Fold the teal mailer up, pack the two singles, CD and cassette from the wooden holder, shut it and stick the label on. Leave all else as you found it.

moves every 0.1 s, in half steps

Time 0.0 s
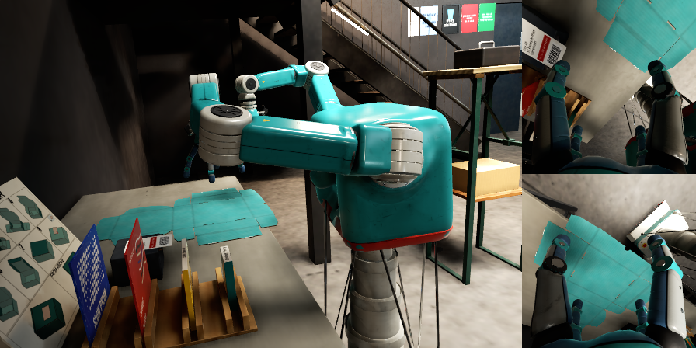C514 R486557592500600500503500400126t500427623i572500623m500572623r428500623e552501622 L464556483500600500497500600126t500573623i573500623m500427623r427500623e480524416

R502498500 L502498500
R502492500 L502492500
R502478500e505472493 L502478500e504474499
R502460500e506448489 L502460500e508452499
R504448499e506438487 L504446499500500502500e508444499
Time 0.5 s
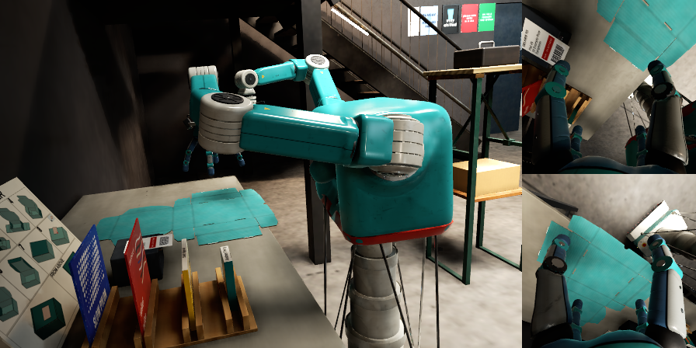C514 R486551592500600500503500400126t500427623i572500623m500572623r428500623e553495620 L464550483500600500497500600126t500573623i573500623m500427623r427500623e481518416

R502446500e506440487 L502446500e508446501
R500452500e505446491 L500452500e506450501
R500456500e505448491 L500456500e506454501
R502458500e503450491 L502458502e504456501
R502460500e503450491 L502460500e504458499
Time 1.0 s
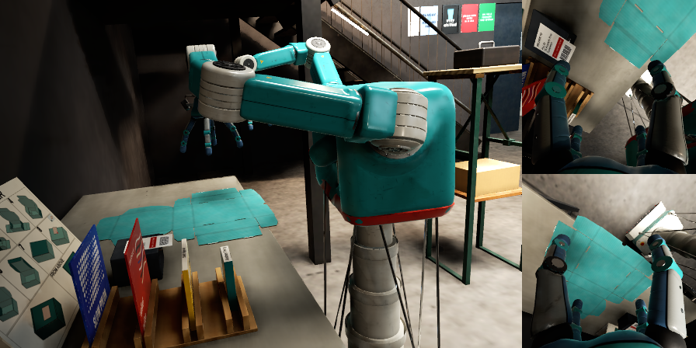C514 R486539592500600500503500400126t500427623i572500623m500572623r428500623e554480617 L464538484500600500497500600126t500573623i573500623m500427623r427500623e483504416

R502460500e502448489 L502460500e504458499
R500466500e502448489 L500466500e504460497
R500480500e500458490 Le502472498
Re501478494 L502494500
hold
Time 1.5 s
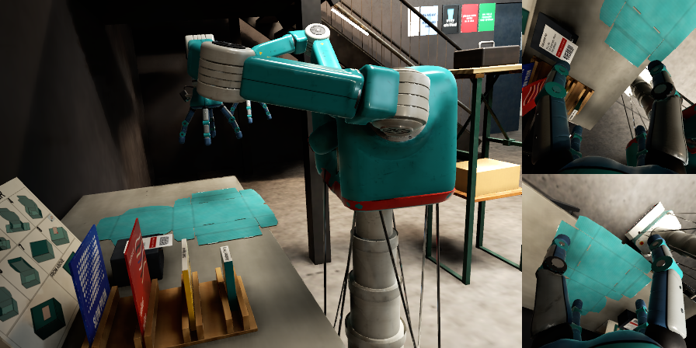C514 R486534592500600500503500400126t500427623i572500623m500572623r428500623e554468615 L464534483500600500497500600126t500573623i573500623m500427623r427500623e483496416

hold
hold
hold
B499500498
B498500492
B496500483
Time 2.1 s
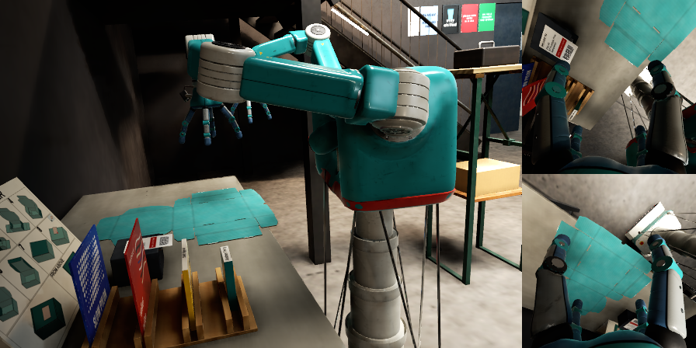C514 R487534592500600500503500400126t500427623i572500623m500572623r428500623e555469615 L464533484500600500497500600126t500573623i573500623m500427623r427500623e483496416

R504496501 B493500475
B491499468
R506496501 L504496501 B489498460
R502498502 L500498502 B487497453
B485496444
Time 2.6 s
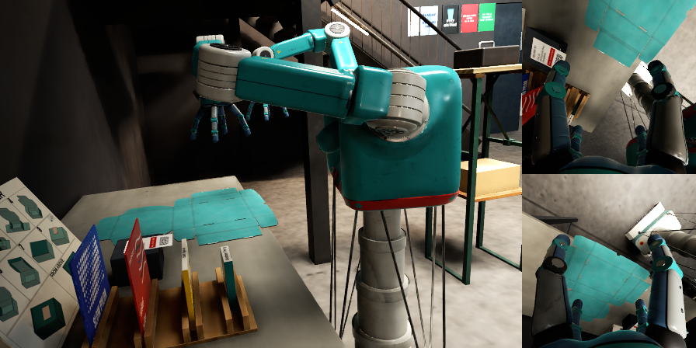C514 R505534600500600500492500400126t500427623i572500623m500572623r428500623e575469614 L470533494500600500508500600126t500573623i573500623m500427623r427500623e481496425

B484495435
R504496499 L502496502 B482494426
B481493417
B480492406
R502496502 B479491398
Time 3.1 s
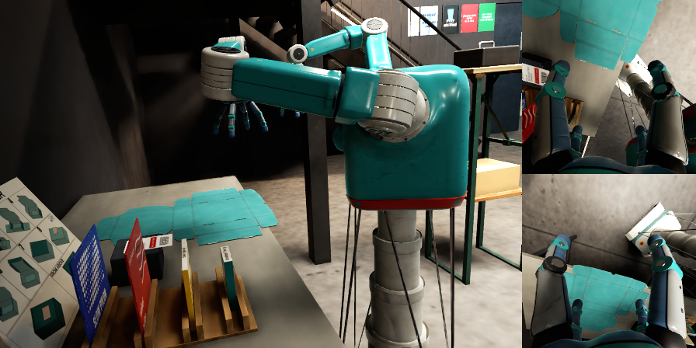C514 R539534607500600500472500404126t500427623i572500623m500572623r428500623e610469607 L483533511500600500528500596126t500573623i573500623m500427623r427500623e481496441

B479490394
L502496500500502500500 B480488392
B480487389
R500498500500502500500 L498498502 B479485386
B478484386
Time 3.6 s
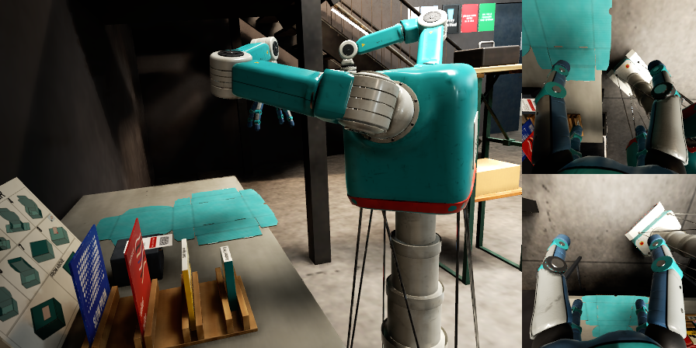C514 R587534607500600500445500417126t500427623i572500623m500572623r428500623e656469586 L506533532500600500556500583126t500573623i573500623m500427623r427500623e483496465

B478481389
B478479390
L500498500 B479478391
B479476392
B479474396
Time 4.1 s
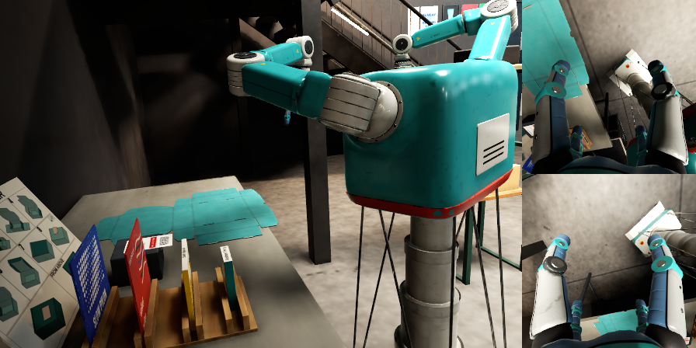C514 R633534594500600500423500437126t500427623i572500623m500572623r428500623e692469553 L533533546500600500577500563126t500573623i573500623m500427623r427500623e491496489

B480472401
B481470406
B482469410
B483467416
B484466423
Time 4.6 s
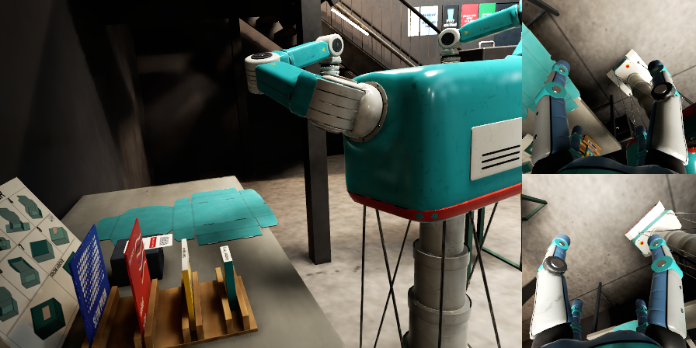C514 R664534575500600500410500456126t500427623i572500623m500572623r428500623e712469522 L555533551500600500590500544126t500573623i573500623m500427623r427500623e502496505

B486464429
R498498502 B487463436
B489462446
R498496500500498500500 L498496498500498500500 B491461455
B493459471
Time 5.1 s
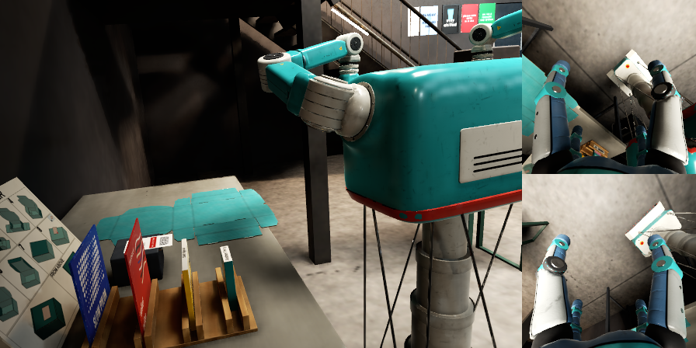C514 R682534560500600500404500471126t500427623i572500623m500572623r428500623e721469500 L571533554500600500596500529126t500573623i573500623m500427623r427500623e511496517

L498498500
R496498503
hold
hold
hold
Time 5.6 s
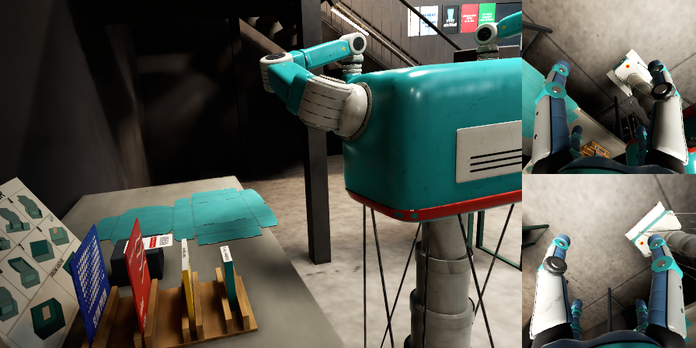C514 R683534559500600500404500472126t500427623i572500623m500572623r428500623e721469498 L572533554500600500596500528126t500573623i573500623m500427623r427500623e511496518

hold
hold
hold
hold
hold
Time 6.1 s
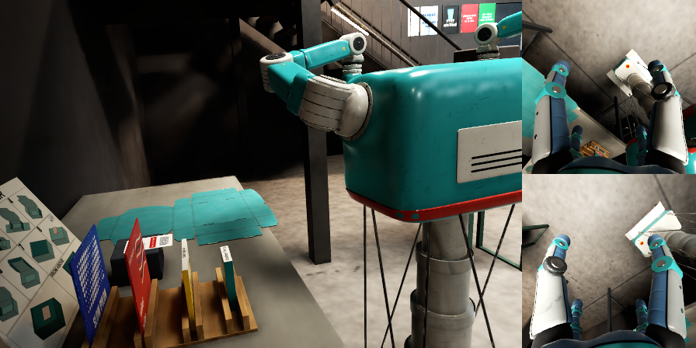C514 R683534559500600500404500472126t500427623i572500623m500572623r428500623e721469498 L572533554500600500596500528126t500573623i573500623m500427623r427500623e511496518

B501500500
B504500501
B509500495
B516499494
B523499504
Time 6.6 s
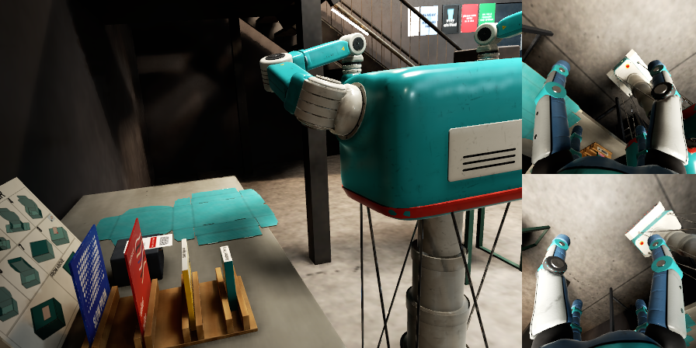C514 R684534561500600500403500474126t500427623i572500623m500572623r428500623e721469500 L573533559500600500597500525126t500573623i573500623m500427623r427500623e511496525

B531499506
B539499504
B545499502
B551499501
B556499499
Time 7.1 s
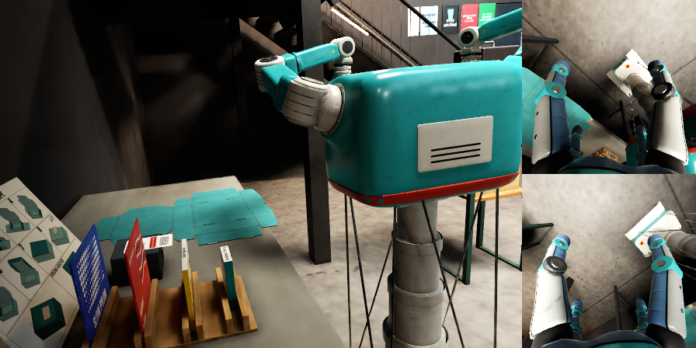C514 R680534581500600500403500476126t500427623i572500623m500572623r428500623e716469519 L569533581500600500597500524126t500573623i573500623m500427623r427500623e507496548

B561499498
B565499498
B568499497
B570499497
B571499497
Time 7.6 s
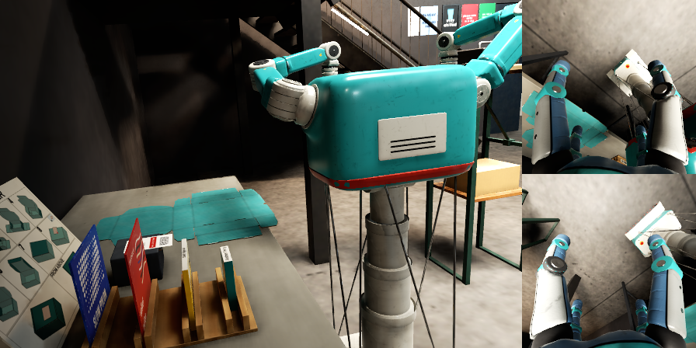C514 R676534613500600500402500480126t500427623i572500623m500572623r428500623e709469549 L565533617500600500598500520126t500573623i573500623m500427623r427500623e502496587

B571499496
B571499496
B569499497
B567499497
R501498496 B565499498
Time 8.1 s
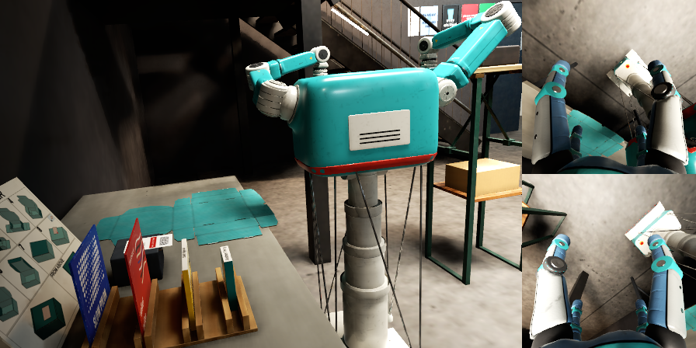C514 R673534646500600500401500485126t500427623i572500623m500572623r428500623e703469581 L562533656500600500599500515126t500573623i573500623m500427623r427500623e498496628

B562499499
B557499499
B552499500
B547499502
B541499503
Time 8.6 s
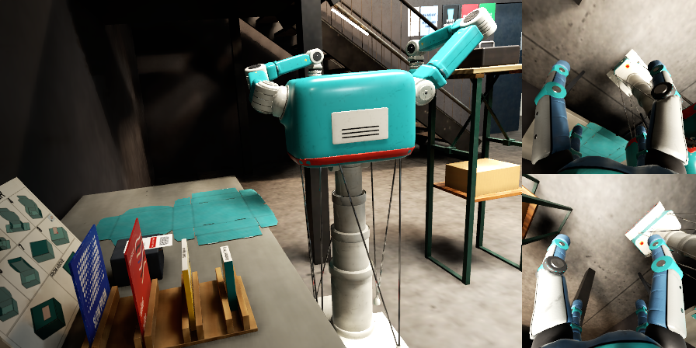C514 R672534673500600500401500488126t500427623i572500623m500572623r428500623e699469606 L561533686500600500599500512126t500573623i573500623m500427623r427500623e496496661

B534499503
B527498505
B520498507
B513498508
B506498509
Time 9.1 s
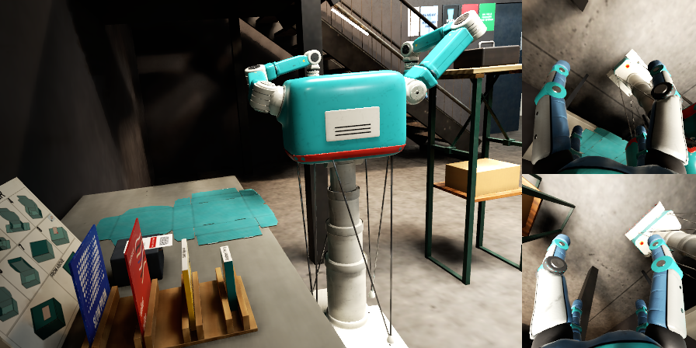C514 R671534685500600500401500490126t500427623i572500623m500572623r428500623e698469618 L561533700500600500599500510126t500573623i573500623m500427623r427500623e495496675

B501498510
B499499511
B499499515
B500500521
R498498500 L498500500 B500500527
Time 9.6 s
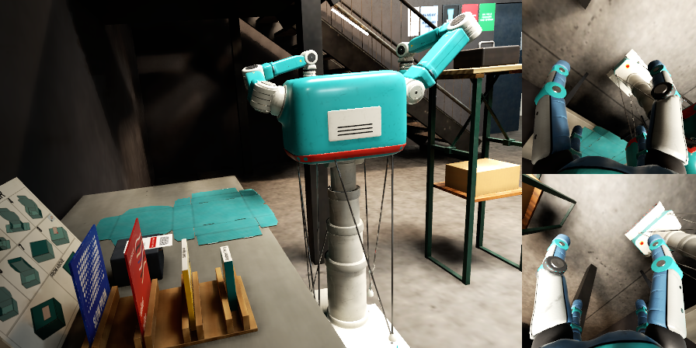C514 R667534690500600500401500484126t500427623i572500623m500572623r428500623e697469625 L556533699500600500599500516126t500573623i573500623m500427623r427500623e492496671

B500501533
B500502539
R500496500 B500503544
L498496500 B500504550
B500506555
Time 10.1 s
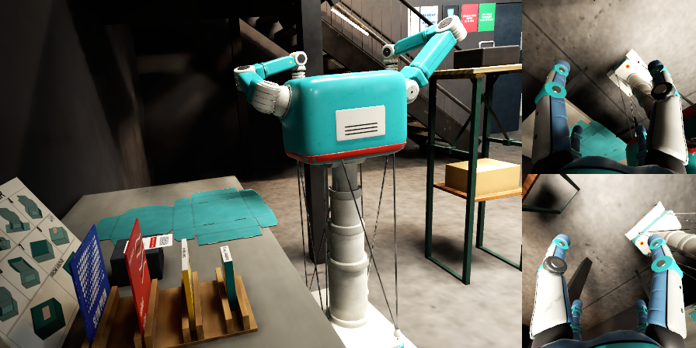C514 R653534704500600500405500470126t500427623i572500623m500572623r428500623e693469645 L542533696500600500595500530126t500573623i573500623m500427623r427500623e482496659

R498498500 B500507560
B501509564
B501511568
B500512570
B500515573
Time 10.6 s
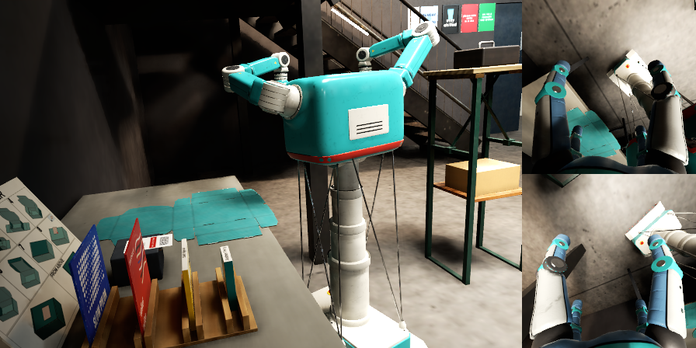C514 R626534722500600500415500448126t500427623i572500623m500572623r428500623e680469673 L521533687500600500585500552126t500573623i573500623m500427623r427500623e472496637

R502496498 L501496496 B501517578
B502519579
B503521584
B504523583
B504526577
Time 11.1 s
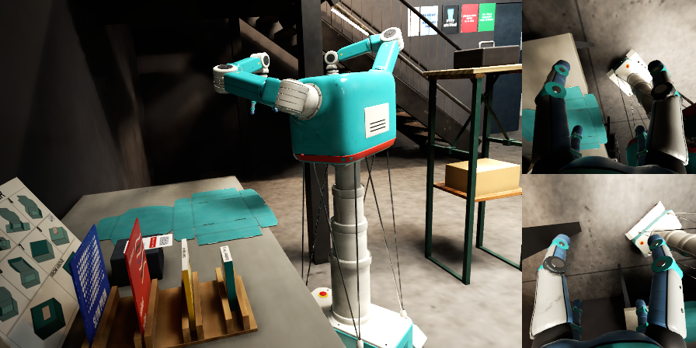C514 R587534734500600500435500424126t500427623i572500623m500572623r428500623e652469705 L497533668500600500565500576126t500573623i573500623m500427623r427500623e466496605

B504528574
B504531574
B503534570
B502536570
R502496498 B502539567
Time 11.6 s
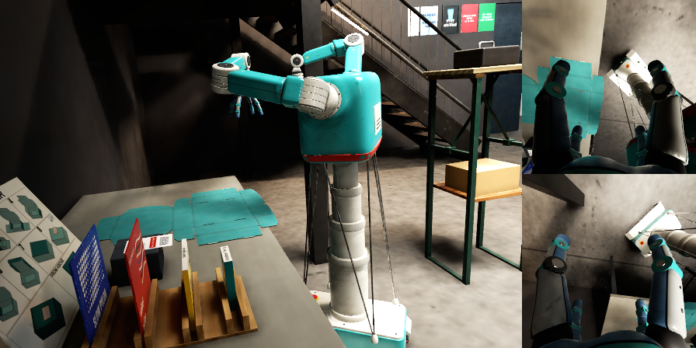C514 R543534735500600500463500407126t500427623i572500623m500572623r428500623e614469728 L479533644500600500537500593126t500573623i573500623m500427623r427500623e470496574

B502541563
B502543559
B501546554
B501548549
B501551545
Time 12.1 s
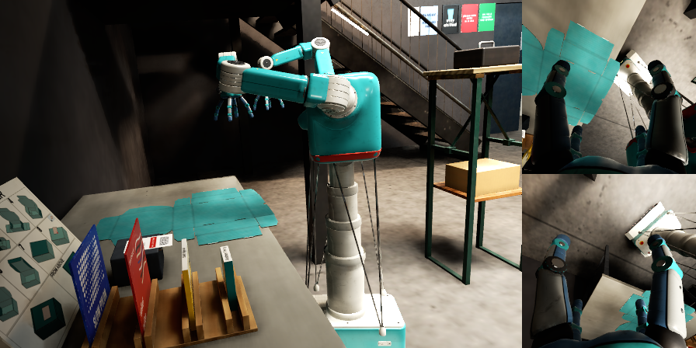C514 R504534724500600500491500400126t500427623i572500623m500572623r428500623e574469738 L468533619500600500509500600126t500573623i573500623m500427623r427500623e480496549

B500553542
B499555539
B498557534
R502498500 B498559527
B498561523
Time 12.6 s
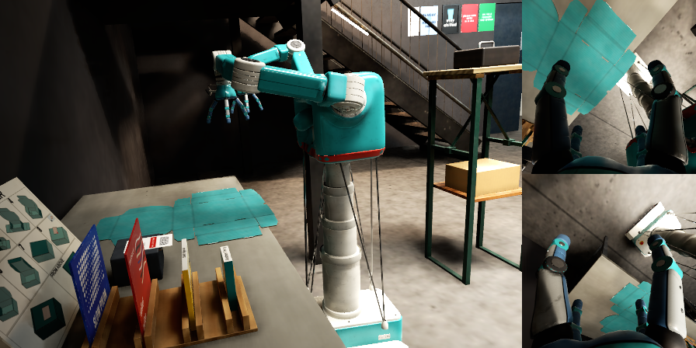C514 R478534709500600500512500401126t500427623i572500623m500572623r428500623e543469737 L465533599500600500488500599126t500573623i573500623m500427623r427500623e491496533

B498562518
R502496502 B497563512
B497565506
R507496503 B496565508
B496565510
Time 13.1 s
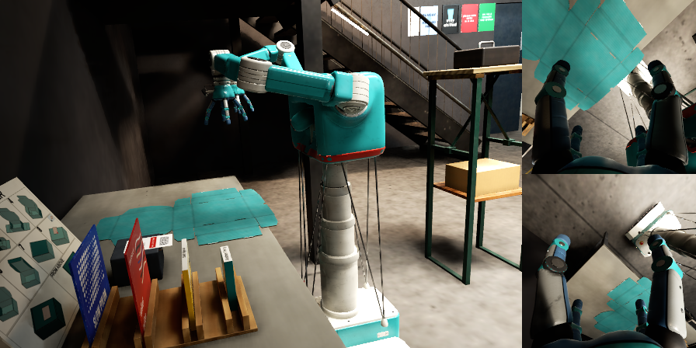C514 R469534703500600500519500402126t500427623i572500623m500572623r428500623e533469736 L464533592500600500481500598126t500573623i573500623m500427623r427500623e494496528

B496565515
hold
hold
hold
hold
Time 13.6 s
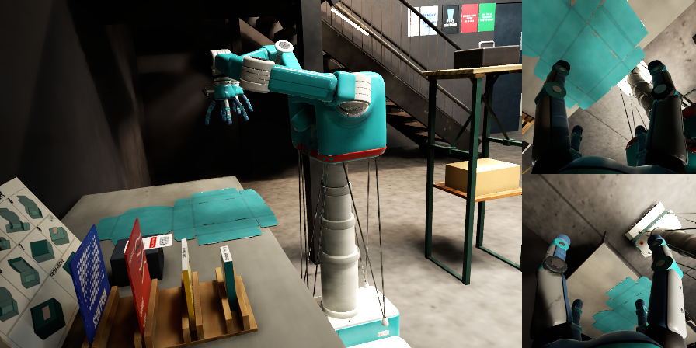C514 R467534701500600500521500402126t500427623i572500623m500572623r428500623e531469735 L465533590500600500479500598126t500573623i573500623m500427623r427500623e497496527

hold
B500500500
L503500504502500498500
L503500508508500497500
L514502520513502494500e501504494
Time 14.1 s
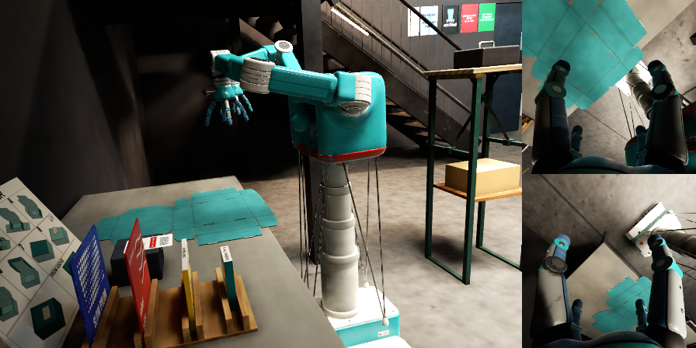C514 R467534701500600500522500402126t500427623i572500623m500572623r428500623e530469735 L465534591501600502478498598126t500573623i573500623m500427623r427500623e497497527

L517502530519502491500e501504494
R502496502 L518504535524502488500e499504496
L521504541530502483500e499508494
L525498549535500480500e499514492
L527492554541498479500e498516490
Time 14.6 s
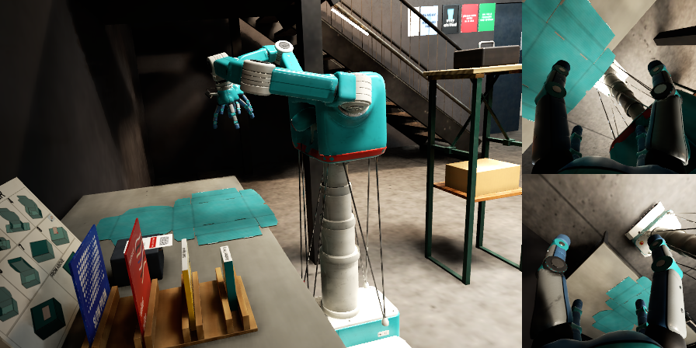C514 R468534701500600500522500402126t500427623i572500623m500572623r428500623e530469736 L471535602515595526478477595126t500573623i573500623m500427623r427500623e497499525

L528486558547494476500e498518488
L525476561550490473500e501520482
L519464562553486469500e501518484
L512454561555482466500e501522484
L499444555555474466500e503524479
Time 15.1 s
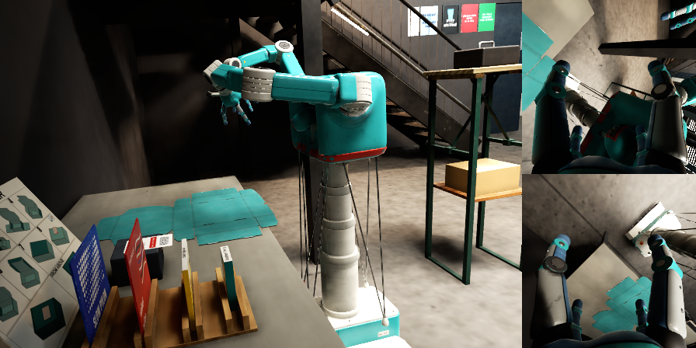C514 R468534701500600500522500402126t500427623i572500623m500572623r428500623e530469735 L477528619532566568458445572126t500573623i573500623m500427623r427500623e497504521

L481434546555468466500e501522484
L463432535554462462500e505520479
L445434524554456460500e503524481
Re500498500 L427438510550450459500e505524479
L408452493545444454500e504526477
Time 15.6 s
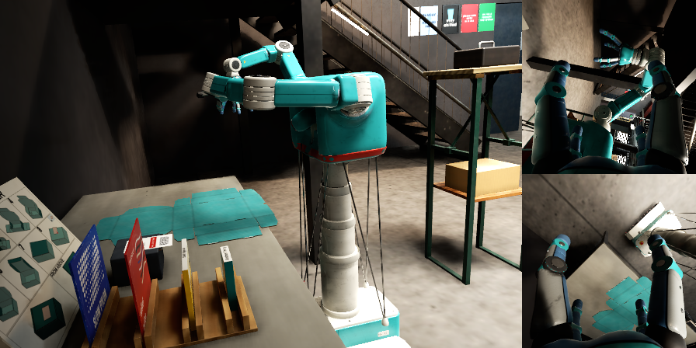C514 R468534701500600500522500402126t500427623i572500623m500572623r428500623e530469736 L464509629513514598419444518126t500573623i573500623m500427623r427500623e498509516

L394468475538440451500e506522477
R502498500 L385492459534436448500e506524479
L382518441527434445500e508524476
L388544428519434442500
L399576420510434439500
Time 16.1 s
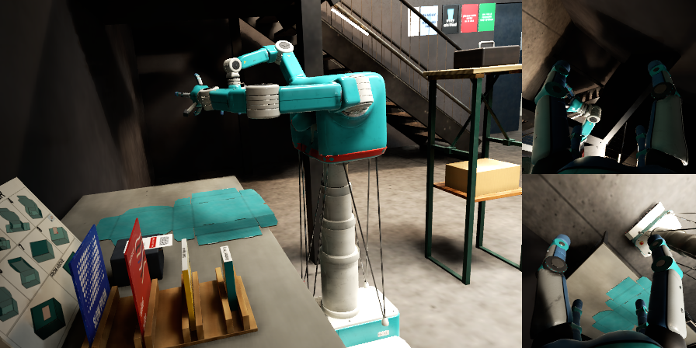C514 R468534701500600500521500402126t500427623i572500623m500572623r428500623e531469735 L432511616455495589411493455126t500573623i573500623m500427623r427500623e500516510

L414594411503436437500e507522483
L437616405499442433500e511526480
L463630405494446432500e509520482
L488634407488450431500e511520482
L515640410486456429500e509520484
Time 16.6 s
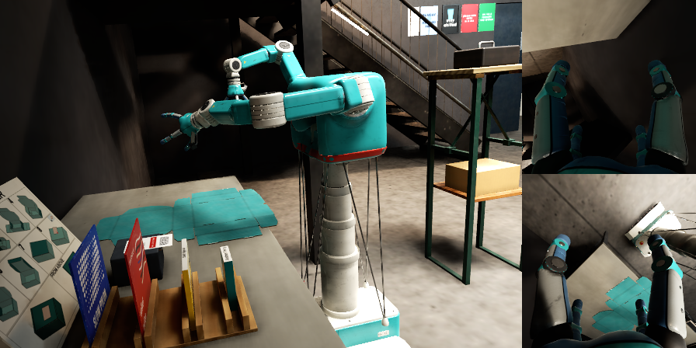C514 R468534701500600500521500402126t500427623i572500623m500572623r428500623e531469736 L416545589424538553458534416126t500573623i573500623m500427623r427500623e502522505

L538630416484464432500e509512484
L554620414481470434500e511512482
L560592411478474441500e513508480
L560568402475478449500e516502475
L558548399477482457500e519498470
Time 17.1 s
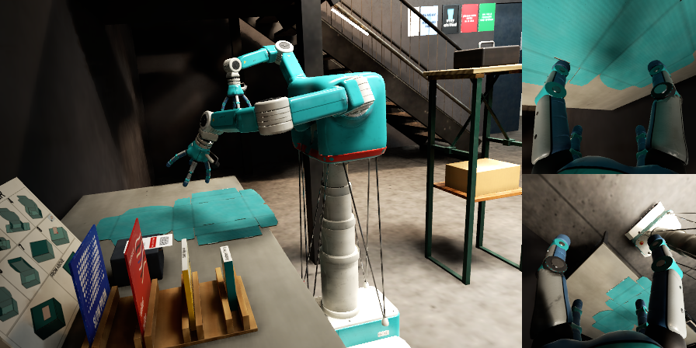C514 R468534701500600500521500402126t500427623i572500623m500572623r428500623e531469736 L430576564449583522503528404126t500573623i573500623m500427623r427500623e506525499

L556534401479484461500e521498470
L556524413479488463500e522498472
R500496500 L555514428482492467500e518494477
L550510439487494472500e517498479
L544506450490494475500e517500481
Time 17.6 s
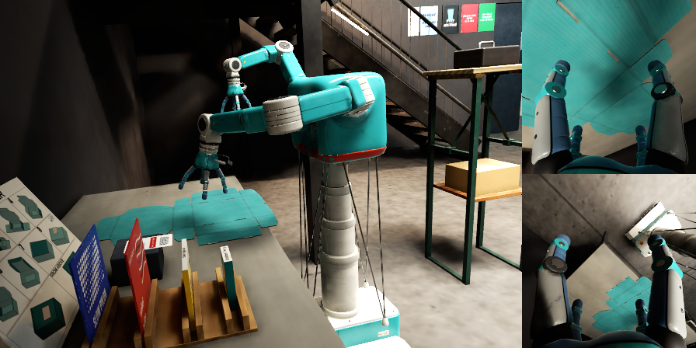C514 R468534701500600500521500402126t500427623i572500623m500572623r428500623e530469735 L446583541477597503519507402126t500573623i573500623m500427623r427500623e512524491

L538502461493496481500
L528500471493498485500
L519500483496498489500
L510496490
hold
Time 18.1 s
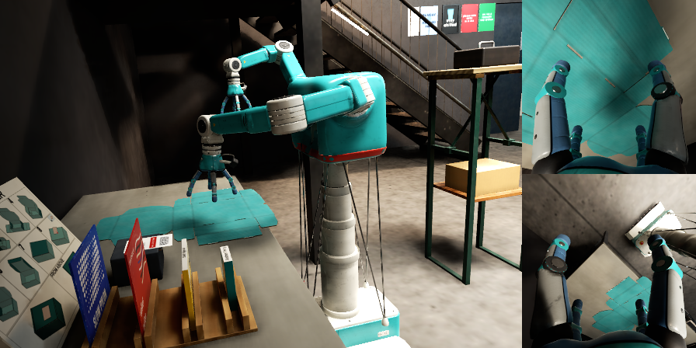C514 R468534701500600500521500402126t500427623i572500623m500572623r428500623e530469735 L453585533490599498522500402126t500573623i573500623m500427623r427500623e514523489

hold
hold
hold
hold
L500494502
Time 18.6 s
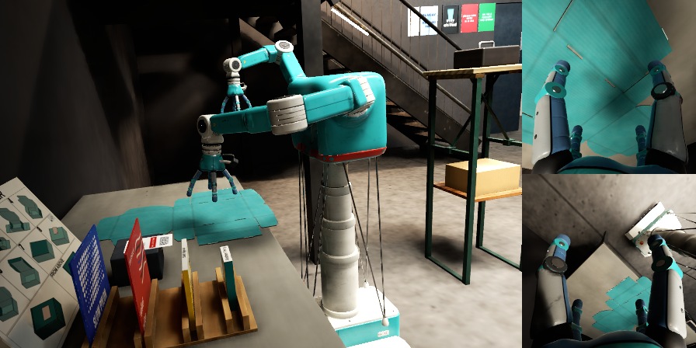C514 R468534701500600500521500402126t500427623i572500623m500572623r428500623e530469735 L453585533490599498522500402126t500573623i573500623m500427623r427500623e514523489

hold
L502494500
hold
hold
hold
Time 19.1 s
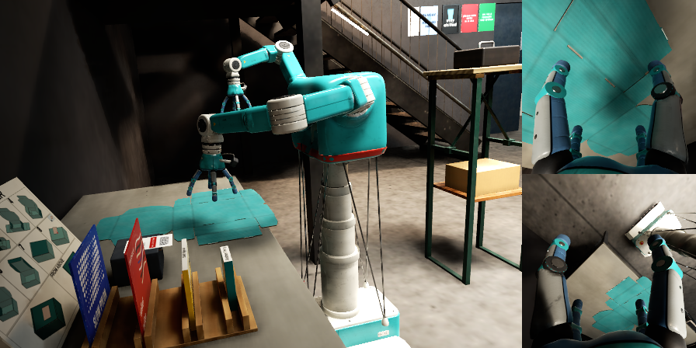C514 R468534701500600500521500402126t500427623i572500623m500572623r428500623e530469735 L453584533490599498522500402126t500573623i573500623m500427623r427500623e514523489

hold
R500498500500500502500
R498498500499500504500
R496500501499500504500
R496502501497500507500
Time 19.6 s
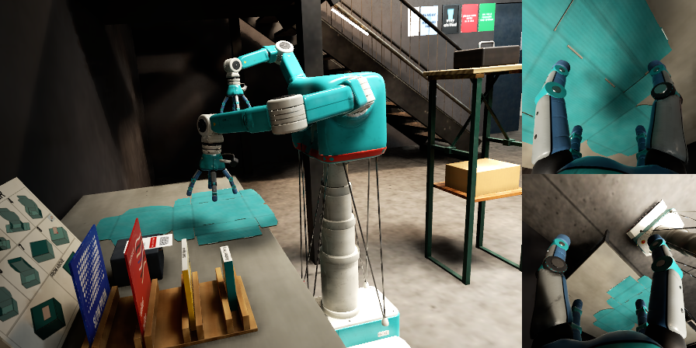C514 R467534701498600499521500402126t500427623i572500623m500572623r428500623e531469736 L453584533490599498522500402126t500573623i573500623m500427623r427500623e514523489

R494502501497498509500e504514513
R490502500498498511500
R487504498496498513500e505516515 L500496502
R487506496494498515500e505520517
R485506492493498517500e503522518
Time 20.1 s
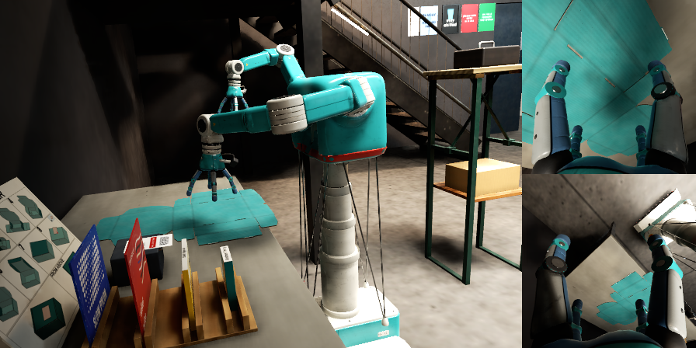C514 R463536700487599496523499403126t500427623i572500623m500572623r428500623e532473740 L453584534490599498522500402126t500573623i573500623m500427623r427500623e514523489

R482504489493496517500e501522518
R481504485493494519500e499524518
R478506479491492520500e497526519
R477504471490490522500e495530517
R478502463490490524500e493532517
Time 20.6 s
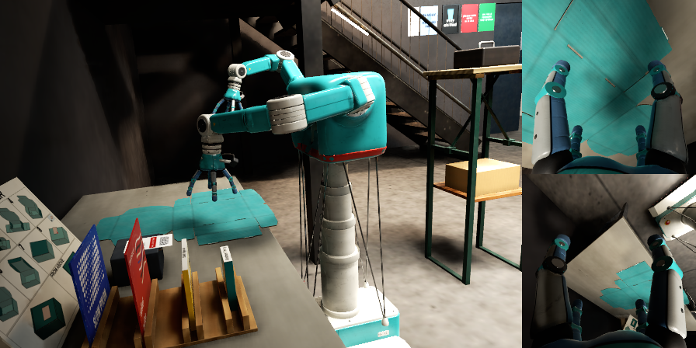C514 R457539695470594487530496405126t500427623i572500623m500572623r428500623e531480745 L453584534490599498522500402126t500573623i573500623m500427623r427500623e514523489

R478498457488488524500e489532516
R479494449486484525500e484530515
R481492438484480527500e480530512
R486488427484478527500e473532509
R492482416482476527500
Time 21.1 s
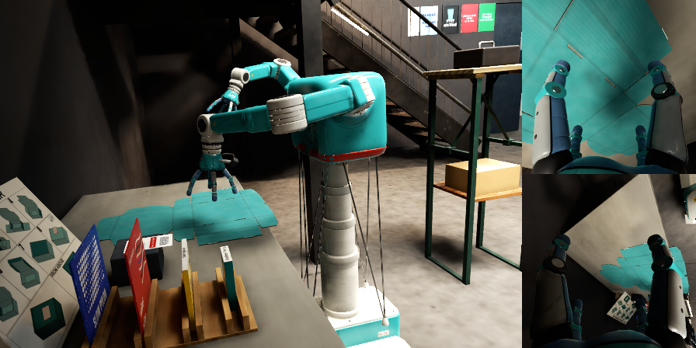C514 R451537679452582468546493412126t500427623i572500623m500572623r428500623e526489749 L453584534490599498522500402126t500573623i573500623m500427623r427500623e514523489

R499478409482472527500
R510472401480468528500e461524498
R522468391478462528500e458518493
R539468372474452525500e445518487
R555478357467442510500e423526475
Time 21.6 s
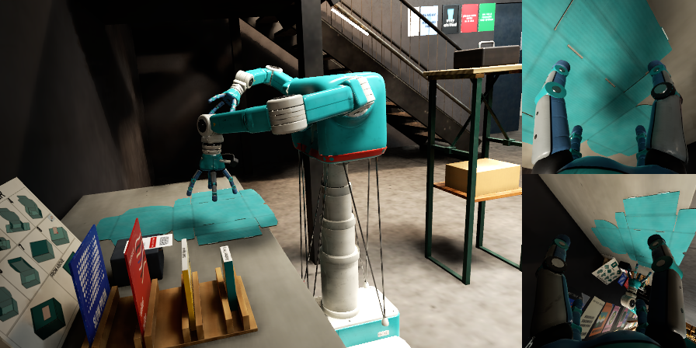C514 R455530649450560437575492434126t500427623i572500623m500572623r428500623e514496747 L453584534490599498522500402126t500573623i573500623m500427623r427500623e514523489

R553486369464442494500e415532468
R535488397463454484500e425534466
R516488418462466482500e436536468
R502486429463476484500e439538464
R491484433463486484500e443536461
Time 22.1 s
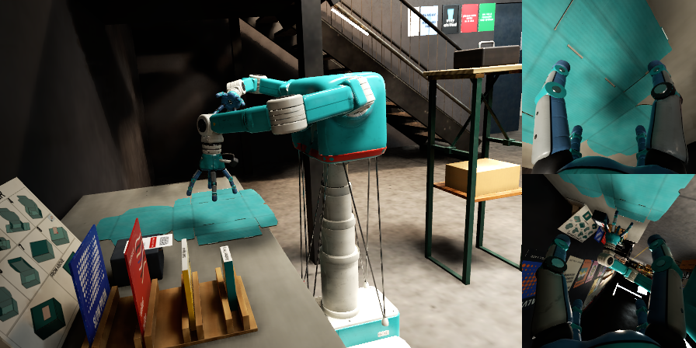C514 R463527620487535407591467475126t500427623i572500623m500572623r428500623e494505738 L453584534490599498522500402126t500573623i573500623m500427623r427500623e514523489

R481488434465494486500e447538460
R471494438467500487500e448542454 Le500502500
R461502440472508489500e451544452
R454514443478514488500e455540449 Le498498500
R448526444486520488500e458538444
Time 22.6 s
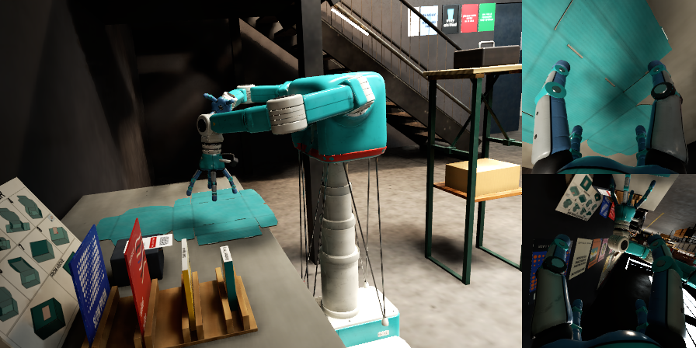C514 R454527602487509401585450484126t500427623i572500623m500572623r428500623e479516725 L453584534490599498522500402126t500573623i573500623m500427623r427500623e514523489

R442534445493528495500e462534444
R436530448503534504500e463522437
R434522457513540514500e467510439
R436512470522544521500e472494444
R445502485531544525500e477482449
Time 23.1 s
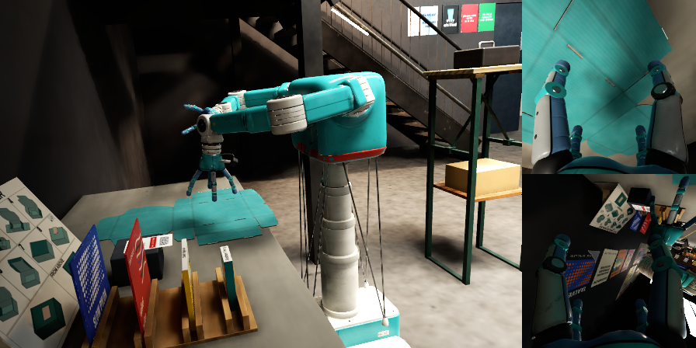C514 R435535590455512411579458455126t500427623i572500623m500572623r428500623e470521709 L452584534490599498522500402126t500573623i573500623m500427623r427500623e514523489

R453506496539540524500e481484448
R458516503543538515500e483486448
R459532511547538500500e483488450
R464552516544536482500e486494452
R473560519533532466500e490504453
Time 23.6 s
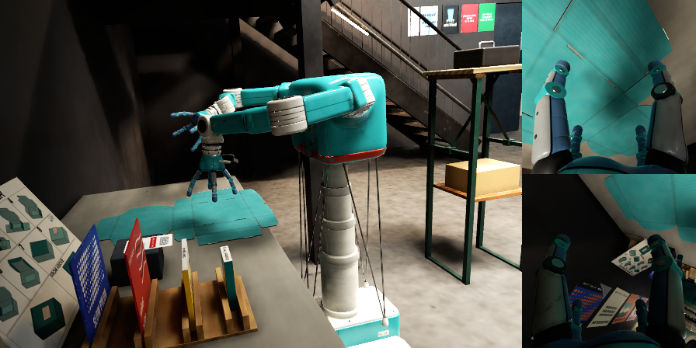C514 R422544592428539442558488420126t500427623i572500623m500572623r428500623e465518695 L453585534490599498522500402126t500573623i573500623m500427623r427500623e514524489

R485560519521530456500e493510459
R498566514514526451500e494512466
R508566511509524448500e495512470
R517556507507522448500e497516470
R527546504506518450500
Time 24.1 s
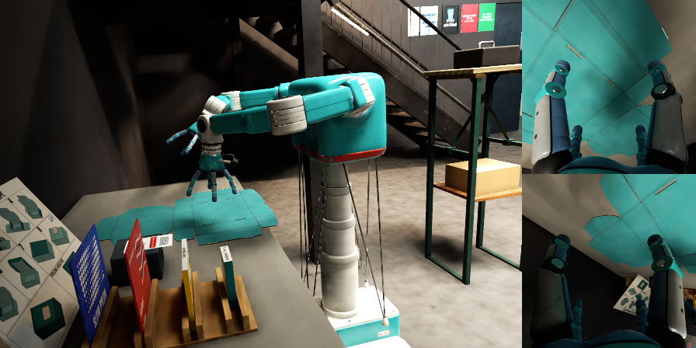C514 R422562596445576466530480407126t500427623i572500623m500572623r428500623e464521686 L452584534490599498522500402126t500573623i573500623m500427623r427500623e514523489

R533542503506514452500
R536538500506512454500
R538532496505510457500
R542526495505508461500
R544522495508504462500
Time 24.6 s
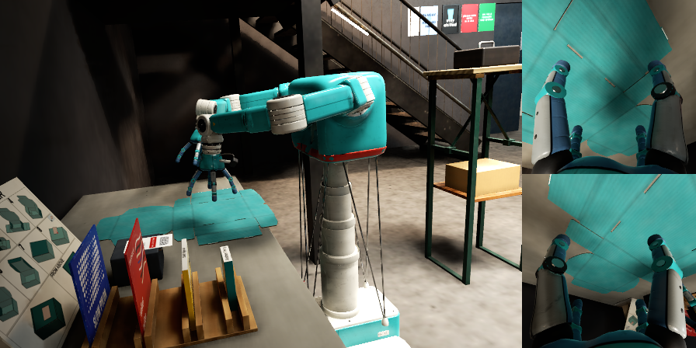C514 R433573596478594475510476403126t500427623i572500623m500572623r428500623e464525679 L452584534490599498522500402126t500573623i573500623m500427623r427500623e514523489

R541524493510500466500e499500470
R534528494516494477500e500494465
R522528498519488491500e500490464
R509524503518484501500e501490471
R499520506515486506500e500490478
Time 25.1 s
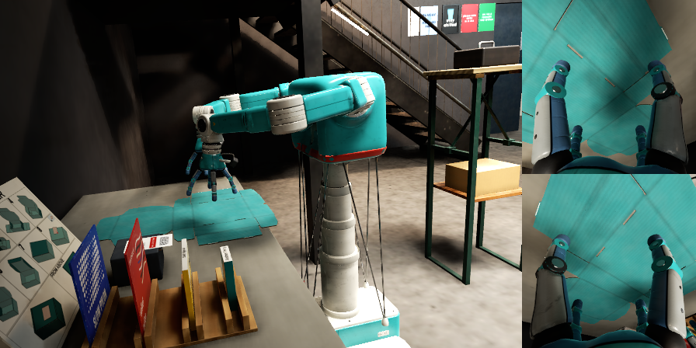C514 R440581595496599488513489401126t500427623i572500623m500572623r428500623e464524671 L453584534490599498522500402126t500573623i573500623m500427623r427500623e514523489

R497512505514488508500
R495508505512490508500
R495506505507492507500
R496504503505494505500
hold
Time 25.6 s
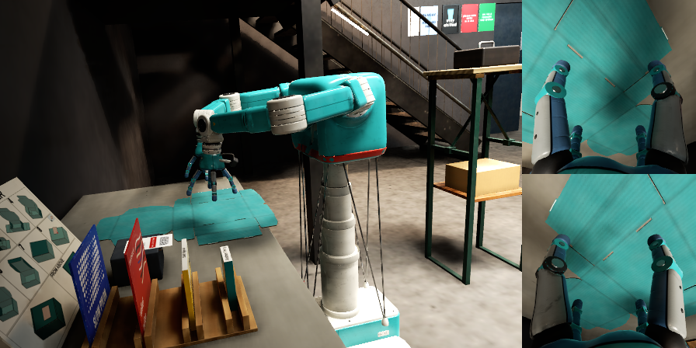C514 R438584597490599497522499402126t500427623i572500623m500572623r428500623e464523667 L452584534490599498522500402126t500573623i573500623m500427623r427500623e514523489

hold
hold
hold
hold
R502496502
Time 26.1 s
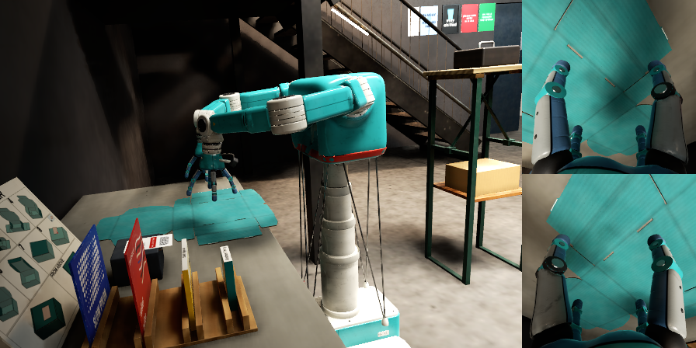C514 R438584597490599497522500403126t500427623i572500623m500572623r428500623e464523667 L452584534490599498522500402126t500573623i573500623m500427623r427500623e514523489

R502494502
hold
hold
hold
R550510498494492515500t500507500i493500500m500493500r507500500 L488520526499500496500t500492500i492500500m500508500r508500500
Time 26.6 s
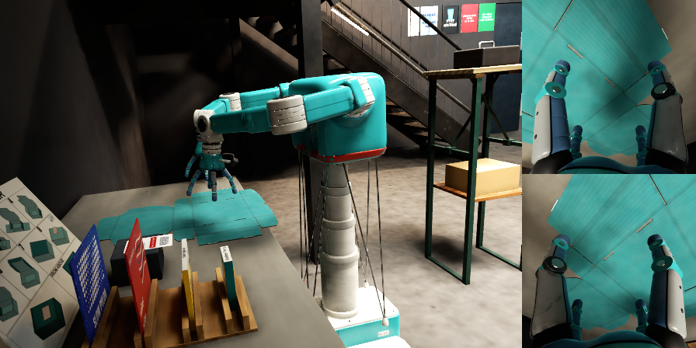C514 R438584597490599497522500403126t500427623i572500623m500572623r428500623e464522667 L452584534490599498522500402126t500573623i573500623m500427623r427500623e514523489

R596524494489484530500t500512500i488500500m500488500r512500500e497502531 L476544551501500492500t500488500i488500500m500512500r512500500
R615532495486480535500t500511500i489500500m500489500r511500500 L472554564502500489500t500489500i489500500m500511500r511500500
R614530493485480533500t500509499i490500499m500490499r510500499 L472550560502500489500t500491499i490500499m500510499r510500499
R616528492485480533500t500506500i490500500m500489500r511500500 L477542546501500492500t500494500i489500500m500511500r511500500
R616526492485480533500t500505500i489500500m500489500r511500500 L483526533501500496500t500495500i490500500m500510500r510500500
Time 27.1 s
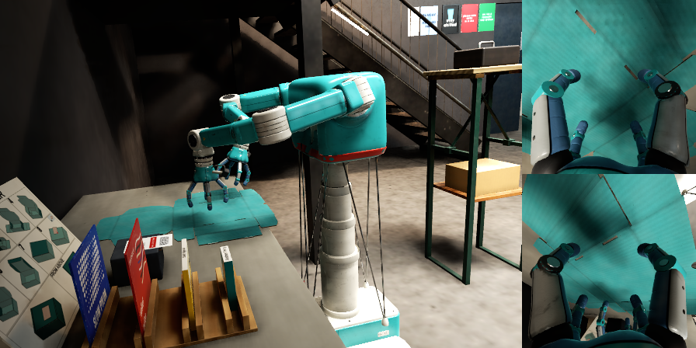C514 R466592594462591482539498408100t500443623i556500623m500556623r444500623e464526671 L446597548499600499522499402100t500557623i556500623m500444623r444500623e503532505

R616528492485480533500t500505500i488500500m500488500r512500500 L491512518t500495500i495500500m500505500r505500500
R610528491487482533500t500506500i489500500m500489500r511500500 L499502506t500494500i497500500m500503500r503500500
R586522493490486526500t500508500i489500500m500489500r511500500 Li486500499m500514499r514500499
R558512496493490517500t500509500i488500500m500488500r512500500 Lt500501500i499500500m500501500r501500500
R532506499496494511500t500509500i488500500m500488500r512500500 Lt500498500i495500500m500505500r505500500
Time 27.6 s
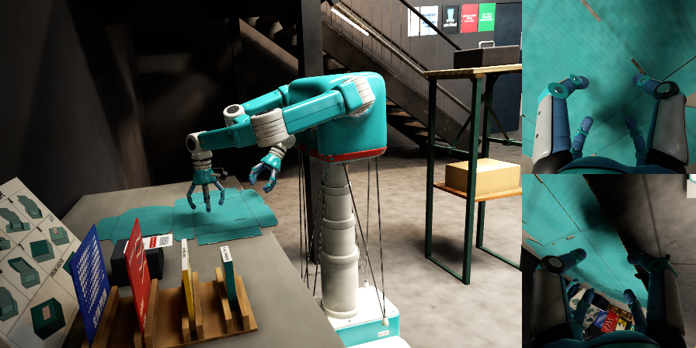C514 R491599592445576465553500415074t500452623i540500623m500540623r460500623e469538658 L444599550500600500522500402082t500551623i544500623m500456623r456500623e502533508

R516502499t500508500i493500500m500493500r507500500 Li506500500m500494500r494500500
Rt500512500i494500500m500494500r506500500 Lt500498500i504500500m500496500r496500500
R502498500500500500500t500512500i496500500
Rt500504499i491500498m500491498r509500498
Rt500514495i476500491m500476491r524500491
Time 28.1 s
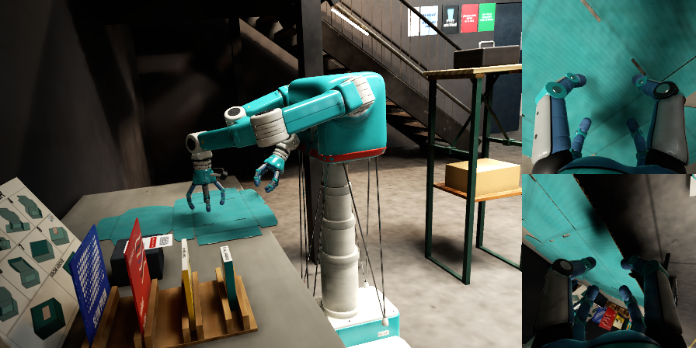C514 R493599592444574464554500416049t500467623i530500623m500530623r470500623e470540656 L444599550500600500522500402085t500550623i549500623m500451623r451500623e502533508

R502500502t500505499i494500498m500494498r506500498 L502502500
R498518500499500504500t500514497i487500495m500487495r513500495 L502530500
R494538499495500507500t500496502i513500504m500513504r487500504e508520497 L502558500
R493540497495500507500t500495502 L502556498
R491532497497500505500 L500536500
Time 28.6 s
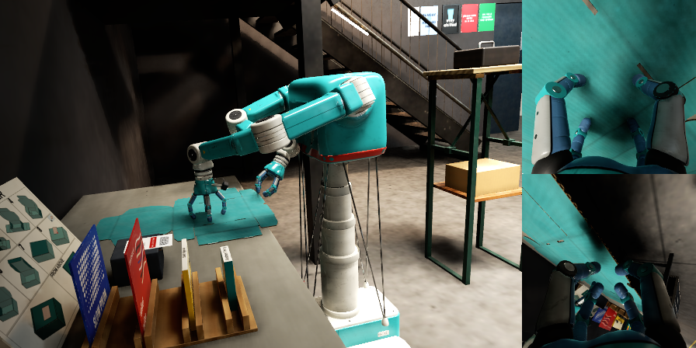C514 R491606592441571463554500416037t500473622i524500622m500524622r476500622e471543656 L444609550500600500522500402086t500550623i550500623m500451623r450500623e503538510

R479516495 L502520500
R464500492
R470480493497500505500 Li499500501
R487462498493500509500
R492448499492500514500i499500500
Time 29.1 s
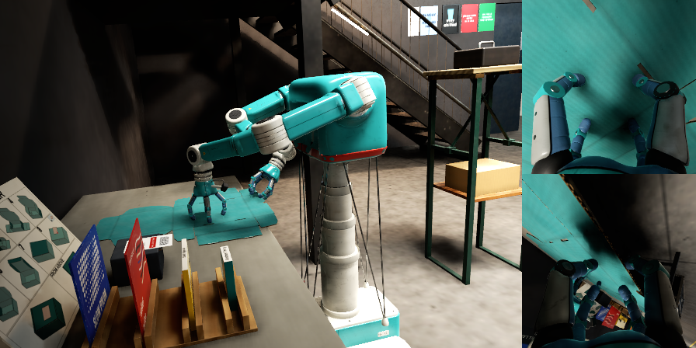C514 R486605591438568460554500416046t500471623i533500624m500529623r471500623e470542658 L444609550500600501522501402086t500550623i550500622m500450623r450500623e503539511

R483440497490500514500e491468497
R468440493490500514500i493500499e487458504 Lm500500501
R456444491492500512500i488500498
R441454486i485500497 L504518499498500500500i498500502
R428468482500500500500i483500497 Lt500499500
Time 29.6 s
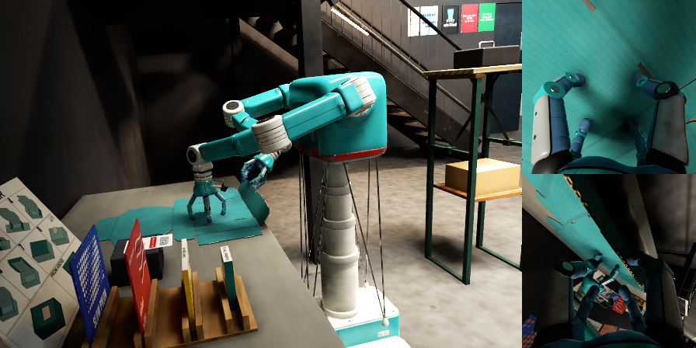C514 R478591589432558456554500416046t500470623i538500624m500529623r471500623e467532660 L444609550500600501522501403086t500550623i550500622m500451623r450500623e503539511

R426488480505502495500i483500496
R428504482507502491500i483500496
R436518484509500484500i484500496e494480515 Lm500499501
R445532487513500480500i488500497e497484505
R455538487516500477500i493500499
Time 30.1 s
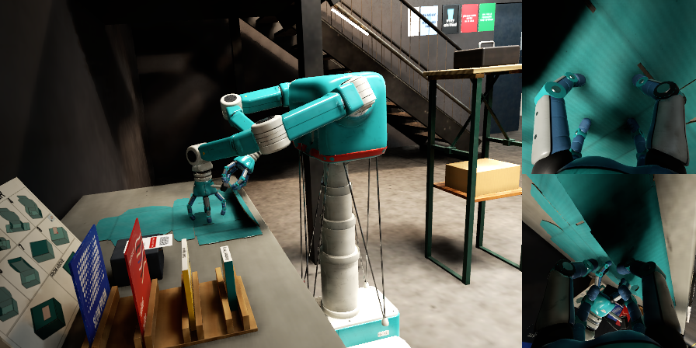C514 R461594585439569461554500416046t500470623i522500620m500529623r471500623e465526664 L444609550500600501522501403086t500550623i550500623m500451623r450500623e503539511

R466542490514500477500i498500501 Lm500499501
R470540491511500484500i503500503
R477542494507500491500i509500506 Lr502500500
R483542497503500495500i513500507m500501501
R484548501i518500510 Lr503500500
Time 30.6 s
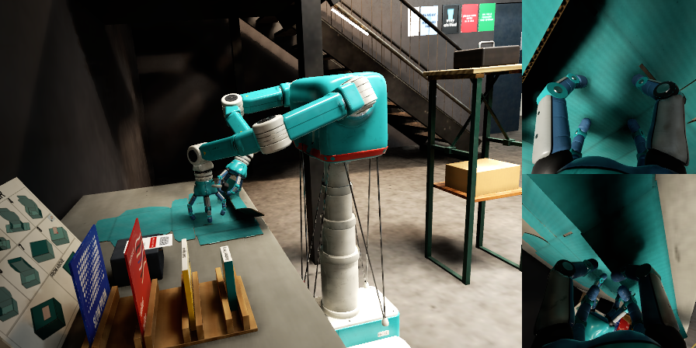C514 R458600583449579465555499416044t500471623i513500615m500527620r471500623e465526663 L444609550500600501522501403086t500549623i547500623m500450624r449500623e503539511

R484546503i523500511m500503504 Li502500501
R486540502i528500512m500504505 Li503500501r502500500
R491522506501502506500i533500513m500505506
R499500508496502515500i537500513m500506506 Li504500501
R504480510493504519500i540500511m500507505 Li504500501
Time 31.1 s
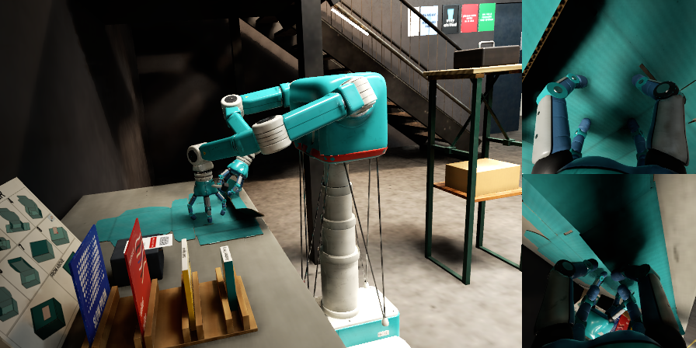C514 R458599583445575463555499416046t500471623i515500618m500530624r471500623e465527664 L444609550500600501522501402086t500549623i547500623m500450624r451500623e503539511

R514466512490502522500i540500508m500502501 Li504500501m500501500
R540462518485502529500i533500503m500498498e501504496 Li504500501
R566462521479502534500 Li504500501r500500501
R581472521482500527500i506500499 Li504500501r499500501
R583486520490500514500t500504500i512500496m500493499r503500500
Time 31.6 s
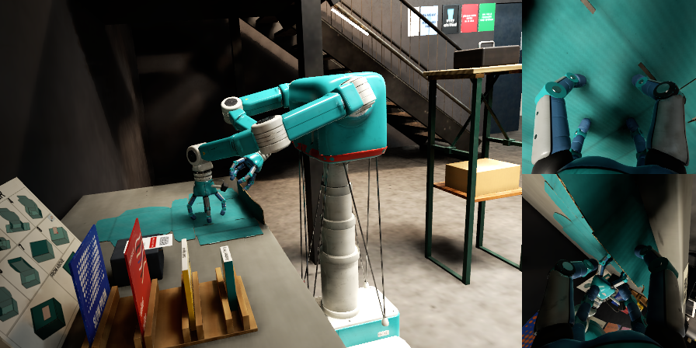C514 R471589588428553455554500416046t500471623i555500626m500530623r471500623e466531662 L444609550500600501522501402086t500549623i549500623m500450623r452500623e503539511

R578496515503500493500t500512500i501500497m500487499r511500500 Li504500501r498500501
R573502512516500475500t500512500i496500498m500487500r511500500 Lr497500501
R562524516524500463500t500512500i491500499m500488500r512500500e505508491
R549542516527500459500t500511500i489500500m500488500r512500500 Li505500501r496500501
R530534511519500470500t500505500i488500500m500494500r510500500
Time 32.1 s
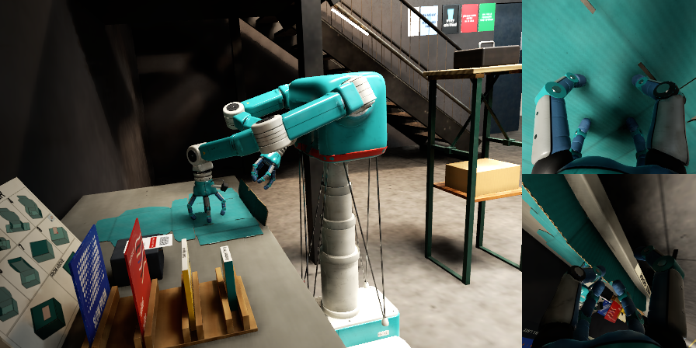C514 R490594593443573464554500416015t500486623i550500623m500515624r484500623e468536658 L444609550500600500522501402086t500549623i549500623m500450623r453500623e503539511

R515516504509500484500t500505500i488500500m500494500r505500500 Lm500502500r495500501
R504504501i488500500r504500500
Ri488500500
Ri488500500 Lr494500500
Ri488500500 Lr493500500
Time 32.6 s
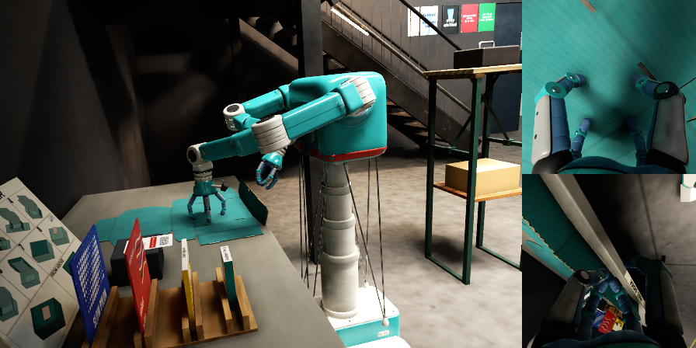C514 R492597593448579467554500416005t500491623i533500623m500509624r490500624e468537659 L444609550499600500522500402086t500549623i549500623m500450623r453500623e503539511

Ri488500500
Ri488500500 Lr492500500
R498498498i487500500
R496498499i487500500
R496498499t500502499i497500498m500497498r504500498 Li506500501r493500500
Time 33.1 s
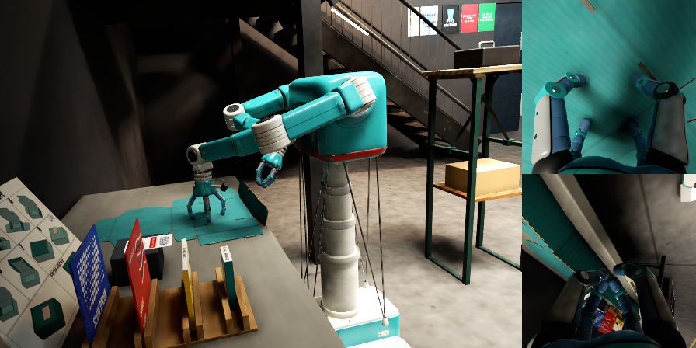C514 R491597593448579467554500416005t500491623i516500624m500509624r490500624e468537659 L444609550500600500522500402085t500549623i549500623m500450623r451500623e503539511

Rt500500499i493500499m500500499r501500499 Li506500502
Rt500499500 Lr493500501
Rt500499500 Lr497500501
R490502514489504486500 Lr498500500
R475510543471510460500 Lm500499500
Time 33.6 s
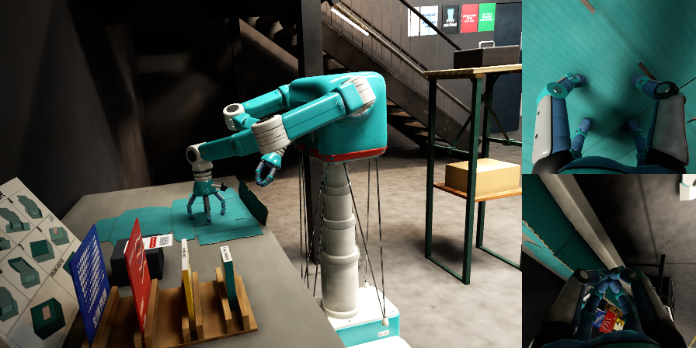C514 R491597594451580465553495415005t500491623i509500623m500509623r491500623e467537663 L444609550500600501522501402084t500549623i549500624m500451623r448500623e502539511

R460516566457516440500 Lm500499500r499500500
R458518572452516435500 Li506500501
R458522574453516441500 Lr499500500
R453528581459514448500 Lr500500501
R452528577471510462500 Li506500500m500499500
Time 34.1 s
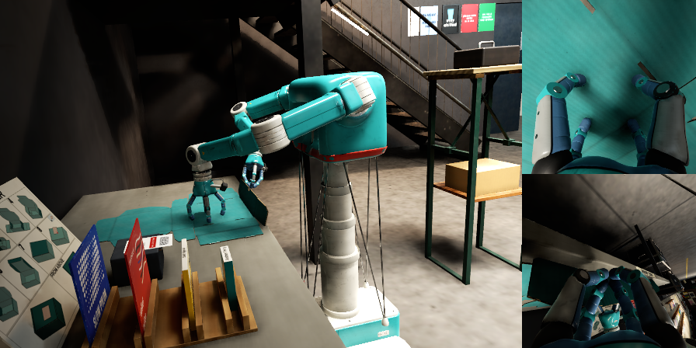C514 R480604613487577437522440423005t500491623i509500623m500509623r491500623e475537714 L444609550501600500522500402085t500549623i549500624m500451623r449500623e502539511

R461522559485504482500 Lr501500500
R455512536496500499500 Lr501500500
R434496515503500508500 Lm500498500
R421480489509500515500 Lr501500500
R425474466514500520500e465468447 Li506500501r501500500
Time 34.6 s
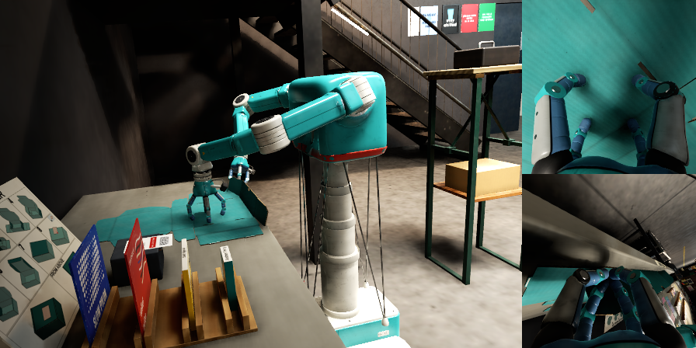C514 R464605621487574434520437425005t500491623i509500623m500509623r491500623e476528718 L444609550500600501522501402085t500549623i550500623m500451623r449500623e503539511

R439478452515498518500r500500501e460470432 Lt500501500
R451482441514498510500 Lr502500500
R468488441512498498500 Lm500498501
R484492452510498488500e471448414
R491494461509496482500m500500501r500500499e477434413
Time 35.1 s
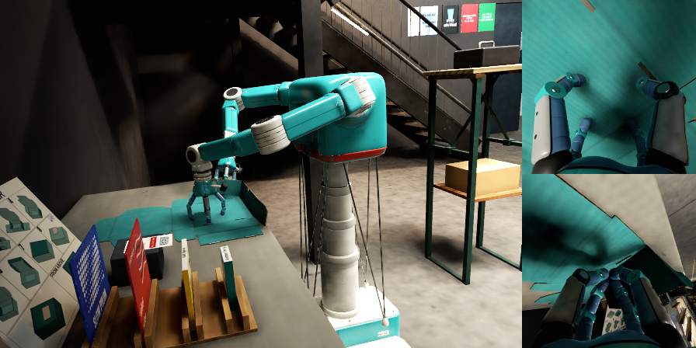C514 R453602608485581443524447418005t500491623i509500623m500509623r491500624e466518698 L444609550500600501522501402085t500549623i550500623m500451623r449500623e503539511

R492494463511496480500e486442415 Le502512502
R494496463513496480500e491472433 Lm500497501r503500500e502512502
R500496462512494476500e495512456
R508500464511492472500e496546476
R510500466511492470500m500501500
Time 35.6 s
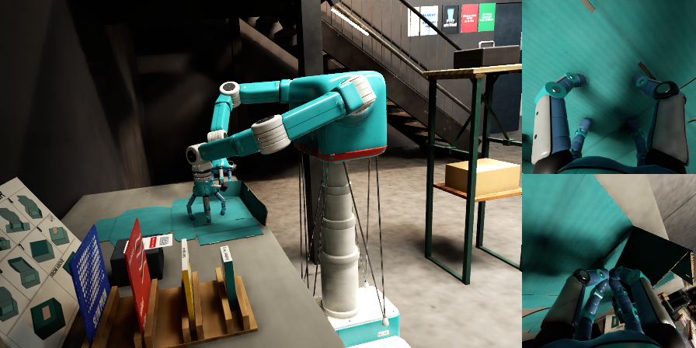C514 R452602598506588452518452414005t500491623i509500623m500509623r491500623e464515682 L444609550500600501522501402085t500550623i550500623m500451623r450500623e503539511

R518502460519490470500
R530500448534482474500
R544504448545480478500 Lr503500500
R546504460546482486500 Lm500496500
R544506474543486493500 Lr504500501
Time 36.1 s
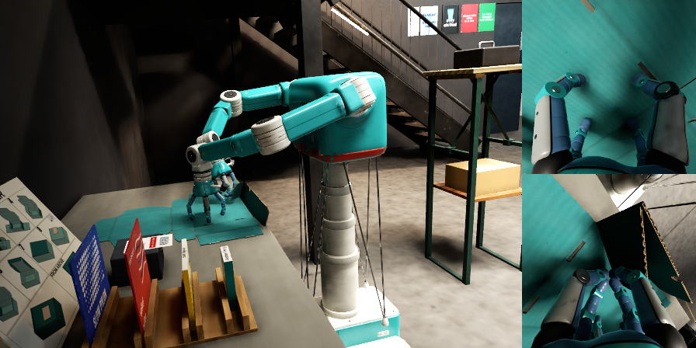C514 R462603587531594484522477405006t500491623i509500623m500509623r491500623e466522658 L444609550500600501522501402085t500550623i550500623m500451623r450500623e503539511

R542508485538490500500e530496412
R518502497517496503500
R470492515474508502500
R436488539442518508500 Li505500501r504500500
R430486556434524519500
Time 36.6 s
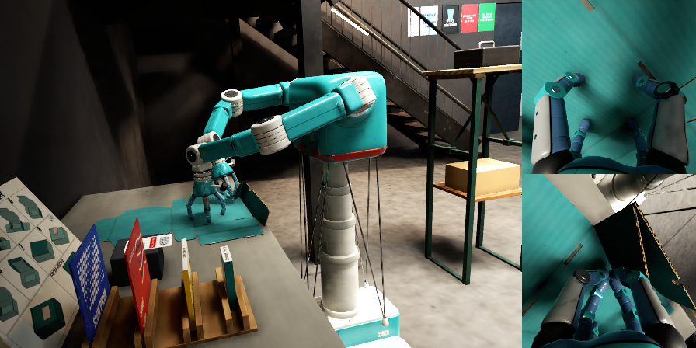C514 R460603589529593479520473406006t500491623i509500623m500510624r491500623e465521662 L444609550500600501522501402088t500550623i551500623m500449623r450500623e503539511

R451488555446522527500e486482642 Lm500499500
R477490542468514526500e498468584 Li504500501e502506500
R491494530486508523500e502460538
R492494524492508524500e501454516
R495498527494506521500 Lm500500501
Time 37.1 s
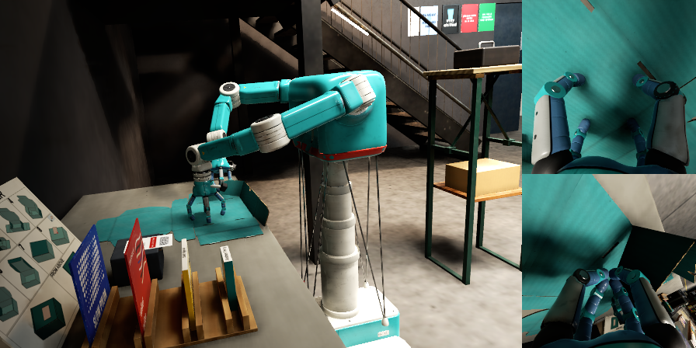C514 R452602599502587451518451415006t500491623i509500623m500510624r491500623e464513683 L443609550500600501522501402088t500550623i551500623m500449623r450500623e502538511

R495500527493506519500e504466510 Li503500501
R499494531491506520500e504492538 Lm500501501
R513498538489504518500
R512498547487504520500
R517500552487504516500e531574608 Lt500497500i496500501m500505500r506500500
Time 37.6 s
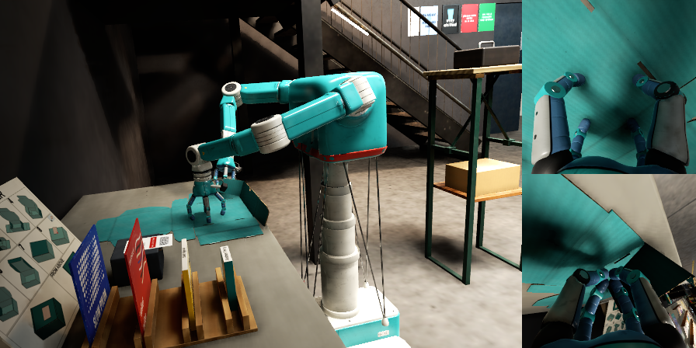C514 R453602609485581443524447418006t500491623i509500623m500510624r491500623e466516698 L443609550500600501522501402088t500550623i551500623m500449623r450500623e502538511

R535506561487502504500e538552603 Lt500492500i488500500m500512500r512500499
R557514561492496499500 Lt500488499i481500498m500518498r519500498
R573510524504482513500 Lt500490499i483500499m500516499r517500498
R574502479520470531500 Lt500498500i492500500m500506500r510500500
R565496442532462545500 Lt500503501i499500501m500498501r509500500
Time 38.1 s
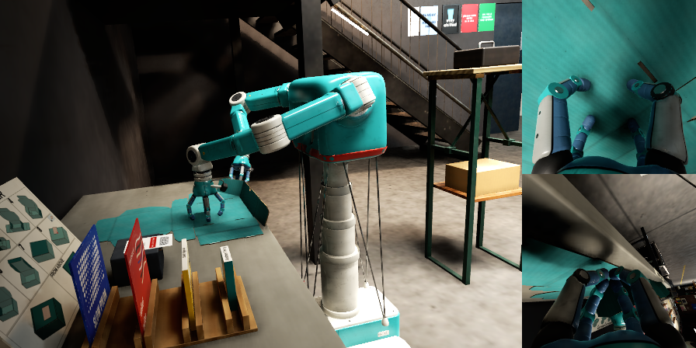C514 R469604617481579441540452422006t500491623i509500623m500510624r491500623e472527712 L443609550499600500522500403067t500541622i542500622m500461622r451500623e502538511

R556490422538456554500 Lt500505501i502500501m500495501r506500500
R554488414540456556500 Lt500506501i503500501m500493501r505500500
R542484424535462551500e477482340 Li505500501m500492501r504500500
R505474448519478529500e490464404 Lt500505500m500492501r502500500
R469466471r495500503e496460474 Li504500501m500493501r499500500
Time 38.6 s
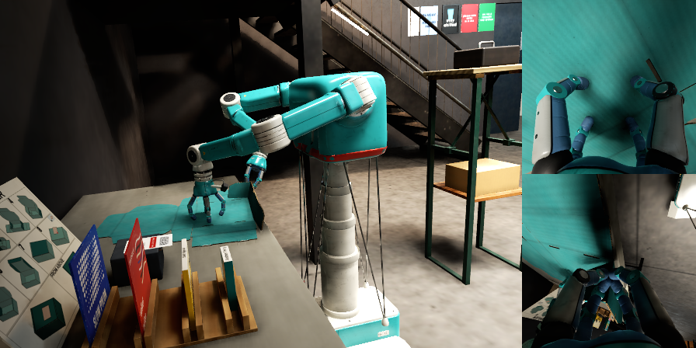C514 R479601599463582457576500435008t500490623i509500623m500512624r494500621e464524677 L444609550499600500522500402077t500547623i545500622m500457622r454500623e503538511

R455470483m500497498r496500502e497464505 Lt500503500i505500501m500493501r496500500
R463476486r496500502 Li507500501m500491501r495500500
R491490493m500490496r496500502 Li508500502m500491501
R508494513497510492500t500494500i507500500m500494495r489500502 Li510500502m500490501
R493480552494536463500t500486500i515500500m500503495r478500501 Li511500502m500490501
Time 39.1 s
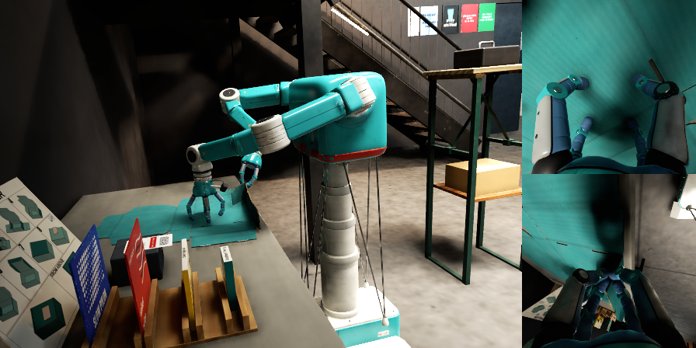C514 R476598599464583457575498434013t500489623i510500623m500515625r489500624e463520678 L443609549499600500522501402082t500549623i544500622m500454622r451500623e503538511

R466468587491556437500t500481500i520500500m500514495r471500498 Li512500502m500490501r497500501
R449468592490558431500m500517499r483500499 Li513500502m500490501
R441472581491554435500m500512502r494500500 Li514500501m500490501
R414484557493536446500r502500500 Li515500501m500491500
R380502533496516462500 Li516500500m500492500
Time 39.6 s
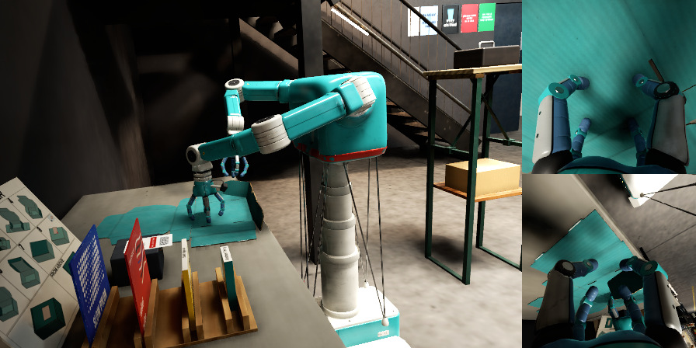C514 R462592620496592461526463411046t500471623i529500623m500530622r468500623e469509705 L444609549500600501522501403087t500550623i544500623m500449624r451500623e503538511

R360512514492508475500 Li518500500
R354516502483514481500 Li519500500
R352516491467526487500 Li519500500m500499500r496500500
R349512473449542497500 Li520500500m500501500
R362510465444552503500e506596477 Li521500499m500502500
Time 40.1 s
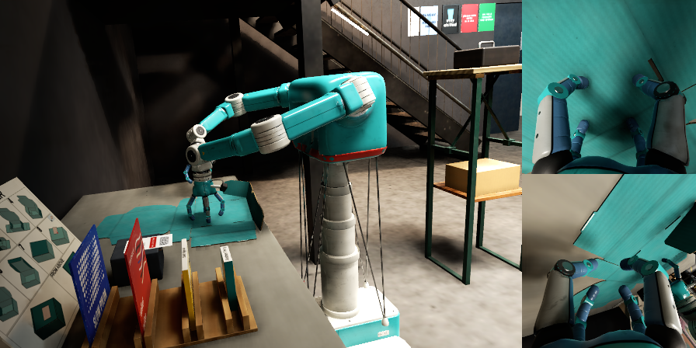C514 R422595618500579439501439421046t500470623i530500623m500530623r470500623e468529702 L443609549500600500522500402092t500550623i545500623m500444624r451500623e503538511

R396510471454546504500e508574474 Li522500499m500503500
R432504481468532503500 Li522500499m500504500r495500500
R466502490482518503500 Lm500505500
R487500494 Lm500505500
R496498499498502502500 Li508500499m500506500r495500500
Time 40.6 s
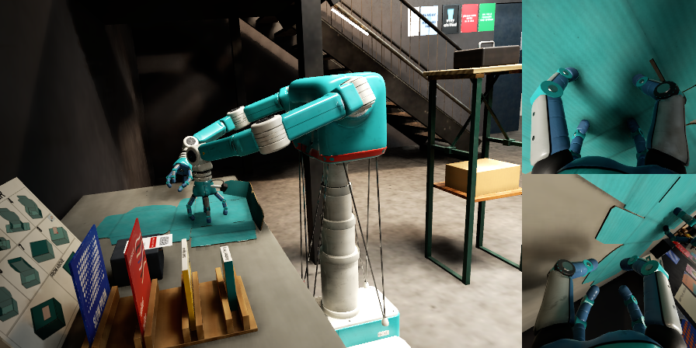C514 R405597614480561423485421441046t500470623i530500623m500530623r470500623e470542697 L443609550499600500523501403091t500550623i563500623m500446623r451500623e503539511

Li501500499m500507500
R500498500 Lt500499500i495500500m500507500
Li492500501m500508501
Li489500501
Lt500498501i487500502m500509501
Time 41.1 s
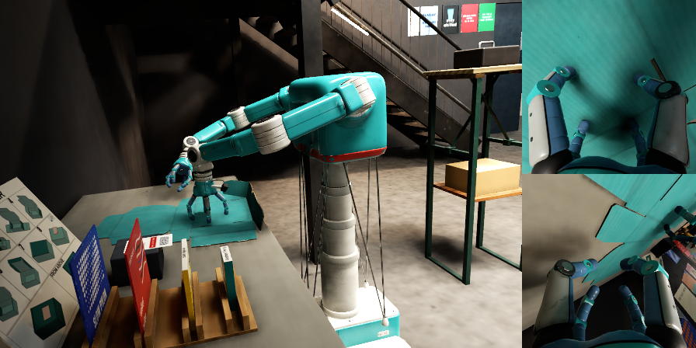C514 R405597614480560423485420442046t500470623i530500623m500530623r470500623e470542697 L444609550499600500523500403091t500551623i563500622m500447622r451500623e503539511

R502498498 Li485500502m500510501
Lt500497501i485500502m500510501
Li483500501m500510501
Li483500501
Li483500500m500510501
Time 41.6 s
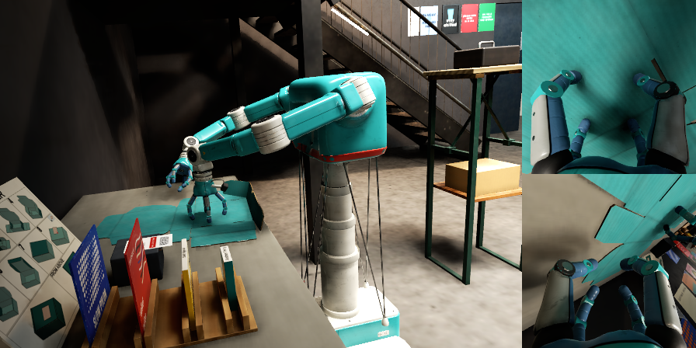C514 R405597614480560423485420442046t500470623i530500623m500530623r470500623e470542697 L444609550499600500522500403088t500551623i555500623m500449623r449500623e502538511

R500498500 Lt500496500i484500500r497500501
R502498510500502500500 L500518510498496500500
R505498519 L494520525498490498500i489500500
R505500528500504498500 L488520535498488498500
R502502526500504498500 L486520537498488498500i498500501m500501501r497500501
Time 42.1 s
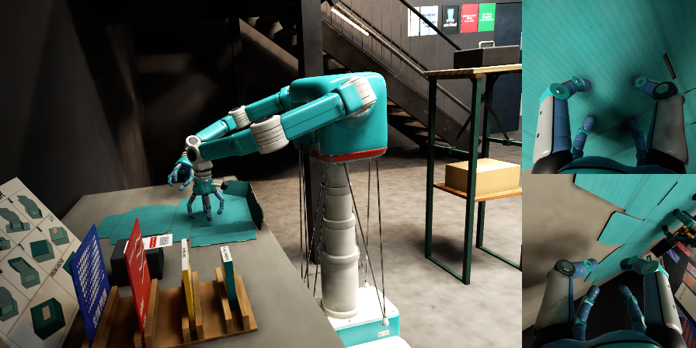C514 R406597617478560423484420442046t500470623i530500623m500530623r470500623e471541701 L442609554499600500528500404074t500548623i540500622m500461623r451500623e501539515

R501500516 L492520524500492498500i502500501m500496501r496500500
R501498506500502500500 L501520508t500500499i505500502m500492502
Lt500501500i507500502m500489502
Lt500501500i509500502m500487501
Lt500502500i512500502m500484501
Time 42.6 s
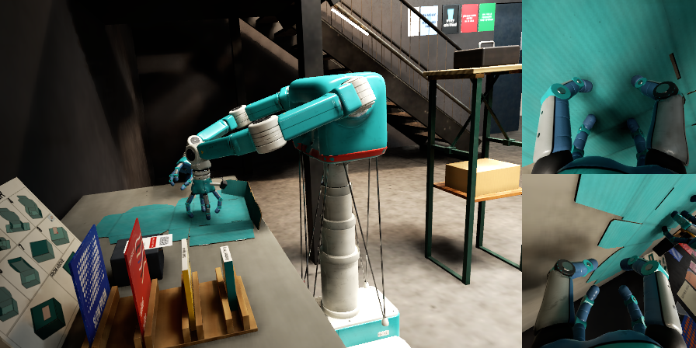C514 R406597620477560424483420442046t500470623i530500623m500530623r470500623e471541704 L441609557499600500531501405073t500548623i539500622m500462623r451500623e500539517

L504520501i514500502m500482501
Li516500501m500483500
Li518500501m500484500
Li519500501m500485500
R498498500 Li521500501r494500501
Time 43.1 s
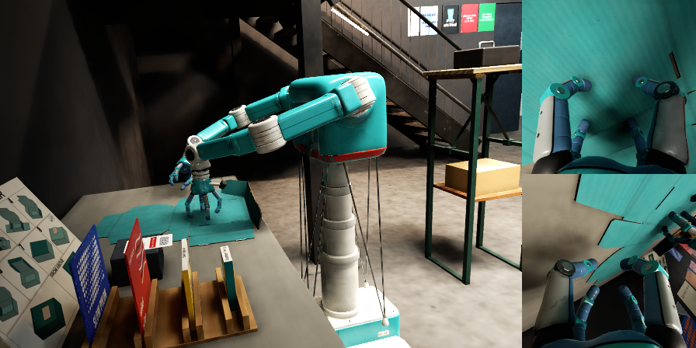C514 R406597619477560424483420442046t500470623i530500623m500530623r470500623e471541703 L441609556499600501531501405092t500549623i540500622m500445623r452500623e500539518

Li523500501m500496500
R498498500 Li524500500m500505500
Li526500499m500509500
L509520503i527500499m500509500r492500500
R508498497500502500500 Li525500498
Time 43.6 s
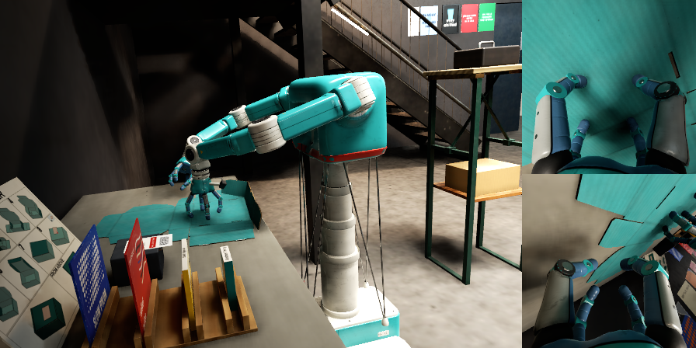C514 R406597620477560424483420442046t500470623i530500623m500530623r470500623e471541703 L441609556500600500532500405089t500550623i550500623m500448623r452500623e500539518

R529498489500512500500 Li520500498r492500500
R540504485498514500500 Li514500498
R528524487490504504500 Li494500501
R511538492487494504500 Li484500502m500502501r492500501
R503534495489494504500 Lt500500501i483500502
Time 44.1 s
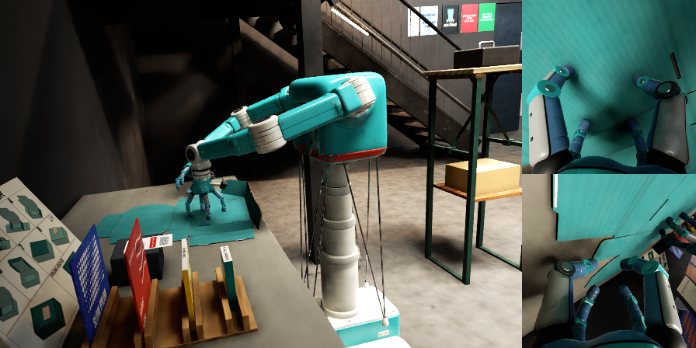C514 R413602617473556421482417448046t500470623i530500623m500530623r470500623e474545706 L441609557498600500532501405088t500550623i564500622m500449622r451500623e500539517

R501518492 Li483500501m500503501r491500500
R501506482498498500500 Li484500501
R500500478 Li484500501m500503501
R501500484 Li485500500
Li486500500m500503501
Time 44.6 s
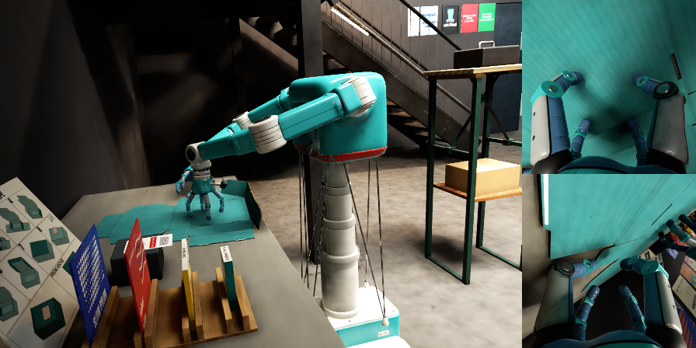C514 R413604614473553420484415449046t500470623i530500623m500530623r470500623e475550704 L441609557499600500532500405087t500550623i553500622m500450623r450500623e500539518

Lt500499500i487500500m500503501
Rt500499501 Li491500501r493500500
R502498489 Lm500503501
R502490486 Li494500501
R503482483e491482497 Li495500501r494500500
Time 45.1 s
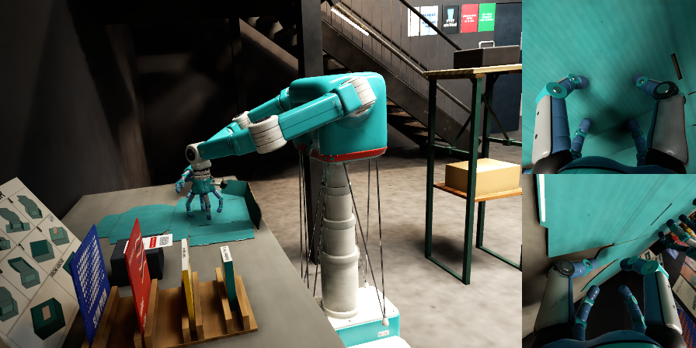C514 R413604614473554420484416449049t500468624i530500623m500530623r470500623e474549704 L441609557499600501532501405087t500550623i546500622m500450623r449500623e500539517

R503472483 Li496500501
R505466481t500505499 Li497500502m500504501
R506460475t500507499 Lt500498500
R506452466t500508499 Li498500502r495500500
R509448456t500508499 Lt500500499i499500502
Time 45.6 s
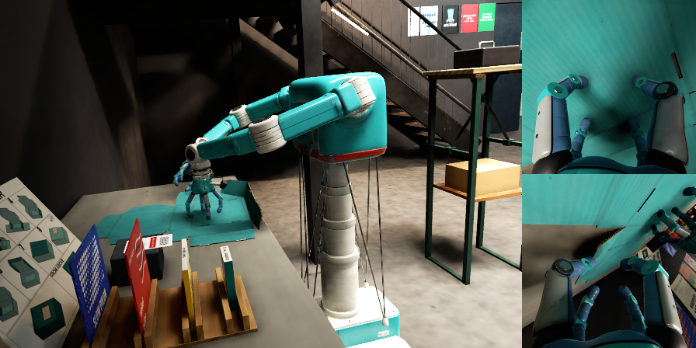C514 R413594611473554420484416449048t500469623i530500623m500530623r470500623e471540704 L441609557500600501532501405084t500549623i546500623m500451623r449500623e500539517

R508450450t500504499 Lt500501500i500500501
R505452448t500499500 Li501500501m500502500r496500500
R506460438502502498500 Li502500501r497500500
R507476432508506497500e474424429
R508494428513510496500t500499500e475410401 Li503500501
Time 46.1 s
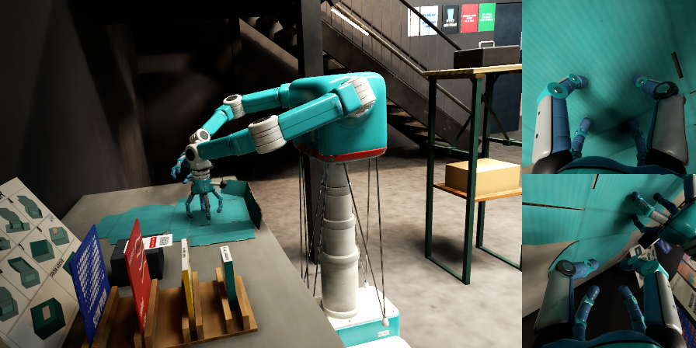C514 R416584595473555421482417448046t500471623i530500623m500530623r470500623e465525692 L441609557500600501532501405085t500550623i546500623m500451623r449500623e500539518

R508506426519514493500e484404371 Li504500502r498500501
R504520426524516488500e503416349 Le501514504
R498534431528520487500e519448347 Li505500502
R498548440528520487500e527494361 Li506500501m500501500r498500500
R498556454526520487500e528528392 Li507500501r498500500e503512504
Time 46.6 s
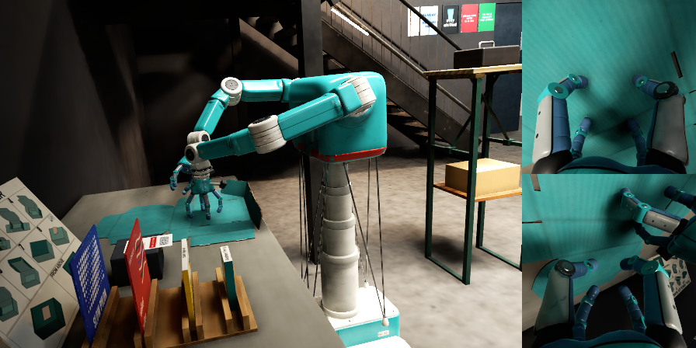C514 R417592576469574440465433435046t500470623i530500623m500530623r470500623e467510655 L441609557500600501532501405084t500550623i546500623m500452623r449500623e500539518

R498556466524518488500e526550425 Lr499500500
R498550478518514489500 Li508500501m500500501
R499526494
R498470514496498503500 Li509500501m500499500
R496426537488490510500 Li510500501r499500501
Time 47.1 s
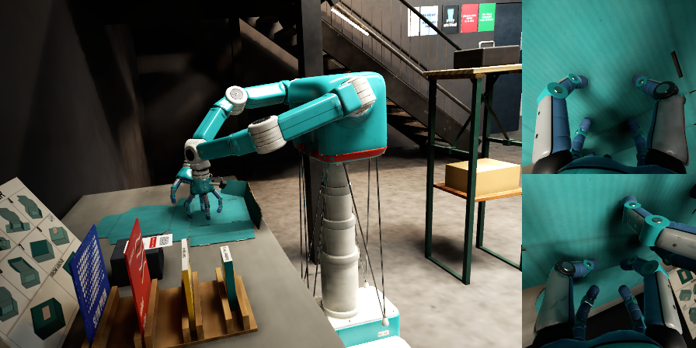C514 R416600572469582452455443432046t500470623i530500623m500530623r470500623e470516646 L441609557500600501532501405084t500550623i547500623m500452623r449500623e500539518

R498412559478484514500
R499424577476482512500 Li511500500r499500501
R495446590477482510500 Lm500499500r499500501
R494470596483486507500 Li511500500m500498500
R499490602492488503500e501534638 Li512500500
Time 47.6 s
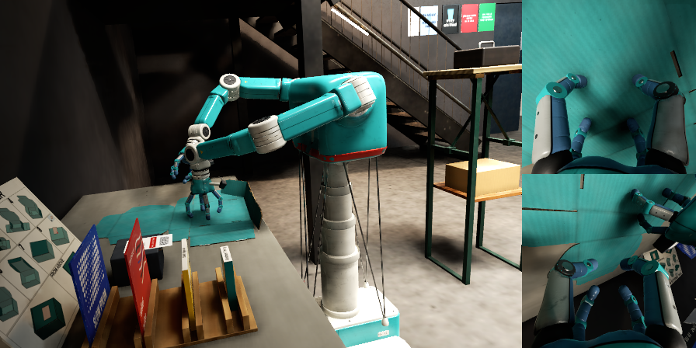C514 R415583593469568433471426439046t500470623i530500623m500530623r470500623e464506679 L441609557500600500532500405085t500550623i548500623m500451623r450500623e500539518

R515506599498482500500e512552632
R538522591498472500500 Li512500500
R553532584498466500500
R560534579498462500500 Li513500500
R562536577496460501500
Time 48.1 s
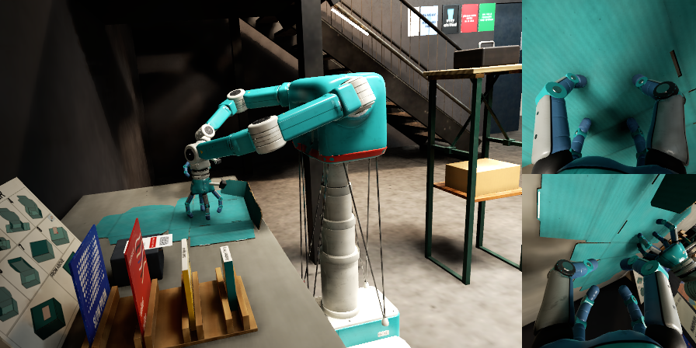C514 R426589618487566426488425435046t500470623i530500623m500530623r470500623e471524711 L441609557499600500532500405086t500550623i548500623m500451623r451500623e500540518

R564538576496458501500 Lr498500500
R556534570498462500500e536540547 Li514500500m500498500
R543524551498472500500e525520530
R528514532498482500500
R515508516500490498500 Li515500500
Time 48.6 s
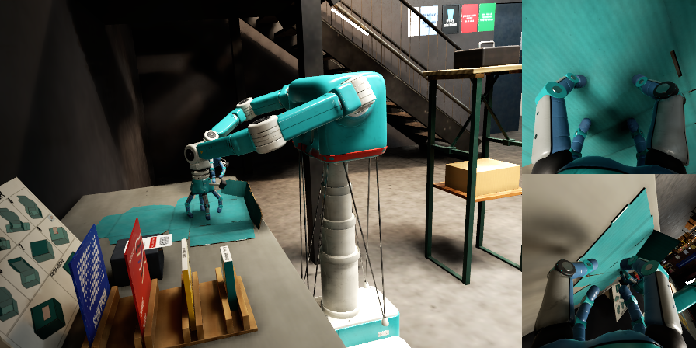C514 R440597634508564424508423436046t500470623i530500623m500530623r470500623e481534724 L441609557500600500532501405086t500550623i548500623m500451623r451500623e500539518

R505502507
R500498502500498500500
R500498500 Li516500500
hold
hold
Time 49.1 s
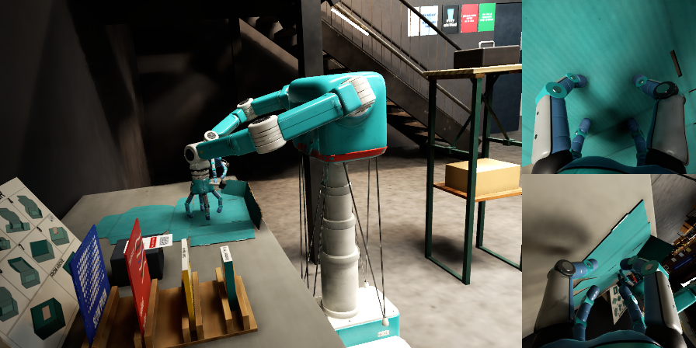C514 R441598635511564424509424436046t500470623i530500623m500530623r470500623e481535724 L441609557500600500532500405086t500550623i548500623m500450623r451500623e500539518

R465498473506516499500 L509500503i516500500r497500501
R428500447512532500500 L505484495498504500500i517500500
R416502435514538500500e451476427 L474478452498520502500i504500500m500500501
R417502439516538499500e451468417 L451484415500534502500i491500500m500501500r501500500
R417500441516538499500e456468410 L465502435500524500500i487500500r502500499
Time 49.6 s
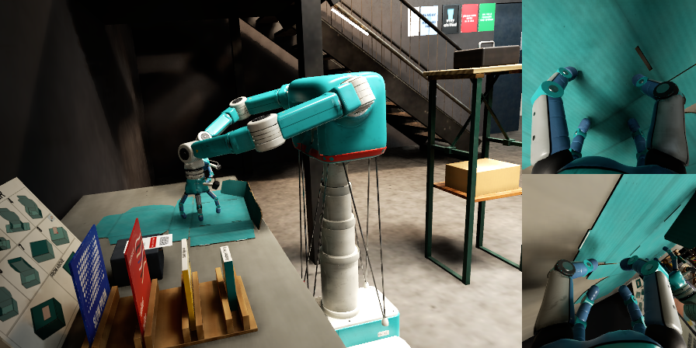C514 R424599623493572431490430429046t500470623i530500623m500530623r470500623e471531709 L436607547500600500518500402087t500550623i560500624m500449624r448500624e500537517

R424502444514536500500e462474407 L488520476
R451518460514524500500e474490421 L500526500i494500500
R476528476512512498500e486508442 L503522504
R491530485e494512463 L505524503
R498524488e499512480 Li496500501r501500501
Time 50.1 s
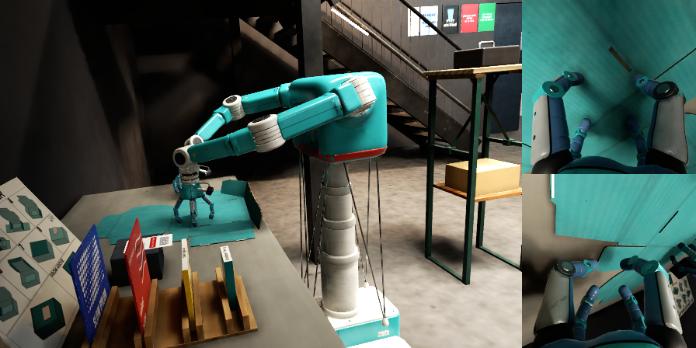C514 R412604613481579441476438425046t500470623i530500623m500530623r470500623e465529691 L434609544500600500515500401086t500550623i553500622m500450623r450500622e499539519

R501512484e500510486 Li495500501
R502506477
R503504479t500498501 Li494500501
R503504483498500500500 Lm500501501
R506504487485498505500 Li493500501
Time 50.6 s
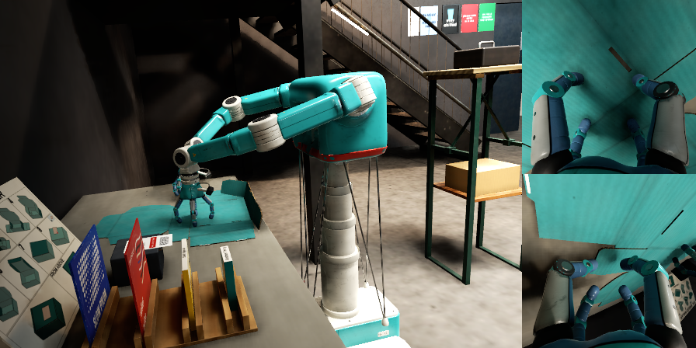C514 R412606611480579442476439425046t500470622i530500623m500530623r470500623e465530688 L434609544500600500515500401086t500550623i552500622m500450623r450500623e500539519

R507504491469498507500
R507506493461498509500 L503524504i492500501
R507504493461500511500 Lr502500501
R507500493465500510500t500499502 Li491500502m500501502
R507498493469498507500 Li490500502
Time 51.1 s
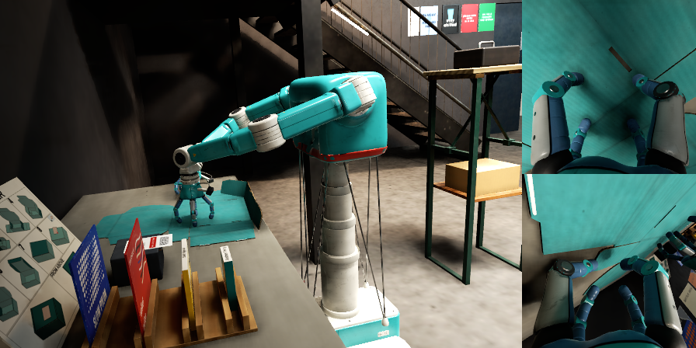C514 R412604612474558423483419444047t500470623i530500623m500530623r470500623e472545701 L434609544500600500515500401086t500550623i552500623m500450623r450500623e500539519

R505494491478498504500
R504488487 Li489500501r502500501
R503478481498498498500 L503524504498500500500
R503474481502498498500 Li488500501
R505480483502500498500t500505499
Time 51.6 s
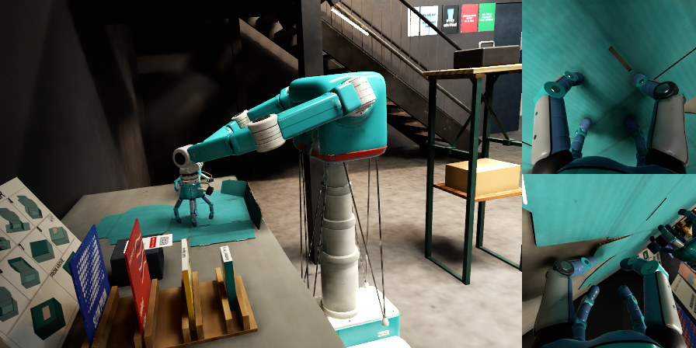C514 R412601612474553420484415449052t500465625i530500623m500530623r470500623e474547703 L434609544500600501514501401086t500550623i552500623m500451624r450500623e500539519

Rt500506499
Rt500507499 Li487500500
Rt500507499 Li486500500m500499500
R504494485t500507498
R505478479t500507498 L504524501m500499500
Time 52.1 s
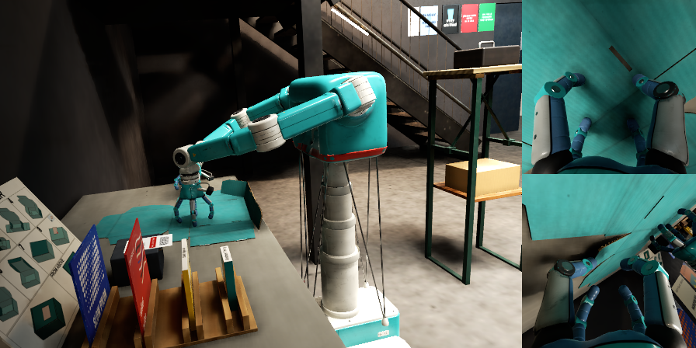C514 R412600612473554420484416448048t500469624i530500623m500530623r470500623e473545703 L434609544499600501515501401085t500550623i551500623m500451623r450500623e500539519

R505458471e487468496 Li487500500
R507448460e482456489
R508448450e480456479
R508454440t500499502e480456469 Lm500498500
R511460431t500496502 Li487500501
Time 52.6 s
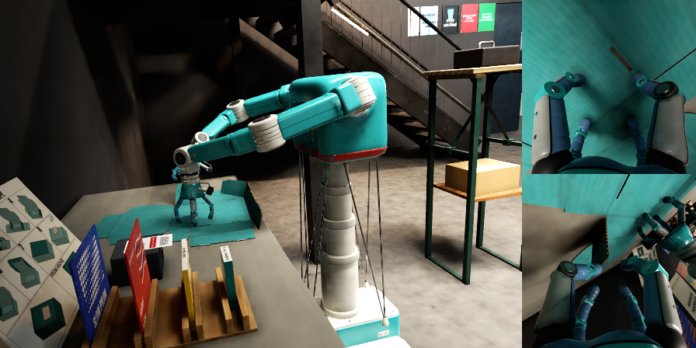C514 R414587603474554420484416449040t500477621i530500623m500530623r470500623e468533700 L434609544499600500515501401085t500550623i550500623m500451623r450500623e500539519

R510472427504502497500t500495502 Lr503500500
R508486428511508496500t500496501
R505502424519512493500t500496501
R503514424523516490500t500497501
R502532429526520487500t500497501 Lr503500501
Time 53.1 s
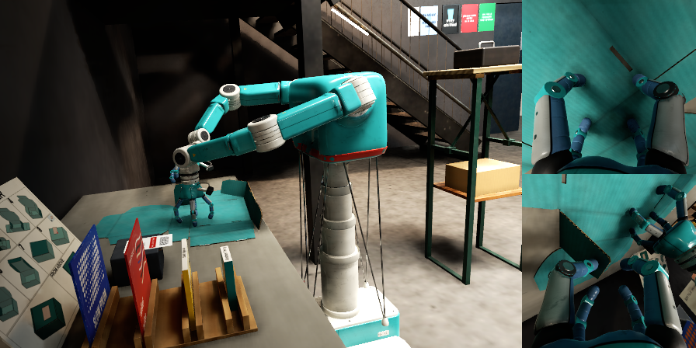C514 R416586583471564429475423441046t500470624i530500623m500530623r470500623e463514674 L434609544500600500515500401085t500550623i550500623m500451623r450500623e499539519

R499546435528522487500 Lm500497501
R499554447528520487500t500499500
R497556460526518487500 Li487500501
R496554474520514488500 Lr504500501
R498540486513510492500
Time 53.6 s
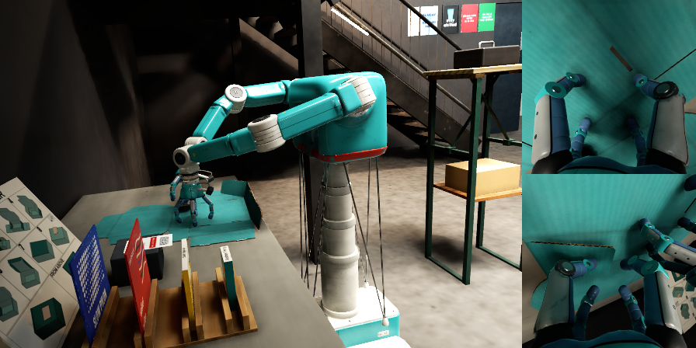C514 R416601571469582452456443431047t500469624i530500623m500530623r470500623e470519645 L434609544500600501515501401085t500550623i550500623m500451623r450500623e499539519

R497488509500500500500
R497436529489492508500t500499500 Lm500496500
R495414554480486512500t500500499
R496420572474482513500
R492438587476482512500t500501500
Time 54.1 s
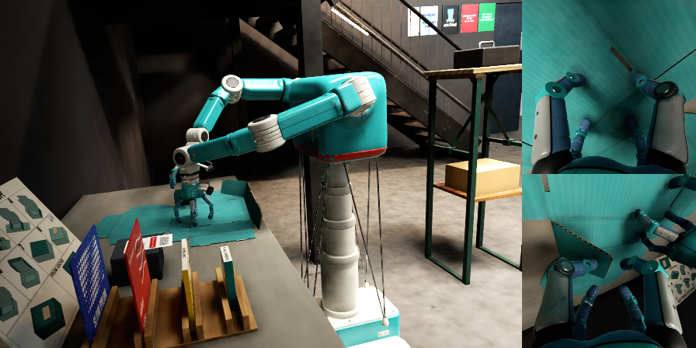C514 R416587581468574440465433435047t500470623i530500623m500530623r470500623e466506661 L434609544500600500515500401086t500550623i550500623m500450623r450500623e499539519

R490462597481484509500
R495484600489486504500e498534640
R503502603496486501500e508544631 Lr505500501
R528520593498476498500e521568624
R549534587498466500500e532586618
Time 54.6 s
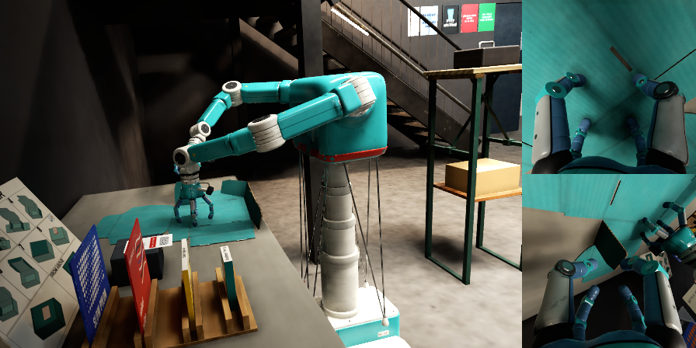C514 R418584607476567429478425437047t500470623i530500623m500530623r470500623e466515698 L434609544500600500515500401086t500550623i550500623m500450623r450500623e499539519

R558538581498462500500e539580601
R560538577498460500500e542572580
R561538573498460500500e544558568
R559538573498462500500e540544554
R546530557498468500500e528530536 Lm500498500r505500500
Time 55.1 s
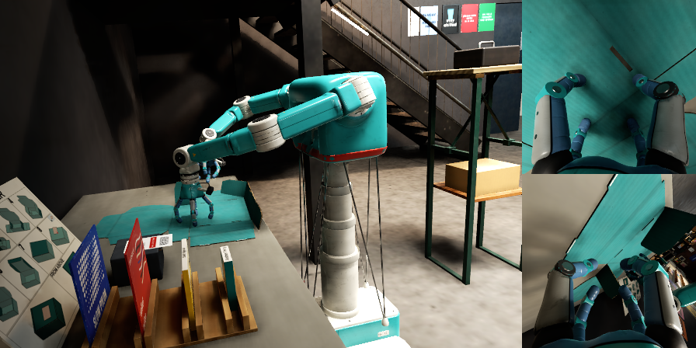C514 R436595629502565424502424435047t500470623i530500623m500530623r470500623e477532720 L434609544500600500515500401087t500550623i550500623m500450623r450500623e499539519

R531518537498478500500 Lr506500500
R516508520498488498500
R506502509
R500502502500498500500
hold
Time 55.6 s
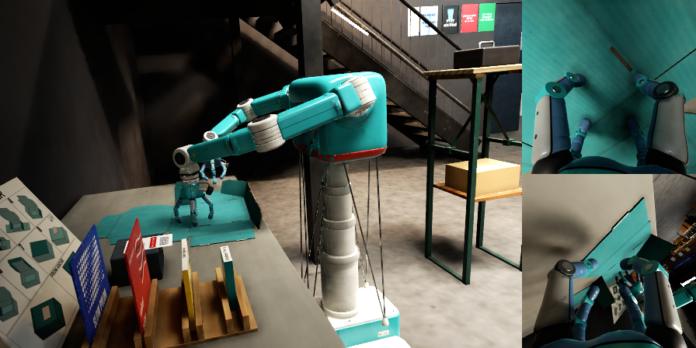C514 R441598635511564424509423437047t500470623i530500623m500530623r470500623e481535723 L434609544500600500515500401087t500550623i550500623m500450623r450500623e499539519

Lm500499500
hold
R499502496504500499500 L502522500
R502520486521500503500 L504504499r507500501
R502536475535500504500 L509486503
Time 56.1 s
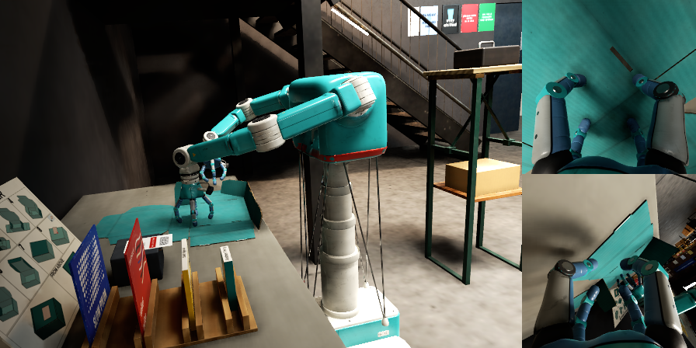C514 R441600634511569428510428432047t500470623i530500623m500530623r470500623e479534721 L434609544500600500514500401087t500550623i547500624m500449623r451500623e500539519

R499526480525500504500 L531480513i491500500m500501500
L558482531i504500500r498500500e518488448
L575488538i510500499r495500499e518490450
L571494535i510500499
L542512519
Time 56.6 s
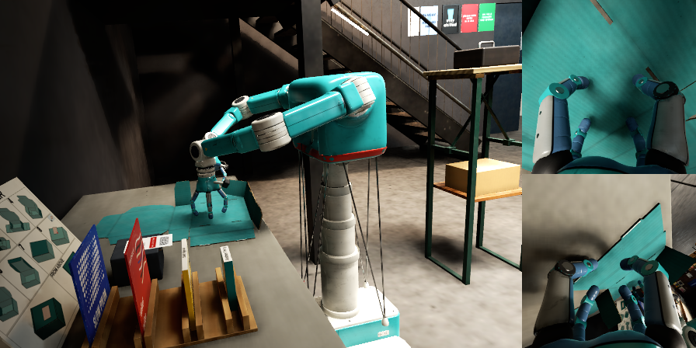C514 R440604631509576436511436424047t500470623i530500623m500530623r470500623e475531717 L448606551499600499515500401086t500550623i546500623m500450623r452500623e504536507

R502500500502500500500 L515524506
R503506495504500501500 L502526502i502500500r499500500
R502512489506500501500 L500522500
R503512481 L502524500
R502506477e488496480
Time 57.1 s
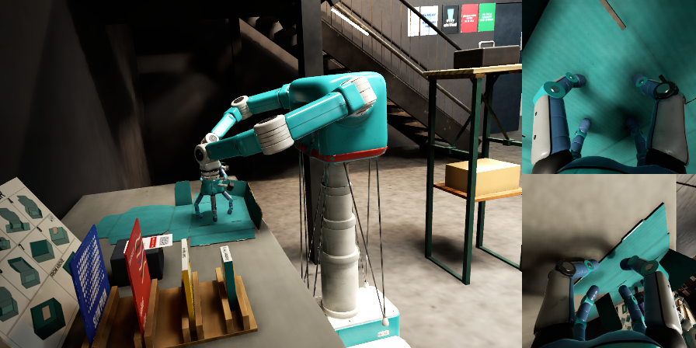C514 R441606629509579439511438422045t500472623i530500623m500530623r470500623e474531714 L450609552499600500514500401086t500550623i549500622m500450622r451500623e504539507

R503504481502500500500e491494485 Lr499500501
R501502484498500500500t500496501 Li501500502
R502504489483500497500 Lm500500501
R501502494469500495500
R500504498462498494500t500499502
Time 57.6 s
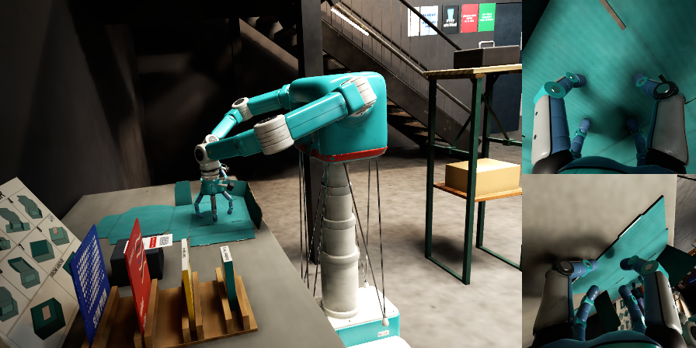C514 R441605628509573432510431428046t500470622i530500623m500530623r470500623e476535716 L450609552500600500514500401086t500550623i549500622m500450623r451500623e504539507

R500502498460498493500t500498502
R500500498462500494500 Li502500502m500500501
R501496496467500496500t500497502
R501492492479500497500t500497502 Lr498500501
R502488489t500498502
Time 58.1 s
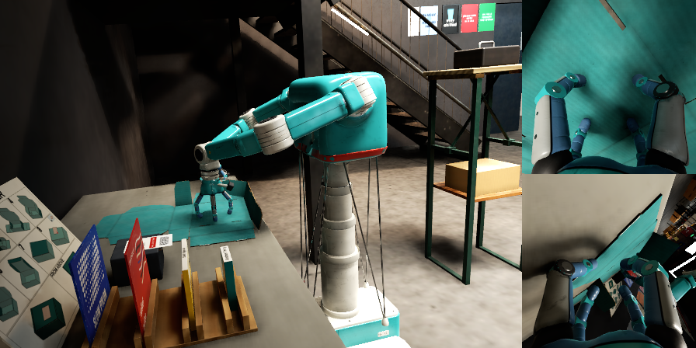C514 R441604630512552416507415448048t500469623i530500623m500530623r470500623e483547721 L450609552500600500514500401086t500550623i549500623m500450623r451500623e504539507

R504480485498498500500e494486499
R504476485502498500500t500502500
R502480486t500506499 Li502500502
Rt500508499 Lr497500501
Rt500509498
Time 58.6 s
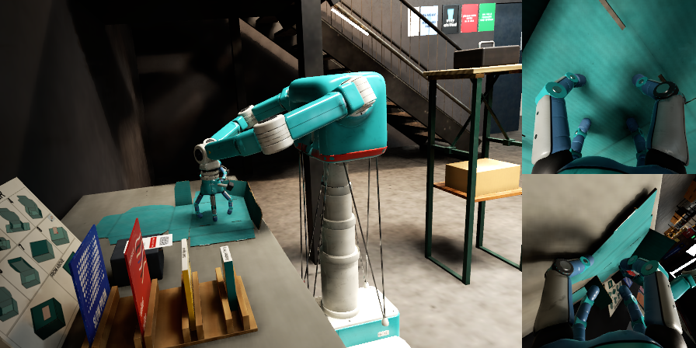C514 R441600630512554417507416446053t500463625i530500623m500530623r470500623e482543721 L450609552500600500514500401086t500550623i549500623m500450623r451500623e504538507

Rt500510498
R502492487498500500500t500511497 Li503500501
R503480481502500502500t500511498 Lr496500501
R503466471506498501500t500511498 Lm500501501
R505458461504498499500t500510498
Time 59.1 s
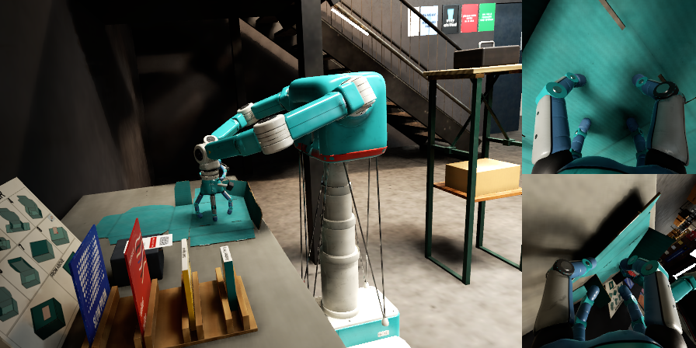C514 R441597629511558419508419443048t500469623i530500623m500530623r470500623e480539721 L450609552500600500514500401086t500550623i549500623m500450623r451500623e504538507

R506458454t500509498
R507464448
R507468446 Lr495500500
R504474453t500495501e482484477
R503482467499502496500t500501501i496500500m500496500r504500500
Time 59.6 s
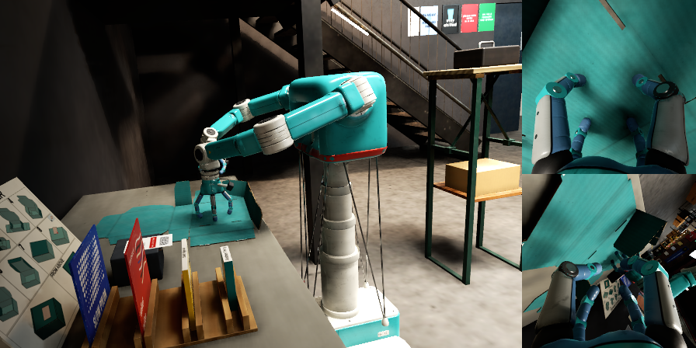C514 R443588617512558419508418443040t500477622i530500623m500530623r470500623e475534716 L450609552500600501514501401086t500550623i549500623m500450624r451500623e504538507

R495490519500514478500t500509501i489500500m500488500r512500500
R488502571501526459500t500510501i489500500 Lr494500500
R485520578501528457500t500511501i488500500m500488500r512500500 Lm500501500
R489532557500524462500t500504500i488500500m500488500r512500500
R491540544500522464500t500505500i490500500m500492500r510500500
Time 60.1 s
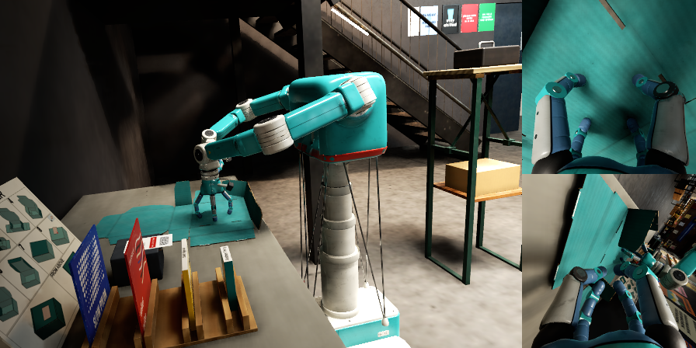C514 R441591629513554417472422444016t500487623i516500623m500516624r484500624e480536722 L449609552500600501514501401086t500550623i550500623m500451623r450500623e504539507

R491542544500524464500t500504500i494500500m500494500r506500500e523538514 Li503500501m500500499
R493544540501526459500t500504498i495500497m500494497r506500497e524548510
R496544533501526459500t500513493i482500489m500481489r518500489e523548506
R497532521501518471500t500501500i499500500m500498500r501500500e514532502
R498516511502508486500t500498502 Lm500500501
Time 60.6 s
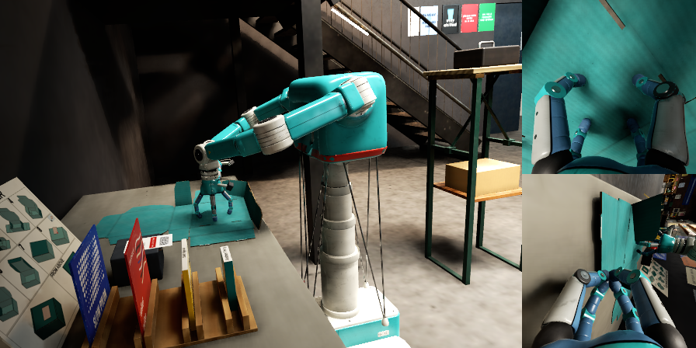C514 R440602638513550415437438454001t500493622i507500621m500507621r493500621e485546725 L449609552500600500514500401086t500550623i550500623m500451623r450500623e504538508

Rm500502502 Li503500501
hold
hold
R499492496501488518500t500496500i504500500m500504500r496500500
R500486490502476536500
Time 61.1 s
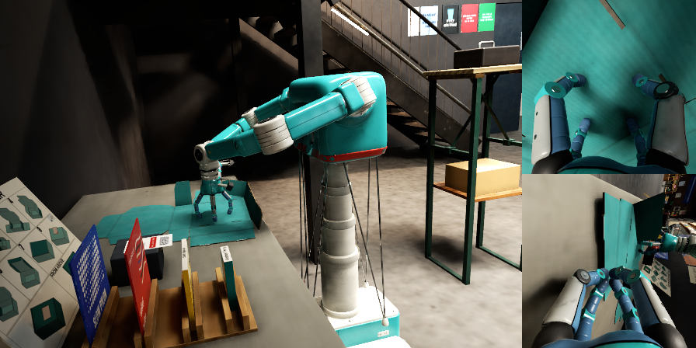C514 R440603638513551415440436452006t500490623i510500623m500510623r490500623e485546724 L449609552500600500514500401086t500550623i550500623m500451623r450500623e504539507

R500484488505470544500t500491500i510500500m500510500r490500500
R500486490505470544500t500497500i504500500m500504500r496500500 Lr496500501
R500484490505470544500t500490500i510500500m500510500r490500500 Lm500499500
R500484490505470544500t500497500i504500500m500504500r496500500e492482499
R500484488503470544500t500489500i511500500m500511500r489500500e492482499 Lm500499501
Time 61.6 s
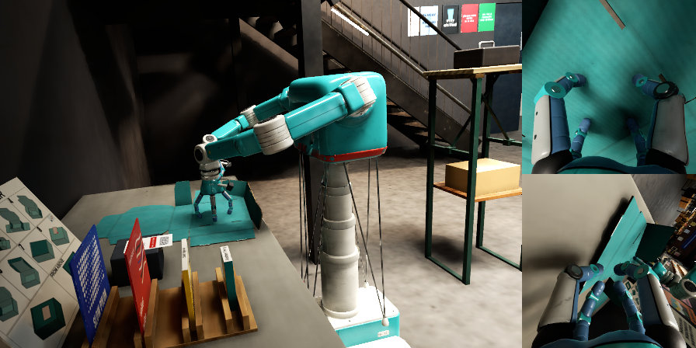C514 R440599636513561422486423438027t500480623i520500623m500520623r480500623e483543724 L449609552500600500514500401086t500550623i550500623m500451623r450500623e504539507

R500490490503474540500t500491500i510500500m500510500r490500500
R500512490496484523500 Li503500502
R500532488487494506500
R500534490487500498500
R501522492
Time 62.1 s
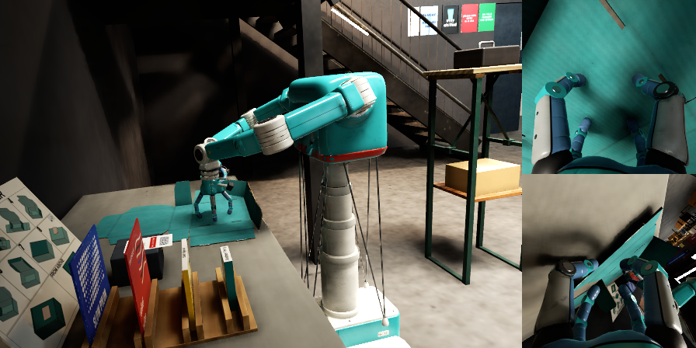C514 R441603633512559420509419442045t500471623i529500623m500529623r471500623e484548722 L449609552500600500514501401085t500550623i550500623m500451623r450500623e504539507

R501508482498500498500
R502496473
R502468473t500499500 Lm500498500
R502442477e489464506
R502438475e487462504 Li503500501
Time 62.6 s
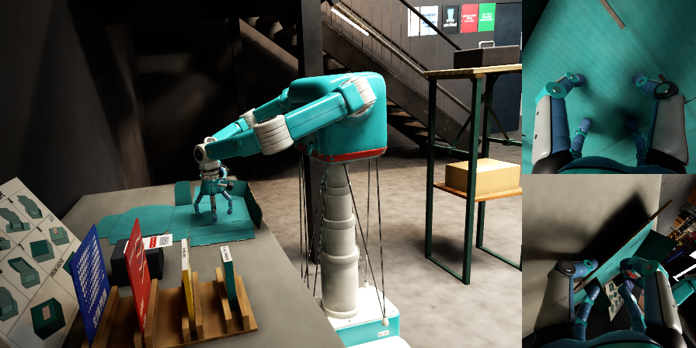C514 R442598627512558419508418443046t500470623i529500623m500529623r470500623e482546721 L449609552500600500514500401086t500550623i550500623m500451623r450500623e504538507

R503446467e485470494
R505458459e484478487
R506466452
R506478450t500502499 Lm500498500
R503486461499502496500t500501499i497500500m500496500r504500500
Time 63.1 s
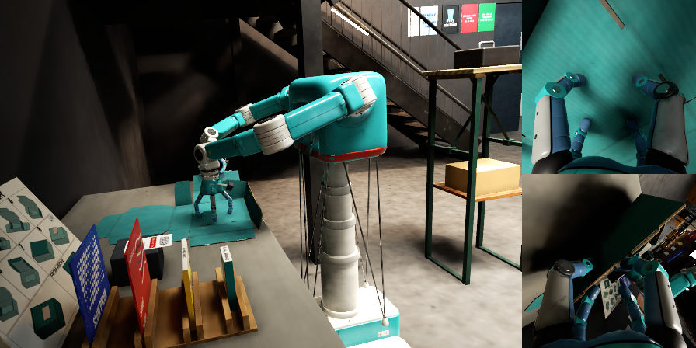C514 R443588617512558419508418443047t500469623i530500623m500529623r470500623e478541717 L449609552500600500514500401086t500550623i550500623m500451623r450500623e504538508

R496494515498514478500t500501500i489500500m500488500r511500500
R488502571499526460500t500499500i489500500m500488500r511500500
R487518579500528455500i488500500m500487500r512500500e527500542 Lm500498500
R489532557502526461500i488500500m500488500r512500500
R491540544502522463500t500507498i492500496m500492496r508500496
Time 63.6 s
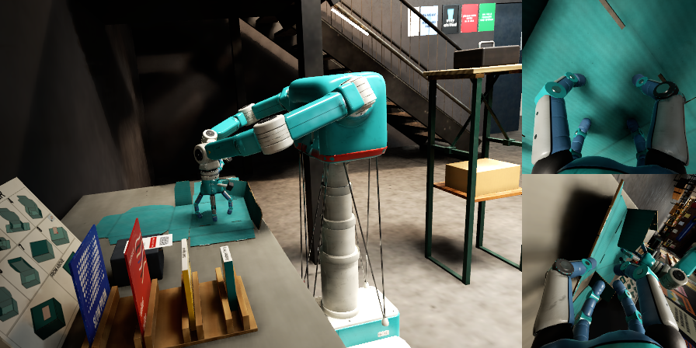C514 R441591628513554417472422445034t500468623i516500623m500515624r484500623e482541723 L449609552500600500514500401086t500550623i550500623m500450623r450500623e504538508

R491542544500522464500t500510498i492500495m500491495r508500495
R493544542502526461500t500511498i493500495m500492495r507500495
R494544538501526459500t500503502i501500503m500500503r499500503
R496532523501518471500t500508502
R497514509500508486500t500509501i502500503r499500503
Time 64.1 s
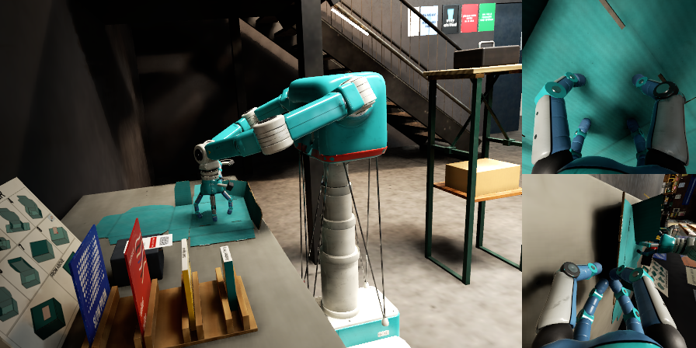C514 R440602639512550414437438454017t500479623i511500622m500509623r489500622e486547725 L449609552500600500514500401086t500550623i550500623m500450623r450500623e504538508

Rt500512500i498500501r502500501
Rt500510494i484500491m500484490r516500491 Li502500501
R498498500t500520486i467500475m500468474r532500475
Rt500502499i497500498m500496497r504500498 Lm500499500
Rt500511495i484500489m500481487r517500489
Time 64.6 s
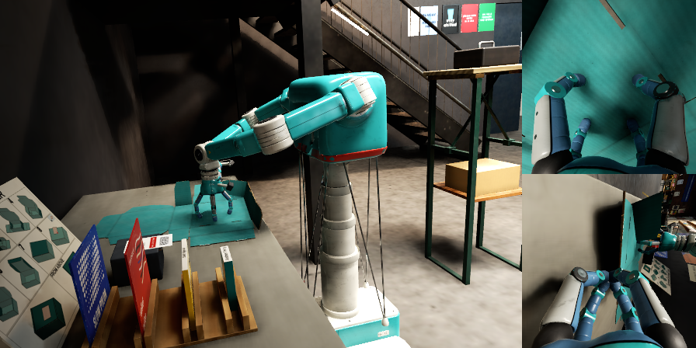C514 R440603639513550414435439455001t500492619i505500620m500506622r495500621e486547725 L449609552500600500514500401086t500550623i550500623m500450623r450500623e504538508

Rt500521486i471500474m500468471r530500473
R499502496t500525479i466500465m500463462r535500464
R501520484t500522483i469500470m500466467r532500469
R504538467t500498501i499500500m500497499r501500500e489520473
R508530438t500507496i487500492m500484490r514500491
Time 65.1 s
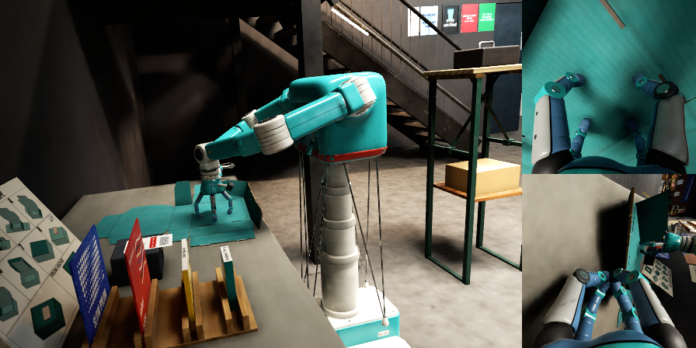C514 R441607635513550414435439455000t500493620i505500620m500506622r495500621e485550722 L449609552500600500514500401086t500550623i550500623m500450623r450500623e504538508

R510508415500502500500t500515489i476500481m500473478r525500480 Lr496500500
R511496423498502498500t500518488i474500479m500471476r527500478
R510492441494500499500t500512492i480500485m500478483r521500484
R508490450492500499500t500510494i483500488m500480486r518500487
R506484450491500497500t500511493i482500487m500479485r519500486 Lm500500501
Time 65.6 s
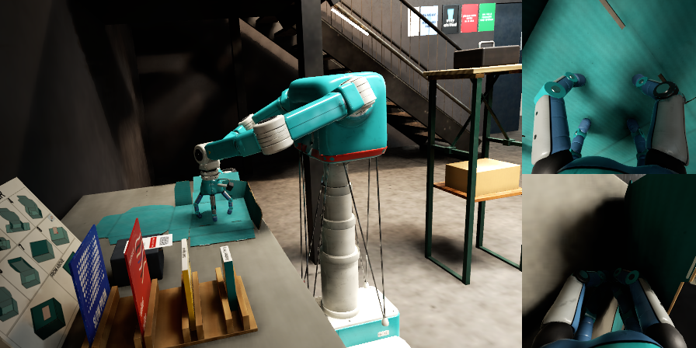C514 R443608617513546412435437458000t500493620i505500621m500506622r495500621e482554713 L449609552500600500514500401086t500550623i550500623m500450623r450500623e504539508

R503476461491500497500 Li501500502
R502468473490500500500
R502466473486500498500t500511493i482500488m500480486r519500487
R503466469483500497500i483500488r518500487
R504472463487500498500
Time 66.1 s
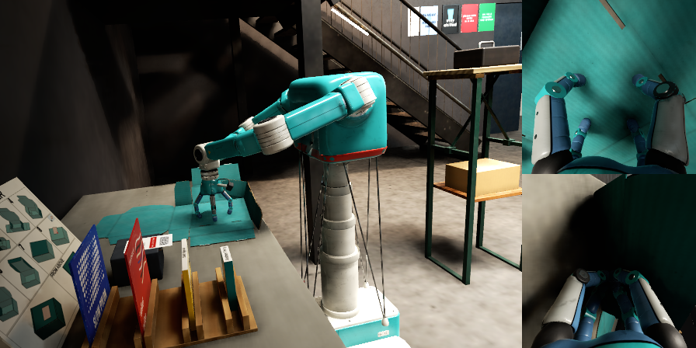C514 R444600608513535407433434465000t500493621i505500621m500506622r495500621e482557709 L449609552500600501514501401086t500550623i550500623m500450623r450500623e504539507

R504478467492500499500i483500488m500481486
R500498498502500500500t500510494r518500488
R493516542513500502500i484500489m500481487r517500488
R487508581523500504500t500505496i490500493m500488491r510500492 Lr496500501
R486480598533500504500t500499500i500500499m500499498r500500499
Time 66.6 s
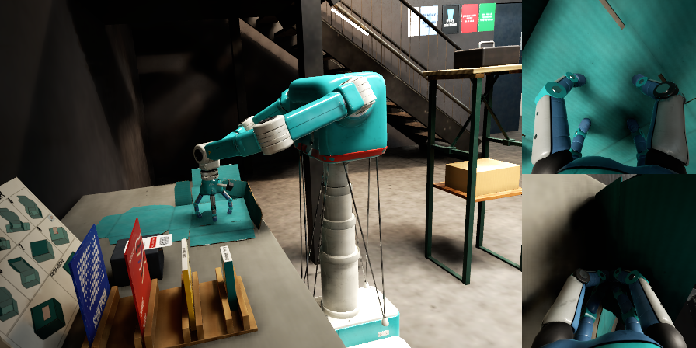C514 R444600614513541410434436461001t500493621i505500621m500507622r495500621e482554713 L449609552500600501514501401086t500550623i550500623m500450623r450500623e504539508

R486438584550498506500t500485502i516500502m500515501r484500502
R491406554562498508500t500477502i526500502m500524501r475500502
R497392507568500509500t500471502i531500502m500534501r469500502e456342477
R504394463567500511500t500482502i520500502m500526501r480500502e449368429 L504522499t500498500i499500501m500502500r500500501
R508412426563490514500t500501500i503500500m500504500r497500500e446392383 L496490490500498500500t500490500i490500500m500511500r510500500
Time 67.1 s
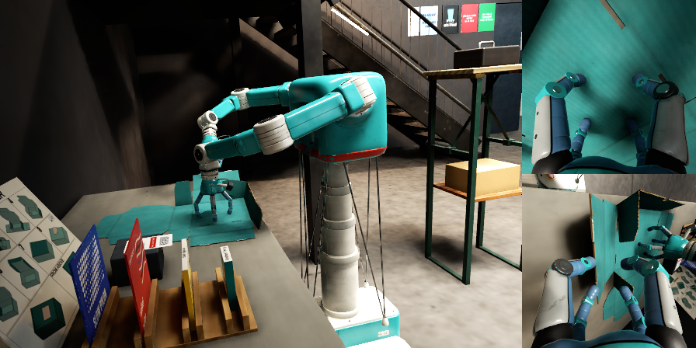C514 R443578623508583445439460432059t500464624i533500623m500536623r467500624e472517714 L449609552500600500514500401086t500549623i550500623m500450623r450500623e504538508

R510436405560476516500t500499500i504500500m500502500r496500500 L487450474502496502500t500489500i488500500m500512500r512500500
R514474390548458518500t500490499i511500500m500508500r488500499 L471430446512486508500t500489500i489500500m500512500
R519512383534442519500t500478500i521500500m500518500r479500500 L466444421525474514500t500488500i488500500m500512500r512500500
R520532381527434516500t500474500i526500500m500525500r474500500 L461468403533468517500t500497499i495500499m500505499r505500499
R518538381527434516500t500478499i523500499m500522499r477500499e515522329 L458482398535466516500t500486496i479500494m500521494r521500494
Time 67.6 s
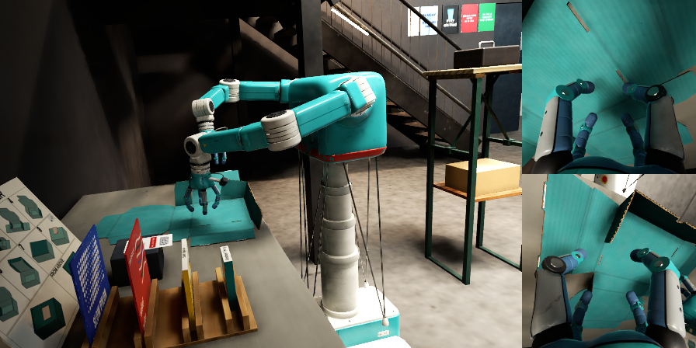C514 R446575595506599486480487403091t500447624i551500624m500552624r449500624e464509670 L442597536491598516530518406054t500533623i534500623m500466623r465500623e511535495

R517554396523444514500t500487499i515500499r485500499 L458488398535464516500t500497500i495500500m500504500r505500500
R514572414516456511500m500507499 L459488400536464518500t500488497i485500495m500515495r515500495
R508596442507474507500 L459490402536464518500t500503502i505500502m500495502r496500502
R502612465e532574440 L459494403538466518500
R499600482 L470512432531478517500t500505502m500492503
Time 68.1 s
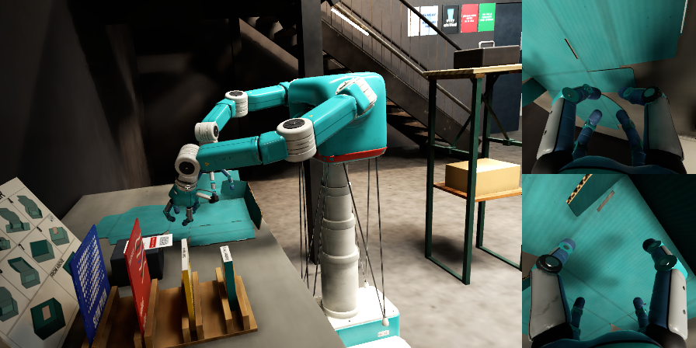C514 R448597575500600500514500401118t500434623i566500623m500566623r434500623e473524640 L429595509466585541552553433040t500528623i526500622m500474622r474500622e519541488

R500574488 L486530468523492514500
R503556493 L498528490512498510500r498500501
R502544498500500502500
R502528500
hold
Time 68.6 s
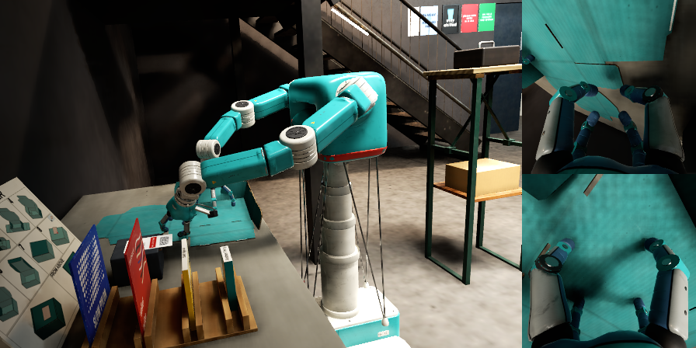C514 R447609573500600500514500401120t500434623i567500622m500567623r434500623e478533634 L427599505458577548550564441046t500529623i530500623m500470623r470500623e520546490

hold
Ri498500501m500499501
hold
L498498498
Ri497500502 L496504499
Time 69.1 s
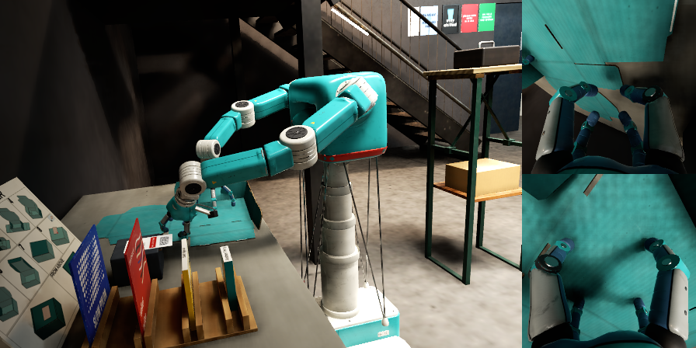C514 R447609573500600500514500401120t500433623i567500622m500567623r434500623e478533634 L427600505458577548550564441046t500530623i530500623m500470623r470500623e520546490

L496520501497502496500
Rt500501501 L494530503495502495500
Ri496500502m500498501 L495526505
L496518511
Rr501500501 L497510519
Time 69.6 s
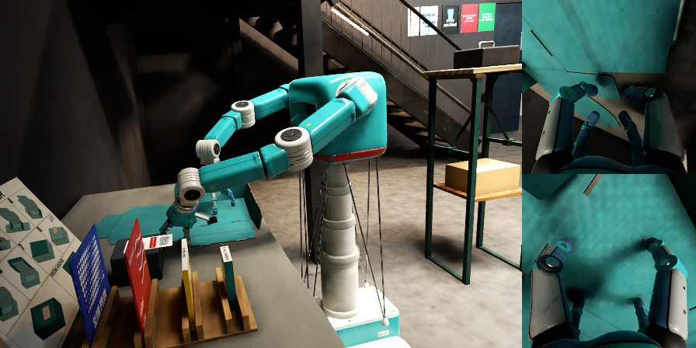C514 R447609573500600500514500401120t500433623i567500623m500567623r434500623e478533634 L426606506460579547551561439045t500529623i530500623m500470623r470500623e517548494

L496506523
Rt500502501 L495504519t500502501
Ri495500502 L496502515507500503500t500503501
L500502512518502513500e515516493
Rt500502500 L503502508528502520500
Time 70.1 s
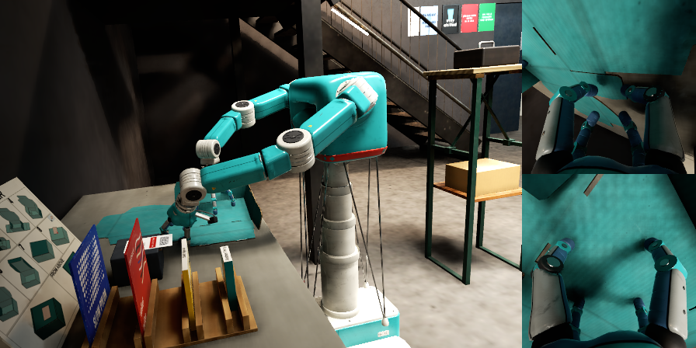C514 R447609573500600500514500401120t500433623i567500623m500567623r434500623e478533634 L426605508457575550548566442047t500531623i530500623m500470623r470500623e519549493

L505504505532502523500
L503502506532500523500
Ri494500501m500497501 L503500506528500522500t500500501
Ri494500502 L501496508523500516500
L500492510
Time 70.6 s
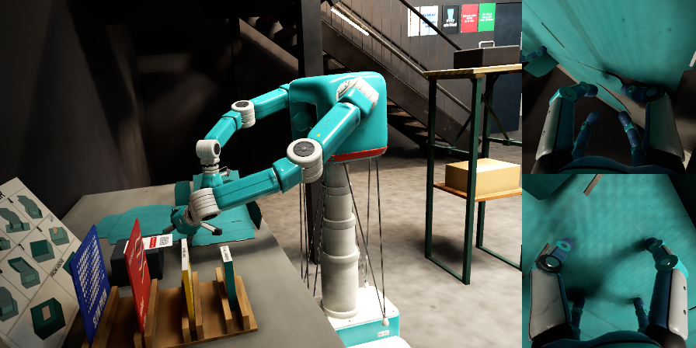C514 R447609573500600500514500401120t500434623i567500623m500567623r434500623e478533634 L428604506445553564534585459048t500532623i530500623m500470623r470500623e524556492

Ri493500502 L496486515507502503500t500498500
Rt500502501 L495478517502502498500
L495476517499502496500t500494499
L497484517t500493499
Lt500492499
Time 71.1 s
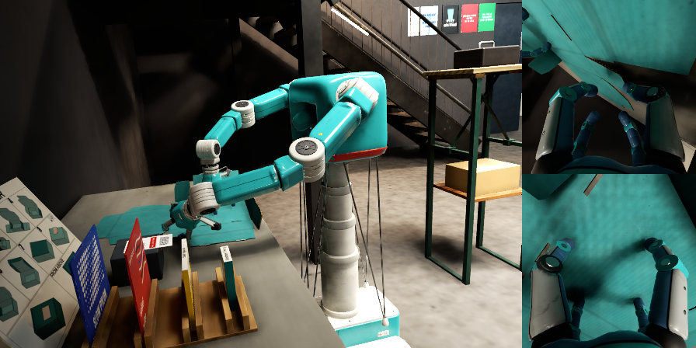C514 R447609573500600500514500401120t500434623i567500623m500567623r434500623e478533634 L428600507445554564534584458050t500534624i530500623m500470623r470500623e525555490

Ri492500503 Lt500492499
hold
Lt500493499
Ri491500502
L495488519
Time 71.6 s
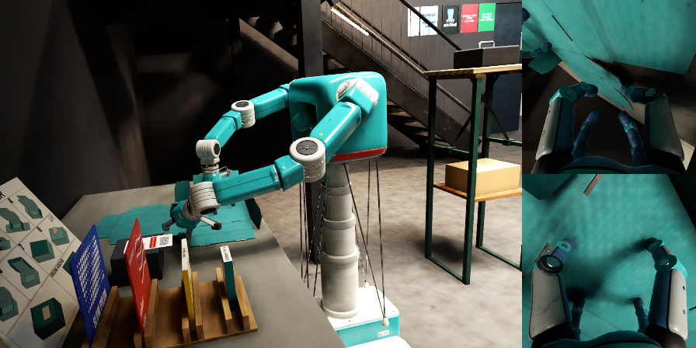C514 R447609573500600500514500401120t500434623i567500623m500567623r434500623e478533634 L428600507445554564534584458046t500530624i530500623m500470623r470500623e525555490

Rm500496501 L495470527t500494498
Rt500503501m500496502 L492454538
L490450548t500496499
Ri490500503 L489452553t500500501e504484487
L488456559t500503502
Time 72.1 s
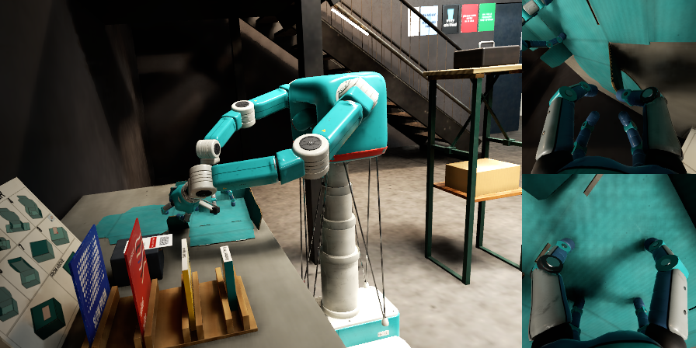C514 R447609573499600500514500401120t500434623i567500623m500567623r434500623e478533634 L427588515446554565534584458038t500522621i530500623m500470623r470500623e527551486

L487466565500498498500t500506503
L485478567495494495500t500505502
Ri489500503r502500500 L485494569490492490500t500505501
L484506572485490484500
L482522574481490481500t500503500
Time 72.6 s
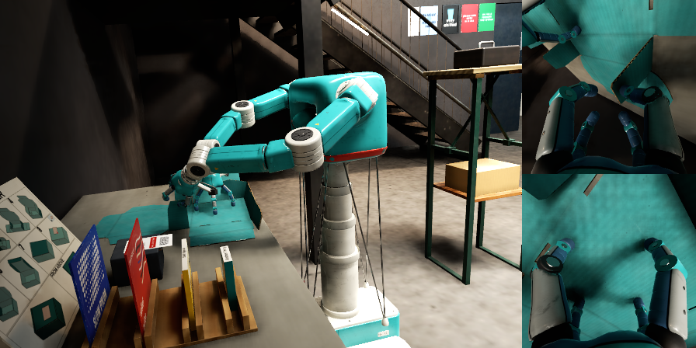C514 R447609573500600500514500401120t500434623i567500623m500566623r434500623e478533634 L423585534447562557542578455046t500530624i530500623m500470623r470500623e522546488

L482540572478492479500
Rm500495501 L482552560478492477500e448478551
L483556543480490477500
Rt500504500i488500502 L486556527483488483500
L493552517487490486500
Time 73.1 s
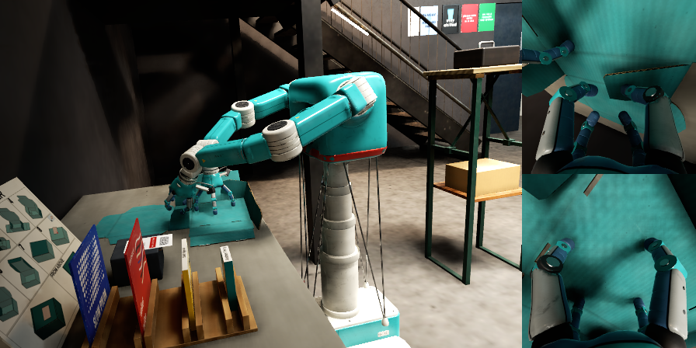C514 R447609573500600500514500401120t500434623i567500623m500567623r434500623e478533634 L419599548456581539560559446047t500531623i530500623m500470623r470500623e509542501

Rm500495501 L498516500495496493500
Rt500504501 L503458481505504505500
Ri487500503 L509420458513508514500t500499500
L514416439519510519500
Rt500504502 L515432420519510519500
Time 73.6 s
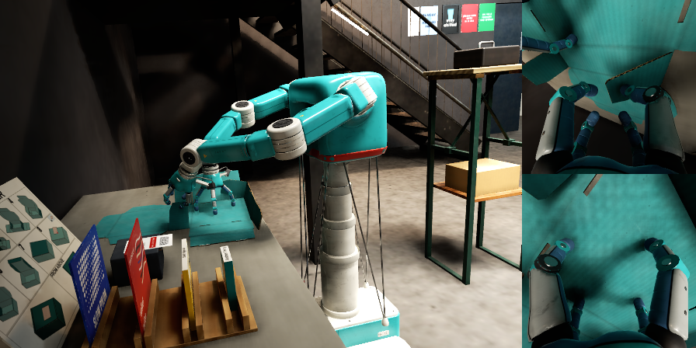C514 R447609573500600500514500401120t500433622i567500622m500567623r434500623e478533634 L421589541453576545555565448046t500530623i530500623m500470623r470500623e514540493

L514452406517508517500
Ri486500504 L510470415501500504500
Rm500494502r502500501 L502482441471488483500e490444490
L490490479450480470500e455422520
Rt500505501 L484502511440474470500
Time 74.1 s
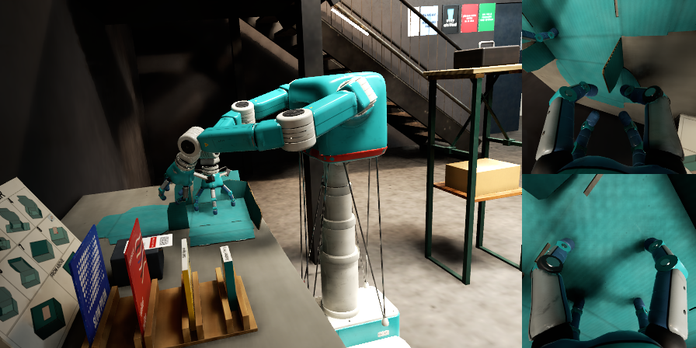C514 R447609573500600500514500401120t500434623i567500623m500567623r434500623e478533634 L423581523455583532560555442046t500530623i530500623m500470623r470500623e517531487

L482508525445474477500
Ri485500503m500494502 L486504523459480485500
Rr502500501 L492502514474488490500
Rr502500502 L495500507487494494500
hold
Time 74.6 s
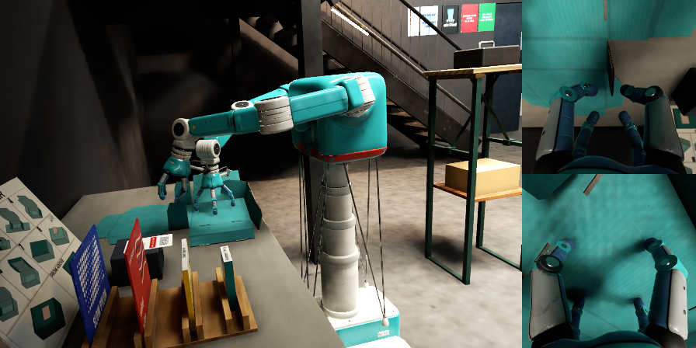C514 R447609573500600500514500401120t500434623i567500623m500566623r434500623e478533634 L421583527465593496575526439046t500530623i530500623m500470623r470500623e505524500

L498500500498500500500
Rm500494502
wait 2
Rm500494502
Ri485500503
Rr503500500 L496502499
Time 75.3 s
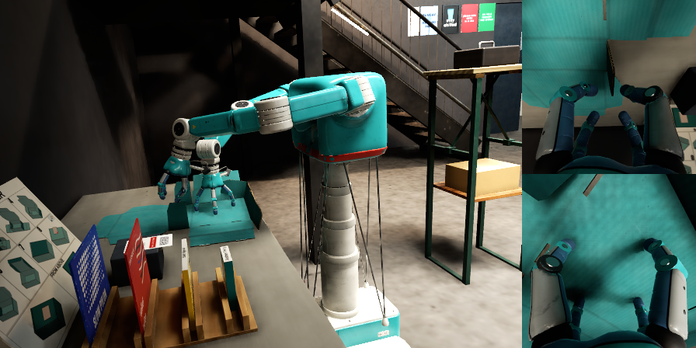C514 R447609573500600500514500401118t500434623i566500623m500566623r433500624e478533634 L421583527464593495575525439046t500530623i530500623m500470623r470500623e505524501

Rt500503501 L495504497
L496502499
hold
hold
L498530498
L496560499t500495500i497500500m500504500r505500500
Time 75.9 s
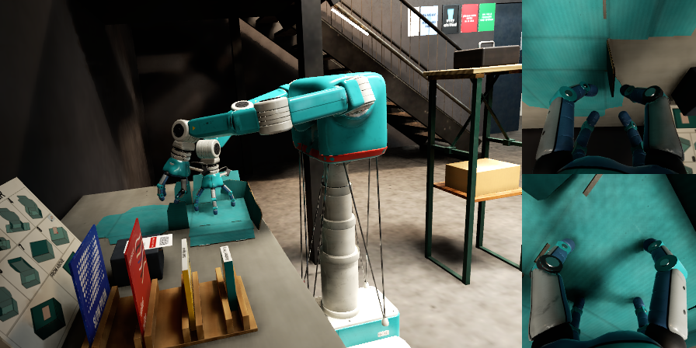C514 R447609573500600500514500401118t500434623i566500623m500566623r434500623e478533634 L420586527464593495575526439046t500530623i530500623m500470623r470500623e505526501

L496564499i490500500m500505500
R502526502r503500501 L496546499t500495500m500505500r506500500
Ri485500503 L497526496t500495500i495500500m500505500r506500500
Rm500495501 Lt500495500i497500500m500505500r506500500
Lt500498499i498500499m500502499r503500499
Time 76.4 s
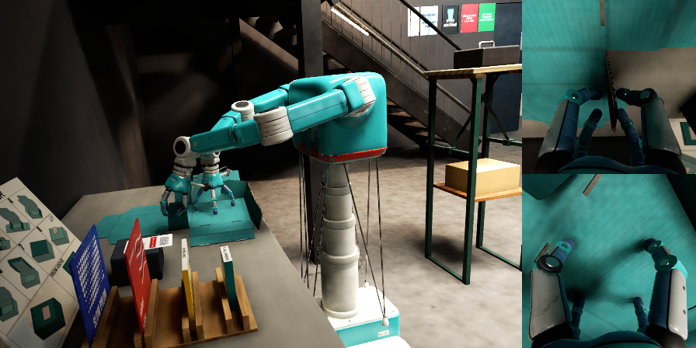C514 R447609573500600500514500401119t500434623i566500623m500566623r434500623e478533634 L420596527464593495575526439032t500522623i521500623m500477623r478500623e504532504

Lt500495498i491500497m500508497r508500497
Lt500495500i496500500m500507500r505500500
Lt500491501i497500501m500509501
Lt500497501i499500501m500502501r502500501
Lt500496500i497500501m500504500r504500500
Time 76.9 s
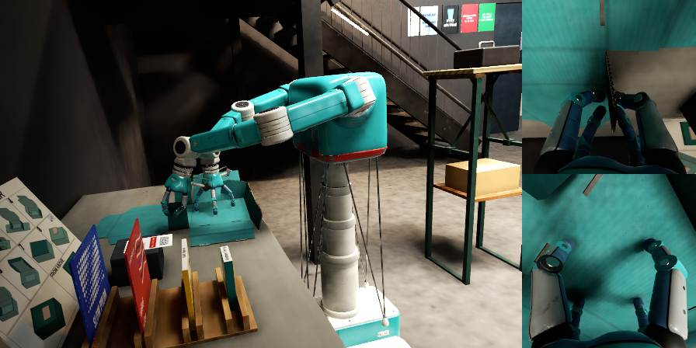C514 R447609573500600500514500401119t500434623i566500623m500566623r434500623e478533634 L420596527464593495575525439015t500514623i516500623m500485623r484500623e504532504

Li496500500m500503500r505500500
Lt500497499i497500499m500504499r504500499
Lt500492496i490500494m500511494r510500494
Rt500503501 Lt500498499i497500498m500503498r504500498
Lt500495497i491500496m500508496r509500496
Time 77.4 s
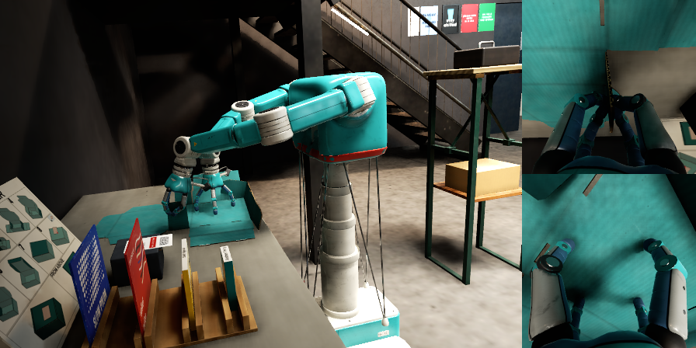C514 R447609573500600500514500401119t500434623i566500623m500566623r434500623e478533634 L420596527464593495575525439006t500510622i510500621m500490621r490500621e504532504

Lt500491495i487500493m500514492r514500492
Ri486500504 Lt500489494i485500492m500516491r516500491
L502498500
Rm500496502 L514488502t500491495
Rr504500501 L529480503500500500500e517480469
Ri486500503 L546478506500500502500e523476458
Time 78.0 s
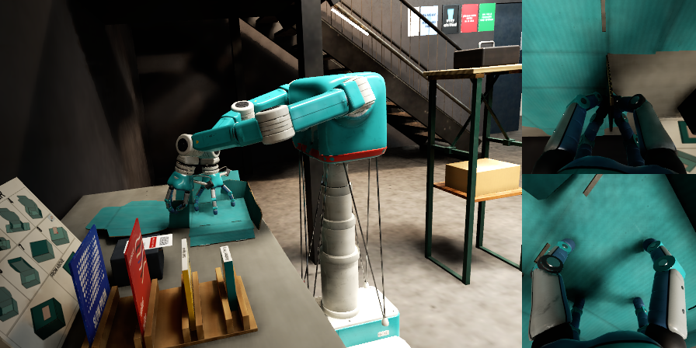C514 R447609573501600500514500401118t500434623i566500624m500566624r434500623e478533634 L423594528464593495575526439003t500508621i508500621m500492621r492500621e506530500

L556482509
Rm500496501 L564490509500500500500
L567502511500500500500
Ri486500502 L566514509500500500500
Rt500502501r504500502 L562524508500500500500
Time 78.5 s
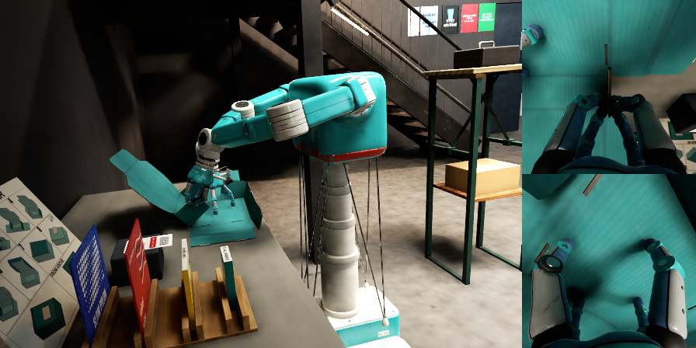C514 R448609573501600500514500401118t500434623i566500624m500566623r434500623e478533634 L438592530460592495574529439003t500508621i508500621m500492621r492500621e514528489

L552530507
L541532505500500498500
Rt500502500 L529532505
L523530504
L513528502
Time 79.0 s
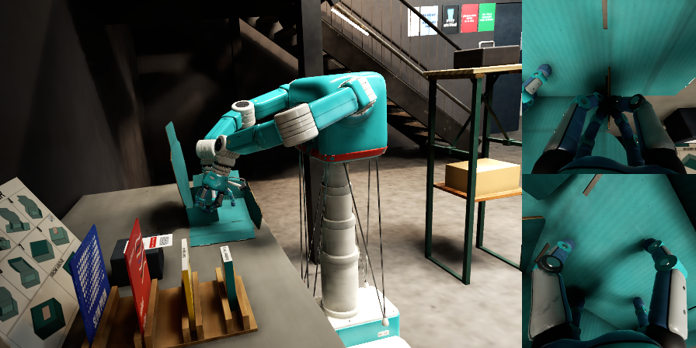C514 R448609573500600500514500401118t500434623i566500623m500566623r434500624e478533634 L448599532459591494573529438003t500508621i508500621m500492621r492500621e518531485

Rm500497501r504500501 L506526499
L502522498
hold
hold
R505474505t500509500i487500501m500491500r509500500 Lt500484489i478500483m500523483r523500483
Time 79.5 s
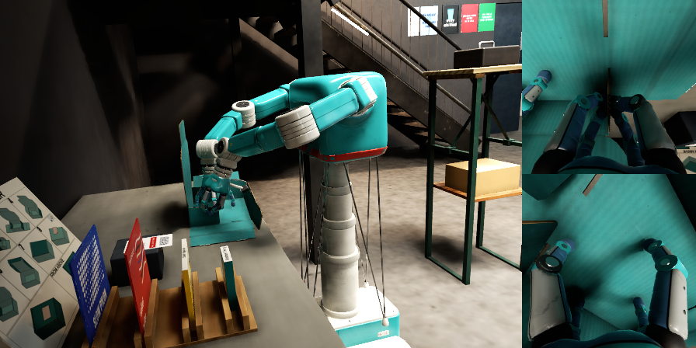C514 R448609573500600500514500401118t500434623i566500623m500566623r434500623e478533634 L448600532459591495573530439002t500508621i508500621m500492621r492500621e519532485

R508422511t500512500i486500500m500488500r512500500e464438537 Lt500477481i469500471m500532471r532500471
R502382512498502500500t500510500i491500499m500490499r510500499e462414541 L500516498500500498500t500477480i468500469m500533469r533500469
R504380522498506498500t500506500i491500499m500490499r510500499e470414548 Lt500477480i467500468m500533468r534500468
R497404553488524492500t500504500i489500500m500489500r511500500 Lt500476479i466500466m500534466r535500466
R487432588477544486500t500505500i488500500m500488500r512500500 Lt500475478i466500464m500535464r535500464
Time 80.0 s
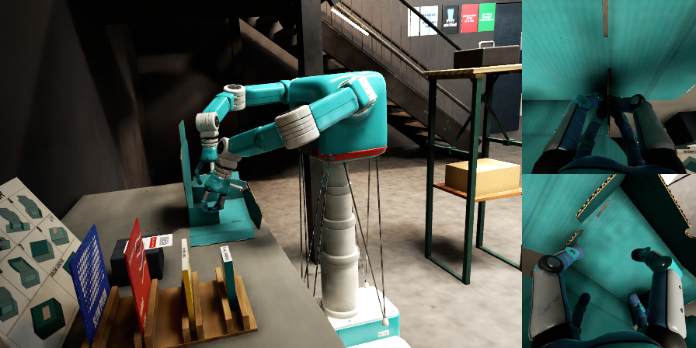C514 R449584579501600496506496400089t500447623i547500623m500550623r450500623e468514649 L448600532458591495573530439001t500507620i508500621m500492620r492500621e519532485

R481456613473556482500t500507500i488500500m500488500r512500500 Li465500464
R482468619470560481500t500508500i488500500m500488500r512500500e481486674 Le495508505
R484474618470560479500t500509500i488500500m500488500r512500500e503492670
R482480619468558479500t500510500i488500500m500488500r512500500e523502669
R481506615462546480500t500512500i487500500m500488500r512500500e537528660 Le497506505
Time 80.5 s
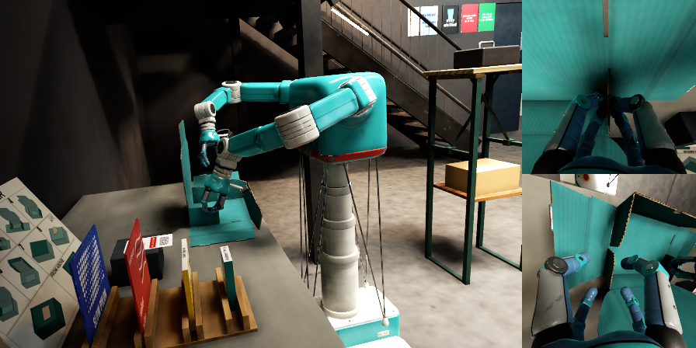C514 R445575610507593465451472417060t500459623i529500623m500532623r467500623e466511695 L448600532458591495573530439001t500507620i508500621m500492620r492500621e519532485

R482538609454528481500t500512500i487500500m500488500r512500500e554558649
R483566600449512486500t500512500i487500500m500488500r512500500
R484582584446504491500t500513500i488500500m500488500r512500500
R492596538444500491500t500512500i493500499m500488500r513500500
R498598490444500491500t500513500i495500499m500494500r506500500
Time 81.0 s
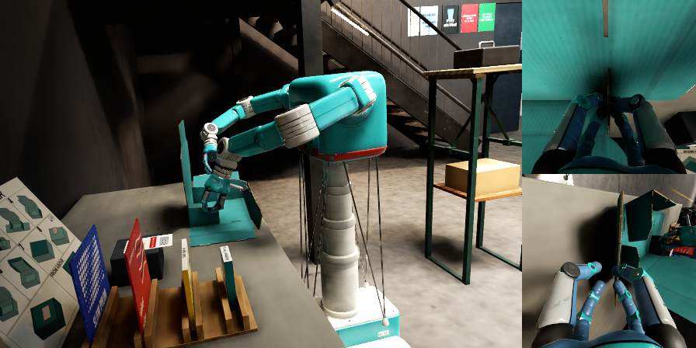C514 R441593632511565425437446444024t500479623i513500624m500516624r484500624e481536723 L448600532458591495573530439001t500507620i508500621m500492620r492500621e519531485

R504580467456500493500t500511499m500494499r506500499
R504552467473500496500t500508496i486500493m500486493r514500493
R502526477486500498500t500503500i499500500m500497500r503500500e505536481
R502510487t500508497i489500494m500489494r511500494
Rt500517490i478500483m500477483r522500483
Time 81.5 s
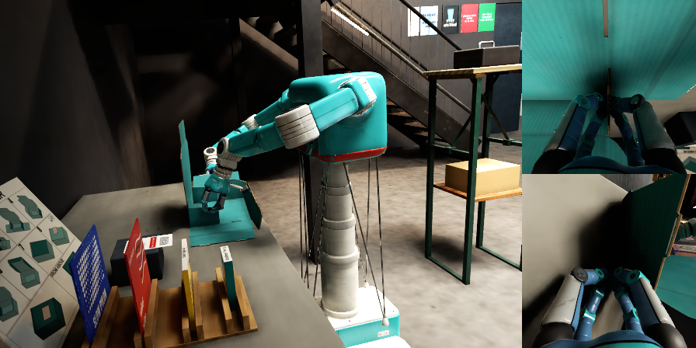C514 R442605625513544411434437459005t500490622i507500622m500508622r493500622e485555718 L448600532458591495573530439001t500507620i508500621m500492620r492500621e519531485

R500498498500500500500t500501500i498500499m500497499r502500499
Rt500498502i505500503m500503502r496500503
R500500500
Rt500499501
Ri501500500
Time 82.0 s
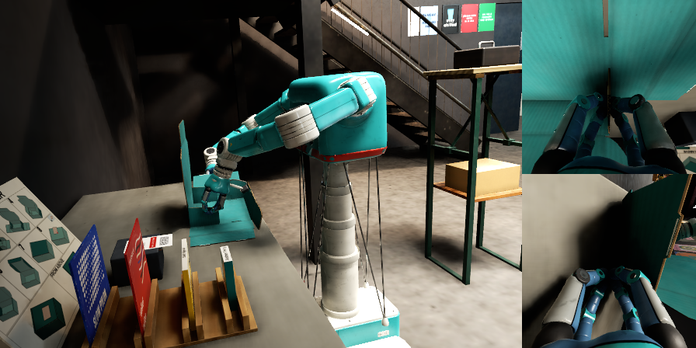C514 R442605625513544411434437459006t500490623i510500623m500510623r491500623e485555718 L448600532458591495573530439001t500507620i508500621m500492620r492500621e519531485

R502498486r499500500
R503500461498500500500
R507502444496500499500
R508502438496500499500
R509488444490500500500t500497500i504500500m500504500r496500500
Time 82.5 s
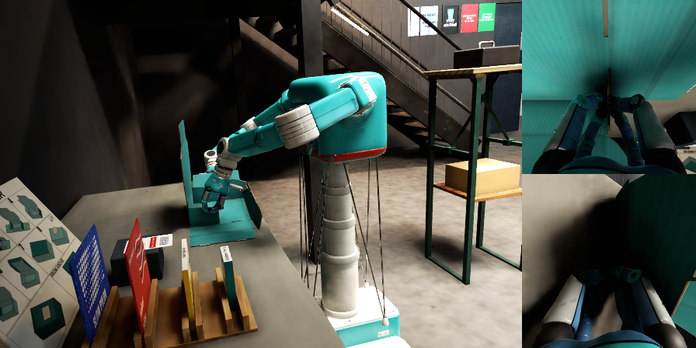C514 R444606615513542410434436460007t500490623i510500623m500510623r490500623e483558712 L448600532458591495573530439001t500507620i508500621m500492620r492500621e519531485

R506464454481500497500
R504458465479500495500t500493500i508500500m500510500r492500500
R503466471481500497500t500492500i511500501m500512500r492500500
R503470471487500498500i511500501m500512501r493500500
R504464465498500500500t500490500i517500501m500518501r489500500
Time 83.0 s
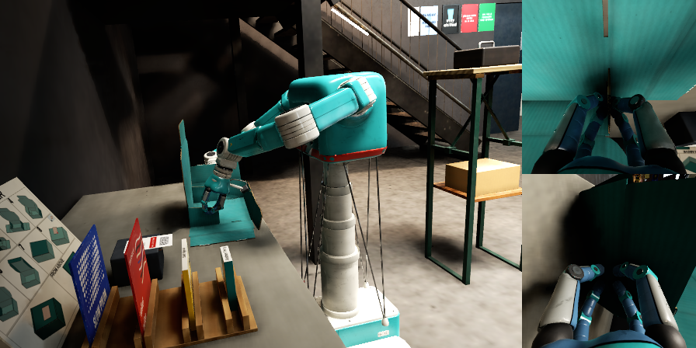C514 R445598605514527405433432471024t500481623i518500622m500519622r482500623e484563707 L448600532458591495573530439001t500507620i508500621m500492620r492500621e519531485

R504462463t500494500i514500501m500514501r493500500
R502470473t500487500i520500500m500521500r487500500
R502480477518500501500t500494500i509500500m500512500r494500500
R505484473548500506500t500488500i515500499m500518499r488500500
R503488471564500509500t500484500i517500499m500523498r483500500 L502516498
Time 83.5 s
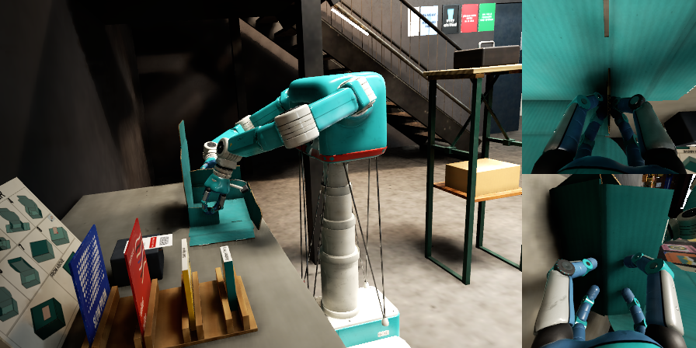C514 R446591598514543411434436460057t500468624i537500623m500538622r469500623e475550705 L448600532458591495573530439001t500507620i508500621m500492620r492500621e519531485

R504498473569500511500i517500499m500523498r484500500e434358436
R502508475567500511500i514500500m500518498r487500500e451378413
R503516479564500509500m500505500r494500500e467400400
R501518484554500507500m500492503r498500500e482424406
R500514488542500507500i502500501m500488503e490454418
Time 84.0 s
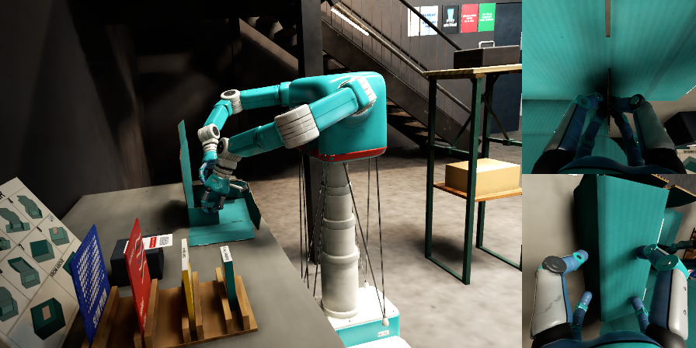C514 R447593593508585448439463430091t500454623i555500622m500558621r452500623e464520684 L448600532458591495573530439001t500507620i508500620m500492620r492500621e519531485

R500512490536502506500i499500501m500489502
R503512491533502504500i494500501m500490501
R501508494525500504500i493500501m500489501
Ri492500501m500489501
Ri493500501
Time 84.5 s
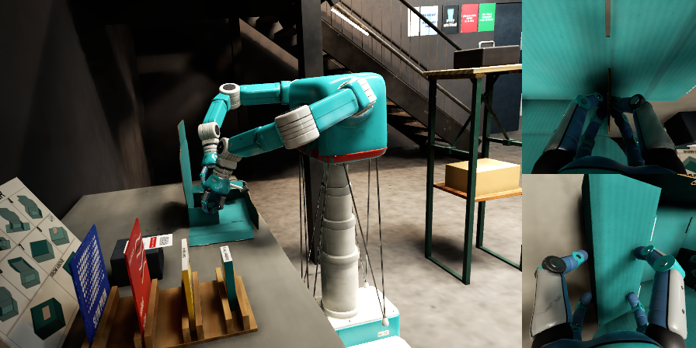C514 R447595591504595468439477424083t500454623i552500623m500550623r452500623e463514671 L448600532458591495573530439001t500507620i508500620m500492620r492500621e519532485

Ri493500500m500491500
Ri493500500m500492500
hold
Ri494500500m500493500
R501506504508500499500 L502514498499500494500
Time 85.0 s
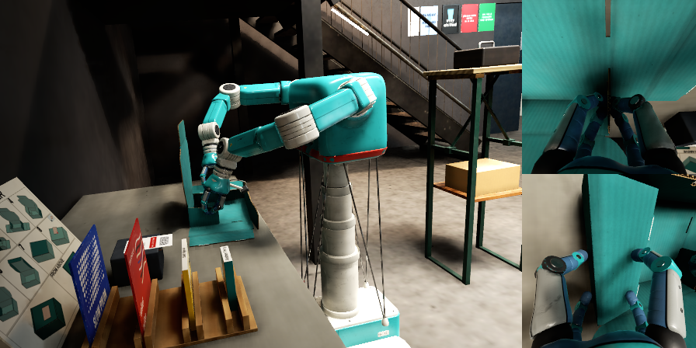C514 R447595591504595468439477424079t500453623i547500623m500546623r452500623e463514671 L448600532458591495573530439001t500507620i508500620m500492620r492500621e519532485

R500508502514500500500 L500508498501500492500
R500510500518500501500t500503500i494500500m500494500r504500500 L495504497501500492500
R500512500521500503500t500514498i480500497m500480496r520500497 L493498497501500494500
R502512500521500503500t500524494i468500491m500468490r534500491 L497496496501500494500
R502516500521500503500t500533488i456500480m500457479r544500480
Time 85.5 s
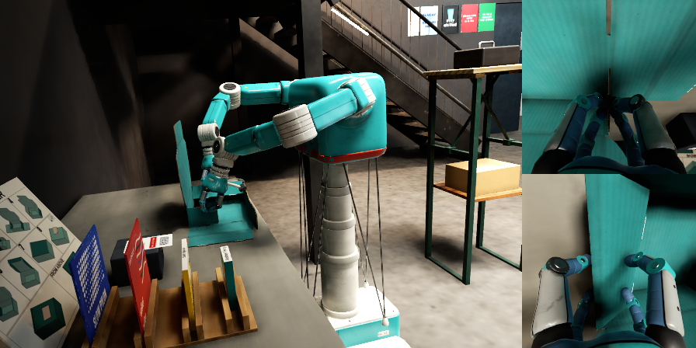C514 R447598591502598483440488421051t500466622i532500621m500530621r465500622e465514663 L447599532462593497574528439001t500507620i508500621m500492620r492500621e518531486

R504518497523500502500t500518494i475500490m500477491r528500489
R505518495523498504500t500500501i497500500m500498501r510500497
R503524495517498503500t500489504i513500506m500513507r496500502
R502538500506498499500t500485504i520500508m500520508r489500503
R502534502500498498500t500487503i519500506m500519506r487500504
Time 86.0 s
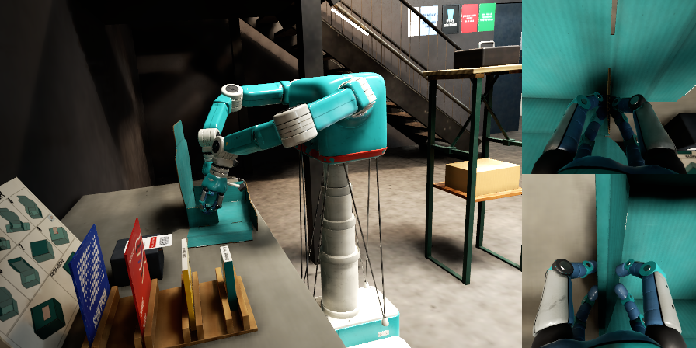C514 R447603591500600498440498420041t500469621i525500620m500523620r472500620e467517654 L447599531463593496575528439001t500507620i508500621m500492620r492500621e518531486

R501514504t500492502i516500504m500516503r487500503
R501504506504500501500t500503501i503500502m500499502r497500502 L500502502
R501506508513500502500t500508501i501500501m500496501r499500501e508496476
R500508510515500504500t500512500i499500500r501500500e508502474
R499506508t500512500m500502500r499500500e504502487
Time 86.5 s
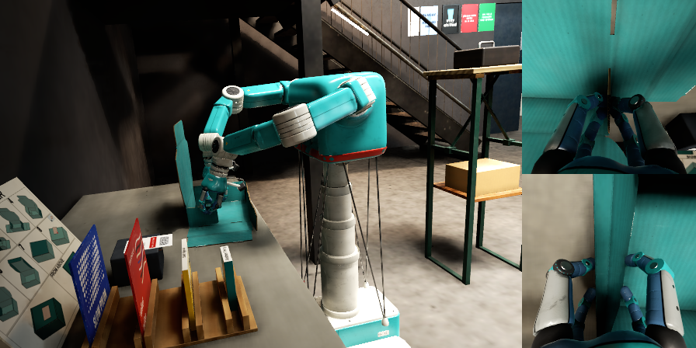C514 R447606592499600504440503420049t500470623i537500623m500533624r463500623e468518651 L447599532463593497574528439001t500507620i508500621m500492620r492500621e518530486

R499504508504500499500t500512500i501500500e501504496
R499500508504500499500t500512500
R501500506504500499500t500512500
Rt500506497i489500498m500489497r510500498
Rt500516489i468500489m500468487r530500489
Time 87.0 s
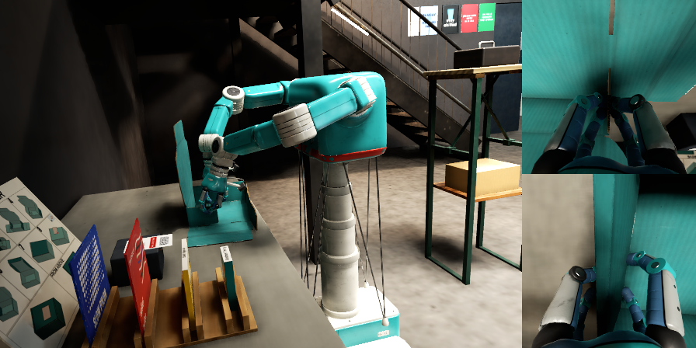C514 R447607593499600507440505420039t500484624i539500623m500536623r464500623e468518650 L447599532463593497574528439001t500507620i507500621m500492620r492500621e518530486

Rt500526479i453500475m500454473r544500476
Rt500529476i453500471m500454469r538500474
Rt500529476i465500478m500465477r527500482
R502492500492500499500t500523484i477500486m500474484r520500488
R500486502477498498500t500525481i474500482m500471480r523500485
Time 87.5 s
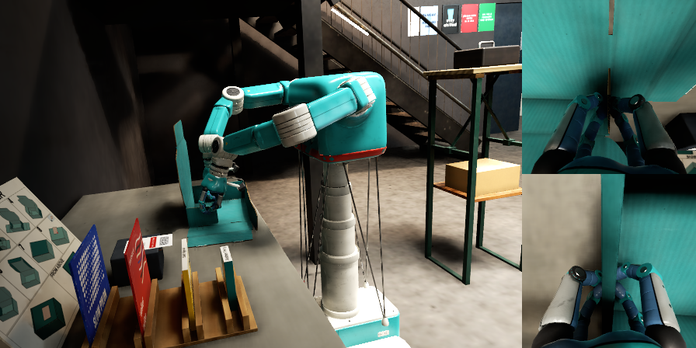C514 R446607594499600504439503421010t500491619i515500617m500515617r488500615e467518652 L447599531463593497574528439001t500507620i508500621m500492620r492500621e518530486

R499482506469498495500i473500481
R499482508464498494500m500471477r523500483
R501484506471500495500t500522482i475500481m500473479r521500486
Rt500523481i473500479m500472477
Rt500524480i471500476m500470474r522500484
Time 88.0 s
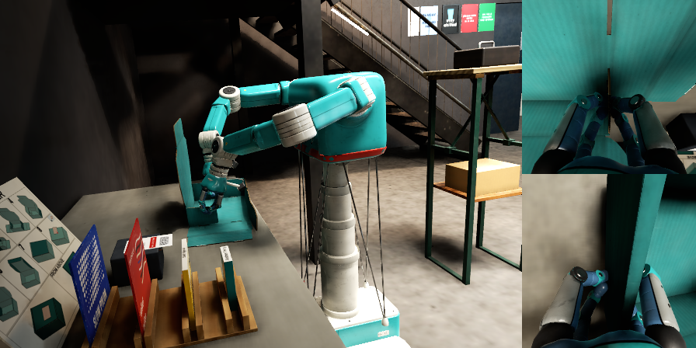C514 R446604595503598481440486421010t500492619i516500619m500515619r489500615e464517666 L447599532463593497574528439001t500507620i508500621m500492620r492500621e518530486

hold
hold
hold
R502500498511500502500t500520486i477500483m500475481r517500490
R502504498525500504500t500515491i484500489m500482488r509500496
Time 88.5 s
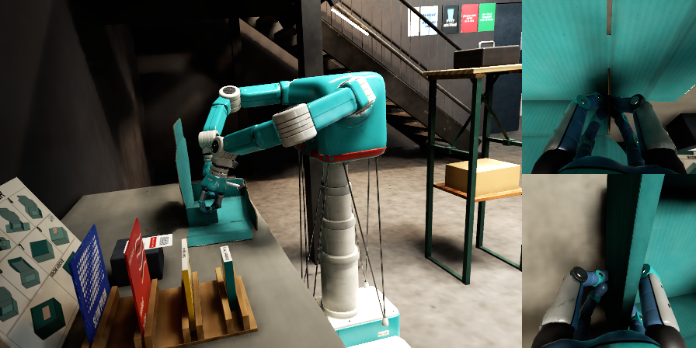C514 R446605595502599485440489421010t500492619i516500619m500515619r489500615e464517664 L447599532463593497574528439001t500507620i508500621m500492620r492500621e518530486

R501506496529500505500t500510495i490500494m500488493r503500500
R502508498527500504500t500508496i494500496m501492495r500500501
R502510500521500503500t500506496i497500498m501495497r497500502
R502508502513500502500t500506497i499500499m501497498r496500502
R502504502t500505497i501500500m501499499r495500502
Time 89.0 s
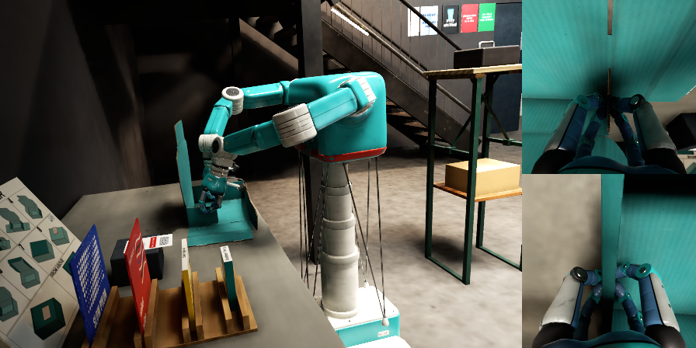C514 R446607595499600506440504420012t500490621i516500618m500515618r486500618e468519651 L447599532463593497574528439001t500507620i507500621m500492620r492500621e518530486

Rt500504498i502500501m501500500
Ri503500501m501501501r496500501
Rt500503498m501501501r497500501
Rt500503499m501501501r497500501
Rt500502499m501500500
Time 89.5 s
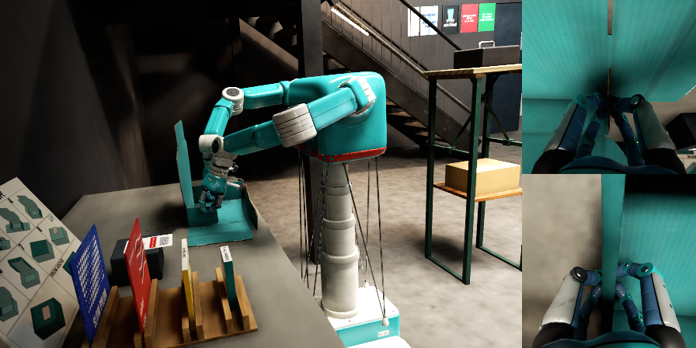C514 R446607595499600507440505420013t500490620i519500619m500517619r481500619e468519651 L447599532463593497574528439001t500507620i508500621m500492620r492500621e518530486

Rm501500500
Rt500504498i496500499m501496499r503500499
R499502506500498500500t500514491i482500490m501482490r518500491e500494500 L505500505500496498500
R494502513500494500500t500523482i470500478m501470477r531500478 L506500513500494498500
R491500520502494500500t500524480i469500476m501468474r528500478 L507502517498494498500
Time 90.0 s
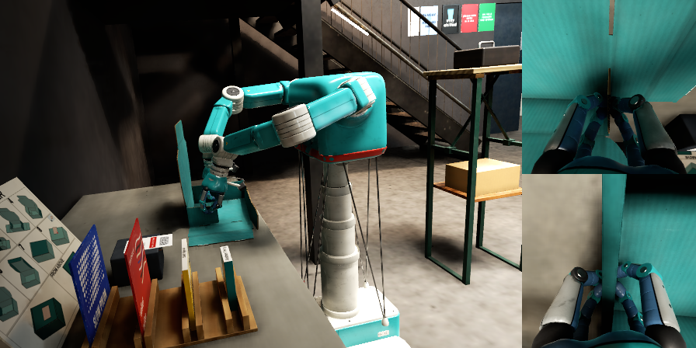C514 R446607596499600507442505419011t500492620i517500618m500516619r489500616e468518652 L447599533463593496576528441001t500507620i508500621m500492620r492500621e517531486

R489500520502494500500m501468473r522500483 L507502519498492500500
R491500520500494500500t500524480i470500478m500469475r523500482 L507502517500492498500
R493500517500494500500t500523480i471500478 L507502515500494498500
R496496511498496500500t500515488i478500486m500477484r515500490 L506502511
R499494504496498499500t500497499i494500499m500494498r499500502
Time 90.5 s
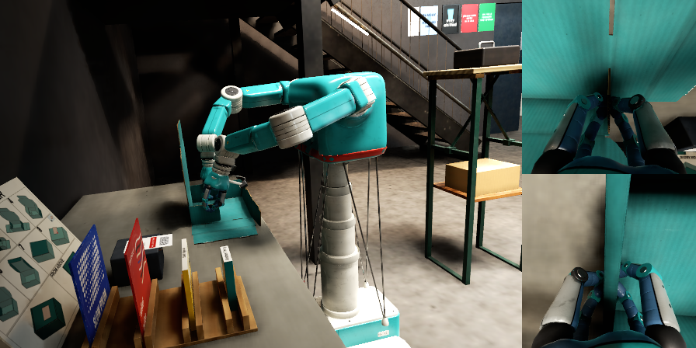C514 R443607599499600505446503416010t500492619i517500619m500516619r489500616e466518656 L448600537463593493579528445001t500507620i508500621m500492620r492500621e516532488

R500492500t500483503i508500504m500509504r486500507
R502492500t500481504i510500505m500512505r483500507
R502482502496500499500t500482504i512500505m500514505r482500506
R501468504494500499500t500493501i507500502m500507502r492500502
R498448502496500499500t500499500i502500500m500502500r499500500
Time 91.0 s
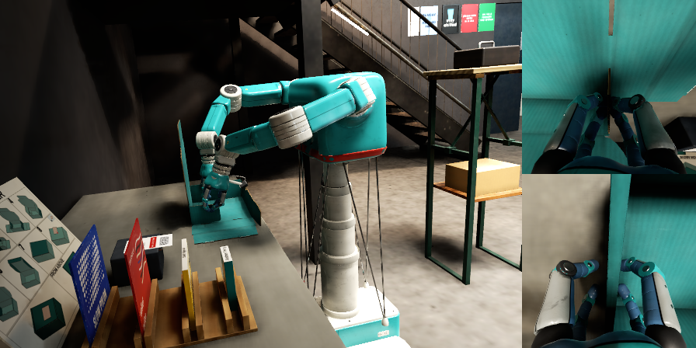C514 R443604600500600501446501416043t500471623i528500624m500528624r472500624e465515659 L448600537463593493579528445001t500507620i508500621m500492620r492500621e516532489

R500432500i499500499m500499499
R500424500t500502500
R504428499e503452508
R505450491
R505476483
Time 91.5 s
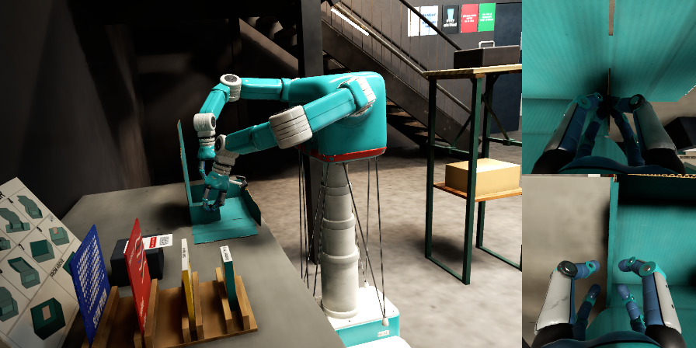C514 R443587599500600501447501416040t500474623i527500623m500527623r473500623e466505661 L448600537463593493579528445001t500507620i508500621m500492620r492500621e516532489

R506496479
R507508481
R504518489
R501524496
R502524500
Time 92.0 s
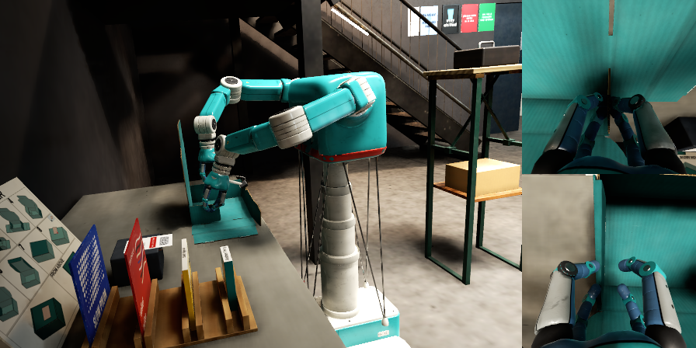C514 R444591595500600501447501415040t500474623i527500623m500527623r473500623e466508657 L448600537463593493579528445001t500507620i508500621m500492620r492500621e516532489

R500520500
R504524499
R506528499r498500503
R506530499r497500503
Rt500503500i495500499m500495499r500500502
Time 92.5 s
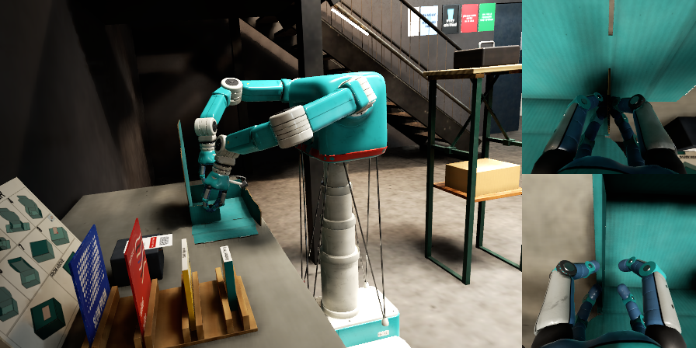C514 R444592595499600501446500416040t500473622i527500623m500527623r476500621e466509657 L449600537463593493579528445001t500507620i508500621m500492620r492500621e516532489

Rt500508498i488500496m500488496r507500499
Rt500513495i481500492m500481492r515500495
R506522497497496496500t500514495i483500492m500483492r516500495
R506488487496484499500t500504499i498500499m500499499r505500500 Lt500484487i475500477m500526477r526500477
R503454469494468499500t500486503i523500506m500524506r480500505e505478491 L502500500t500503498i497500495m500503495r503500495
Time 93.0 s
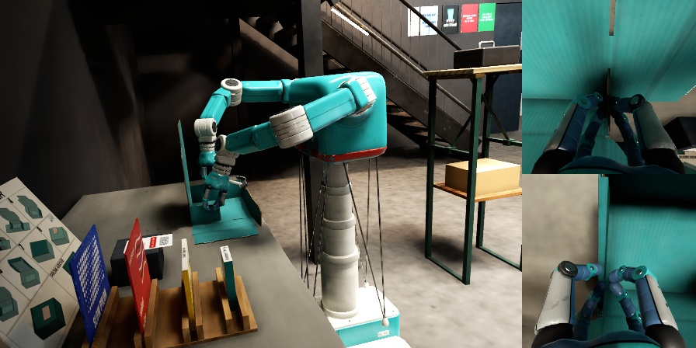C514 R444592595500600502450502413018t500478621i509500616m500509616r487500617e466509657 L449600537463593493579527445001t500507620i508500621m500492620r492500621e516532488

R502450455496446501500t500474502i539500507m500539507r465500506e509482472 Lt500518503i516500502m500484502r484500502
R505474448498430500500t500474502i535500505m500534505r468500504 L503494504t500520503i520500503m500480503r480500503
R504502442500424500500i522500501 L500468502t500519503i522500504m500478504r478500504
R504524442500426500500 L500440500t500507501i511500502m500489502r490500502
R506562454500448500500 L502426500i503500501m500497501r498500501
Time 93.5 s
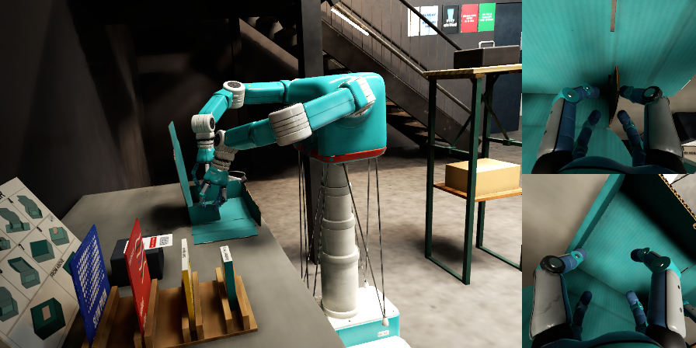C514 R445589580501600501510501401084t500451623i548500624m500548624r452500624e470514645 L449594537464593493579527445043t500528623i528500623m500472623r472500623e516529488

R505592473498474502500e524568453 L510428500500502500500t500496500i496500500m500504500r504500500e504456487
R504590485 L547458492503522495500t500488500i488500500m500512500r512500500
R503568491 L590488481505542491500t500488500i488500500m500512500r512500500
R505550495500500500500 L613504475507552491500t500488500i488500500m500512500r512500500
R504538499 L614504477507554491500t500495499i494500499m500506499r506500499
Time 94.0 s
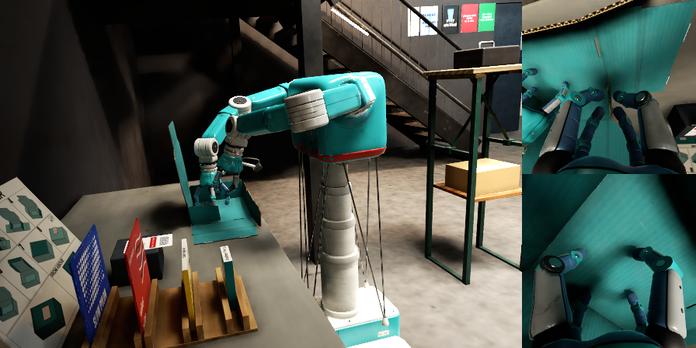C514 R445609576500600500522500402085t500451623i550500623m500549623r451500623e476529636 L465585533468594505563526427019t500516623i517500624m500483623r483500624e528521476

R502524502m500501500 L612504479506554489500t500491496i485500493m500514493r515500493
R502524502 L608508478508552488500t500497500i496500500m500503500r504500500
L600518479521546492500t500498501i497500501m500502501r503500501
Ri499500501 L589530485535538494500t500499502m500499503
L562540494552520497500t500493496i489500494m500511494r511500494
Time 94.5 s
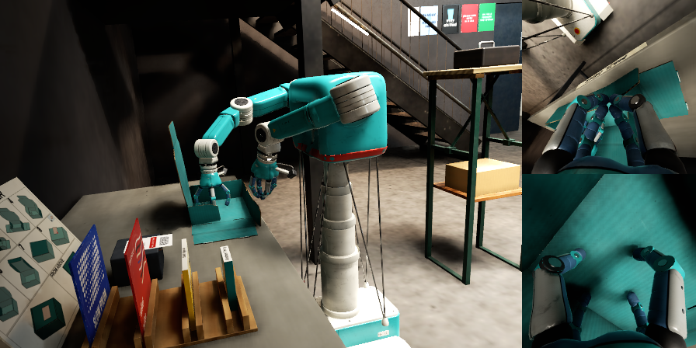C514 R445609576500600499522499402085t500450623i550500622m500549623r451500623e476530636 L494590529482593532528536411007t500510623i509500623m500489623r490500623e554516465

L531546501563500499500t500499500i499500500m500502500r501500500
L510540500553492501500i501500501m500500501r499500501
L502528500539492502500e520532499
Ri499500502 L500516502522496500500e510518498
Rm500502501 L498506500510498500500
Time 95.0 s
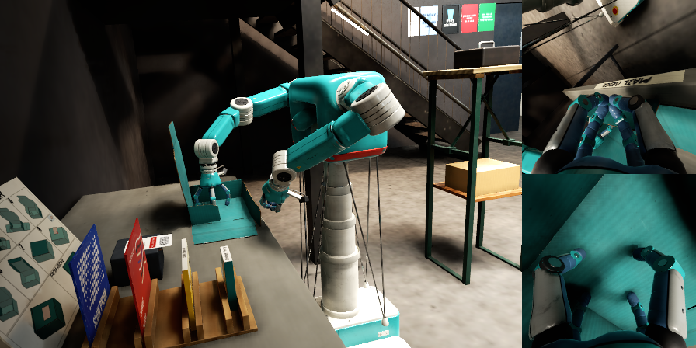C514 R445609576500600499522500402085t500450623i550500622m500549623r451500623e476530636 L499598530480572567530569434005t500509623i509500623m500491623r491500623e564523463

Ri498500502
hold
Rr499500501
hold
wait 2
Rr499500502
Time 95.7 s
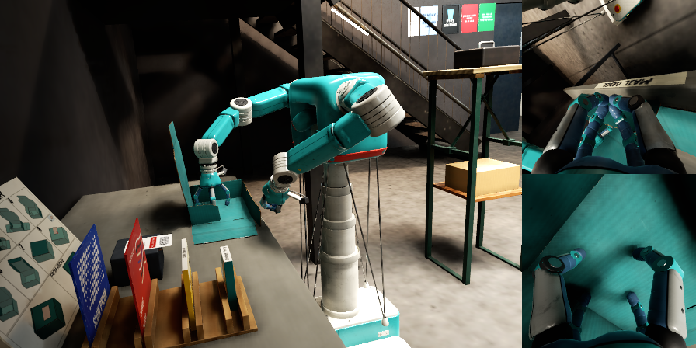C514 R445609576500600499522499402085t500450623i550500623m500549623r451500623e476530636 L499599530479571568530570435005t500509623i509500623m500491623r491500623e564524463

Rm500503501 L498496500
hold
Ri497500502 L498498498
Rm500503500
Rr498500501
L495498493500502500500
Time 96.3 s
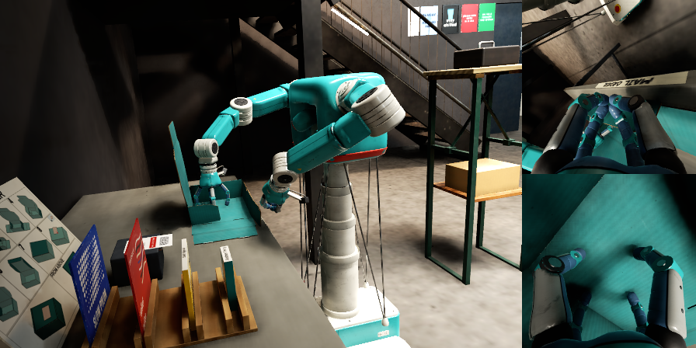C514 R445609576500600499522499402087t500450623i551500623m500550624r451500623e476530636 L499598530480571568530570435005t500509623i509500623m500491623r491500623e564524463

L490498479502506500500
L485510474502508500500
Ri496500502r497500501 L481538483
Rm500501500 L467546487496500503500
Ri495500501r497500500 L441524476489500506500
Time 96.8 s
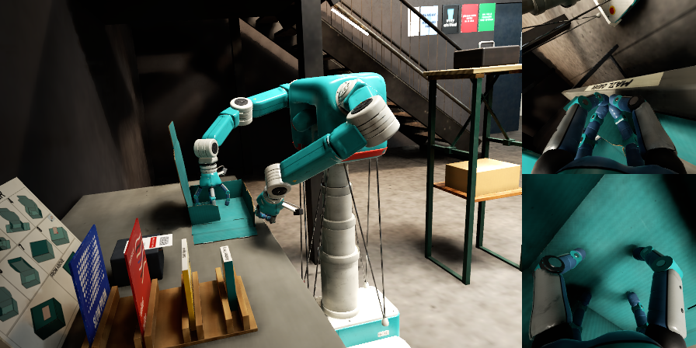C514 R445609576500600500522500402088t500450623i551500623m500551623r451500623e476530636 L493606525481571567526570433005t500509623i509500623m500491623r491500623e561530464

Rm500500499r496500500 L418498473480500512500
L413488492472500517500e443486512
Rm500499500 L419488514470502517500
L426490531471502509500
L439494545477504494500
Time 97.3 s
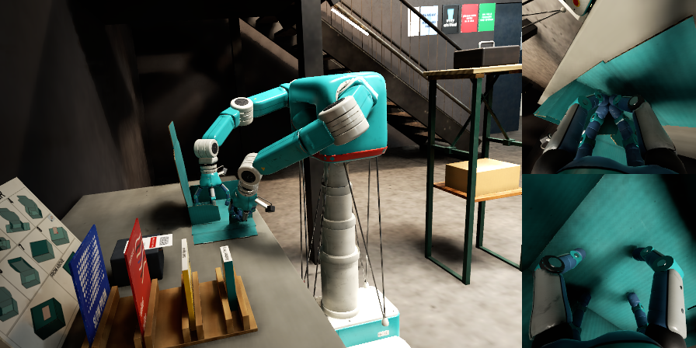C514 R445609576500600500522500402087t500450623i550500623m500551623r450500623e477530635 L472604527474583549518554418005t500509623i509500623m500491623r491500623e545528468

Rm500499500 L447494556482508477500
Rm500498500r497500501 L458496562484512464500
L471498568488516455500
Ri495500502m500498501 L486498571488516453500e400504582
L502500573482518456500e411496586
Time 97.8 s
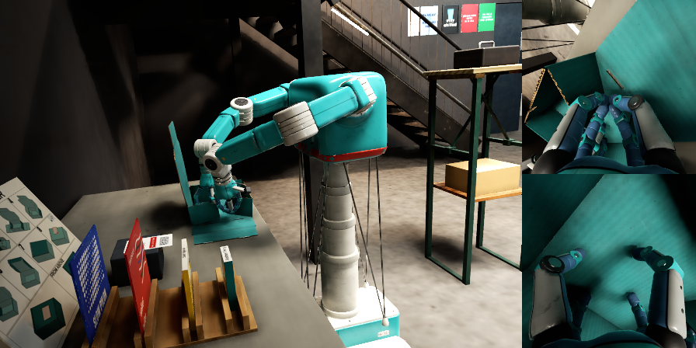C514 R445609576500600500522500402087t500450623i550500623m500550623r451500623e477530636 L465604545512592537522534409005t500509623i509500623m500491623r491500623e518530485

L517500566476518464500
L525502553473514472500
L529502540472512480500
Rr496500502 L532502533473510486500
Rm500498500 L516500511487502496500
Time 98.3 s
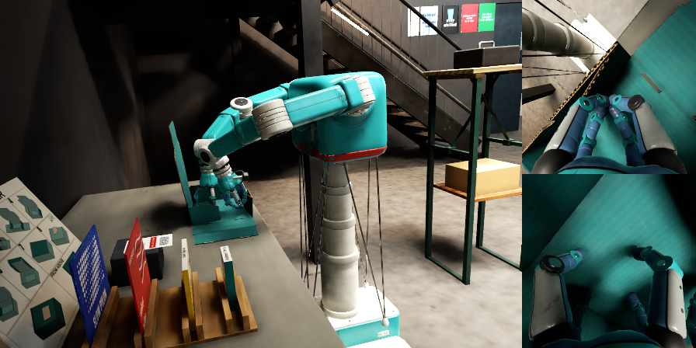C514 R445609576500600499522499403086t500450623i551500623m500550623r451500623e476530636 L473604556534593512516507401006t500509623i506500622m500490624r491500623e504528503

Ri494500501 L483498481520492509500i503500501
L461484450539486524500i504500501
Rm500501500 L462458431536482534500
Rm500501500 L476436431526482536500e578468408
Ri493500501r494500501 L489428437518484535500e578454420
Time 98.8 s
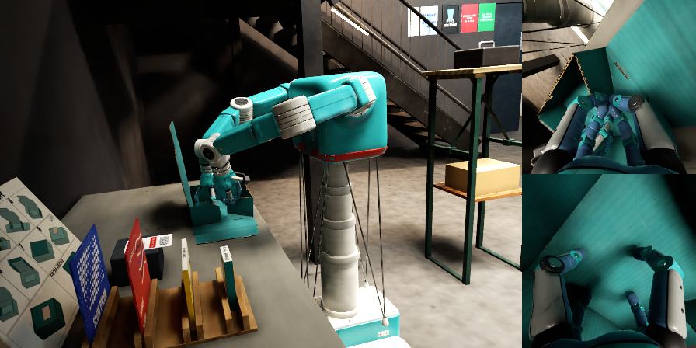C514 R446609576500600500522500403085t500450623i551500623m500549623r451500623e476530636 L465594543507592540522537410005t500509623i510500623m500491623r491500623e517526486

L488436429518490533500t500507500i507500500m500493500r492500500
L470456410525498526500t500516500i515500500m500484500r484500500
Ri493500501m500501500 L466486394529502517500t500519500i519500500m500480500r480500500
Rr494500500 L479512390533504513500t500514500
Ri493500501 L496532391532502509500
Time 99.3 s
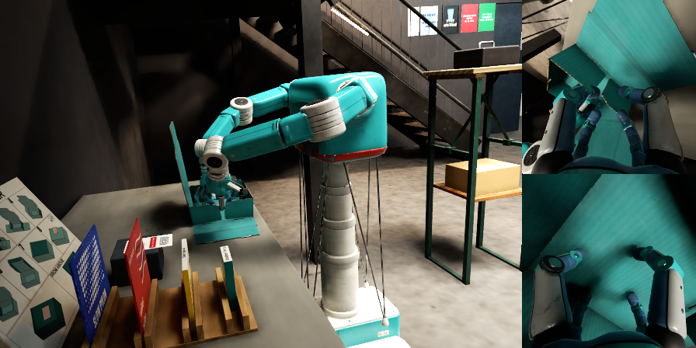C514 R446609576500600500522500403086t500450623i550500623m500549623r451500623e476530636 L460589518489578561514562423042t500528623i527500623m500473623r473500623e534527474

L508546391532500507500
Rm500502500 L512546405527500505500e509548505
L511534431519502505500
Ri492500502r494500501 L505520457511502502500
Rr493500501 L500510478506500501500
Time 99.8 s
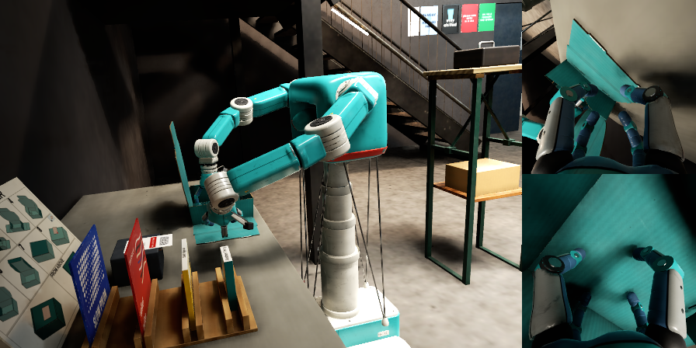C514 R446609576500600500522500402086t500450623i550500623m500549623r451500623e476530636 L463597498487565575511576436046t500530623i530500623m500470623r470500623e536539475

L498504490
hold
hold
Ri492500501 L500522510481498495500
L502542522464496492500
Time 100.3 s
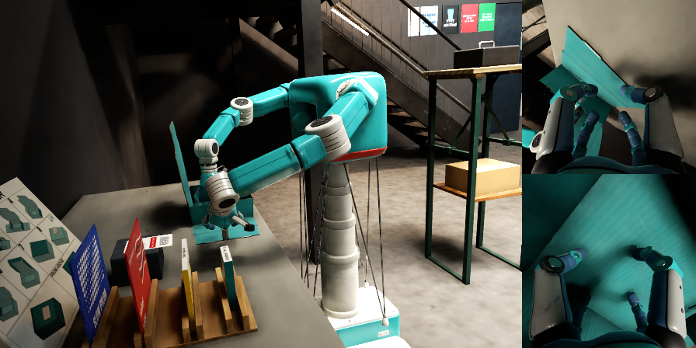C514 R446609576500600500522500402087t500450623i550500623m500550623r450500623e477530636 L463601499487571569513570430046t500530623i530500623m500470623r470500623e536539474

L500538522471498495500
L496526515485500496500
Rm500500501 L492514515494500499500
L493506519
L495504519
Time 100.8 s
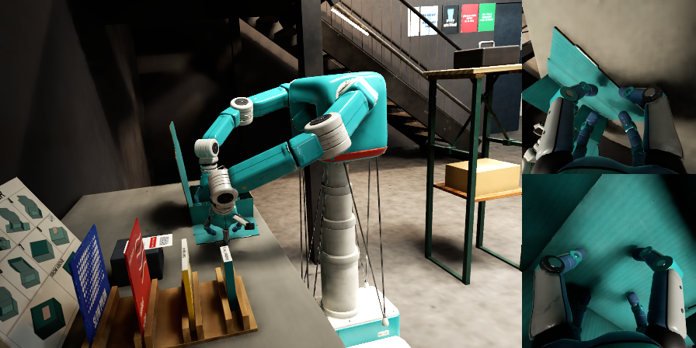C514 R446609576500600500522500402087t500450623i550500623m500550623r450500623e476530636 L463606504488579560515561423044t500527622i530500623m500470623r470500623e536537474

L496504513504500499500t500503501
L497502505516500501500t500504501
Rm500499500 L498502500531502503500
L500502498538502506500t500503502
Ri493500501 L499502496540500507500e493538517
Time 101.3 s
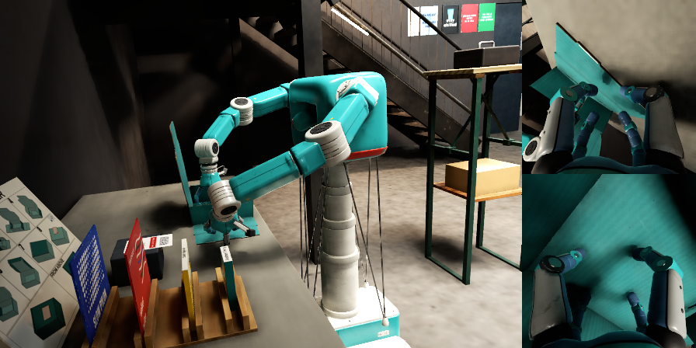C514 R446609576500600499522499402087t500450623i550500623m500550623r450500623e476530636 L463605503485565575513576436046t500529622i530500623m500470623r470500623e536543476

L499500496536500508500
L498498500530502507500
L499494504521502503500t500503501e495528517
L497490507
Rm500498500 L495482509500500500500
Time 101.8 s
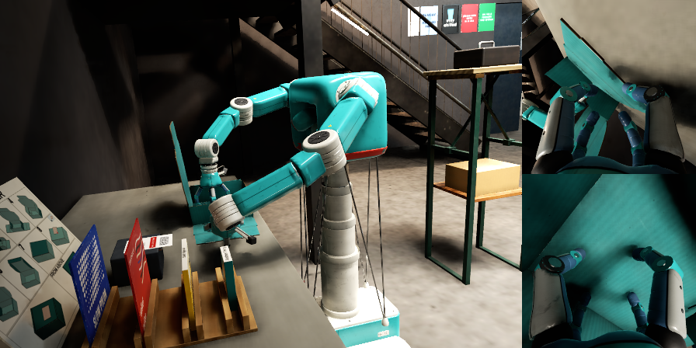C514 R446609576500600500522500402087t500450623i550500623m500550623r450500623e476530636 L463603502484551584510586450051t500534624i530500623m500470623r470500623e535549479

L496474513496500499500t500498500
L495468517t500496500
L495466519t500494499
L495476517t500492499
Lt500491498
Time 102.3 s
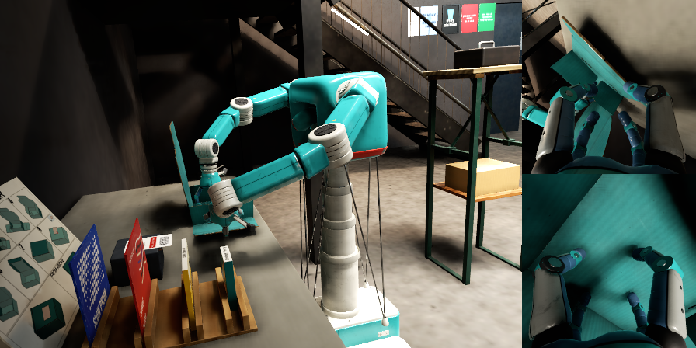C514 R446609576500600500522500402087t500450623i550500623m500550623r450500623e476530636 L463596504483554582511584447051t500535624i530500623m500470623r470500623e538544475

L496498513t500491498
Rm500497501 Lt500491498
Ri493500502 Lt500491498
hold
hold
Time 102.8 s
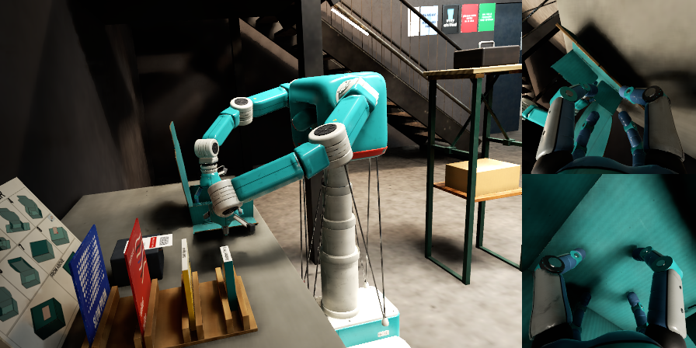C514 R446609576500600500522500403087t500450623i550500623m500550623r450500623e476530636 L463596504483554582511584447044t500527622i530500623m500470623r470500623e538544475

Rm500497500 Lt500496500
Ri493500501 Lt500498501
L496496515t500499501
Rm500497500 L495484527t500500501
L493472542t500500501
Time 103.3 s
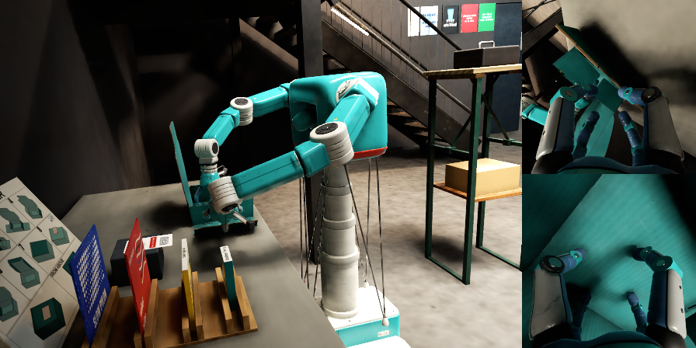C514 R446609576500600500522500402086t500450623i550500623m500550623r450500623e476530636 L462593506483554582511584447042t500526622i530500623m500470623r470500623e538543475

L491468554502502500500t500501501
L490474559498502498500t500504502
L489482557496500499500t500506502
L492488536499496492500t500498502i494500500m500506500r506500500
L501490471507484472500t500488500i488500500m500512500r512500500
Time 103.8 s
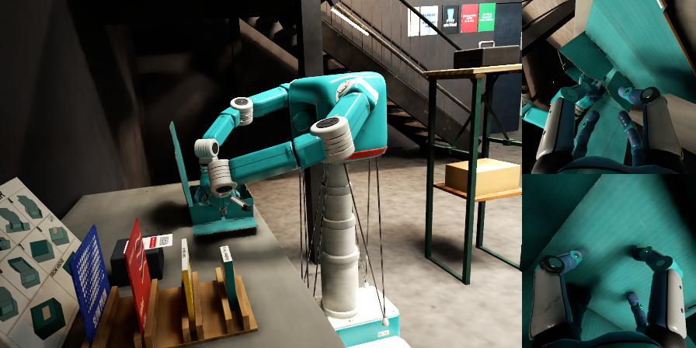C514 R446609576500600500522500402086t500450623i550500623m500549623r450500623e476530636 L461588517484557581516582445039t500525624i527500623m500472623r472500623e539540473

L511502423513472459500t500487500i488500500m500513500r512500500e503492495
L511520423513472459500t500487500i487500500m500513500r513500500e496498501
Rm500498500 L509534444512476463500t500494500i488500500m500512500r512500500e487516508
L505540457512478465500t500495499i494500499m500506499r506500499e487532516
L507542456512478465500i496500499m500505499r505500499e485536521
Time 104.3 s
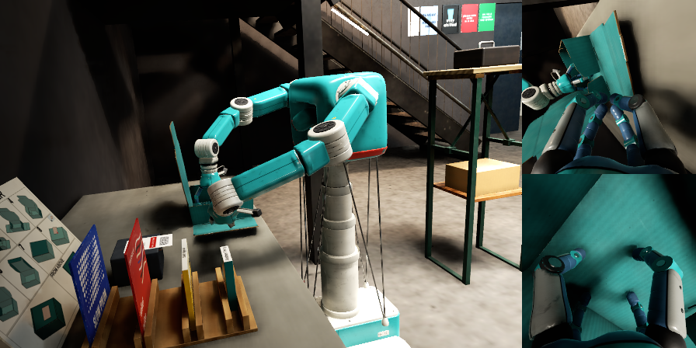C514 R446609576500600500522500402085t500450623i550500623m500549623r450500623e476530636 L464595500484552584556574464009t500510623i512500623m500488623r488500623e538542475

Rm500499500 L505546461514474461500t500492496i490500495m500510495r509500495e478538526
L503544471512476463500t500499500i499500500m500501500r502500500e476534528
L501530484508484476500t500494497i491500495m500509495r509500495
L499514492504492487500t500489494i483500490m500516490r516500490
Lt500502501i501500501m500499501r499500501
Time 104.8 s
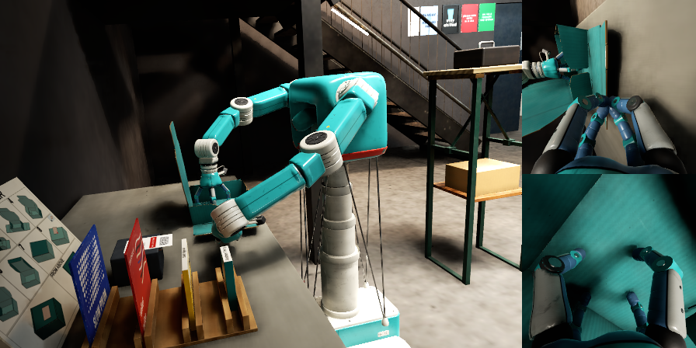C514 R446609576500600500522500402085t500450623i550500623m500549623r450500623e476530636 L465603494483549585577561480000t500506622i507500621m500494621r493500621e533549481

Rm500500501 Li502500502r498500502
Rm500500501
Rm500501500
hold
Ri494500501
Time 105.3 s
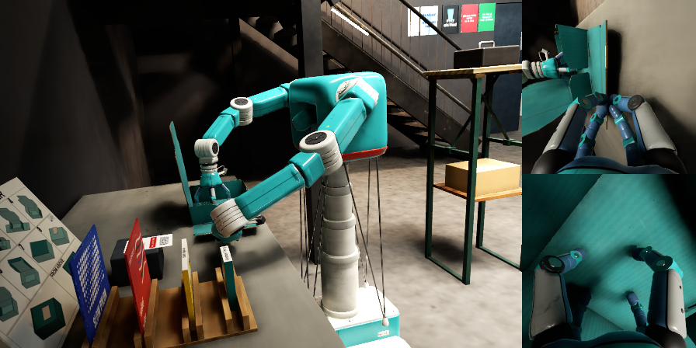C514 R446609576500600500522499402085t500450623i550500623m500549623r450500623e476530636 L465603494483550585576561480005t500509623i509500623m500491623r491500623e533549481

L497500496
hold
hold
L494524511
L490544524500502500500
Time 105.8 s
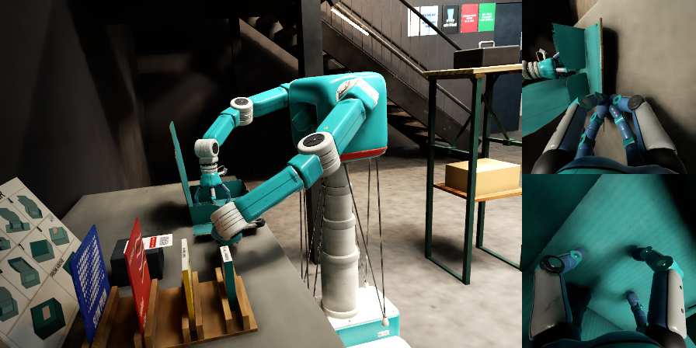C514 R446609576500600500522500402085t500450623i550500623m500549623r450500623e476530636 L465607496483550585576561479005t500509623i509500623m500491623r491500623e532550482

Rm500502500 L489532532
L490510536
L490504548
L487502565r498500501
L486500563504500499500
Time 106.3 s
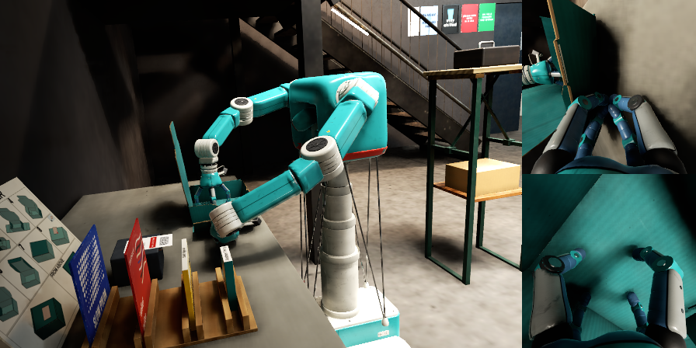C514 R446609576500600500522500402086t500450623i550500623m500549623r450500623e476530636 L462609509484550585576562479005t500509623i509500623m500491623r492500622e533553482

L489498555508500501500r497500501e504506501
L488494551508500501500r497500501
L488486549508500501500
L489476540511500502500
L491470530513500502500t500504500i505500500m500495500r496500500
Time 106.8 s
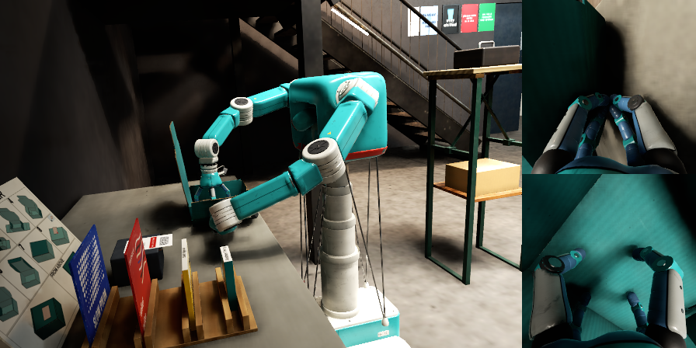C514 R446609576500600500522500402086t500450623i550500623m500549623r450500623e476530636 L460605520483542589575564484005t500510623i509500623m500491623r490500623e535555482

L490468524517500503500i506500500m500494501e503516508
Rm500502501 L492470524523500504500i507500501m500493501e503528516
L494476521521500505500t500508500i514500501m500487501r492500500e502526514
L494476521517500503500t500504500i510500501m500490501r496500500e504518510
L491468532t500510500i518500500m500482500r489500500
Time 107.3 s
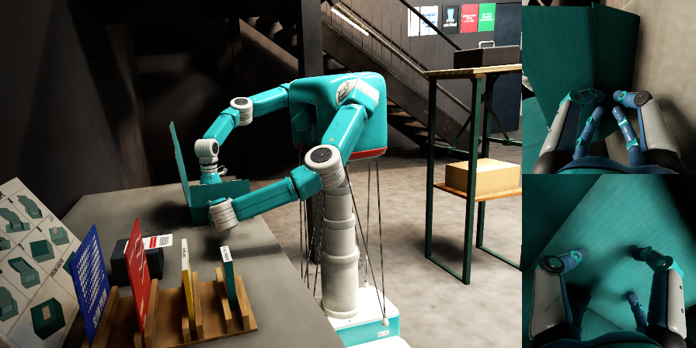C514 R446609576500600499522499402086t500450623i550500623m500549623r450500623e476530636 L458598527481526595573568495022t500518623i518500622m500482622r483500623e536560485

L490462538500500500500t500503500i512500500m500488500r496500500
L491468530496500499500t500510500i519500499m500481499r489500500
Rm500502500r494500500 L493480519491500497500t500505500i512500500m500489500r495500500
L493484519468500493500t500512500i517500499m500483499r488500500
L492486524443500487500t500517500i522500498m500478498r482500500
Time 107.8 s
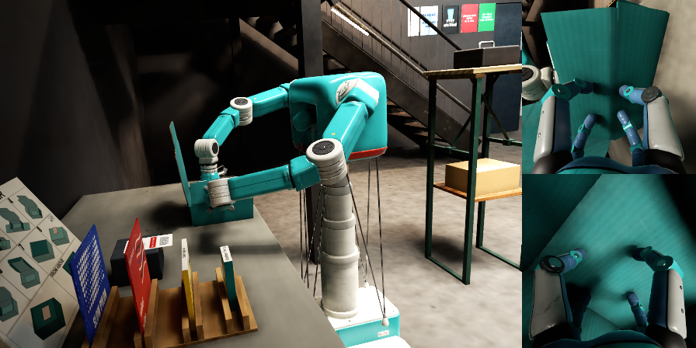C514 R446609576500600499522499402086t500450623i550500623m500549623r450500623e476530636 L457591534483543589575564483056t500531624i539500621m500461622r470500623e536555481

L494492523433500487500t500519500i525500497m500475497r480500500
L494502521435500487500i517500499m500479498
Rr494500501 L493512519439500486500i509500500m500489499e450428506
L493518519441500488500i502500502m500506503
L494518515447500489500i498500502m500513503r499500500
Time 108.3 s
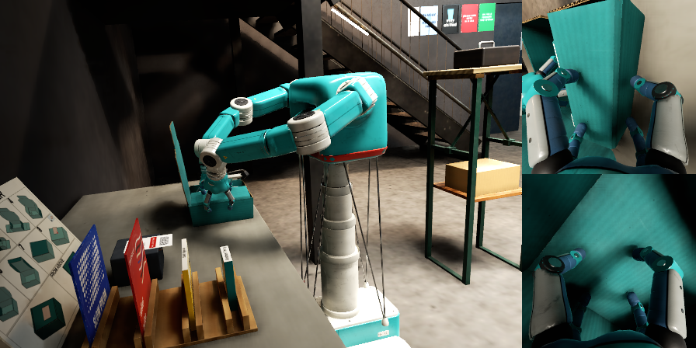C514 R446609576500600499522499402086t500450623i550500623m500550623r450500623e476530636 L456594539490586550581536453092t500547623i559500621m500442621r453500623e526535480

L496516513452498490500t500497500i493500503m500510503r503500500
L498518511452500490500t500498500i491500502m500509502
Ri494500502 L497518509454500490500t500500499i488500501m500512501r505500500
L495518505464500490500t500497500i487500501m500512501
L496518503474500492500t500501500i492500501m500507500r507500499
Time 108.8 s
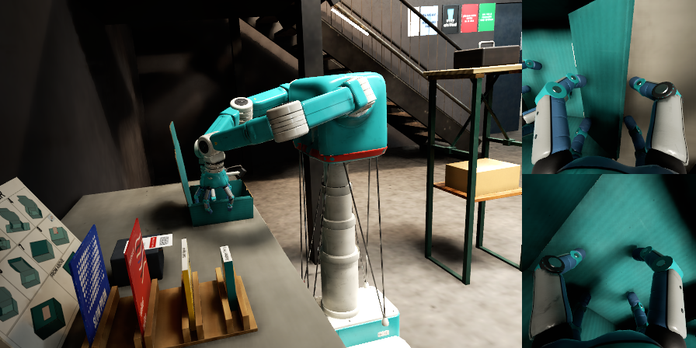C514 R446609576500600499522499402086t500450623i550500623m500550623r450500623e476530636 L455599541497599514583510444077t500544623i546500623m500453623r458500623e513528490

Rm500502500 L498518500479500495500t500484497i475500496m500526495r527500493
L498520500479500495500t500471491i459500485m500542485r542500482
L498524500t500464485i452500475m500548475r547500472
L500526502500500498500t500509503i512500503m500488504r488500503
Rr494500501 L502520510t500519506i529500509m500471509r480500505
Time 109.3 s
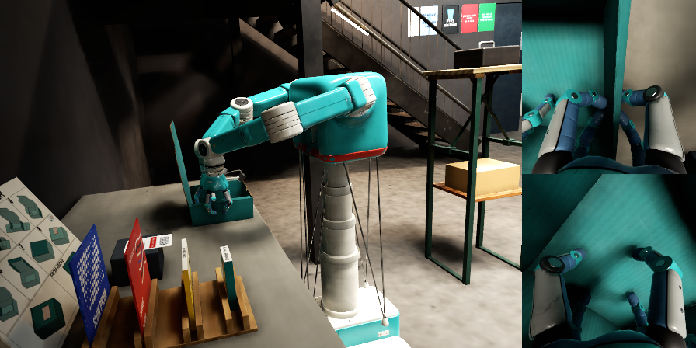C514 R446609576500600500522500402087t500450623i549500623m500550623r450500623e476530636 L456604539499600502583502445033t500527620i519500617m500480618r475500620e510529495

Ri494500501 L500518512t500509505i514500509m500486509r494500505
Rm500501500r495500501 L496510499494502499500t500484496i480500494m500520493r522500493
Rm500499500 L500510488485500496500t500482495i475500492m500526492r524500493
L500508490487500498500t500487496i478500492m500522492r520500493
Rm500498500 L499504496496500499500t500492498i488500496m500512497r515500495
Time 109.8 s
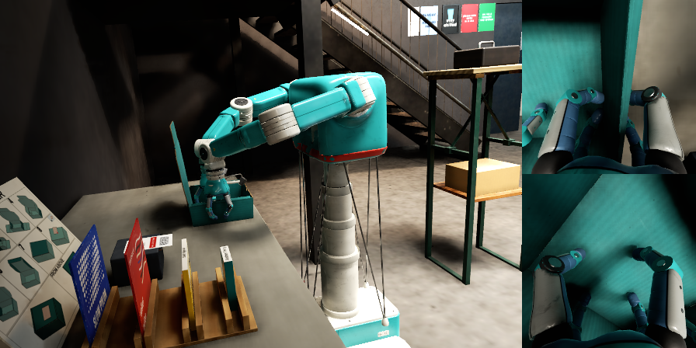C514 R446609576500600500522500402088t500450623i550500623m500551623r450500623e476530636 L456607539500600495583497444026t500523620i517500619m500483619r478500620e508530497

L499500494498500498500t500492498m500510497r515500495
L499500494496500499500t500492497i490500496m500510496r516500494
Rm500498500 Lt500492497i488501495m499512495r516501493
Li487501493m499513493r516501492
Lt500493497i486501493m499514493r516501492
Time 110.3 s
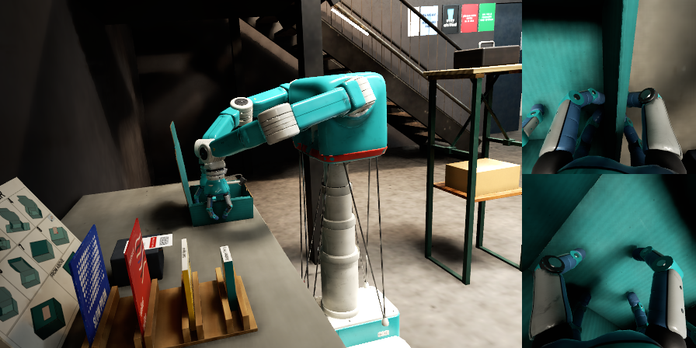C514 R446609576500600500522500402086t500450623i550500623m500550623r450500623e476530636 L456607538501600493583496444021t500519620i515500620m500485620r482500620e508530498

Lt500493496i485501492m499515492r517501491
Lt500492496i484501491m499515491r517501490
L500498498502500500500t500491496i485501491m499515491r518501490
L499492496516500501500t500491496i485501491m499515491r519501489e515494479
L501486494529500505500t500491495i484501490m499516490r520501488
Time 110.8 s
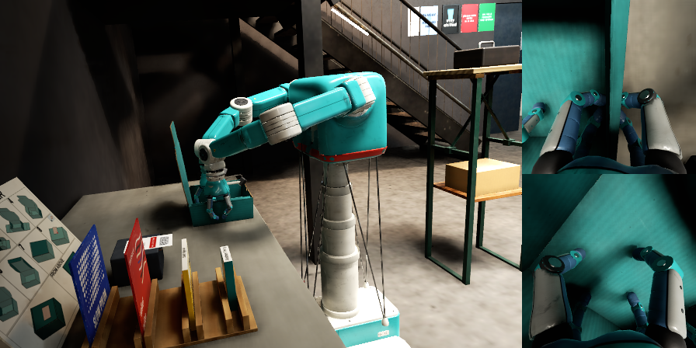C514 R446609575500600500522500402086t500450623i550500623m500549623r451500623e476530636 L456607538500600501583501444016t500516619i513500619m500487619r484500619e509530496

L501482492536500506500t500491495i483501489m499516490r520501488
L499478492534500506500t500491495i482501488m499517489r521501487
L497478492521500506500i481501486m499519487r522501485
Rm500499501r494500501 Lt500492495i480501485m499520486r523501484
Lt500492495i479501484m499521484r524501483
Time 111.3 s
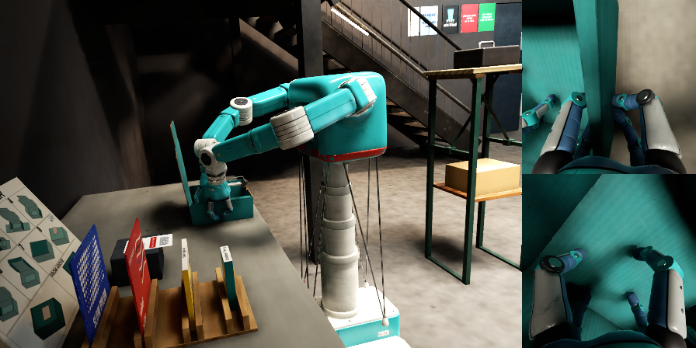C514 R446609575500600499522499403086t500450623i550500623m500549623r451500623e476529636 L456606537496598519583514446012t500513617i512500619m500488619r485500619e516532488

Lt500492495i478501483m498522484r525501483
Rr493500501 Lt500491495i477501482m498522483r526501482
Lt500491494i477501481m498523482r526501480
Ri493500502 Lt500490494i476501480m498524481r527501479
Li475501479m498524480r528501478
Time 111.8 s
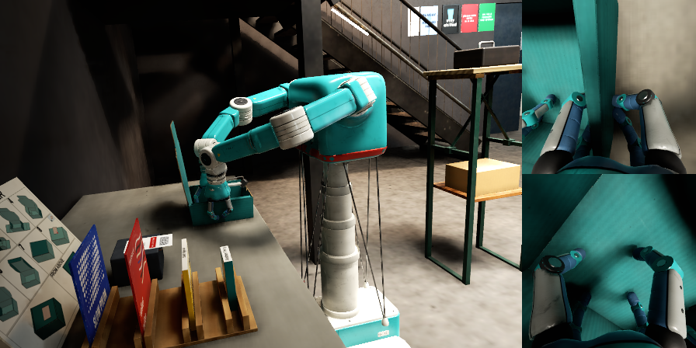C514 R446609575500600499522499403086t500450623i550500623m500549623r451500623e476529636 L456606537496598519583514446011t500513617i512500619m500488619r485500619e516532488

L498484500500502500500t500489493i474501478m498525479r529501477
Ri492500501 L496488503487502498500i474501477m498526478r529501476
Rr493500500 L495494505475500494500t500488492i473501476m498527477r530501475
L495496507468500493500t500490493i475501478m498524479r529501477
Rr493500500 L495498509469502495500t500489493i474501478m498525479r530501476
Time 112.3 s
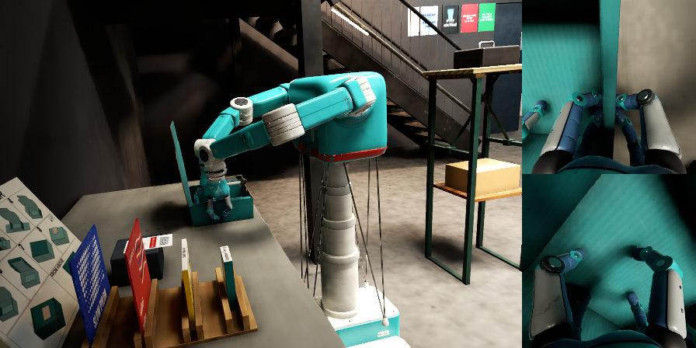C514 R446609575500600499522499403086t500450623i550500623m500549624r450500623e476530636 L456607537500600500583499444011t500514618i511500618m500489618r485500619e511531494

Rm500500499 L497498507479502497500t500485489i473500475m500527475
Rm500500499 L496496503494500499500r530500474
Rm500501500 L498494500514500502500t500484488
Rm500501500 L497488496529500505500
L499482494534502508500
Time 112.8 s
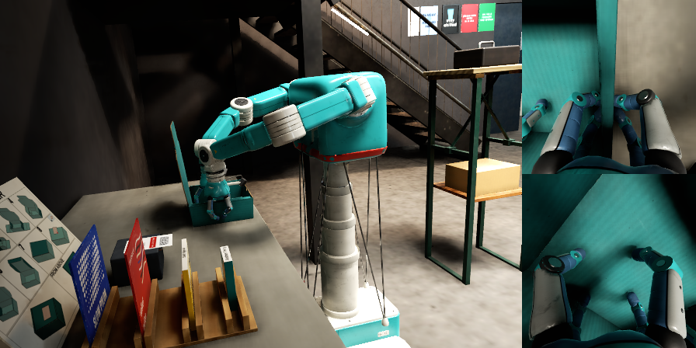C514 R446609575500600500522499403086t500450623i549500623m500549623r449500623e477530635 L456607537499600508583505445010t500513617i511500618m500489618r485500619e511531493

Ri494500501r495500501 L499478494532502507500
L499478494521500505500
Lt500486490i472500474m500528474r530500475
hold
Rm500501501
Rr496500502
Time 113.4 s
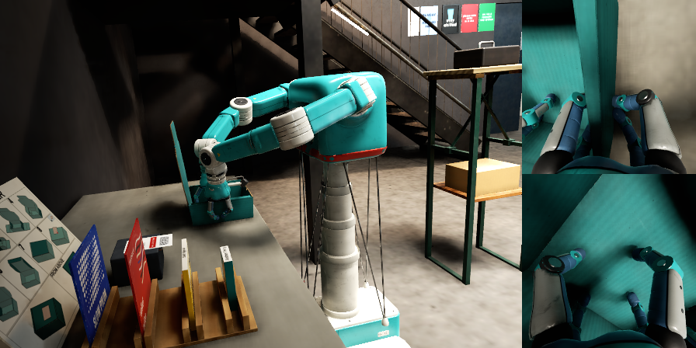C514 R446609575500600499522499403086t500450623i549500623m500549623r450500623e476529636 L456606537496598519583514446010t500513616i511500619m500489619r485500619e516533488

Ri494500502
hold
Ri494500502
hold
Rr495500501
L498484498502502500500t500488492i474500477m500526477r528500478
L498488498489502498500t500493496i480500485m500520485r522500486e486482511
L496492501475500494500t500499500i488500492m500512492r514500492
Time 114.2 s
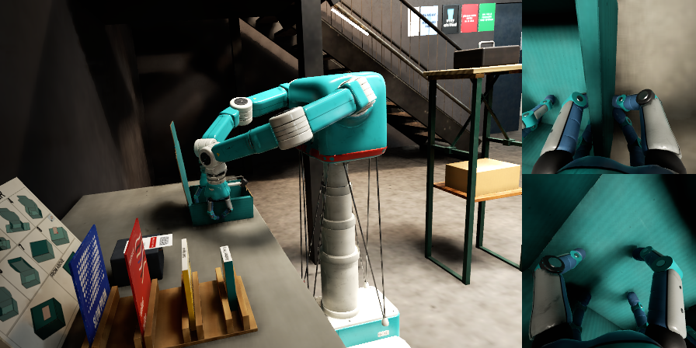C514 R446609575500600499522499403086t500450623i550500623m500550623r451500623e476529636 L456606537497599515583511445010t500513617i511500619m500489619r485500619e515532490

R501526508 L496496501471500495500t500502501i493500495m500508495r510500495
L496500501473502496500t500503501i496500497m500504497r506500496
Ri494500501 L498504498479502497500t500503501i499500499m500501499r503500498
Rm500499500r495500500 L498508498487500496500t500504502i502500501m500497501r499500500
Rr496500500 Lt500505502i505500502m500495502r496500501
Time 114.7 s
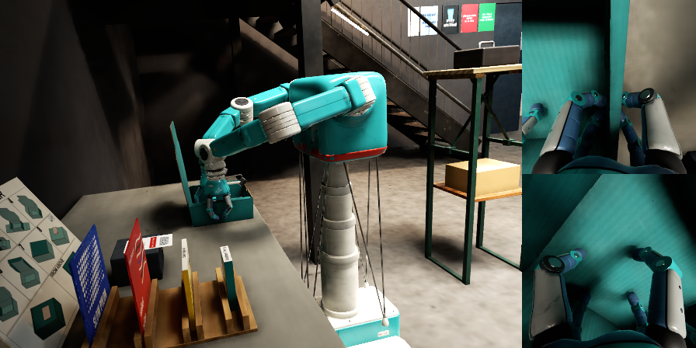C514 R446609575500600499522499402087t500450623i549500623m500550623r449500623e477530635 L456607537501600494583496444016t500518619i512500618m500488618r485500619e508530497

Lt500505502i503500501m500497501r498500501
Lt500498500i496500499m500504499r504500499
Ri496500501m500499500r497500501 Li495500499m500505499r505500499
Lt500497500
Lr503500500
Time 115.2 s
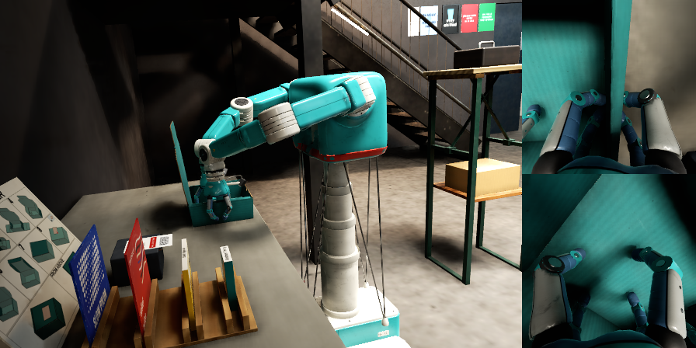C514 R446609575500600499522499402087t500450623i549500623m500550623r449500623e477530635 L456607537501600493583495444017t500518620i513500620m500487620r485500620e508530498

Rr498500501 Li497500499m500503499
Li498500499m500502499
hold
Ri497500502m500498500 Lr502500499
Rr499500501
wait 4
Ri497500501m500500499
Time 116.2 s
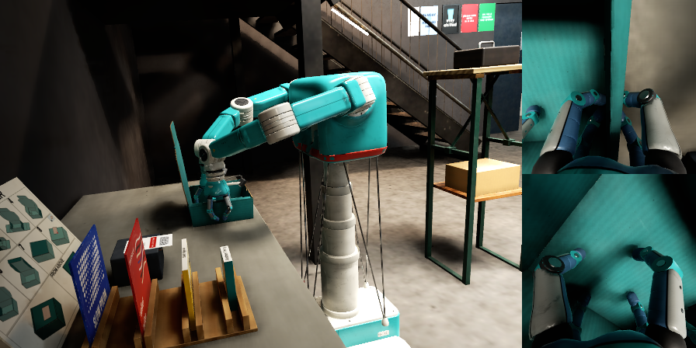C514 R446609575500600499522499402085t500450623i549500623m500549623r450500623e477530635 L456607537501600493583495444018t500518621i513500620m500487620r485500620e508530497

Rm500500499r499500501
Rm500501500
hold
hold
Ri497500502
hold
hold
hold
hold
hold
hold
Rr499500501
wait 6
Rr500500502
hold
hold
L499498496504500501500t500501500i499500500m500501500r501500500
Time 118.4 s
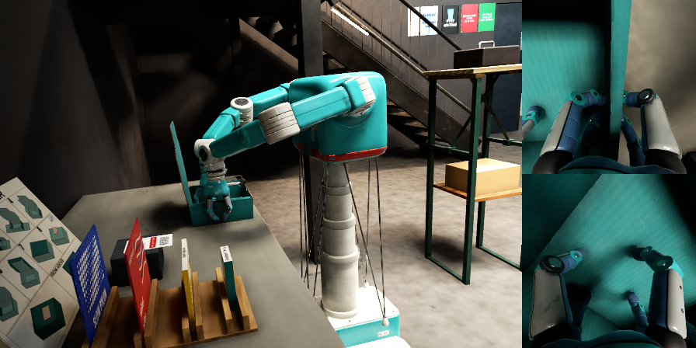C514 R446609575500600499522499402086t500450623i550500623m500550623r451500623e477530635 L456607537501600494583495444018t500518621i513500620m500487620r485500620e508530497

Rr499500501 L499494496506500501500t500504501i505500502m500495502r496500501
L499494496504500501500t500507502i511500503m500489503r491500502
L499494496t500507503i512500503m500488503r489500503
L499486496504500501500t500505502i511500502m500489502
L499472496508500501500i508500501m500492501
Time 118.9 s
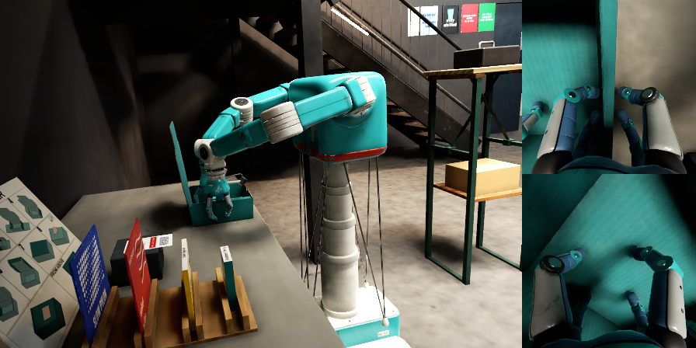C514 R446609575500600499522499402086t500450623i550500623m500550623r451500623e477530635 L456605536500600498583499444039t500526623i527500623m500473623r475500623e510529495

Ri496500502 L500450498t500501500i505500500
L498430498m500498500
L496424501
Rr499500500 L496430501i498500500m500502500e499458496
L496454511i497500500m500503500
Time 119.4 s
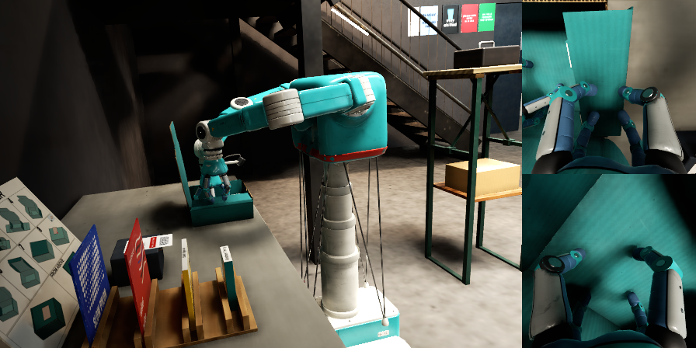C514 R446609575500600499522499402086t500450623i550500623m500550623r450500623e477530635 L456588536499600500583500444043t500527623i530500623m500470624r473500623e511520492

L495478519i497500500m500503500
L494498521i497500500m500503500
Rr499500501 L495510519
L496522511
L496526503
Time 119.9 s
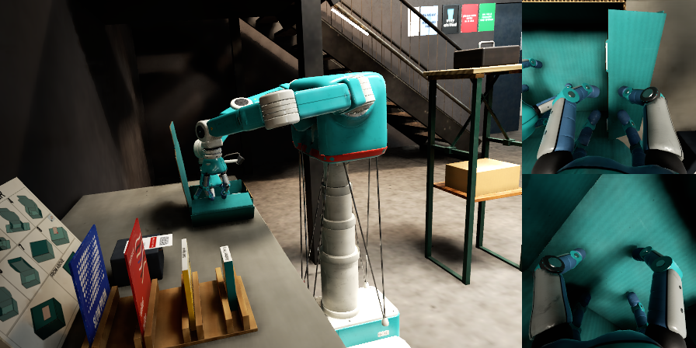C514 R446609575501600499522499402086t500450623i550500623m500550623r450500623e477530635 L455590540500600500583500444040t500527623i527500623m500474624r474500623e509520495

L498526500
L500522500
Ri497500501 L500526500
Rr501500501 L500532498
L500532498
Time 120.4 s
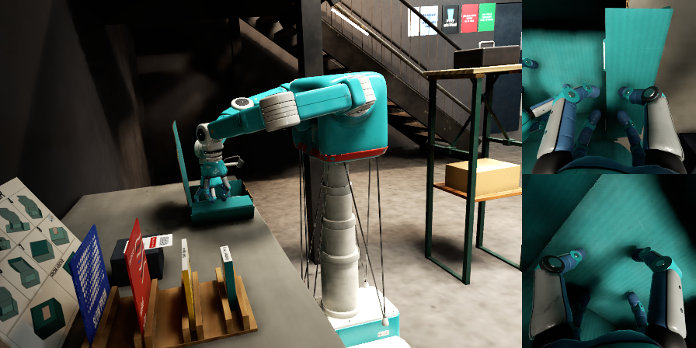C514 R446609575500600499522499402086t500450623i548500623m500550623r448500623e477530635 L455592541499600499583500444039t500526622i526500623m500474624r474500622e508522495

Ri499500501
Lt500501501i498500499m500502499r499500501
Rr503500501 Lt500497499i492500497m500508497r506500499
Ri500500502 L502528498t500492497i486500494m500514494r512500496
L502510500t500487496i481500492m500519491r519500493
Ri500500502r504500502 L502490500508500499500t500486496i483500492m500517492r520500492
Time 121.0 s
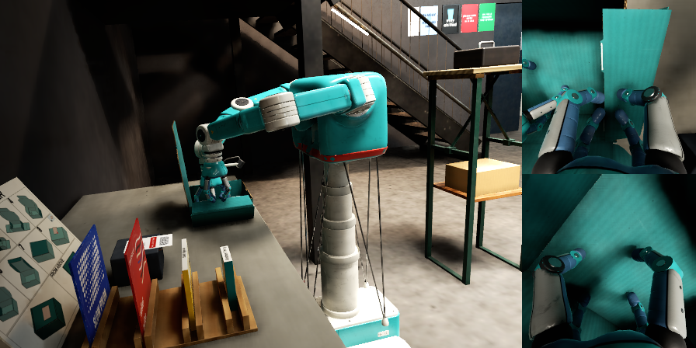C514 R446609575500600500522499402086t500450623i549500623m500550623r449500623e477530635 L456592541500600499583499444023t500521620i515500619m500485619r483500619e508522495

L498466486527500504500t500492498i491500496m500510496r510500496
L498448466546500510500t500501502i504500503m500496503r497500503
L502444439561500514500t500513506i519500508m500481508r482500508
Rr501500501 L504448416569500513500t500506505i512500507m500488507r489500507
L505472398571500514500t500500501i500500502m500500502r499500502e591536438
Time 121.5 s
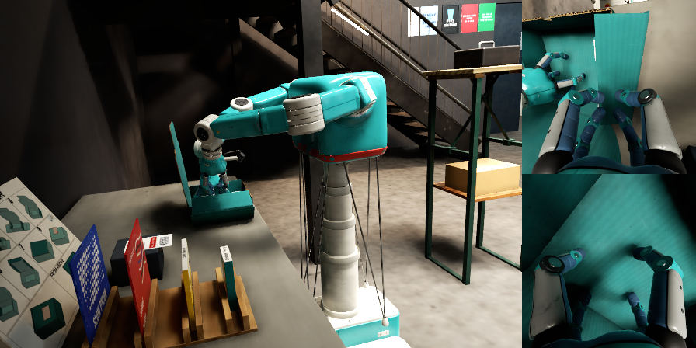C514 R445609575500600499522499402086t500450623i551500623m500550623r451500624e477530635 L456580529492591541582529451028t500522623i519500622m500480622r480500622e526524478

L506500391569500515500t500498500i500500501m500501501r500500501e573552461
Ri497500501 L502528415555500511500t500495501i496500501m500504501r503500501
Rr500500501 L499546445538500508500t500493501i497500501m500503501r506500501
L498552464528500507500t500495500m500504500r504500500
L499556468525500506500t500494500i495500500m500505500r505500500
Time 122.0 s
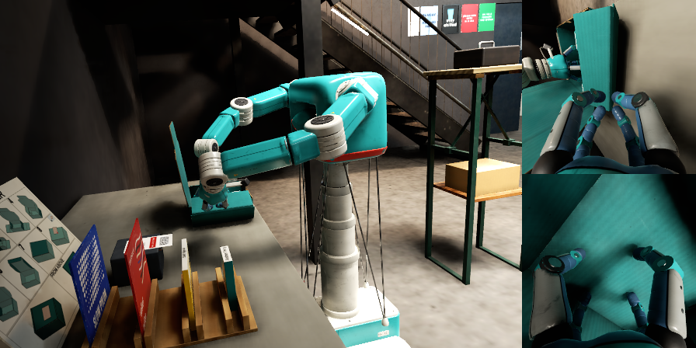C514 R445609575500600499522499402086t500450623i550500623m500550623r451500623e476530635 L457587510484561577578556471015t500514623i515500623m500485623r485500623e535539475

Rr500500501 L497570492525500504500t500496500i495500500m500505500r505500500
L495580519523500504500t500491496i487500494m500512494r513500494
Ri497500502 L496558523515500504500t500499500i497500500m500502500r503500500
Ri496500502 L496526511506500501500
L496506503m500498502
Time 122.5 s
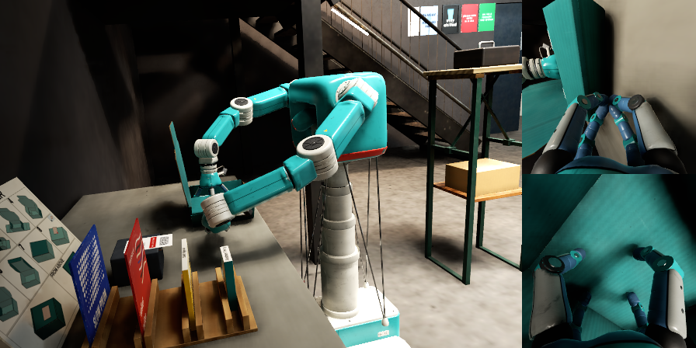C514 R445609575500600499522499402086t500450623i550500623m500550623r451500623e477530635 L456602511483547587576563481005t500509623i509500623m500491623r491500623e531553484

hold
hold
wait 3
L500498500
Ri496500501r499500500
hold
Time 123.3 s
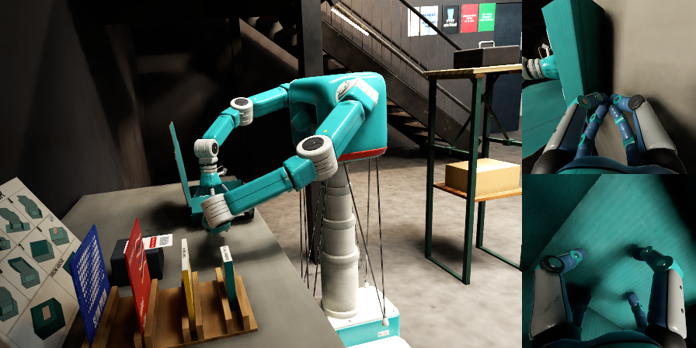C514 R446609575500600499522499402086t500450623i550500623m500550623r450500623e477530635 L456602512483547587576563481007t500510623i510500623m500490623r490500623e531553484

hold
Ri496500502r500500501 L490498536511500502500
L483498568519500503500t500503500i503500500m500497500r497500500e491520520
L486492559521500505500
L491484532521500505500t500503500i504500500m500497500r496500500
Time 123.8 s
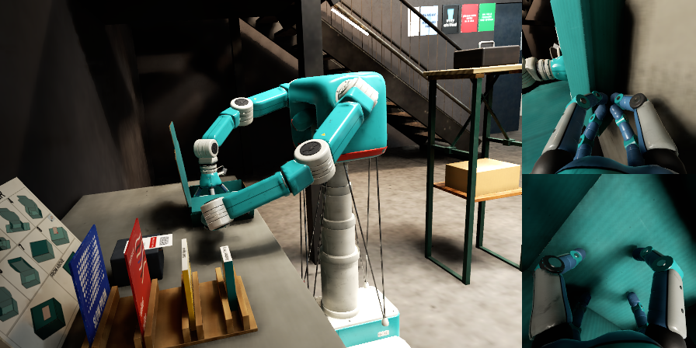C514 R446609575500600499522499402086t500450623i550500623m500550623r450500623e477530635 L454601522482535592574567490011t500513623i512500623m500488623r488500623e530556487

L495484519519500503500t500508500i509500500m500491500r492500500
L492480522515500504500t500503500i506500500m500495500r496500500e500518512
Rr500500502 L491470532t500510500i514500500m500488500r489500500
L492464538500500500500t500503499i509500500m500494500r496500500
Ri495500502 L493468530496500499500t500510500i517500500m500485500r489500500
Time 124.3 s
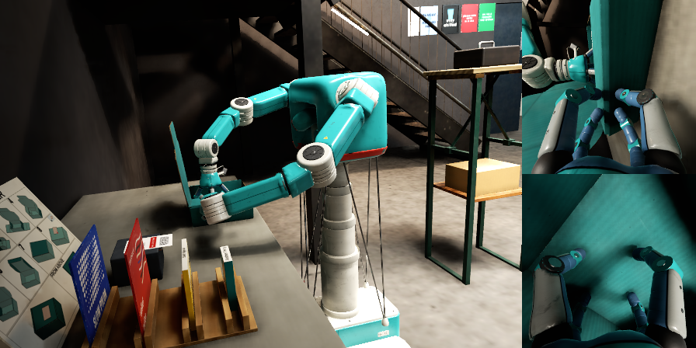C514 R446609575500600499522499402086t500450623i550500623m500550623r450500623e477530635 L452594530481528594573568495029t500521623i523500623m500478623r479500623e531558488

L493478519493500497500t500503500i507500500m500493500r496500500
L493482519470500493500t500511500i509500500m500489500r488500500
L494484525443500487500t500516500i512500500m500486500r479500499
Ri495500501 L493490528433500487500t500520500i517500501m500482501r471500499
L492502524435500487500r473500498e466418490
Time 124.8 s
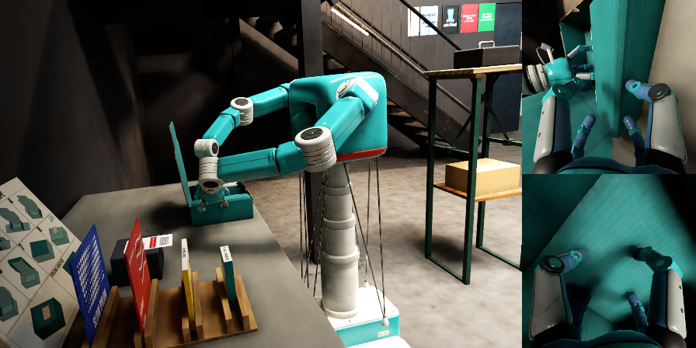C514 R446609575500600499522499402086t500450623i550500623m500550623r450500623e477530635 L451592536485565575578554469070t500542623i542500623m500459623r454500623e530546481

L493510519439500488500t500508500i508500500r484500498e456428505
Rr500500501 L495514517443500487500t500505500r501500500
L496516515447500489500r507500502
L496514513452500490500t500501500i497500500m500502500r507500502
L496514511454500490500r506500501
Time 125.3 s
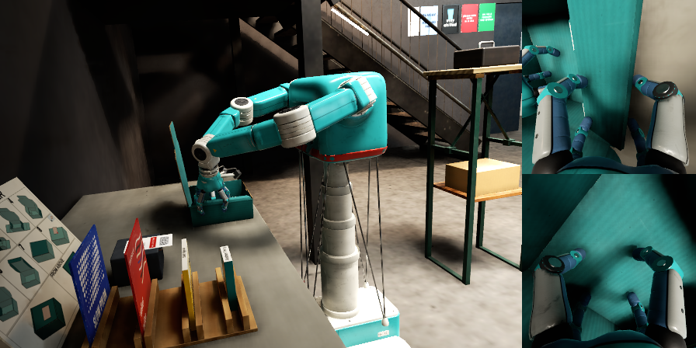C514 R446609575500600499522499402086t500450623i550500623m500550623r450500623e477530635 L451596539493594533582524448081t500549623i546500623m500454624r451500623e518531486

L495514509456500489500i495500500m500504500r505500500
L497514507464498492500r505500500
L499514504475500494500t500486498i481500496m500519496r519500497
L498518502479500495500t500471493i463500486m500538486r538500488
L498520500481500495500t500463487i452500475m500549475r549500477
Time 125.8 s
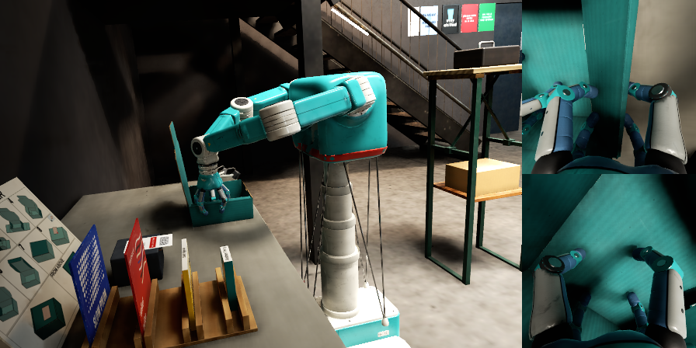C514 R446609575500600500522500402086t500450623i550500623m500550623r450500623e477530635 L450601539499600505583504445038t500531620i520500617m500479618r470500620e509528496

L498522502t500476491i469500484m500531484r535500484
Rr500500501 L500524510t500481493i486500497m500513497r528501487
L500520512t500492500i498500505m500501505r516500496
L500520510t500498502i503500506m500496506r509500499
L501524508495502497500t500501502i506500504m500494504r504500500
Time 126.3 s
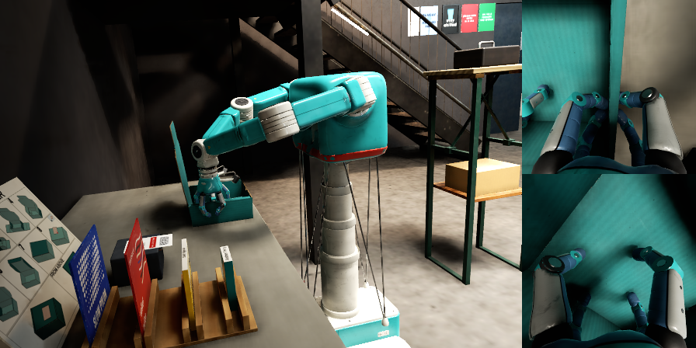C514 R445609576500600500522500402086t500450623i550500623m500550623r450500623e477530636 L450604537499600501583501445015t500519619i509500616m500491616r482500618e508529498

L501522506487502496500t500500501i501500501m500498501r505500499
L500514502t500489495i486500491m500514491r518500491
L500510500498500498500t500480487i474500478m500526478r529500480e497498505
Ri495500502 L500508500500500498500t500481487
Rm500499501 L500506498498502498500t500483488i477500481m500522481r529500479
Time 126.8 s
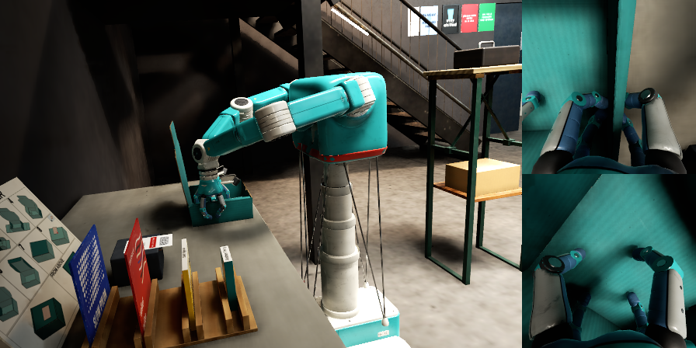C514 R445609576500600500522500402086t500450623i550500623m500550623r450500623e476530636 L451606537501600493583496445012t500517618i509500616m500491616r483500618e506529501

Lt500483489
hold
L500504498502500498500
hold
hold
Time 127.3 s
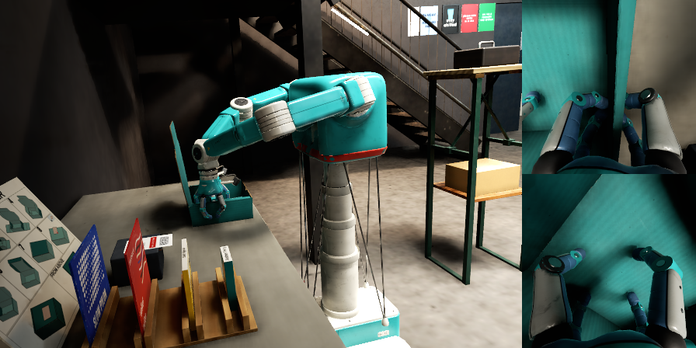C514 R445609576500600499522499402086t500450623i550500623m500550623r450500623e476530636 L451606537501600493583496445012t500516618i509500616m500491616r483500618e505529501

hold
hold
Rm500499500 L500504498502500489500t500487492i482500486m500518486r524500484
L498504498505500479500t500490494i485500490m500515490r521500488
L497504496504502477500t500492496i488500492m500512493r518500491
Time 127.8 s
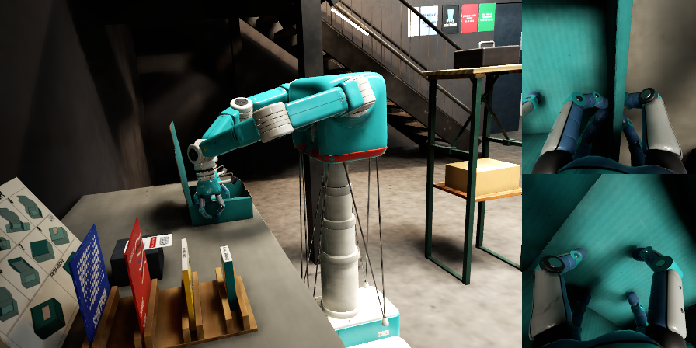C514 R445609576500600499522499402086t500450623i550500623m500550623r450500623e476530636 L451606537509599494583489445013t500517618i509500616m500491616r483500617e504530503

L497504496505502479500t500493496i490500493m500510494r515500492
L498506498504500485500t500494497i491500494m500508495r514500494
Lt500495497i492500495m500507496r513500495
Rr501500501 L500506498i493500495r512500495
Ri496500501m500499499r501500500 Lt500496497m500506497r511500495
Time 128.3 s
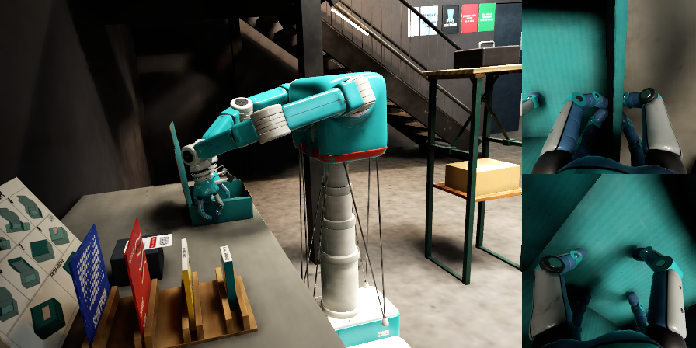C514 R445609576500600499522499402086t500450623i550500623m500550623r450500623e476530636 L451606537516599495582484445014t500518619i509500617m500490616r483500618e502531507

R505516503t500504500i494500501m500496500r505500500 Lt500496498i494500496m500505498r511500496
R508472499502502502500t500512500i487500500m500488500r512500500 Lr510500496
R515424491498508502500m500488500e481434519 Lt500496498
R531406479481522505500t500511500i488500500m500488500r512500500 Li495500497
R553422469467536508500t500512500i488500500m500488500r512500500
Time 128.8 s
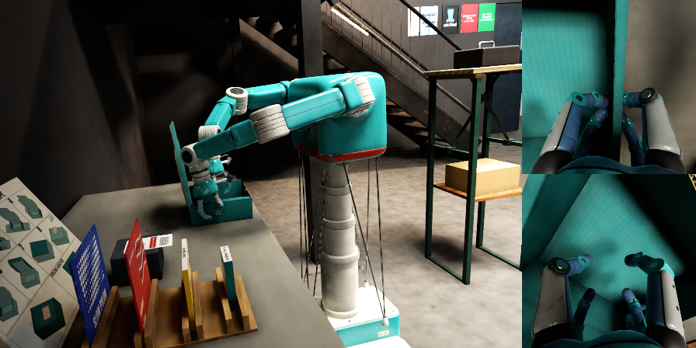C514 R451595572497600491511491401060t500463623i536500623m500537623r462500623e472519640 L450606537517598496582484444014t500518619i509500616m500490616r483500618e502531507

R563446465459542507500t500512500i488500500m500488500r512500500 Lm500505498
R562464461457542507500t500513500i487500500m500488500r512500500
R563474463456540505500t500513500i487500500m500488500r512500500
R565478465458540505500t500513500i487500500m500488500r512500500e498484511
R565480467460540505500t500513500i487500500m500488500r512500500e492528512
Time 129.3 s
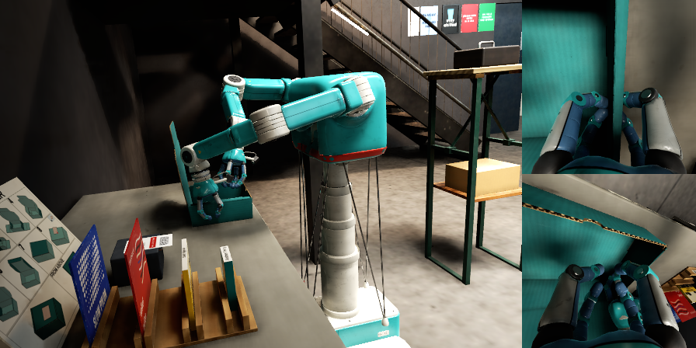C514 R468587561480588458477454415023t500484624i518500624m500520624r480500624e470506648 L450606537517598496582484444014t500518619i509500616m500490616r483500618e502531507

R561482453460538505500t500506500i493500500m500488500r513500500e497550494 Le502504500
R555488428461536507500t500506499i493500499m500494499r506500499
R546498413468530505500m500494499r506500499
R526508425484516503500t500506497i491500496m500493496r507500496
R508512450t500501500i498500500m500499500r501500500
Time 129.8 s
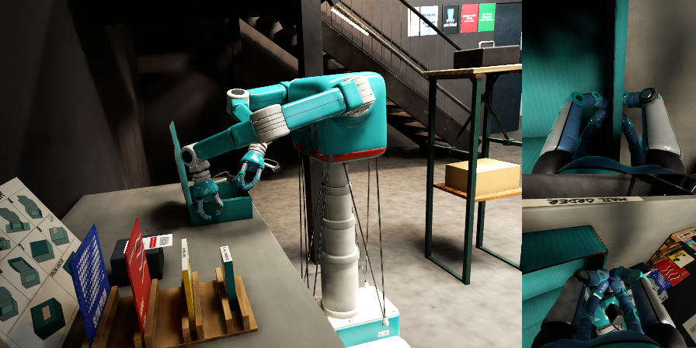C514 R478586543465575444461434436003t500492622i508500622m500509622r491500622e474520638 L450606537517598496582484444014t500518619i510500616m500490616r483500618e502531507

R502506473t500503498i494500497m500495497r505500497
R500500490t500508495i487500492m500488493r512500493
Rt500499501i501500500m500500501r499500501 Lr509500496
R500498500t500502499i496500498m500497499r502500499
Rt500507496i488500493m500490494r510500494
Rt500499501i501500501m500501501r500500501
hold
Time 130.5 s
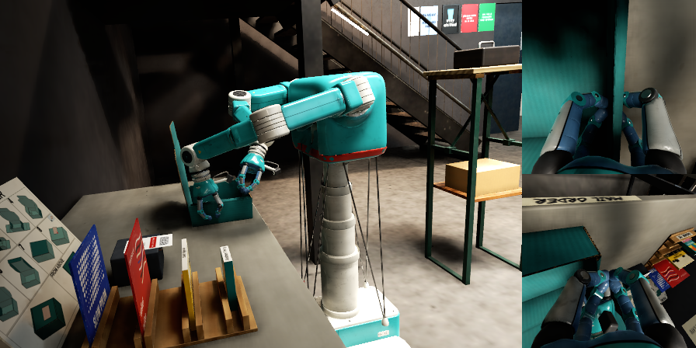C514 R478587540465575443461433436001t500493622i507500622m500507622r492500621e476522635 L450606537517598496582484444014t500518619i509500616m500490616r483500618e502531507

hold
hold
R502496500
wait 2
R500506500500502500500e502500498
R496512501e502508498
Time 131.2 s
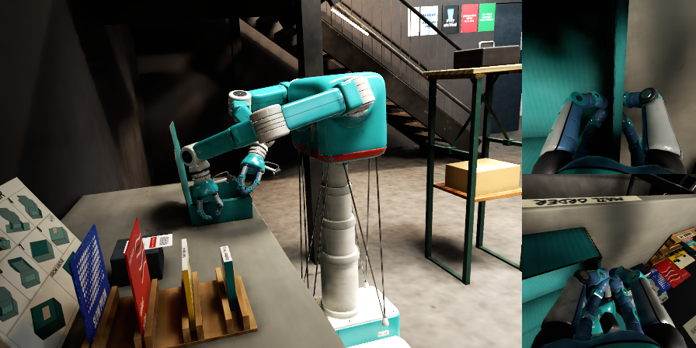C514 R478588540464575444460433437005t500491623i509500623m500509623r491500623e476522635 L450606537517598496582484444014t500518619i509500616m500490616r483500618e502531507

R498514498e502510500
R500514500e502510500
R502512500e502510500
R500514498e502510500
R500516498t500496502e504512497
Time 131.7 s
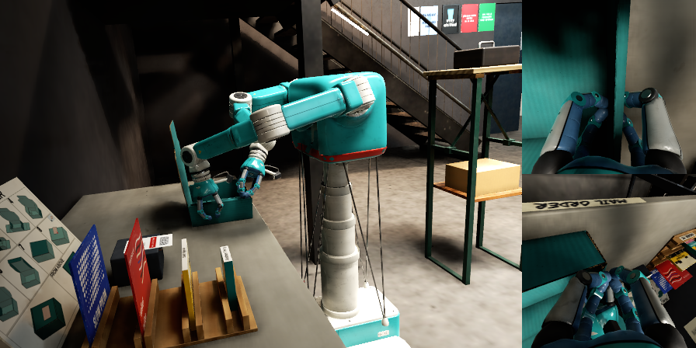C514 R478591540464574443461433437000t500496621i510500624m500509623r491500623e476524634 L450606537517599495582484445014t500518619i509500616m500490616r483500618e502531507

R500518498t500494503e504512497
R500518498t500492504e504512497
Rt500491504e504512497
Rt500490505
Rt500489506
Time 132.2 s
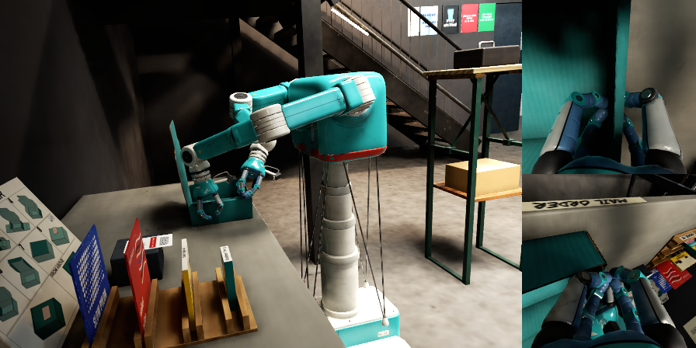C514 R478591540464574443461433437000t500496620i510500624m500509623r491500623e477524634 L450606537517599495582484445014t500518619i509500616m500490616r483500618e502531507

Rt500488506 Lt500498499i497500498m500503499r507500498
Rt500487507 Lt500501500i501500500m500499500r503500499
Rt500485507r500500501 Lt500502501i503500502m500497502r501500501
Rt500484507 Lt500503501i505500502m500495502r499500501
Rt500483507 Lt500501501i502500502m500498502r500500501
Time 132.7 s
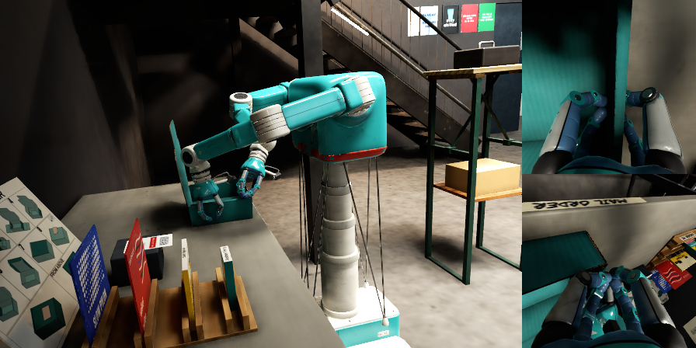C514 R478591540464574443461433437000t500496620i510500624m500509623r491500623e477524634 L451607537517598495581483444020t500520619i513500618m500487618r482500619e502531507

Rt500482508 Lt500499501i500500502m500499502r502500501
Rt500481508 Lt500500501i501500502m500499502r500500501
Rt500480508 Lt500501502i502500502m500498502r499500502
Rt500479508 Lt500502502i503500502m500497502r498500502
Rt500478509 Lt500501501
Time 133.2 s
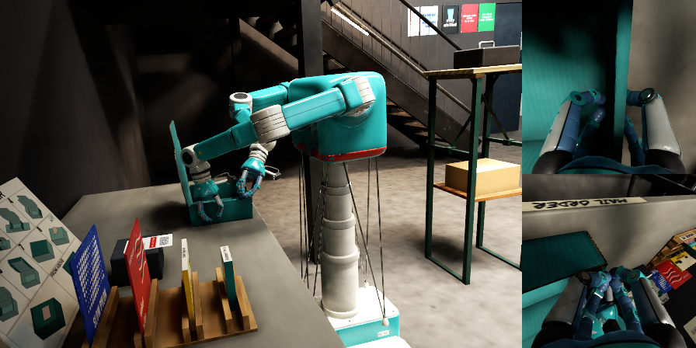C514 R478591540464574443461433437000t500495621i510500624m500509623r491500623e477524634 L451607537517598496581484444024t500521622i515500621m500484621r481500621e502531507

Rt500477509 Lt500499500i500500501m500500501r501500500
Rt500476509 Lt500497499i498500499m500502499r503500499
Rt500476508r500500499 Lt500497499i496500499m500504499r504500499
Rt500475508 Lt500499500i499500500m500501500r501500500
Rt500474509
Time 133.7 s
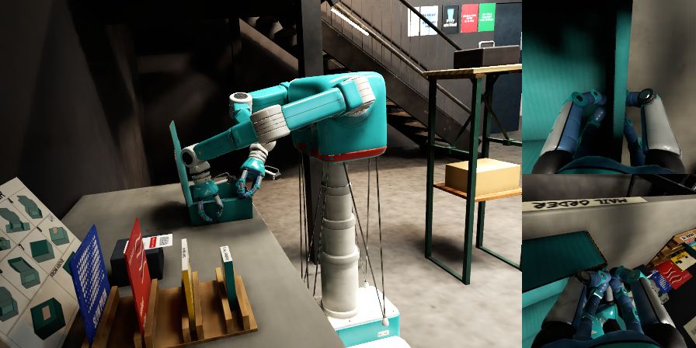C514 R478591540464574443461433437001t500495621i510500624m500509623r490500623e477524634 L451607537517598496581484444020t500520622i513500621m500486621r482500621e502531507

R500518502t500473509r501500500 Lr501500500
R500524502t500472509 Lt500499500
R500526502
R500526502t500471509 L500498500
Li499500500m500501500
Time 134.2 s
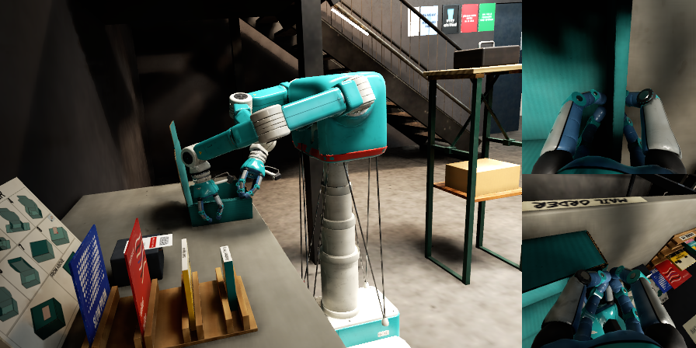C514 R478591540464574443461432437001t500495621i510500624m500509623r490500623e476525634 L451607537517598496581484444020t500519622i514500621m500486621r481500622e502531507

Rt500470510
hold
R500518502t500469510 Lt500499500
R500504502r502500499 Lr502500499
R501492504t500468509r501500499
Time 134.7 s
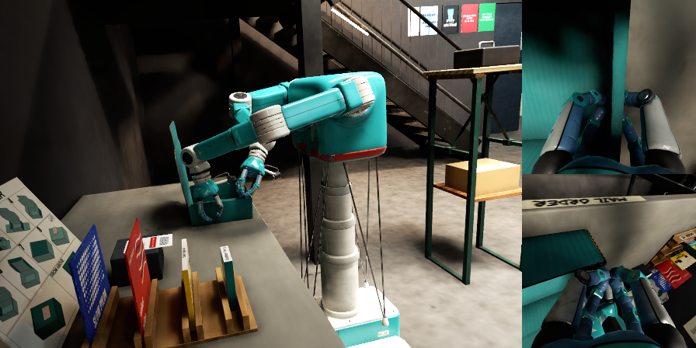C514 R478590540464574443461433437006t500490624i510500624m500509623r491500623e476524635 L451607537517598496581484444019t500519622i513500621m500486621r482500621e502531507

R501490506 Lt500499500r502500500
R501496508t500476505 Li499500500m500501500r502500500
R501506508t500482504 Lt500498499i498500499m500502499r503500499
R501516508t500485503 Li497500499m500503499
R501524506t500487503 Lt500498499i496500498r503500499
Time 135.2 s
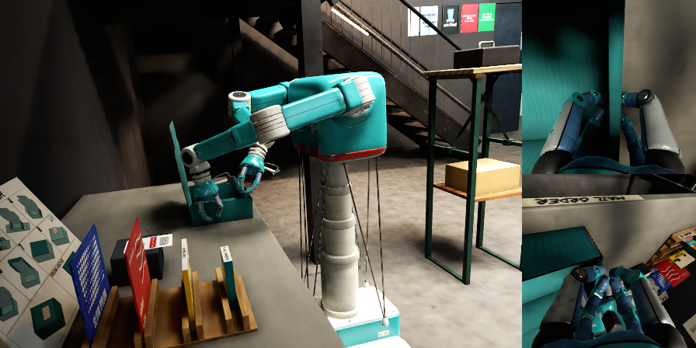C514 R478589541464574443461433437011t500485625i510500624m500509623r491500623e475523636 L451607537517598496581484444017t500517621i513500621m500487621r483500621e502531507

R501528504t500488503e504516497
R498532502t500487504e504516497 Li497500499
R496530503t500485506e504516497 Lr503500499
R494524501500502500500t500482507e504514497 Lr504500499
Re502512500
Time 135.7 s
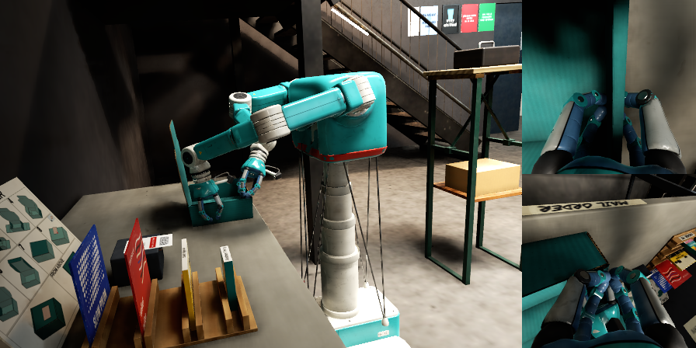C514 R479591541464574442460432438002t500494621i510500624m500509623r491500623e476524635 L451607537517598496581484444016t500517621i512500621m500487621r484500622e502531507

hold
Rt500479509 Li498500499
R494514499t500478509r500500501 Lt500499500i499500500m500501500r502500499
R494504499 Lt500499500i501500500m500500501r500500499
R494500499t500478509 Lt500502500i502500500m500498500r498500500
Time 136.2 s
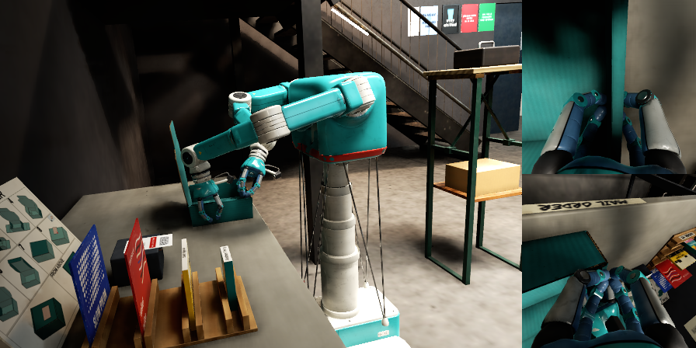C514 R478590542464574443460433438005t500491623i510500624m500509623r490500624e476524635 L451607537517598496581484444017t500517622i513500621m500487621r483500622e502531507

Lt500503500i503500500m500497500r497500500
Rt500481506 L499488496504500501500t500505500i504500500m500496500r496500500
L497474494509500503500t500507501i510500501m500491501r494500501
Rt500483505 L497456492509500505500t500505501i510500501m500491501r494500501
Rt500484505 L499438496507500507500t500503501i509500501m500492501r495500501
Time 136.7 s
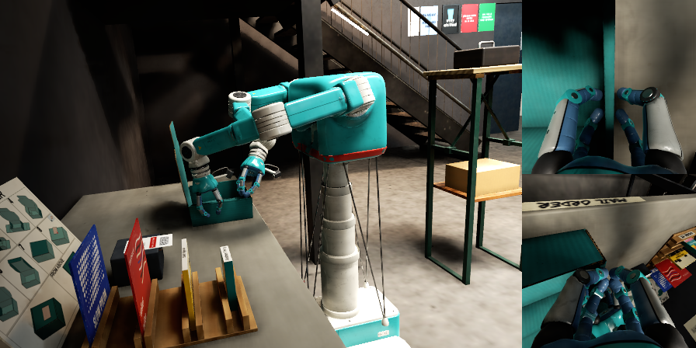C514 R478590541464574443460433438006t500490624i510500624m500509623r491500624e476523635 L450600536514599501582489443033t500525622i522500622m500478622r477500622e504529504

L499428496502498512500t500502501i505500501m500494501
Rt500485505 L502428498498500514500i503500501r498500501e515452469
L501442504496500515500
Rt500486505 L498466514498500514500
L497490521500500510500
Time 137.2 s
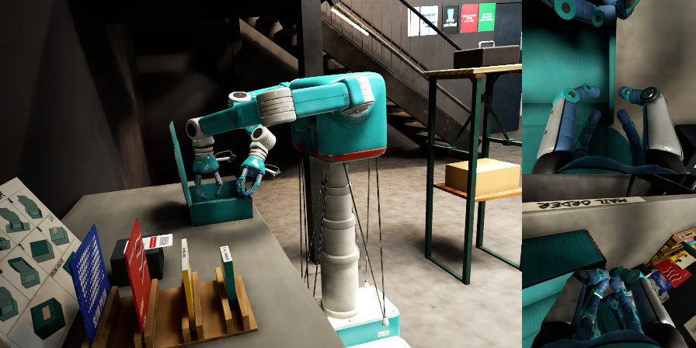C514 R478590541464574443460433438006t500490624i510500624m500509623r491500624e476523635 L450586538501600500583499444038t500526623i526500623m500474623r474500623e507519497

L497506521
Rt500487505 L499518516
L499524506
R496506499 L500524500
R496502499t500488504 L500522500
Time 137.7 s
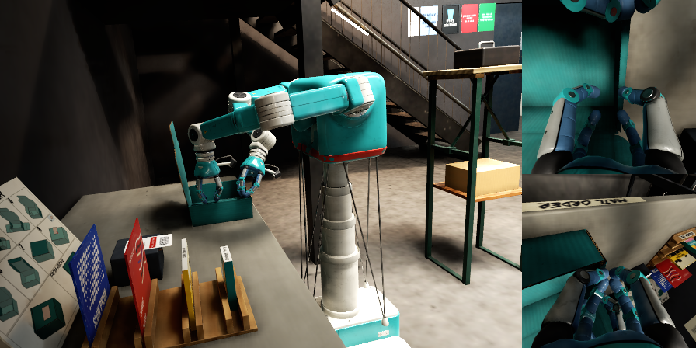C514 R478590541464574443460433438006t500490624i510500624m500509623r491500624e476523635 L449591541500600500583500444039t500526623i526500623m500474623r475500623e506522499

R496500499 L500522502500500500500r499500500
L502530502
Rt500491503 L502532500r498500501
R498504500t500493503 L502532500t500501501i499500500m500501500r499500501
Lt500496499i491500497m500508498r507500499
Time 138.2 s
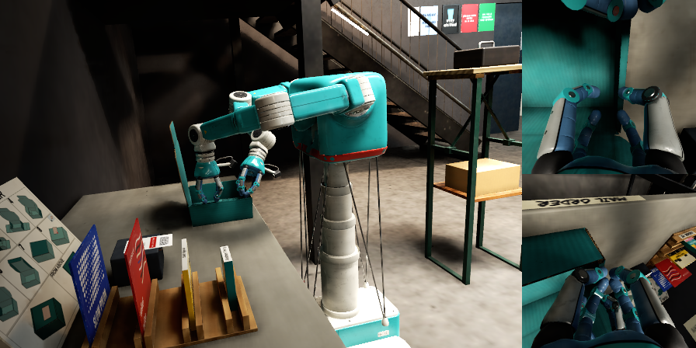C514 R478589541464574443460433438008t500488624i510500624m500509623r491500624e476523635 L449592541500600499583499444038t500526622i526500623m500474623r475500622e506522499

Rt500494503 Lt500490497i484500493m500516494r514500495
Rt500494502 Lt500485495i478500489m500522490r522500491
Rt500495502 Li484500492m500516492r520500492
R504478511 L498498502t500490498i493500497m500507496r509500496
R514432536t500496502 L498446500t500499501i507500503m500493503r494500503e508464486
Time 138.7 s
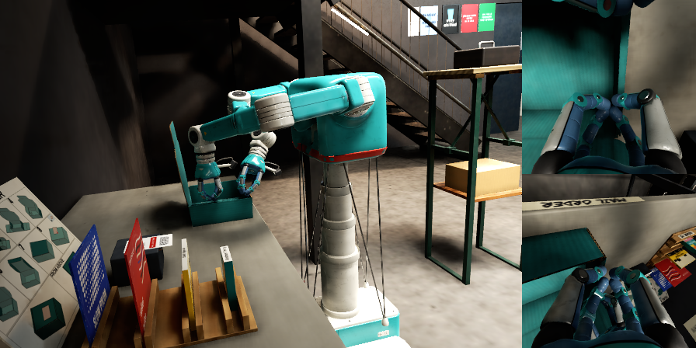C514 R478586543464574443460433437011t500485626i510500624m500509623r491500624e475522636 L450591540502600499583498444008t500514617i507500615m500492615r492500615e506523499

R523396553t500502499 L511404480503490504500t500511505i518500507m500483507r483500507
R534384559502498500500t500506498 L534398450500476502500t500514505i520500507m500481507r480500507
R529406574508492499500t500498498i508500500m500508500r492500500e481418558 L548418423500466500500m500485505r485500505
R511442600518484497500t500487499i516500500m500516500r484500500e479422581 L551432408500460500500
R500468618524478496500t500484499i518500500m500518500r482500500e480438597 L553438406500458500500i504500501
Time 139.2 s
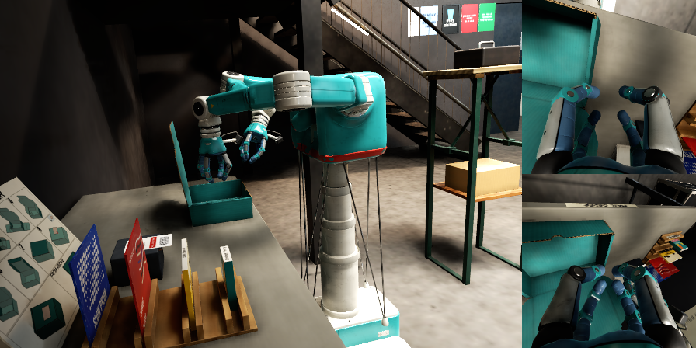C514 R484564565470579447465439429025t500480624i518500623m500518623r482500624e469502652 L459569522500600500595500468042t500528623i527500622m500473623r473500623e518509485

R497480624526474496500e486448606 L555438407500458500500
R497484624528474495500 L557442407500456500500
R497484624528474495500 L557446405500450500500
R497484624528474495500 L555456407500440498500
R497484626528474495500 L552470412500430498500
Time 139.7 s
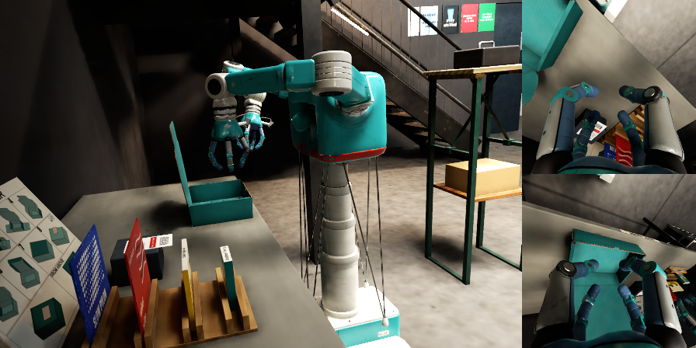C514 R483560599484591462483460410043t500472623i528500623m500528623r472500624e468489681 L474555497500600500598500518043t500528623i528500623m500472623r472500623e540501472

R497484624528474495500 L551480416500424500500
R496484622527474493500e534476602 L547486421500422500500
R497484624527474493500 L544488424500420500500
R497482626528472495500 L544488426500420500500
R497484626528472495500 L546488425500422500500e550488494
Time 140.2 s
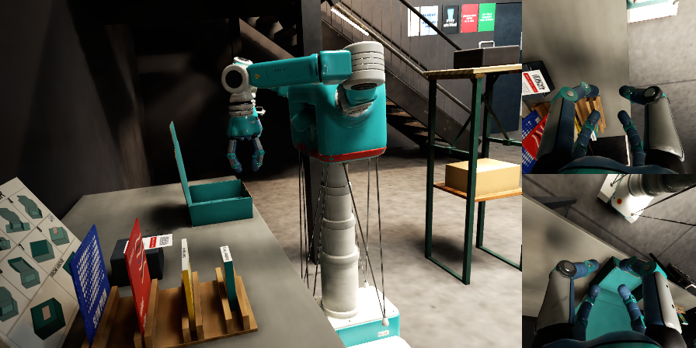C514 R482556634495598483505484402043t500472623i528500623m500528623r472500624e478484710 L486552475500600500560500580043t500528623i528500623m500472623r472500623e557498467

R497484624528474495500 L546488423500420500500e548488496
R498486608524478496500 L540488434500430500500e538492498
R498488582517482495500 L530492450500450500500e526494500
R497492551511488496500 L517494469498470500500
R498496525508496499500 L508494485498484500500
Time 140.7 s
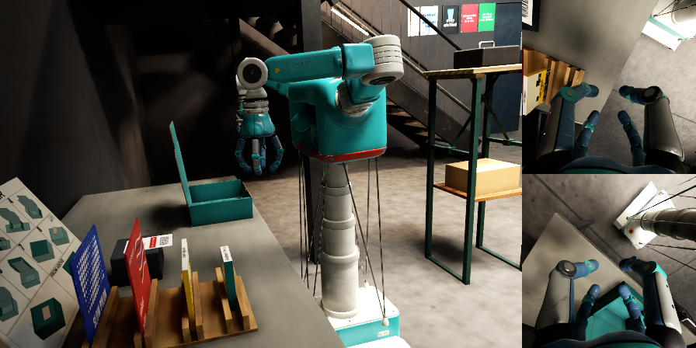C514 R482554656500600499521499402043t500472623i528500623m500528623r472500624e490485727 L494551461500600500515500599043t500528623i528500623m500472623r472500623e567496466

R500498510 L503496495
hold
L502498502500500500500
hold
R502496500500498500500
hold
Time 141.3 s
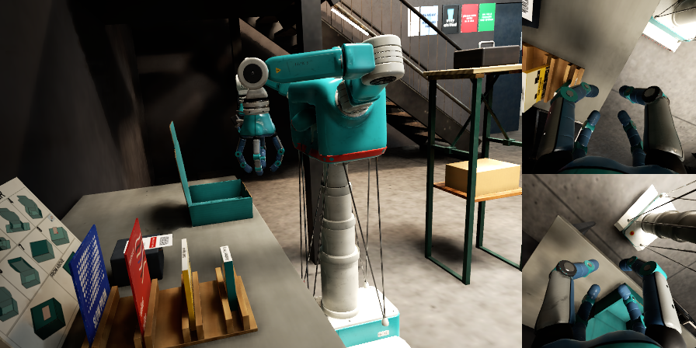C514 R482554657500600500521500402043t500472623i528500623m500528623r472500624e490485727 L494551461500600500513500599043t500528623i528500623m500472623r472500623e567496466

hold
hold
hold
L502494500
hold
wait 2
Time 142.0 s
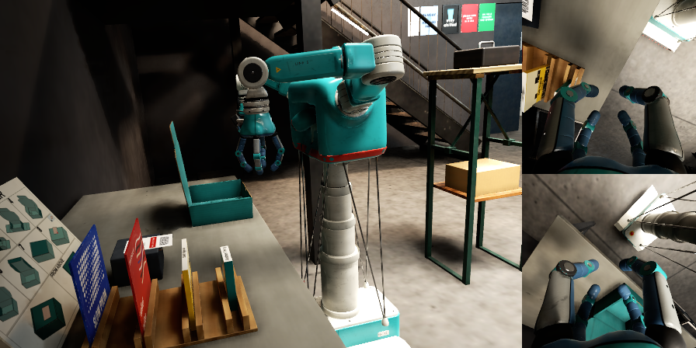C514 R482554657500600500522500402043t500472623i528500623m500528623r472500624e490485727 L495550461500600500513500599043t500528623i528500623m500472623r472500623e567496466

B500500502
B500500508
B500500517
B500500527
R502496500 L506498501 B500501535
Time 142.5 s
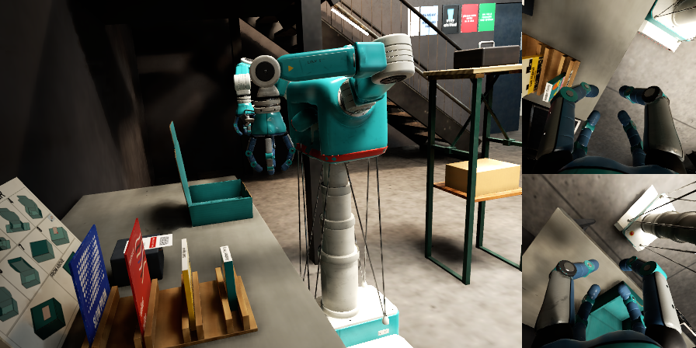C514 R479554653500600500527500404043t500472623i528500623m500528623r472500624e485485724 L503550458500600500508500600043t500528623i528500623m500472623r472500623e573496467

R500498498 L504498499 B500502542
B500503549
L502498500 B500504556
B500506562
L502496500 B500508566
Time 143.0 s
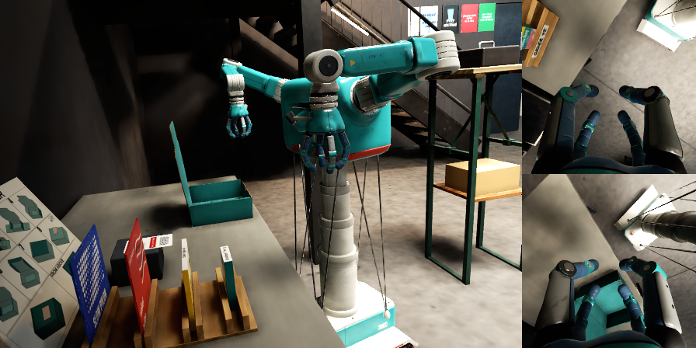C514 R472554636500600500546500411043t500472623i528500623m500528623r472500624e465485708 L535550450500600500488500599043t500528623i528500623m500472623r472500623e600496472

R500498498 B500509571
B501511575
L502498500 B501513577
B502515579
B502518581
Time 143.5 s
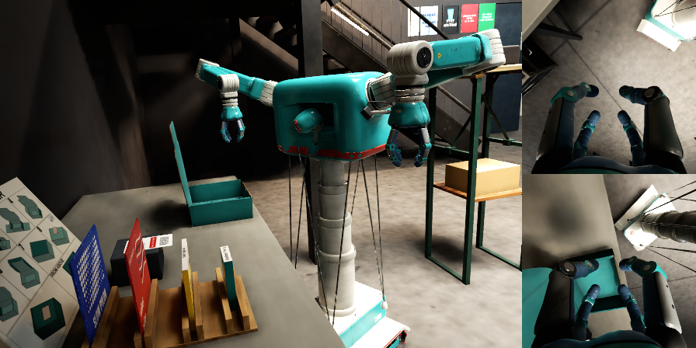C514 R468554610500600500569500428043t500472623i528500623m500528623r472500624e440485678 L582550450500600500459500591043t500528623i528500623m500472623r472500623e637496490

R502496500 B503520580
B504522577
B505525571
B504527561
B503529558
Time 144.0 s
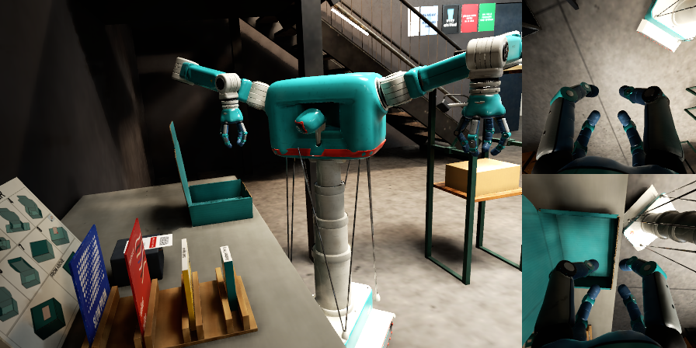C514 R471554581500600500587500452043t500472623i528500623m500528623r472500624e424485637 L626551462500600500435500576043t500528623i528500623m500472623r472500623e668496518

B502531559
B502533553
B502535546
B501537539
L500496500 B501538528
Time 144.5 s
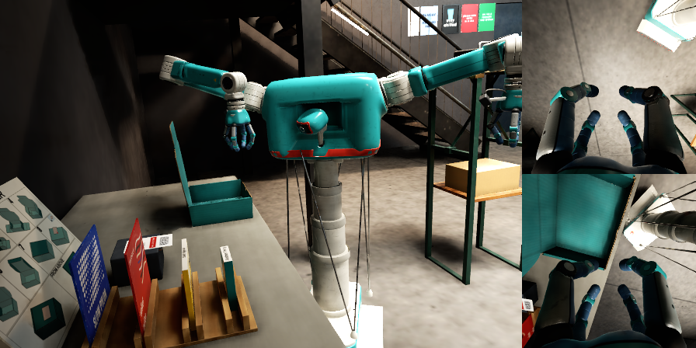C514 R477554561500600500596500471043t500472623i528500623m500528623r472500624e420485605 L654551477500600500420500560043t500528623i528500623m500472623r472500623e684496543

L496496501 B500540525
B499541517
B499542509
B499542509
L502496502 B503543501
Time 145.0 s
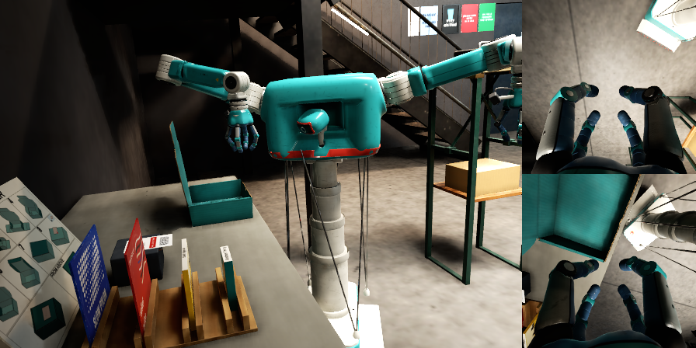C514 R480554555500600500598500478043t500472623i528500623m500528623r472500624e420485593 L662550484500600500416500554043t500528623i528500623m500472623r472500623e688496551

B513543496
R500498498 B526543486
L496500490502500500500 B538542481
R497500494 B547541479
B554540478
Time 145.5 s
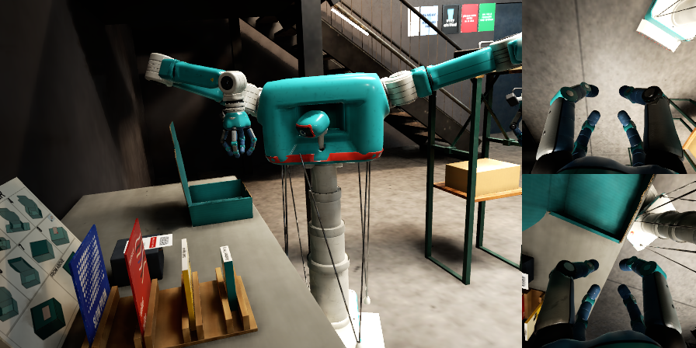C514 R477554533500600500598500480043t500472623i528500623m500528623r472500624e417485572 L661550465500600500415500552043t500528623i528500623m500472623r472500623e686496537

L500498502 B557539478
B556538477
B553537477
B547536477
L501494504 B537535477
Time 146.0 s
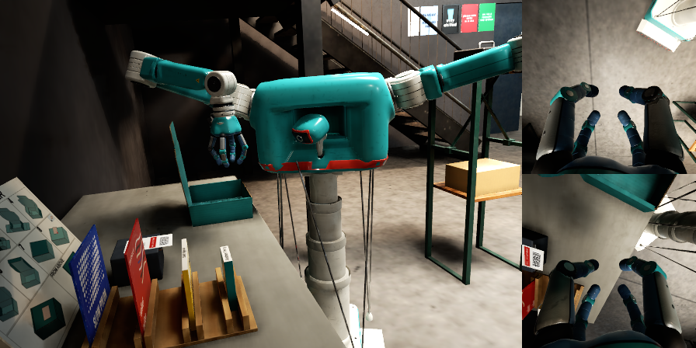C514 R471554504500600501598500480043t500472623i528500623m500528623r472500624e411485542 L655551437500600500415500552043t500528623i528500623m500472623r472500623e680496508

B524535477
B510535476
B502535473
B498534477
B497533480
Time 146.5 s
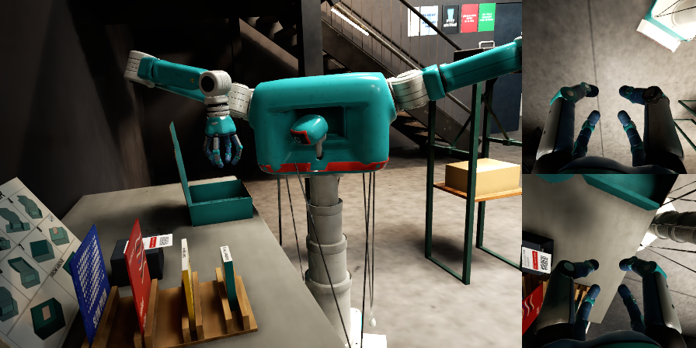C514 R468554505500600500597500474043t500472623i528500623m500528623r472500624e409485543 L647550426500600500418500557043t500528623i528500623m500472623r472500623e676496494

B497532480
B497532475
B497531467
R498498502 L498496502 B497529465
R498498500500502500500 B497528457
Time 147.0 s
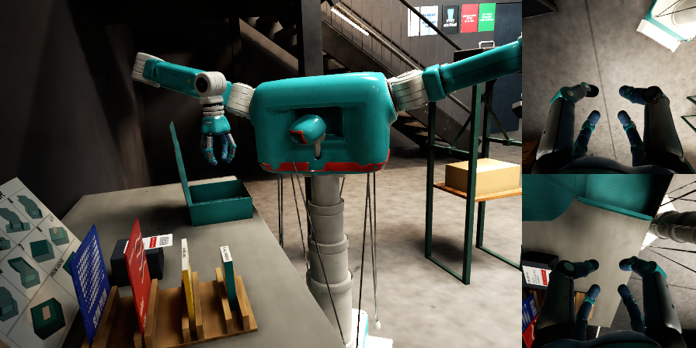C514 R463554515500600500593500463043t500472623i528500623m500528623r472500624e409485559 L632550415500600500425500567043t500528623i528500623m500472623r472500623e669496480

L498498500 B497527449
B497525446
L500498500 B497523444
B497522438
B498520433
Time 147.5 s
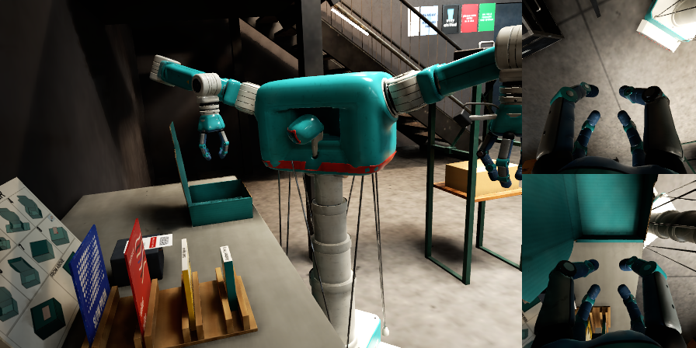C514 R458554536500600500581500442043t500472623i528500623m500528623r472500624e415485590 L599551401500600500443500582043t500528623i528500623m500472623r472500623e651496456

L498496502 B499517430
B499515424
B499514418
B500511419
R500498502 B501508420
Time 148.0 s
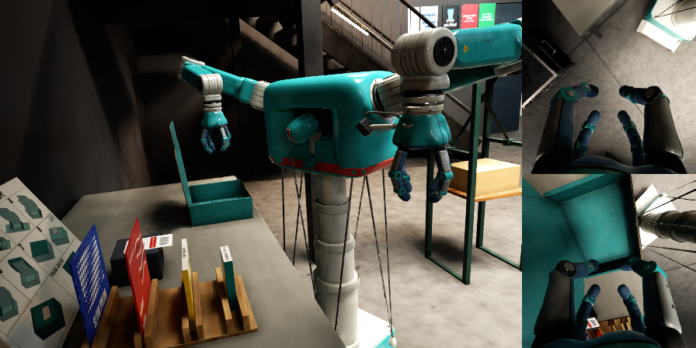C514 R458554563500600500562500421043t500472623i528500623m500528623r472500624e432485626 L555550393500600500468500595043t500528623i528500623m500472623r472500623e621496431

B501506417
B502504415
R500496502 B502502417
B503499417
B503497416
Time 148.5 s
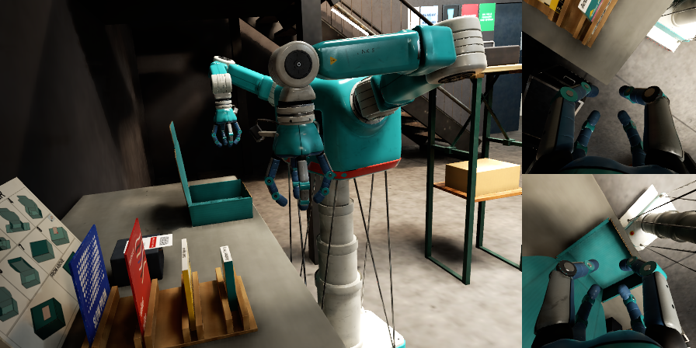C514 R465554590500600500535500406043t500472623i528500623m500528623r472500624e459485658 L506550398500600500498500600043t500528623i528500623m500472623r472500623e581496415

B503495417
B502493419
B502490425
B502487430
B501485434
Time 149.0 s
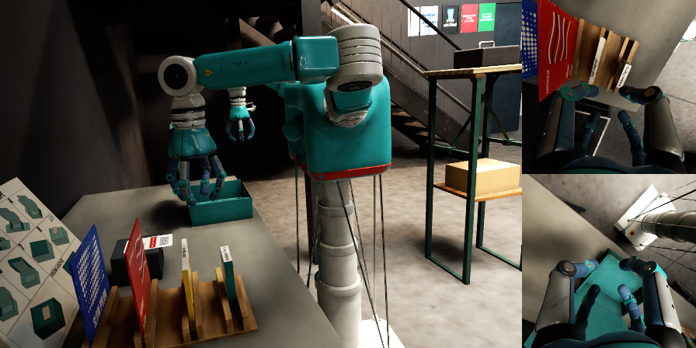C514 R477554612500600500506500400043t500472623i528500623m500528623r472500624e492485679 L461551416500600500527500596043t500528623i528500623m500472623r472500623e537496411

B501483440
B501481444
B500479449
B501477452
B502476453
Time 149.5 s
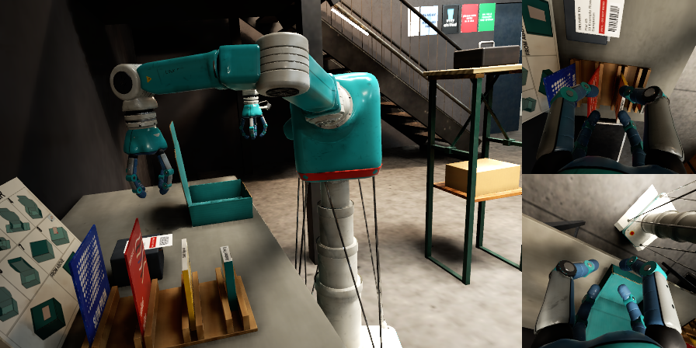C514 R489554624500600500487500401043t500472623i528500623m500528623r472500624e518485687 L435550435500600500546500589043t500528623i528500623m500472623r472500623e508496415

R498498502 B503475460
L502496500 B503473467
B504472475
B504471482
L502498500 B504470493
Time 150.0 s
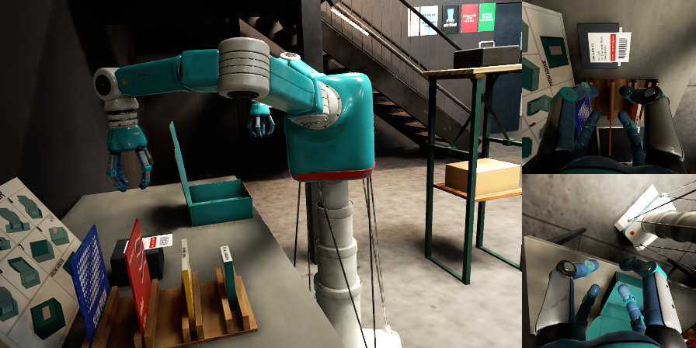C514 R496554629500600500477500403043t500472623i528500623m500528623r472500624e534485689 L423550447500600500554500584043t500528623i528500623m500472623r472500623e491496420

B504470498
hold
hold
R500498500
hold
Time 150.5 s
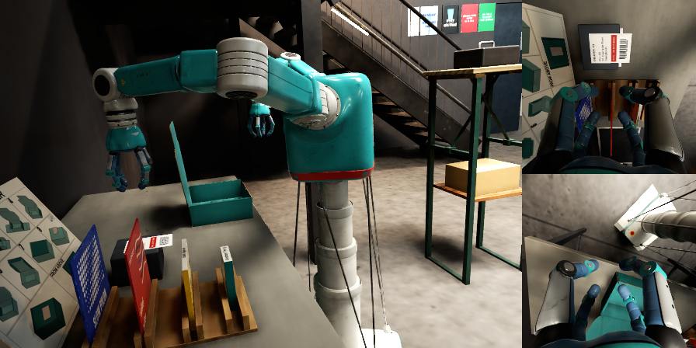C514 R496554629500600500476500403043t500472623i528500623m500528623r472500624e534485689 L423551447500600500555500584043t500528623i528500623m500472623r472500623e490496421

hold
hold
L515500457 B500500500
L526504414
L535504397
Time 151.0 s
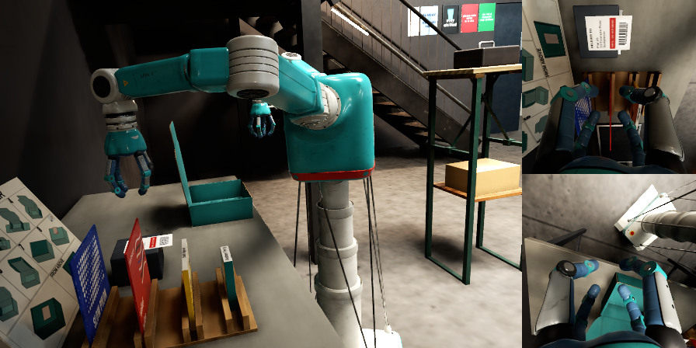C514 R497554629500600500476500403043t500472623i528500623m500528623r472500624e535485689 L427551436500600500555500584043t500528623i528500623m500472623r472500623e495496418

R502498498 L532506393500498500500
R496500501 L529508398500498500500
L530504404
L527502422
R504496499 L518502448
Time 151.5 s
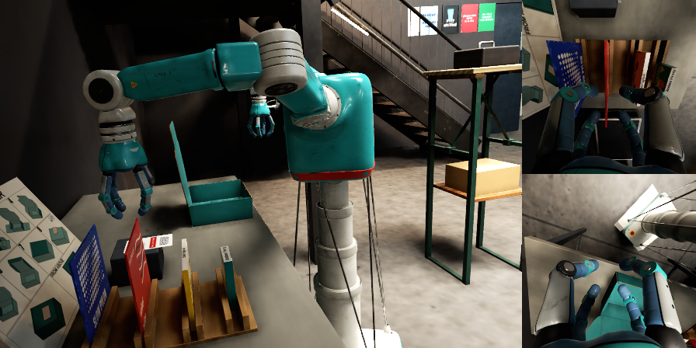C514 R496554629500600500476500403043t500472623i528500623m500528623r472500624e534485689 L434554411500600501554500584043t500528623i528500623m500472623r472500623e506495414

L505500473
L500498488
hold
hold
hold
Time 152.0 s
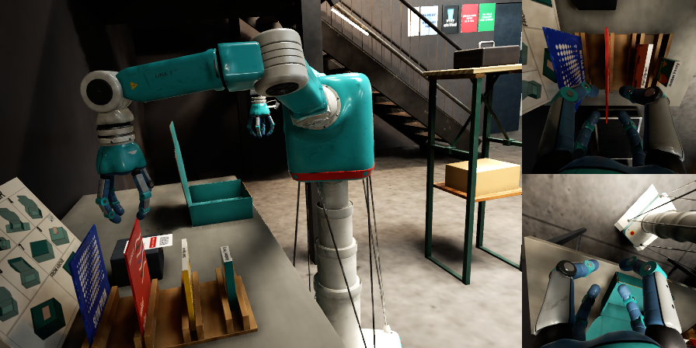C514 R496554629500600500476500403043t500472623i528500623m500528623r472500624e534485689 L434554408500600500554500584043t500528623i528500623m500472623r472500623e506495414

hold
L499534504
L499568506t500497500i497500500m500504500r503500500
L499570504t500496500i496500500m500505500r504500500
L500550502t500496500r504500500
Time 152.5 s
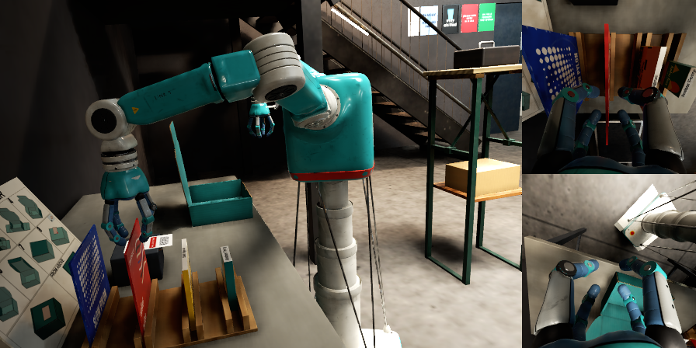C514 R495554629500600500476500403043t500472623i528500623m500528623r472500624e534485689 L433567409500600500554500584036t500525623i526500623m500475623r475500623e504497414

L502524500t500496500i496500500m500504500r504500500
L502506500t500498499i497500499m500503499r503500499
Lt500491497i487500495m500514495r513500495
Lt500495500i494500500m500504500r506500500
Lt500492501i492500501m500502501r507500501
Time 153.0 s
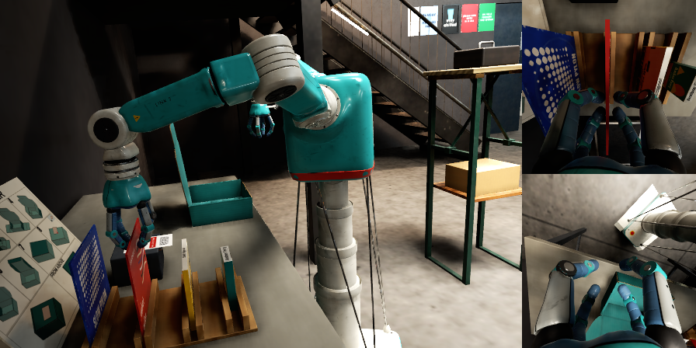C514 R495554629500600500476500403043t500472623i528500623m500528623r472500624e534485689 L433569409500600500554500584020t500517622i517500621m500484621r484500621e504497414

Lt500499502i501500503m500500503r499500503
Lt500497501i498500501m500503501r502500501
Lt500499500m500503500
Lt500493497i490500495m500509495r510500495
Lt500497500i497500500m500503500r503500500
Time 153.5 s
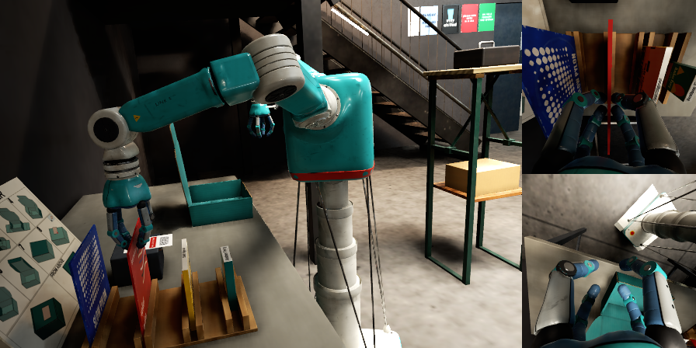C514 R495554629500600500476500403043t500472623i528500623m500528623r472500624e534485689 L434569409500600500554500584010t500512622i511500621m500488621r489500621e504497414

Lt500497501i497500501m500503501r503500501
Lt500502501i502500501m500498501r498500501
Lt500494496i490500494m500510494r510500494
Lt500486490i479500485m500521485r521500485
Lt500482487i475500481m500526480r526500480
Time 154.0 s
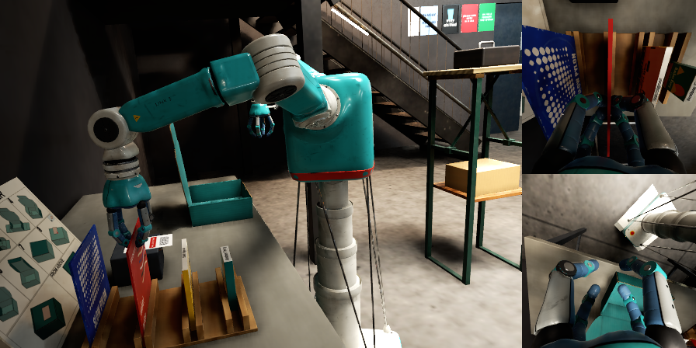C514 R495554629500600500476500403043t500472623i528500623m500528623r472500624e534485689 L433569409500600500554500584004t500509621i508500620m500491620r491500620e504497414

L502492500t500484489i478500483m500523483r523500482
L502474500t500485490
L502452500
L502428500
L502418500
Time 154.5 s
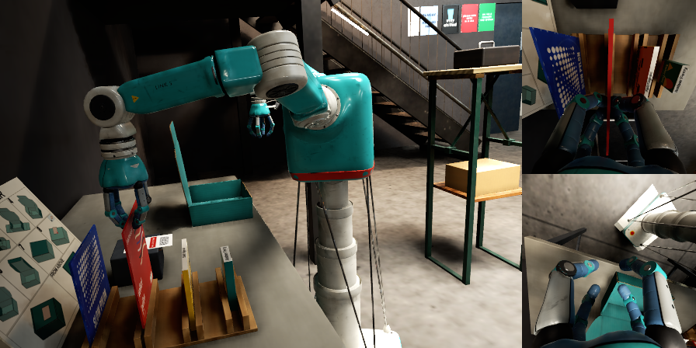C514 R495554629500600500476500403043t500472623i528500623m500528623r472500624e534485689 L434558409499600500554500584003t500508620i508500620m500492620r491500620e505496414

L500444500
L500478500
hold
hold
L502480548
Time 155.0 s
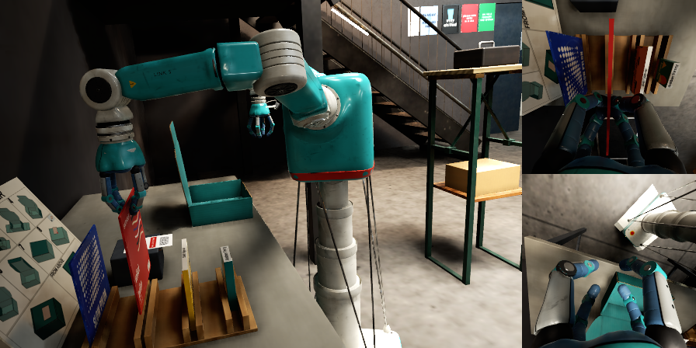C514 R495554629500600500476500403043t500472623i528500623m500528623r472500624e534485689 L434553410500600500554500584003t500508620i508500620m500492620r492500620e506495414

L502462597
L503454615498502500500
L507456614500506500500
R502496500 L516462615500514500500
L526470615500522500500
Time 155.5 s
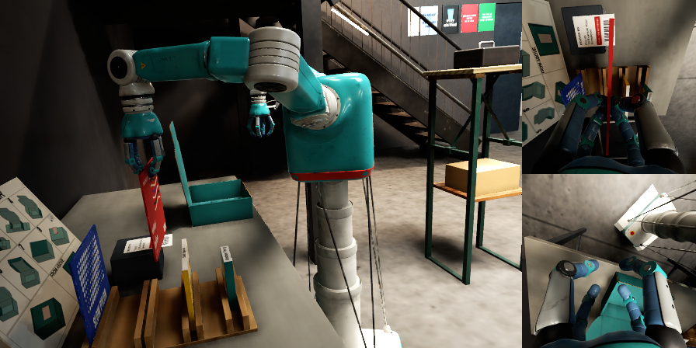C514 R496554629500600500476500403043t500472623i528500623m500528623r472500624e534485689 L436543441499600499560501580003t500508620i508500620m500492620r492500620e504494415

L538478613502534500500
L547484612502544498500
L553488607502552498500e481492509
L555492606502556500500e476490512
L557492608500556500500e465490518
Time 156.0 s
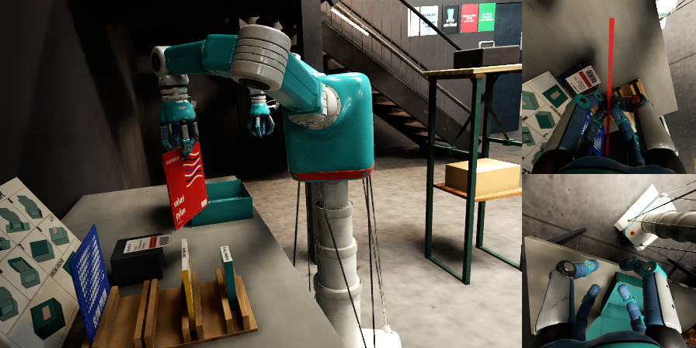C514 R496554629500600500476500403043t500472623i528500623m500528623r472500624e534485689 L449540472499600500589501545003t500508620i508500620m500492620r492500620e499492418

L557492608500556500500e451494525
L553492609502554500500e441494532
L547496610504554501500
L538498613507554503500
L532500616509552503500
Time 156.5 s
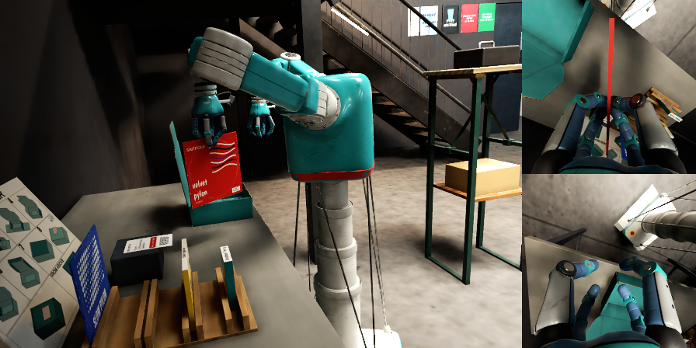C514 R496554629500600500476500403043t500472623i528500623m500528623r472500624e534485689 L462540502498600503600502495003t500508620i508500620m500492620r492500620e481490429

L524504618511550504500
L516506617511548506500
L508508618514546508500e432502589
L504512619515542508500
L494516617517532507500
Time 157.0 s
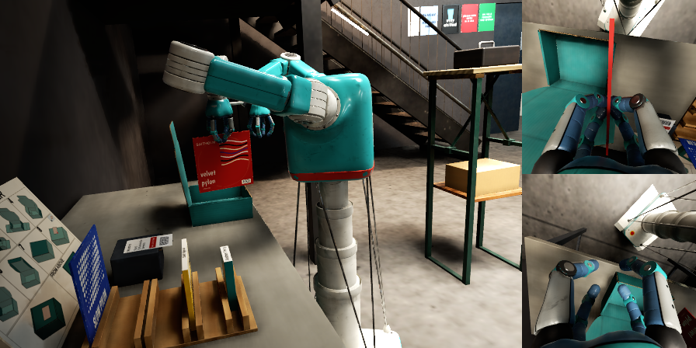C514 R496554629500600500476500403043t500472623i528500623m500528623r472500624e534485689 L465543535496599516588511454003t500508620i508500620m500492620r492500620e461491453

L483520614519524507500
L472526610519516507500t500487491i478499484m499523482r524499482
L461530606521508505500
L455532603523502504500
L452532597521498506500e482536560
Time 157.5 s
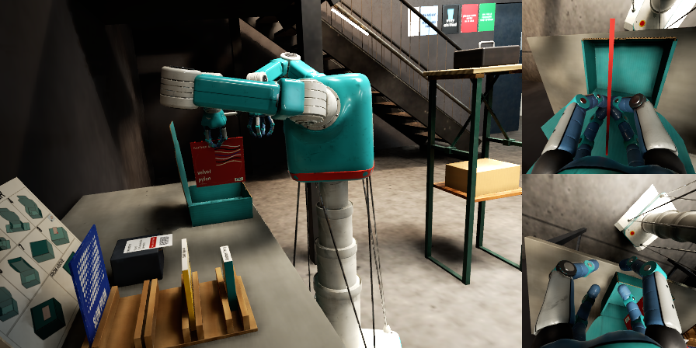C514 R496554629500600500476500403043t500472623i528500623m500528623r472500624e534485689 L455552566494594534582524449003t500508620i508500620m500492620r492500620e451501474

L460524576517498505500e489524544
L472516551513498504500
L484508527
L494502511504500501500
L498498502
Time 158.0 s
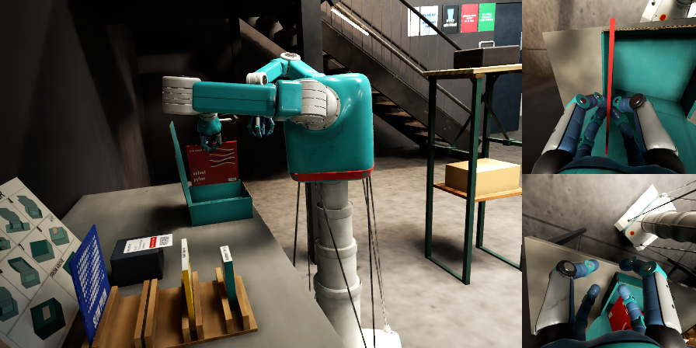C514 R496554629500600500476500403043t500472623i528500623m500528623r472500624e534485689 L450556577492591541582530451003t500508620i508500620m500492620r492500620e449506482

hold
hold
Li479499484m499523482r524499482
L502502500
L502530500
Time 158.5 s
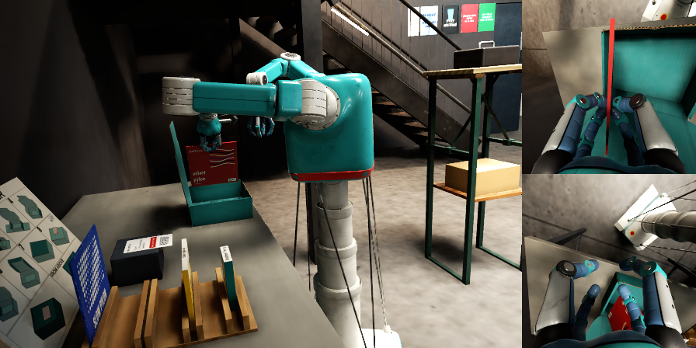C514 R496554629500600500476500403043t500472623i528500623m500528623r472500624e534485689 L450557577491590542582530451003t500508620i508500620m500492620r492500620e449506482

L502558500i479499484m499523482r524499481
L500566498i479499484m499523482r524499481
L500560498i479499484m499523482r524499481
L503546495502500500500i479499484m499523482r524499481
L504532487504500501500t500488492i480499485m499522483r523499482
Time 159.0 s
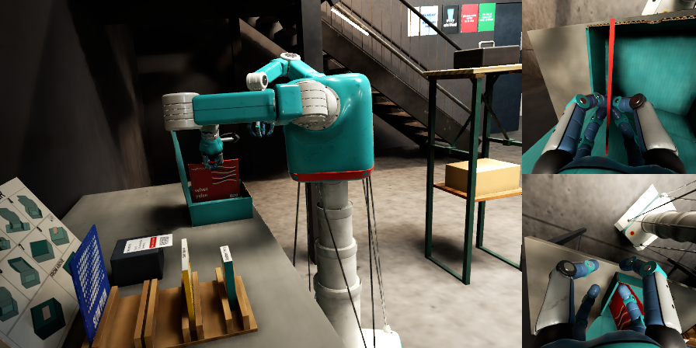C514 R496554629500600500476500403043t500472623i528500623m500528623r472500624e534485689 L450573576492590542582530451003t500508620i508500620m500492620r492500620e449516482

L507532468504500501500t500489493i482499487m499520485r521499484
L510536454504500501500t500492496i486499492m499515490r516499490
L512544449498500500500t500497498i495500497m500506497r506500497
L510554454491500497500t500500499i501500500m500499500r499500500e505516473
L509558460487500496500t500501499i502500500m500498500r499500499
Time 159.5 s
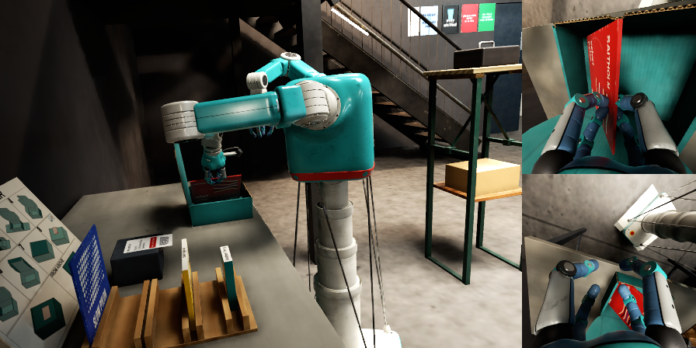C514 R496554629500600500476500403043t500472623i528500623m500528623r472500624e534485689 L452584564492590542582530451009t500512622i510500620m500490620r488500622e450521472

L508560464485500496500t500498498i499500500m500501500r502500498
L509562470t500497498i500500501m500499500r502500498
L506562477t500498497i504500501m500496500r499500498
L505560481t500507498i516500503m500484502r489500499
L503556483491498497500t500509497i521500504m500479503r486500499
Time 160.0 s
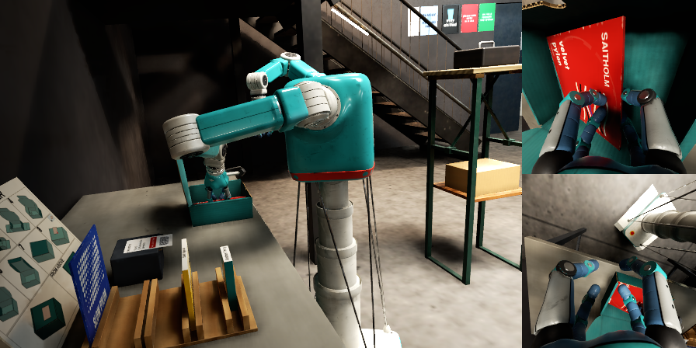C514 R496554629500600500476500403043t500472623i528500623m500528623r472500624e534485689 L453601557492592538582528450029t500524623i516500619m500482620r478500623e452530468

L504546477479498495500t500508497i524500505m500477504r487500499
L507534468469500495500t500506500m500488502r490500500
L505518473469500495500t500502501i503500501m500499501r498500501
L505504481475500494500t500499501i496500500m500504500r502500501
L502498489t500499500i495500499m500504499r502500500
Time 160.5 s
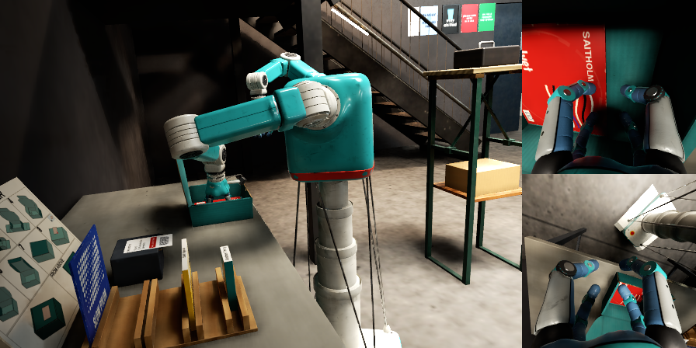C514 R496554629500600500476500403043t500472623i528500623m500528623r472500624e534485689 L454608550497599516583512446047t500530622i532500623m500469623r469500623e451531473

Lt500489497i482500494m500517494r516500495
L502496500498500500500t500481493i472500488m500527488r527500488
L502496500t500480492i473500487m500527487r527500487e498494502
Lt500509503i511500504m500489504r489500504e498492502
Lm500479509
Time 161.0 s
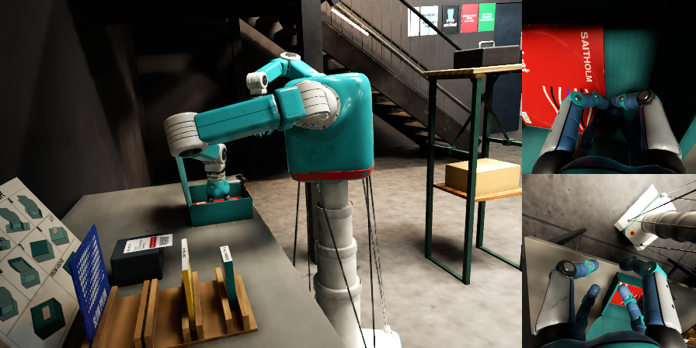C514 R496554629500600500476500403043t500472623i528500623m500528623r472500624e534485689 L455608550497599515583511446020t500519620i514500618m500486618r486500618e450529475

Lt500516506
hold
L500488500
L499446504498500500500
L498400511494500499500
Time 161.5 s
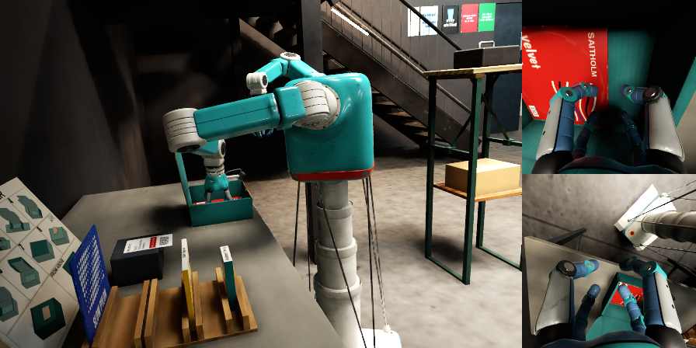C514 R496554629500600500476500403043t500472623i528500623m500528623r472500624e534485689 L454600551497599514583510446045t500529623i529500623m500471623r471500623e450527475

L494380515485500496500
L492380512481496495500
L496390478483486493500e504426499
L502406439486476492500e511436458
L504426406493470493500e522450415
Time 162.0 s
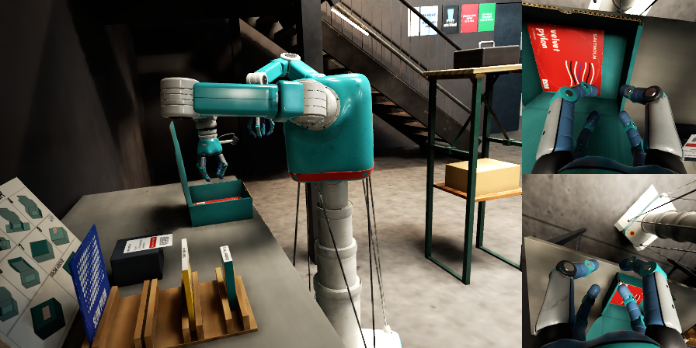C514 R496554629500600500476500403043t500472623i528500623m500528623r472500624e534486689 L453572544502600500590499456045t500529623i529500623m500471623r471500623e450508474

L508440391497466492500
L511448388499464494500
L510448391499464494500
L507450389499464494500
L503454388499464494500
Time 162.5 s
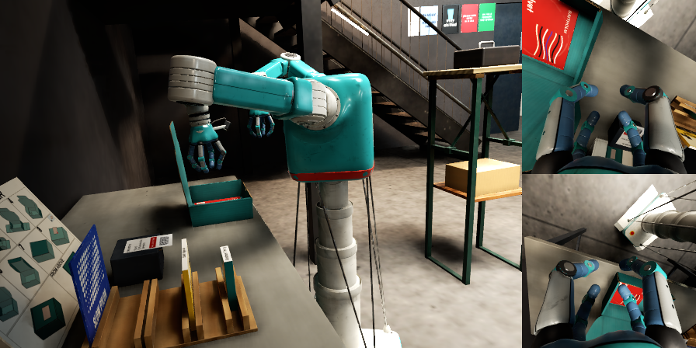C514 R496554629500600500476500403043t500472623i528500623m500528623r472500624e534485689 L455559513507600501599493489045t500529623i529500623m500471623r471500623e463498444

L491460388497462494500
L473466389497460496500
L453478392498458500500e570486444
L442488396496458503500
L433492402496460503500
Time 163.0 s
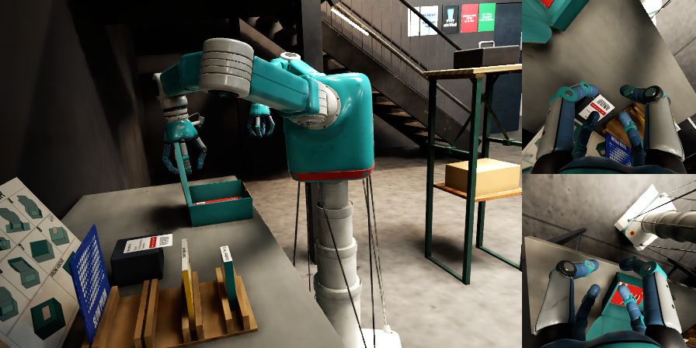C514 R496554629500600500476500403043t500472623i528500623m500528623r472500624e534485689 L444553484507600503596493527045t500529623i529500623m500471623r471500623e483495425

L429494403496460503500
L427496403496458503500
L427496403495460505500
L429496403495460505500
L431494402497458505500
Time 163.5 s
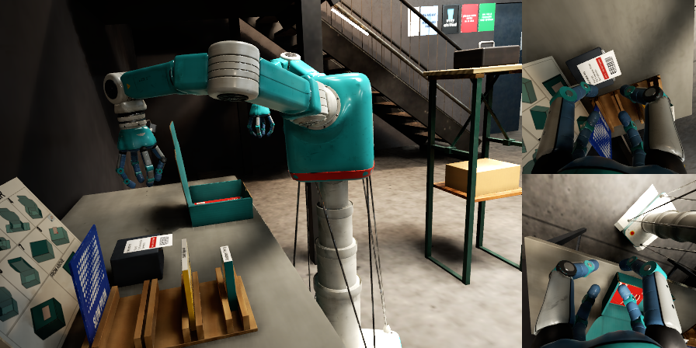C514 R496554629500600500476500403043t500472623i528500623m500528623r472500624e534485689 L424552457504600502578496562045t500529623i529500623m500471623r471500623e486497423

L431496402497460505500
L433496402497462505500e478504514
L446498396497466505500
L461498389497472505500
L486504383496482503500
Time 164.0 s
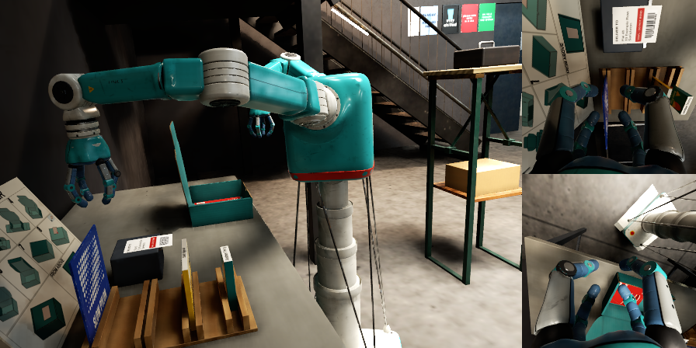C514 R496554629500600500476500403043t500472623i528500623m500528623r472500624e534485689 L409553428500600500555500583045t500529623i529500623m500471623r471500623e481499425

L505506388498492500500
L515504410
L514502439
L508498466
L504498485
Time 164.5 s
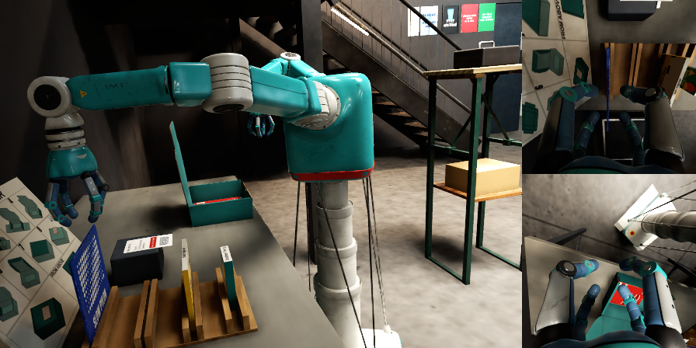C514 R496554629500600500476500403043t500472623i528500623m500528623r472500624e534485689 L411554410500600500554500584045t500529623i529500623m500471623r471500623e482501424

hold
L502496500
hold
hold
L500532502
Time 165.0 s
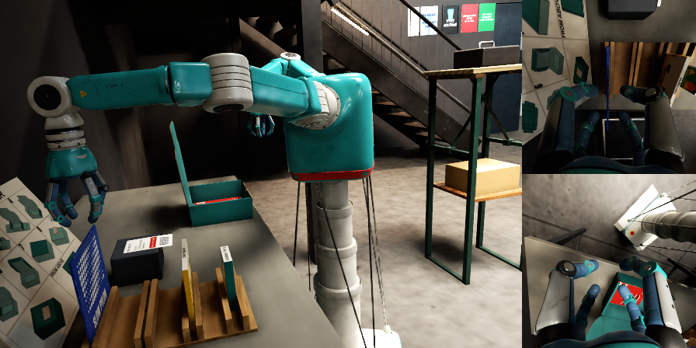C514 R496554629500600500476500403043t500472623i528500623m500528623r472500624e534485689 L411555410500600500554500584045t500529623i529500623m500471623r471500623e482501424

L498566502500500502500t500496500i497500500m500504500r503500500
L500570500t500495500i496500500r504500500
L502550500t500495500m500504500
L502524500t500495500i496500500m500504500r504500500
Li496500500m500504500r504500500
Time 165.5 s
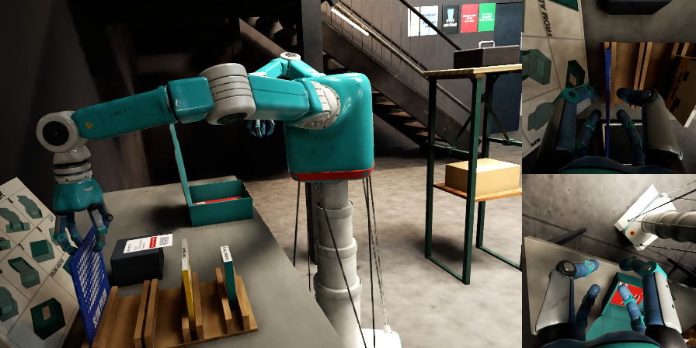C514 R496554629500600500476500403043t500472623i528500623m500528623r472500624e534485689 L411569410500600500554500584034t500523623i525500623m500475623r475500623e482506423

Lt500498499i497500499m500504499r503500499
Lt500492497i488500496m500512496r512500496
L502496500t500496500i494500500m500506500r506500500
Li493500501m500502501r507500501
Lt500499502i500500502m500501502r500500502
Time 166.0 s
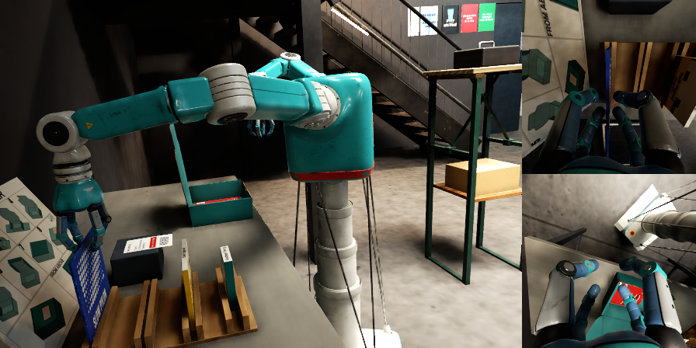C514 R496554629500600500476500403043t500472623i528500623m500528623r472500624e534485689 L411569410500600500554500584022t500518623i516500622m500483622r484500622e482506423

Lt500497501i497500501m500503501r503500501
Lt500496500m500504500
Lt500493496i489500495m500510495r511500495
Lt500498500i498500500m500502500r502500500
Lt500495497i492500496m500508496r508500496
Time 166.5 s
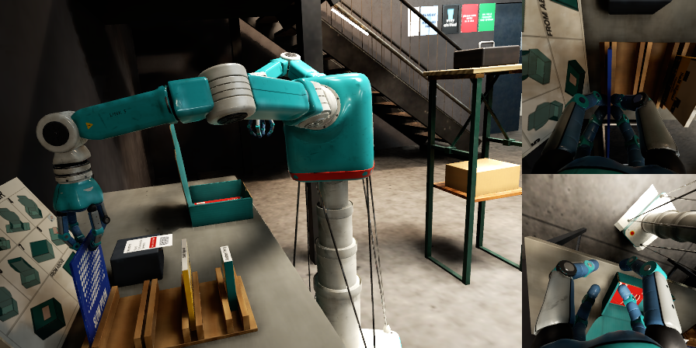C514 R496554629500600500476500403043t500472623i528500623m500528623r472500624e534485689 L411569410500600500554500584010t500512622i511500622m500489622r489500622e482506423

Lt500489494i485500491m500515491r515500491
Lt500482489i475500482m500525482r525500482
Lt500484489i476500482m500524482r524500481
L500492500t500485490m500523483r524500482
L500476502e498488502
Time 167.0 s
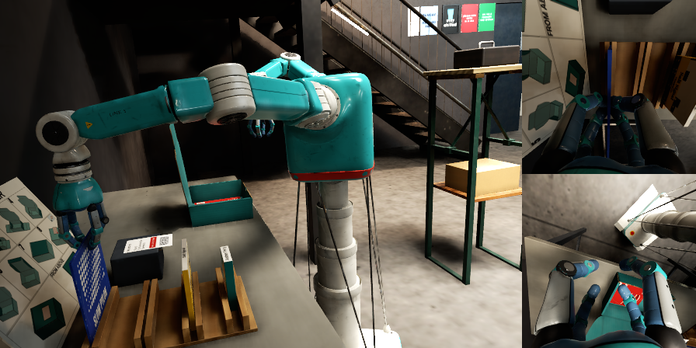C514 R496554629500600500476500403043t500472623i528500623m500528623r472500624e534485689 L411568410500600500554500584003t500508620i508500620m500492620r491500620e482506423

L502454502e502480502
L502428502e505474503
L502418502
L504444499
hold
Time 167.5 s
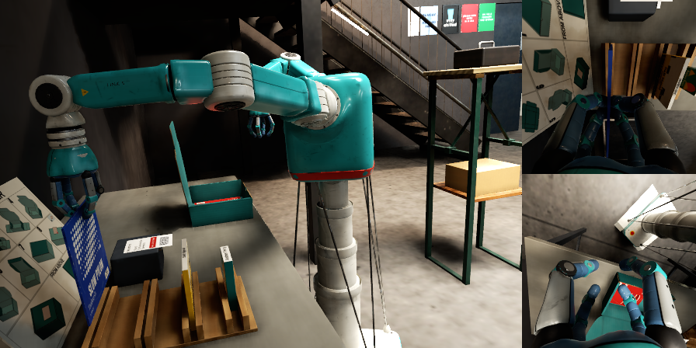C514 R496554629500600500476500403043t500472623i528500623m500528623r472500624e534485689 L411554410499600500554500584003t500508620i508500620m500492620r491500620e483501424

hold
L500496500
L499492508
L502478548
L503464591
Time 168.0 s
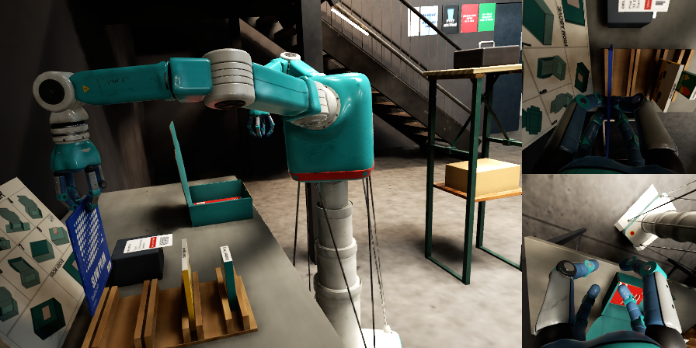C514 R496554629500600500476500403043t500472623i528500623m500528623r472500624e534485689 L411551417499600500554500584003t500508620i508500620m500492620r491500620e484500424

L507454610500502500500
L509454612500504500500
L522460608500512500500
L536468605500520500500
L554476602502528500500
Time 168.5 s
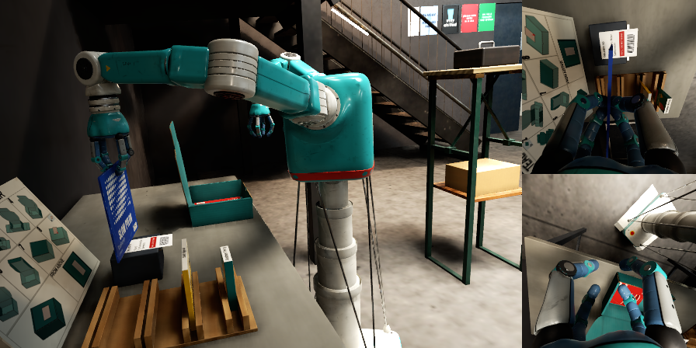C514 R496554629500600500476500403043t500472623i528500623m500528623r472500624e534485689 L417542447499600499563501577003t500508620i508500620m500492620r491500620e486495424

L567484598502536498500e521484492
L576488590500542498500
L582492587502546500500
L584494587502546500500
L584492587502546498500
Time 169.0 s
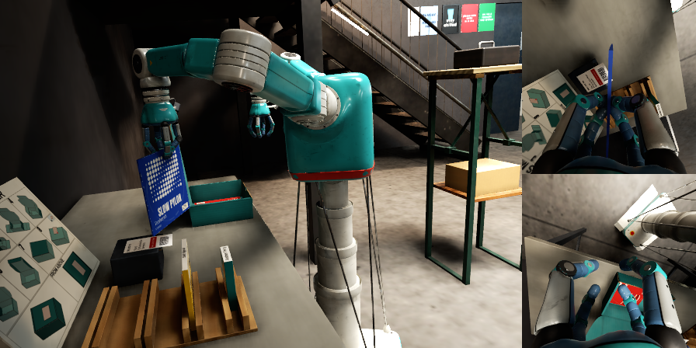C514 R496554629500600500476500403043t500472623i528500623m500528623r472500624e534485689 L439540472499600500589501546003t500508620i508500620m500492620r491500620e491492421

L582492586500546498500t500486491i478499483r524499481
L580494588502546500500
L575494593502548500500e471484523
L565494598504548501500e455484536
L552498605507548503500e441490549
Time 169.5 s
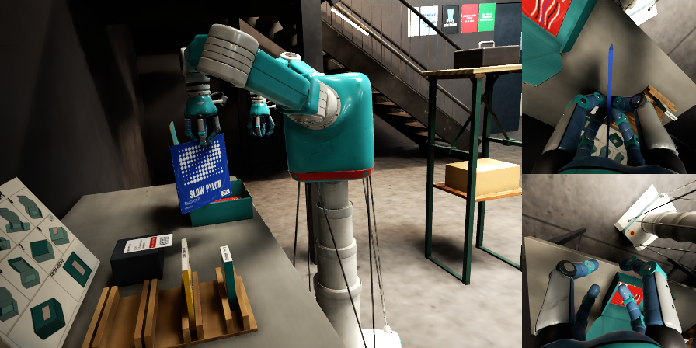C514 R496554629500600500476500403043t500472623i528500623m500528623r472500624e534485689 L459539498498600502600502503003t500508620i508500620m500492620r491500620e484489427

L541504609509548503500e431494560
L529504611509548505500e427496571
L519504612511548506500e428500579
L512508616513544506500e433504584
L504512619515540506500e438510590
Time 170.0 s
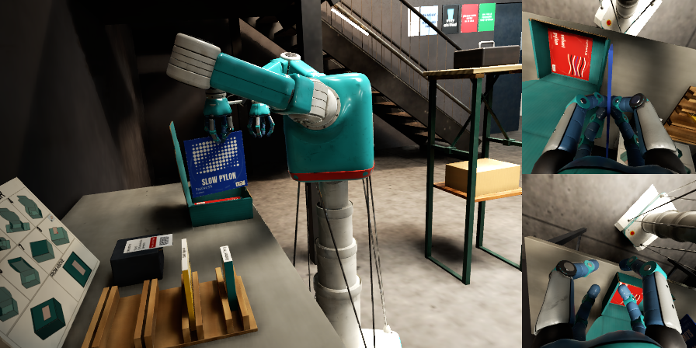C514 R496554629500600500476500403043t500472623i528500623m500528623r472500624e534485689 L464542529496599512591508460003t500508620i508500620m500492620r491500620e465489447

L496516618517532507500i478499483m499523483r524499481e446516588
L489518613519524507500i478499483m499523483r525499481
L480522609519516507500i478499483m499523483r525499481
L472528608521508506500i478499483m499523483r525499481
L468530607523502506500i478499483m499523483r525499481
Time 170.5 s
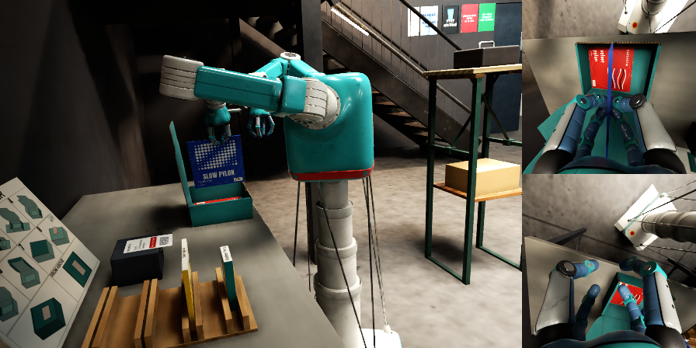C514 R496554629500600500476500403043t500472623i528500623m500528623r472500624e534485689 L459549561494595531582522447003t500508620i508500620m500492620r491500620e453495471

L466528601521498505500i478499483m499523483r524499481
L473522580517498503500i478498483m499523483r524499481
L481516554513498504500t500487491i478498483m499523483r524498481e493520532
L488508526509498503500i478498483m499523483r524498481e498506514
L496500511504500501500i478498483m499523483r524498481
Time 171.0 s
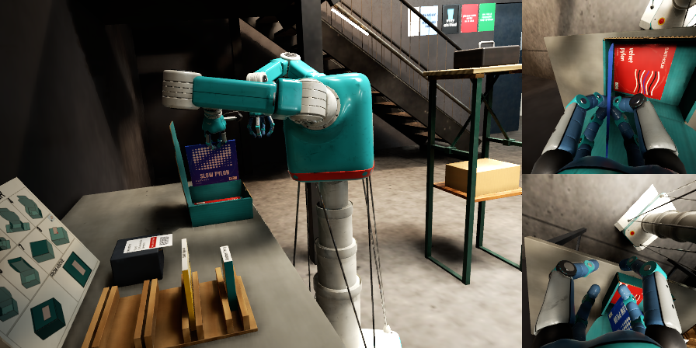C514 R496554629500600500476500403043t500472623i528500623m500528623r472500624e534485689 L454554577492591541582530451003t500508620i508500620m500492620r491500620e450502483

L498496502i478498483m499523482r524498481
Li478498483m499523482r524498481
Li478498483m499523483r524498481
Li478498483m499523483r524498481
L502502498i478498483m499523483r524498481
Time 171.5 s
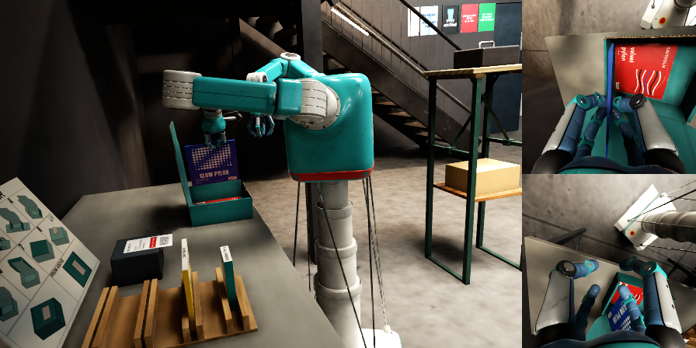C514 R496554629500600500476500403043t500472623i528500623m500528623r472500624e534485689 L454554577492591542582530451003t500508620i508500620m500492620r491500620e450502483

L501530496i478498483m499523483r524498481
L501560496i478498483m499523482r524498480
L502568498i478498483m499523482r524498480
L504560497i478498483m499523482r524498480
L505544493502500502500i478498484m499523483r524498481
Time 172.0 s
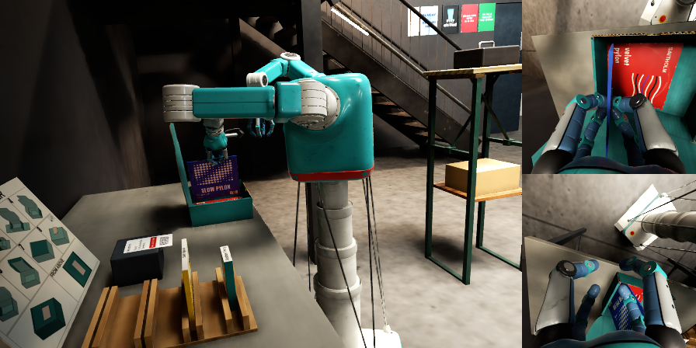C514 R496554629500600500476500403043t500472623i528500623m500528623r472500624e534485689 L454570577492591542582530451003t500508620i508500620m500492620r491500620e449511483

L504532487504500501500t500488493i479498485m499522484r523498482
L505530471504500501500t500489493i480498486m499521485r522498483
L510536454504500501500t500492496i485498491m499516490r517498489
L511544447498500498500t500497498i495499497m500506497r506499497
L510552450491500497500t500499499i501500500m500499500r499500500e505518469
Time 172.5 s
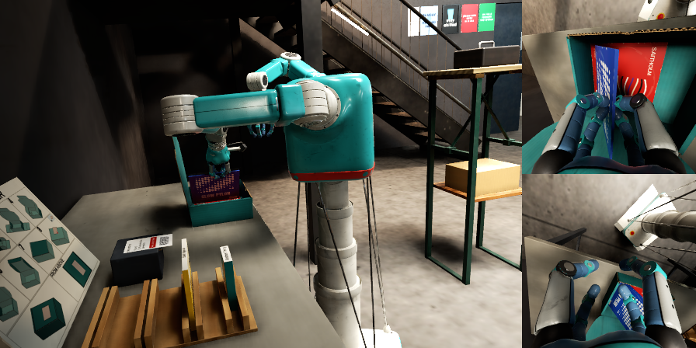C514 R496554629500600500476500403043t500472623i528500623m500528623r472500624e534485689 L456580566491590544582531452006t500511622i508500620m500491620r490500622e449518474

L509556458487500498500t500500498i502500500m500498500r499500499e503516483
L510558464487500496500t500497498i499500499m500501500r502500498e503524491
L507560470489500498500t500497498i499500500m500499500r502500498e503532491
L506562475t500498497i503500500m500496500r500500498e503532495
L505560481t500507497i516500502m500483502r489500498
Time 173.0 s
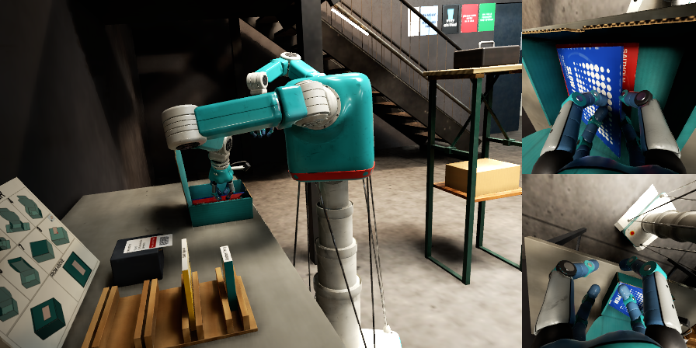C514 R496554629500600500476500403043t500472623i528500623m500528623r472500624e534485689 L458596558492592539582528450019t500521624i512500619m500489618r482500623e451524470

L503556483493498497500t500509497i521500504m500478504r487500499
L504546477481498495500t500508497i524500505m500475505r487500499
L509532468469500495500t500506500m500487503r490500500
L507514472469500495500t500502501i503500501m500499501r497500501
L505504483475500494500t500499502i496500500m500504500r501500501
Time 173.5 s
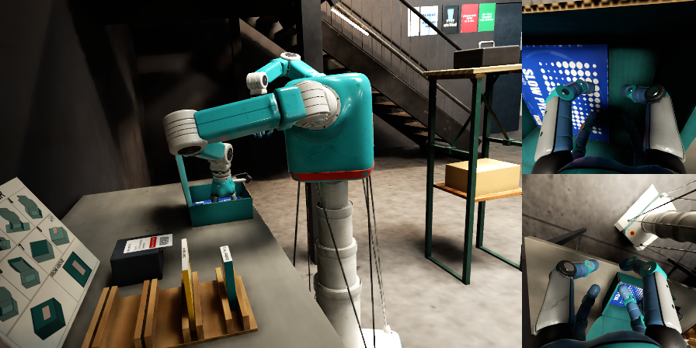C514 R496554629500600500476500403043t500472623i528500623m500528623r472500624e534485689 L459607551496598520583514446050t500530622i534500623m500467624r468500623e450528473

L503500491485500496500t500500501i496500499m500505499r502500500
Lt500489497i483500495m500517494r516500495
L502496498t500480492i472500488m500528487r528500488
Lm500524489
L500488500t500509503i510500504m500488504r489500504
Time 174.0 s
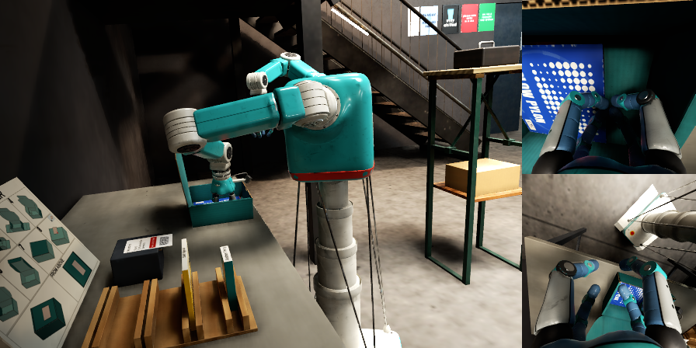C514 R496554629500600500476500403043t500472623i528500623m500528623r472500624e534485689 L459607550497599516583511445006t500512616i508500614m500492614r492500614e450527476

L495444505496500501500m500479509
L489398508492500499500
L482376511486504498500m500491503e495414521
Re500500500 L476380504481512495500t500504501i506500501m500495501r494500501e500416522
L482398467485534494500t500503500
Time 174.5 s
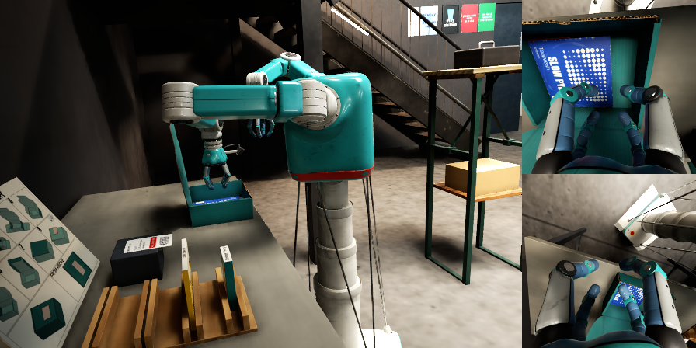C514 R496554630500600500476500403043t500472623i528500623m500528623r472500624e534485689 L455580551500600504579503439046t500530623i529500623m500470623r470500623e449510479

L493422422493558495500
L502444392499570496500
L508458383503574495500m500499500
L510466383503578495500
L510468381503578495500
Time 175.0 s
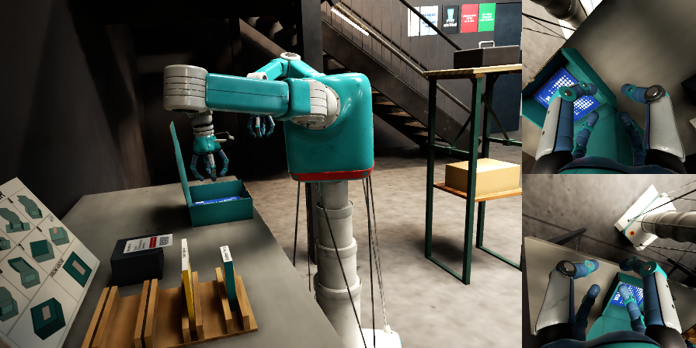C514 R496554629500600500476500403043t500472623i528500623m500528623r472500624e534485689 L455567521506600503523502403049t500532623i531500623m500469623r469500623e458502451

L508468379503572495500e575480394
L505472377504566497500e587476402
L502480378502556500500
L495488377500546502500
L491494378500534502500
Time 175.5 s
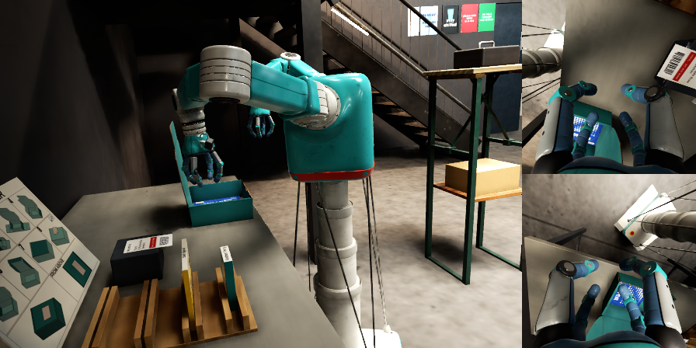C514 R496554629500600500476500403043t500472623i528500623m500528623r472500624e534485689 L455563487508600502471505404050t500532623i531500623m500469623r469500623e482498425

L489500376499524504500
L489504376499522506500
L487504376499520506500
L485504377499518506500
L487504376499518506500
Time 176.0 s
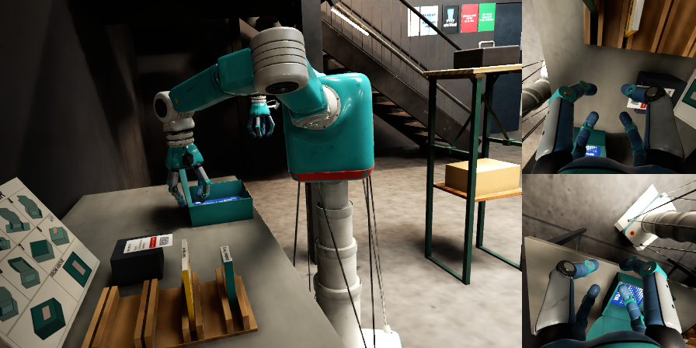C514 R496554629500600500476500403043t500472623i528500623m500528623r472500624e534485689 L451564453503600501454503411050t500532623i531500623m500469623r469500623e507494414

L493506377499518506500
L502508380499514504500
L512508380498508502500
L519506385498504502500e542496497
L519504408
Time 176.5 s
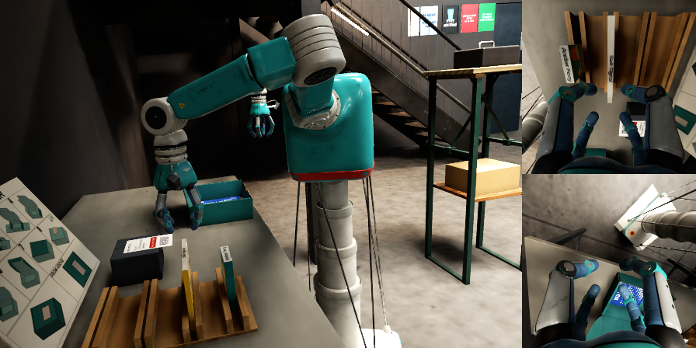C514 R496554629500600500476500403043t500472623i528500623m500528623r472500624e534485689 L453567421500600501446501416050t500532623i531500623m500469623r469500623e521491413

L516502436
L508500466
L504498485
hold
hold
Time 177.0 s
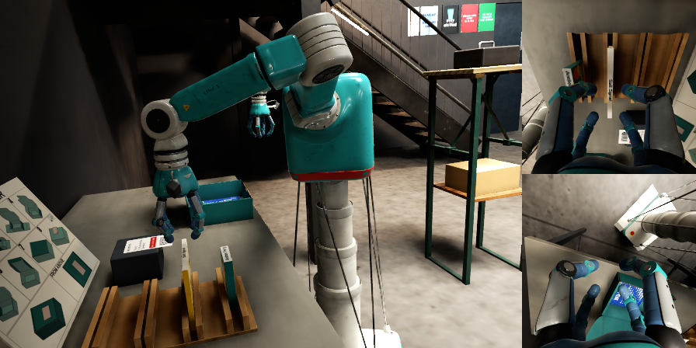C514 R496554629500600500476500403043t500472623i528500623m500528623r472500624e534485689 L455568414500600500446500416050t500532623i531500623m500469623r469500623e523491413

hold
L498534498
L495568497t500496500i495500500m500504500r504500500
L495568497t500490500m500505500r510500500
L500550498t500493500i495500500m500505500r505500500
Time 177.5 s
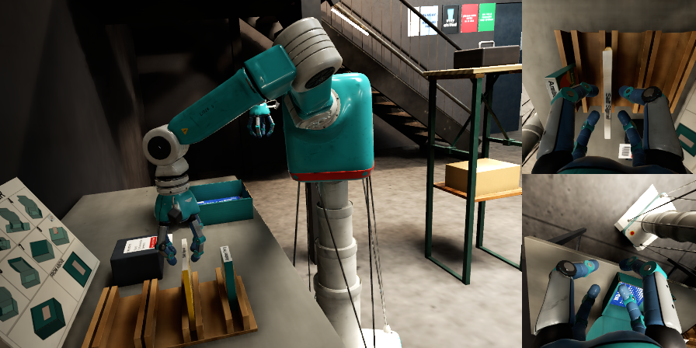C514 R496554629500600500476500403043t500472623i528500623m500528623r472500624e534485689 L454580414501600500446501416040t500525623i528500623m500472623r474500623e519493413

L502526500t500495500i495500500m500505500r505500500
Lt500497500i495500500m500505500r504500500
Lt500498500i497500499m500503499r503500499
Lt500492497i488500495m500512495r512500495
Lt500495500i495500500m500507500r505500500
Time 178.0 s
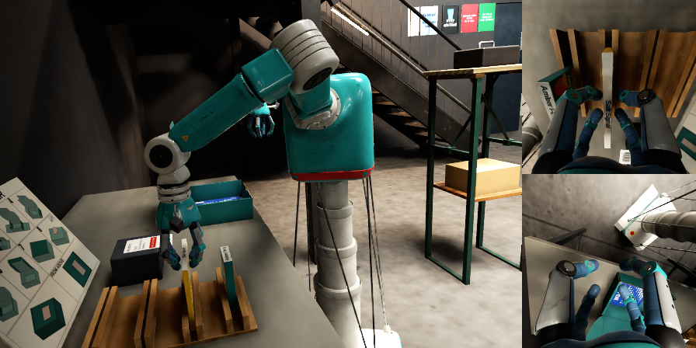C514 R496554629500600500476500403043t500472623i528500623m500528623r472500624e534485689 L454583414500600500446500416024t500518622i519500621m500481621r482500621e517493413

Li492500501m500508501r502500501
Lt500499501i500500502m500500502r500500502
Lt500497501i496500501m500503501r503500501
Lt500496500m500503500
Lt500495500i495500500m500505500r505500500
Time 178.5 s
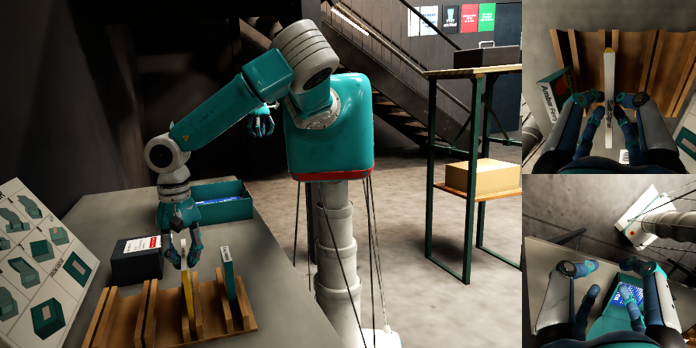C514 R496554629500600500476500403043t500472623i528500623m500528623r472500624e534485689 L454583414500600500446500416017t500515624i515500624m500485624r484500623e517493413

Lt500501500i499500500m500501500r505500500
L502494500t500495498i492500497m500507497r507500497
L502478500t500486492i480500488m500519488r518500489
L500454500t500479487i471500479m500529480r527500480
L500428500t500478486i469500477m500530478r529500479
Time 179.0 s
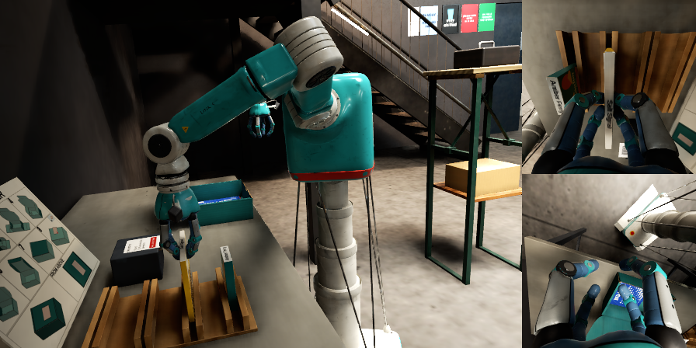C514 R496554629500600500476500403043t500472623i528500623m500528623r472500624e534485689 L454576414500600500446500416012t500513622i513500623m500487622r487500622e519492413

L500418500t500480487i471500478r528500480
L500444500
L500478500
hold
hold
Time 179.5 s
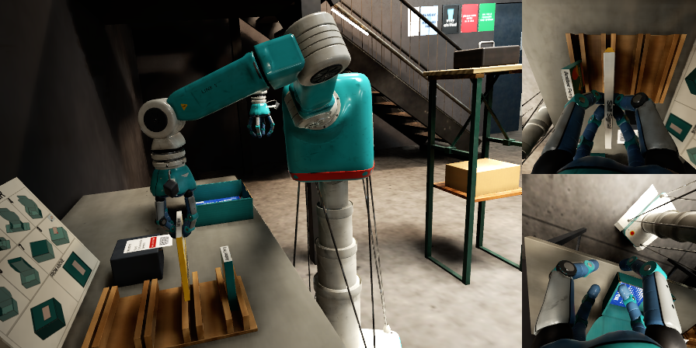C514 R496554629500600500476500403043t500472623i528500623m500528623r472500624e534485689 L454567414500600500446500416012t500512622i513500623m500487622r487500622e523491413

L492480550
L482466598
L478460619
L480462619
L488468620
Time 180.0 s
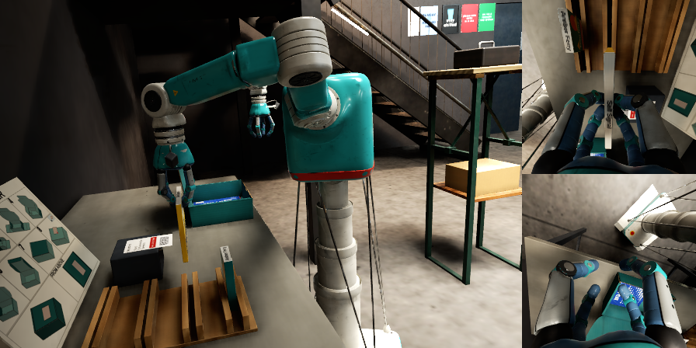C514 R496554629500600500476500403043t500472623i528500623m500528623r472500624e534485689 L449559441500600500446500416012t500512622i512500623m500487622r487500622e516492413

L496474620
L507478623500502500500
L515482623
L519484623
L520486620e418504532
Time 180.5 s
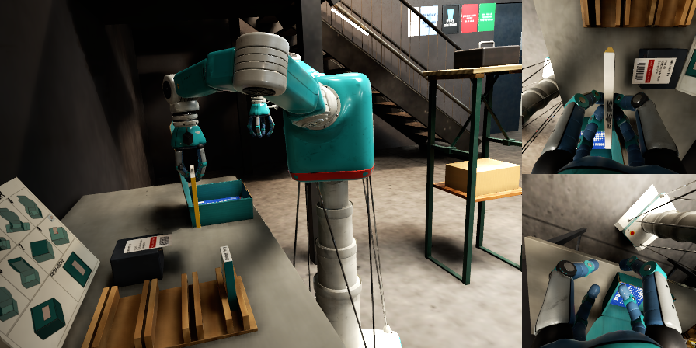C514 R496554629500600500476500403043t500472623i528500623m500528623r472500624e534485689 L452555474500600500445500416012t500512622i512500623m500487622r487500622e499495417

L521488622502502500500
L521490622
L515494623501500504500
L507498623498500511500
L498506622497500517500e402500606
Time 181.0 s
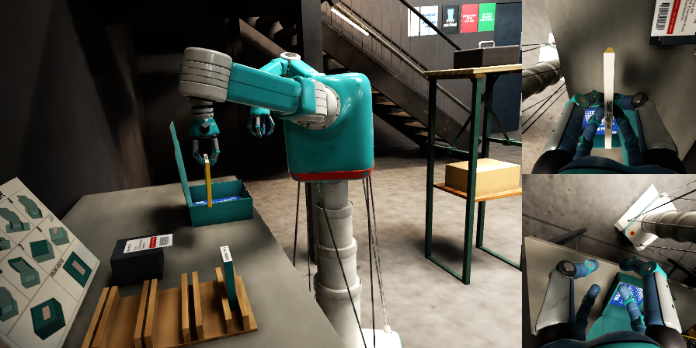C514 R496554629500600500476500403043t500472623i528500623m500528623r472500624e534485689 L455555508495600498444495417012t500512622i512500623m500487622r487500622e472497434

L491514623498500523500
L484520620496500527500
L482524619495500529500
L480524619495500531500
L479524617495500531500
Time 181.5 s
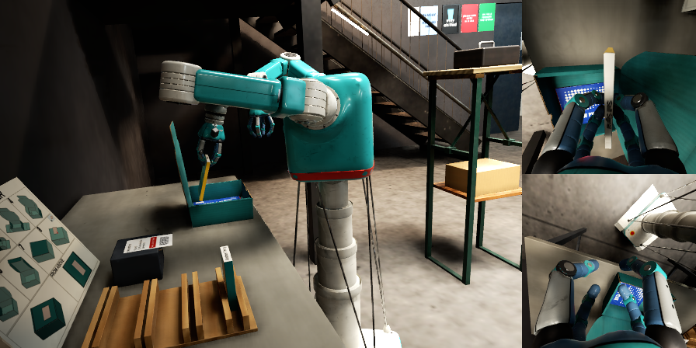C514 R496554629500600500476500403043t500472623i528500623m500528623r472500624e534485689 L450561541469595494448477418012t500512622i512500623m500487622r487500622e452499471

L479524617495500531500e484508645
L479522615495500531500
L483516592496500525500
L490510561497500517500
L493504530
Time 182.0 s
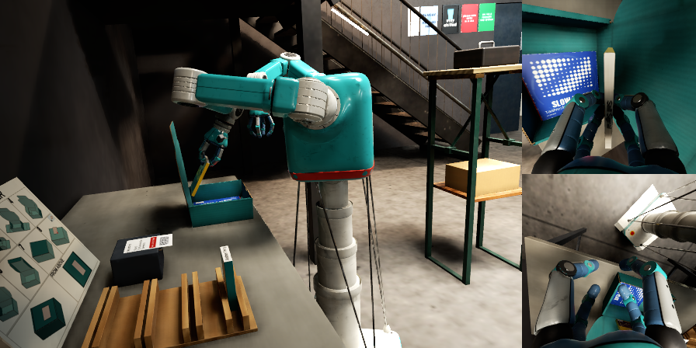C514 R496554629500600500476500403043t500472623i528500623m500528623r472500624e534485689 L445567565449586490455463419011t500512622i512500623m500487622r487500622e451502503

L496498513501500504500
hold
L502496500500502502500
hold
hold
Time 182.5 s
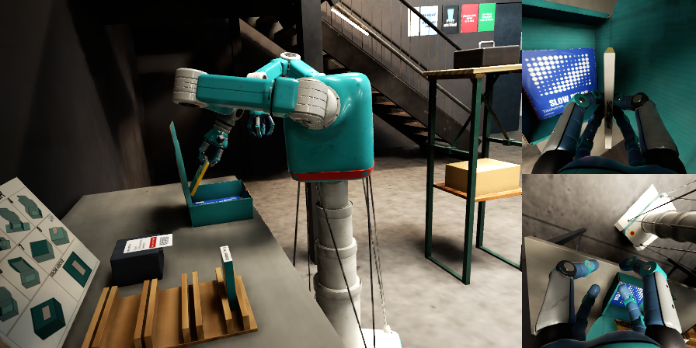C514 R496554629500600500476500403043t500472623i528500623m500528623r472500624e534485689 L444567566448585490454463419011t500512622i512500623m500487622r487500622e452502505

L501534496
L503572493
L503576495
L504558499500500502500
L513544502498500513500
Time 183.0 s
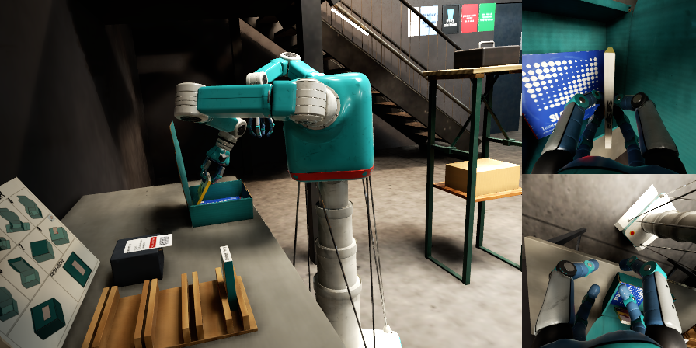C514 R496554629500600500476500403043t500472623i528500623m500528623r472500624e534485689 L445584565447584490455462419011t500512622i512500623m500487622r487500622e451512506

L521536505495500519500t500485491i477500485m501523485r522500485
L527532505496500515500t500495497i492500496m500508496r508500496
L529534505t500501500i501500500m500499500r499500500
L527540504501500496500t500502500i502500500m500498500r498500500
L521542503502500489500t500501500i499500499m500501499r499500500e503526506
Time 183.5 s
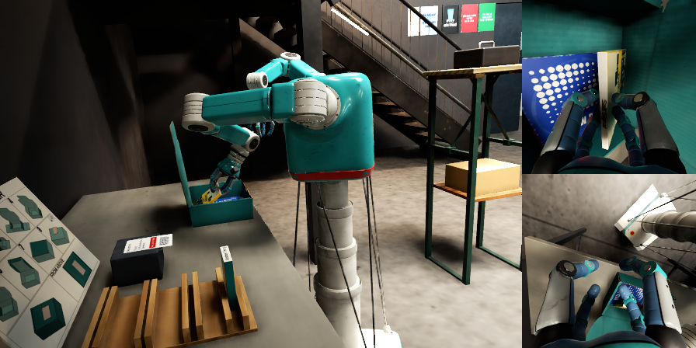C514 R496554629500600500476500403043t500472623i528500623m500528623r472500624e534485689 L451594567442580489458458420017t500513622i516500624m500483624r485500623e453519514

L514538502503500491500t500502500i499500499m500500499r499500500e503522504
L514534502501500494500t500507501i505500499m500496499r495500500
L523534504502500486500t500518501i515500498m500486499r485500500
L534532506504502473500t500521501i516500498m500485498r483500500
L531518505507502468500t500512500i514500498m500487498r484500500
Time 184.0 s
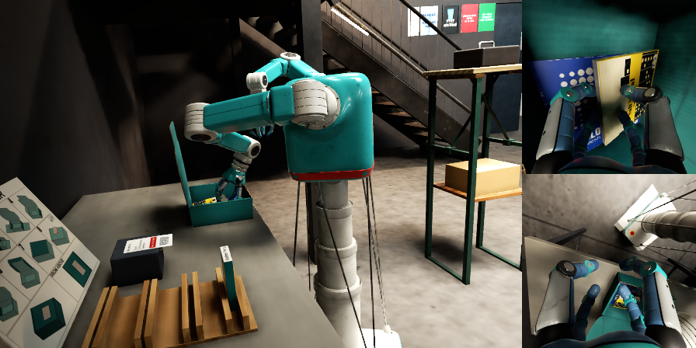C514 R496554629500600500476500403043t500472623i528500623m500528623r472500624e534485689 L458604568454588491452467419049t500532623i531500623m500470623r470500623e454526514

L523504502505500473500t500502500i509500498m500493499r491500500
L513498502503500483500i502500500m500500501r500500501
Li497500501m500503501r504500500
Li495500501
Li496500501r503500500
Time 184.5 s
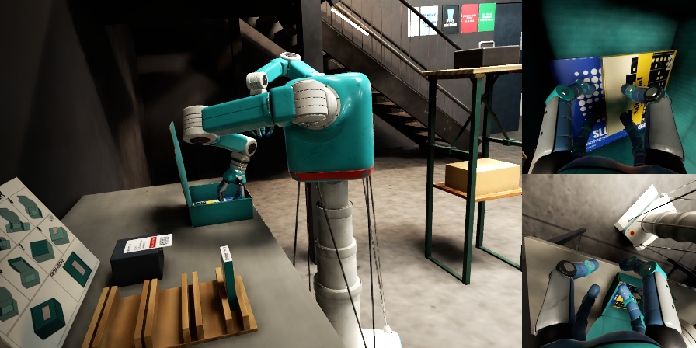C514 R496554629500600500476500403043t500472623i528500623m500528623r472500624e534485689 L460605568463593493449474418050t500531623i533500623m500468623r468500623e453528511

L500488498500500498500
L494446489501500492500
L488402476503500483500
L475390451507500468500
L468400428509498456500t500503500i503500500m500497500r496500500
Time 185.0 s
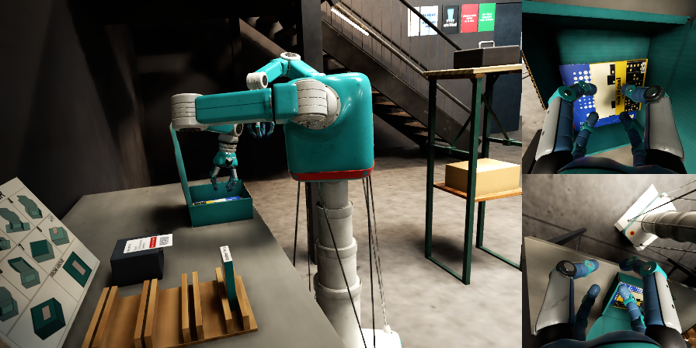C514 R496554629500600500476500403043t500472623i528500623m500528623r472500624e534485689 L456586561481598496445486417049t500531623i531500623m500469623r469500623e449518498

L474416409509492458500
L487432399506488466500t500503500m500497500r497500500
L499446389504484477500e521470375
L506458381502480487500
L510462379501478492500
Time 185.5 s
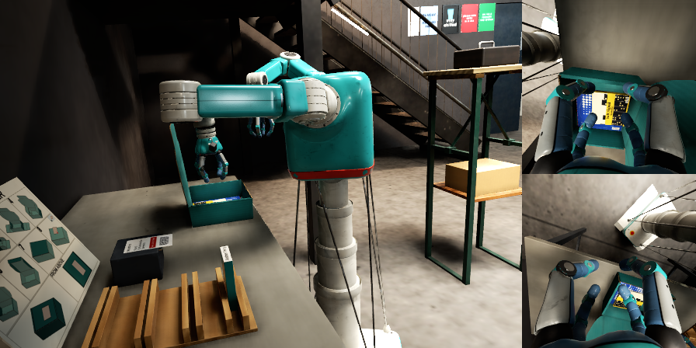C514 R496554629500600500476500403043t500472623i528500623m500528623r472500624e534485689 L455571531504600501457503410056t500535623i534500623m500465623r465500623e453509462

L512466378499478492500
L510466381499480494500
L510468379499482494500
L512476378
L515486376
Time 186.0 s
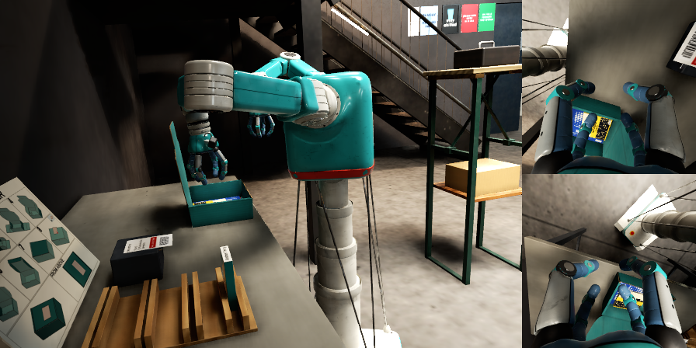C514 R496554629500600500476500403043t500472623i528500623m500528623r472500624e534485689 L458564498509600502470505405056t500535623i534500623m500465623r465500623e473502431

L522498377498506502500
L526506378499514504500
L526510378499518506500
L526510378499520506500
L526510378499520506500e625470481
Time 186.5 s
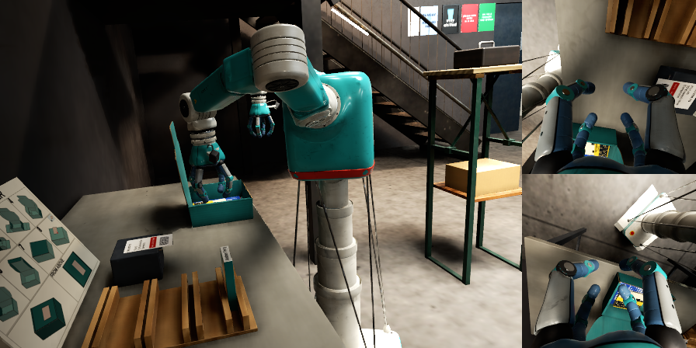C514 R496554629500600500476500403043t500472623i528500623m500528623r472500624e534485689 L464566464504600501457503410056t500535623i534500623m500465623r465500623e507493414

L528512378499520506500
L526512378499518506500
L526510378499514504500
L526510378498508502500
L527510382498504500500e552490509
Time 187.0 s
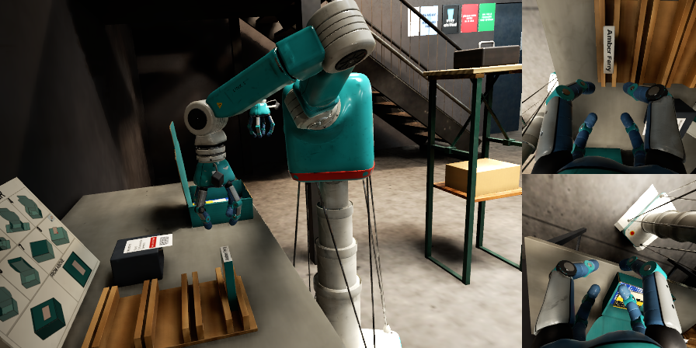C514 R496554629500600500476500403043t500472623i528500623m500528623r472500624e534485689 L471570431500600501446501416056t500535623i534500623m500465623r465500623e533486415

L523508407e535498504
L514504437
L506500464
L504498485
L501498496
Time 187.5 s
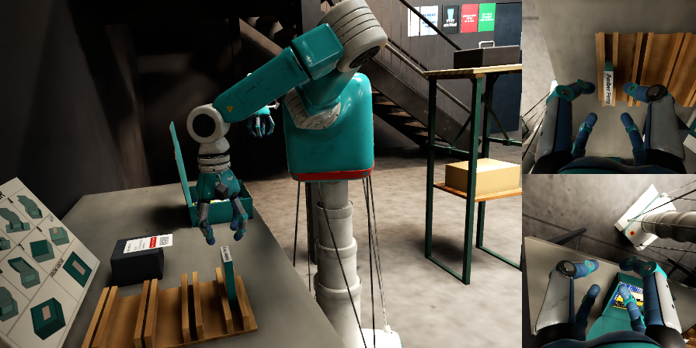C514 R496554629500600500476500403043t500472623i528500623m500528623r472500624e534485689 L474572418501600500446500416056t500535623i534500623m500465623r465500623e538486416

hold
hold
hold
L500534502500502500500
L501568504t500496500i496500500m500504500r504500500
L500568502t500495500i495500500m500505500r505500500
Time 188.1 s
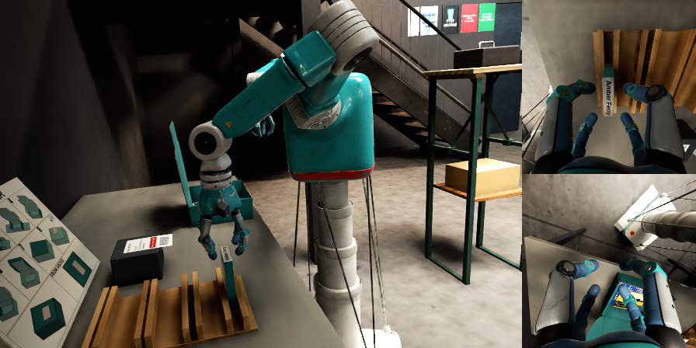C514 R496554629500600500476500403043t500472623i528500623m500528623r472500624e534485689 L473582419501600500445501416053t500533623i533500623m500467623r467500623e534487415

L502550500t500495500i495500500m500505500r505500500
L502526500t500495500i495500500m500505500r505500500
L502506500500500502500t500497499i496500499m500504499r504500499
Lt500490496i486500495m500514495r514500495
Lt500495500i494500500m500506500r506500500
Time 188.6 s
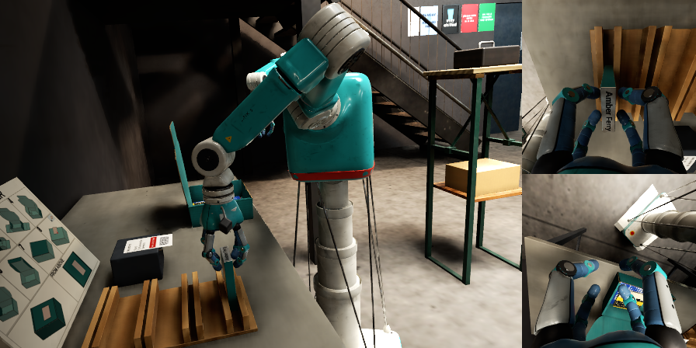C514 R496554629500600500476500403043t500472623i528500623m500528623r472500624e534485689 L474587418500600500445500416032t500523621i522500621m500478621r478500621e530488414

Lt500491501i491500501m500509501r509500501
Lt500493502i493500502m500507502r507500502
Lt500498500i499500500m500501500r501500500
Lt500495495i489500493m500511493r511500493
Lt500487490i478500485m500522485r522500485
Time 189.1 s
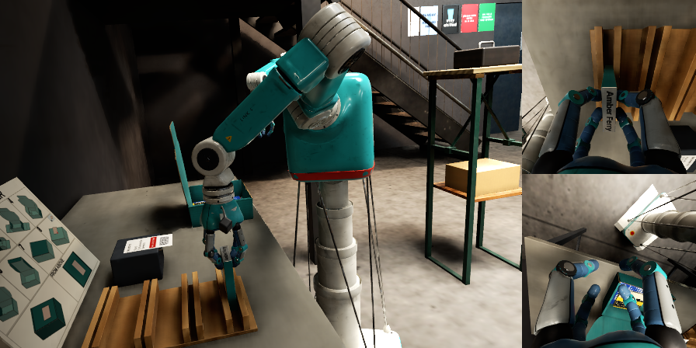C514 R496554629500600500476500403043t500472623i528500623m500528623r472500624e534485689 L474587418500600500445500416024t500519622i518500622m500482622r482500622e530488414

Lt500482489i473500482m500526483r527500482
Lt500484491i476500485m500524485r525500484
hold
L500492500
L500474500
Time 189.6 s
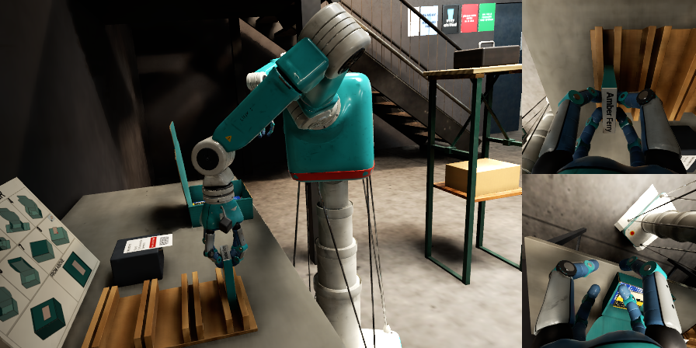C514 R496554629500600500476500403043t500472623i528500623m500528623r472500624e534485689 L474586418500600500445500416022t500518621i517500621m500482621r482500621e530488414

L500452500
L502430500
L500420500
L500446500e527498505
L502480500
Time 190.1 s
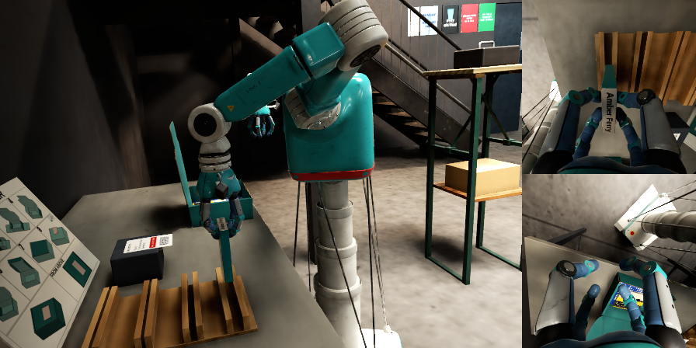C514 R496554629500600500476500403043t500472623i528500623m500528623r472500624e534485689 L474571418500600500445500416022t500518621i517500621m500482621r482500621e539485416

hold
hold
L490482548
L480468595
L477464614
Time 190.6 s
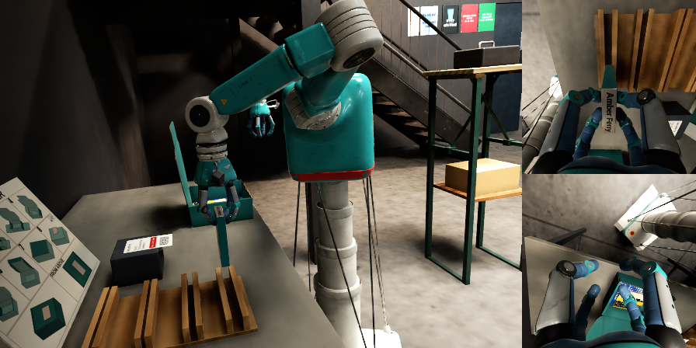C514 R496554629500600500476500403043t500472623i528500623m500528623r472500624e534485689 L471567432500600500445500416022t500518621i517500621m500482621r482500621e537486416

L477466614
L477468615
L478472619
L478478619
L479482615
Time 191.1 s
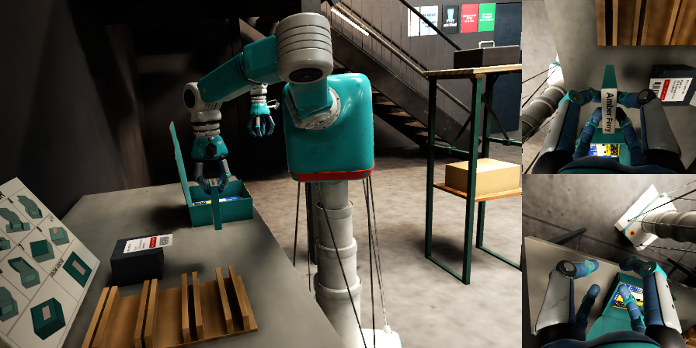C514 R496554629500600500476500403043t500472623i528500623m500528623r472500624e534485689 L465561464500600500445500417022t500518621i517500621m500482621r482500621e518490414

L481486615
L481488617500502500500e371532530
L479488617
L479488617500500502500
L480492619501500506500
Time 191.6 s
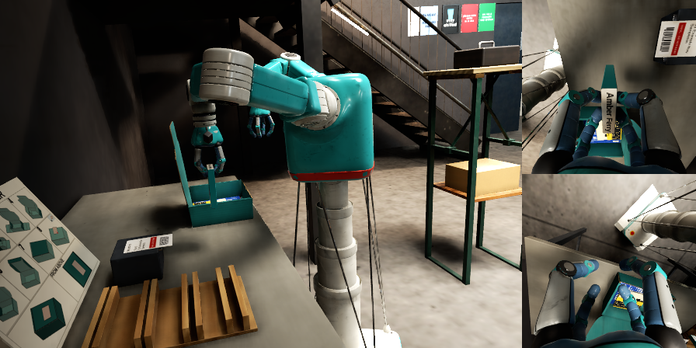C514 R496554629500600500476500403043t500472623i528500623m500528623r472500624e534485689 L459558496499600499444499417022t500517621i517500621m500482621r482500621e483499424

L477498617498500513500
L477504617497500519500
L478508619498500523500e413508618
L475512616496500527500e426508628
L475514614495500529500e440512634
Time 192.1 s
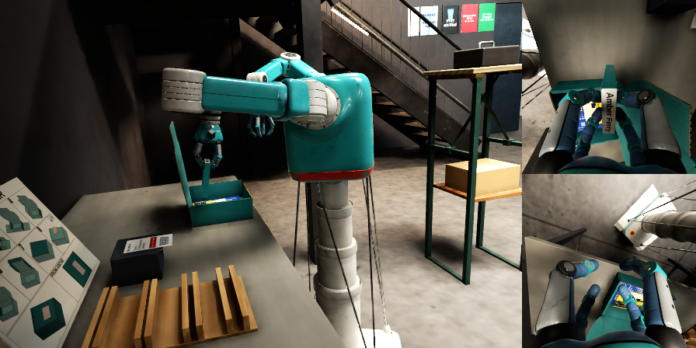C514 R496554629500600500476500403043t500472623i528500623m500528623r472500624e534485689 L451561528479598496446485417022t500517621i517500621m500482621r482500621e456503455

L477516614495500529500t500486493e454512636
L477516615495500531500e469510637
L477516615495502531500e483512637
L478516611495502529500e498506632
L485512588496500523500e506506605
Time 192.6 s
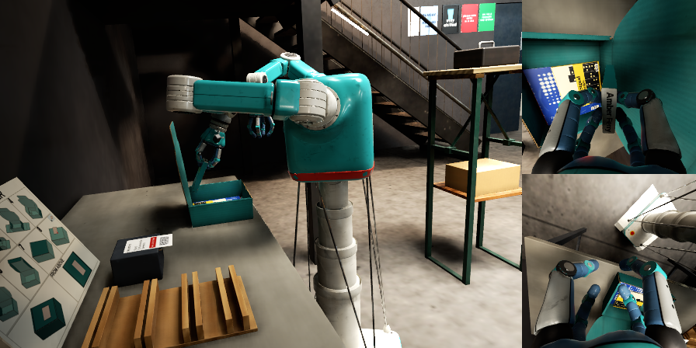C514 R496555629500600500476500403043t500472623i528500623m500528623r472500624e534485689 L444567559454588491452466419022t500517621i517500621m500482621r482500621e449506492

L490506561497500517500t500486492m499525484r525500483
L493500532500500510500
L498500511
hold
hold
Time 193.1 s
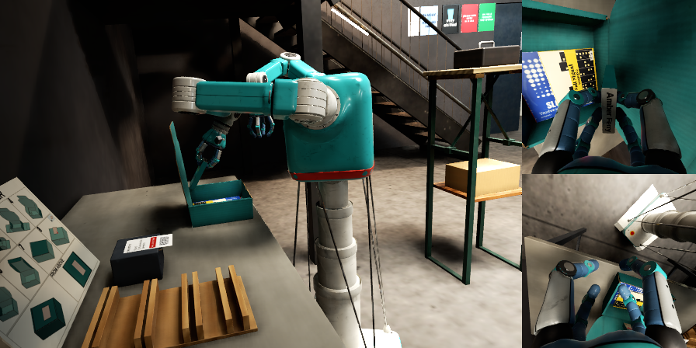C514 R496554629500600500476500403043t500472623i528500623m500528623r472500624e534485689 L443567565448585490455463419022t500517621i517500621m500482621r482500621e451507503

L502496500
hold
L502502500
L502534500
L504568497500502502500
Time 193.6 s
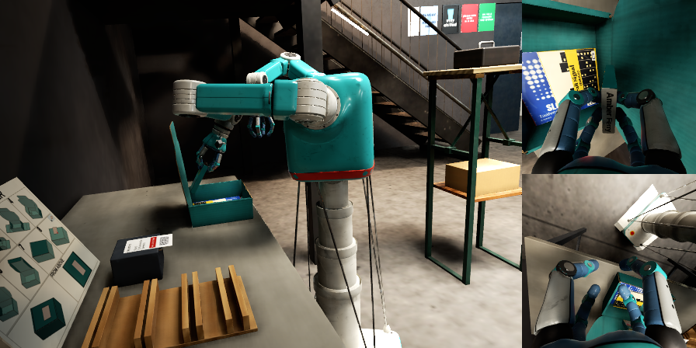C514 R496554629500600500476500403043t500472623i528500623m500528623r472500624e534485689 L443573565448585490454463419022t500517621i517500621m500482621r482500621e450509503

L504572497
L504558499500500502500
L511542502498500511500
L519534503495500519500t500489495i481500490m499519489r520500489
L523530504497500517500t500496498i493500497m500507497r507500497
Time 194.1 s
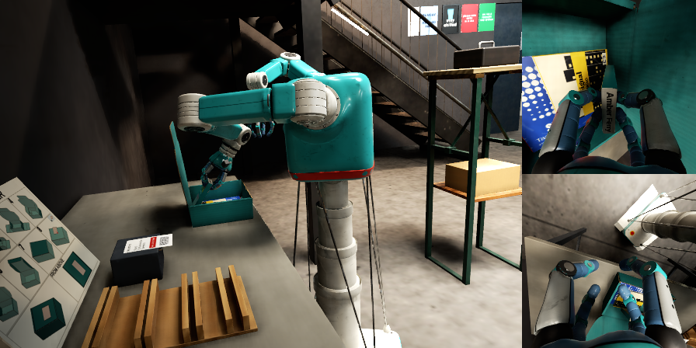C514 R496554629500600500476500403043t500472623i528500623m500528623r472500624e534485689 L445587565440580489458457420022t500518621i517500621m500482621r482500621e451519508

L523530504499500506500t500501500i501500500m500499500r499500500
L519532503501500494500t500502500i502500500m500498500r498500500
L513534502502500489500t500501500i499500499m500500499r501500500
L506530501503500491500t500501500i500500499m500500499r500500499
L508528499501500494500t500506500i505500499m500495499r495500500
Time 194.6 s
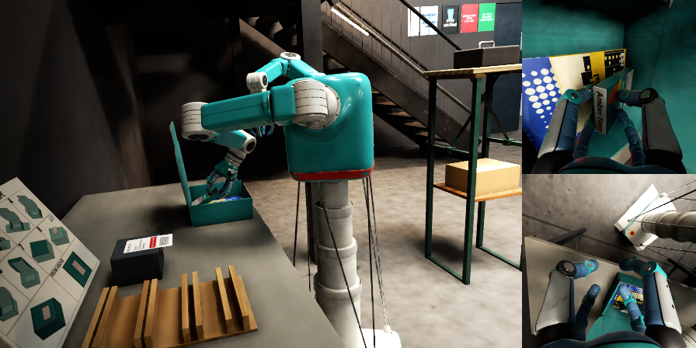C514 R496554629500600500476500403043t500472623i528500623m500528623r472500624e534485689 L449596566443581490457459420030t500521621i523500623m500477622r477500622e452525510

L518528501503500483500t500518502i515500500m500485500r485500501
L527526505505500473500t500521502i517500500m500484500r482500502
L527516505505500469500t500519501i516500499m500486499r483500501
L519504503505500473500t500505500i512500499m500490499r488500500
L511498502503500483500t500497500i503500500m500499500r499500500
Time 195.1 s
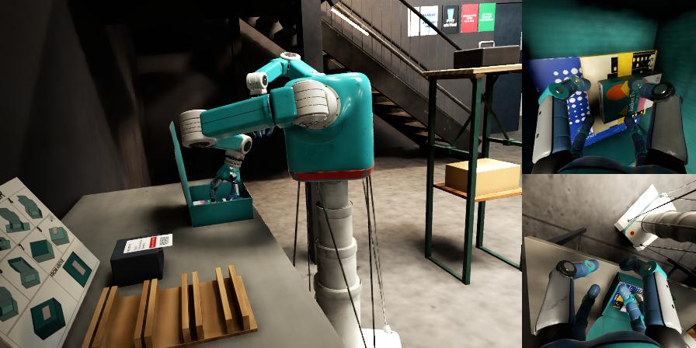C514 R496554629500600500476500403043t500472623i528500623m500528623r472500624e534485689 L455601567462592493449473418071t500542623i543500622m500458622r457500623e452530507

Li497500501m500503501r504500501
Li495500501m500505501r506500500
Lr504500500
L502488498t500497500i497500500m500503500r504500500
L500448490503496493500t500490500i489500500m500510500r510500500e491468481
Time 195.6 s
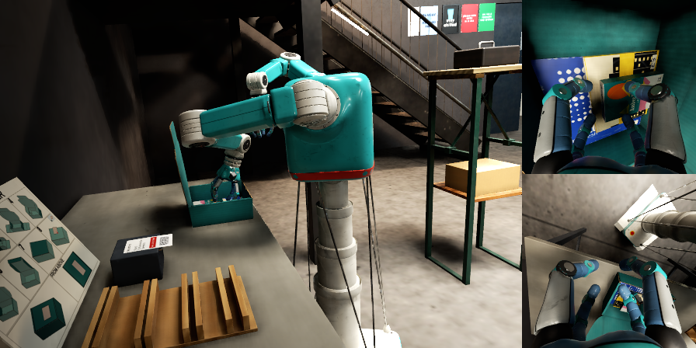C514 R496554629500600500476500403043t500472623i528500623m500528623r472500624e534485689 L455600567464593493449474418060t500536623i538500623m500463623r463500623e452530506

L497404482505492483500t500495500i492500499m500508499r508500499e485444460
L492388465510484466500t500499500i498500500m500502500r502500500e483446426
L487390447518478452500t500499500i498500500m500502500r502500500e486456395
L485392438528482461500t500489497i486500496m500514496r514500496e495468375
L487392437536490476500t500498500i497500500m500502500r503500500e509470363
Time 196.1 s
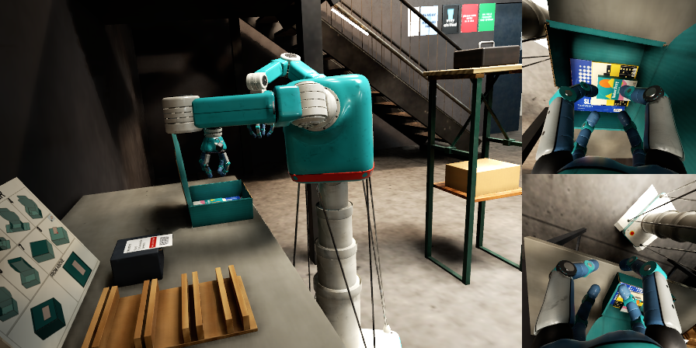C514 R495554629500600500476500403043t500472623i528500623m500528623r472500624e534486689 L453571555494600508458505410038t500526622i526500621m500475621r475500621e448517483

L487394437543494493500t500495499i493500498m500507498r508500498e524474356
L487400437545496504500t500503502i504500502m500496502r496500502
L491420449538498506500
L494444466527500505500t500502501
L497468484515500504500
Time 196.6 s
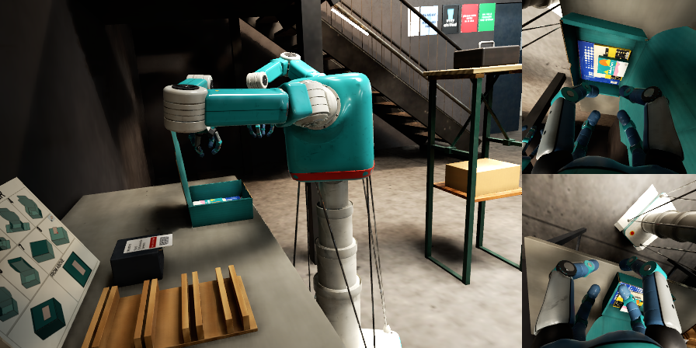C514 R496554629500600500476500403043t500472623i528500623m500528623r472500624e534485689 L450550543492591540459534415042t500528623i528500623m500472623r473500623e457512451

L499484494506500501500
Lr499500500
hold
hold
hold
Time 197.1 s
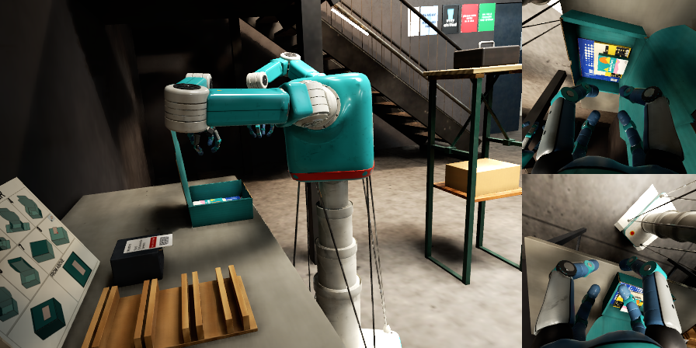C514 R496554629500600500476500403043t500472623i528500623m500528623r472500624e534485689 L450549543492591542459535416043t500528623i528500623m500472623r472500623e458512449

B500500505
B500500513
B500500525
L504496497 B500501535
R502498498 B500502543
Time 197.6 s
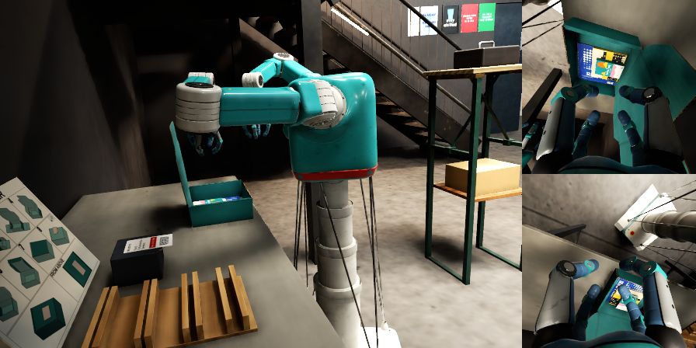C514 R490554625500600500484500401043t500472623i528500623m500528623r472500624e525485688 L451549535488591541466535413043t500528623i528500623m500472623r472500623e465512444

R498498498 B500503550
B500504558
B500506565
L502498498 B500508569
R500498498 L502498498 B500510572
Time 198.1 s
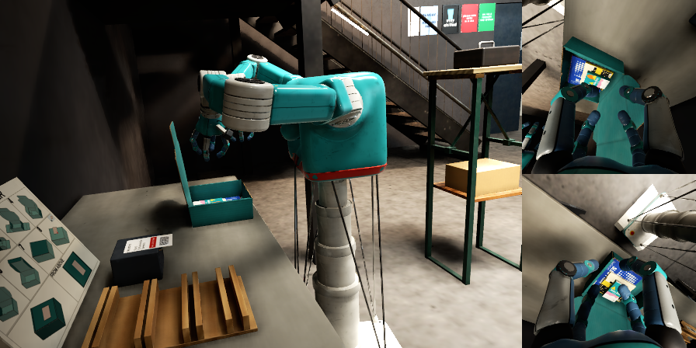C514 R474554611500600500508500400043t500472623i528500623m500528623r472500624e495485681 L457549514479591537487535407043t500528623i528500623m500472623r472500623e491512429

B499512575
B499515576
B499518575
B499521574
B499523571
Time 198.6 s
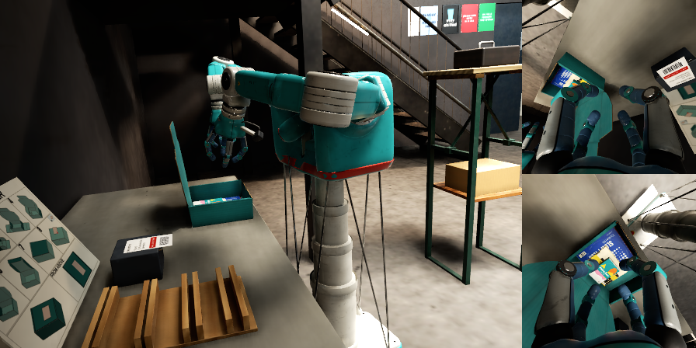C514 R459554588500600500536500407043t500472623i528500623m500528623r472500624e459485661 L471549491469591529515535407043t500528623i528500623m500472623r472500623e528512419

B499526571
L502496500 B500528568
B501530566
B502532561
B504534553
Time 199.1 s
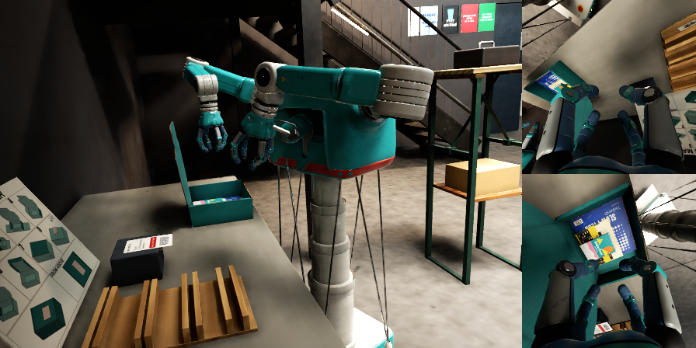C514 R453554567500600500558500419043t500472623i528500623m500528623r472500624e434485637 L489549475463591521537535414043t500528623i528500623m500472623r472500623e561512420

B505536541
B505537524
L498498502 B504539512
R503496506 B504539510
L503496504 B503539506
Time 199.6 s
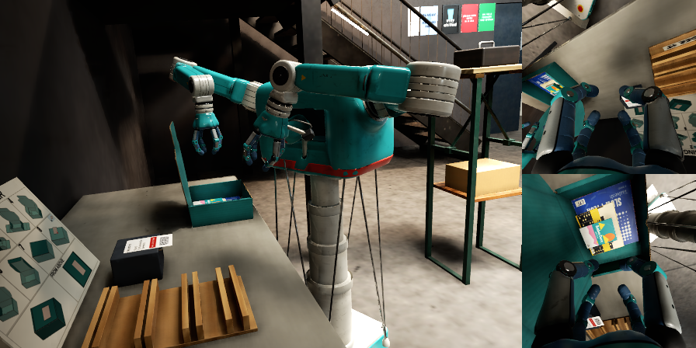C514 R451554558500600500565500424043t500472623i528500623m500528623r472500624e424485624 L494549470462591517544535417043t500528623i528500623m500472623r472500623e575512422

B499540491
R501498504 B492540479
B485537484
B481535477
B477534465
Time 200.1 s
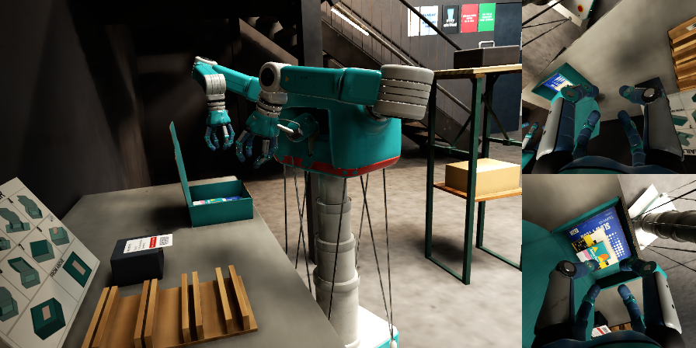C514 R460554577500600500552500415043t500472623i528500623m500528623r472500624e442485643 L489549483465591524530535411043t500528623i528500623m500472623r472500623e562512423

R498498502 L496498503 B474532456
B471530451
B471527452
B472524453
R498498500 B474522454
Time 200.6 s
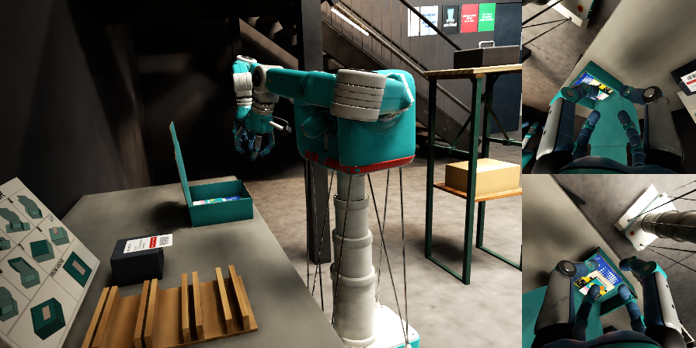C514 R485554606500600500528500404043t500472623i528500623m500528623r472500624e483485674 L488549509472591532507535407043t500528623i528500623m500472623r472500623e544512431

B478520461
B483517472
B488516483
B494515496
hold
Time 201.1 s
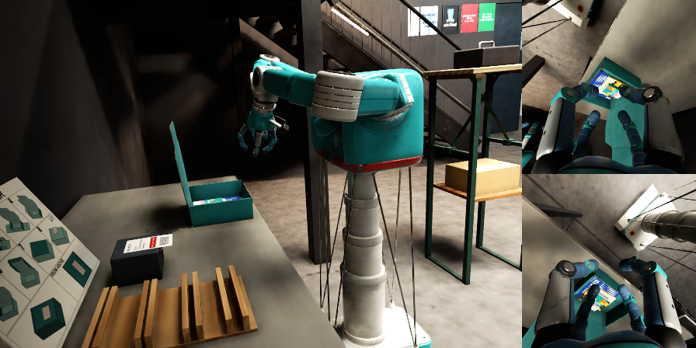C514 R498554617500600500518500402043t500472623i528500623m500528623r472500624e509485687 L491549519476591535497535406043t500528623i528500623m500472623r472500623e536512437

hold
hold
hold
L504496501
hold
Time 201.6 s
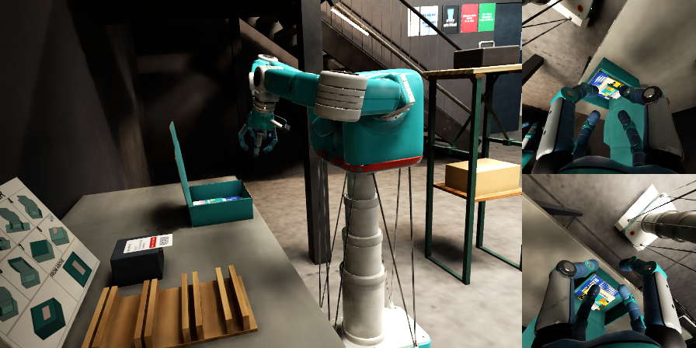C514 R497554616500600500519500402043t500472623i528500623m500528623r472500624e507485686 L491549518475591534498535406043t500528623i528500623m500472623r472500623e537512437

hold
hold
L458476505510510509500 B500500500
L410456509517520517500
L392450508520524521500
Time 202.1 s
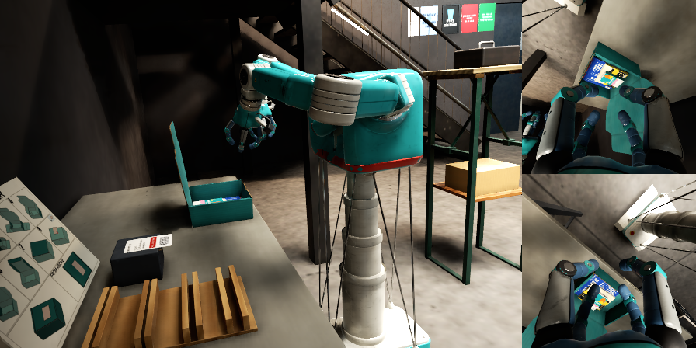C514 R497554616500600500519500402043t500472623i528500623m500528623r472500624e507485686 L478543520472585544486542410043t500528623i528500623m500472623r472500623e535513438

L394448510522524521500
L394446510522524521500
L394446510522524521500
L392446510522524521500
L394450510520522521500
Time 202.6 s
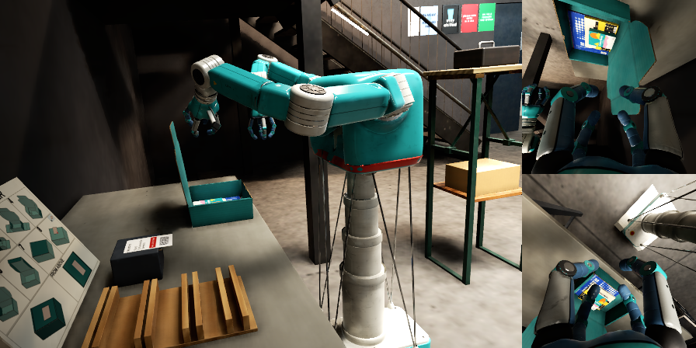C514 R497554616500600500519500402043t500472623i528500623m500528623r472500624e507485686 L448529523472568567458554427043t500528623i528500623m500472623r472500623e523518450

L399464515517520519500
L406476522515516516500
L423494527510510510500
L448510527
L470512517
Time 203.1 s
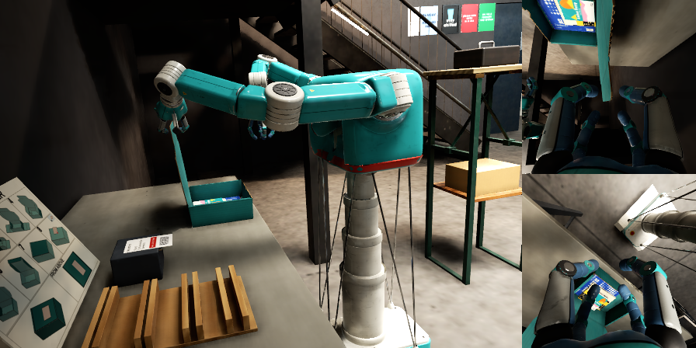C514 R497554616500600500519500402043t500472623i528500623m500528623r472500624e507485686 L428528530474559577445556438043t500528623i528500623m500472623r472500623e510517472

L487504506
L496500503
hold
hold
hold
hold
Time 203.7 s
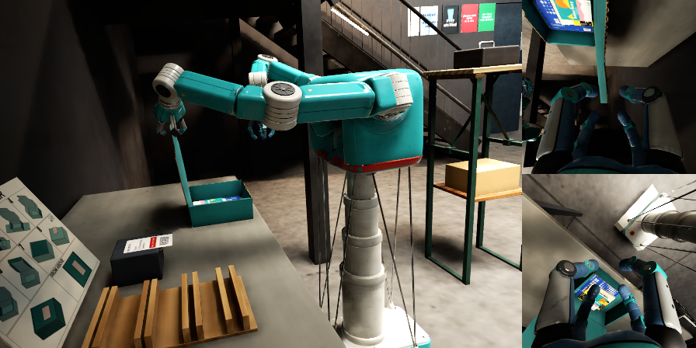C514 R497554616500600500519500402043t500472623i528500623m500528623r472500624e507485686 L427528531473559576445556437043t500528623i528500623m500472623r472500623e510517475

L499512520t500498500i499500500m500501500r502500500
L497526539500498500500t500495499i493500498m500506498r507500498
L497526541t500484494i478500491m500522491r522500491e494510515
L498516527t500494500i494500500m500506500r506500500
R502496500 L500504512t500492501i493500502m500507502r507500502
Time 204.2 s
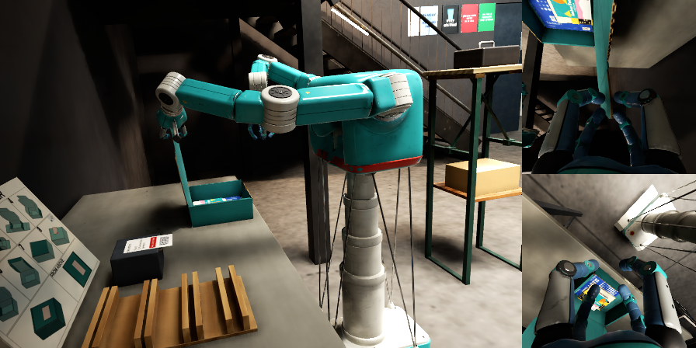C514 R497554616500600500519500402043t500472623i528500623m500528623r472500624e507485686 L426534538472559576446556437018t500517620i515500619m500485619r486500619e509519478

Lt500495503i497500504m500503504r503500504
Lt500494497i490500496m500510496r510500496
Lt500499500i499500500m500501500r501500500
Lt500495498i493500497m500507497r507500497
Lt500484492i479500487m500521487r522500486
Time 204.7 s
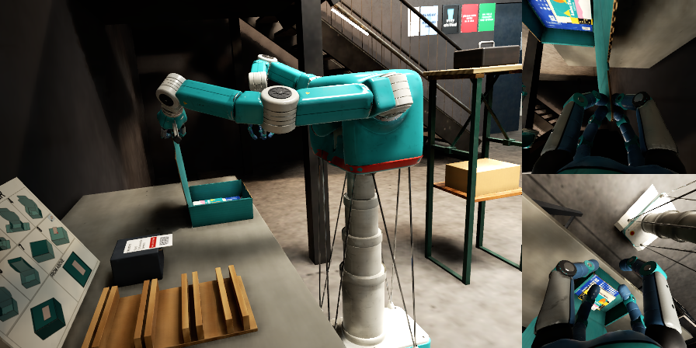C514 R497554616500600500519500402043t500472623i528500623m500528623r472500624e507485686 L426534538472559576446556437010t500512622i511500621m500489621r489500621e509519478

Lt500474481i466500470m500534470r535500469
Lt500474478i465500465m500535465r535500464
Lr534500465
L502496502499500504500r534500466
L511496504494502525500t500476480m500535465
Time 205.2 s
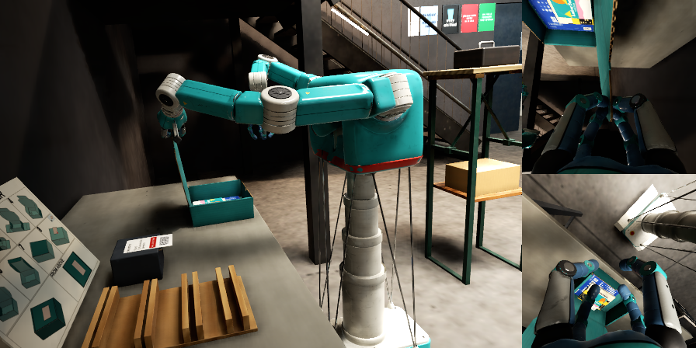C514 R497554616500600500519500402043t500472623i528500623m500528623r472500624e507485686 L426534538473559576445555437003t500508620i508500620m500491620r492500620e509519478

L521500505490506548500
L531504505485508567500
L538512506478510583500
L539522505473510594500e548552427
L535532504472510600500
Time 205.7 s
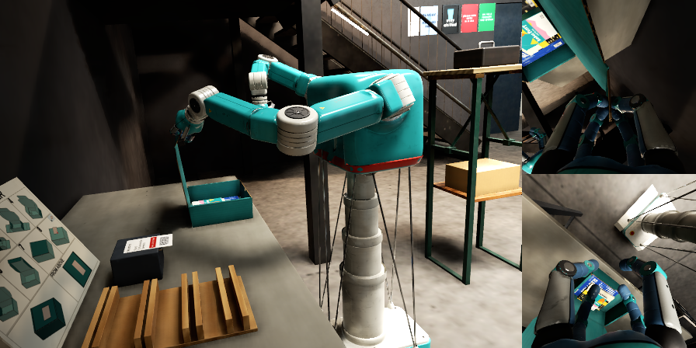C514 R497554616500600500519500402043t500472623i528500623m500528623r472500624e507485686 L433537540444543571421500439002t500507620i508500620m500492620r492500620e518532459

L529538505472506600500e549584465
L521542503474502600500e549612492
L513544502477500603500e551622512
L500546500479500605500
L491546497479500605500
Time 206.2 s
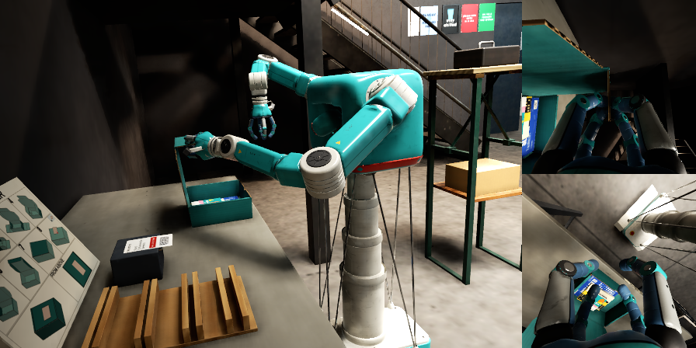C514 R497554616500600500519500402043t500472623i528500623m500528623r472500624e507485686 L437546541428494569459424449001t500507620i508500620m500492620r492500621e531558457

L485542496479498601500e503554554
L492528499487498565500
L504494501502498489500
L513466502514500427500
L513452502521500399500
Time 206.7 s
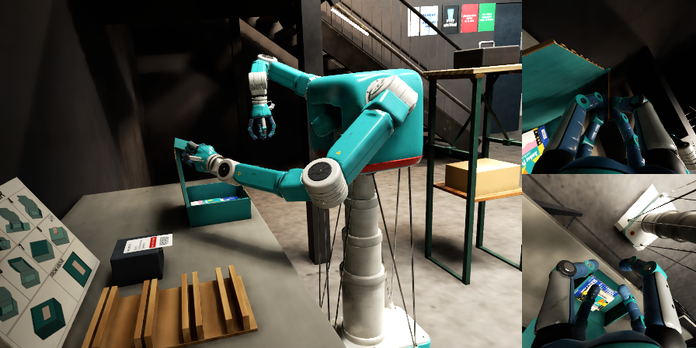C514 R497554616500600500519500402043t500472623i528500623m500528623r472500624e507485686 L437549541430482569476415453001t500507620i508500620m500492620r492500621e532562460

L504448501523500395500t500478481i468500468m500532468r533500467e469412463
L496452501521500397500t500487491i478500483m500522483r523500482e455386475
R482494501496494501500 L494458499515500412500t500505501i500500499m500500499r500500498e458390489
R434488503483482505500 L494470499510500439500t500516503i515500503m500485503r485500502
R393484506473472511500 L501480494508500466500t500514504m500486504r486500503
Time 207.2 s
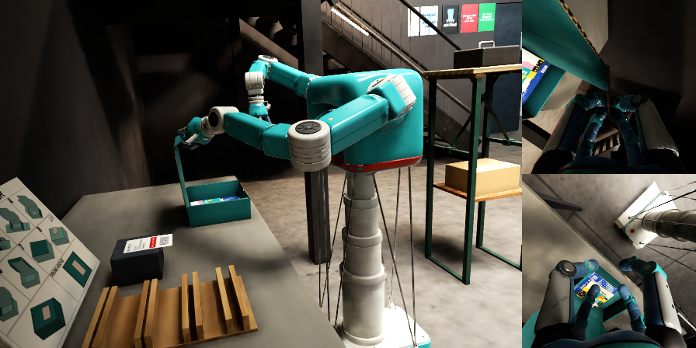C514 R490553616499600494525495403043t500472623i528500623m500528623r472500624e508487688 L436540540435531569424469443009t500512621i510500620m500490620r489500620e523537455

R379480506471466511500 L515480481505500483500t500519503i523500503m500477503r478500503
R379480506471466511500 L527476459502498487500t500510501i513500501m500487501r488500501
R379480506470466513500e490520500 L538476435501496480500i507500501m500493500
R379480506470466513500e480520491 L532486426498492464500i501500500m500499500r499500500
R377480507469466511500e466526479 L506504430495486444500
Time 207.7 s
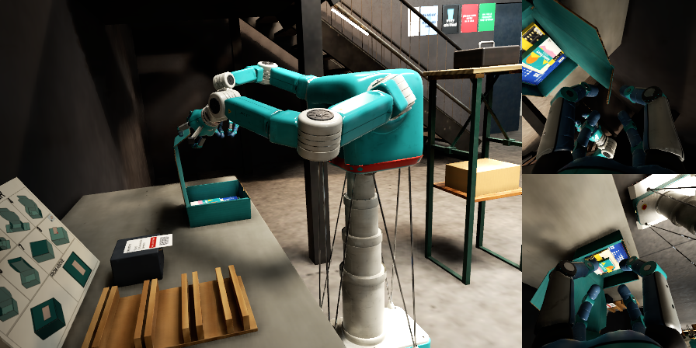C514 R456549617495594466555474420043t500472623i528500623m500528623r472500624e506493690 L443536527441544568422488439044t500529623i529500623m500471623r471500623e528530446

R377482507469466511500e456534469 L482518440494482432500t500499500
R382486508472468513500e448538458 L473524448494482432500
R389492501476472512500e442542443 L474526452495482434500
R399508479481480509500e434544422 L473532462496484440500
R410526461489488506500e435544406 L470544477495486446500
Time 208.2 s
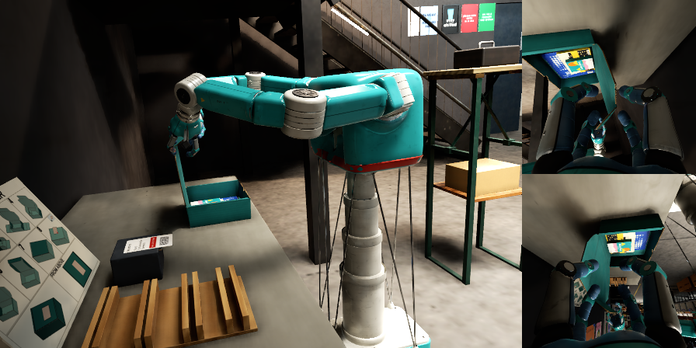C514 R425547616500582443576463446043t500472623i528500623m500528623r472500624e491504675 L437544513469576558439530427043t500528623i529500623m500472623r472500623e519520456

R434530457494494503500 L473546498496492466500
R459526464 L480538516498496488500
R482516479 L492524515
R494504489500500502500 L497508509
L498502502
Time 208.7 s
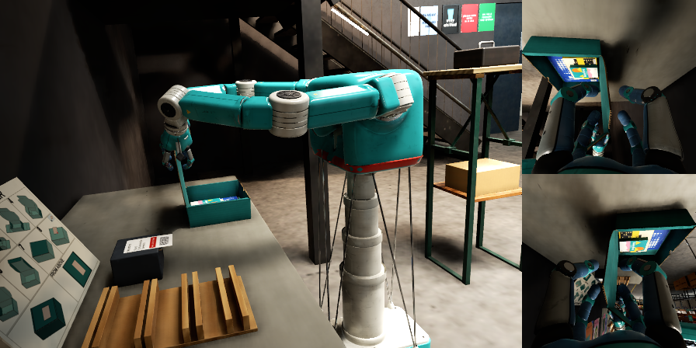C514 R414554608501581441578462450043t500472623i528500623m500528623r472500624e483510660 L432553515478581555447538424043t500528623i529500623m500472623r472500623e513521466

hold
hold
hold
hold
hold
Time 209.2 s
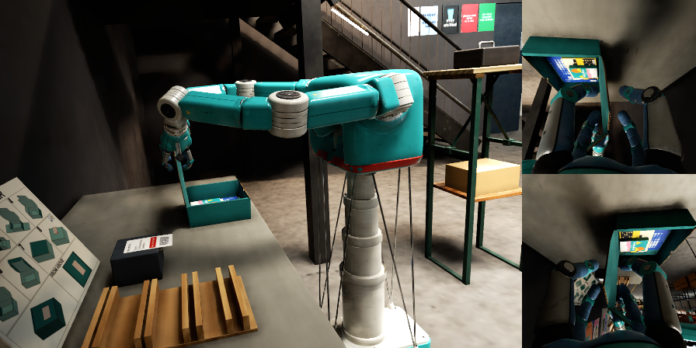C514 R414554608501581441578462450043t500472623i528500623m500528623r472500624e483510660 L432554515478581555447538424043t500528623i529500623m500472623r472500623e513521466

hold
hold
R504518487500500502500t500503499i496500499m500497499r505500499 L499518518498500502500t500498499i497500499m500503499r502500499
R505540473499500504500t500508497i488500496m500489496r512500496 L496538533t500492497i489500496m500511496r511500496
R505538473t500505500i495500500m500495500r506500500 L496538533t500495500i496500500m500505500r504500500
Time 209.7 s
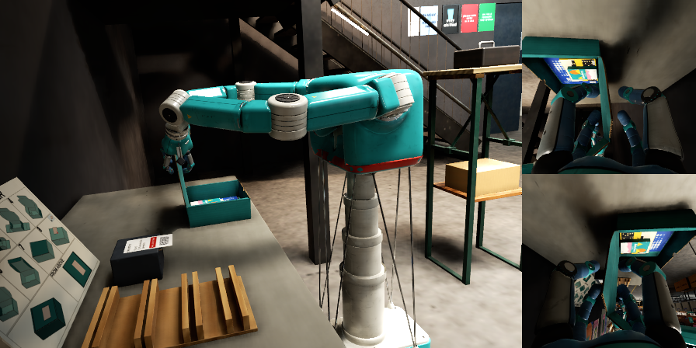C514 R414558605500581441578463450037t500475622i525500622m500525622r476500623e483512660 L431558518477581554447537424037t500525622i525500622m500475622r475500622e512523468

R505522483t500503501i497500501m500497501r504500501 L499524520500500502500i498500501m500503501r502500501
R507508491t500501502i499500502m500499502r501500502 L501510508t500498502i500500502m500501502r500500502
Rt500502500i498500500m500498500r501500500 Lt500497501i497500501m500503501r503500501
Rt500513494i481500491m500481491r519500490 L502496502t500497500i496500500r504500500
Rt500504500i496500500m500497500r504500500 L502496502t500489495i485500494m500515493r515500494
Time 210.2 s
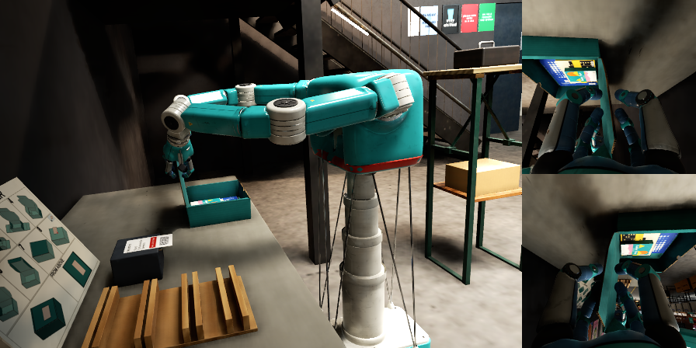C514 R415562602500581441579464450023t500481622i517500622m500518621r483500622e483514660 L431562521477581555446536424027t500520623i521500623m500480623r479500623e512525469

Rt500502501i498500501m500499501r500500501 Lt500496500i497500500m500504500r503500500
R502496500t500499503i502500504m500503504r492500504 Lt500497501i497500501m500503501r503500501
Rt500503501i498500501m500499502 Lt500499502i500500503m500499503r499500503
Rt500504501m500497501 Lt500497501i497500501m500503501r503500501
Rt500504498i494500497m500494497r507500497 Lt500496498i495500498m500506498r505500498
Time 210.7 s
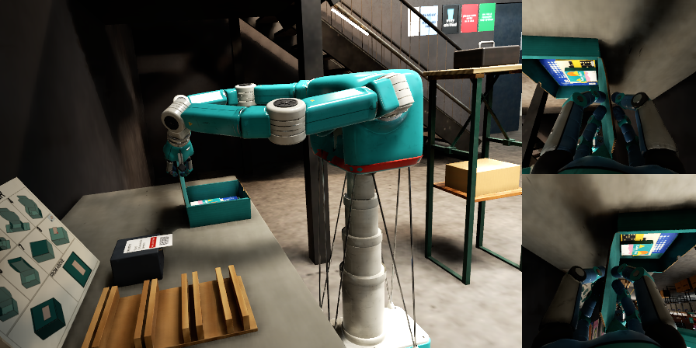C514 R415562602500581441579464450016t500486624i513500623m500515623r481500623e483514660 L431562521477581555446536424014t500513623i515500623m500486623r485500623e512525469

Rt500515491i479500487m500479487r525500487 Lt500484491i478500487m500522486r522500487
Rt500523482i468500474m500468474r535500474 Lt500499500i498500500m500501500r502500500
Rt500520485i473500478m500474479r528500479 Lt500495498i493500497m500508496r507500497
Rt500514491i479500485m500481487r519500487 Lt500489494i485500491m500517490r515500491
Rt500515490i476500482m500479484r522500485 Lt500487491i482500488m500520487r518500488
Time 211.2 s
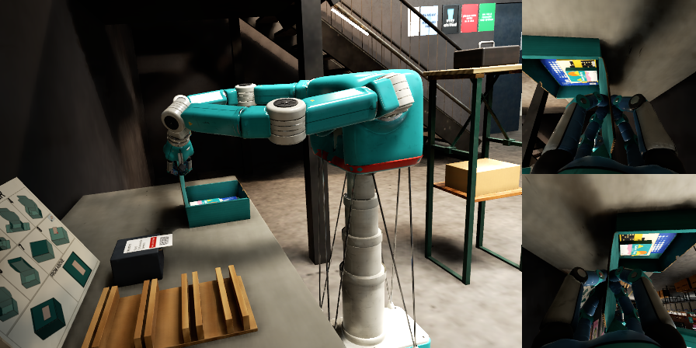C514 R415562602500581441578463450003t500491620i508500620m500507619r491500620e483514660 L431562521477581555446536424004t500509622i509500621m500491622r491500621e512525469

Rt500518487i473500477m500475480r525500481 Lt500490494i487500492m500515491r513500492
Rt500520485i470500473m500473476r528500477 Lt500489493i484500490m500517489r515500491
Rt500522483i468500470m500470473r530500474 Lt500481486i473500478m500528477r526500479
Rt500522482i467500468m501470471r531500472 Lt500475479i467500468m500535466r533500469
Rt500523481i466500465m501468468r533500470 Li466500467
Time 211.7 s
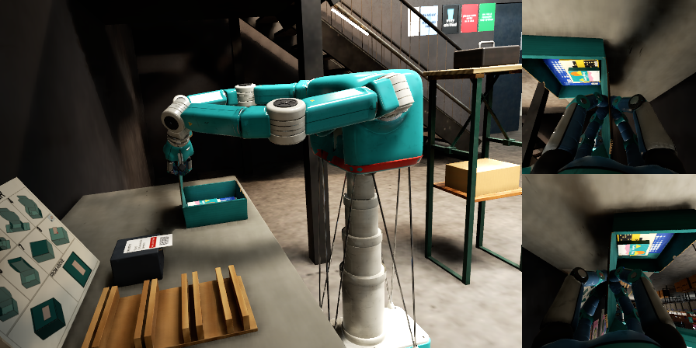C514 R415562602500581441579463450002t500492620i507500620m500507619r491500620e483514660 L431562521477581555446536424002t500507621i508500621m500492621r492500620e512525469

Rt500524480i466500464m501467466r533500468 Lm500535465
Rt500524479i466500465m500468467r534500467 Lt500481485i471500475m500530473r527500477
Lt500483488i474500479m500527478r524500481
R502496502500504502500 L504496501498494500500
R513496502504526499500 L513496504498472498500m500528477r525500480
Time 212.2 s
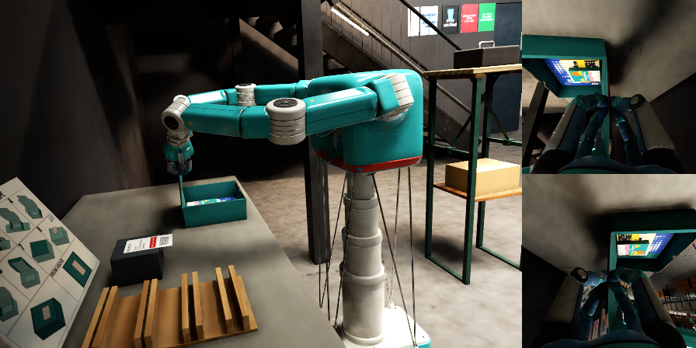C514 R415562602499580441578463450002t500492620i507500620m500507619r491500620e483514661 L431562521477581554447536423002t500507621i508500621m500492621r492500620e512525469

R527494502506552497500e529456564 L524496508497450496500
R534492498504562497500e535444563 L531494515499440496500
R536494496502564498500e532438543 L532494519499436496500t500481486i473500477m500529475r526500479e515474469
R533496492502564498500e526434522 L528496522499436496500e508480486
R531494491500560498500e519436505 L524496522502440498500i474500478m500528476r525500479e500504502
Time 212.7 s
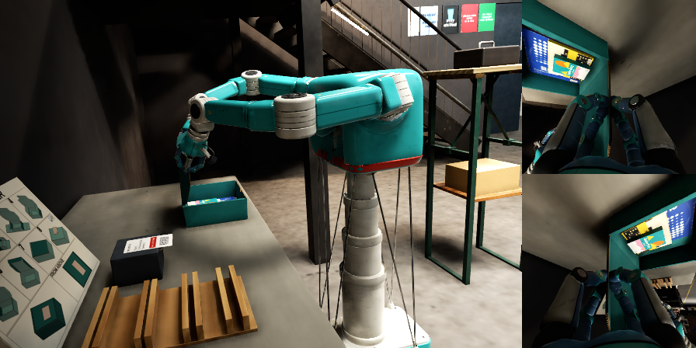C514 R422562601472583451540464416002t500492620i507500620m500507619r491500620e491500673 L437562525455583534495536407002t500508621i508500621m500492621r492500620e517522460

R529496489498554500500e513442492 L522496523502446500500t500482486e494528513
R526498487498552500500 L520498523502448502500r525499480e492542524
R526498485498550500500 L518496523503450504500t500479484i471500475m500531472r528500476e489536530
R528498483496550503500e499478480 L517498526503450506500t500477481i468500470m500534467r531500471
R528502483495550505500e492508489 L517500528503450508500t500475479i467500467m500535464r533500468
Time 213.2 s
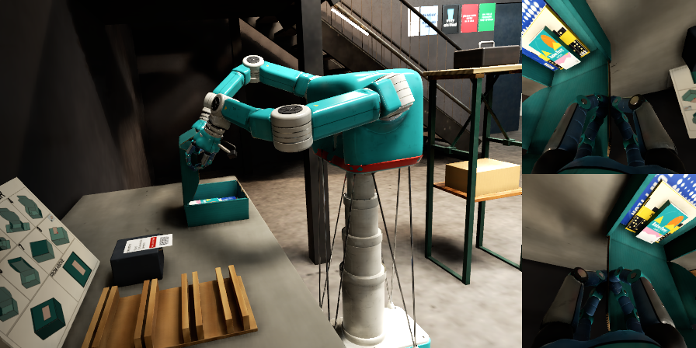C514 R429562598452581467497462408002t500492620i507500620m500507619r491500620e493487669 L442562530442581512538539416002t500507621i508500621m500492621r492500620e514529466

R523502482493550507500e484528491 L517500530503450508500
R527504479494552511500e478542488 L519502529502448512500i467500466r533500467
R537512479490558522500e471560483 L528510534502444524500
R546522484483552533500 L537520536502450536500
R552532497479528546500 L547532526500474549500
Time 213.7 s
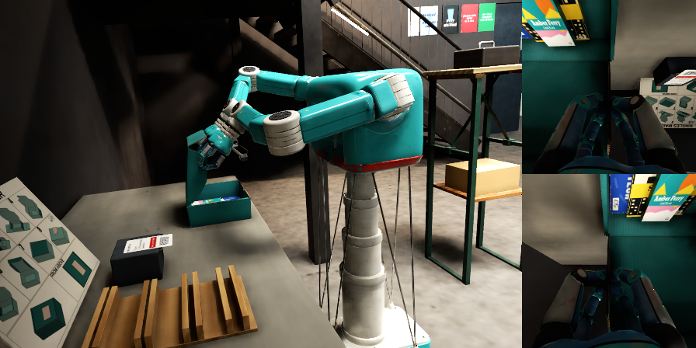C514 R437565594429569488463448423002t500492620i507500620m500507619r491500620e487499666 L448565537429569484564552443001t500507620i508500620m500492621r492500620e511534478

R556544507478506552500 L554542517498496557500
R553550511480490550500 L553550511497512551500t500476479i466500466r534500466
R545554513487480541500 L546552506495520541500
R537554514494476534500e512570524 L539554503492526534500e522532472
R529554513499474531500e514558520 L533556501489528528500t500479483i469500471m500532470r531500472e520524472
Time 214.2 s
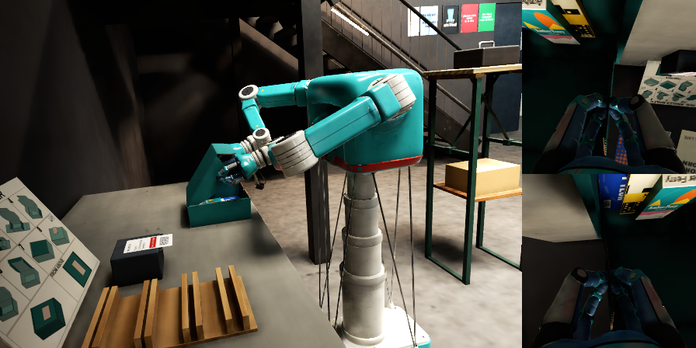C514 R449577596409532472496428431001t500493619i507500620m500507619r491500620e488520672 L460576539405531491530572438001t500506620i507500620m500492621r492500620e516547473

R518538509501482520500 L520540501491520516500t500490494i485500490m500516490r515500490
L509518503495510505500t500501500i501500500m500499500r499500500
Lt500502500i502500500m500498500r498500500
R502500498502498498500 Lt500503500i503500500m500497500r497500501
L500502500t500503500i503500500m500497500r496500501
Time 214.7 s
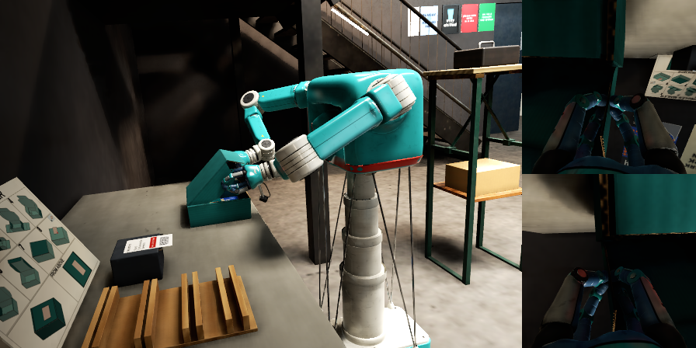C514 R451581597409523465509428431002t500493619i507500620m500507619r491500620e489525673 L463581540403523498518572433006t500509621i510500621m500490622r490500621e518549471

Lt500511501i511500500m500489500r489500501
Lt500514502i512500501m500489501r486500502
Lt500515502i510500502r487500502
Lt500509501m500495501r494500501
L502496500t500501501m500497501r499500501
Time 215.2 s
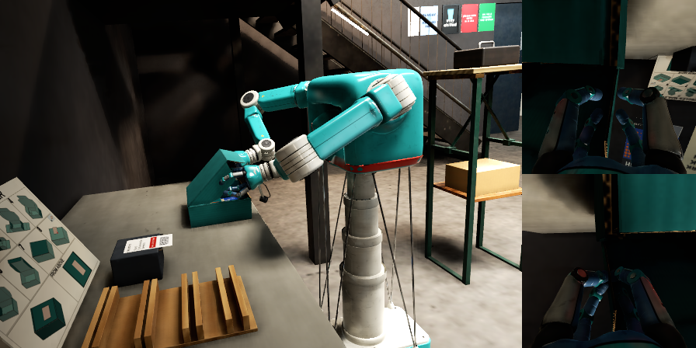C514 R451581597409523465509428431002t500493619i507500620m500508619r491500620e489525673 L463582540403524498518572433034t500526623i522500623m500479622r476500623e518549471

L517496503t500497500r501500500
L538496508
L561496510e503514508
L573494512e504518511
L564492495501496496500e509516503
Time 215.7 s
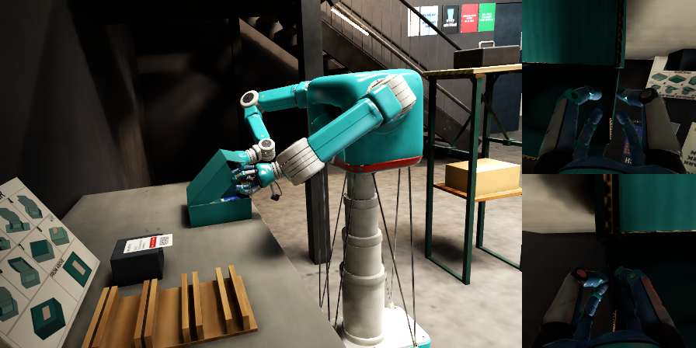C514 R451581597409523464509428431002t500493619i507500620m500508619r491500620e489525673 L474581542403524499518572433033t500523623i523500623m500477623r477500623e519552472

L546490472505490491500e512510486
L536490459505488491500e514506475
L533490458504488489500e514504475
L522468462503488471500e505484471
L508444466503490447500e495462470
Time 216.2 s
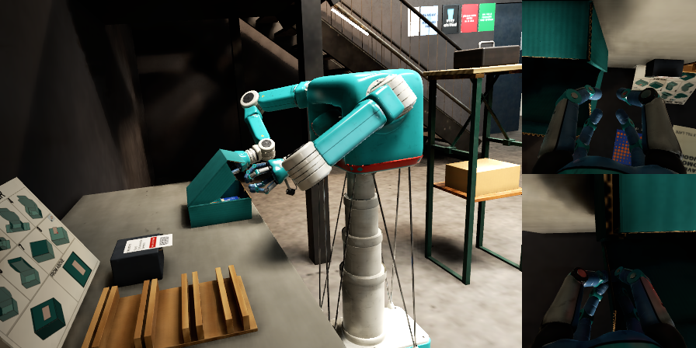C514 R451581597409523464509428431002t500493619i507500620m500508619r491500620e489525673 L484578532408538490535570438033t500523623i523500623m500477623r477500623e522552466

L499430472503492435500e488450478
L496428478503494435500
L488428490505496432500
L473422507508498430500e465430522
L463420531511500431500t500506500i507500500m500493500r494500500e457396532
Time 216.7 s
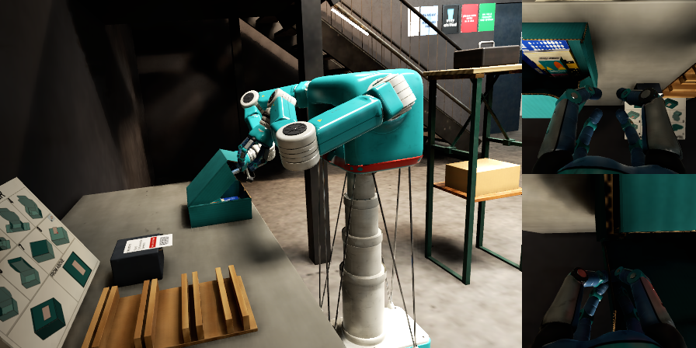C514 R451581597409523465509428431002t500493619i507500620m500508619r491500620e489525673 L482560528449585489573537443033t500523623i523500623m500477623r477500623e516537465

L457434560513502443500t500515500i515500500m500485500r486500500e456388554
L458458586511500456500t500520500i521500500m500479500r480500500e462402575
L461488602505500473500m500484500e470412588
L462506608504500487500r490500500e477440601
L464512610503500491500t500503500e484474610
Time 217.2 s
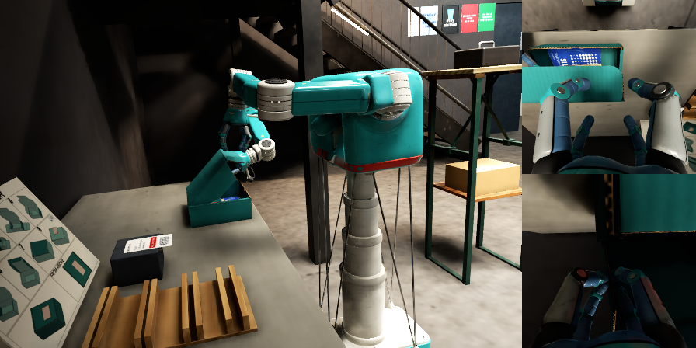C514 R451581597409523464509428431002t500493619i507500620m500508619r491500620e489525673 L471552551482598496582513444073t500543623i543500623m500457623r457500623e507512487

L467512603503500493500
L475510579501500496500
L484508549502500498500
L492504526
hold
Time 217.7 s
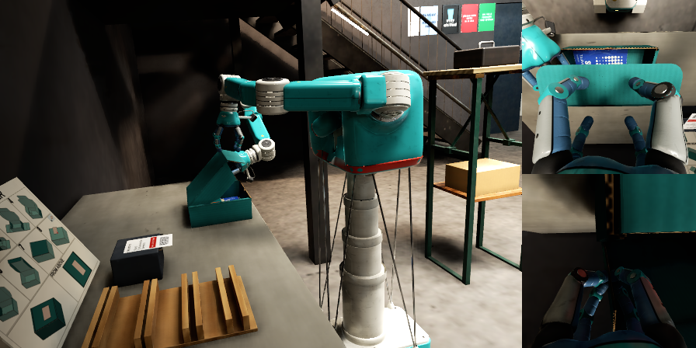C514 R451581597409523464509429431002t500493619i507500620m500508619r491500620e489526673 L465555570487599497582509444075t500544623i544500623m500456623r456500623e506512508

L500496502500500500500
hold
hold
L504514497501498496500
L505530493503498491500
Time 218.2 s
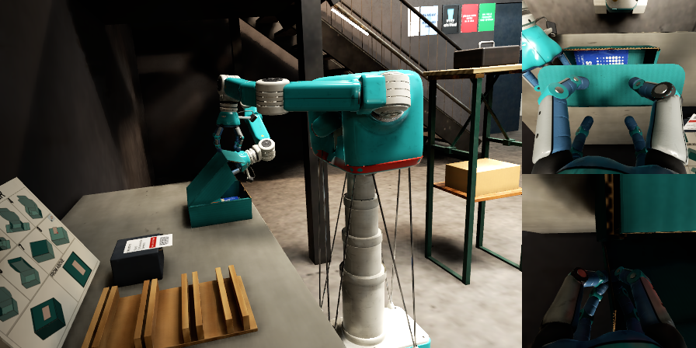C514 R451581597409523464509429431002t500493619i507500620m500508619r491500620e489526673 L465557570488599498583508445075t500544623i544500623m500456623r456500623e506513509

L503528495501500492500
Rt500523481i467500466m500468468r533500468 L502514498501500496500
Rt500515488i475500478m500476479r525500479 L502504502
Rt500499499i496500495m500496496r505500496 L502500500
Rt500486504i514500503m500513503r488500503
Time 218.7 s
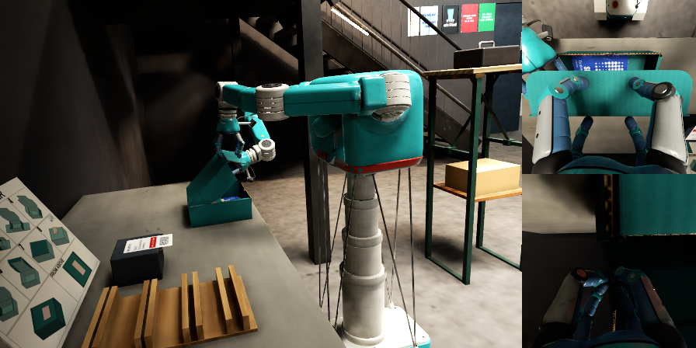C514 R451581597409523465509429431002t500492619i507500620m500508619r491500620e489526673 L466561569492600499583506445076t500544623i544500623m500455623r456500623e506516508

Rt500484504i517500503m500517504r485500504
Rt500483504i519500504m500518505r483500505
Rt500493501i509500502m500510502r491500502
Rt500499500i503500500m500503500r498500500
R504496501t500502500i499500500m500499500
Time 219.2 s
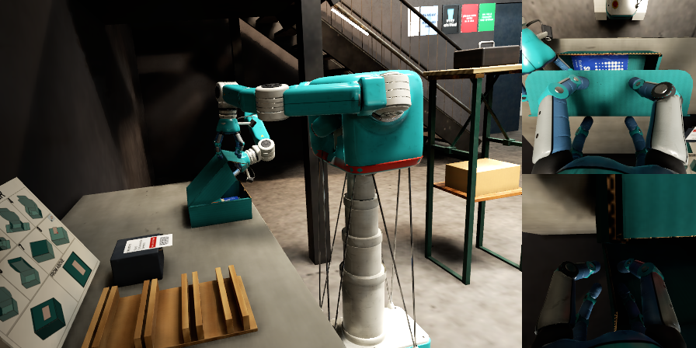C514 R451582597410524464508428431037t500475623i524500623m500525623r476500623e489526674 L466561569492600499583506445076t500544623i544500623m500455623r455500623e506516508

R521496505
R542496509
R563494514e508512509
R570492520e510512512
R549490548e525492542
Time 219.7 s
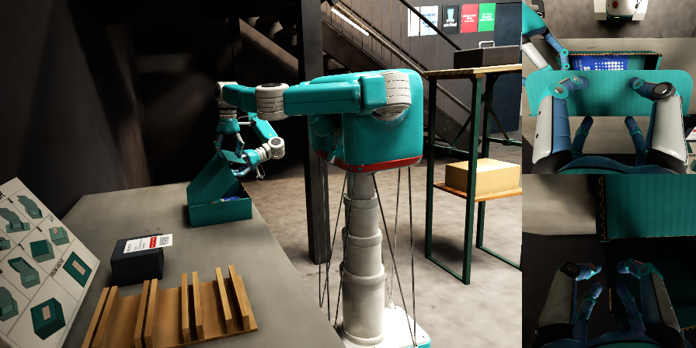C514 R463581600410524464508428431034t500477623i524500623m500524623r476500623e491528676 L466561569492600499583506445076t500544623i545500623m500455623r455500623e506515508

R519492578499498496500t500496500i504500500m500504500r496500500e547464571 L502498502498500502500
R493500564495490472500t500488500i512500500m500512500r488500500e553424574 L505502503496500513500
R479508534491484445500t500480500i520500500m500520500r480500500e550398554 L508508501494500525500
R474512517488480431500t500482500i519500500m500519500r481500500e547400539 L508510499495500527500
R476514514486480429500e541420526 L506510499496500523500
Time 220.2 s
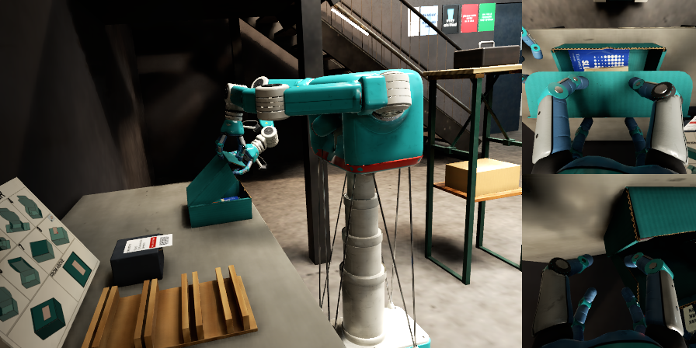C514 R462584613427550454490425435067t500459624i540500624m500540624r461500623e504508692 L466563569478597496582516444076t500544623i545500623m500455623r455500623e506516505

R474514517486480431500r493500500 L504506501495500521500
R476514516488478431500t500498500 L506508501495500521500
R476512512486478429500 L504506501497500517500
R473514511486478429500e454476445 L502502500
R472518503486478431500e444516443
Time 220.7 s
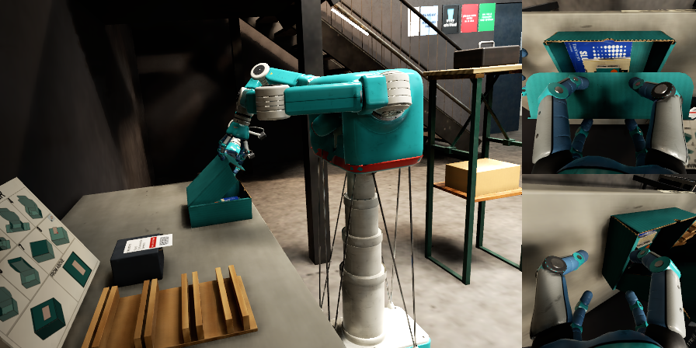C514 R456589617480574436455435439078t500454623i546500623m500546623r454500623e501496686 L467565570463592493578527444076t500544623i545500623m500455623r455500623e506516504

R473524484489480435500e437552440
R478524465491484449500
R488518453496492474500
R497516456
R504524473
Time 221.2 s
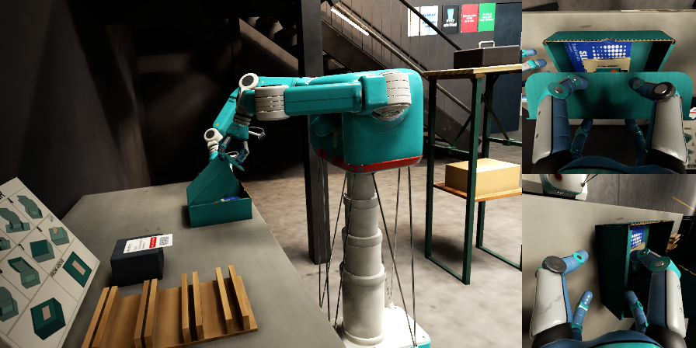C514 R451595608514571431440450437079t500454623i546500623m500546623r454500623e489507672 L467565569463593493578527444076t500544623i545500623m500455623r455500623e506516504

R504526487 L504504501497500509500
R501514496 L506522501495500527500i499500501
L508536501492500536500
L504542499493500530500
L502546500495500519500
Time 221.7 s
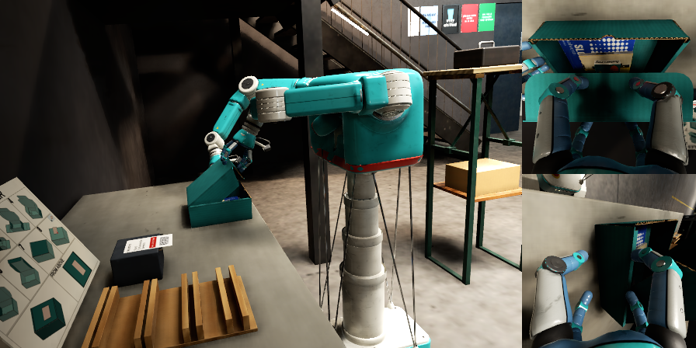C514 R451598606514570430440449438079t500454623i548500623m500546623r454500623e488509671 L468572570444582489571540442076t500544623i545500624m500455623r455500623e506519504

L504550501498500511500
Ri498500501 L506554501499500506500i499500500
L504554501500500500500e502526512
Ri497500501 L502542502
L500520500
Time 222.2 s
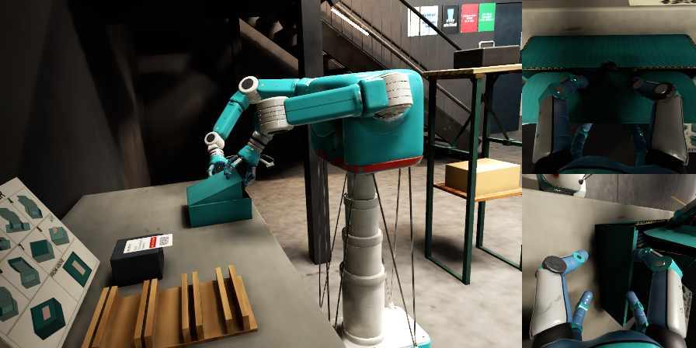C514 R451598606514569429440449438079t500454623i548500623m500547623r454500623e488510671 L469585570440579488569543442077t500545623i546500624m500454623r455500623e506526506

L498504498500498498500i498500499
Ri496500500
Li497500499m500502500
L504498499502500487500r502500500
L517500503508500464500t500499500
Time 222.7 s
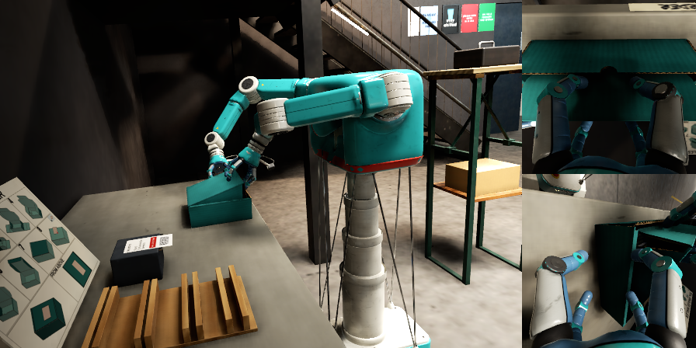C514 R451598606514570429440449438079t500454623i548500623m500547623r454500623e488510671 L470586570443582488571541442078t500545623i545500623m500454623r454500623e507526506

R501496506i495500501 L523504504511500447500i497500500m500503500
R498472525 L517512503511500443500i499500500
R493444540503494506500i495500500 L509520503510500454500i501500500
R485424545502486514500i501500500 L509528503507500472500r502500500
R481430530502472526500t500507500i493500500m500493500r507500500 L506524501502500487500m500503500
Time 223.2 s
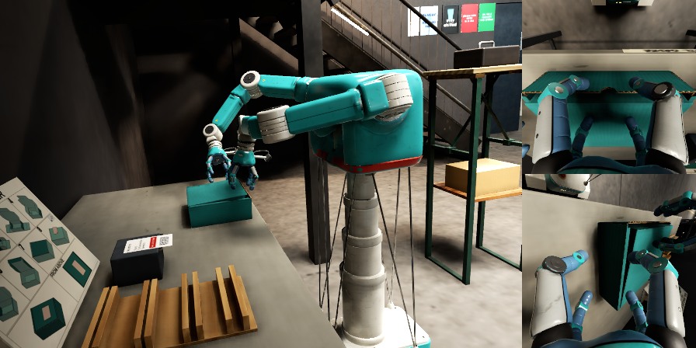C514 R449588614514571431446447435079t500454623i543500623m500546623r454500623e491503675 L474591571481598496582514445076t500545623i544500623m500455623r455500623e507532505

R478450502503458540500t500512500i488500500m500488500r512500500 L504512501
R478466477502448550500t500512500m500488500r512500500 L500488500r502500500
R478476467503446552500t500513500i487500500m500488500r512500500 L500462500
R478478465503446552500t500513500i487500500m500488500r513500500 L504440477m500500501r501500500
R480478467503446552500t500513500i488500500m500487500r513500500 L515444433m500499500r499500500e495468424
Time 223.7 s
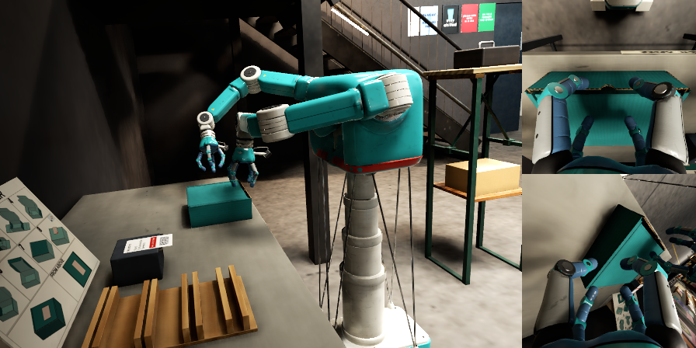C514 R443580609510579439507438422046t500472624i528500624m500531623r469500623e491498672 L475586570483598496582512445074t500544623i544500623m500457623r457500623e507529503

R480478465503446554500t500506500i493500500m500489500r508500500 L521454397
R479478463503446554500t500504499i496500499m500494499r506500499 L521458385m500499500
R482480468502452548500t500504498i495500498m500496498r504500498 L511464387499500506500t500492500i492500501m500508500r508500500
R488484478502462536500t500508497i489500495m500492496r510500496 L493476388495500519500t500488500i488500501m500512500r512500500
R493490485502476524500t500501500i497500499m500498500r502500500 L471492389493500530500t500488500i488500500m500512500r512500500
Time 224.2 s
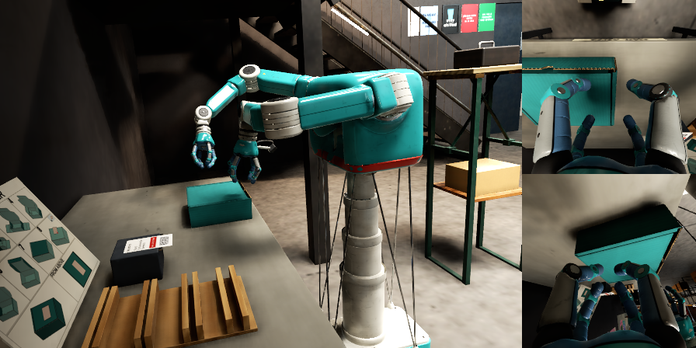C514 R437575601501583444565457437024t500482622i517500622m500519622r481500622e489497669 L477577540476597495581518445063t500538623i539500623m500462623r461500623e511524473

R499494492500490512500t500504498i492500497m500492497r508500497 L452504395490500538500t500488500i488500500m500512500r512500500
Rt500496501i506500502m500503502r497500502 L442510398489500544500t500491500i491500500m500509500r509500500
L440510399490498546500t500492497i487500496m500513496r513500496e540502434
Rt500496502 L440510399490498546500t500498500i497500500m500503500r502500500
Rt500499501 L440510399490500546500t500494498i491500497m500509497r509500497
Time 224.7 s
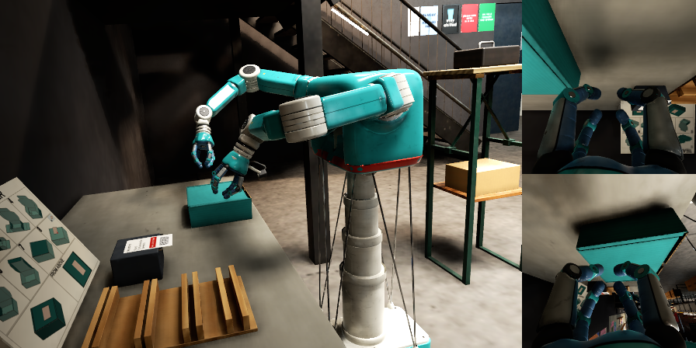C514 R437575600499583444570461440026t500480622i519500622m500519623r481500623e489497669 L460579511440579487569543442034t500524622i523500622m500477622r477500621e521524453

Ri501500501 L442510396492500546500t500483493i477500489m500524488r523500489
L445510394492500546500t500499500i498500500m500502500r501500500
L461516391489500544500t500491497i486500494m500514494r514500494e553532454
L487524389491500542500t500509504i513500506m500486506r487500506e563534453
L508528401492500536500m500489505e566536456
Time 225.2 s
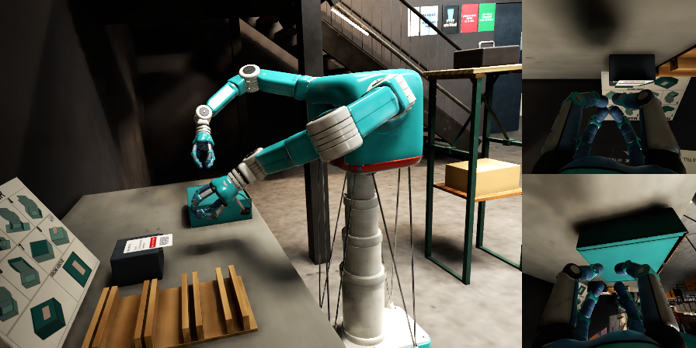C514 R437575600499583444570461440026t500480623i520500623m500520623r480500623e489497669 L448584481414547482547563438012t500515620i511500618m500490618r489500618e536532438

L516522426494500525500r488500505
L515512455496500515500t500503502m500494502
R500498502 L506504477497500509500t500501501
L503498491
hold
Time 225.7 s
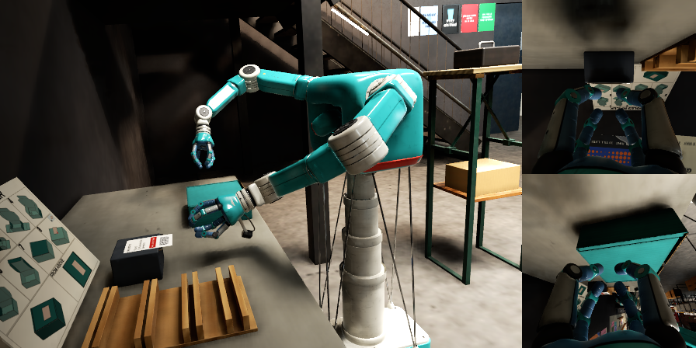C514 R437575600499583444570461440026t500480623i520500623m500520623r480500623e489497669 L450587469408534480538566436032t500523623i523500623m500477623r477500623e545537434

L502496500
hold
hold
L480504499500498500500
L459510495500496500500
L450512494t500495498i493500498m500507498r507500498
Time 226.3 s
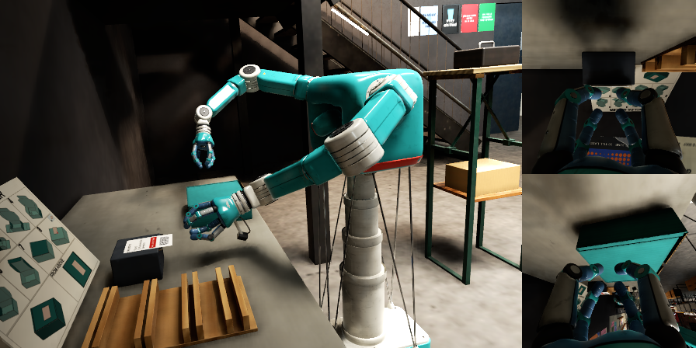C514 R437575600499583444570461440026t500480623i520500623m500520623r480500623e489497669 L445589469408534479539566436033t500523623i523500623m500477623r477500623e542539436

L452514494500496500500t500497500i498500500m500503500r503500500
L452514492t500494498i492500497m500509497r508500497e468510528
L454512490t500485493i480500489m500521489r520500489e472506525
L468506493t500497501i495500501m500503501r502500501
L487502496t500501503i502500504m500498504r497500504
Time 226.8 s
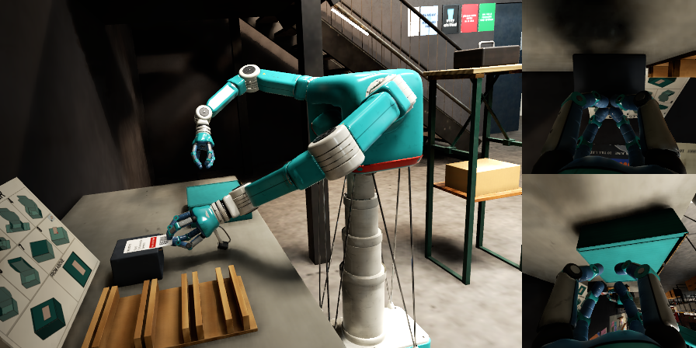C514 R437575600499583444570461440026t500480623i520500623m500520623r480500623e489497669 L433593467409534477540566437006t500511619i510500618m500491618r491500618e535542442

Lt500503504i510500505m500490505r489500505
L498498500t500498501i508500502r493500502
Lt500495500
L504494501t500495500
L506484501t500495500
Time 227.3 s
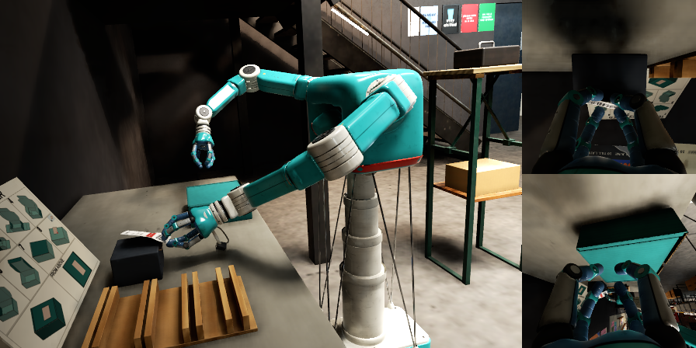C514 R437575600499583444570461440026t500480623i520500623m500520623r480500623e489497669 L432593466409534477540566437016t500511623i520500623m500481623r481500623e535542443

L515466504502500498500t500495500
L539436512504500487500t500495500
L559416524506500477500t500495500e516414465
L557426559506500477500t500492495i487500494m500513494r513500494e498424486
L542448592505502481500t500481485i469500481m500530481r530500481e470456517
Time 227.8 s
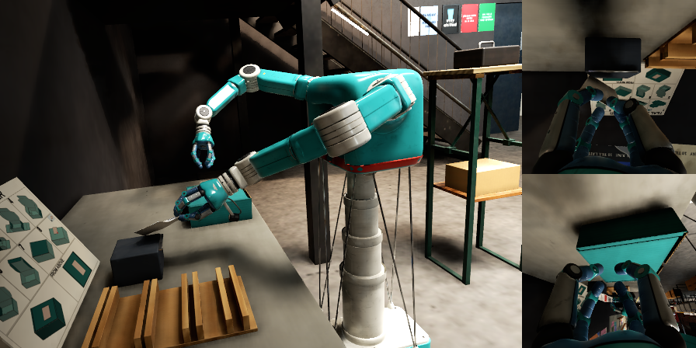C514 R437575600499583444570461440026t500480623i520500623m500520623r480500623e489497669 L443578473414546479549563440006t500503622i518500622m500483622r482500622e537527437

L525470613502502487500t500473474i460500466m500540465r540500466
L516480619501500494500t500477479m500529475r535500471
L515484621501500496500t500483485i469500477m500522484r529500479
L515484623t500486488i477500484r528500480e439510573
L513488622500502498500e441506581
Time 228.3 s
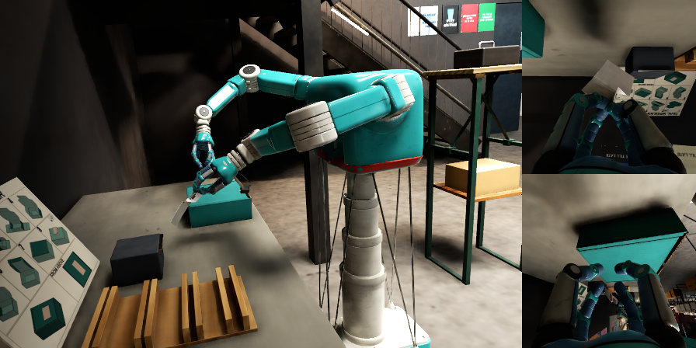C514 R437575600499583444570461440026t500480623i520500623m500520623r480500623e489497669 L448573505417553481552560440000t500497618i508500617m500492618r491500620e522527452

L513490622500502498500i480500485r523500481e446508586
L515488621501502496500i479500485
L513484622t500486489r520500485
L513488622502500498500i479500484m500525481r520500484
L511488622502500498500t500506505i506500505m500497503r494500505e471502606
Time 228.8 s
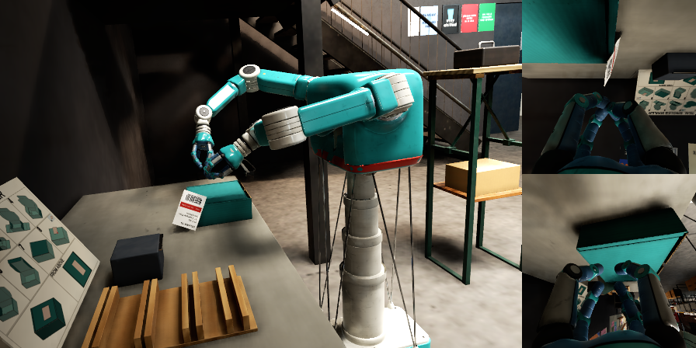C514 R437575600499583444570461440026t500480623i520500623m500520623r480500623e489497669 L451571538419555482553559440000t500497618i508500618m500490619r493500618e510531478

L512488620499502496500i504500505m500498504r496500505e478496611
L512488616t500505504i503500504m500499503r498500504e488498608
L512490591502502498500i498500501m500503501r503500501
L508492561i496500500m500505500r505500500
L506494534i495500500m500505500r506500500
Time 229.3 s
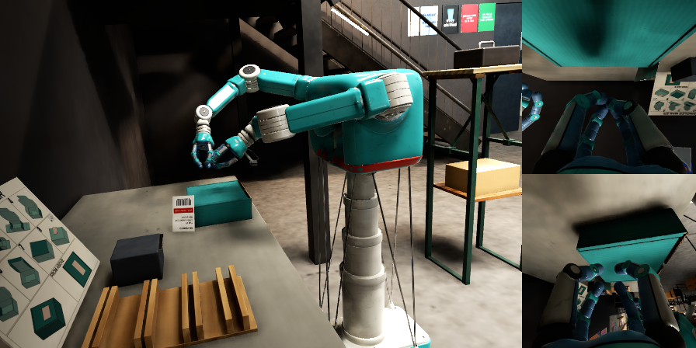C514 R437575600499583444570461440026t500480623i520500623m500520623r480500623e489497669 L454569565420557483554558439000t500502623i511500623m500490623r489500624e507530503

L503496516i494500500m500506500r507500499
Li494500499m500506499r508500498
Li492500499m500506499r507500498
Lt500486491i478500485m500521485r524500484
Lt500475480i463500467m500535467r539500465
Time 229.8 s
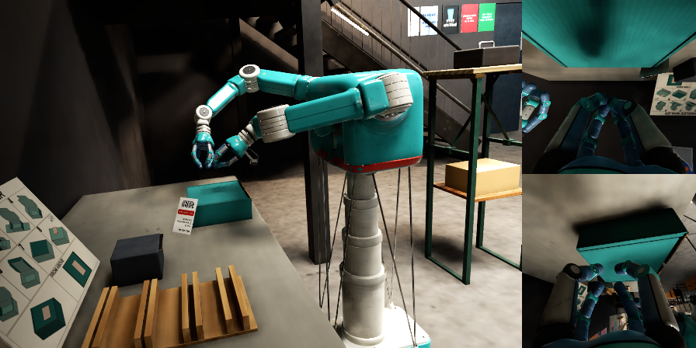C514 R437575600499583444570461440026t500480623i520500623m500520623r480500623e489497669 L454569567420557483554558439000t500503623i508500625m500494624r492500625e507530505

Lt500469471i458500453m500541453r544500451
L499498494502496498500
L483504462516478487500t500480482i468500469m500531469r533500467
L465510427530458477500t500502496i492500491m500507491r509500490
L456512410535450470500t500518501i512500499m500487499r488500498
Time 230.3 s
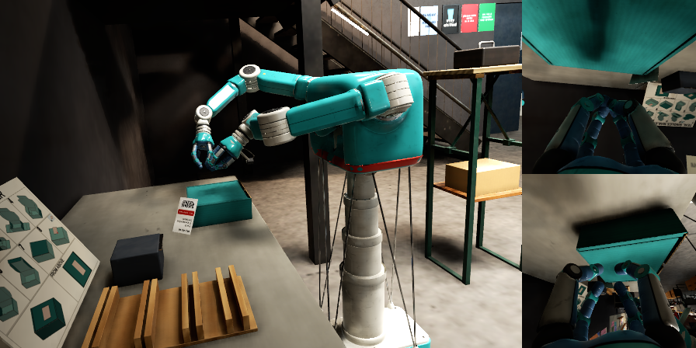C514 R437575600499583444570461440026t500480623i520500623m500520623r480500623e489497669 L450571559429567478568558456000t500503621i507500623m500494622r493500623e507533501

L454512408537450469500t500519502i514500500m500484501r485500500e502508461
L454514408537450469500
L455518412534452472500
L465528435523468482500
L476530464511486492500r499500500
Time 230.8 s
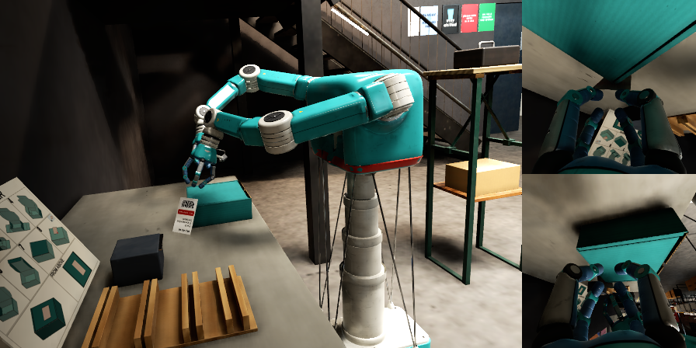C514 R437575600499583444570461440026t500480623i520500623m500520623r480500623e489497669 L438578536459589479590543507029t500521623i521500623m500479623r479500623e508535494

L485520484
L495508493
hold
L502498500
hold
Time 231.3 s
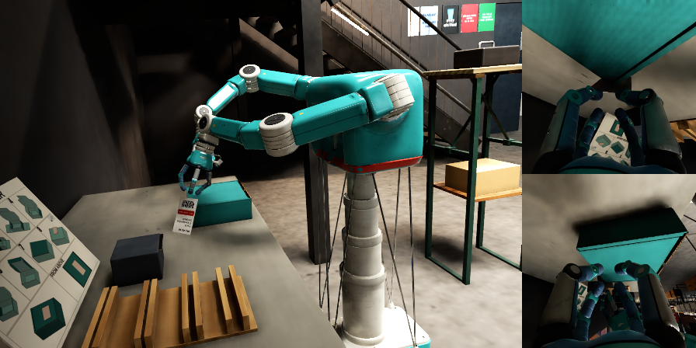C514 R437575600499583444570461440026t500480623i520500623m500520623r480500623e489497669 L436581533461589479590542509030t500521623i521500623m500478623r479500623e508536494

hold
L500508500506494497500
L496518501509490494500t500497500i498500500m500503500r503500500
L494524499506492497500t500493497i490500496m500510496r510500496
L491524497t500497500i497500500m500503500r503500500
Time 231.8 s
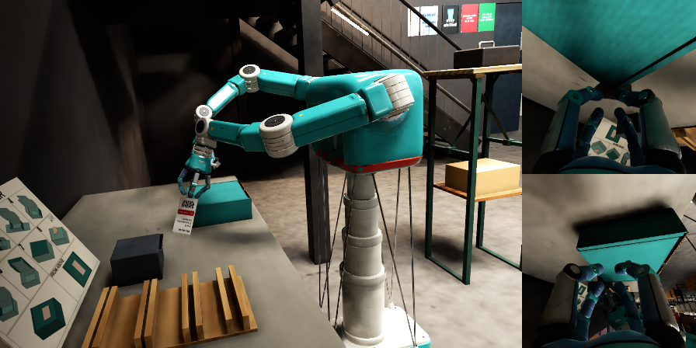C514 R437575600499583444570461440026t500480623i520500623m500520623r480500623e489497669 L435585533464591481591539515024t500519622i519500622m500481623r481500623e509538496

L493522495t500497501i497500501m500503501r503500501
L493518495t500498500i497500499m500504499r504500499
L495512497t500486492i480500488m500521488r521500488
L498506498t500496500i496500500m500504500r504500500
Li502500503
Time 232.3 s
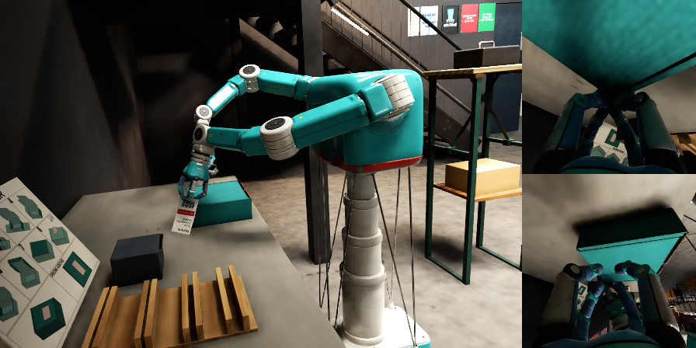C514 R437575600499583444570461440026t500480623i520500623m500520623r480500623e489497669 L433590532464591481591539515004t500509619i508500619m500492619r492500619e509540497

L502500502t500500501i498500499m500502499r502500499
L502498500t500489492i482500487m500519487r518500487
Lt500489492i483500488m500518487
hold
Lt500489492i482500487m500518486r519500486
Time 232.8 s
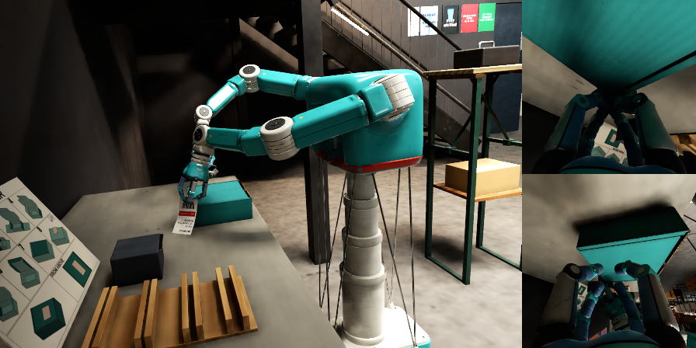C514 R437575600499583444570461440026t500480623i520500623m500520623r480500623e489497669 L433590532464591481591539515001t500508619i507500618m500493619r493500619e509540497

L502496502t500486490i479500483m500522482r522500482
L500488498
L497482494t500487491
L497484492t500488491
hold
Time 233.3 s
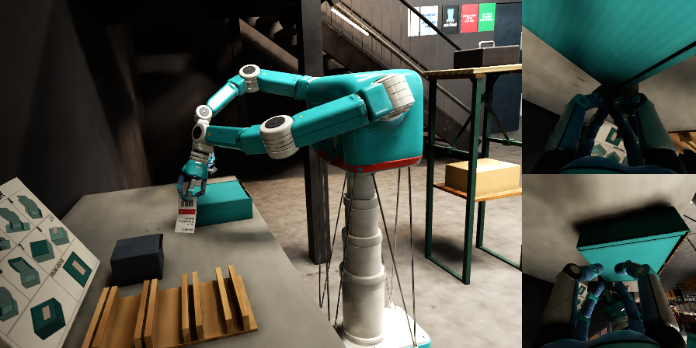C514 R437575600499583444570461440026t500480623i520500623m500520623r480500623e489497669 L432588531464591481591539515000t500507618i507500618m500494619r494500618e509539497

L502494498
Li479500484
hold
hold
L500480498
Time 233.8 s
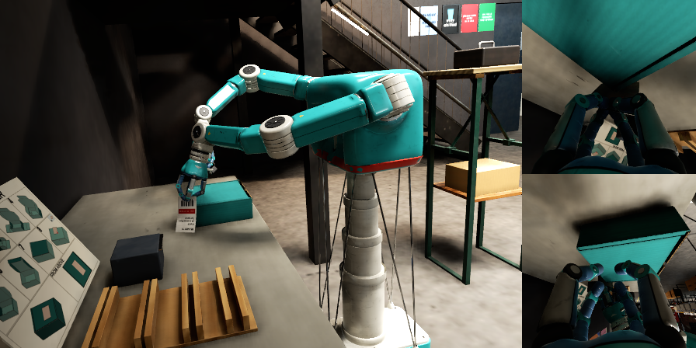C514 R437575600499583444570461440026t500480623i520500623m500520623r480500623e489497669 L432588531464591481591539515000t500507618i507500618m500494619r494500618e509538497

L499460496
L499438496t500489492m500523481
L499426496
L500418498496500503500
L505420503493502505500e491454497
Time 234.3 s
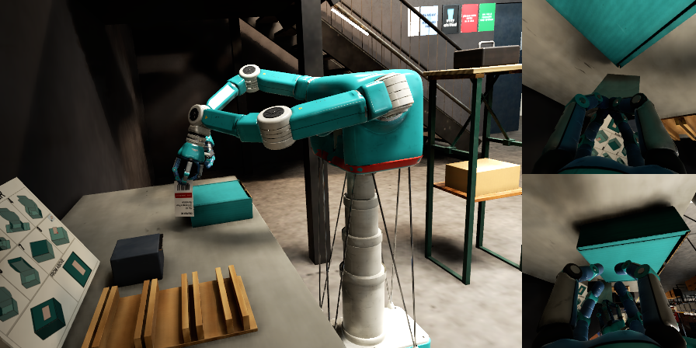C514 R437575600499583444570461440026t500480623i520500623m500520623r480500623e489497669 L432572530463591480590540515000t500507618i507500618m500494619r494500618e507531495

L511424514489506508500
L517436526488512512500
L527464540487524518500
L535492551487534520500
L538506554489538520500
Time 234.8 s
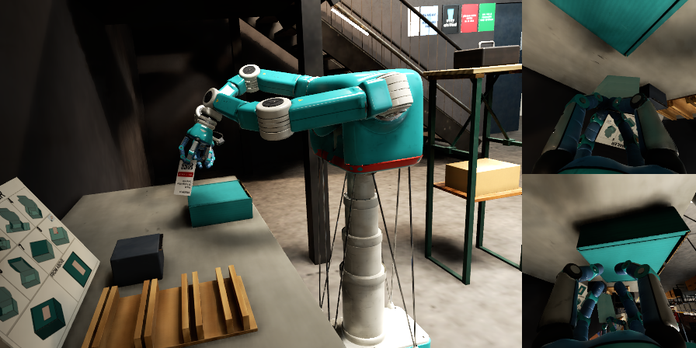C514 R437575600499583444570461440026t500480623i520500623m500520623r480500623e489497669 L437559538447582478585553494000t500507618i507500618m500494619r494500618e507526492

L538506556489538520500
L538508556489538520500
L538508554489538520500i479499484m501523480r522499482
L537510552489538520500i479499484m501523480r522499482
L537512552489538520500t500489493i479499485m501523480r522499482
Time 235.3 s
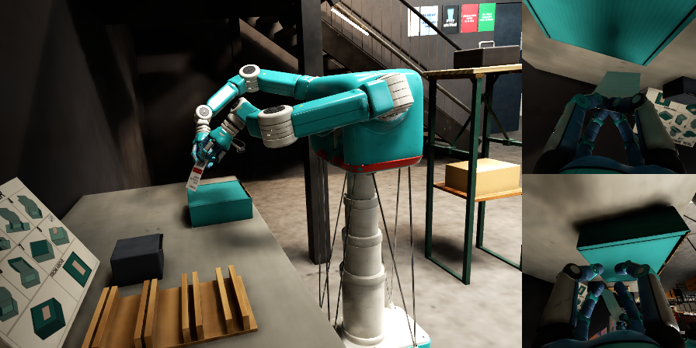C514 R437575600499583444570461440026t500480623i520500623m500520623r480500623e489497669 L446562554427568494565565461000t500507618i507500618m500494619r494500618e508531489

L537510552490538522500i479499485m501523480r522499482
L537508551491536520500i479499485m501523480r522499482e500502500
L529506542492528515500i479498485m501523480r522499482
L519502529494520511500i479498484m501524479r522499482
L511500516497512507500i479498484m501524479r522498482
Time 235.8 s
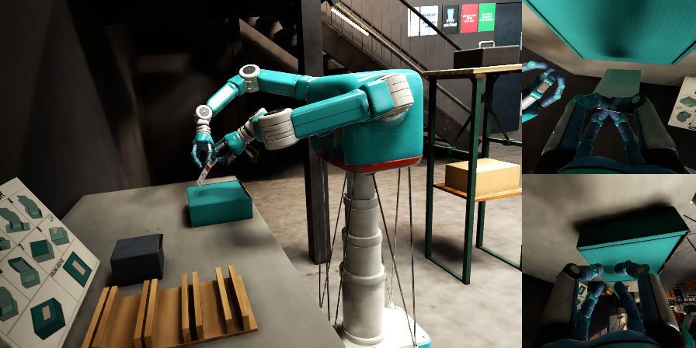C514 R437575600499583444570461440026t500480623i520500623m500520623r480500623e489497669 L454564566418556511539570440000t500507619i507500619m500494619r494500618e508532489

L505496505i479498484m501524479r522498482
L504496501i479498484m501524479r522498482
Li479498484m501524479r522498482
Li479498484m501524479r522498482
Li480498485m501524479r522498482
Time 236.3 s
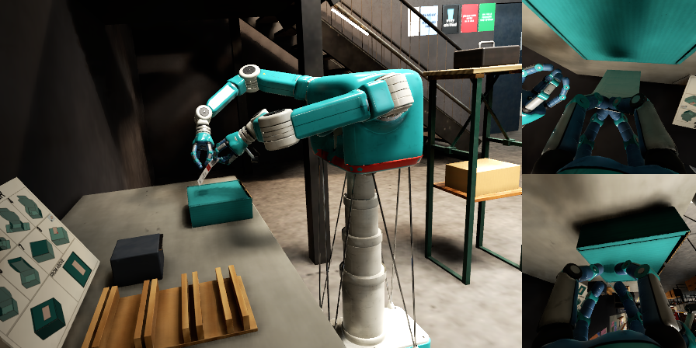C514 R437575600499583444570461440026t500480623i520500623m500520623r480500623e489497669 L454564567417555513537570439000t500507619i507500619m500494619r494500618e508532488

L500500500i480498485m501524479r522498482
L500516502t500490493i480498485m501524479r522498482
L501532504i480498485m501524479r522498482
L503540504i480498485m501524479r521500483
R503496495 L504540501i480498485m501524479
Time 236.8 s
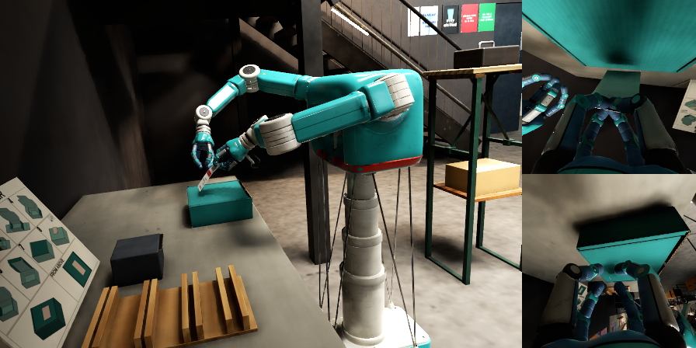C514 R437575600499583444570461440026t500480623i520500623m500520623r480500623e489497669 L454571567417555513537570439000t500507618i507500619m500494619r494500618e509536489

R505502473500498500500 L517538503i480498485m501524479
R508510450 L527536505i480498485m501524479
R508514438 L527536505i480497485m501524479e506520501
R509514434 L525538504i480497485m501524479e505518505
R515518420 L521538505i480497485m501524479
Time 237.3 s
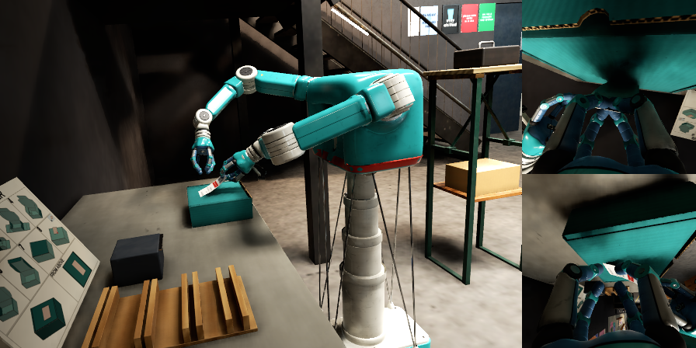C514 R438579587500583444570461441026t500480623i520500623m500520623r480500623e485498660 L460582568417555513537570439000t500507618i507500619m500494619r494500618e511543490

R521522407 L517536503i480497485m501524478
R522526403 L508520501i480497485m502524478
R521530411 Li480497485m502524478
R516528440 Li480497485m502524478
R509526470 L502496500i480497485m502524478
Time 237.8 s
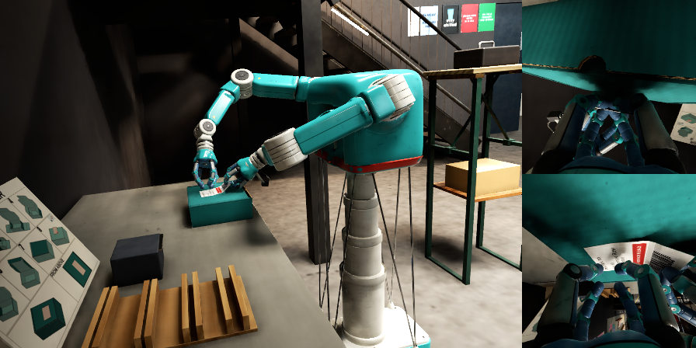C514 R443587564500583444570461441026t500480623i520500623m500520623r480500623e480502642 L461588569417555513537570439000t500507618i507500619m500494619r494500618e512546491

R502522489 Li480497485m502524478
R502516498 Lt500492495i484498489m501519484r517500488
R502508500 Lt500497499i494499497m501507496r506500497
Rt500497501 Lt500501500i501500500m500499500r499500500
Rt500497502i502500501 Lt500502500i502500500m500498500r498500500
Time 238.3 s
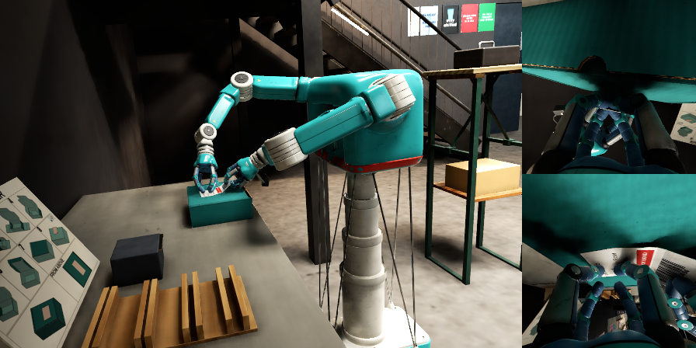C514 R443590563499583444570461441024t500483622i518500622m500520623r480500623e480505640 L462588569417555513537570439001t500507619i507500619m500493619r493500619e512546491

Rt500496502i503500501 Lt500504500i504500500m500497500r497500500
R504506501 Lt500505500i505500501m500496500r496500500
Rt500495502 Lt500513503i513500503m500489502r490500502
Rt500494502i504500501 Lt500517505i517500505m500489503r489500503
Rt500494503i504500502 Lt500520506i520500506m500490503r490500503
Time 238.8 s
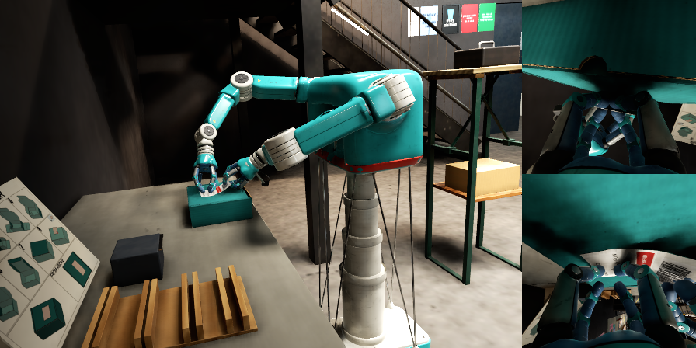C514 R443590563499583444570461441024t500483622i518500622m500520623r480500623e480505641 L461588569417555513537570439013t500510617i510500618m500484621r484500620e512546491

Rt500493503i505500502 Lt500522507i523500507
L504496501t500524507i524500507r496500502
Rt500492503 L521498503t500524507i525500507m500498501
Rt500492503i505500502 L540496507500502500500t500506503i522500505r498500501
Rt500491504 L561492504
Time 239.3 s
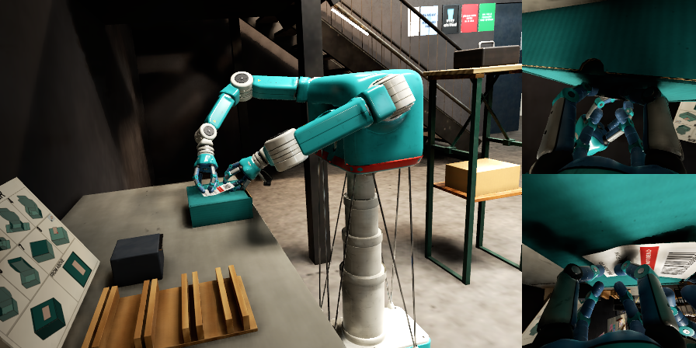C514 R443590563499583444570461441024t500482622i519500623m500520623r480500623e480505641 L465587569417554512537570439036t500527623i531500625m500478623r478500623e512547491

Ri505500502 L568480493499500496500t500501501i507500500
L539462457491486485500t500499500i498500499e495478481
R502504502t500491503i505500502 L509448423485476472500t500501499i494500498m500494500r495500500e489458471
R502492502 L496444405482476465500t500500499i492500498e492454455
R504480501504500497500t500488502i508500501m500503500r497500500 L497448399484482464500i494500498e500458441
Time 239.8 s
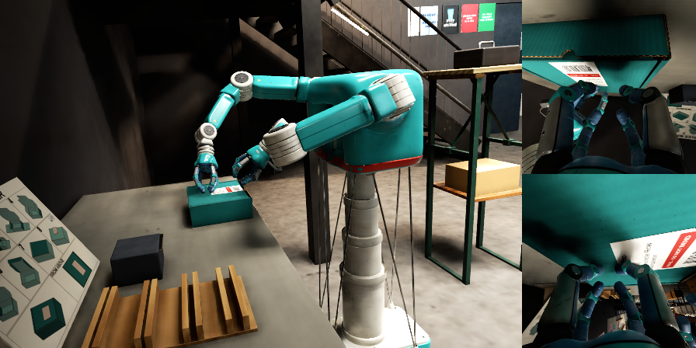C514 R443589563499583444570461441027t500479624i521500624m500520623r480500623e480504641 L474578555428569497556556439041t500529624i532500624m500474623r474500623e511541484

R519480505522500498500t500489502i505500500 L498456395490496467500i496500499m500498500e514462414
R536486508540498499500t500497499i501500499m500504500r496500500 L502464392499512468500e530466391
R542490509551498501500t500503498i500500499m500504500r496500500 L503472388504520467500
R543494513553500501500t500503498i502500499m500505500r495500500 L503476386505524469500
R541494515553500499500t500500498m500505500r495500500 L501478388505526469500
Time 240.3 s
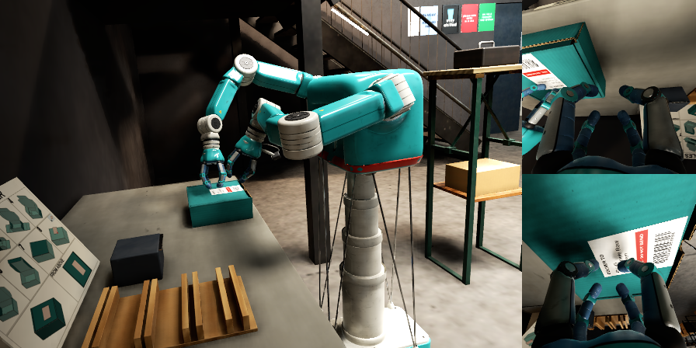C514 R451587566500597476571483431039t500473624i525500623m500525623r475500623e485488622 L474570525452588501563535431043t500528624i529500623m500472623r472500623e521532456

R539498512549500500500t500499499i503500500e525482423 L500478394507526468500
R523508506531500501500t500499500e508508462 L500480415506520475500
R509522503e493524493 L500486441503516483500
R501526504502500500500e488528502 L499490472
R500520500e490522504 L500494490502502498500
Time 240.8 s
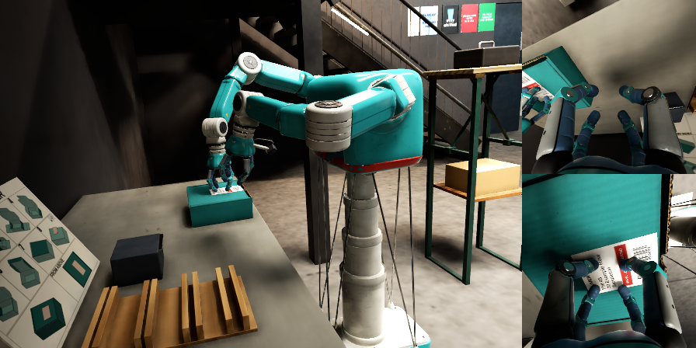C514 R456591568500600500570500429044t500472623i528500623m500528623r472500623e487489613 L474566505471595511557527422043t500528624i529500623m500472623r472500623e532527441

R504510497e494514503
R504504499
R504486499
R503460506m500500501
R496432535
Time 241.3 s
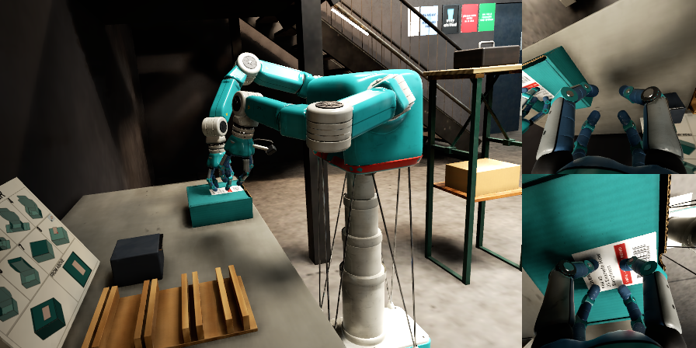C514 R456588568500600500570500429044t500472623i529500623m500528623r472500623e487487615 L474567505471595512557527422043t500528624i529500623m500472623r472500623e532527441

R491418568e507446578 L504496501498500500500
R485426592496500503500e506454605
R483440600493498505500e508468620
R486458610491498510500e514482631
R489474615488496512500e522498640
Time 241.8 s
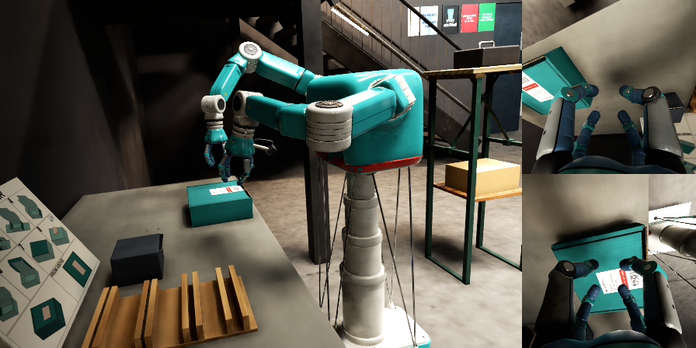C514 R452571592496600496571500430043t500472623i529500623m500528624r472500623e490476643 L474567505471595511557526422043t500528624i529500623m500472623r472500623e532527441

R490484617486496515500e531514645 L502496502
R489486615486496515500e542526641
R489486615486496515500e555530633
R491486613486496515500
R493486590490498512500
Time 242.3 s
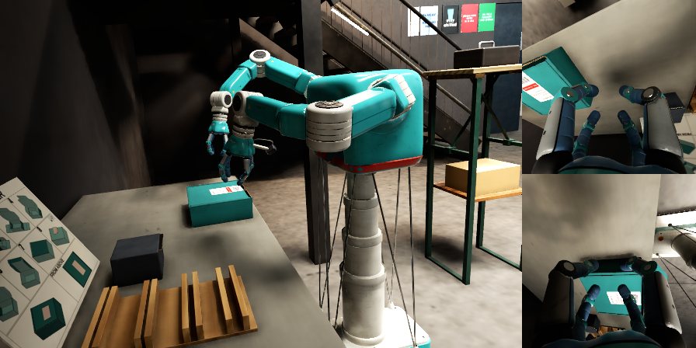C514 R449568624482597482574501433043t500472623i529500623m500528624r472500623e503482680 L474567505471595511557526422043t500528624i529500623m500472623r472500623e532527441

R496490561493498509500
R497494533
R500496514
R501496506
hold
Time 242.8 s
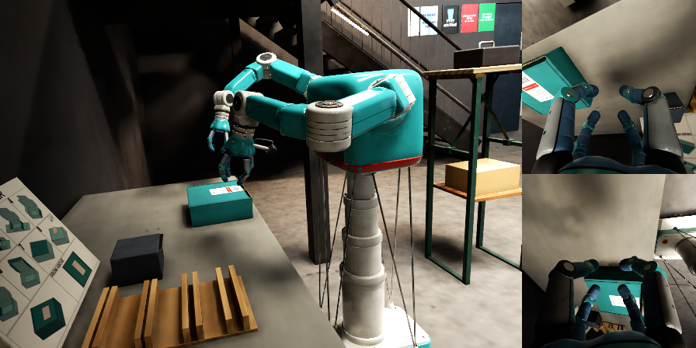C514 R448567633479595479575502433043t500472623i529500623m500528624r472500623e509484687 L474567505471595511557526422043t500528624i529500623m500472623r472500623e532527441

hold
hold
R512508453505502495500t500492500i508500500m500508499r492500500 L492530526529492489500t500508499i507500500m500492500r492500500
R525520407510502490500t500490500i510500500m500510499r490500500 L484564551557482480500t500516499i516500500m500484500r483500500
R530524387512502486500t500492500i508500500m500509500e435482404 L481578556569478476500t500517500i517500500m500483500r483500500
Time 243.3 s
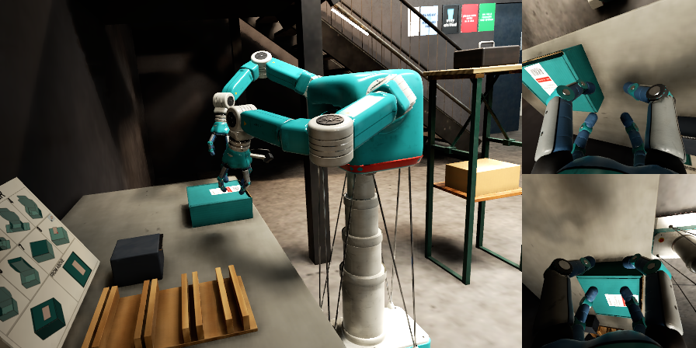C514 R451570620484597484574501433058t500464623i535500623m500535623r465500623e502483680 L472576512479591535566540436063t500539623i537500623m500463623r463500623e533535442

R530524391512504486500m500505500 L481576558567480476500t500511500
R531524395514504487500 L485572565561482479500
R529526394514502487500 L487568565552484483500
R526526392512502488500 L487554555531490491500
R527528394510502488500 L491536544
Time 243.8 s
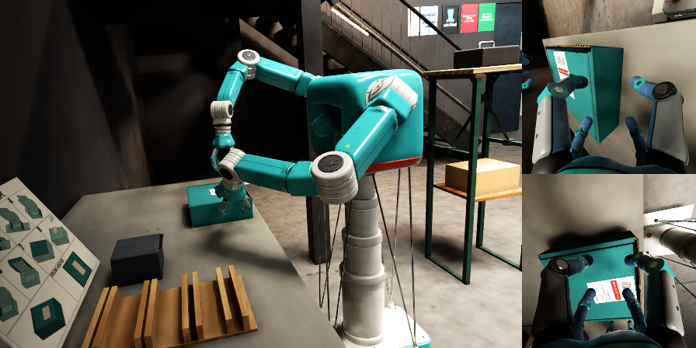C514 R459578591496600496572501431062t500462623i538500623m500538623r462500623e488483650 L468594529485571569580550467079t500546623i546500623m500454623r454500623e536557451

R527536398509502490500 L496528527
R526544404505500493500 L500528510
R521542423502500498500 L500518502
R514532449 L502506500500498500500
R506526477 Li498500500
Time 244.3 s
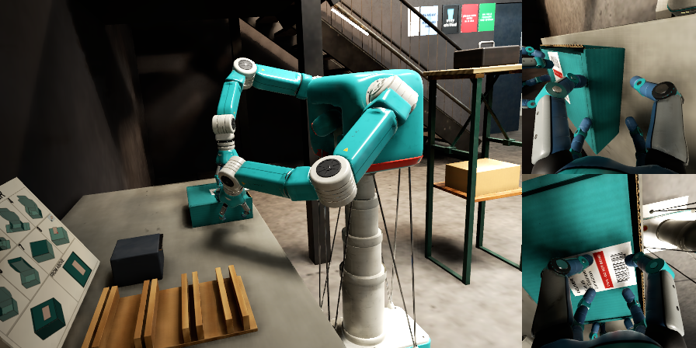C514 R464589570500600500572500430063t500462623i538500623m500538623r462500623e483492627 L467598532484570570580551468081t500546623i548500623m500452623r454500623e535561454

R501522494
R489512498 Li497500500m500503500
R479502497 Lm500503501
R473502496 L500502500
R471502497 Lm500504501
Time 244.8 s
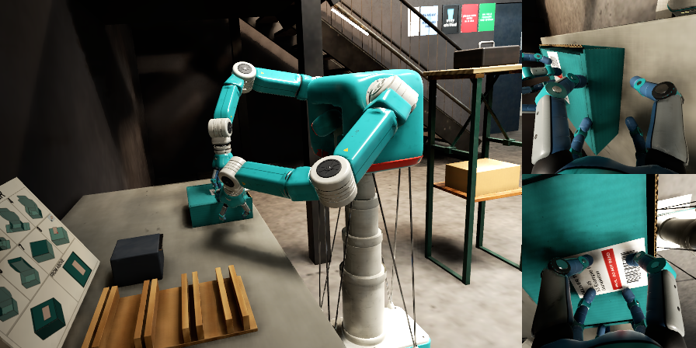C514 R460591569500600500571500430063t500462623i539500623m500538623r463500623e482496625 L467598532484570570580551468081t500546623i548500623m500452623r454500623e536561454

R471502497r499500501 L502502500i496500501
R473502496 Lm500504500
R484502499i498500500
Lm500504500
Ri497500500r497500501 Li496500500m500505500
hold
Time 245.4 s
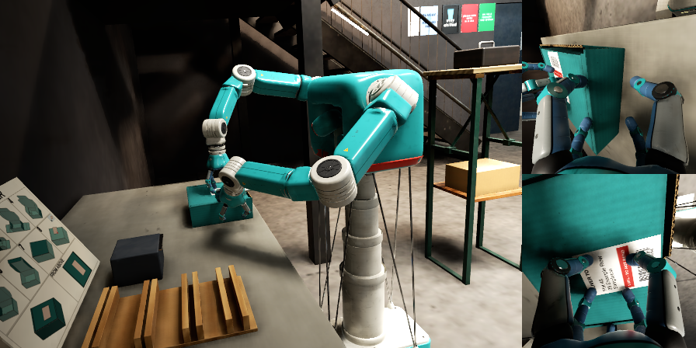C514 R456591568500600500572500430063t500462623i539500623m500538623r464500623e481499624 L467598532484570570580551468080t500546623i547500623m500453623r454500623e536561454

R494504501r496500501 Li495500500
R482502499
R471494497i497500500r495500501
R476456504i497500500
R489414516498500502500t500504500i495500500m500496500r504500500 L504496497i495500500m500505500
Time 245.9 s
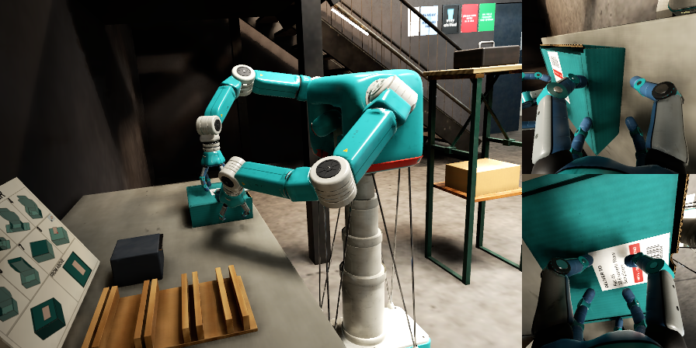C514 R451585568500600500572500430062t500462623i536500623m500538623r460500624e481499624 L467598532484570570580551468080t500546623i547500623m500453623r454500623e536561454

R496408549495498507500t500505500i495500500m500490500r511500499 L507460483494502501500
R500432583490498510500t500505500i495500500m500495500r511500499e518434594 L512422463488502502500t500496500i498500500m500503500r504500500e496446464
R499454604488496512500t500505500i495500500m500495500r506500499 L516410453473506509500t500488500i502500500m500498500r512500500
R502464607486496513500t500503500i498500500m500499500 L522420448458512513500t500488500r512500500
R504470609486496513500t500510497i487500496m500486496r513500496 L522432450450516517500t500488500m500497500r512500500
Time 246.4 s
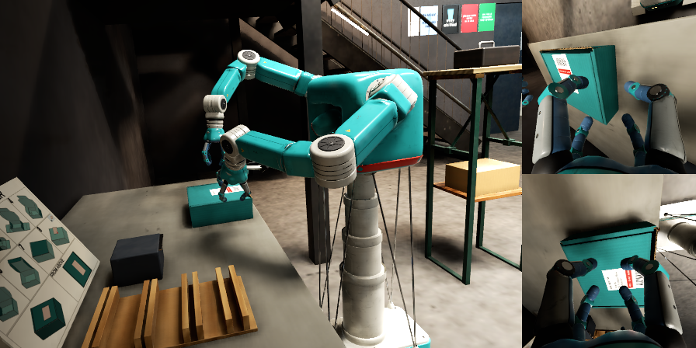C514 R450570592489599489573500432048t500470623i530500623m500531623r470500623e487483649 L471580520482583552573547451067t500535623i546500623m500454623r464500623e534547445

R502470609488496512500t500503500i498500500m500497500r502500500 L520440452446516517500t500497499i492500499m500508499r505500499
R503470611488496512500t500510497i487500496m500487496r513500496 L522444452446516517500t500486495i472500494m500528494r521500493
R501474611488496512500t500498501i504500502m500504502r496500502 L523446454450514517500t500496500i494500500m500506500r504500500
R494484610491498510500t500497501 L518456464458512513500i496500501m500507501
R490496605495500505500e553516574 L512468474469508509500i499500502m500501502
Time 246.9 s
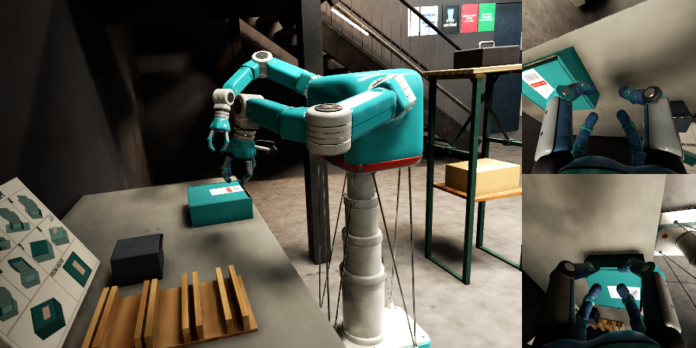C514 R449565622479595478575501434040t500473623i526500623m500526623r474500623e503483681 L475567508473595515559529425047t500528623i533500623m500468623r473500623e532528442

R487502581498500502500 L506484485485504505500t500490496i481500494m500519494r516500494
R489502555 Lt500500501i498500500m500502500r499500500
R495502529 Lt500502501i501500501m500499501
R498500514500500500500 L502496502500500500500t500506502i506500503r491500503
hold
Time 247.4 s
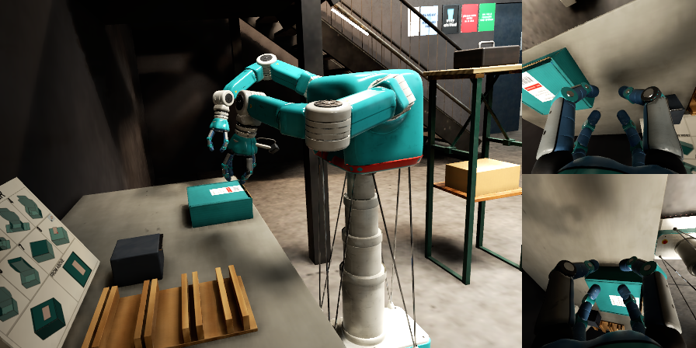C514 R447567633479595478575501434042t500472623i528500623m500528623r472500623e509486688 L476566507471595511558526423041t500528623i528500623m500473623r473500623e531526442

R500496500
hold
hold
hold
hold
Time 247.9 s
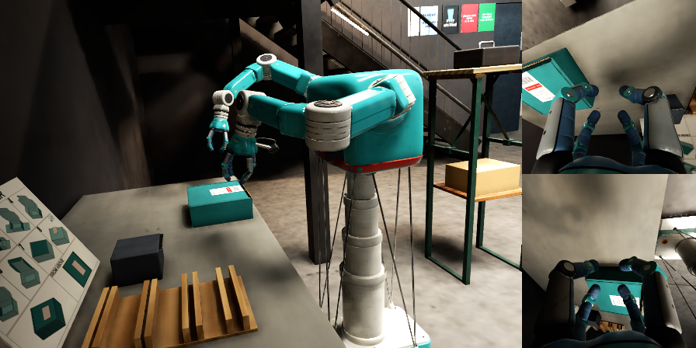C514 R447566633479595478575501434042t500472623i528500623m500528623r472500623e509486688 L476566507471595511558526423042t500528623i528500623m500472623r472500623e531526442

hold
hold
hold
hold
hold
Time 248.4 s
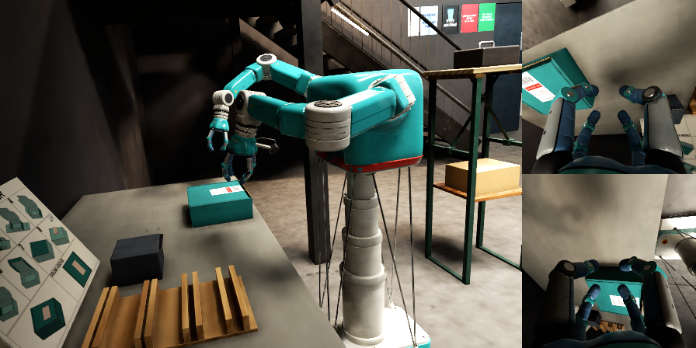C514 R447566633479595478575501434042t500472623i528500623m500528623r472500623e509486688 L476566507471595511558526423042t500528623i528500623m500472623r472500623e531526442

done
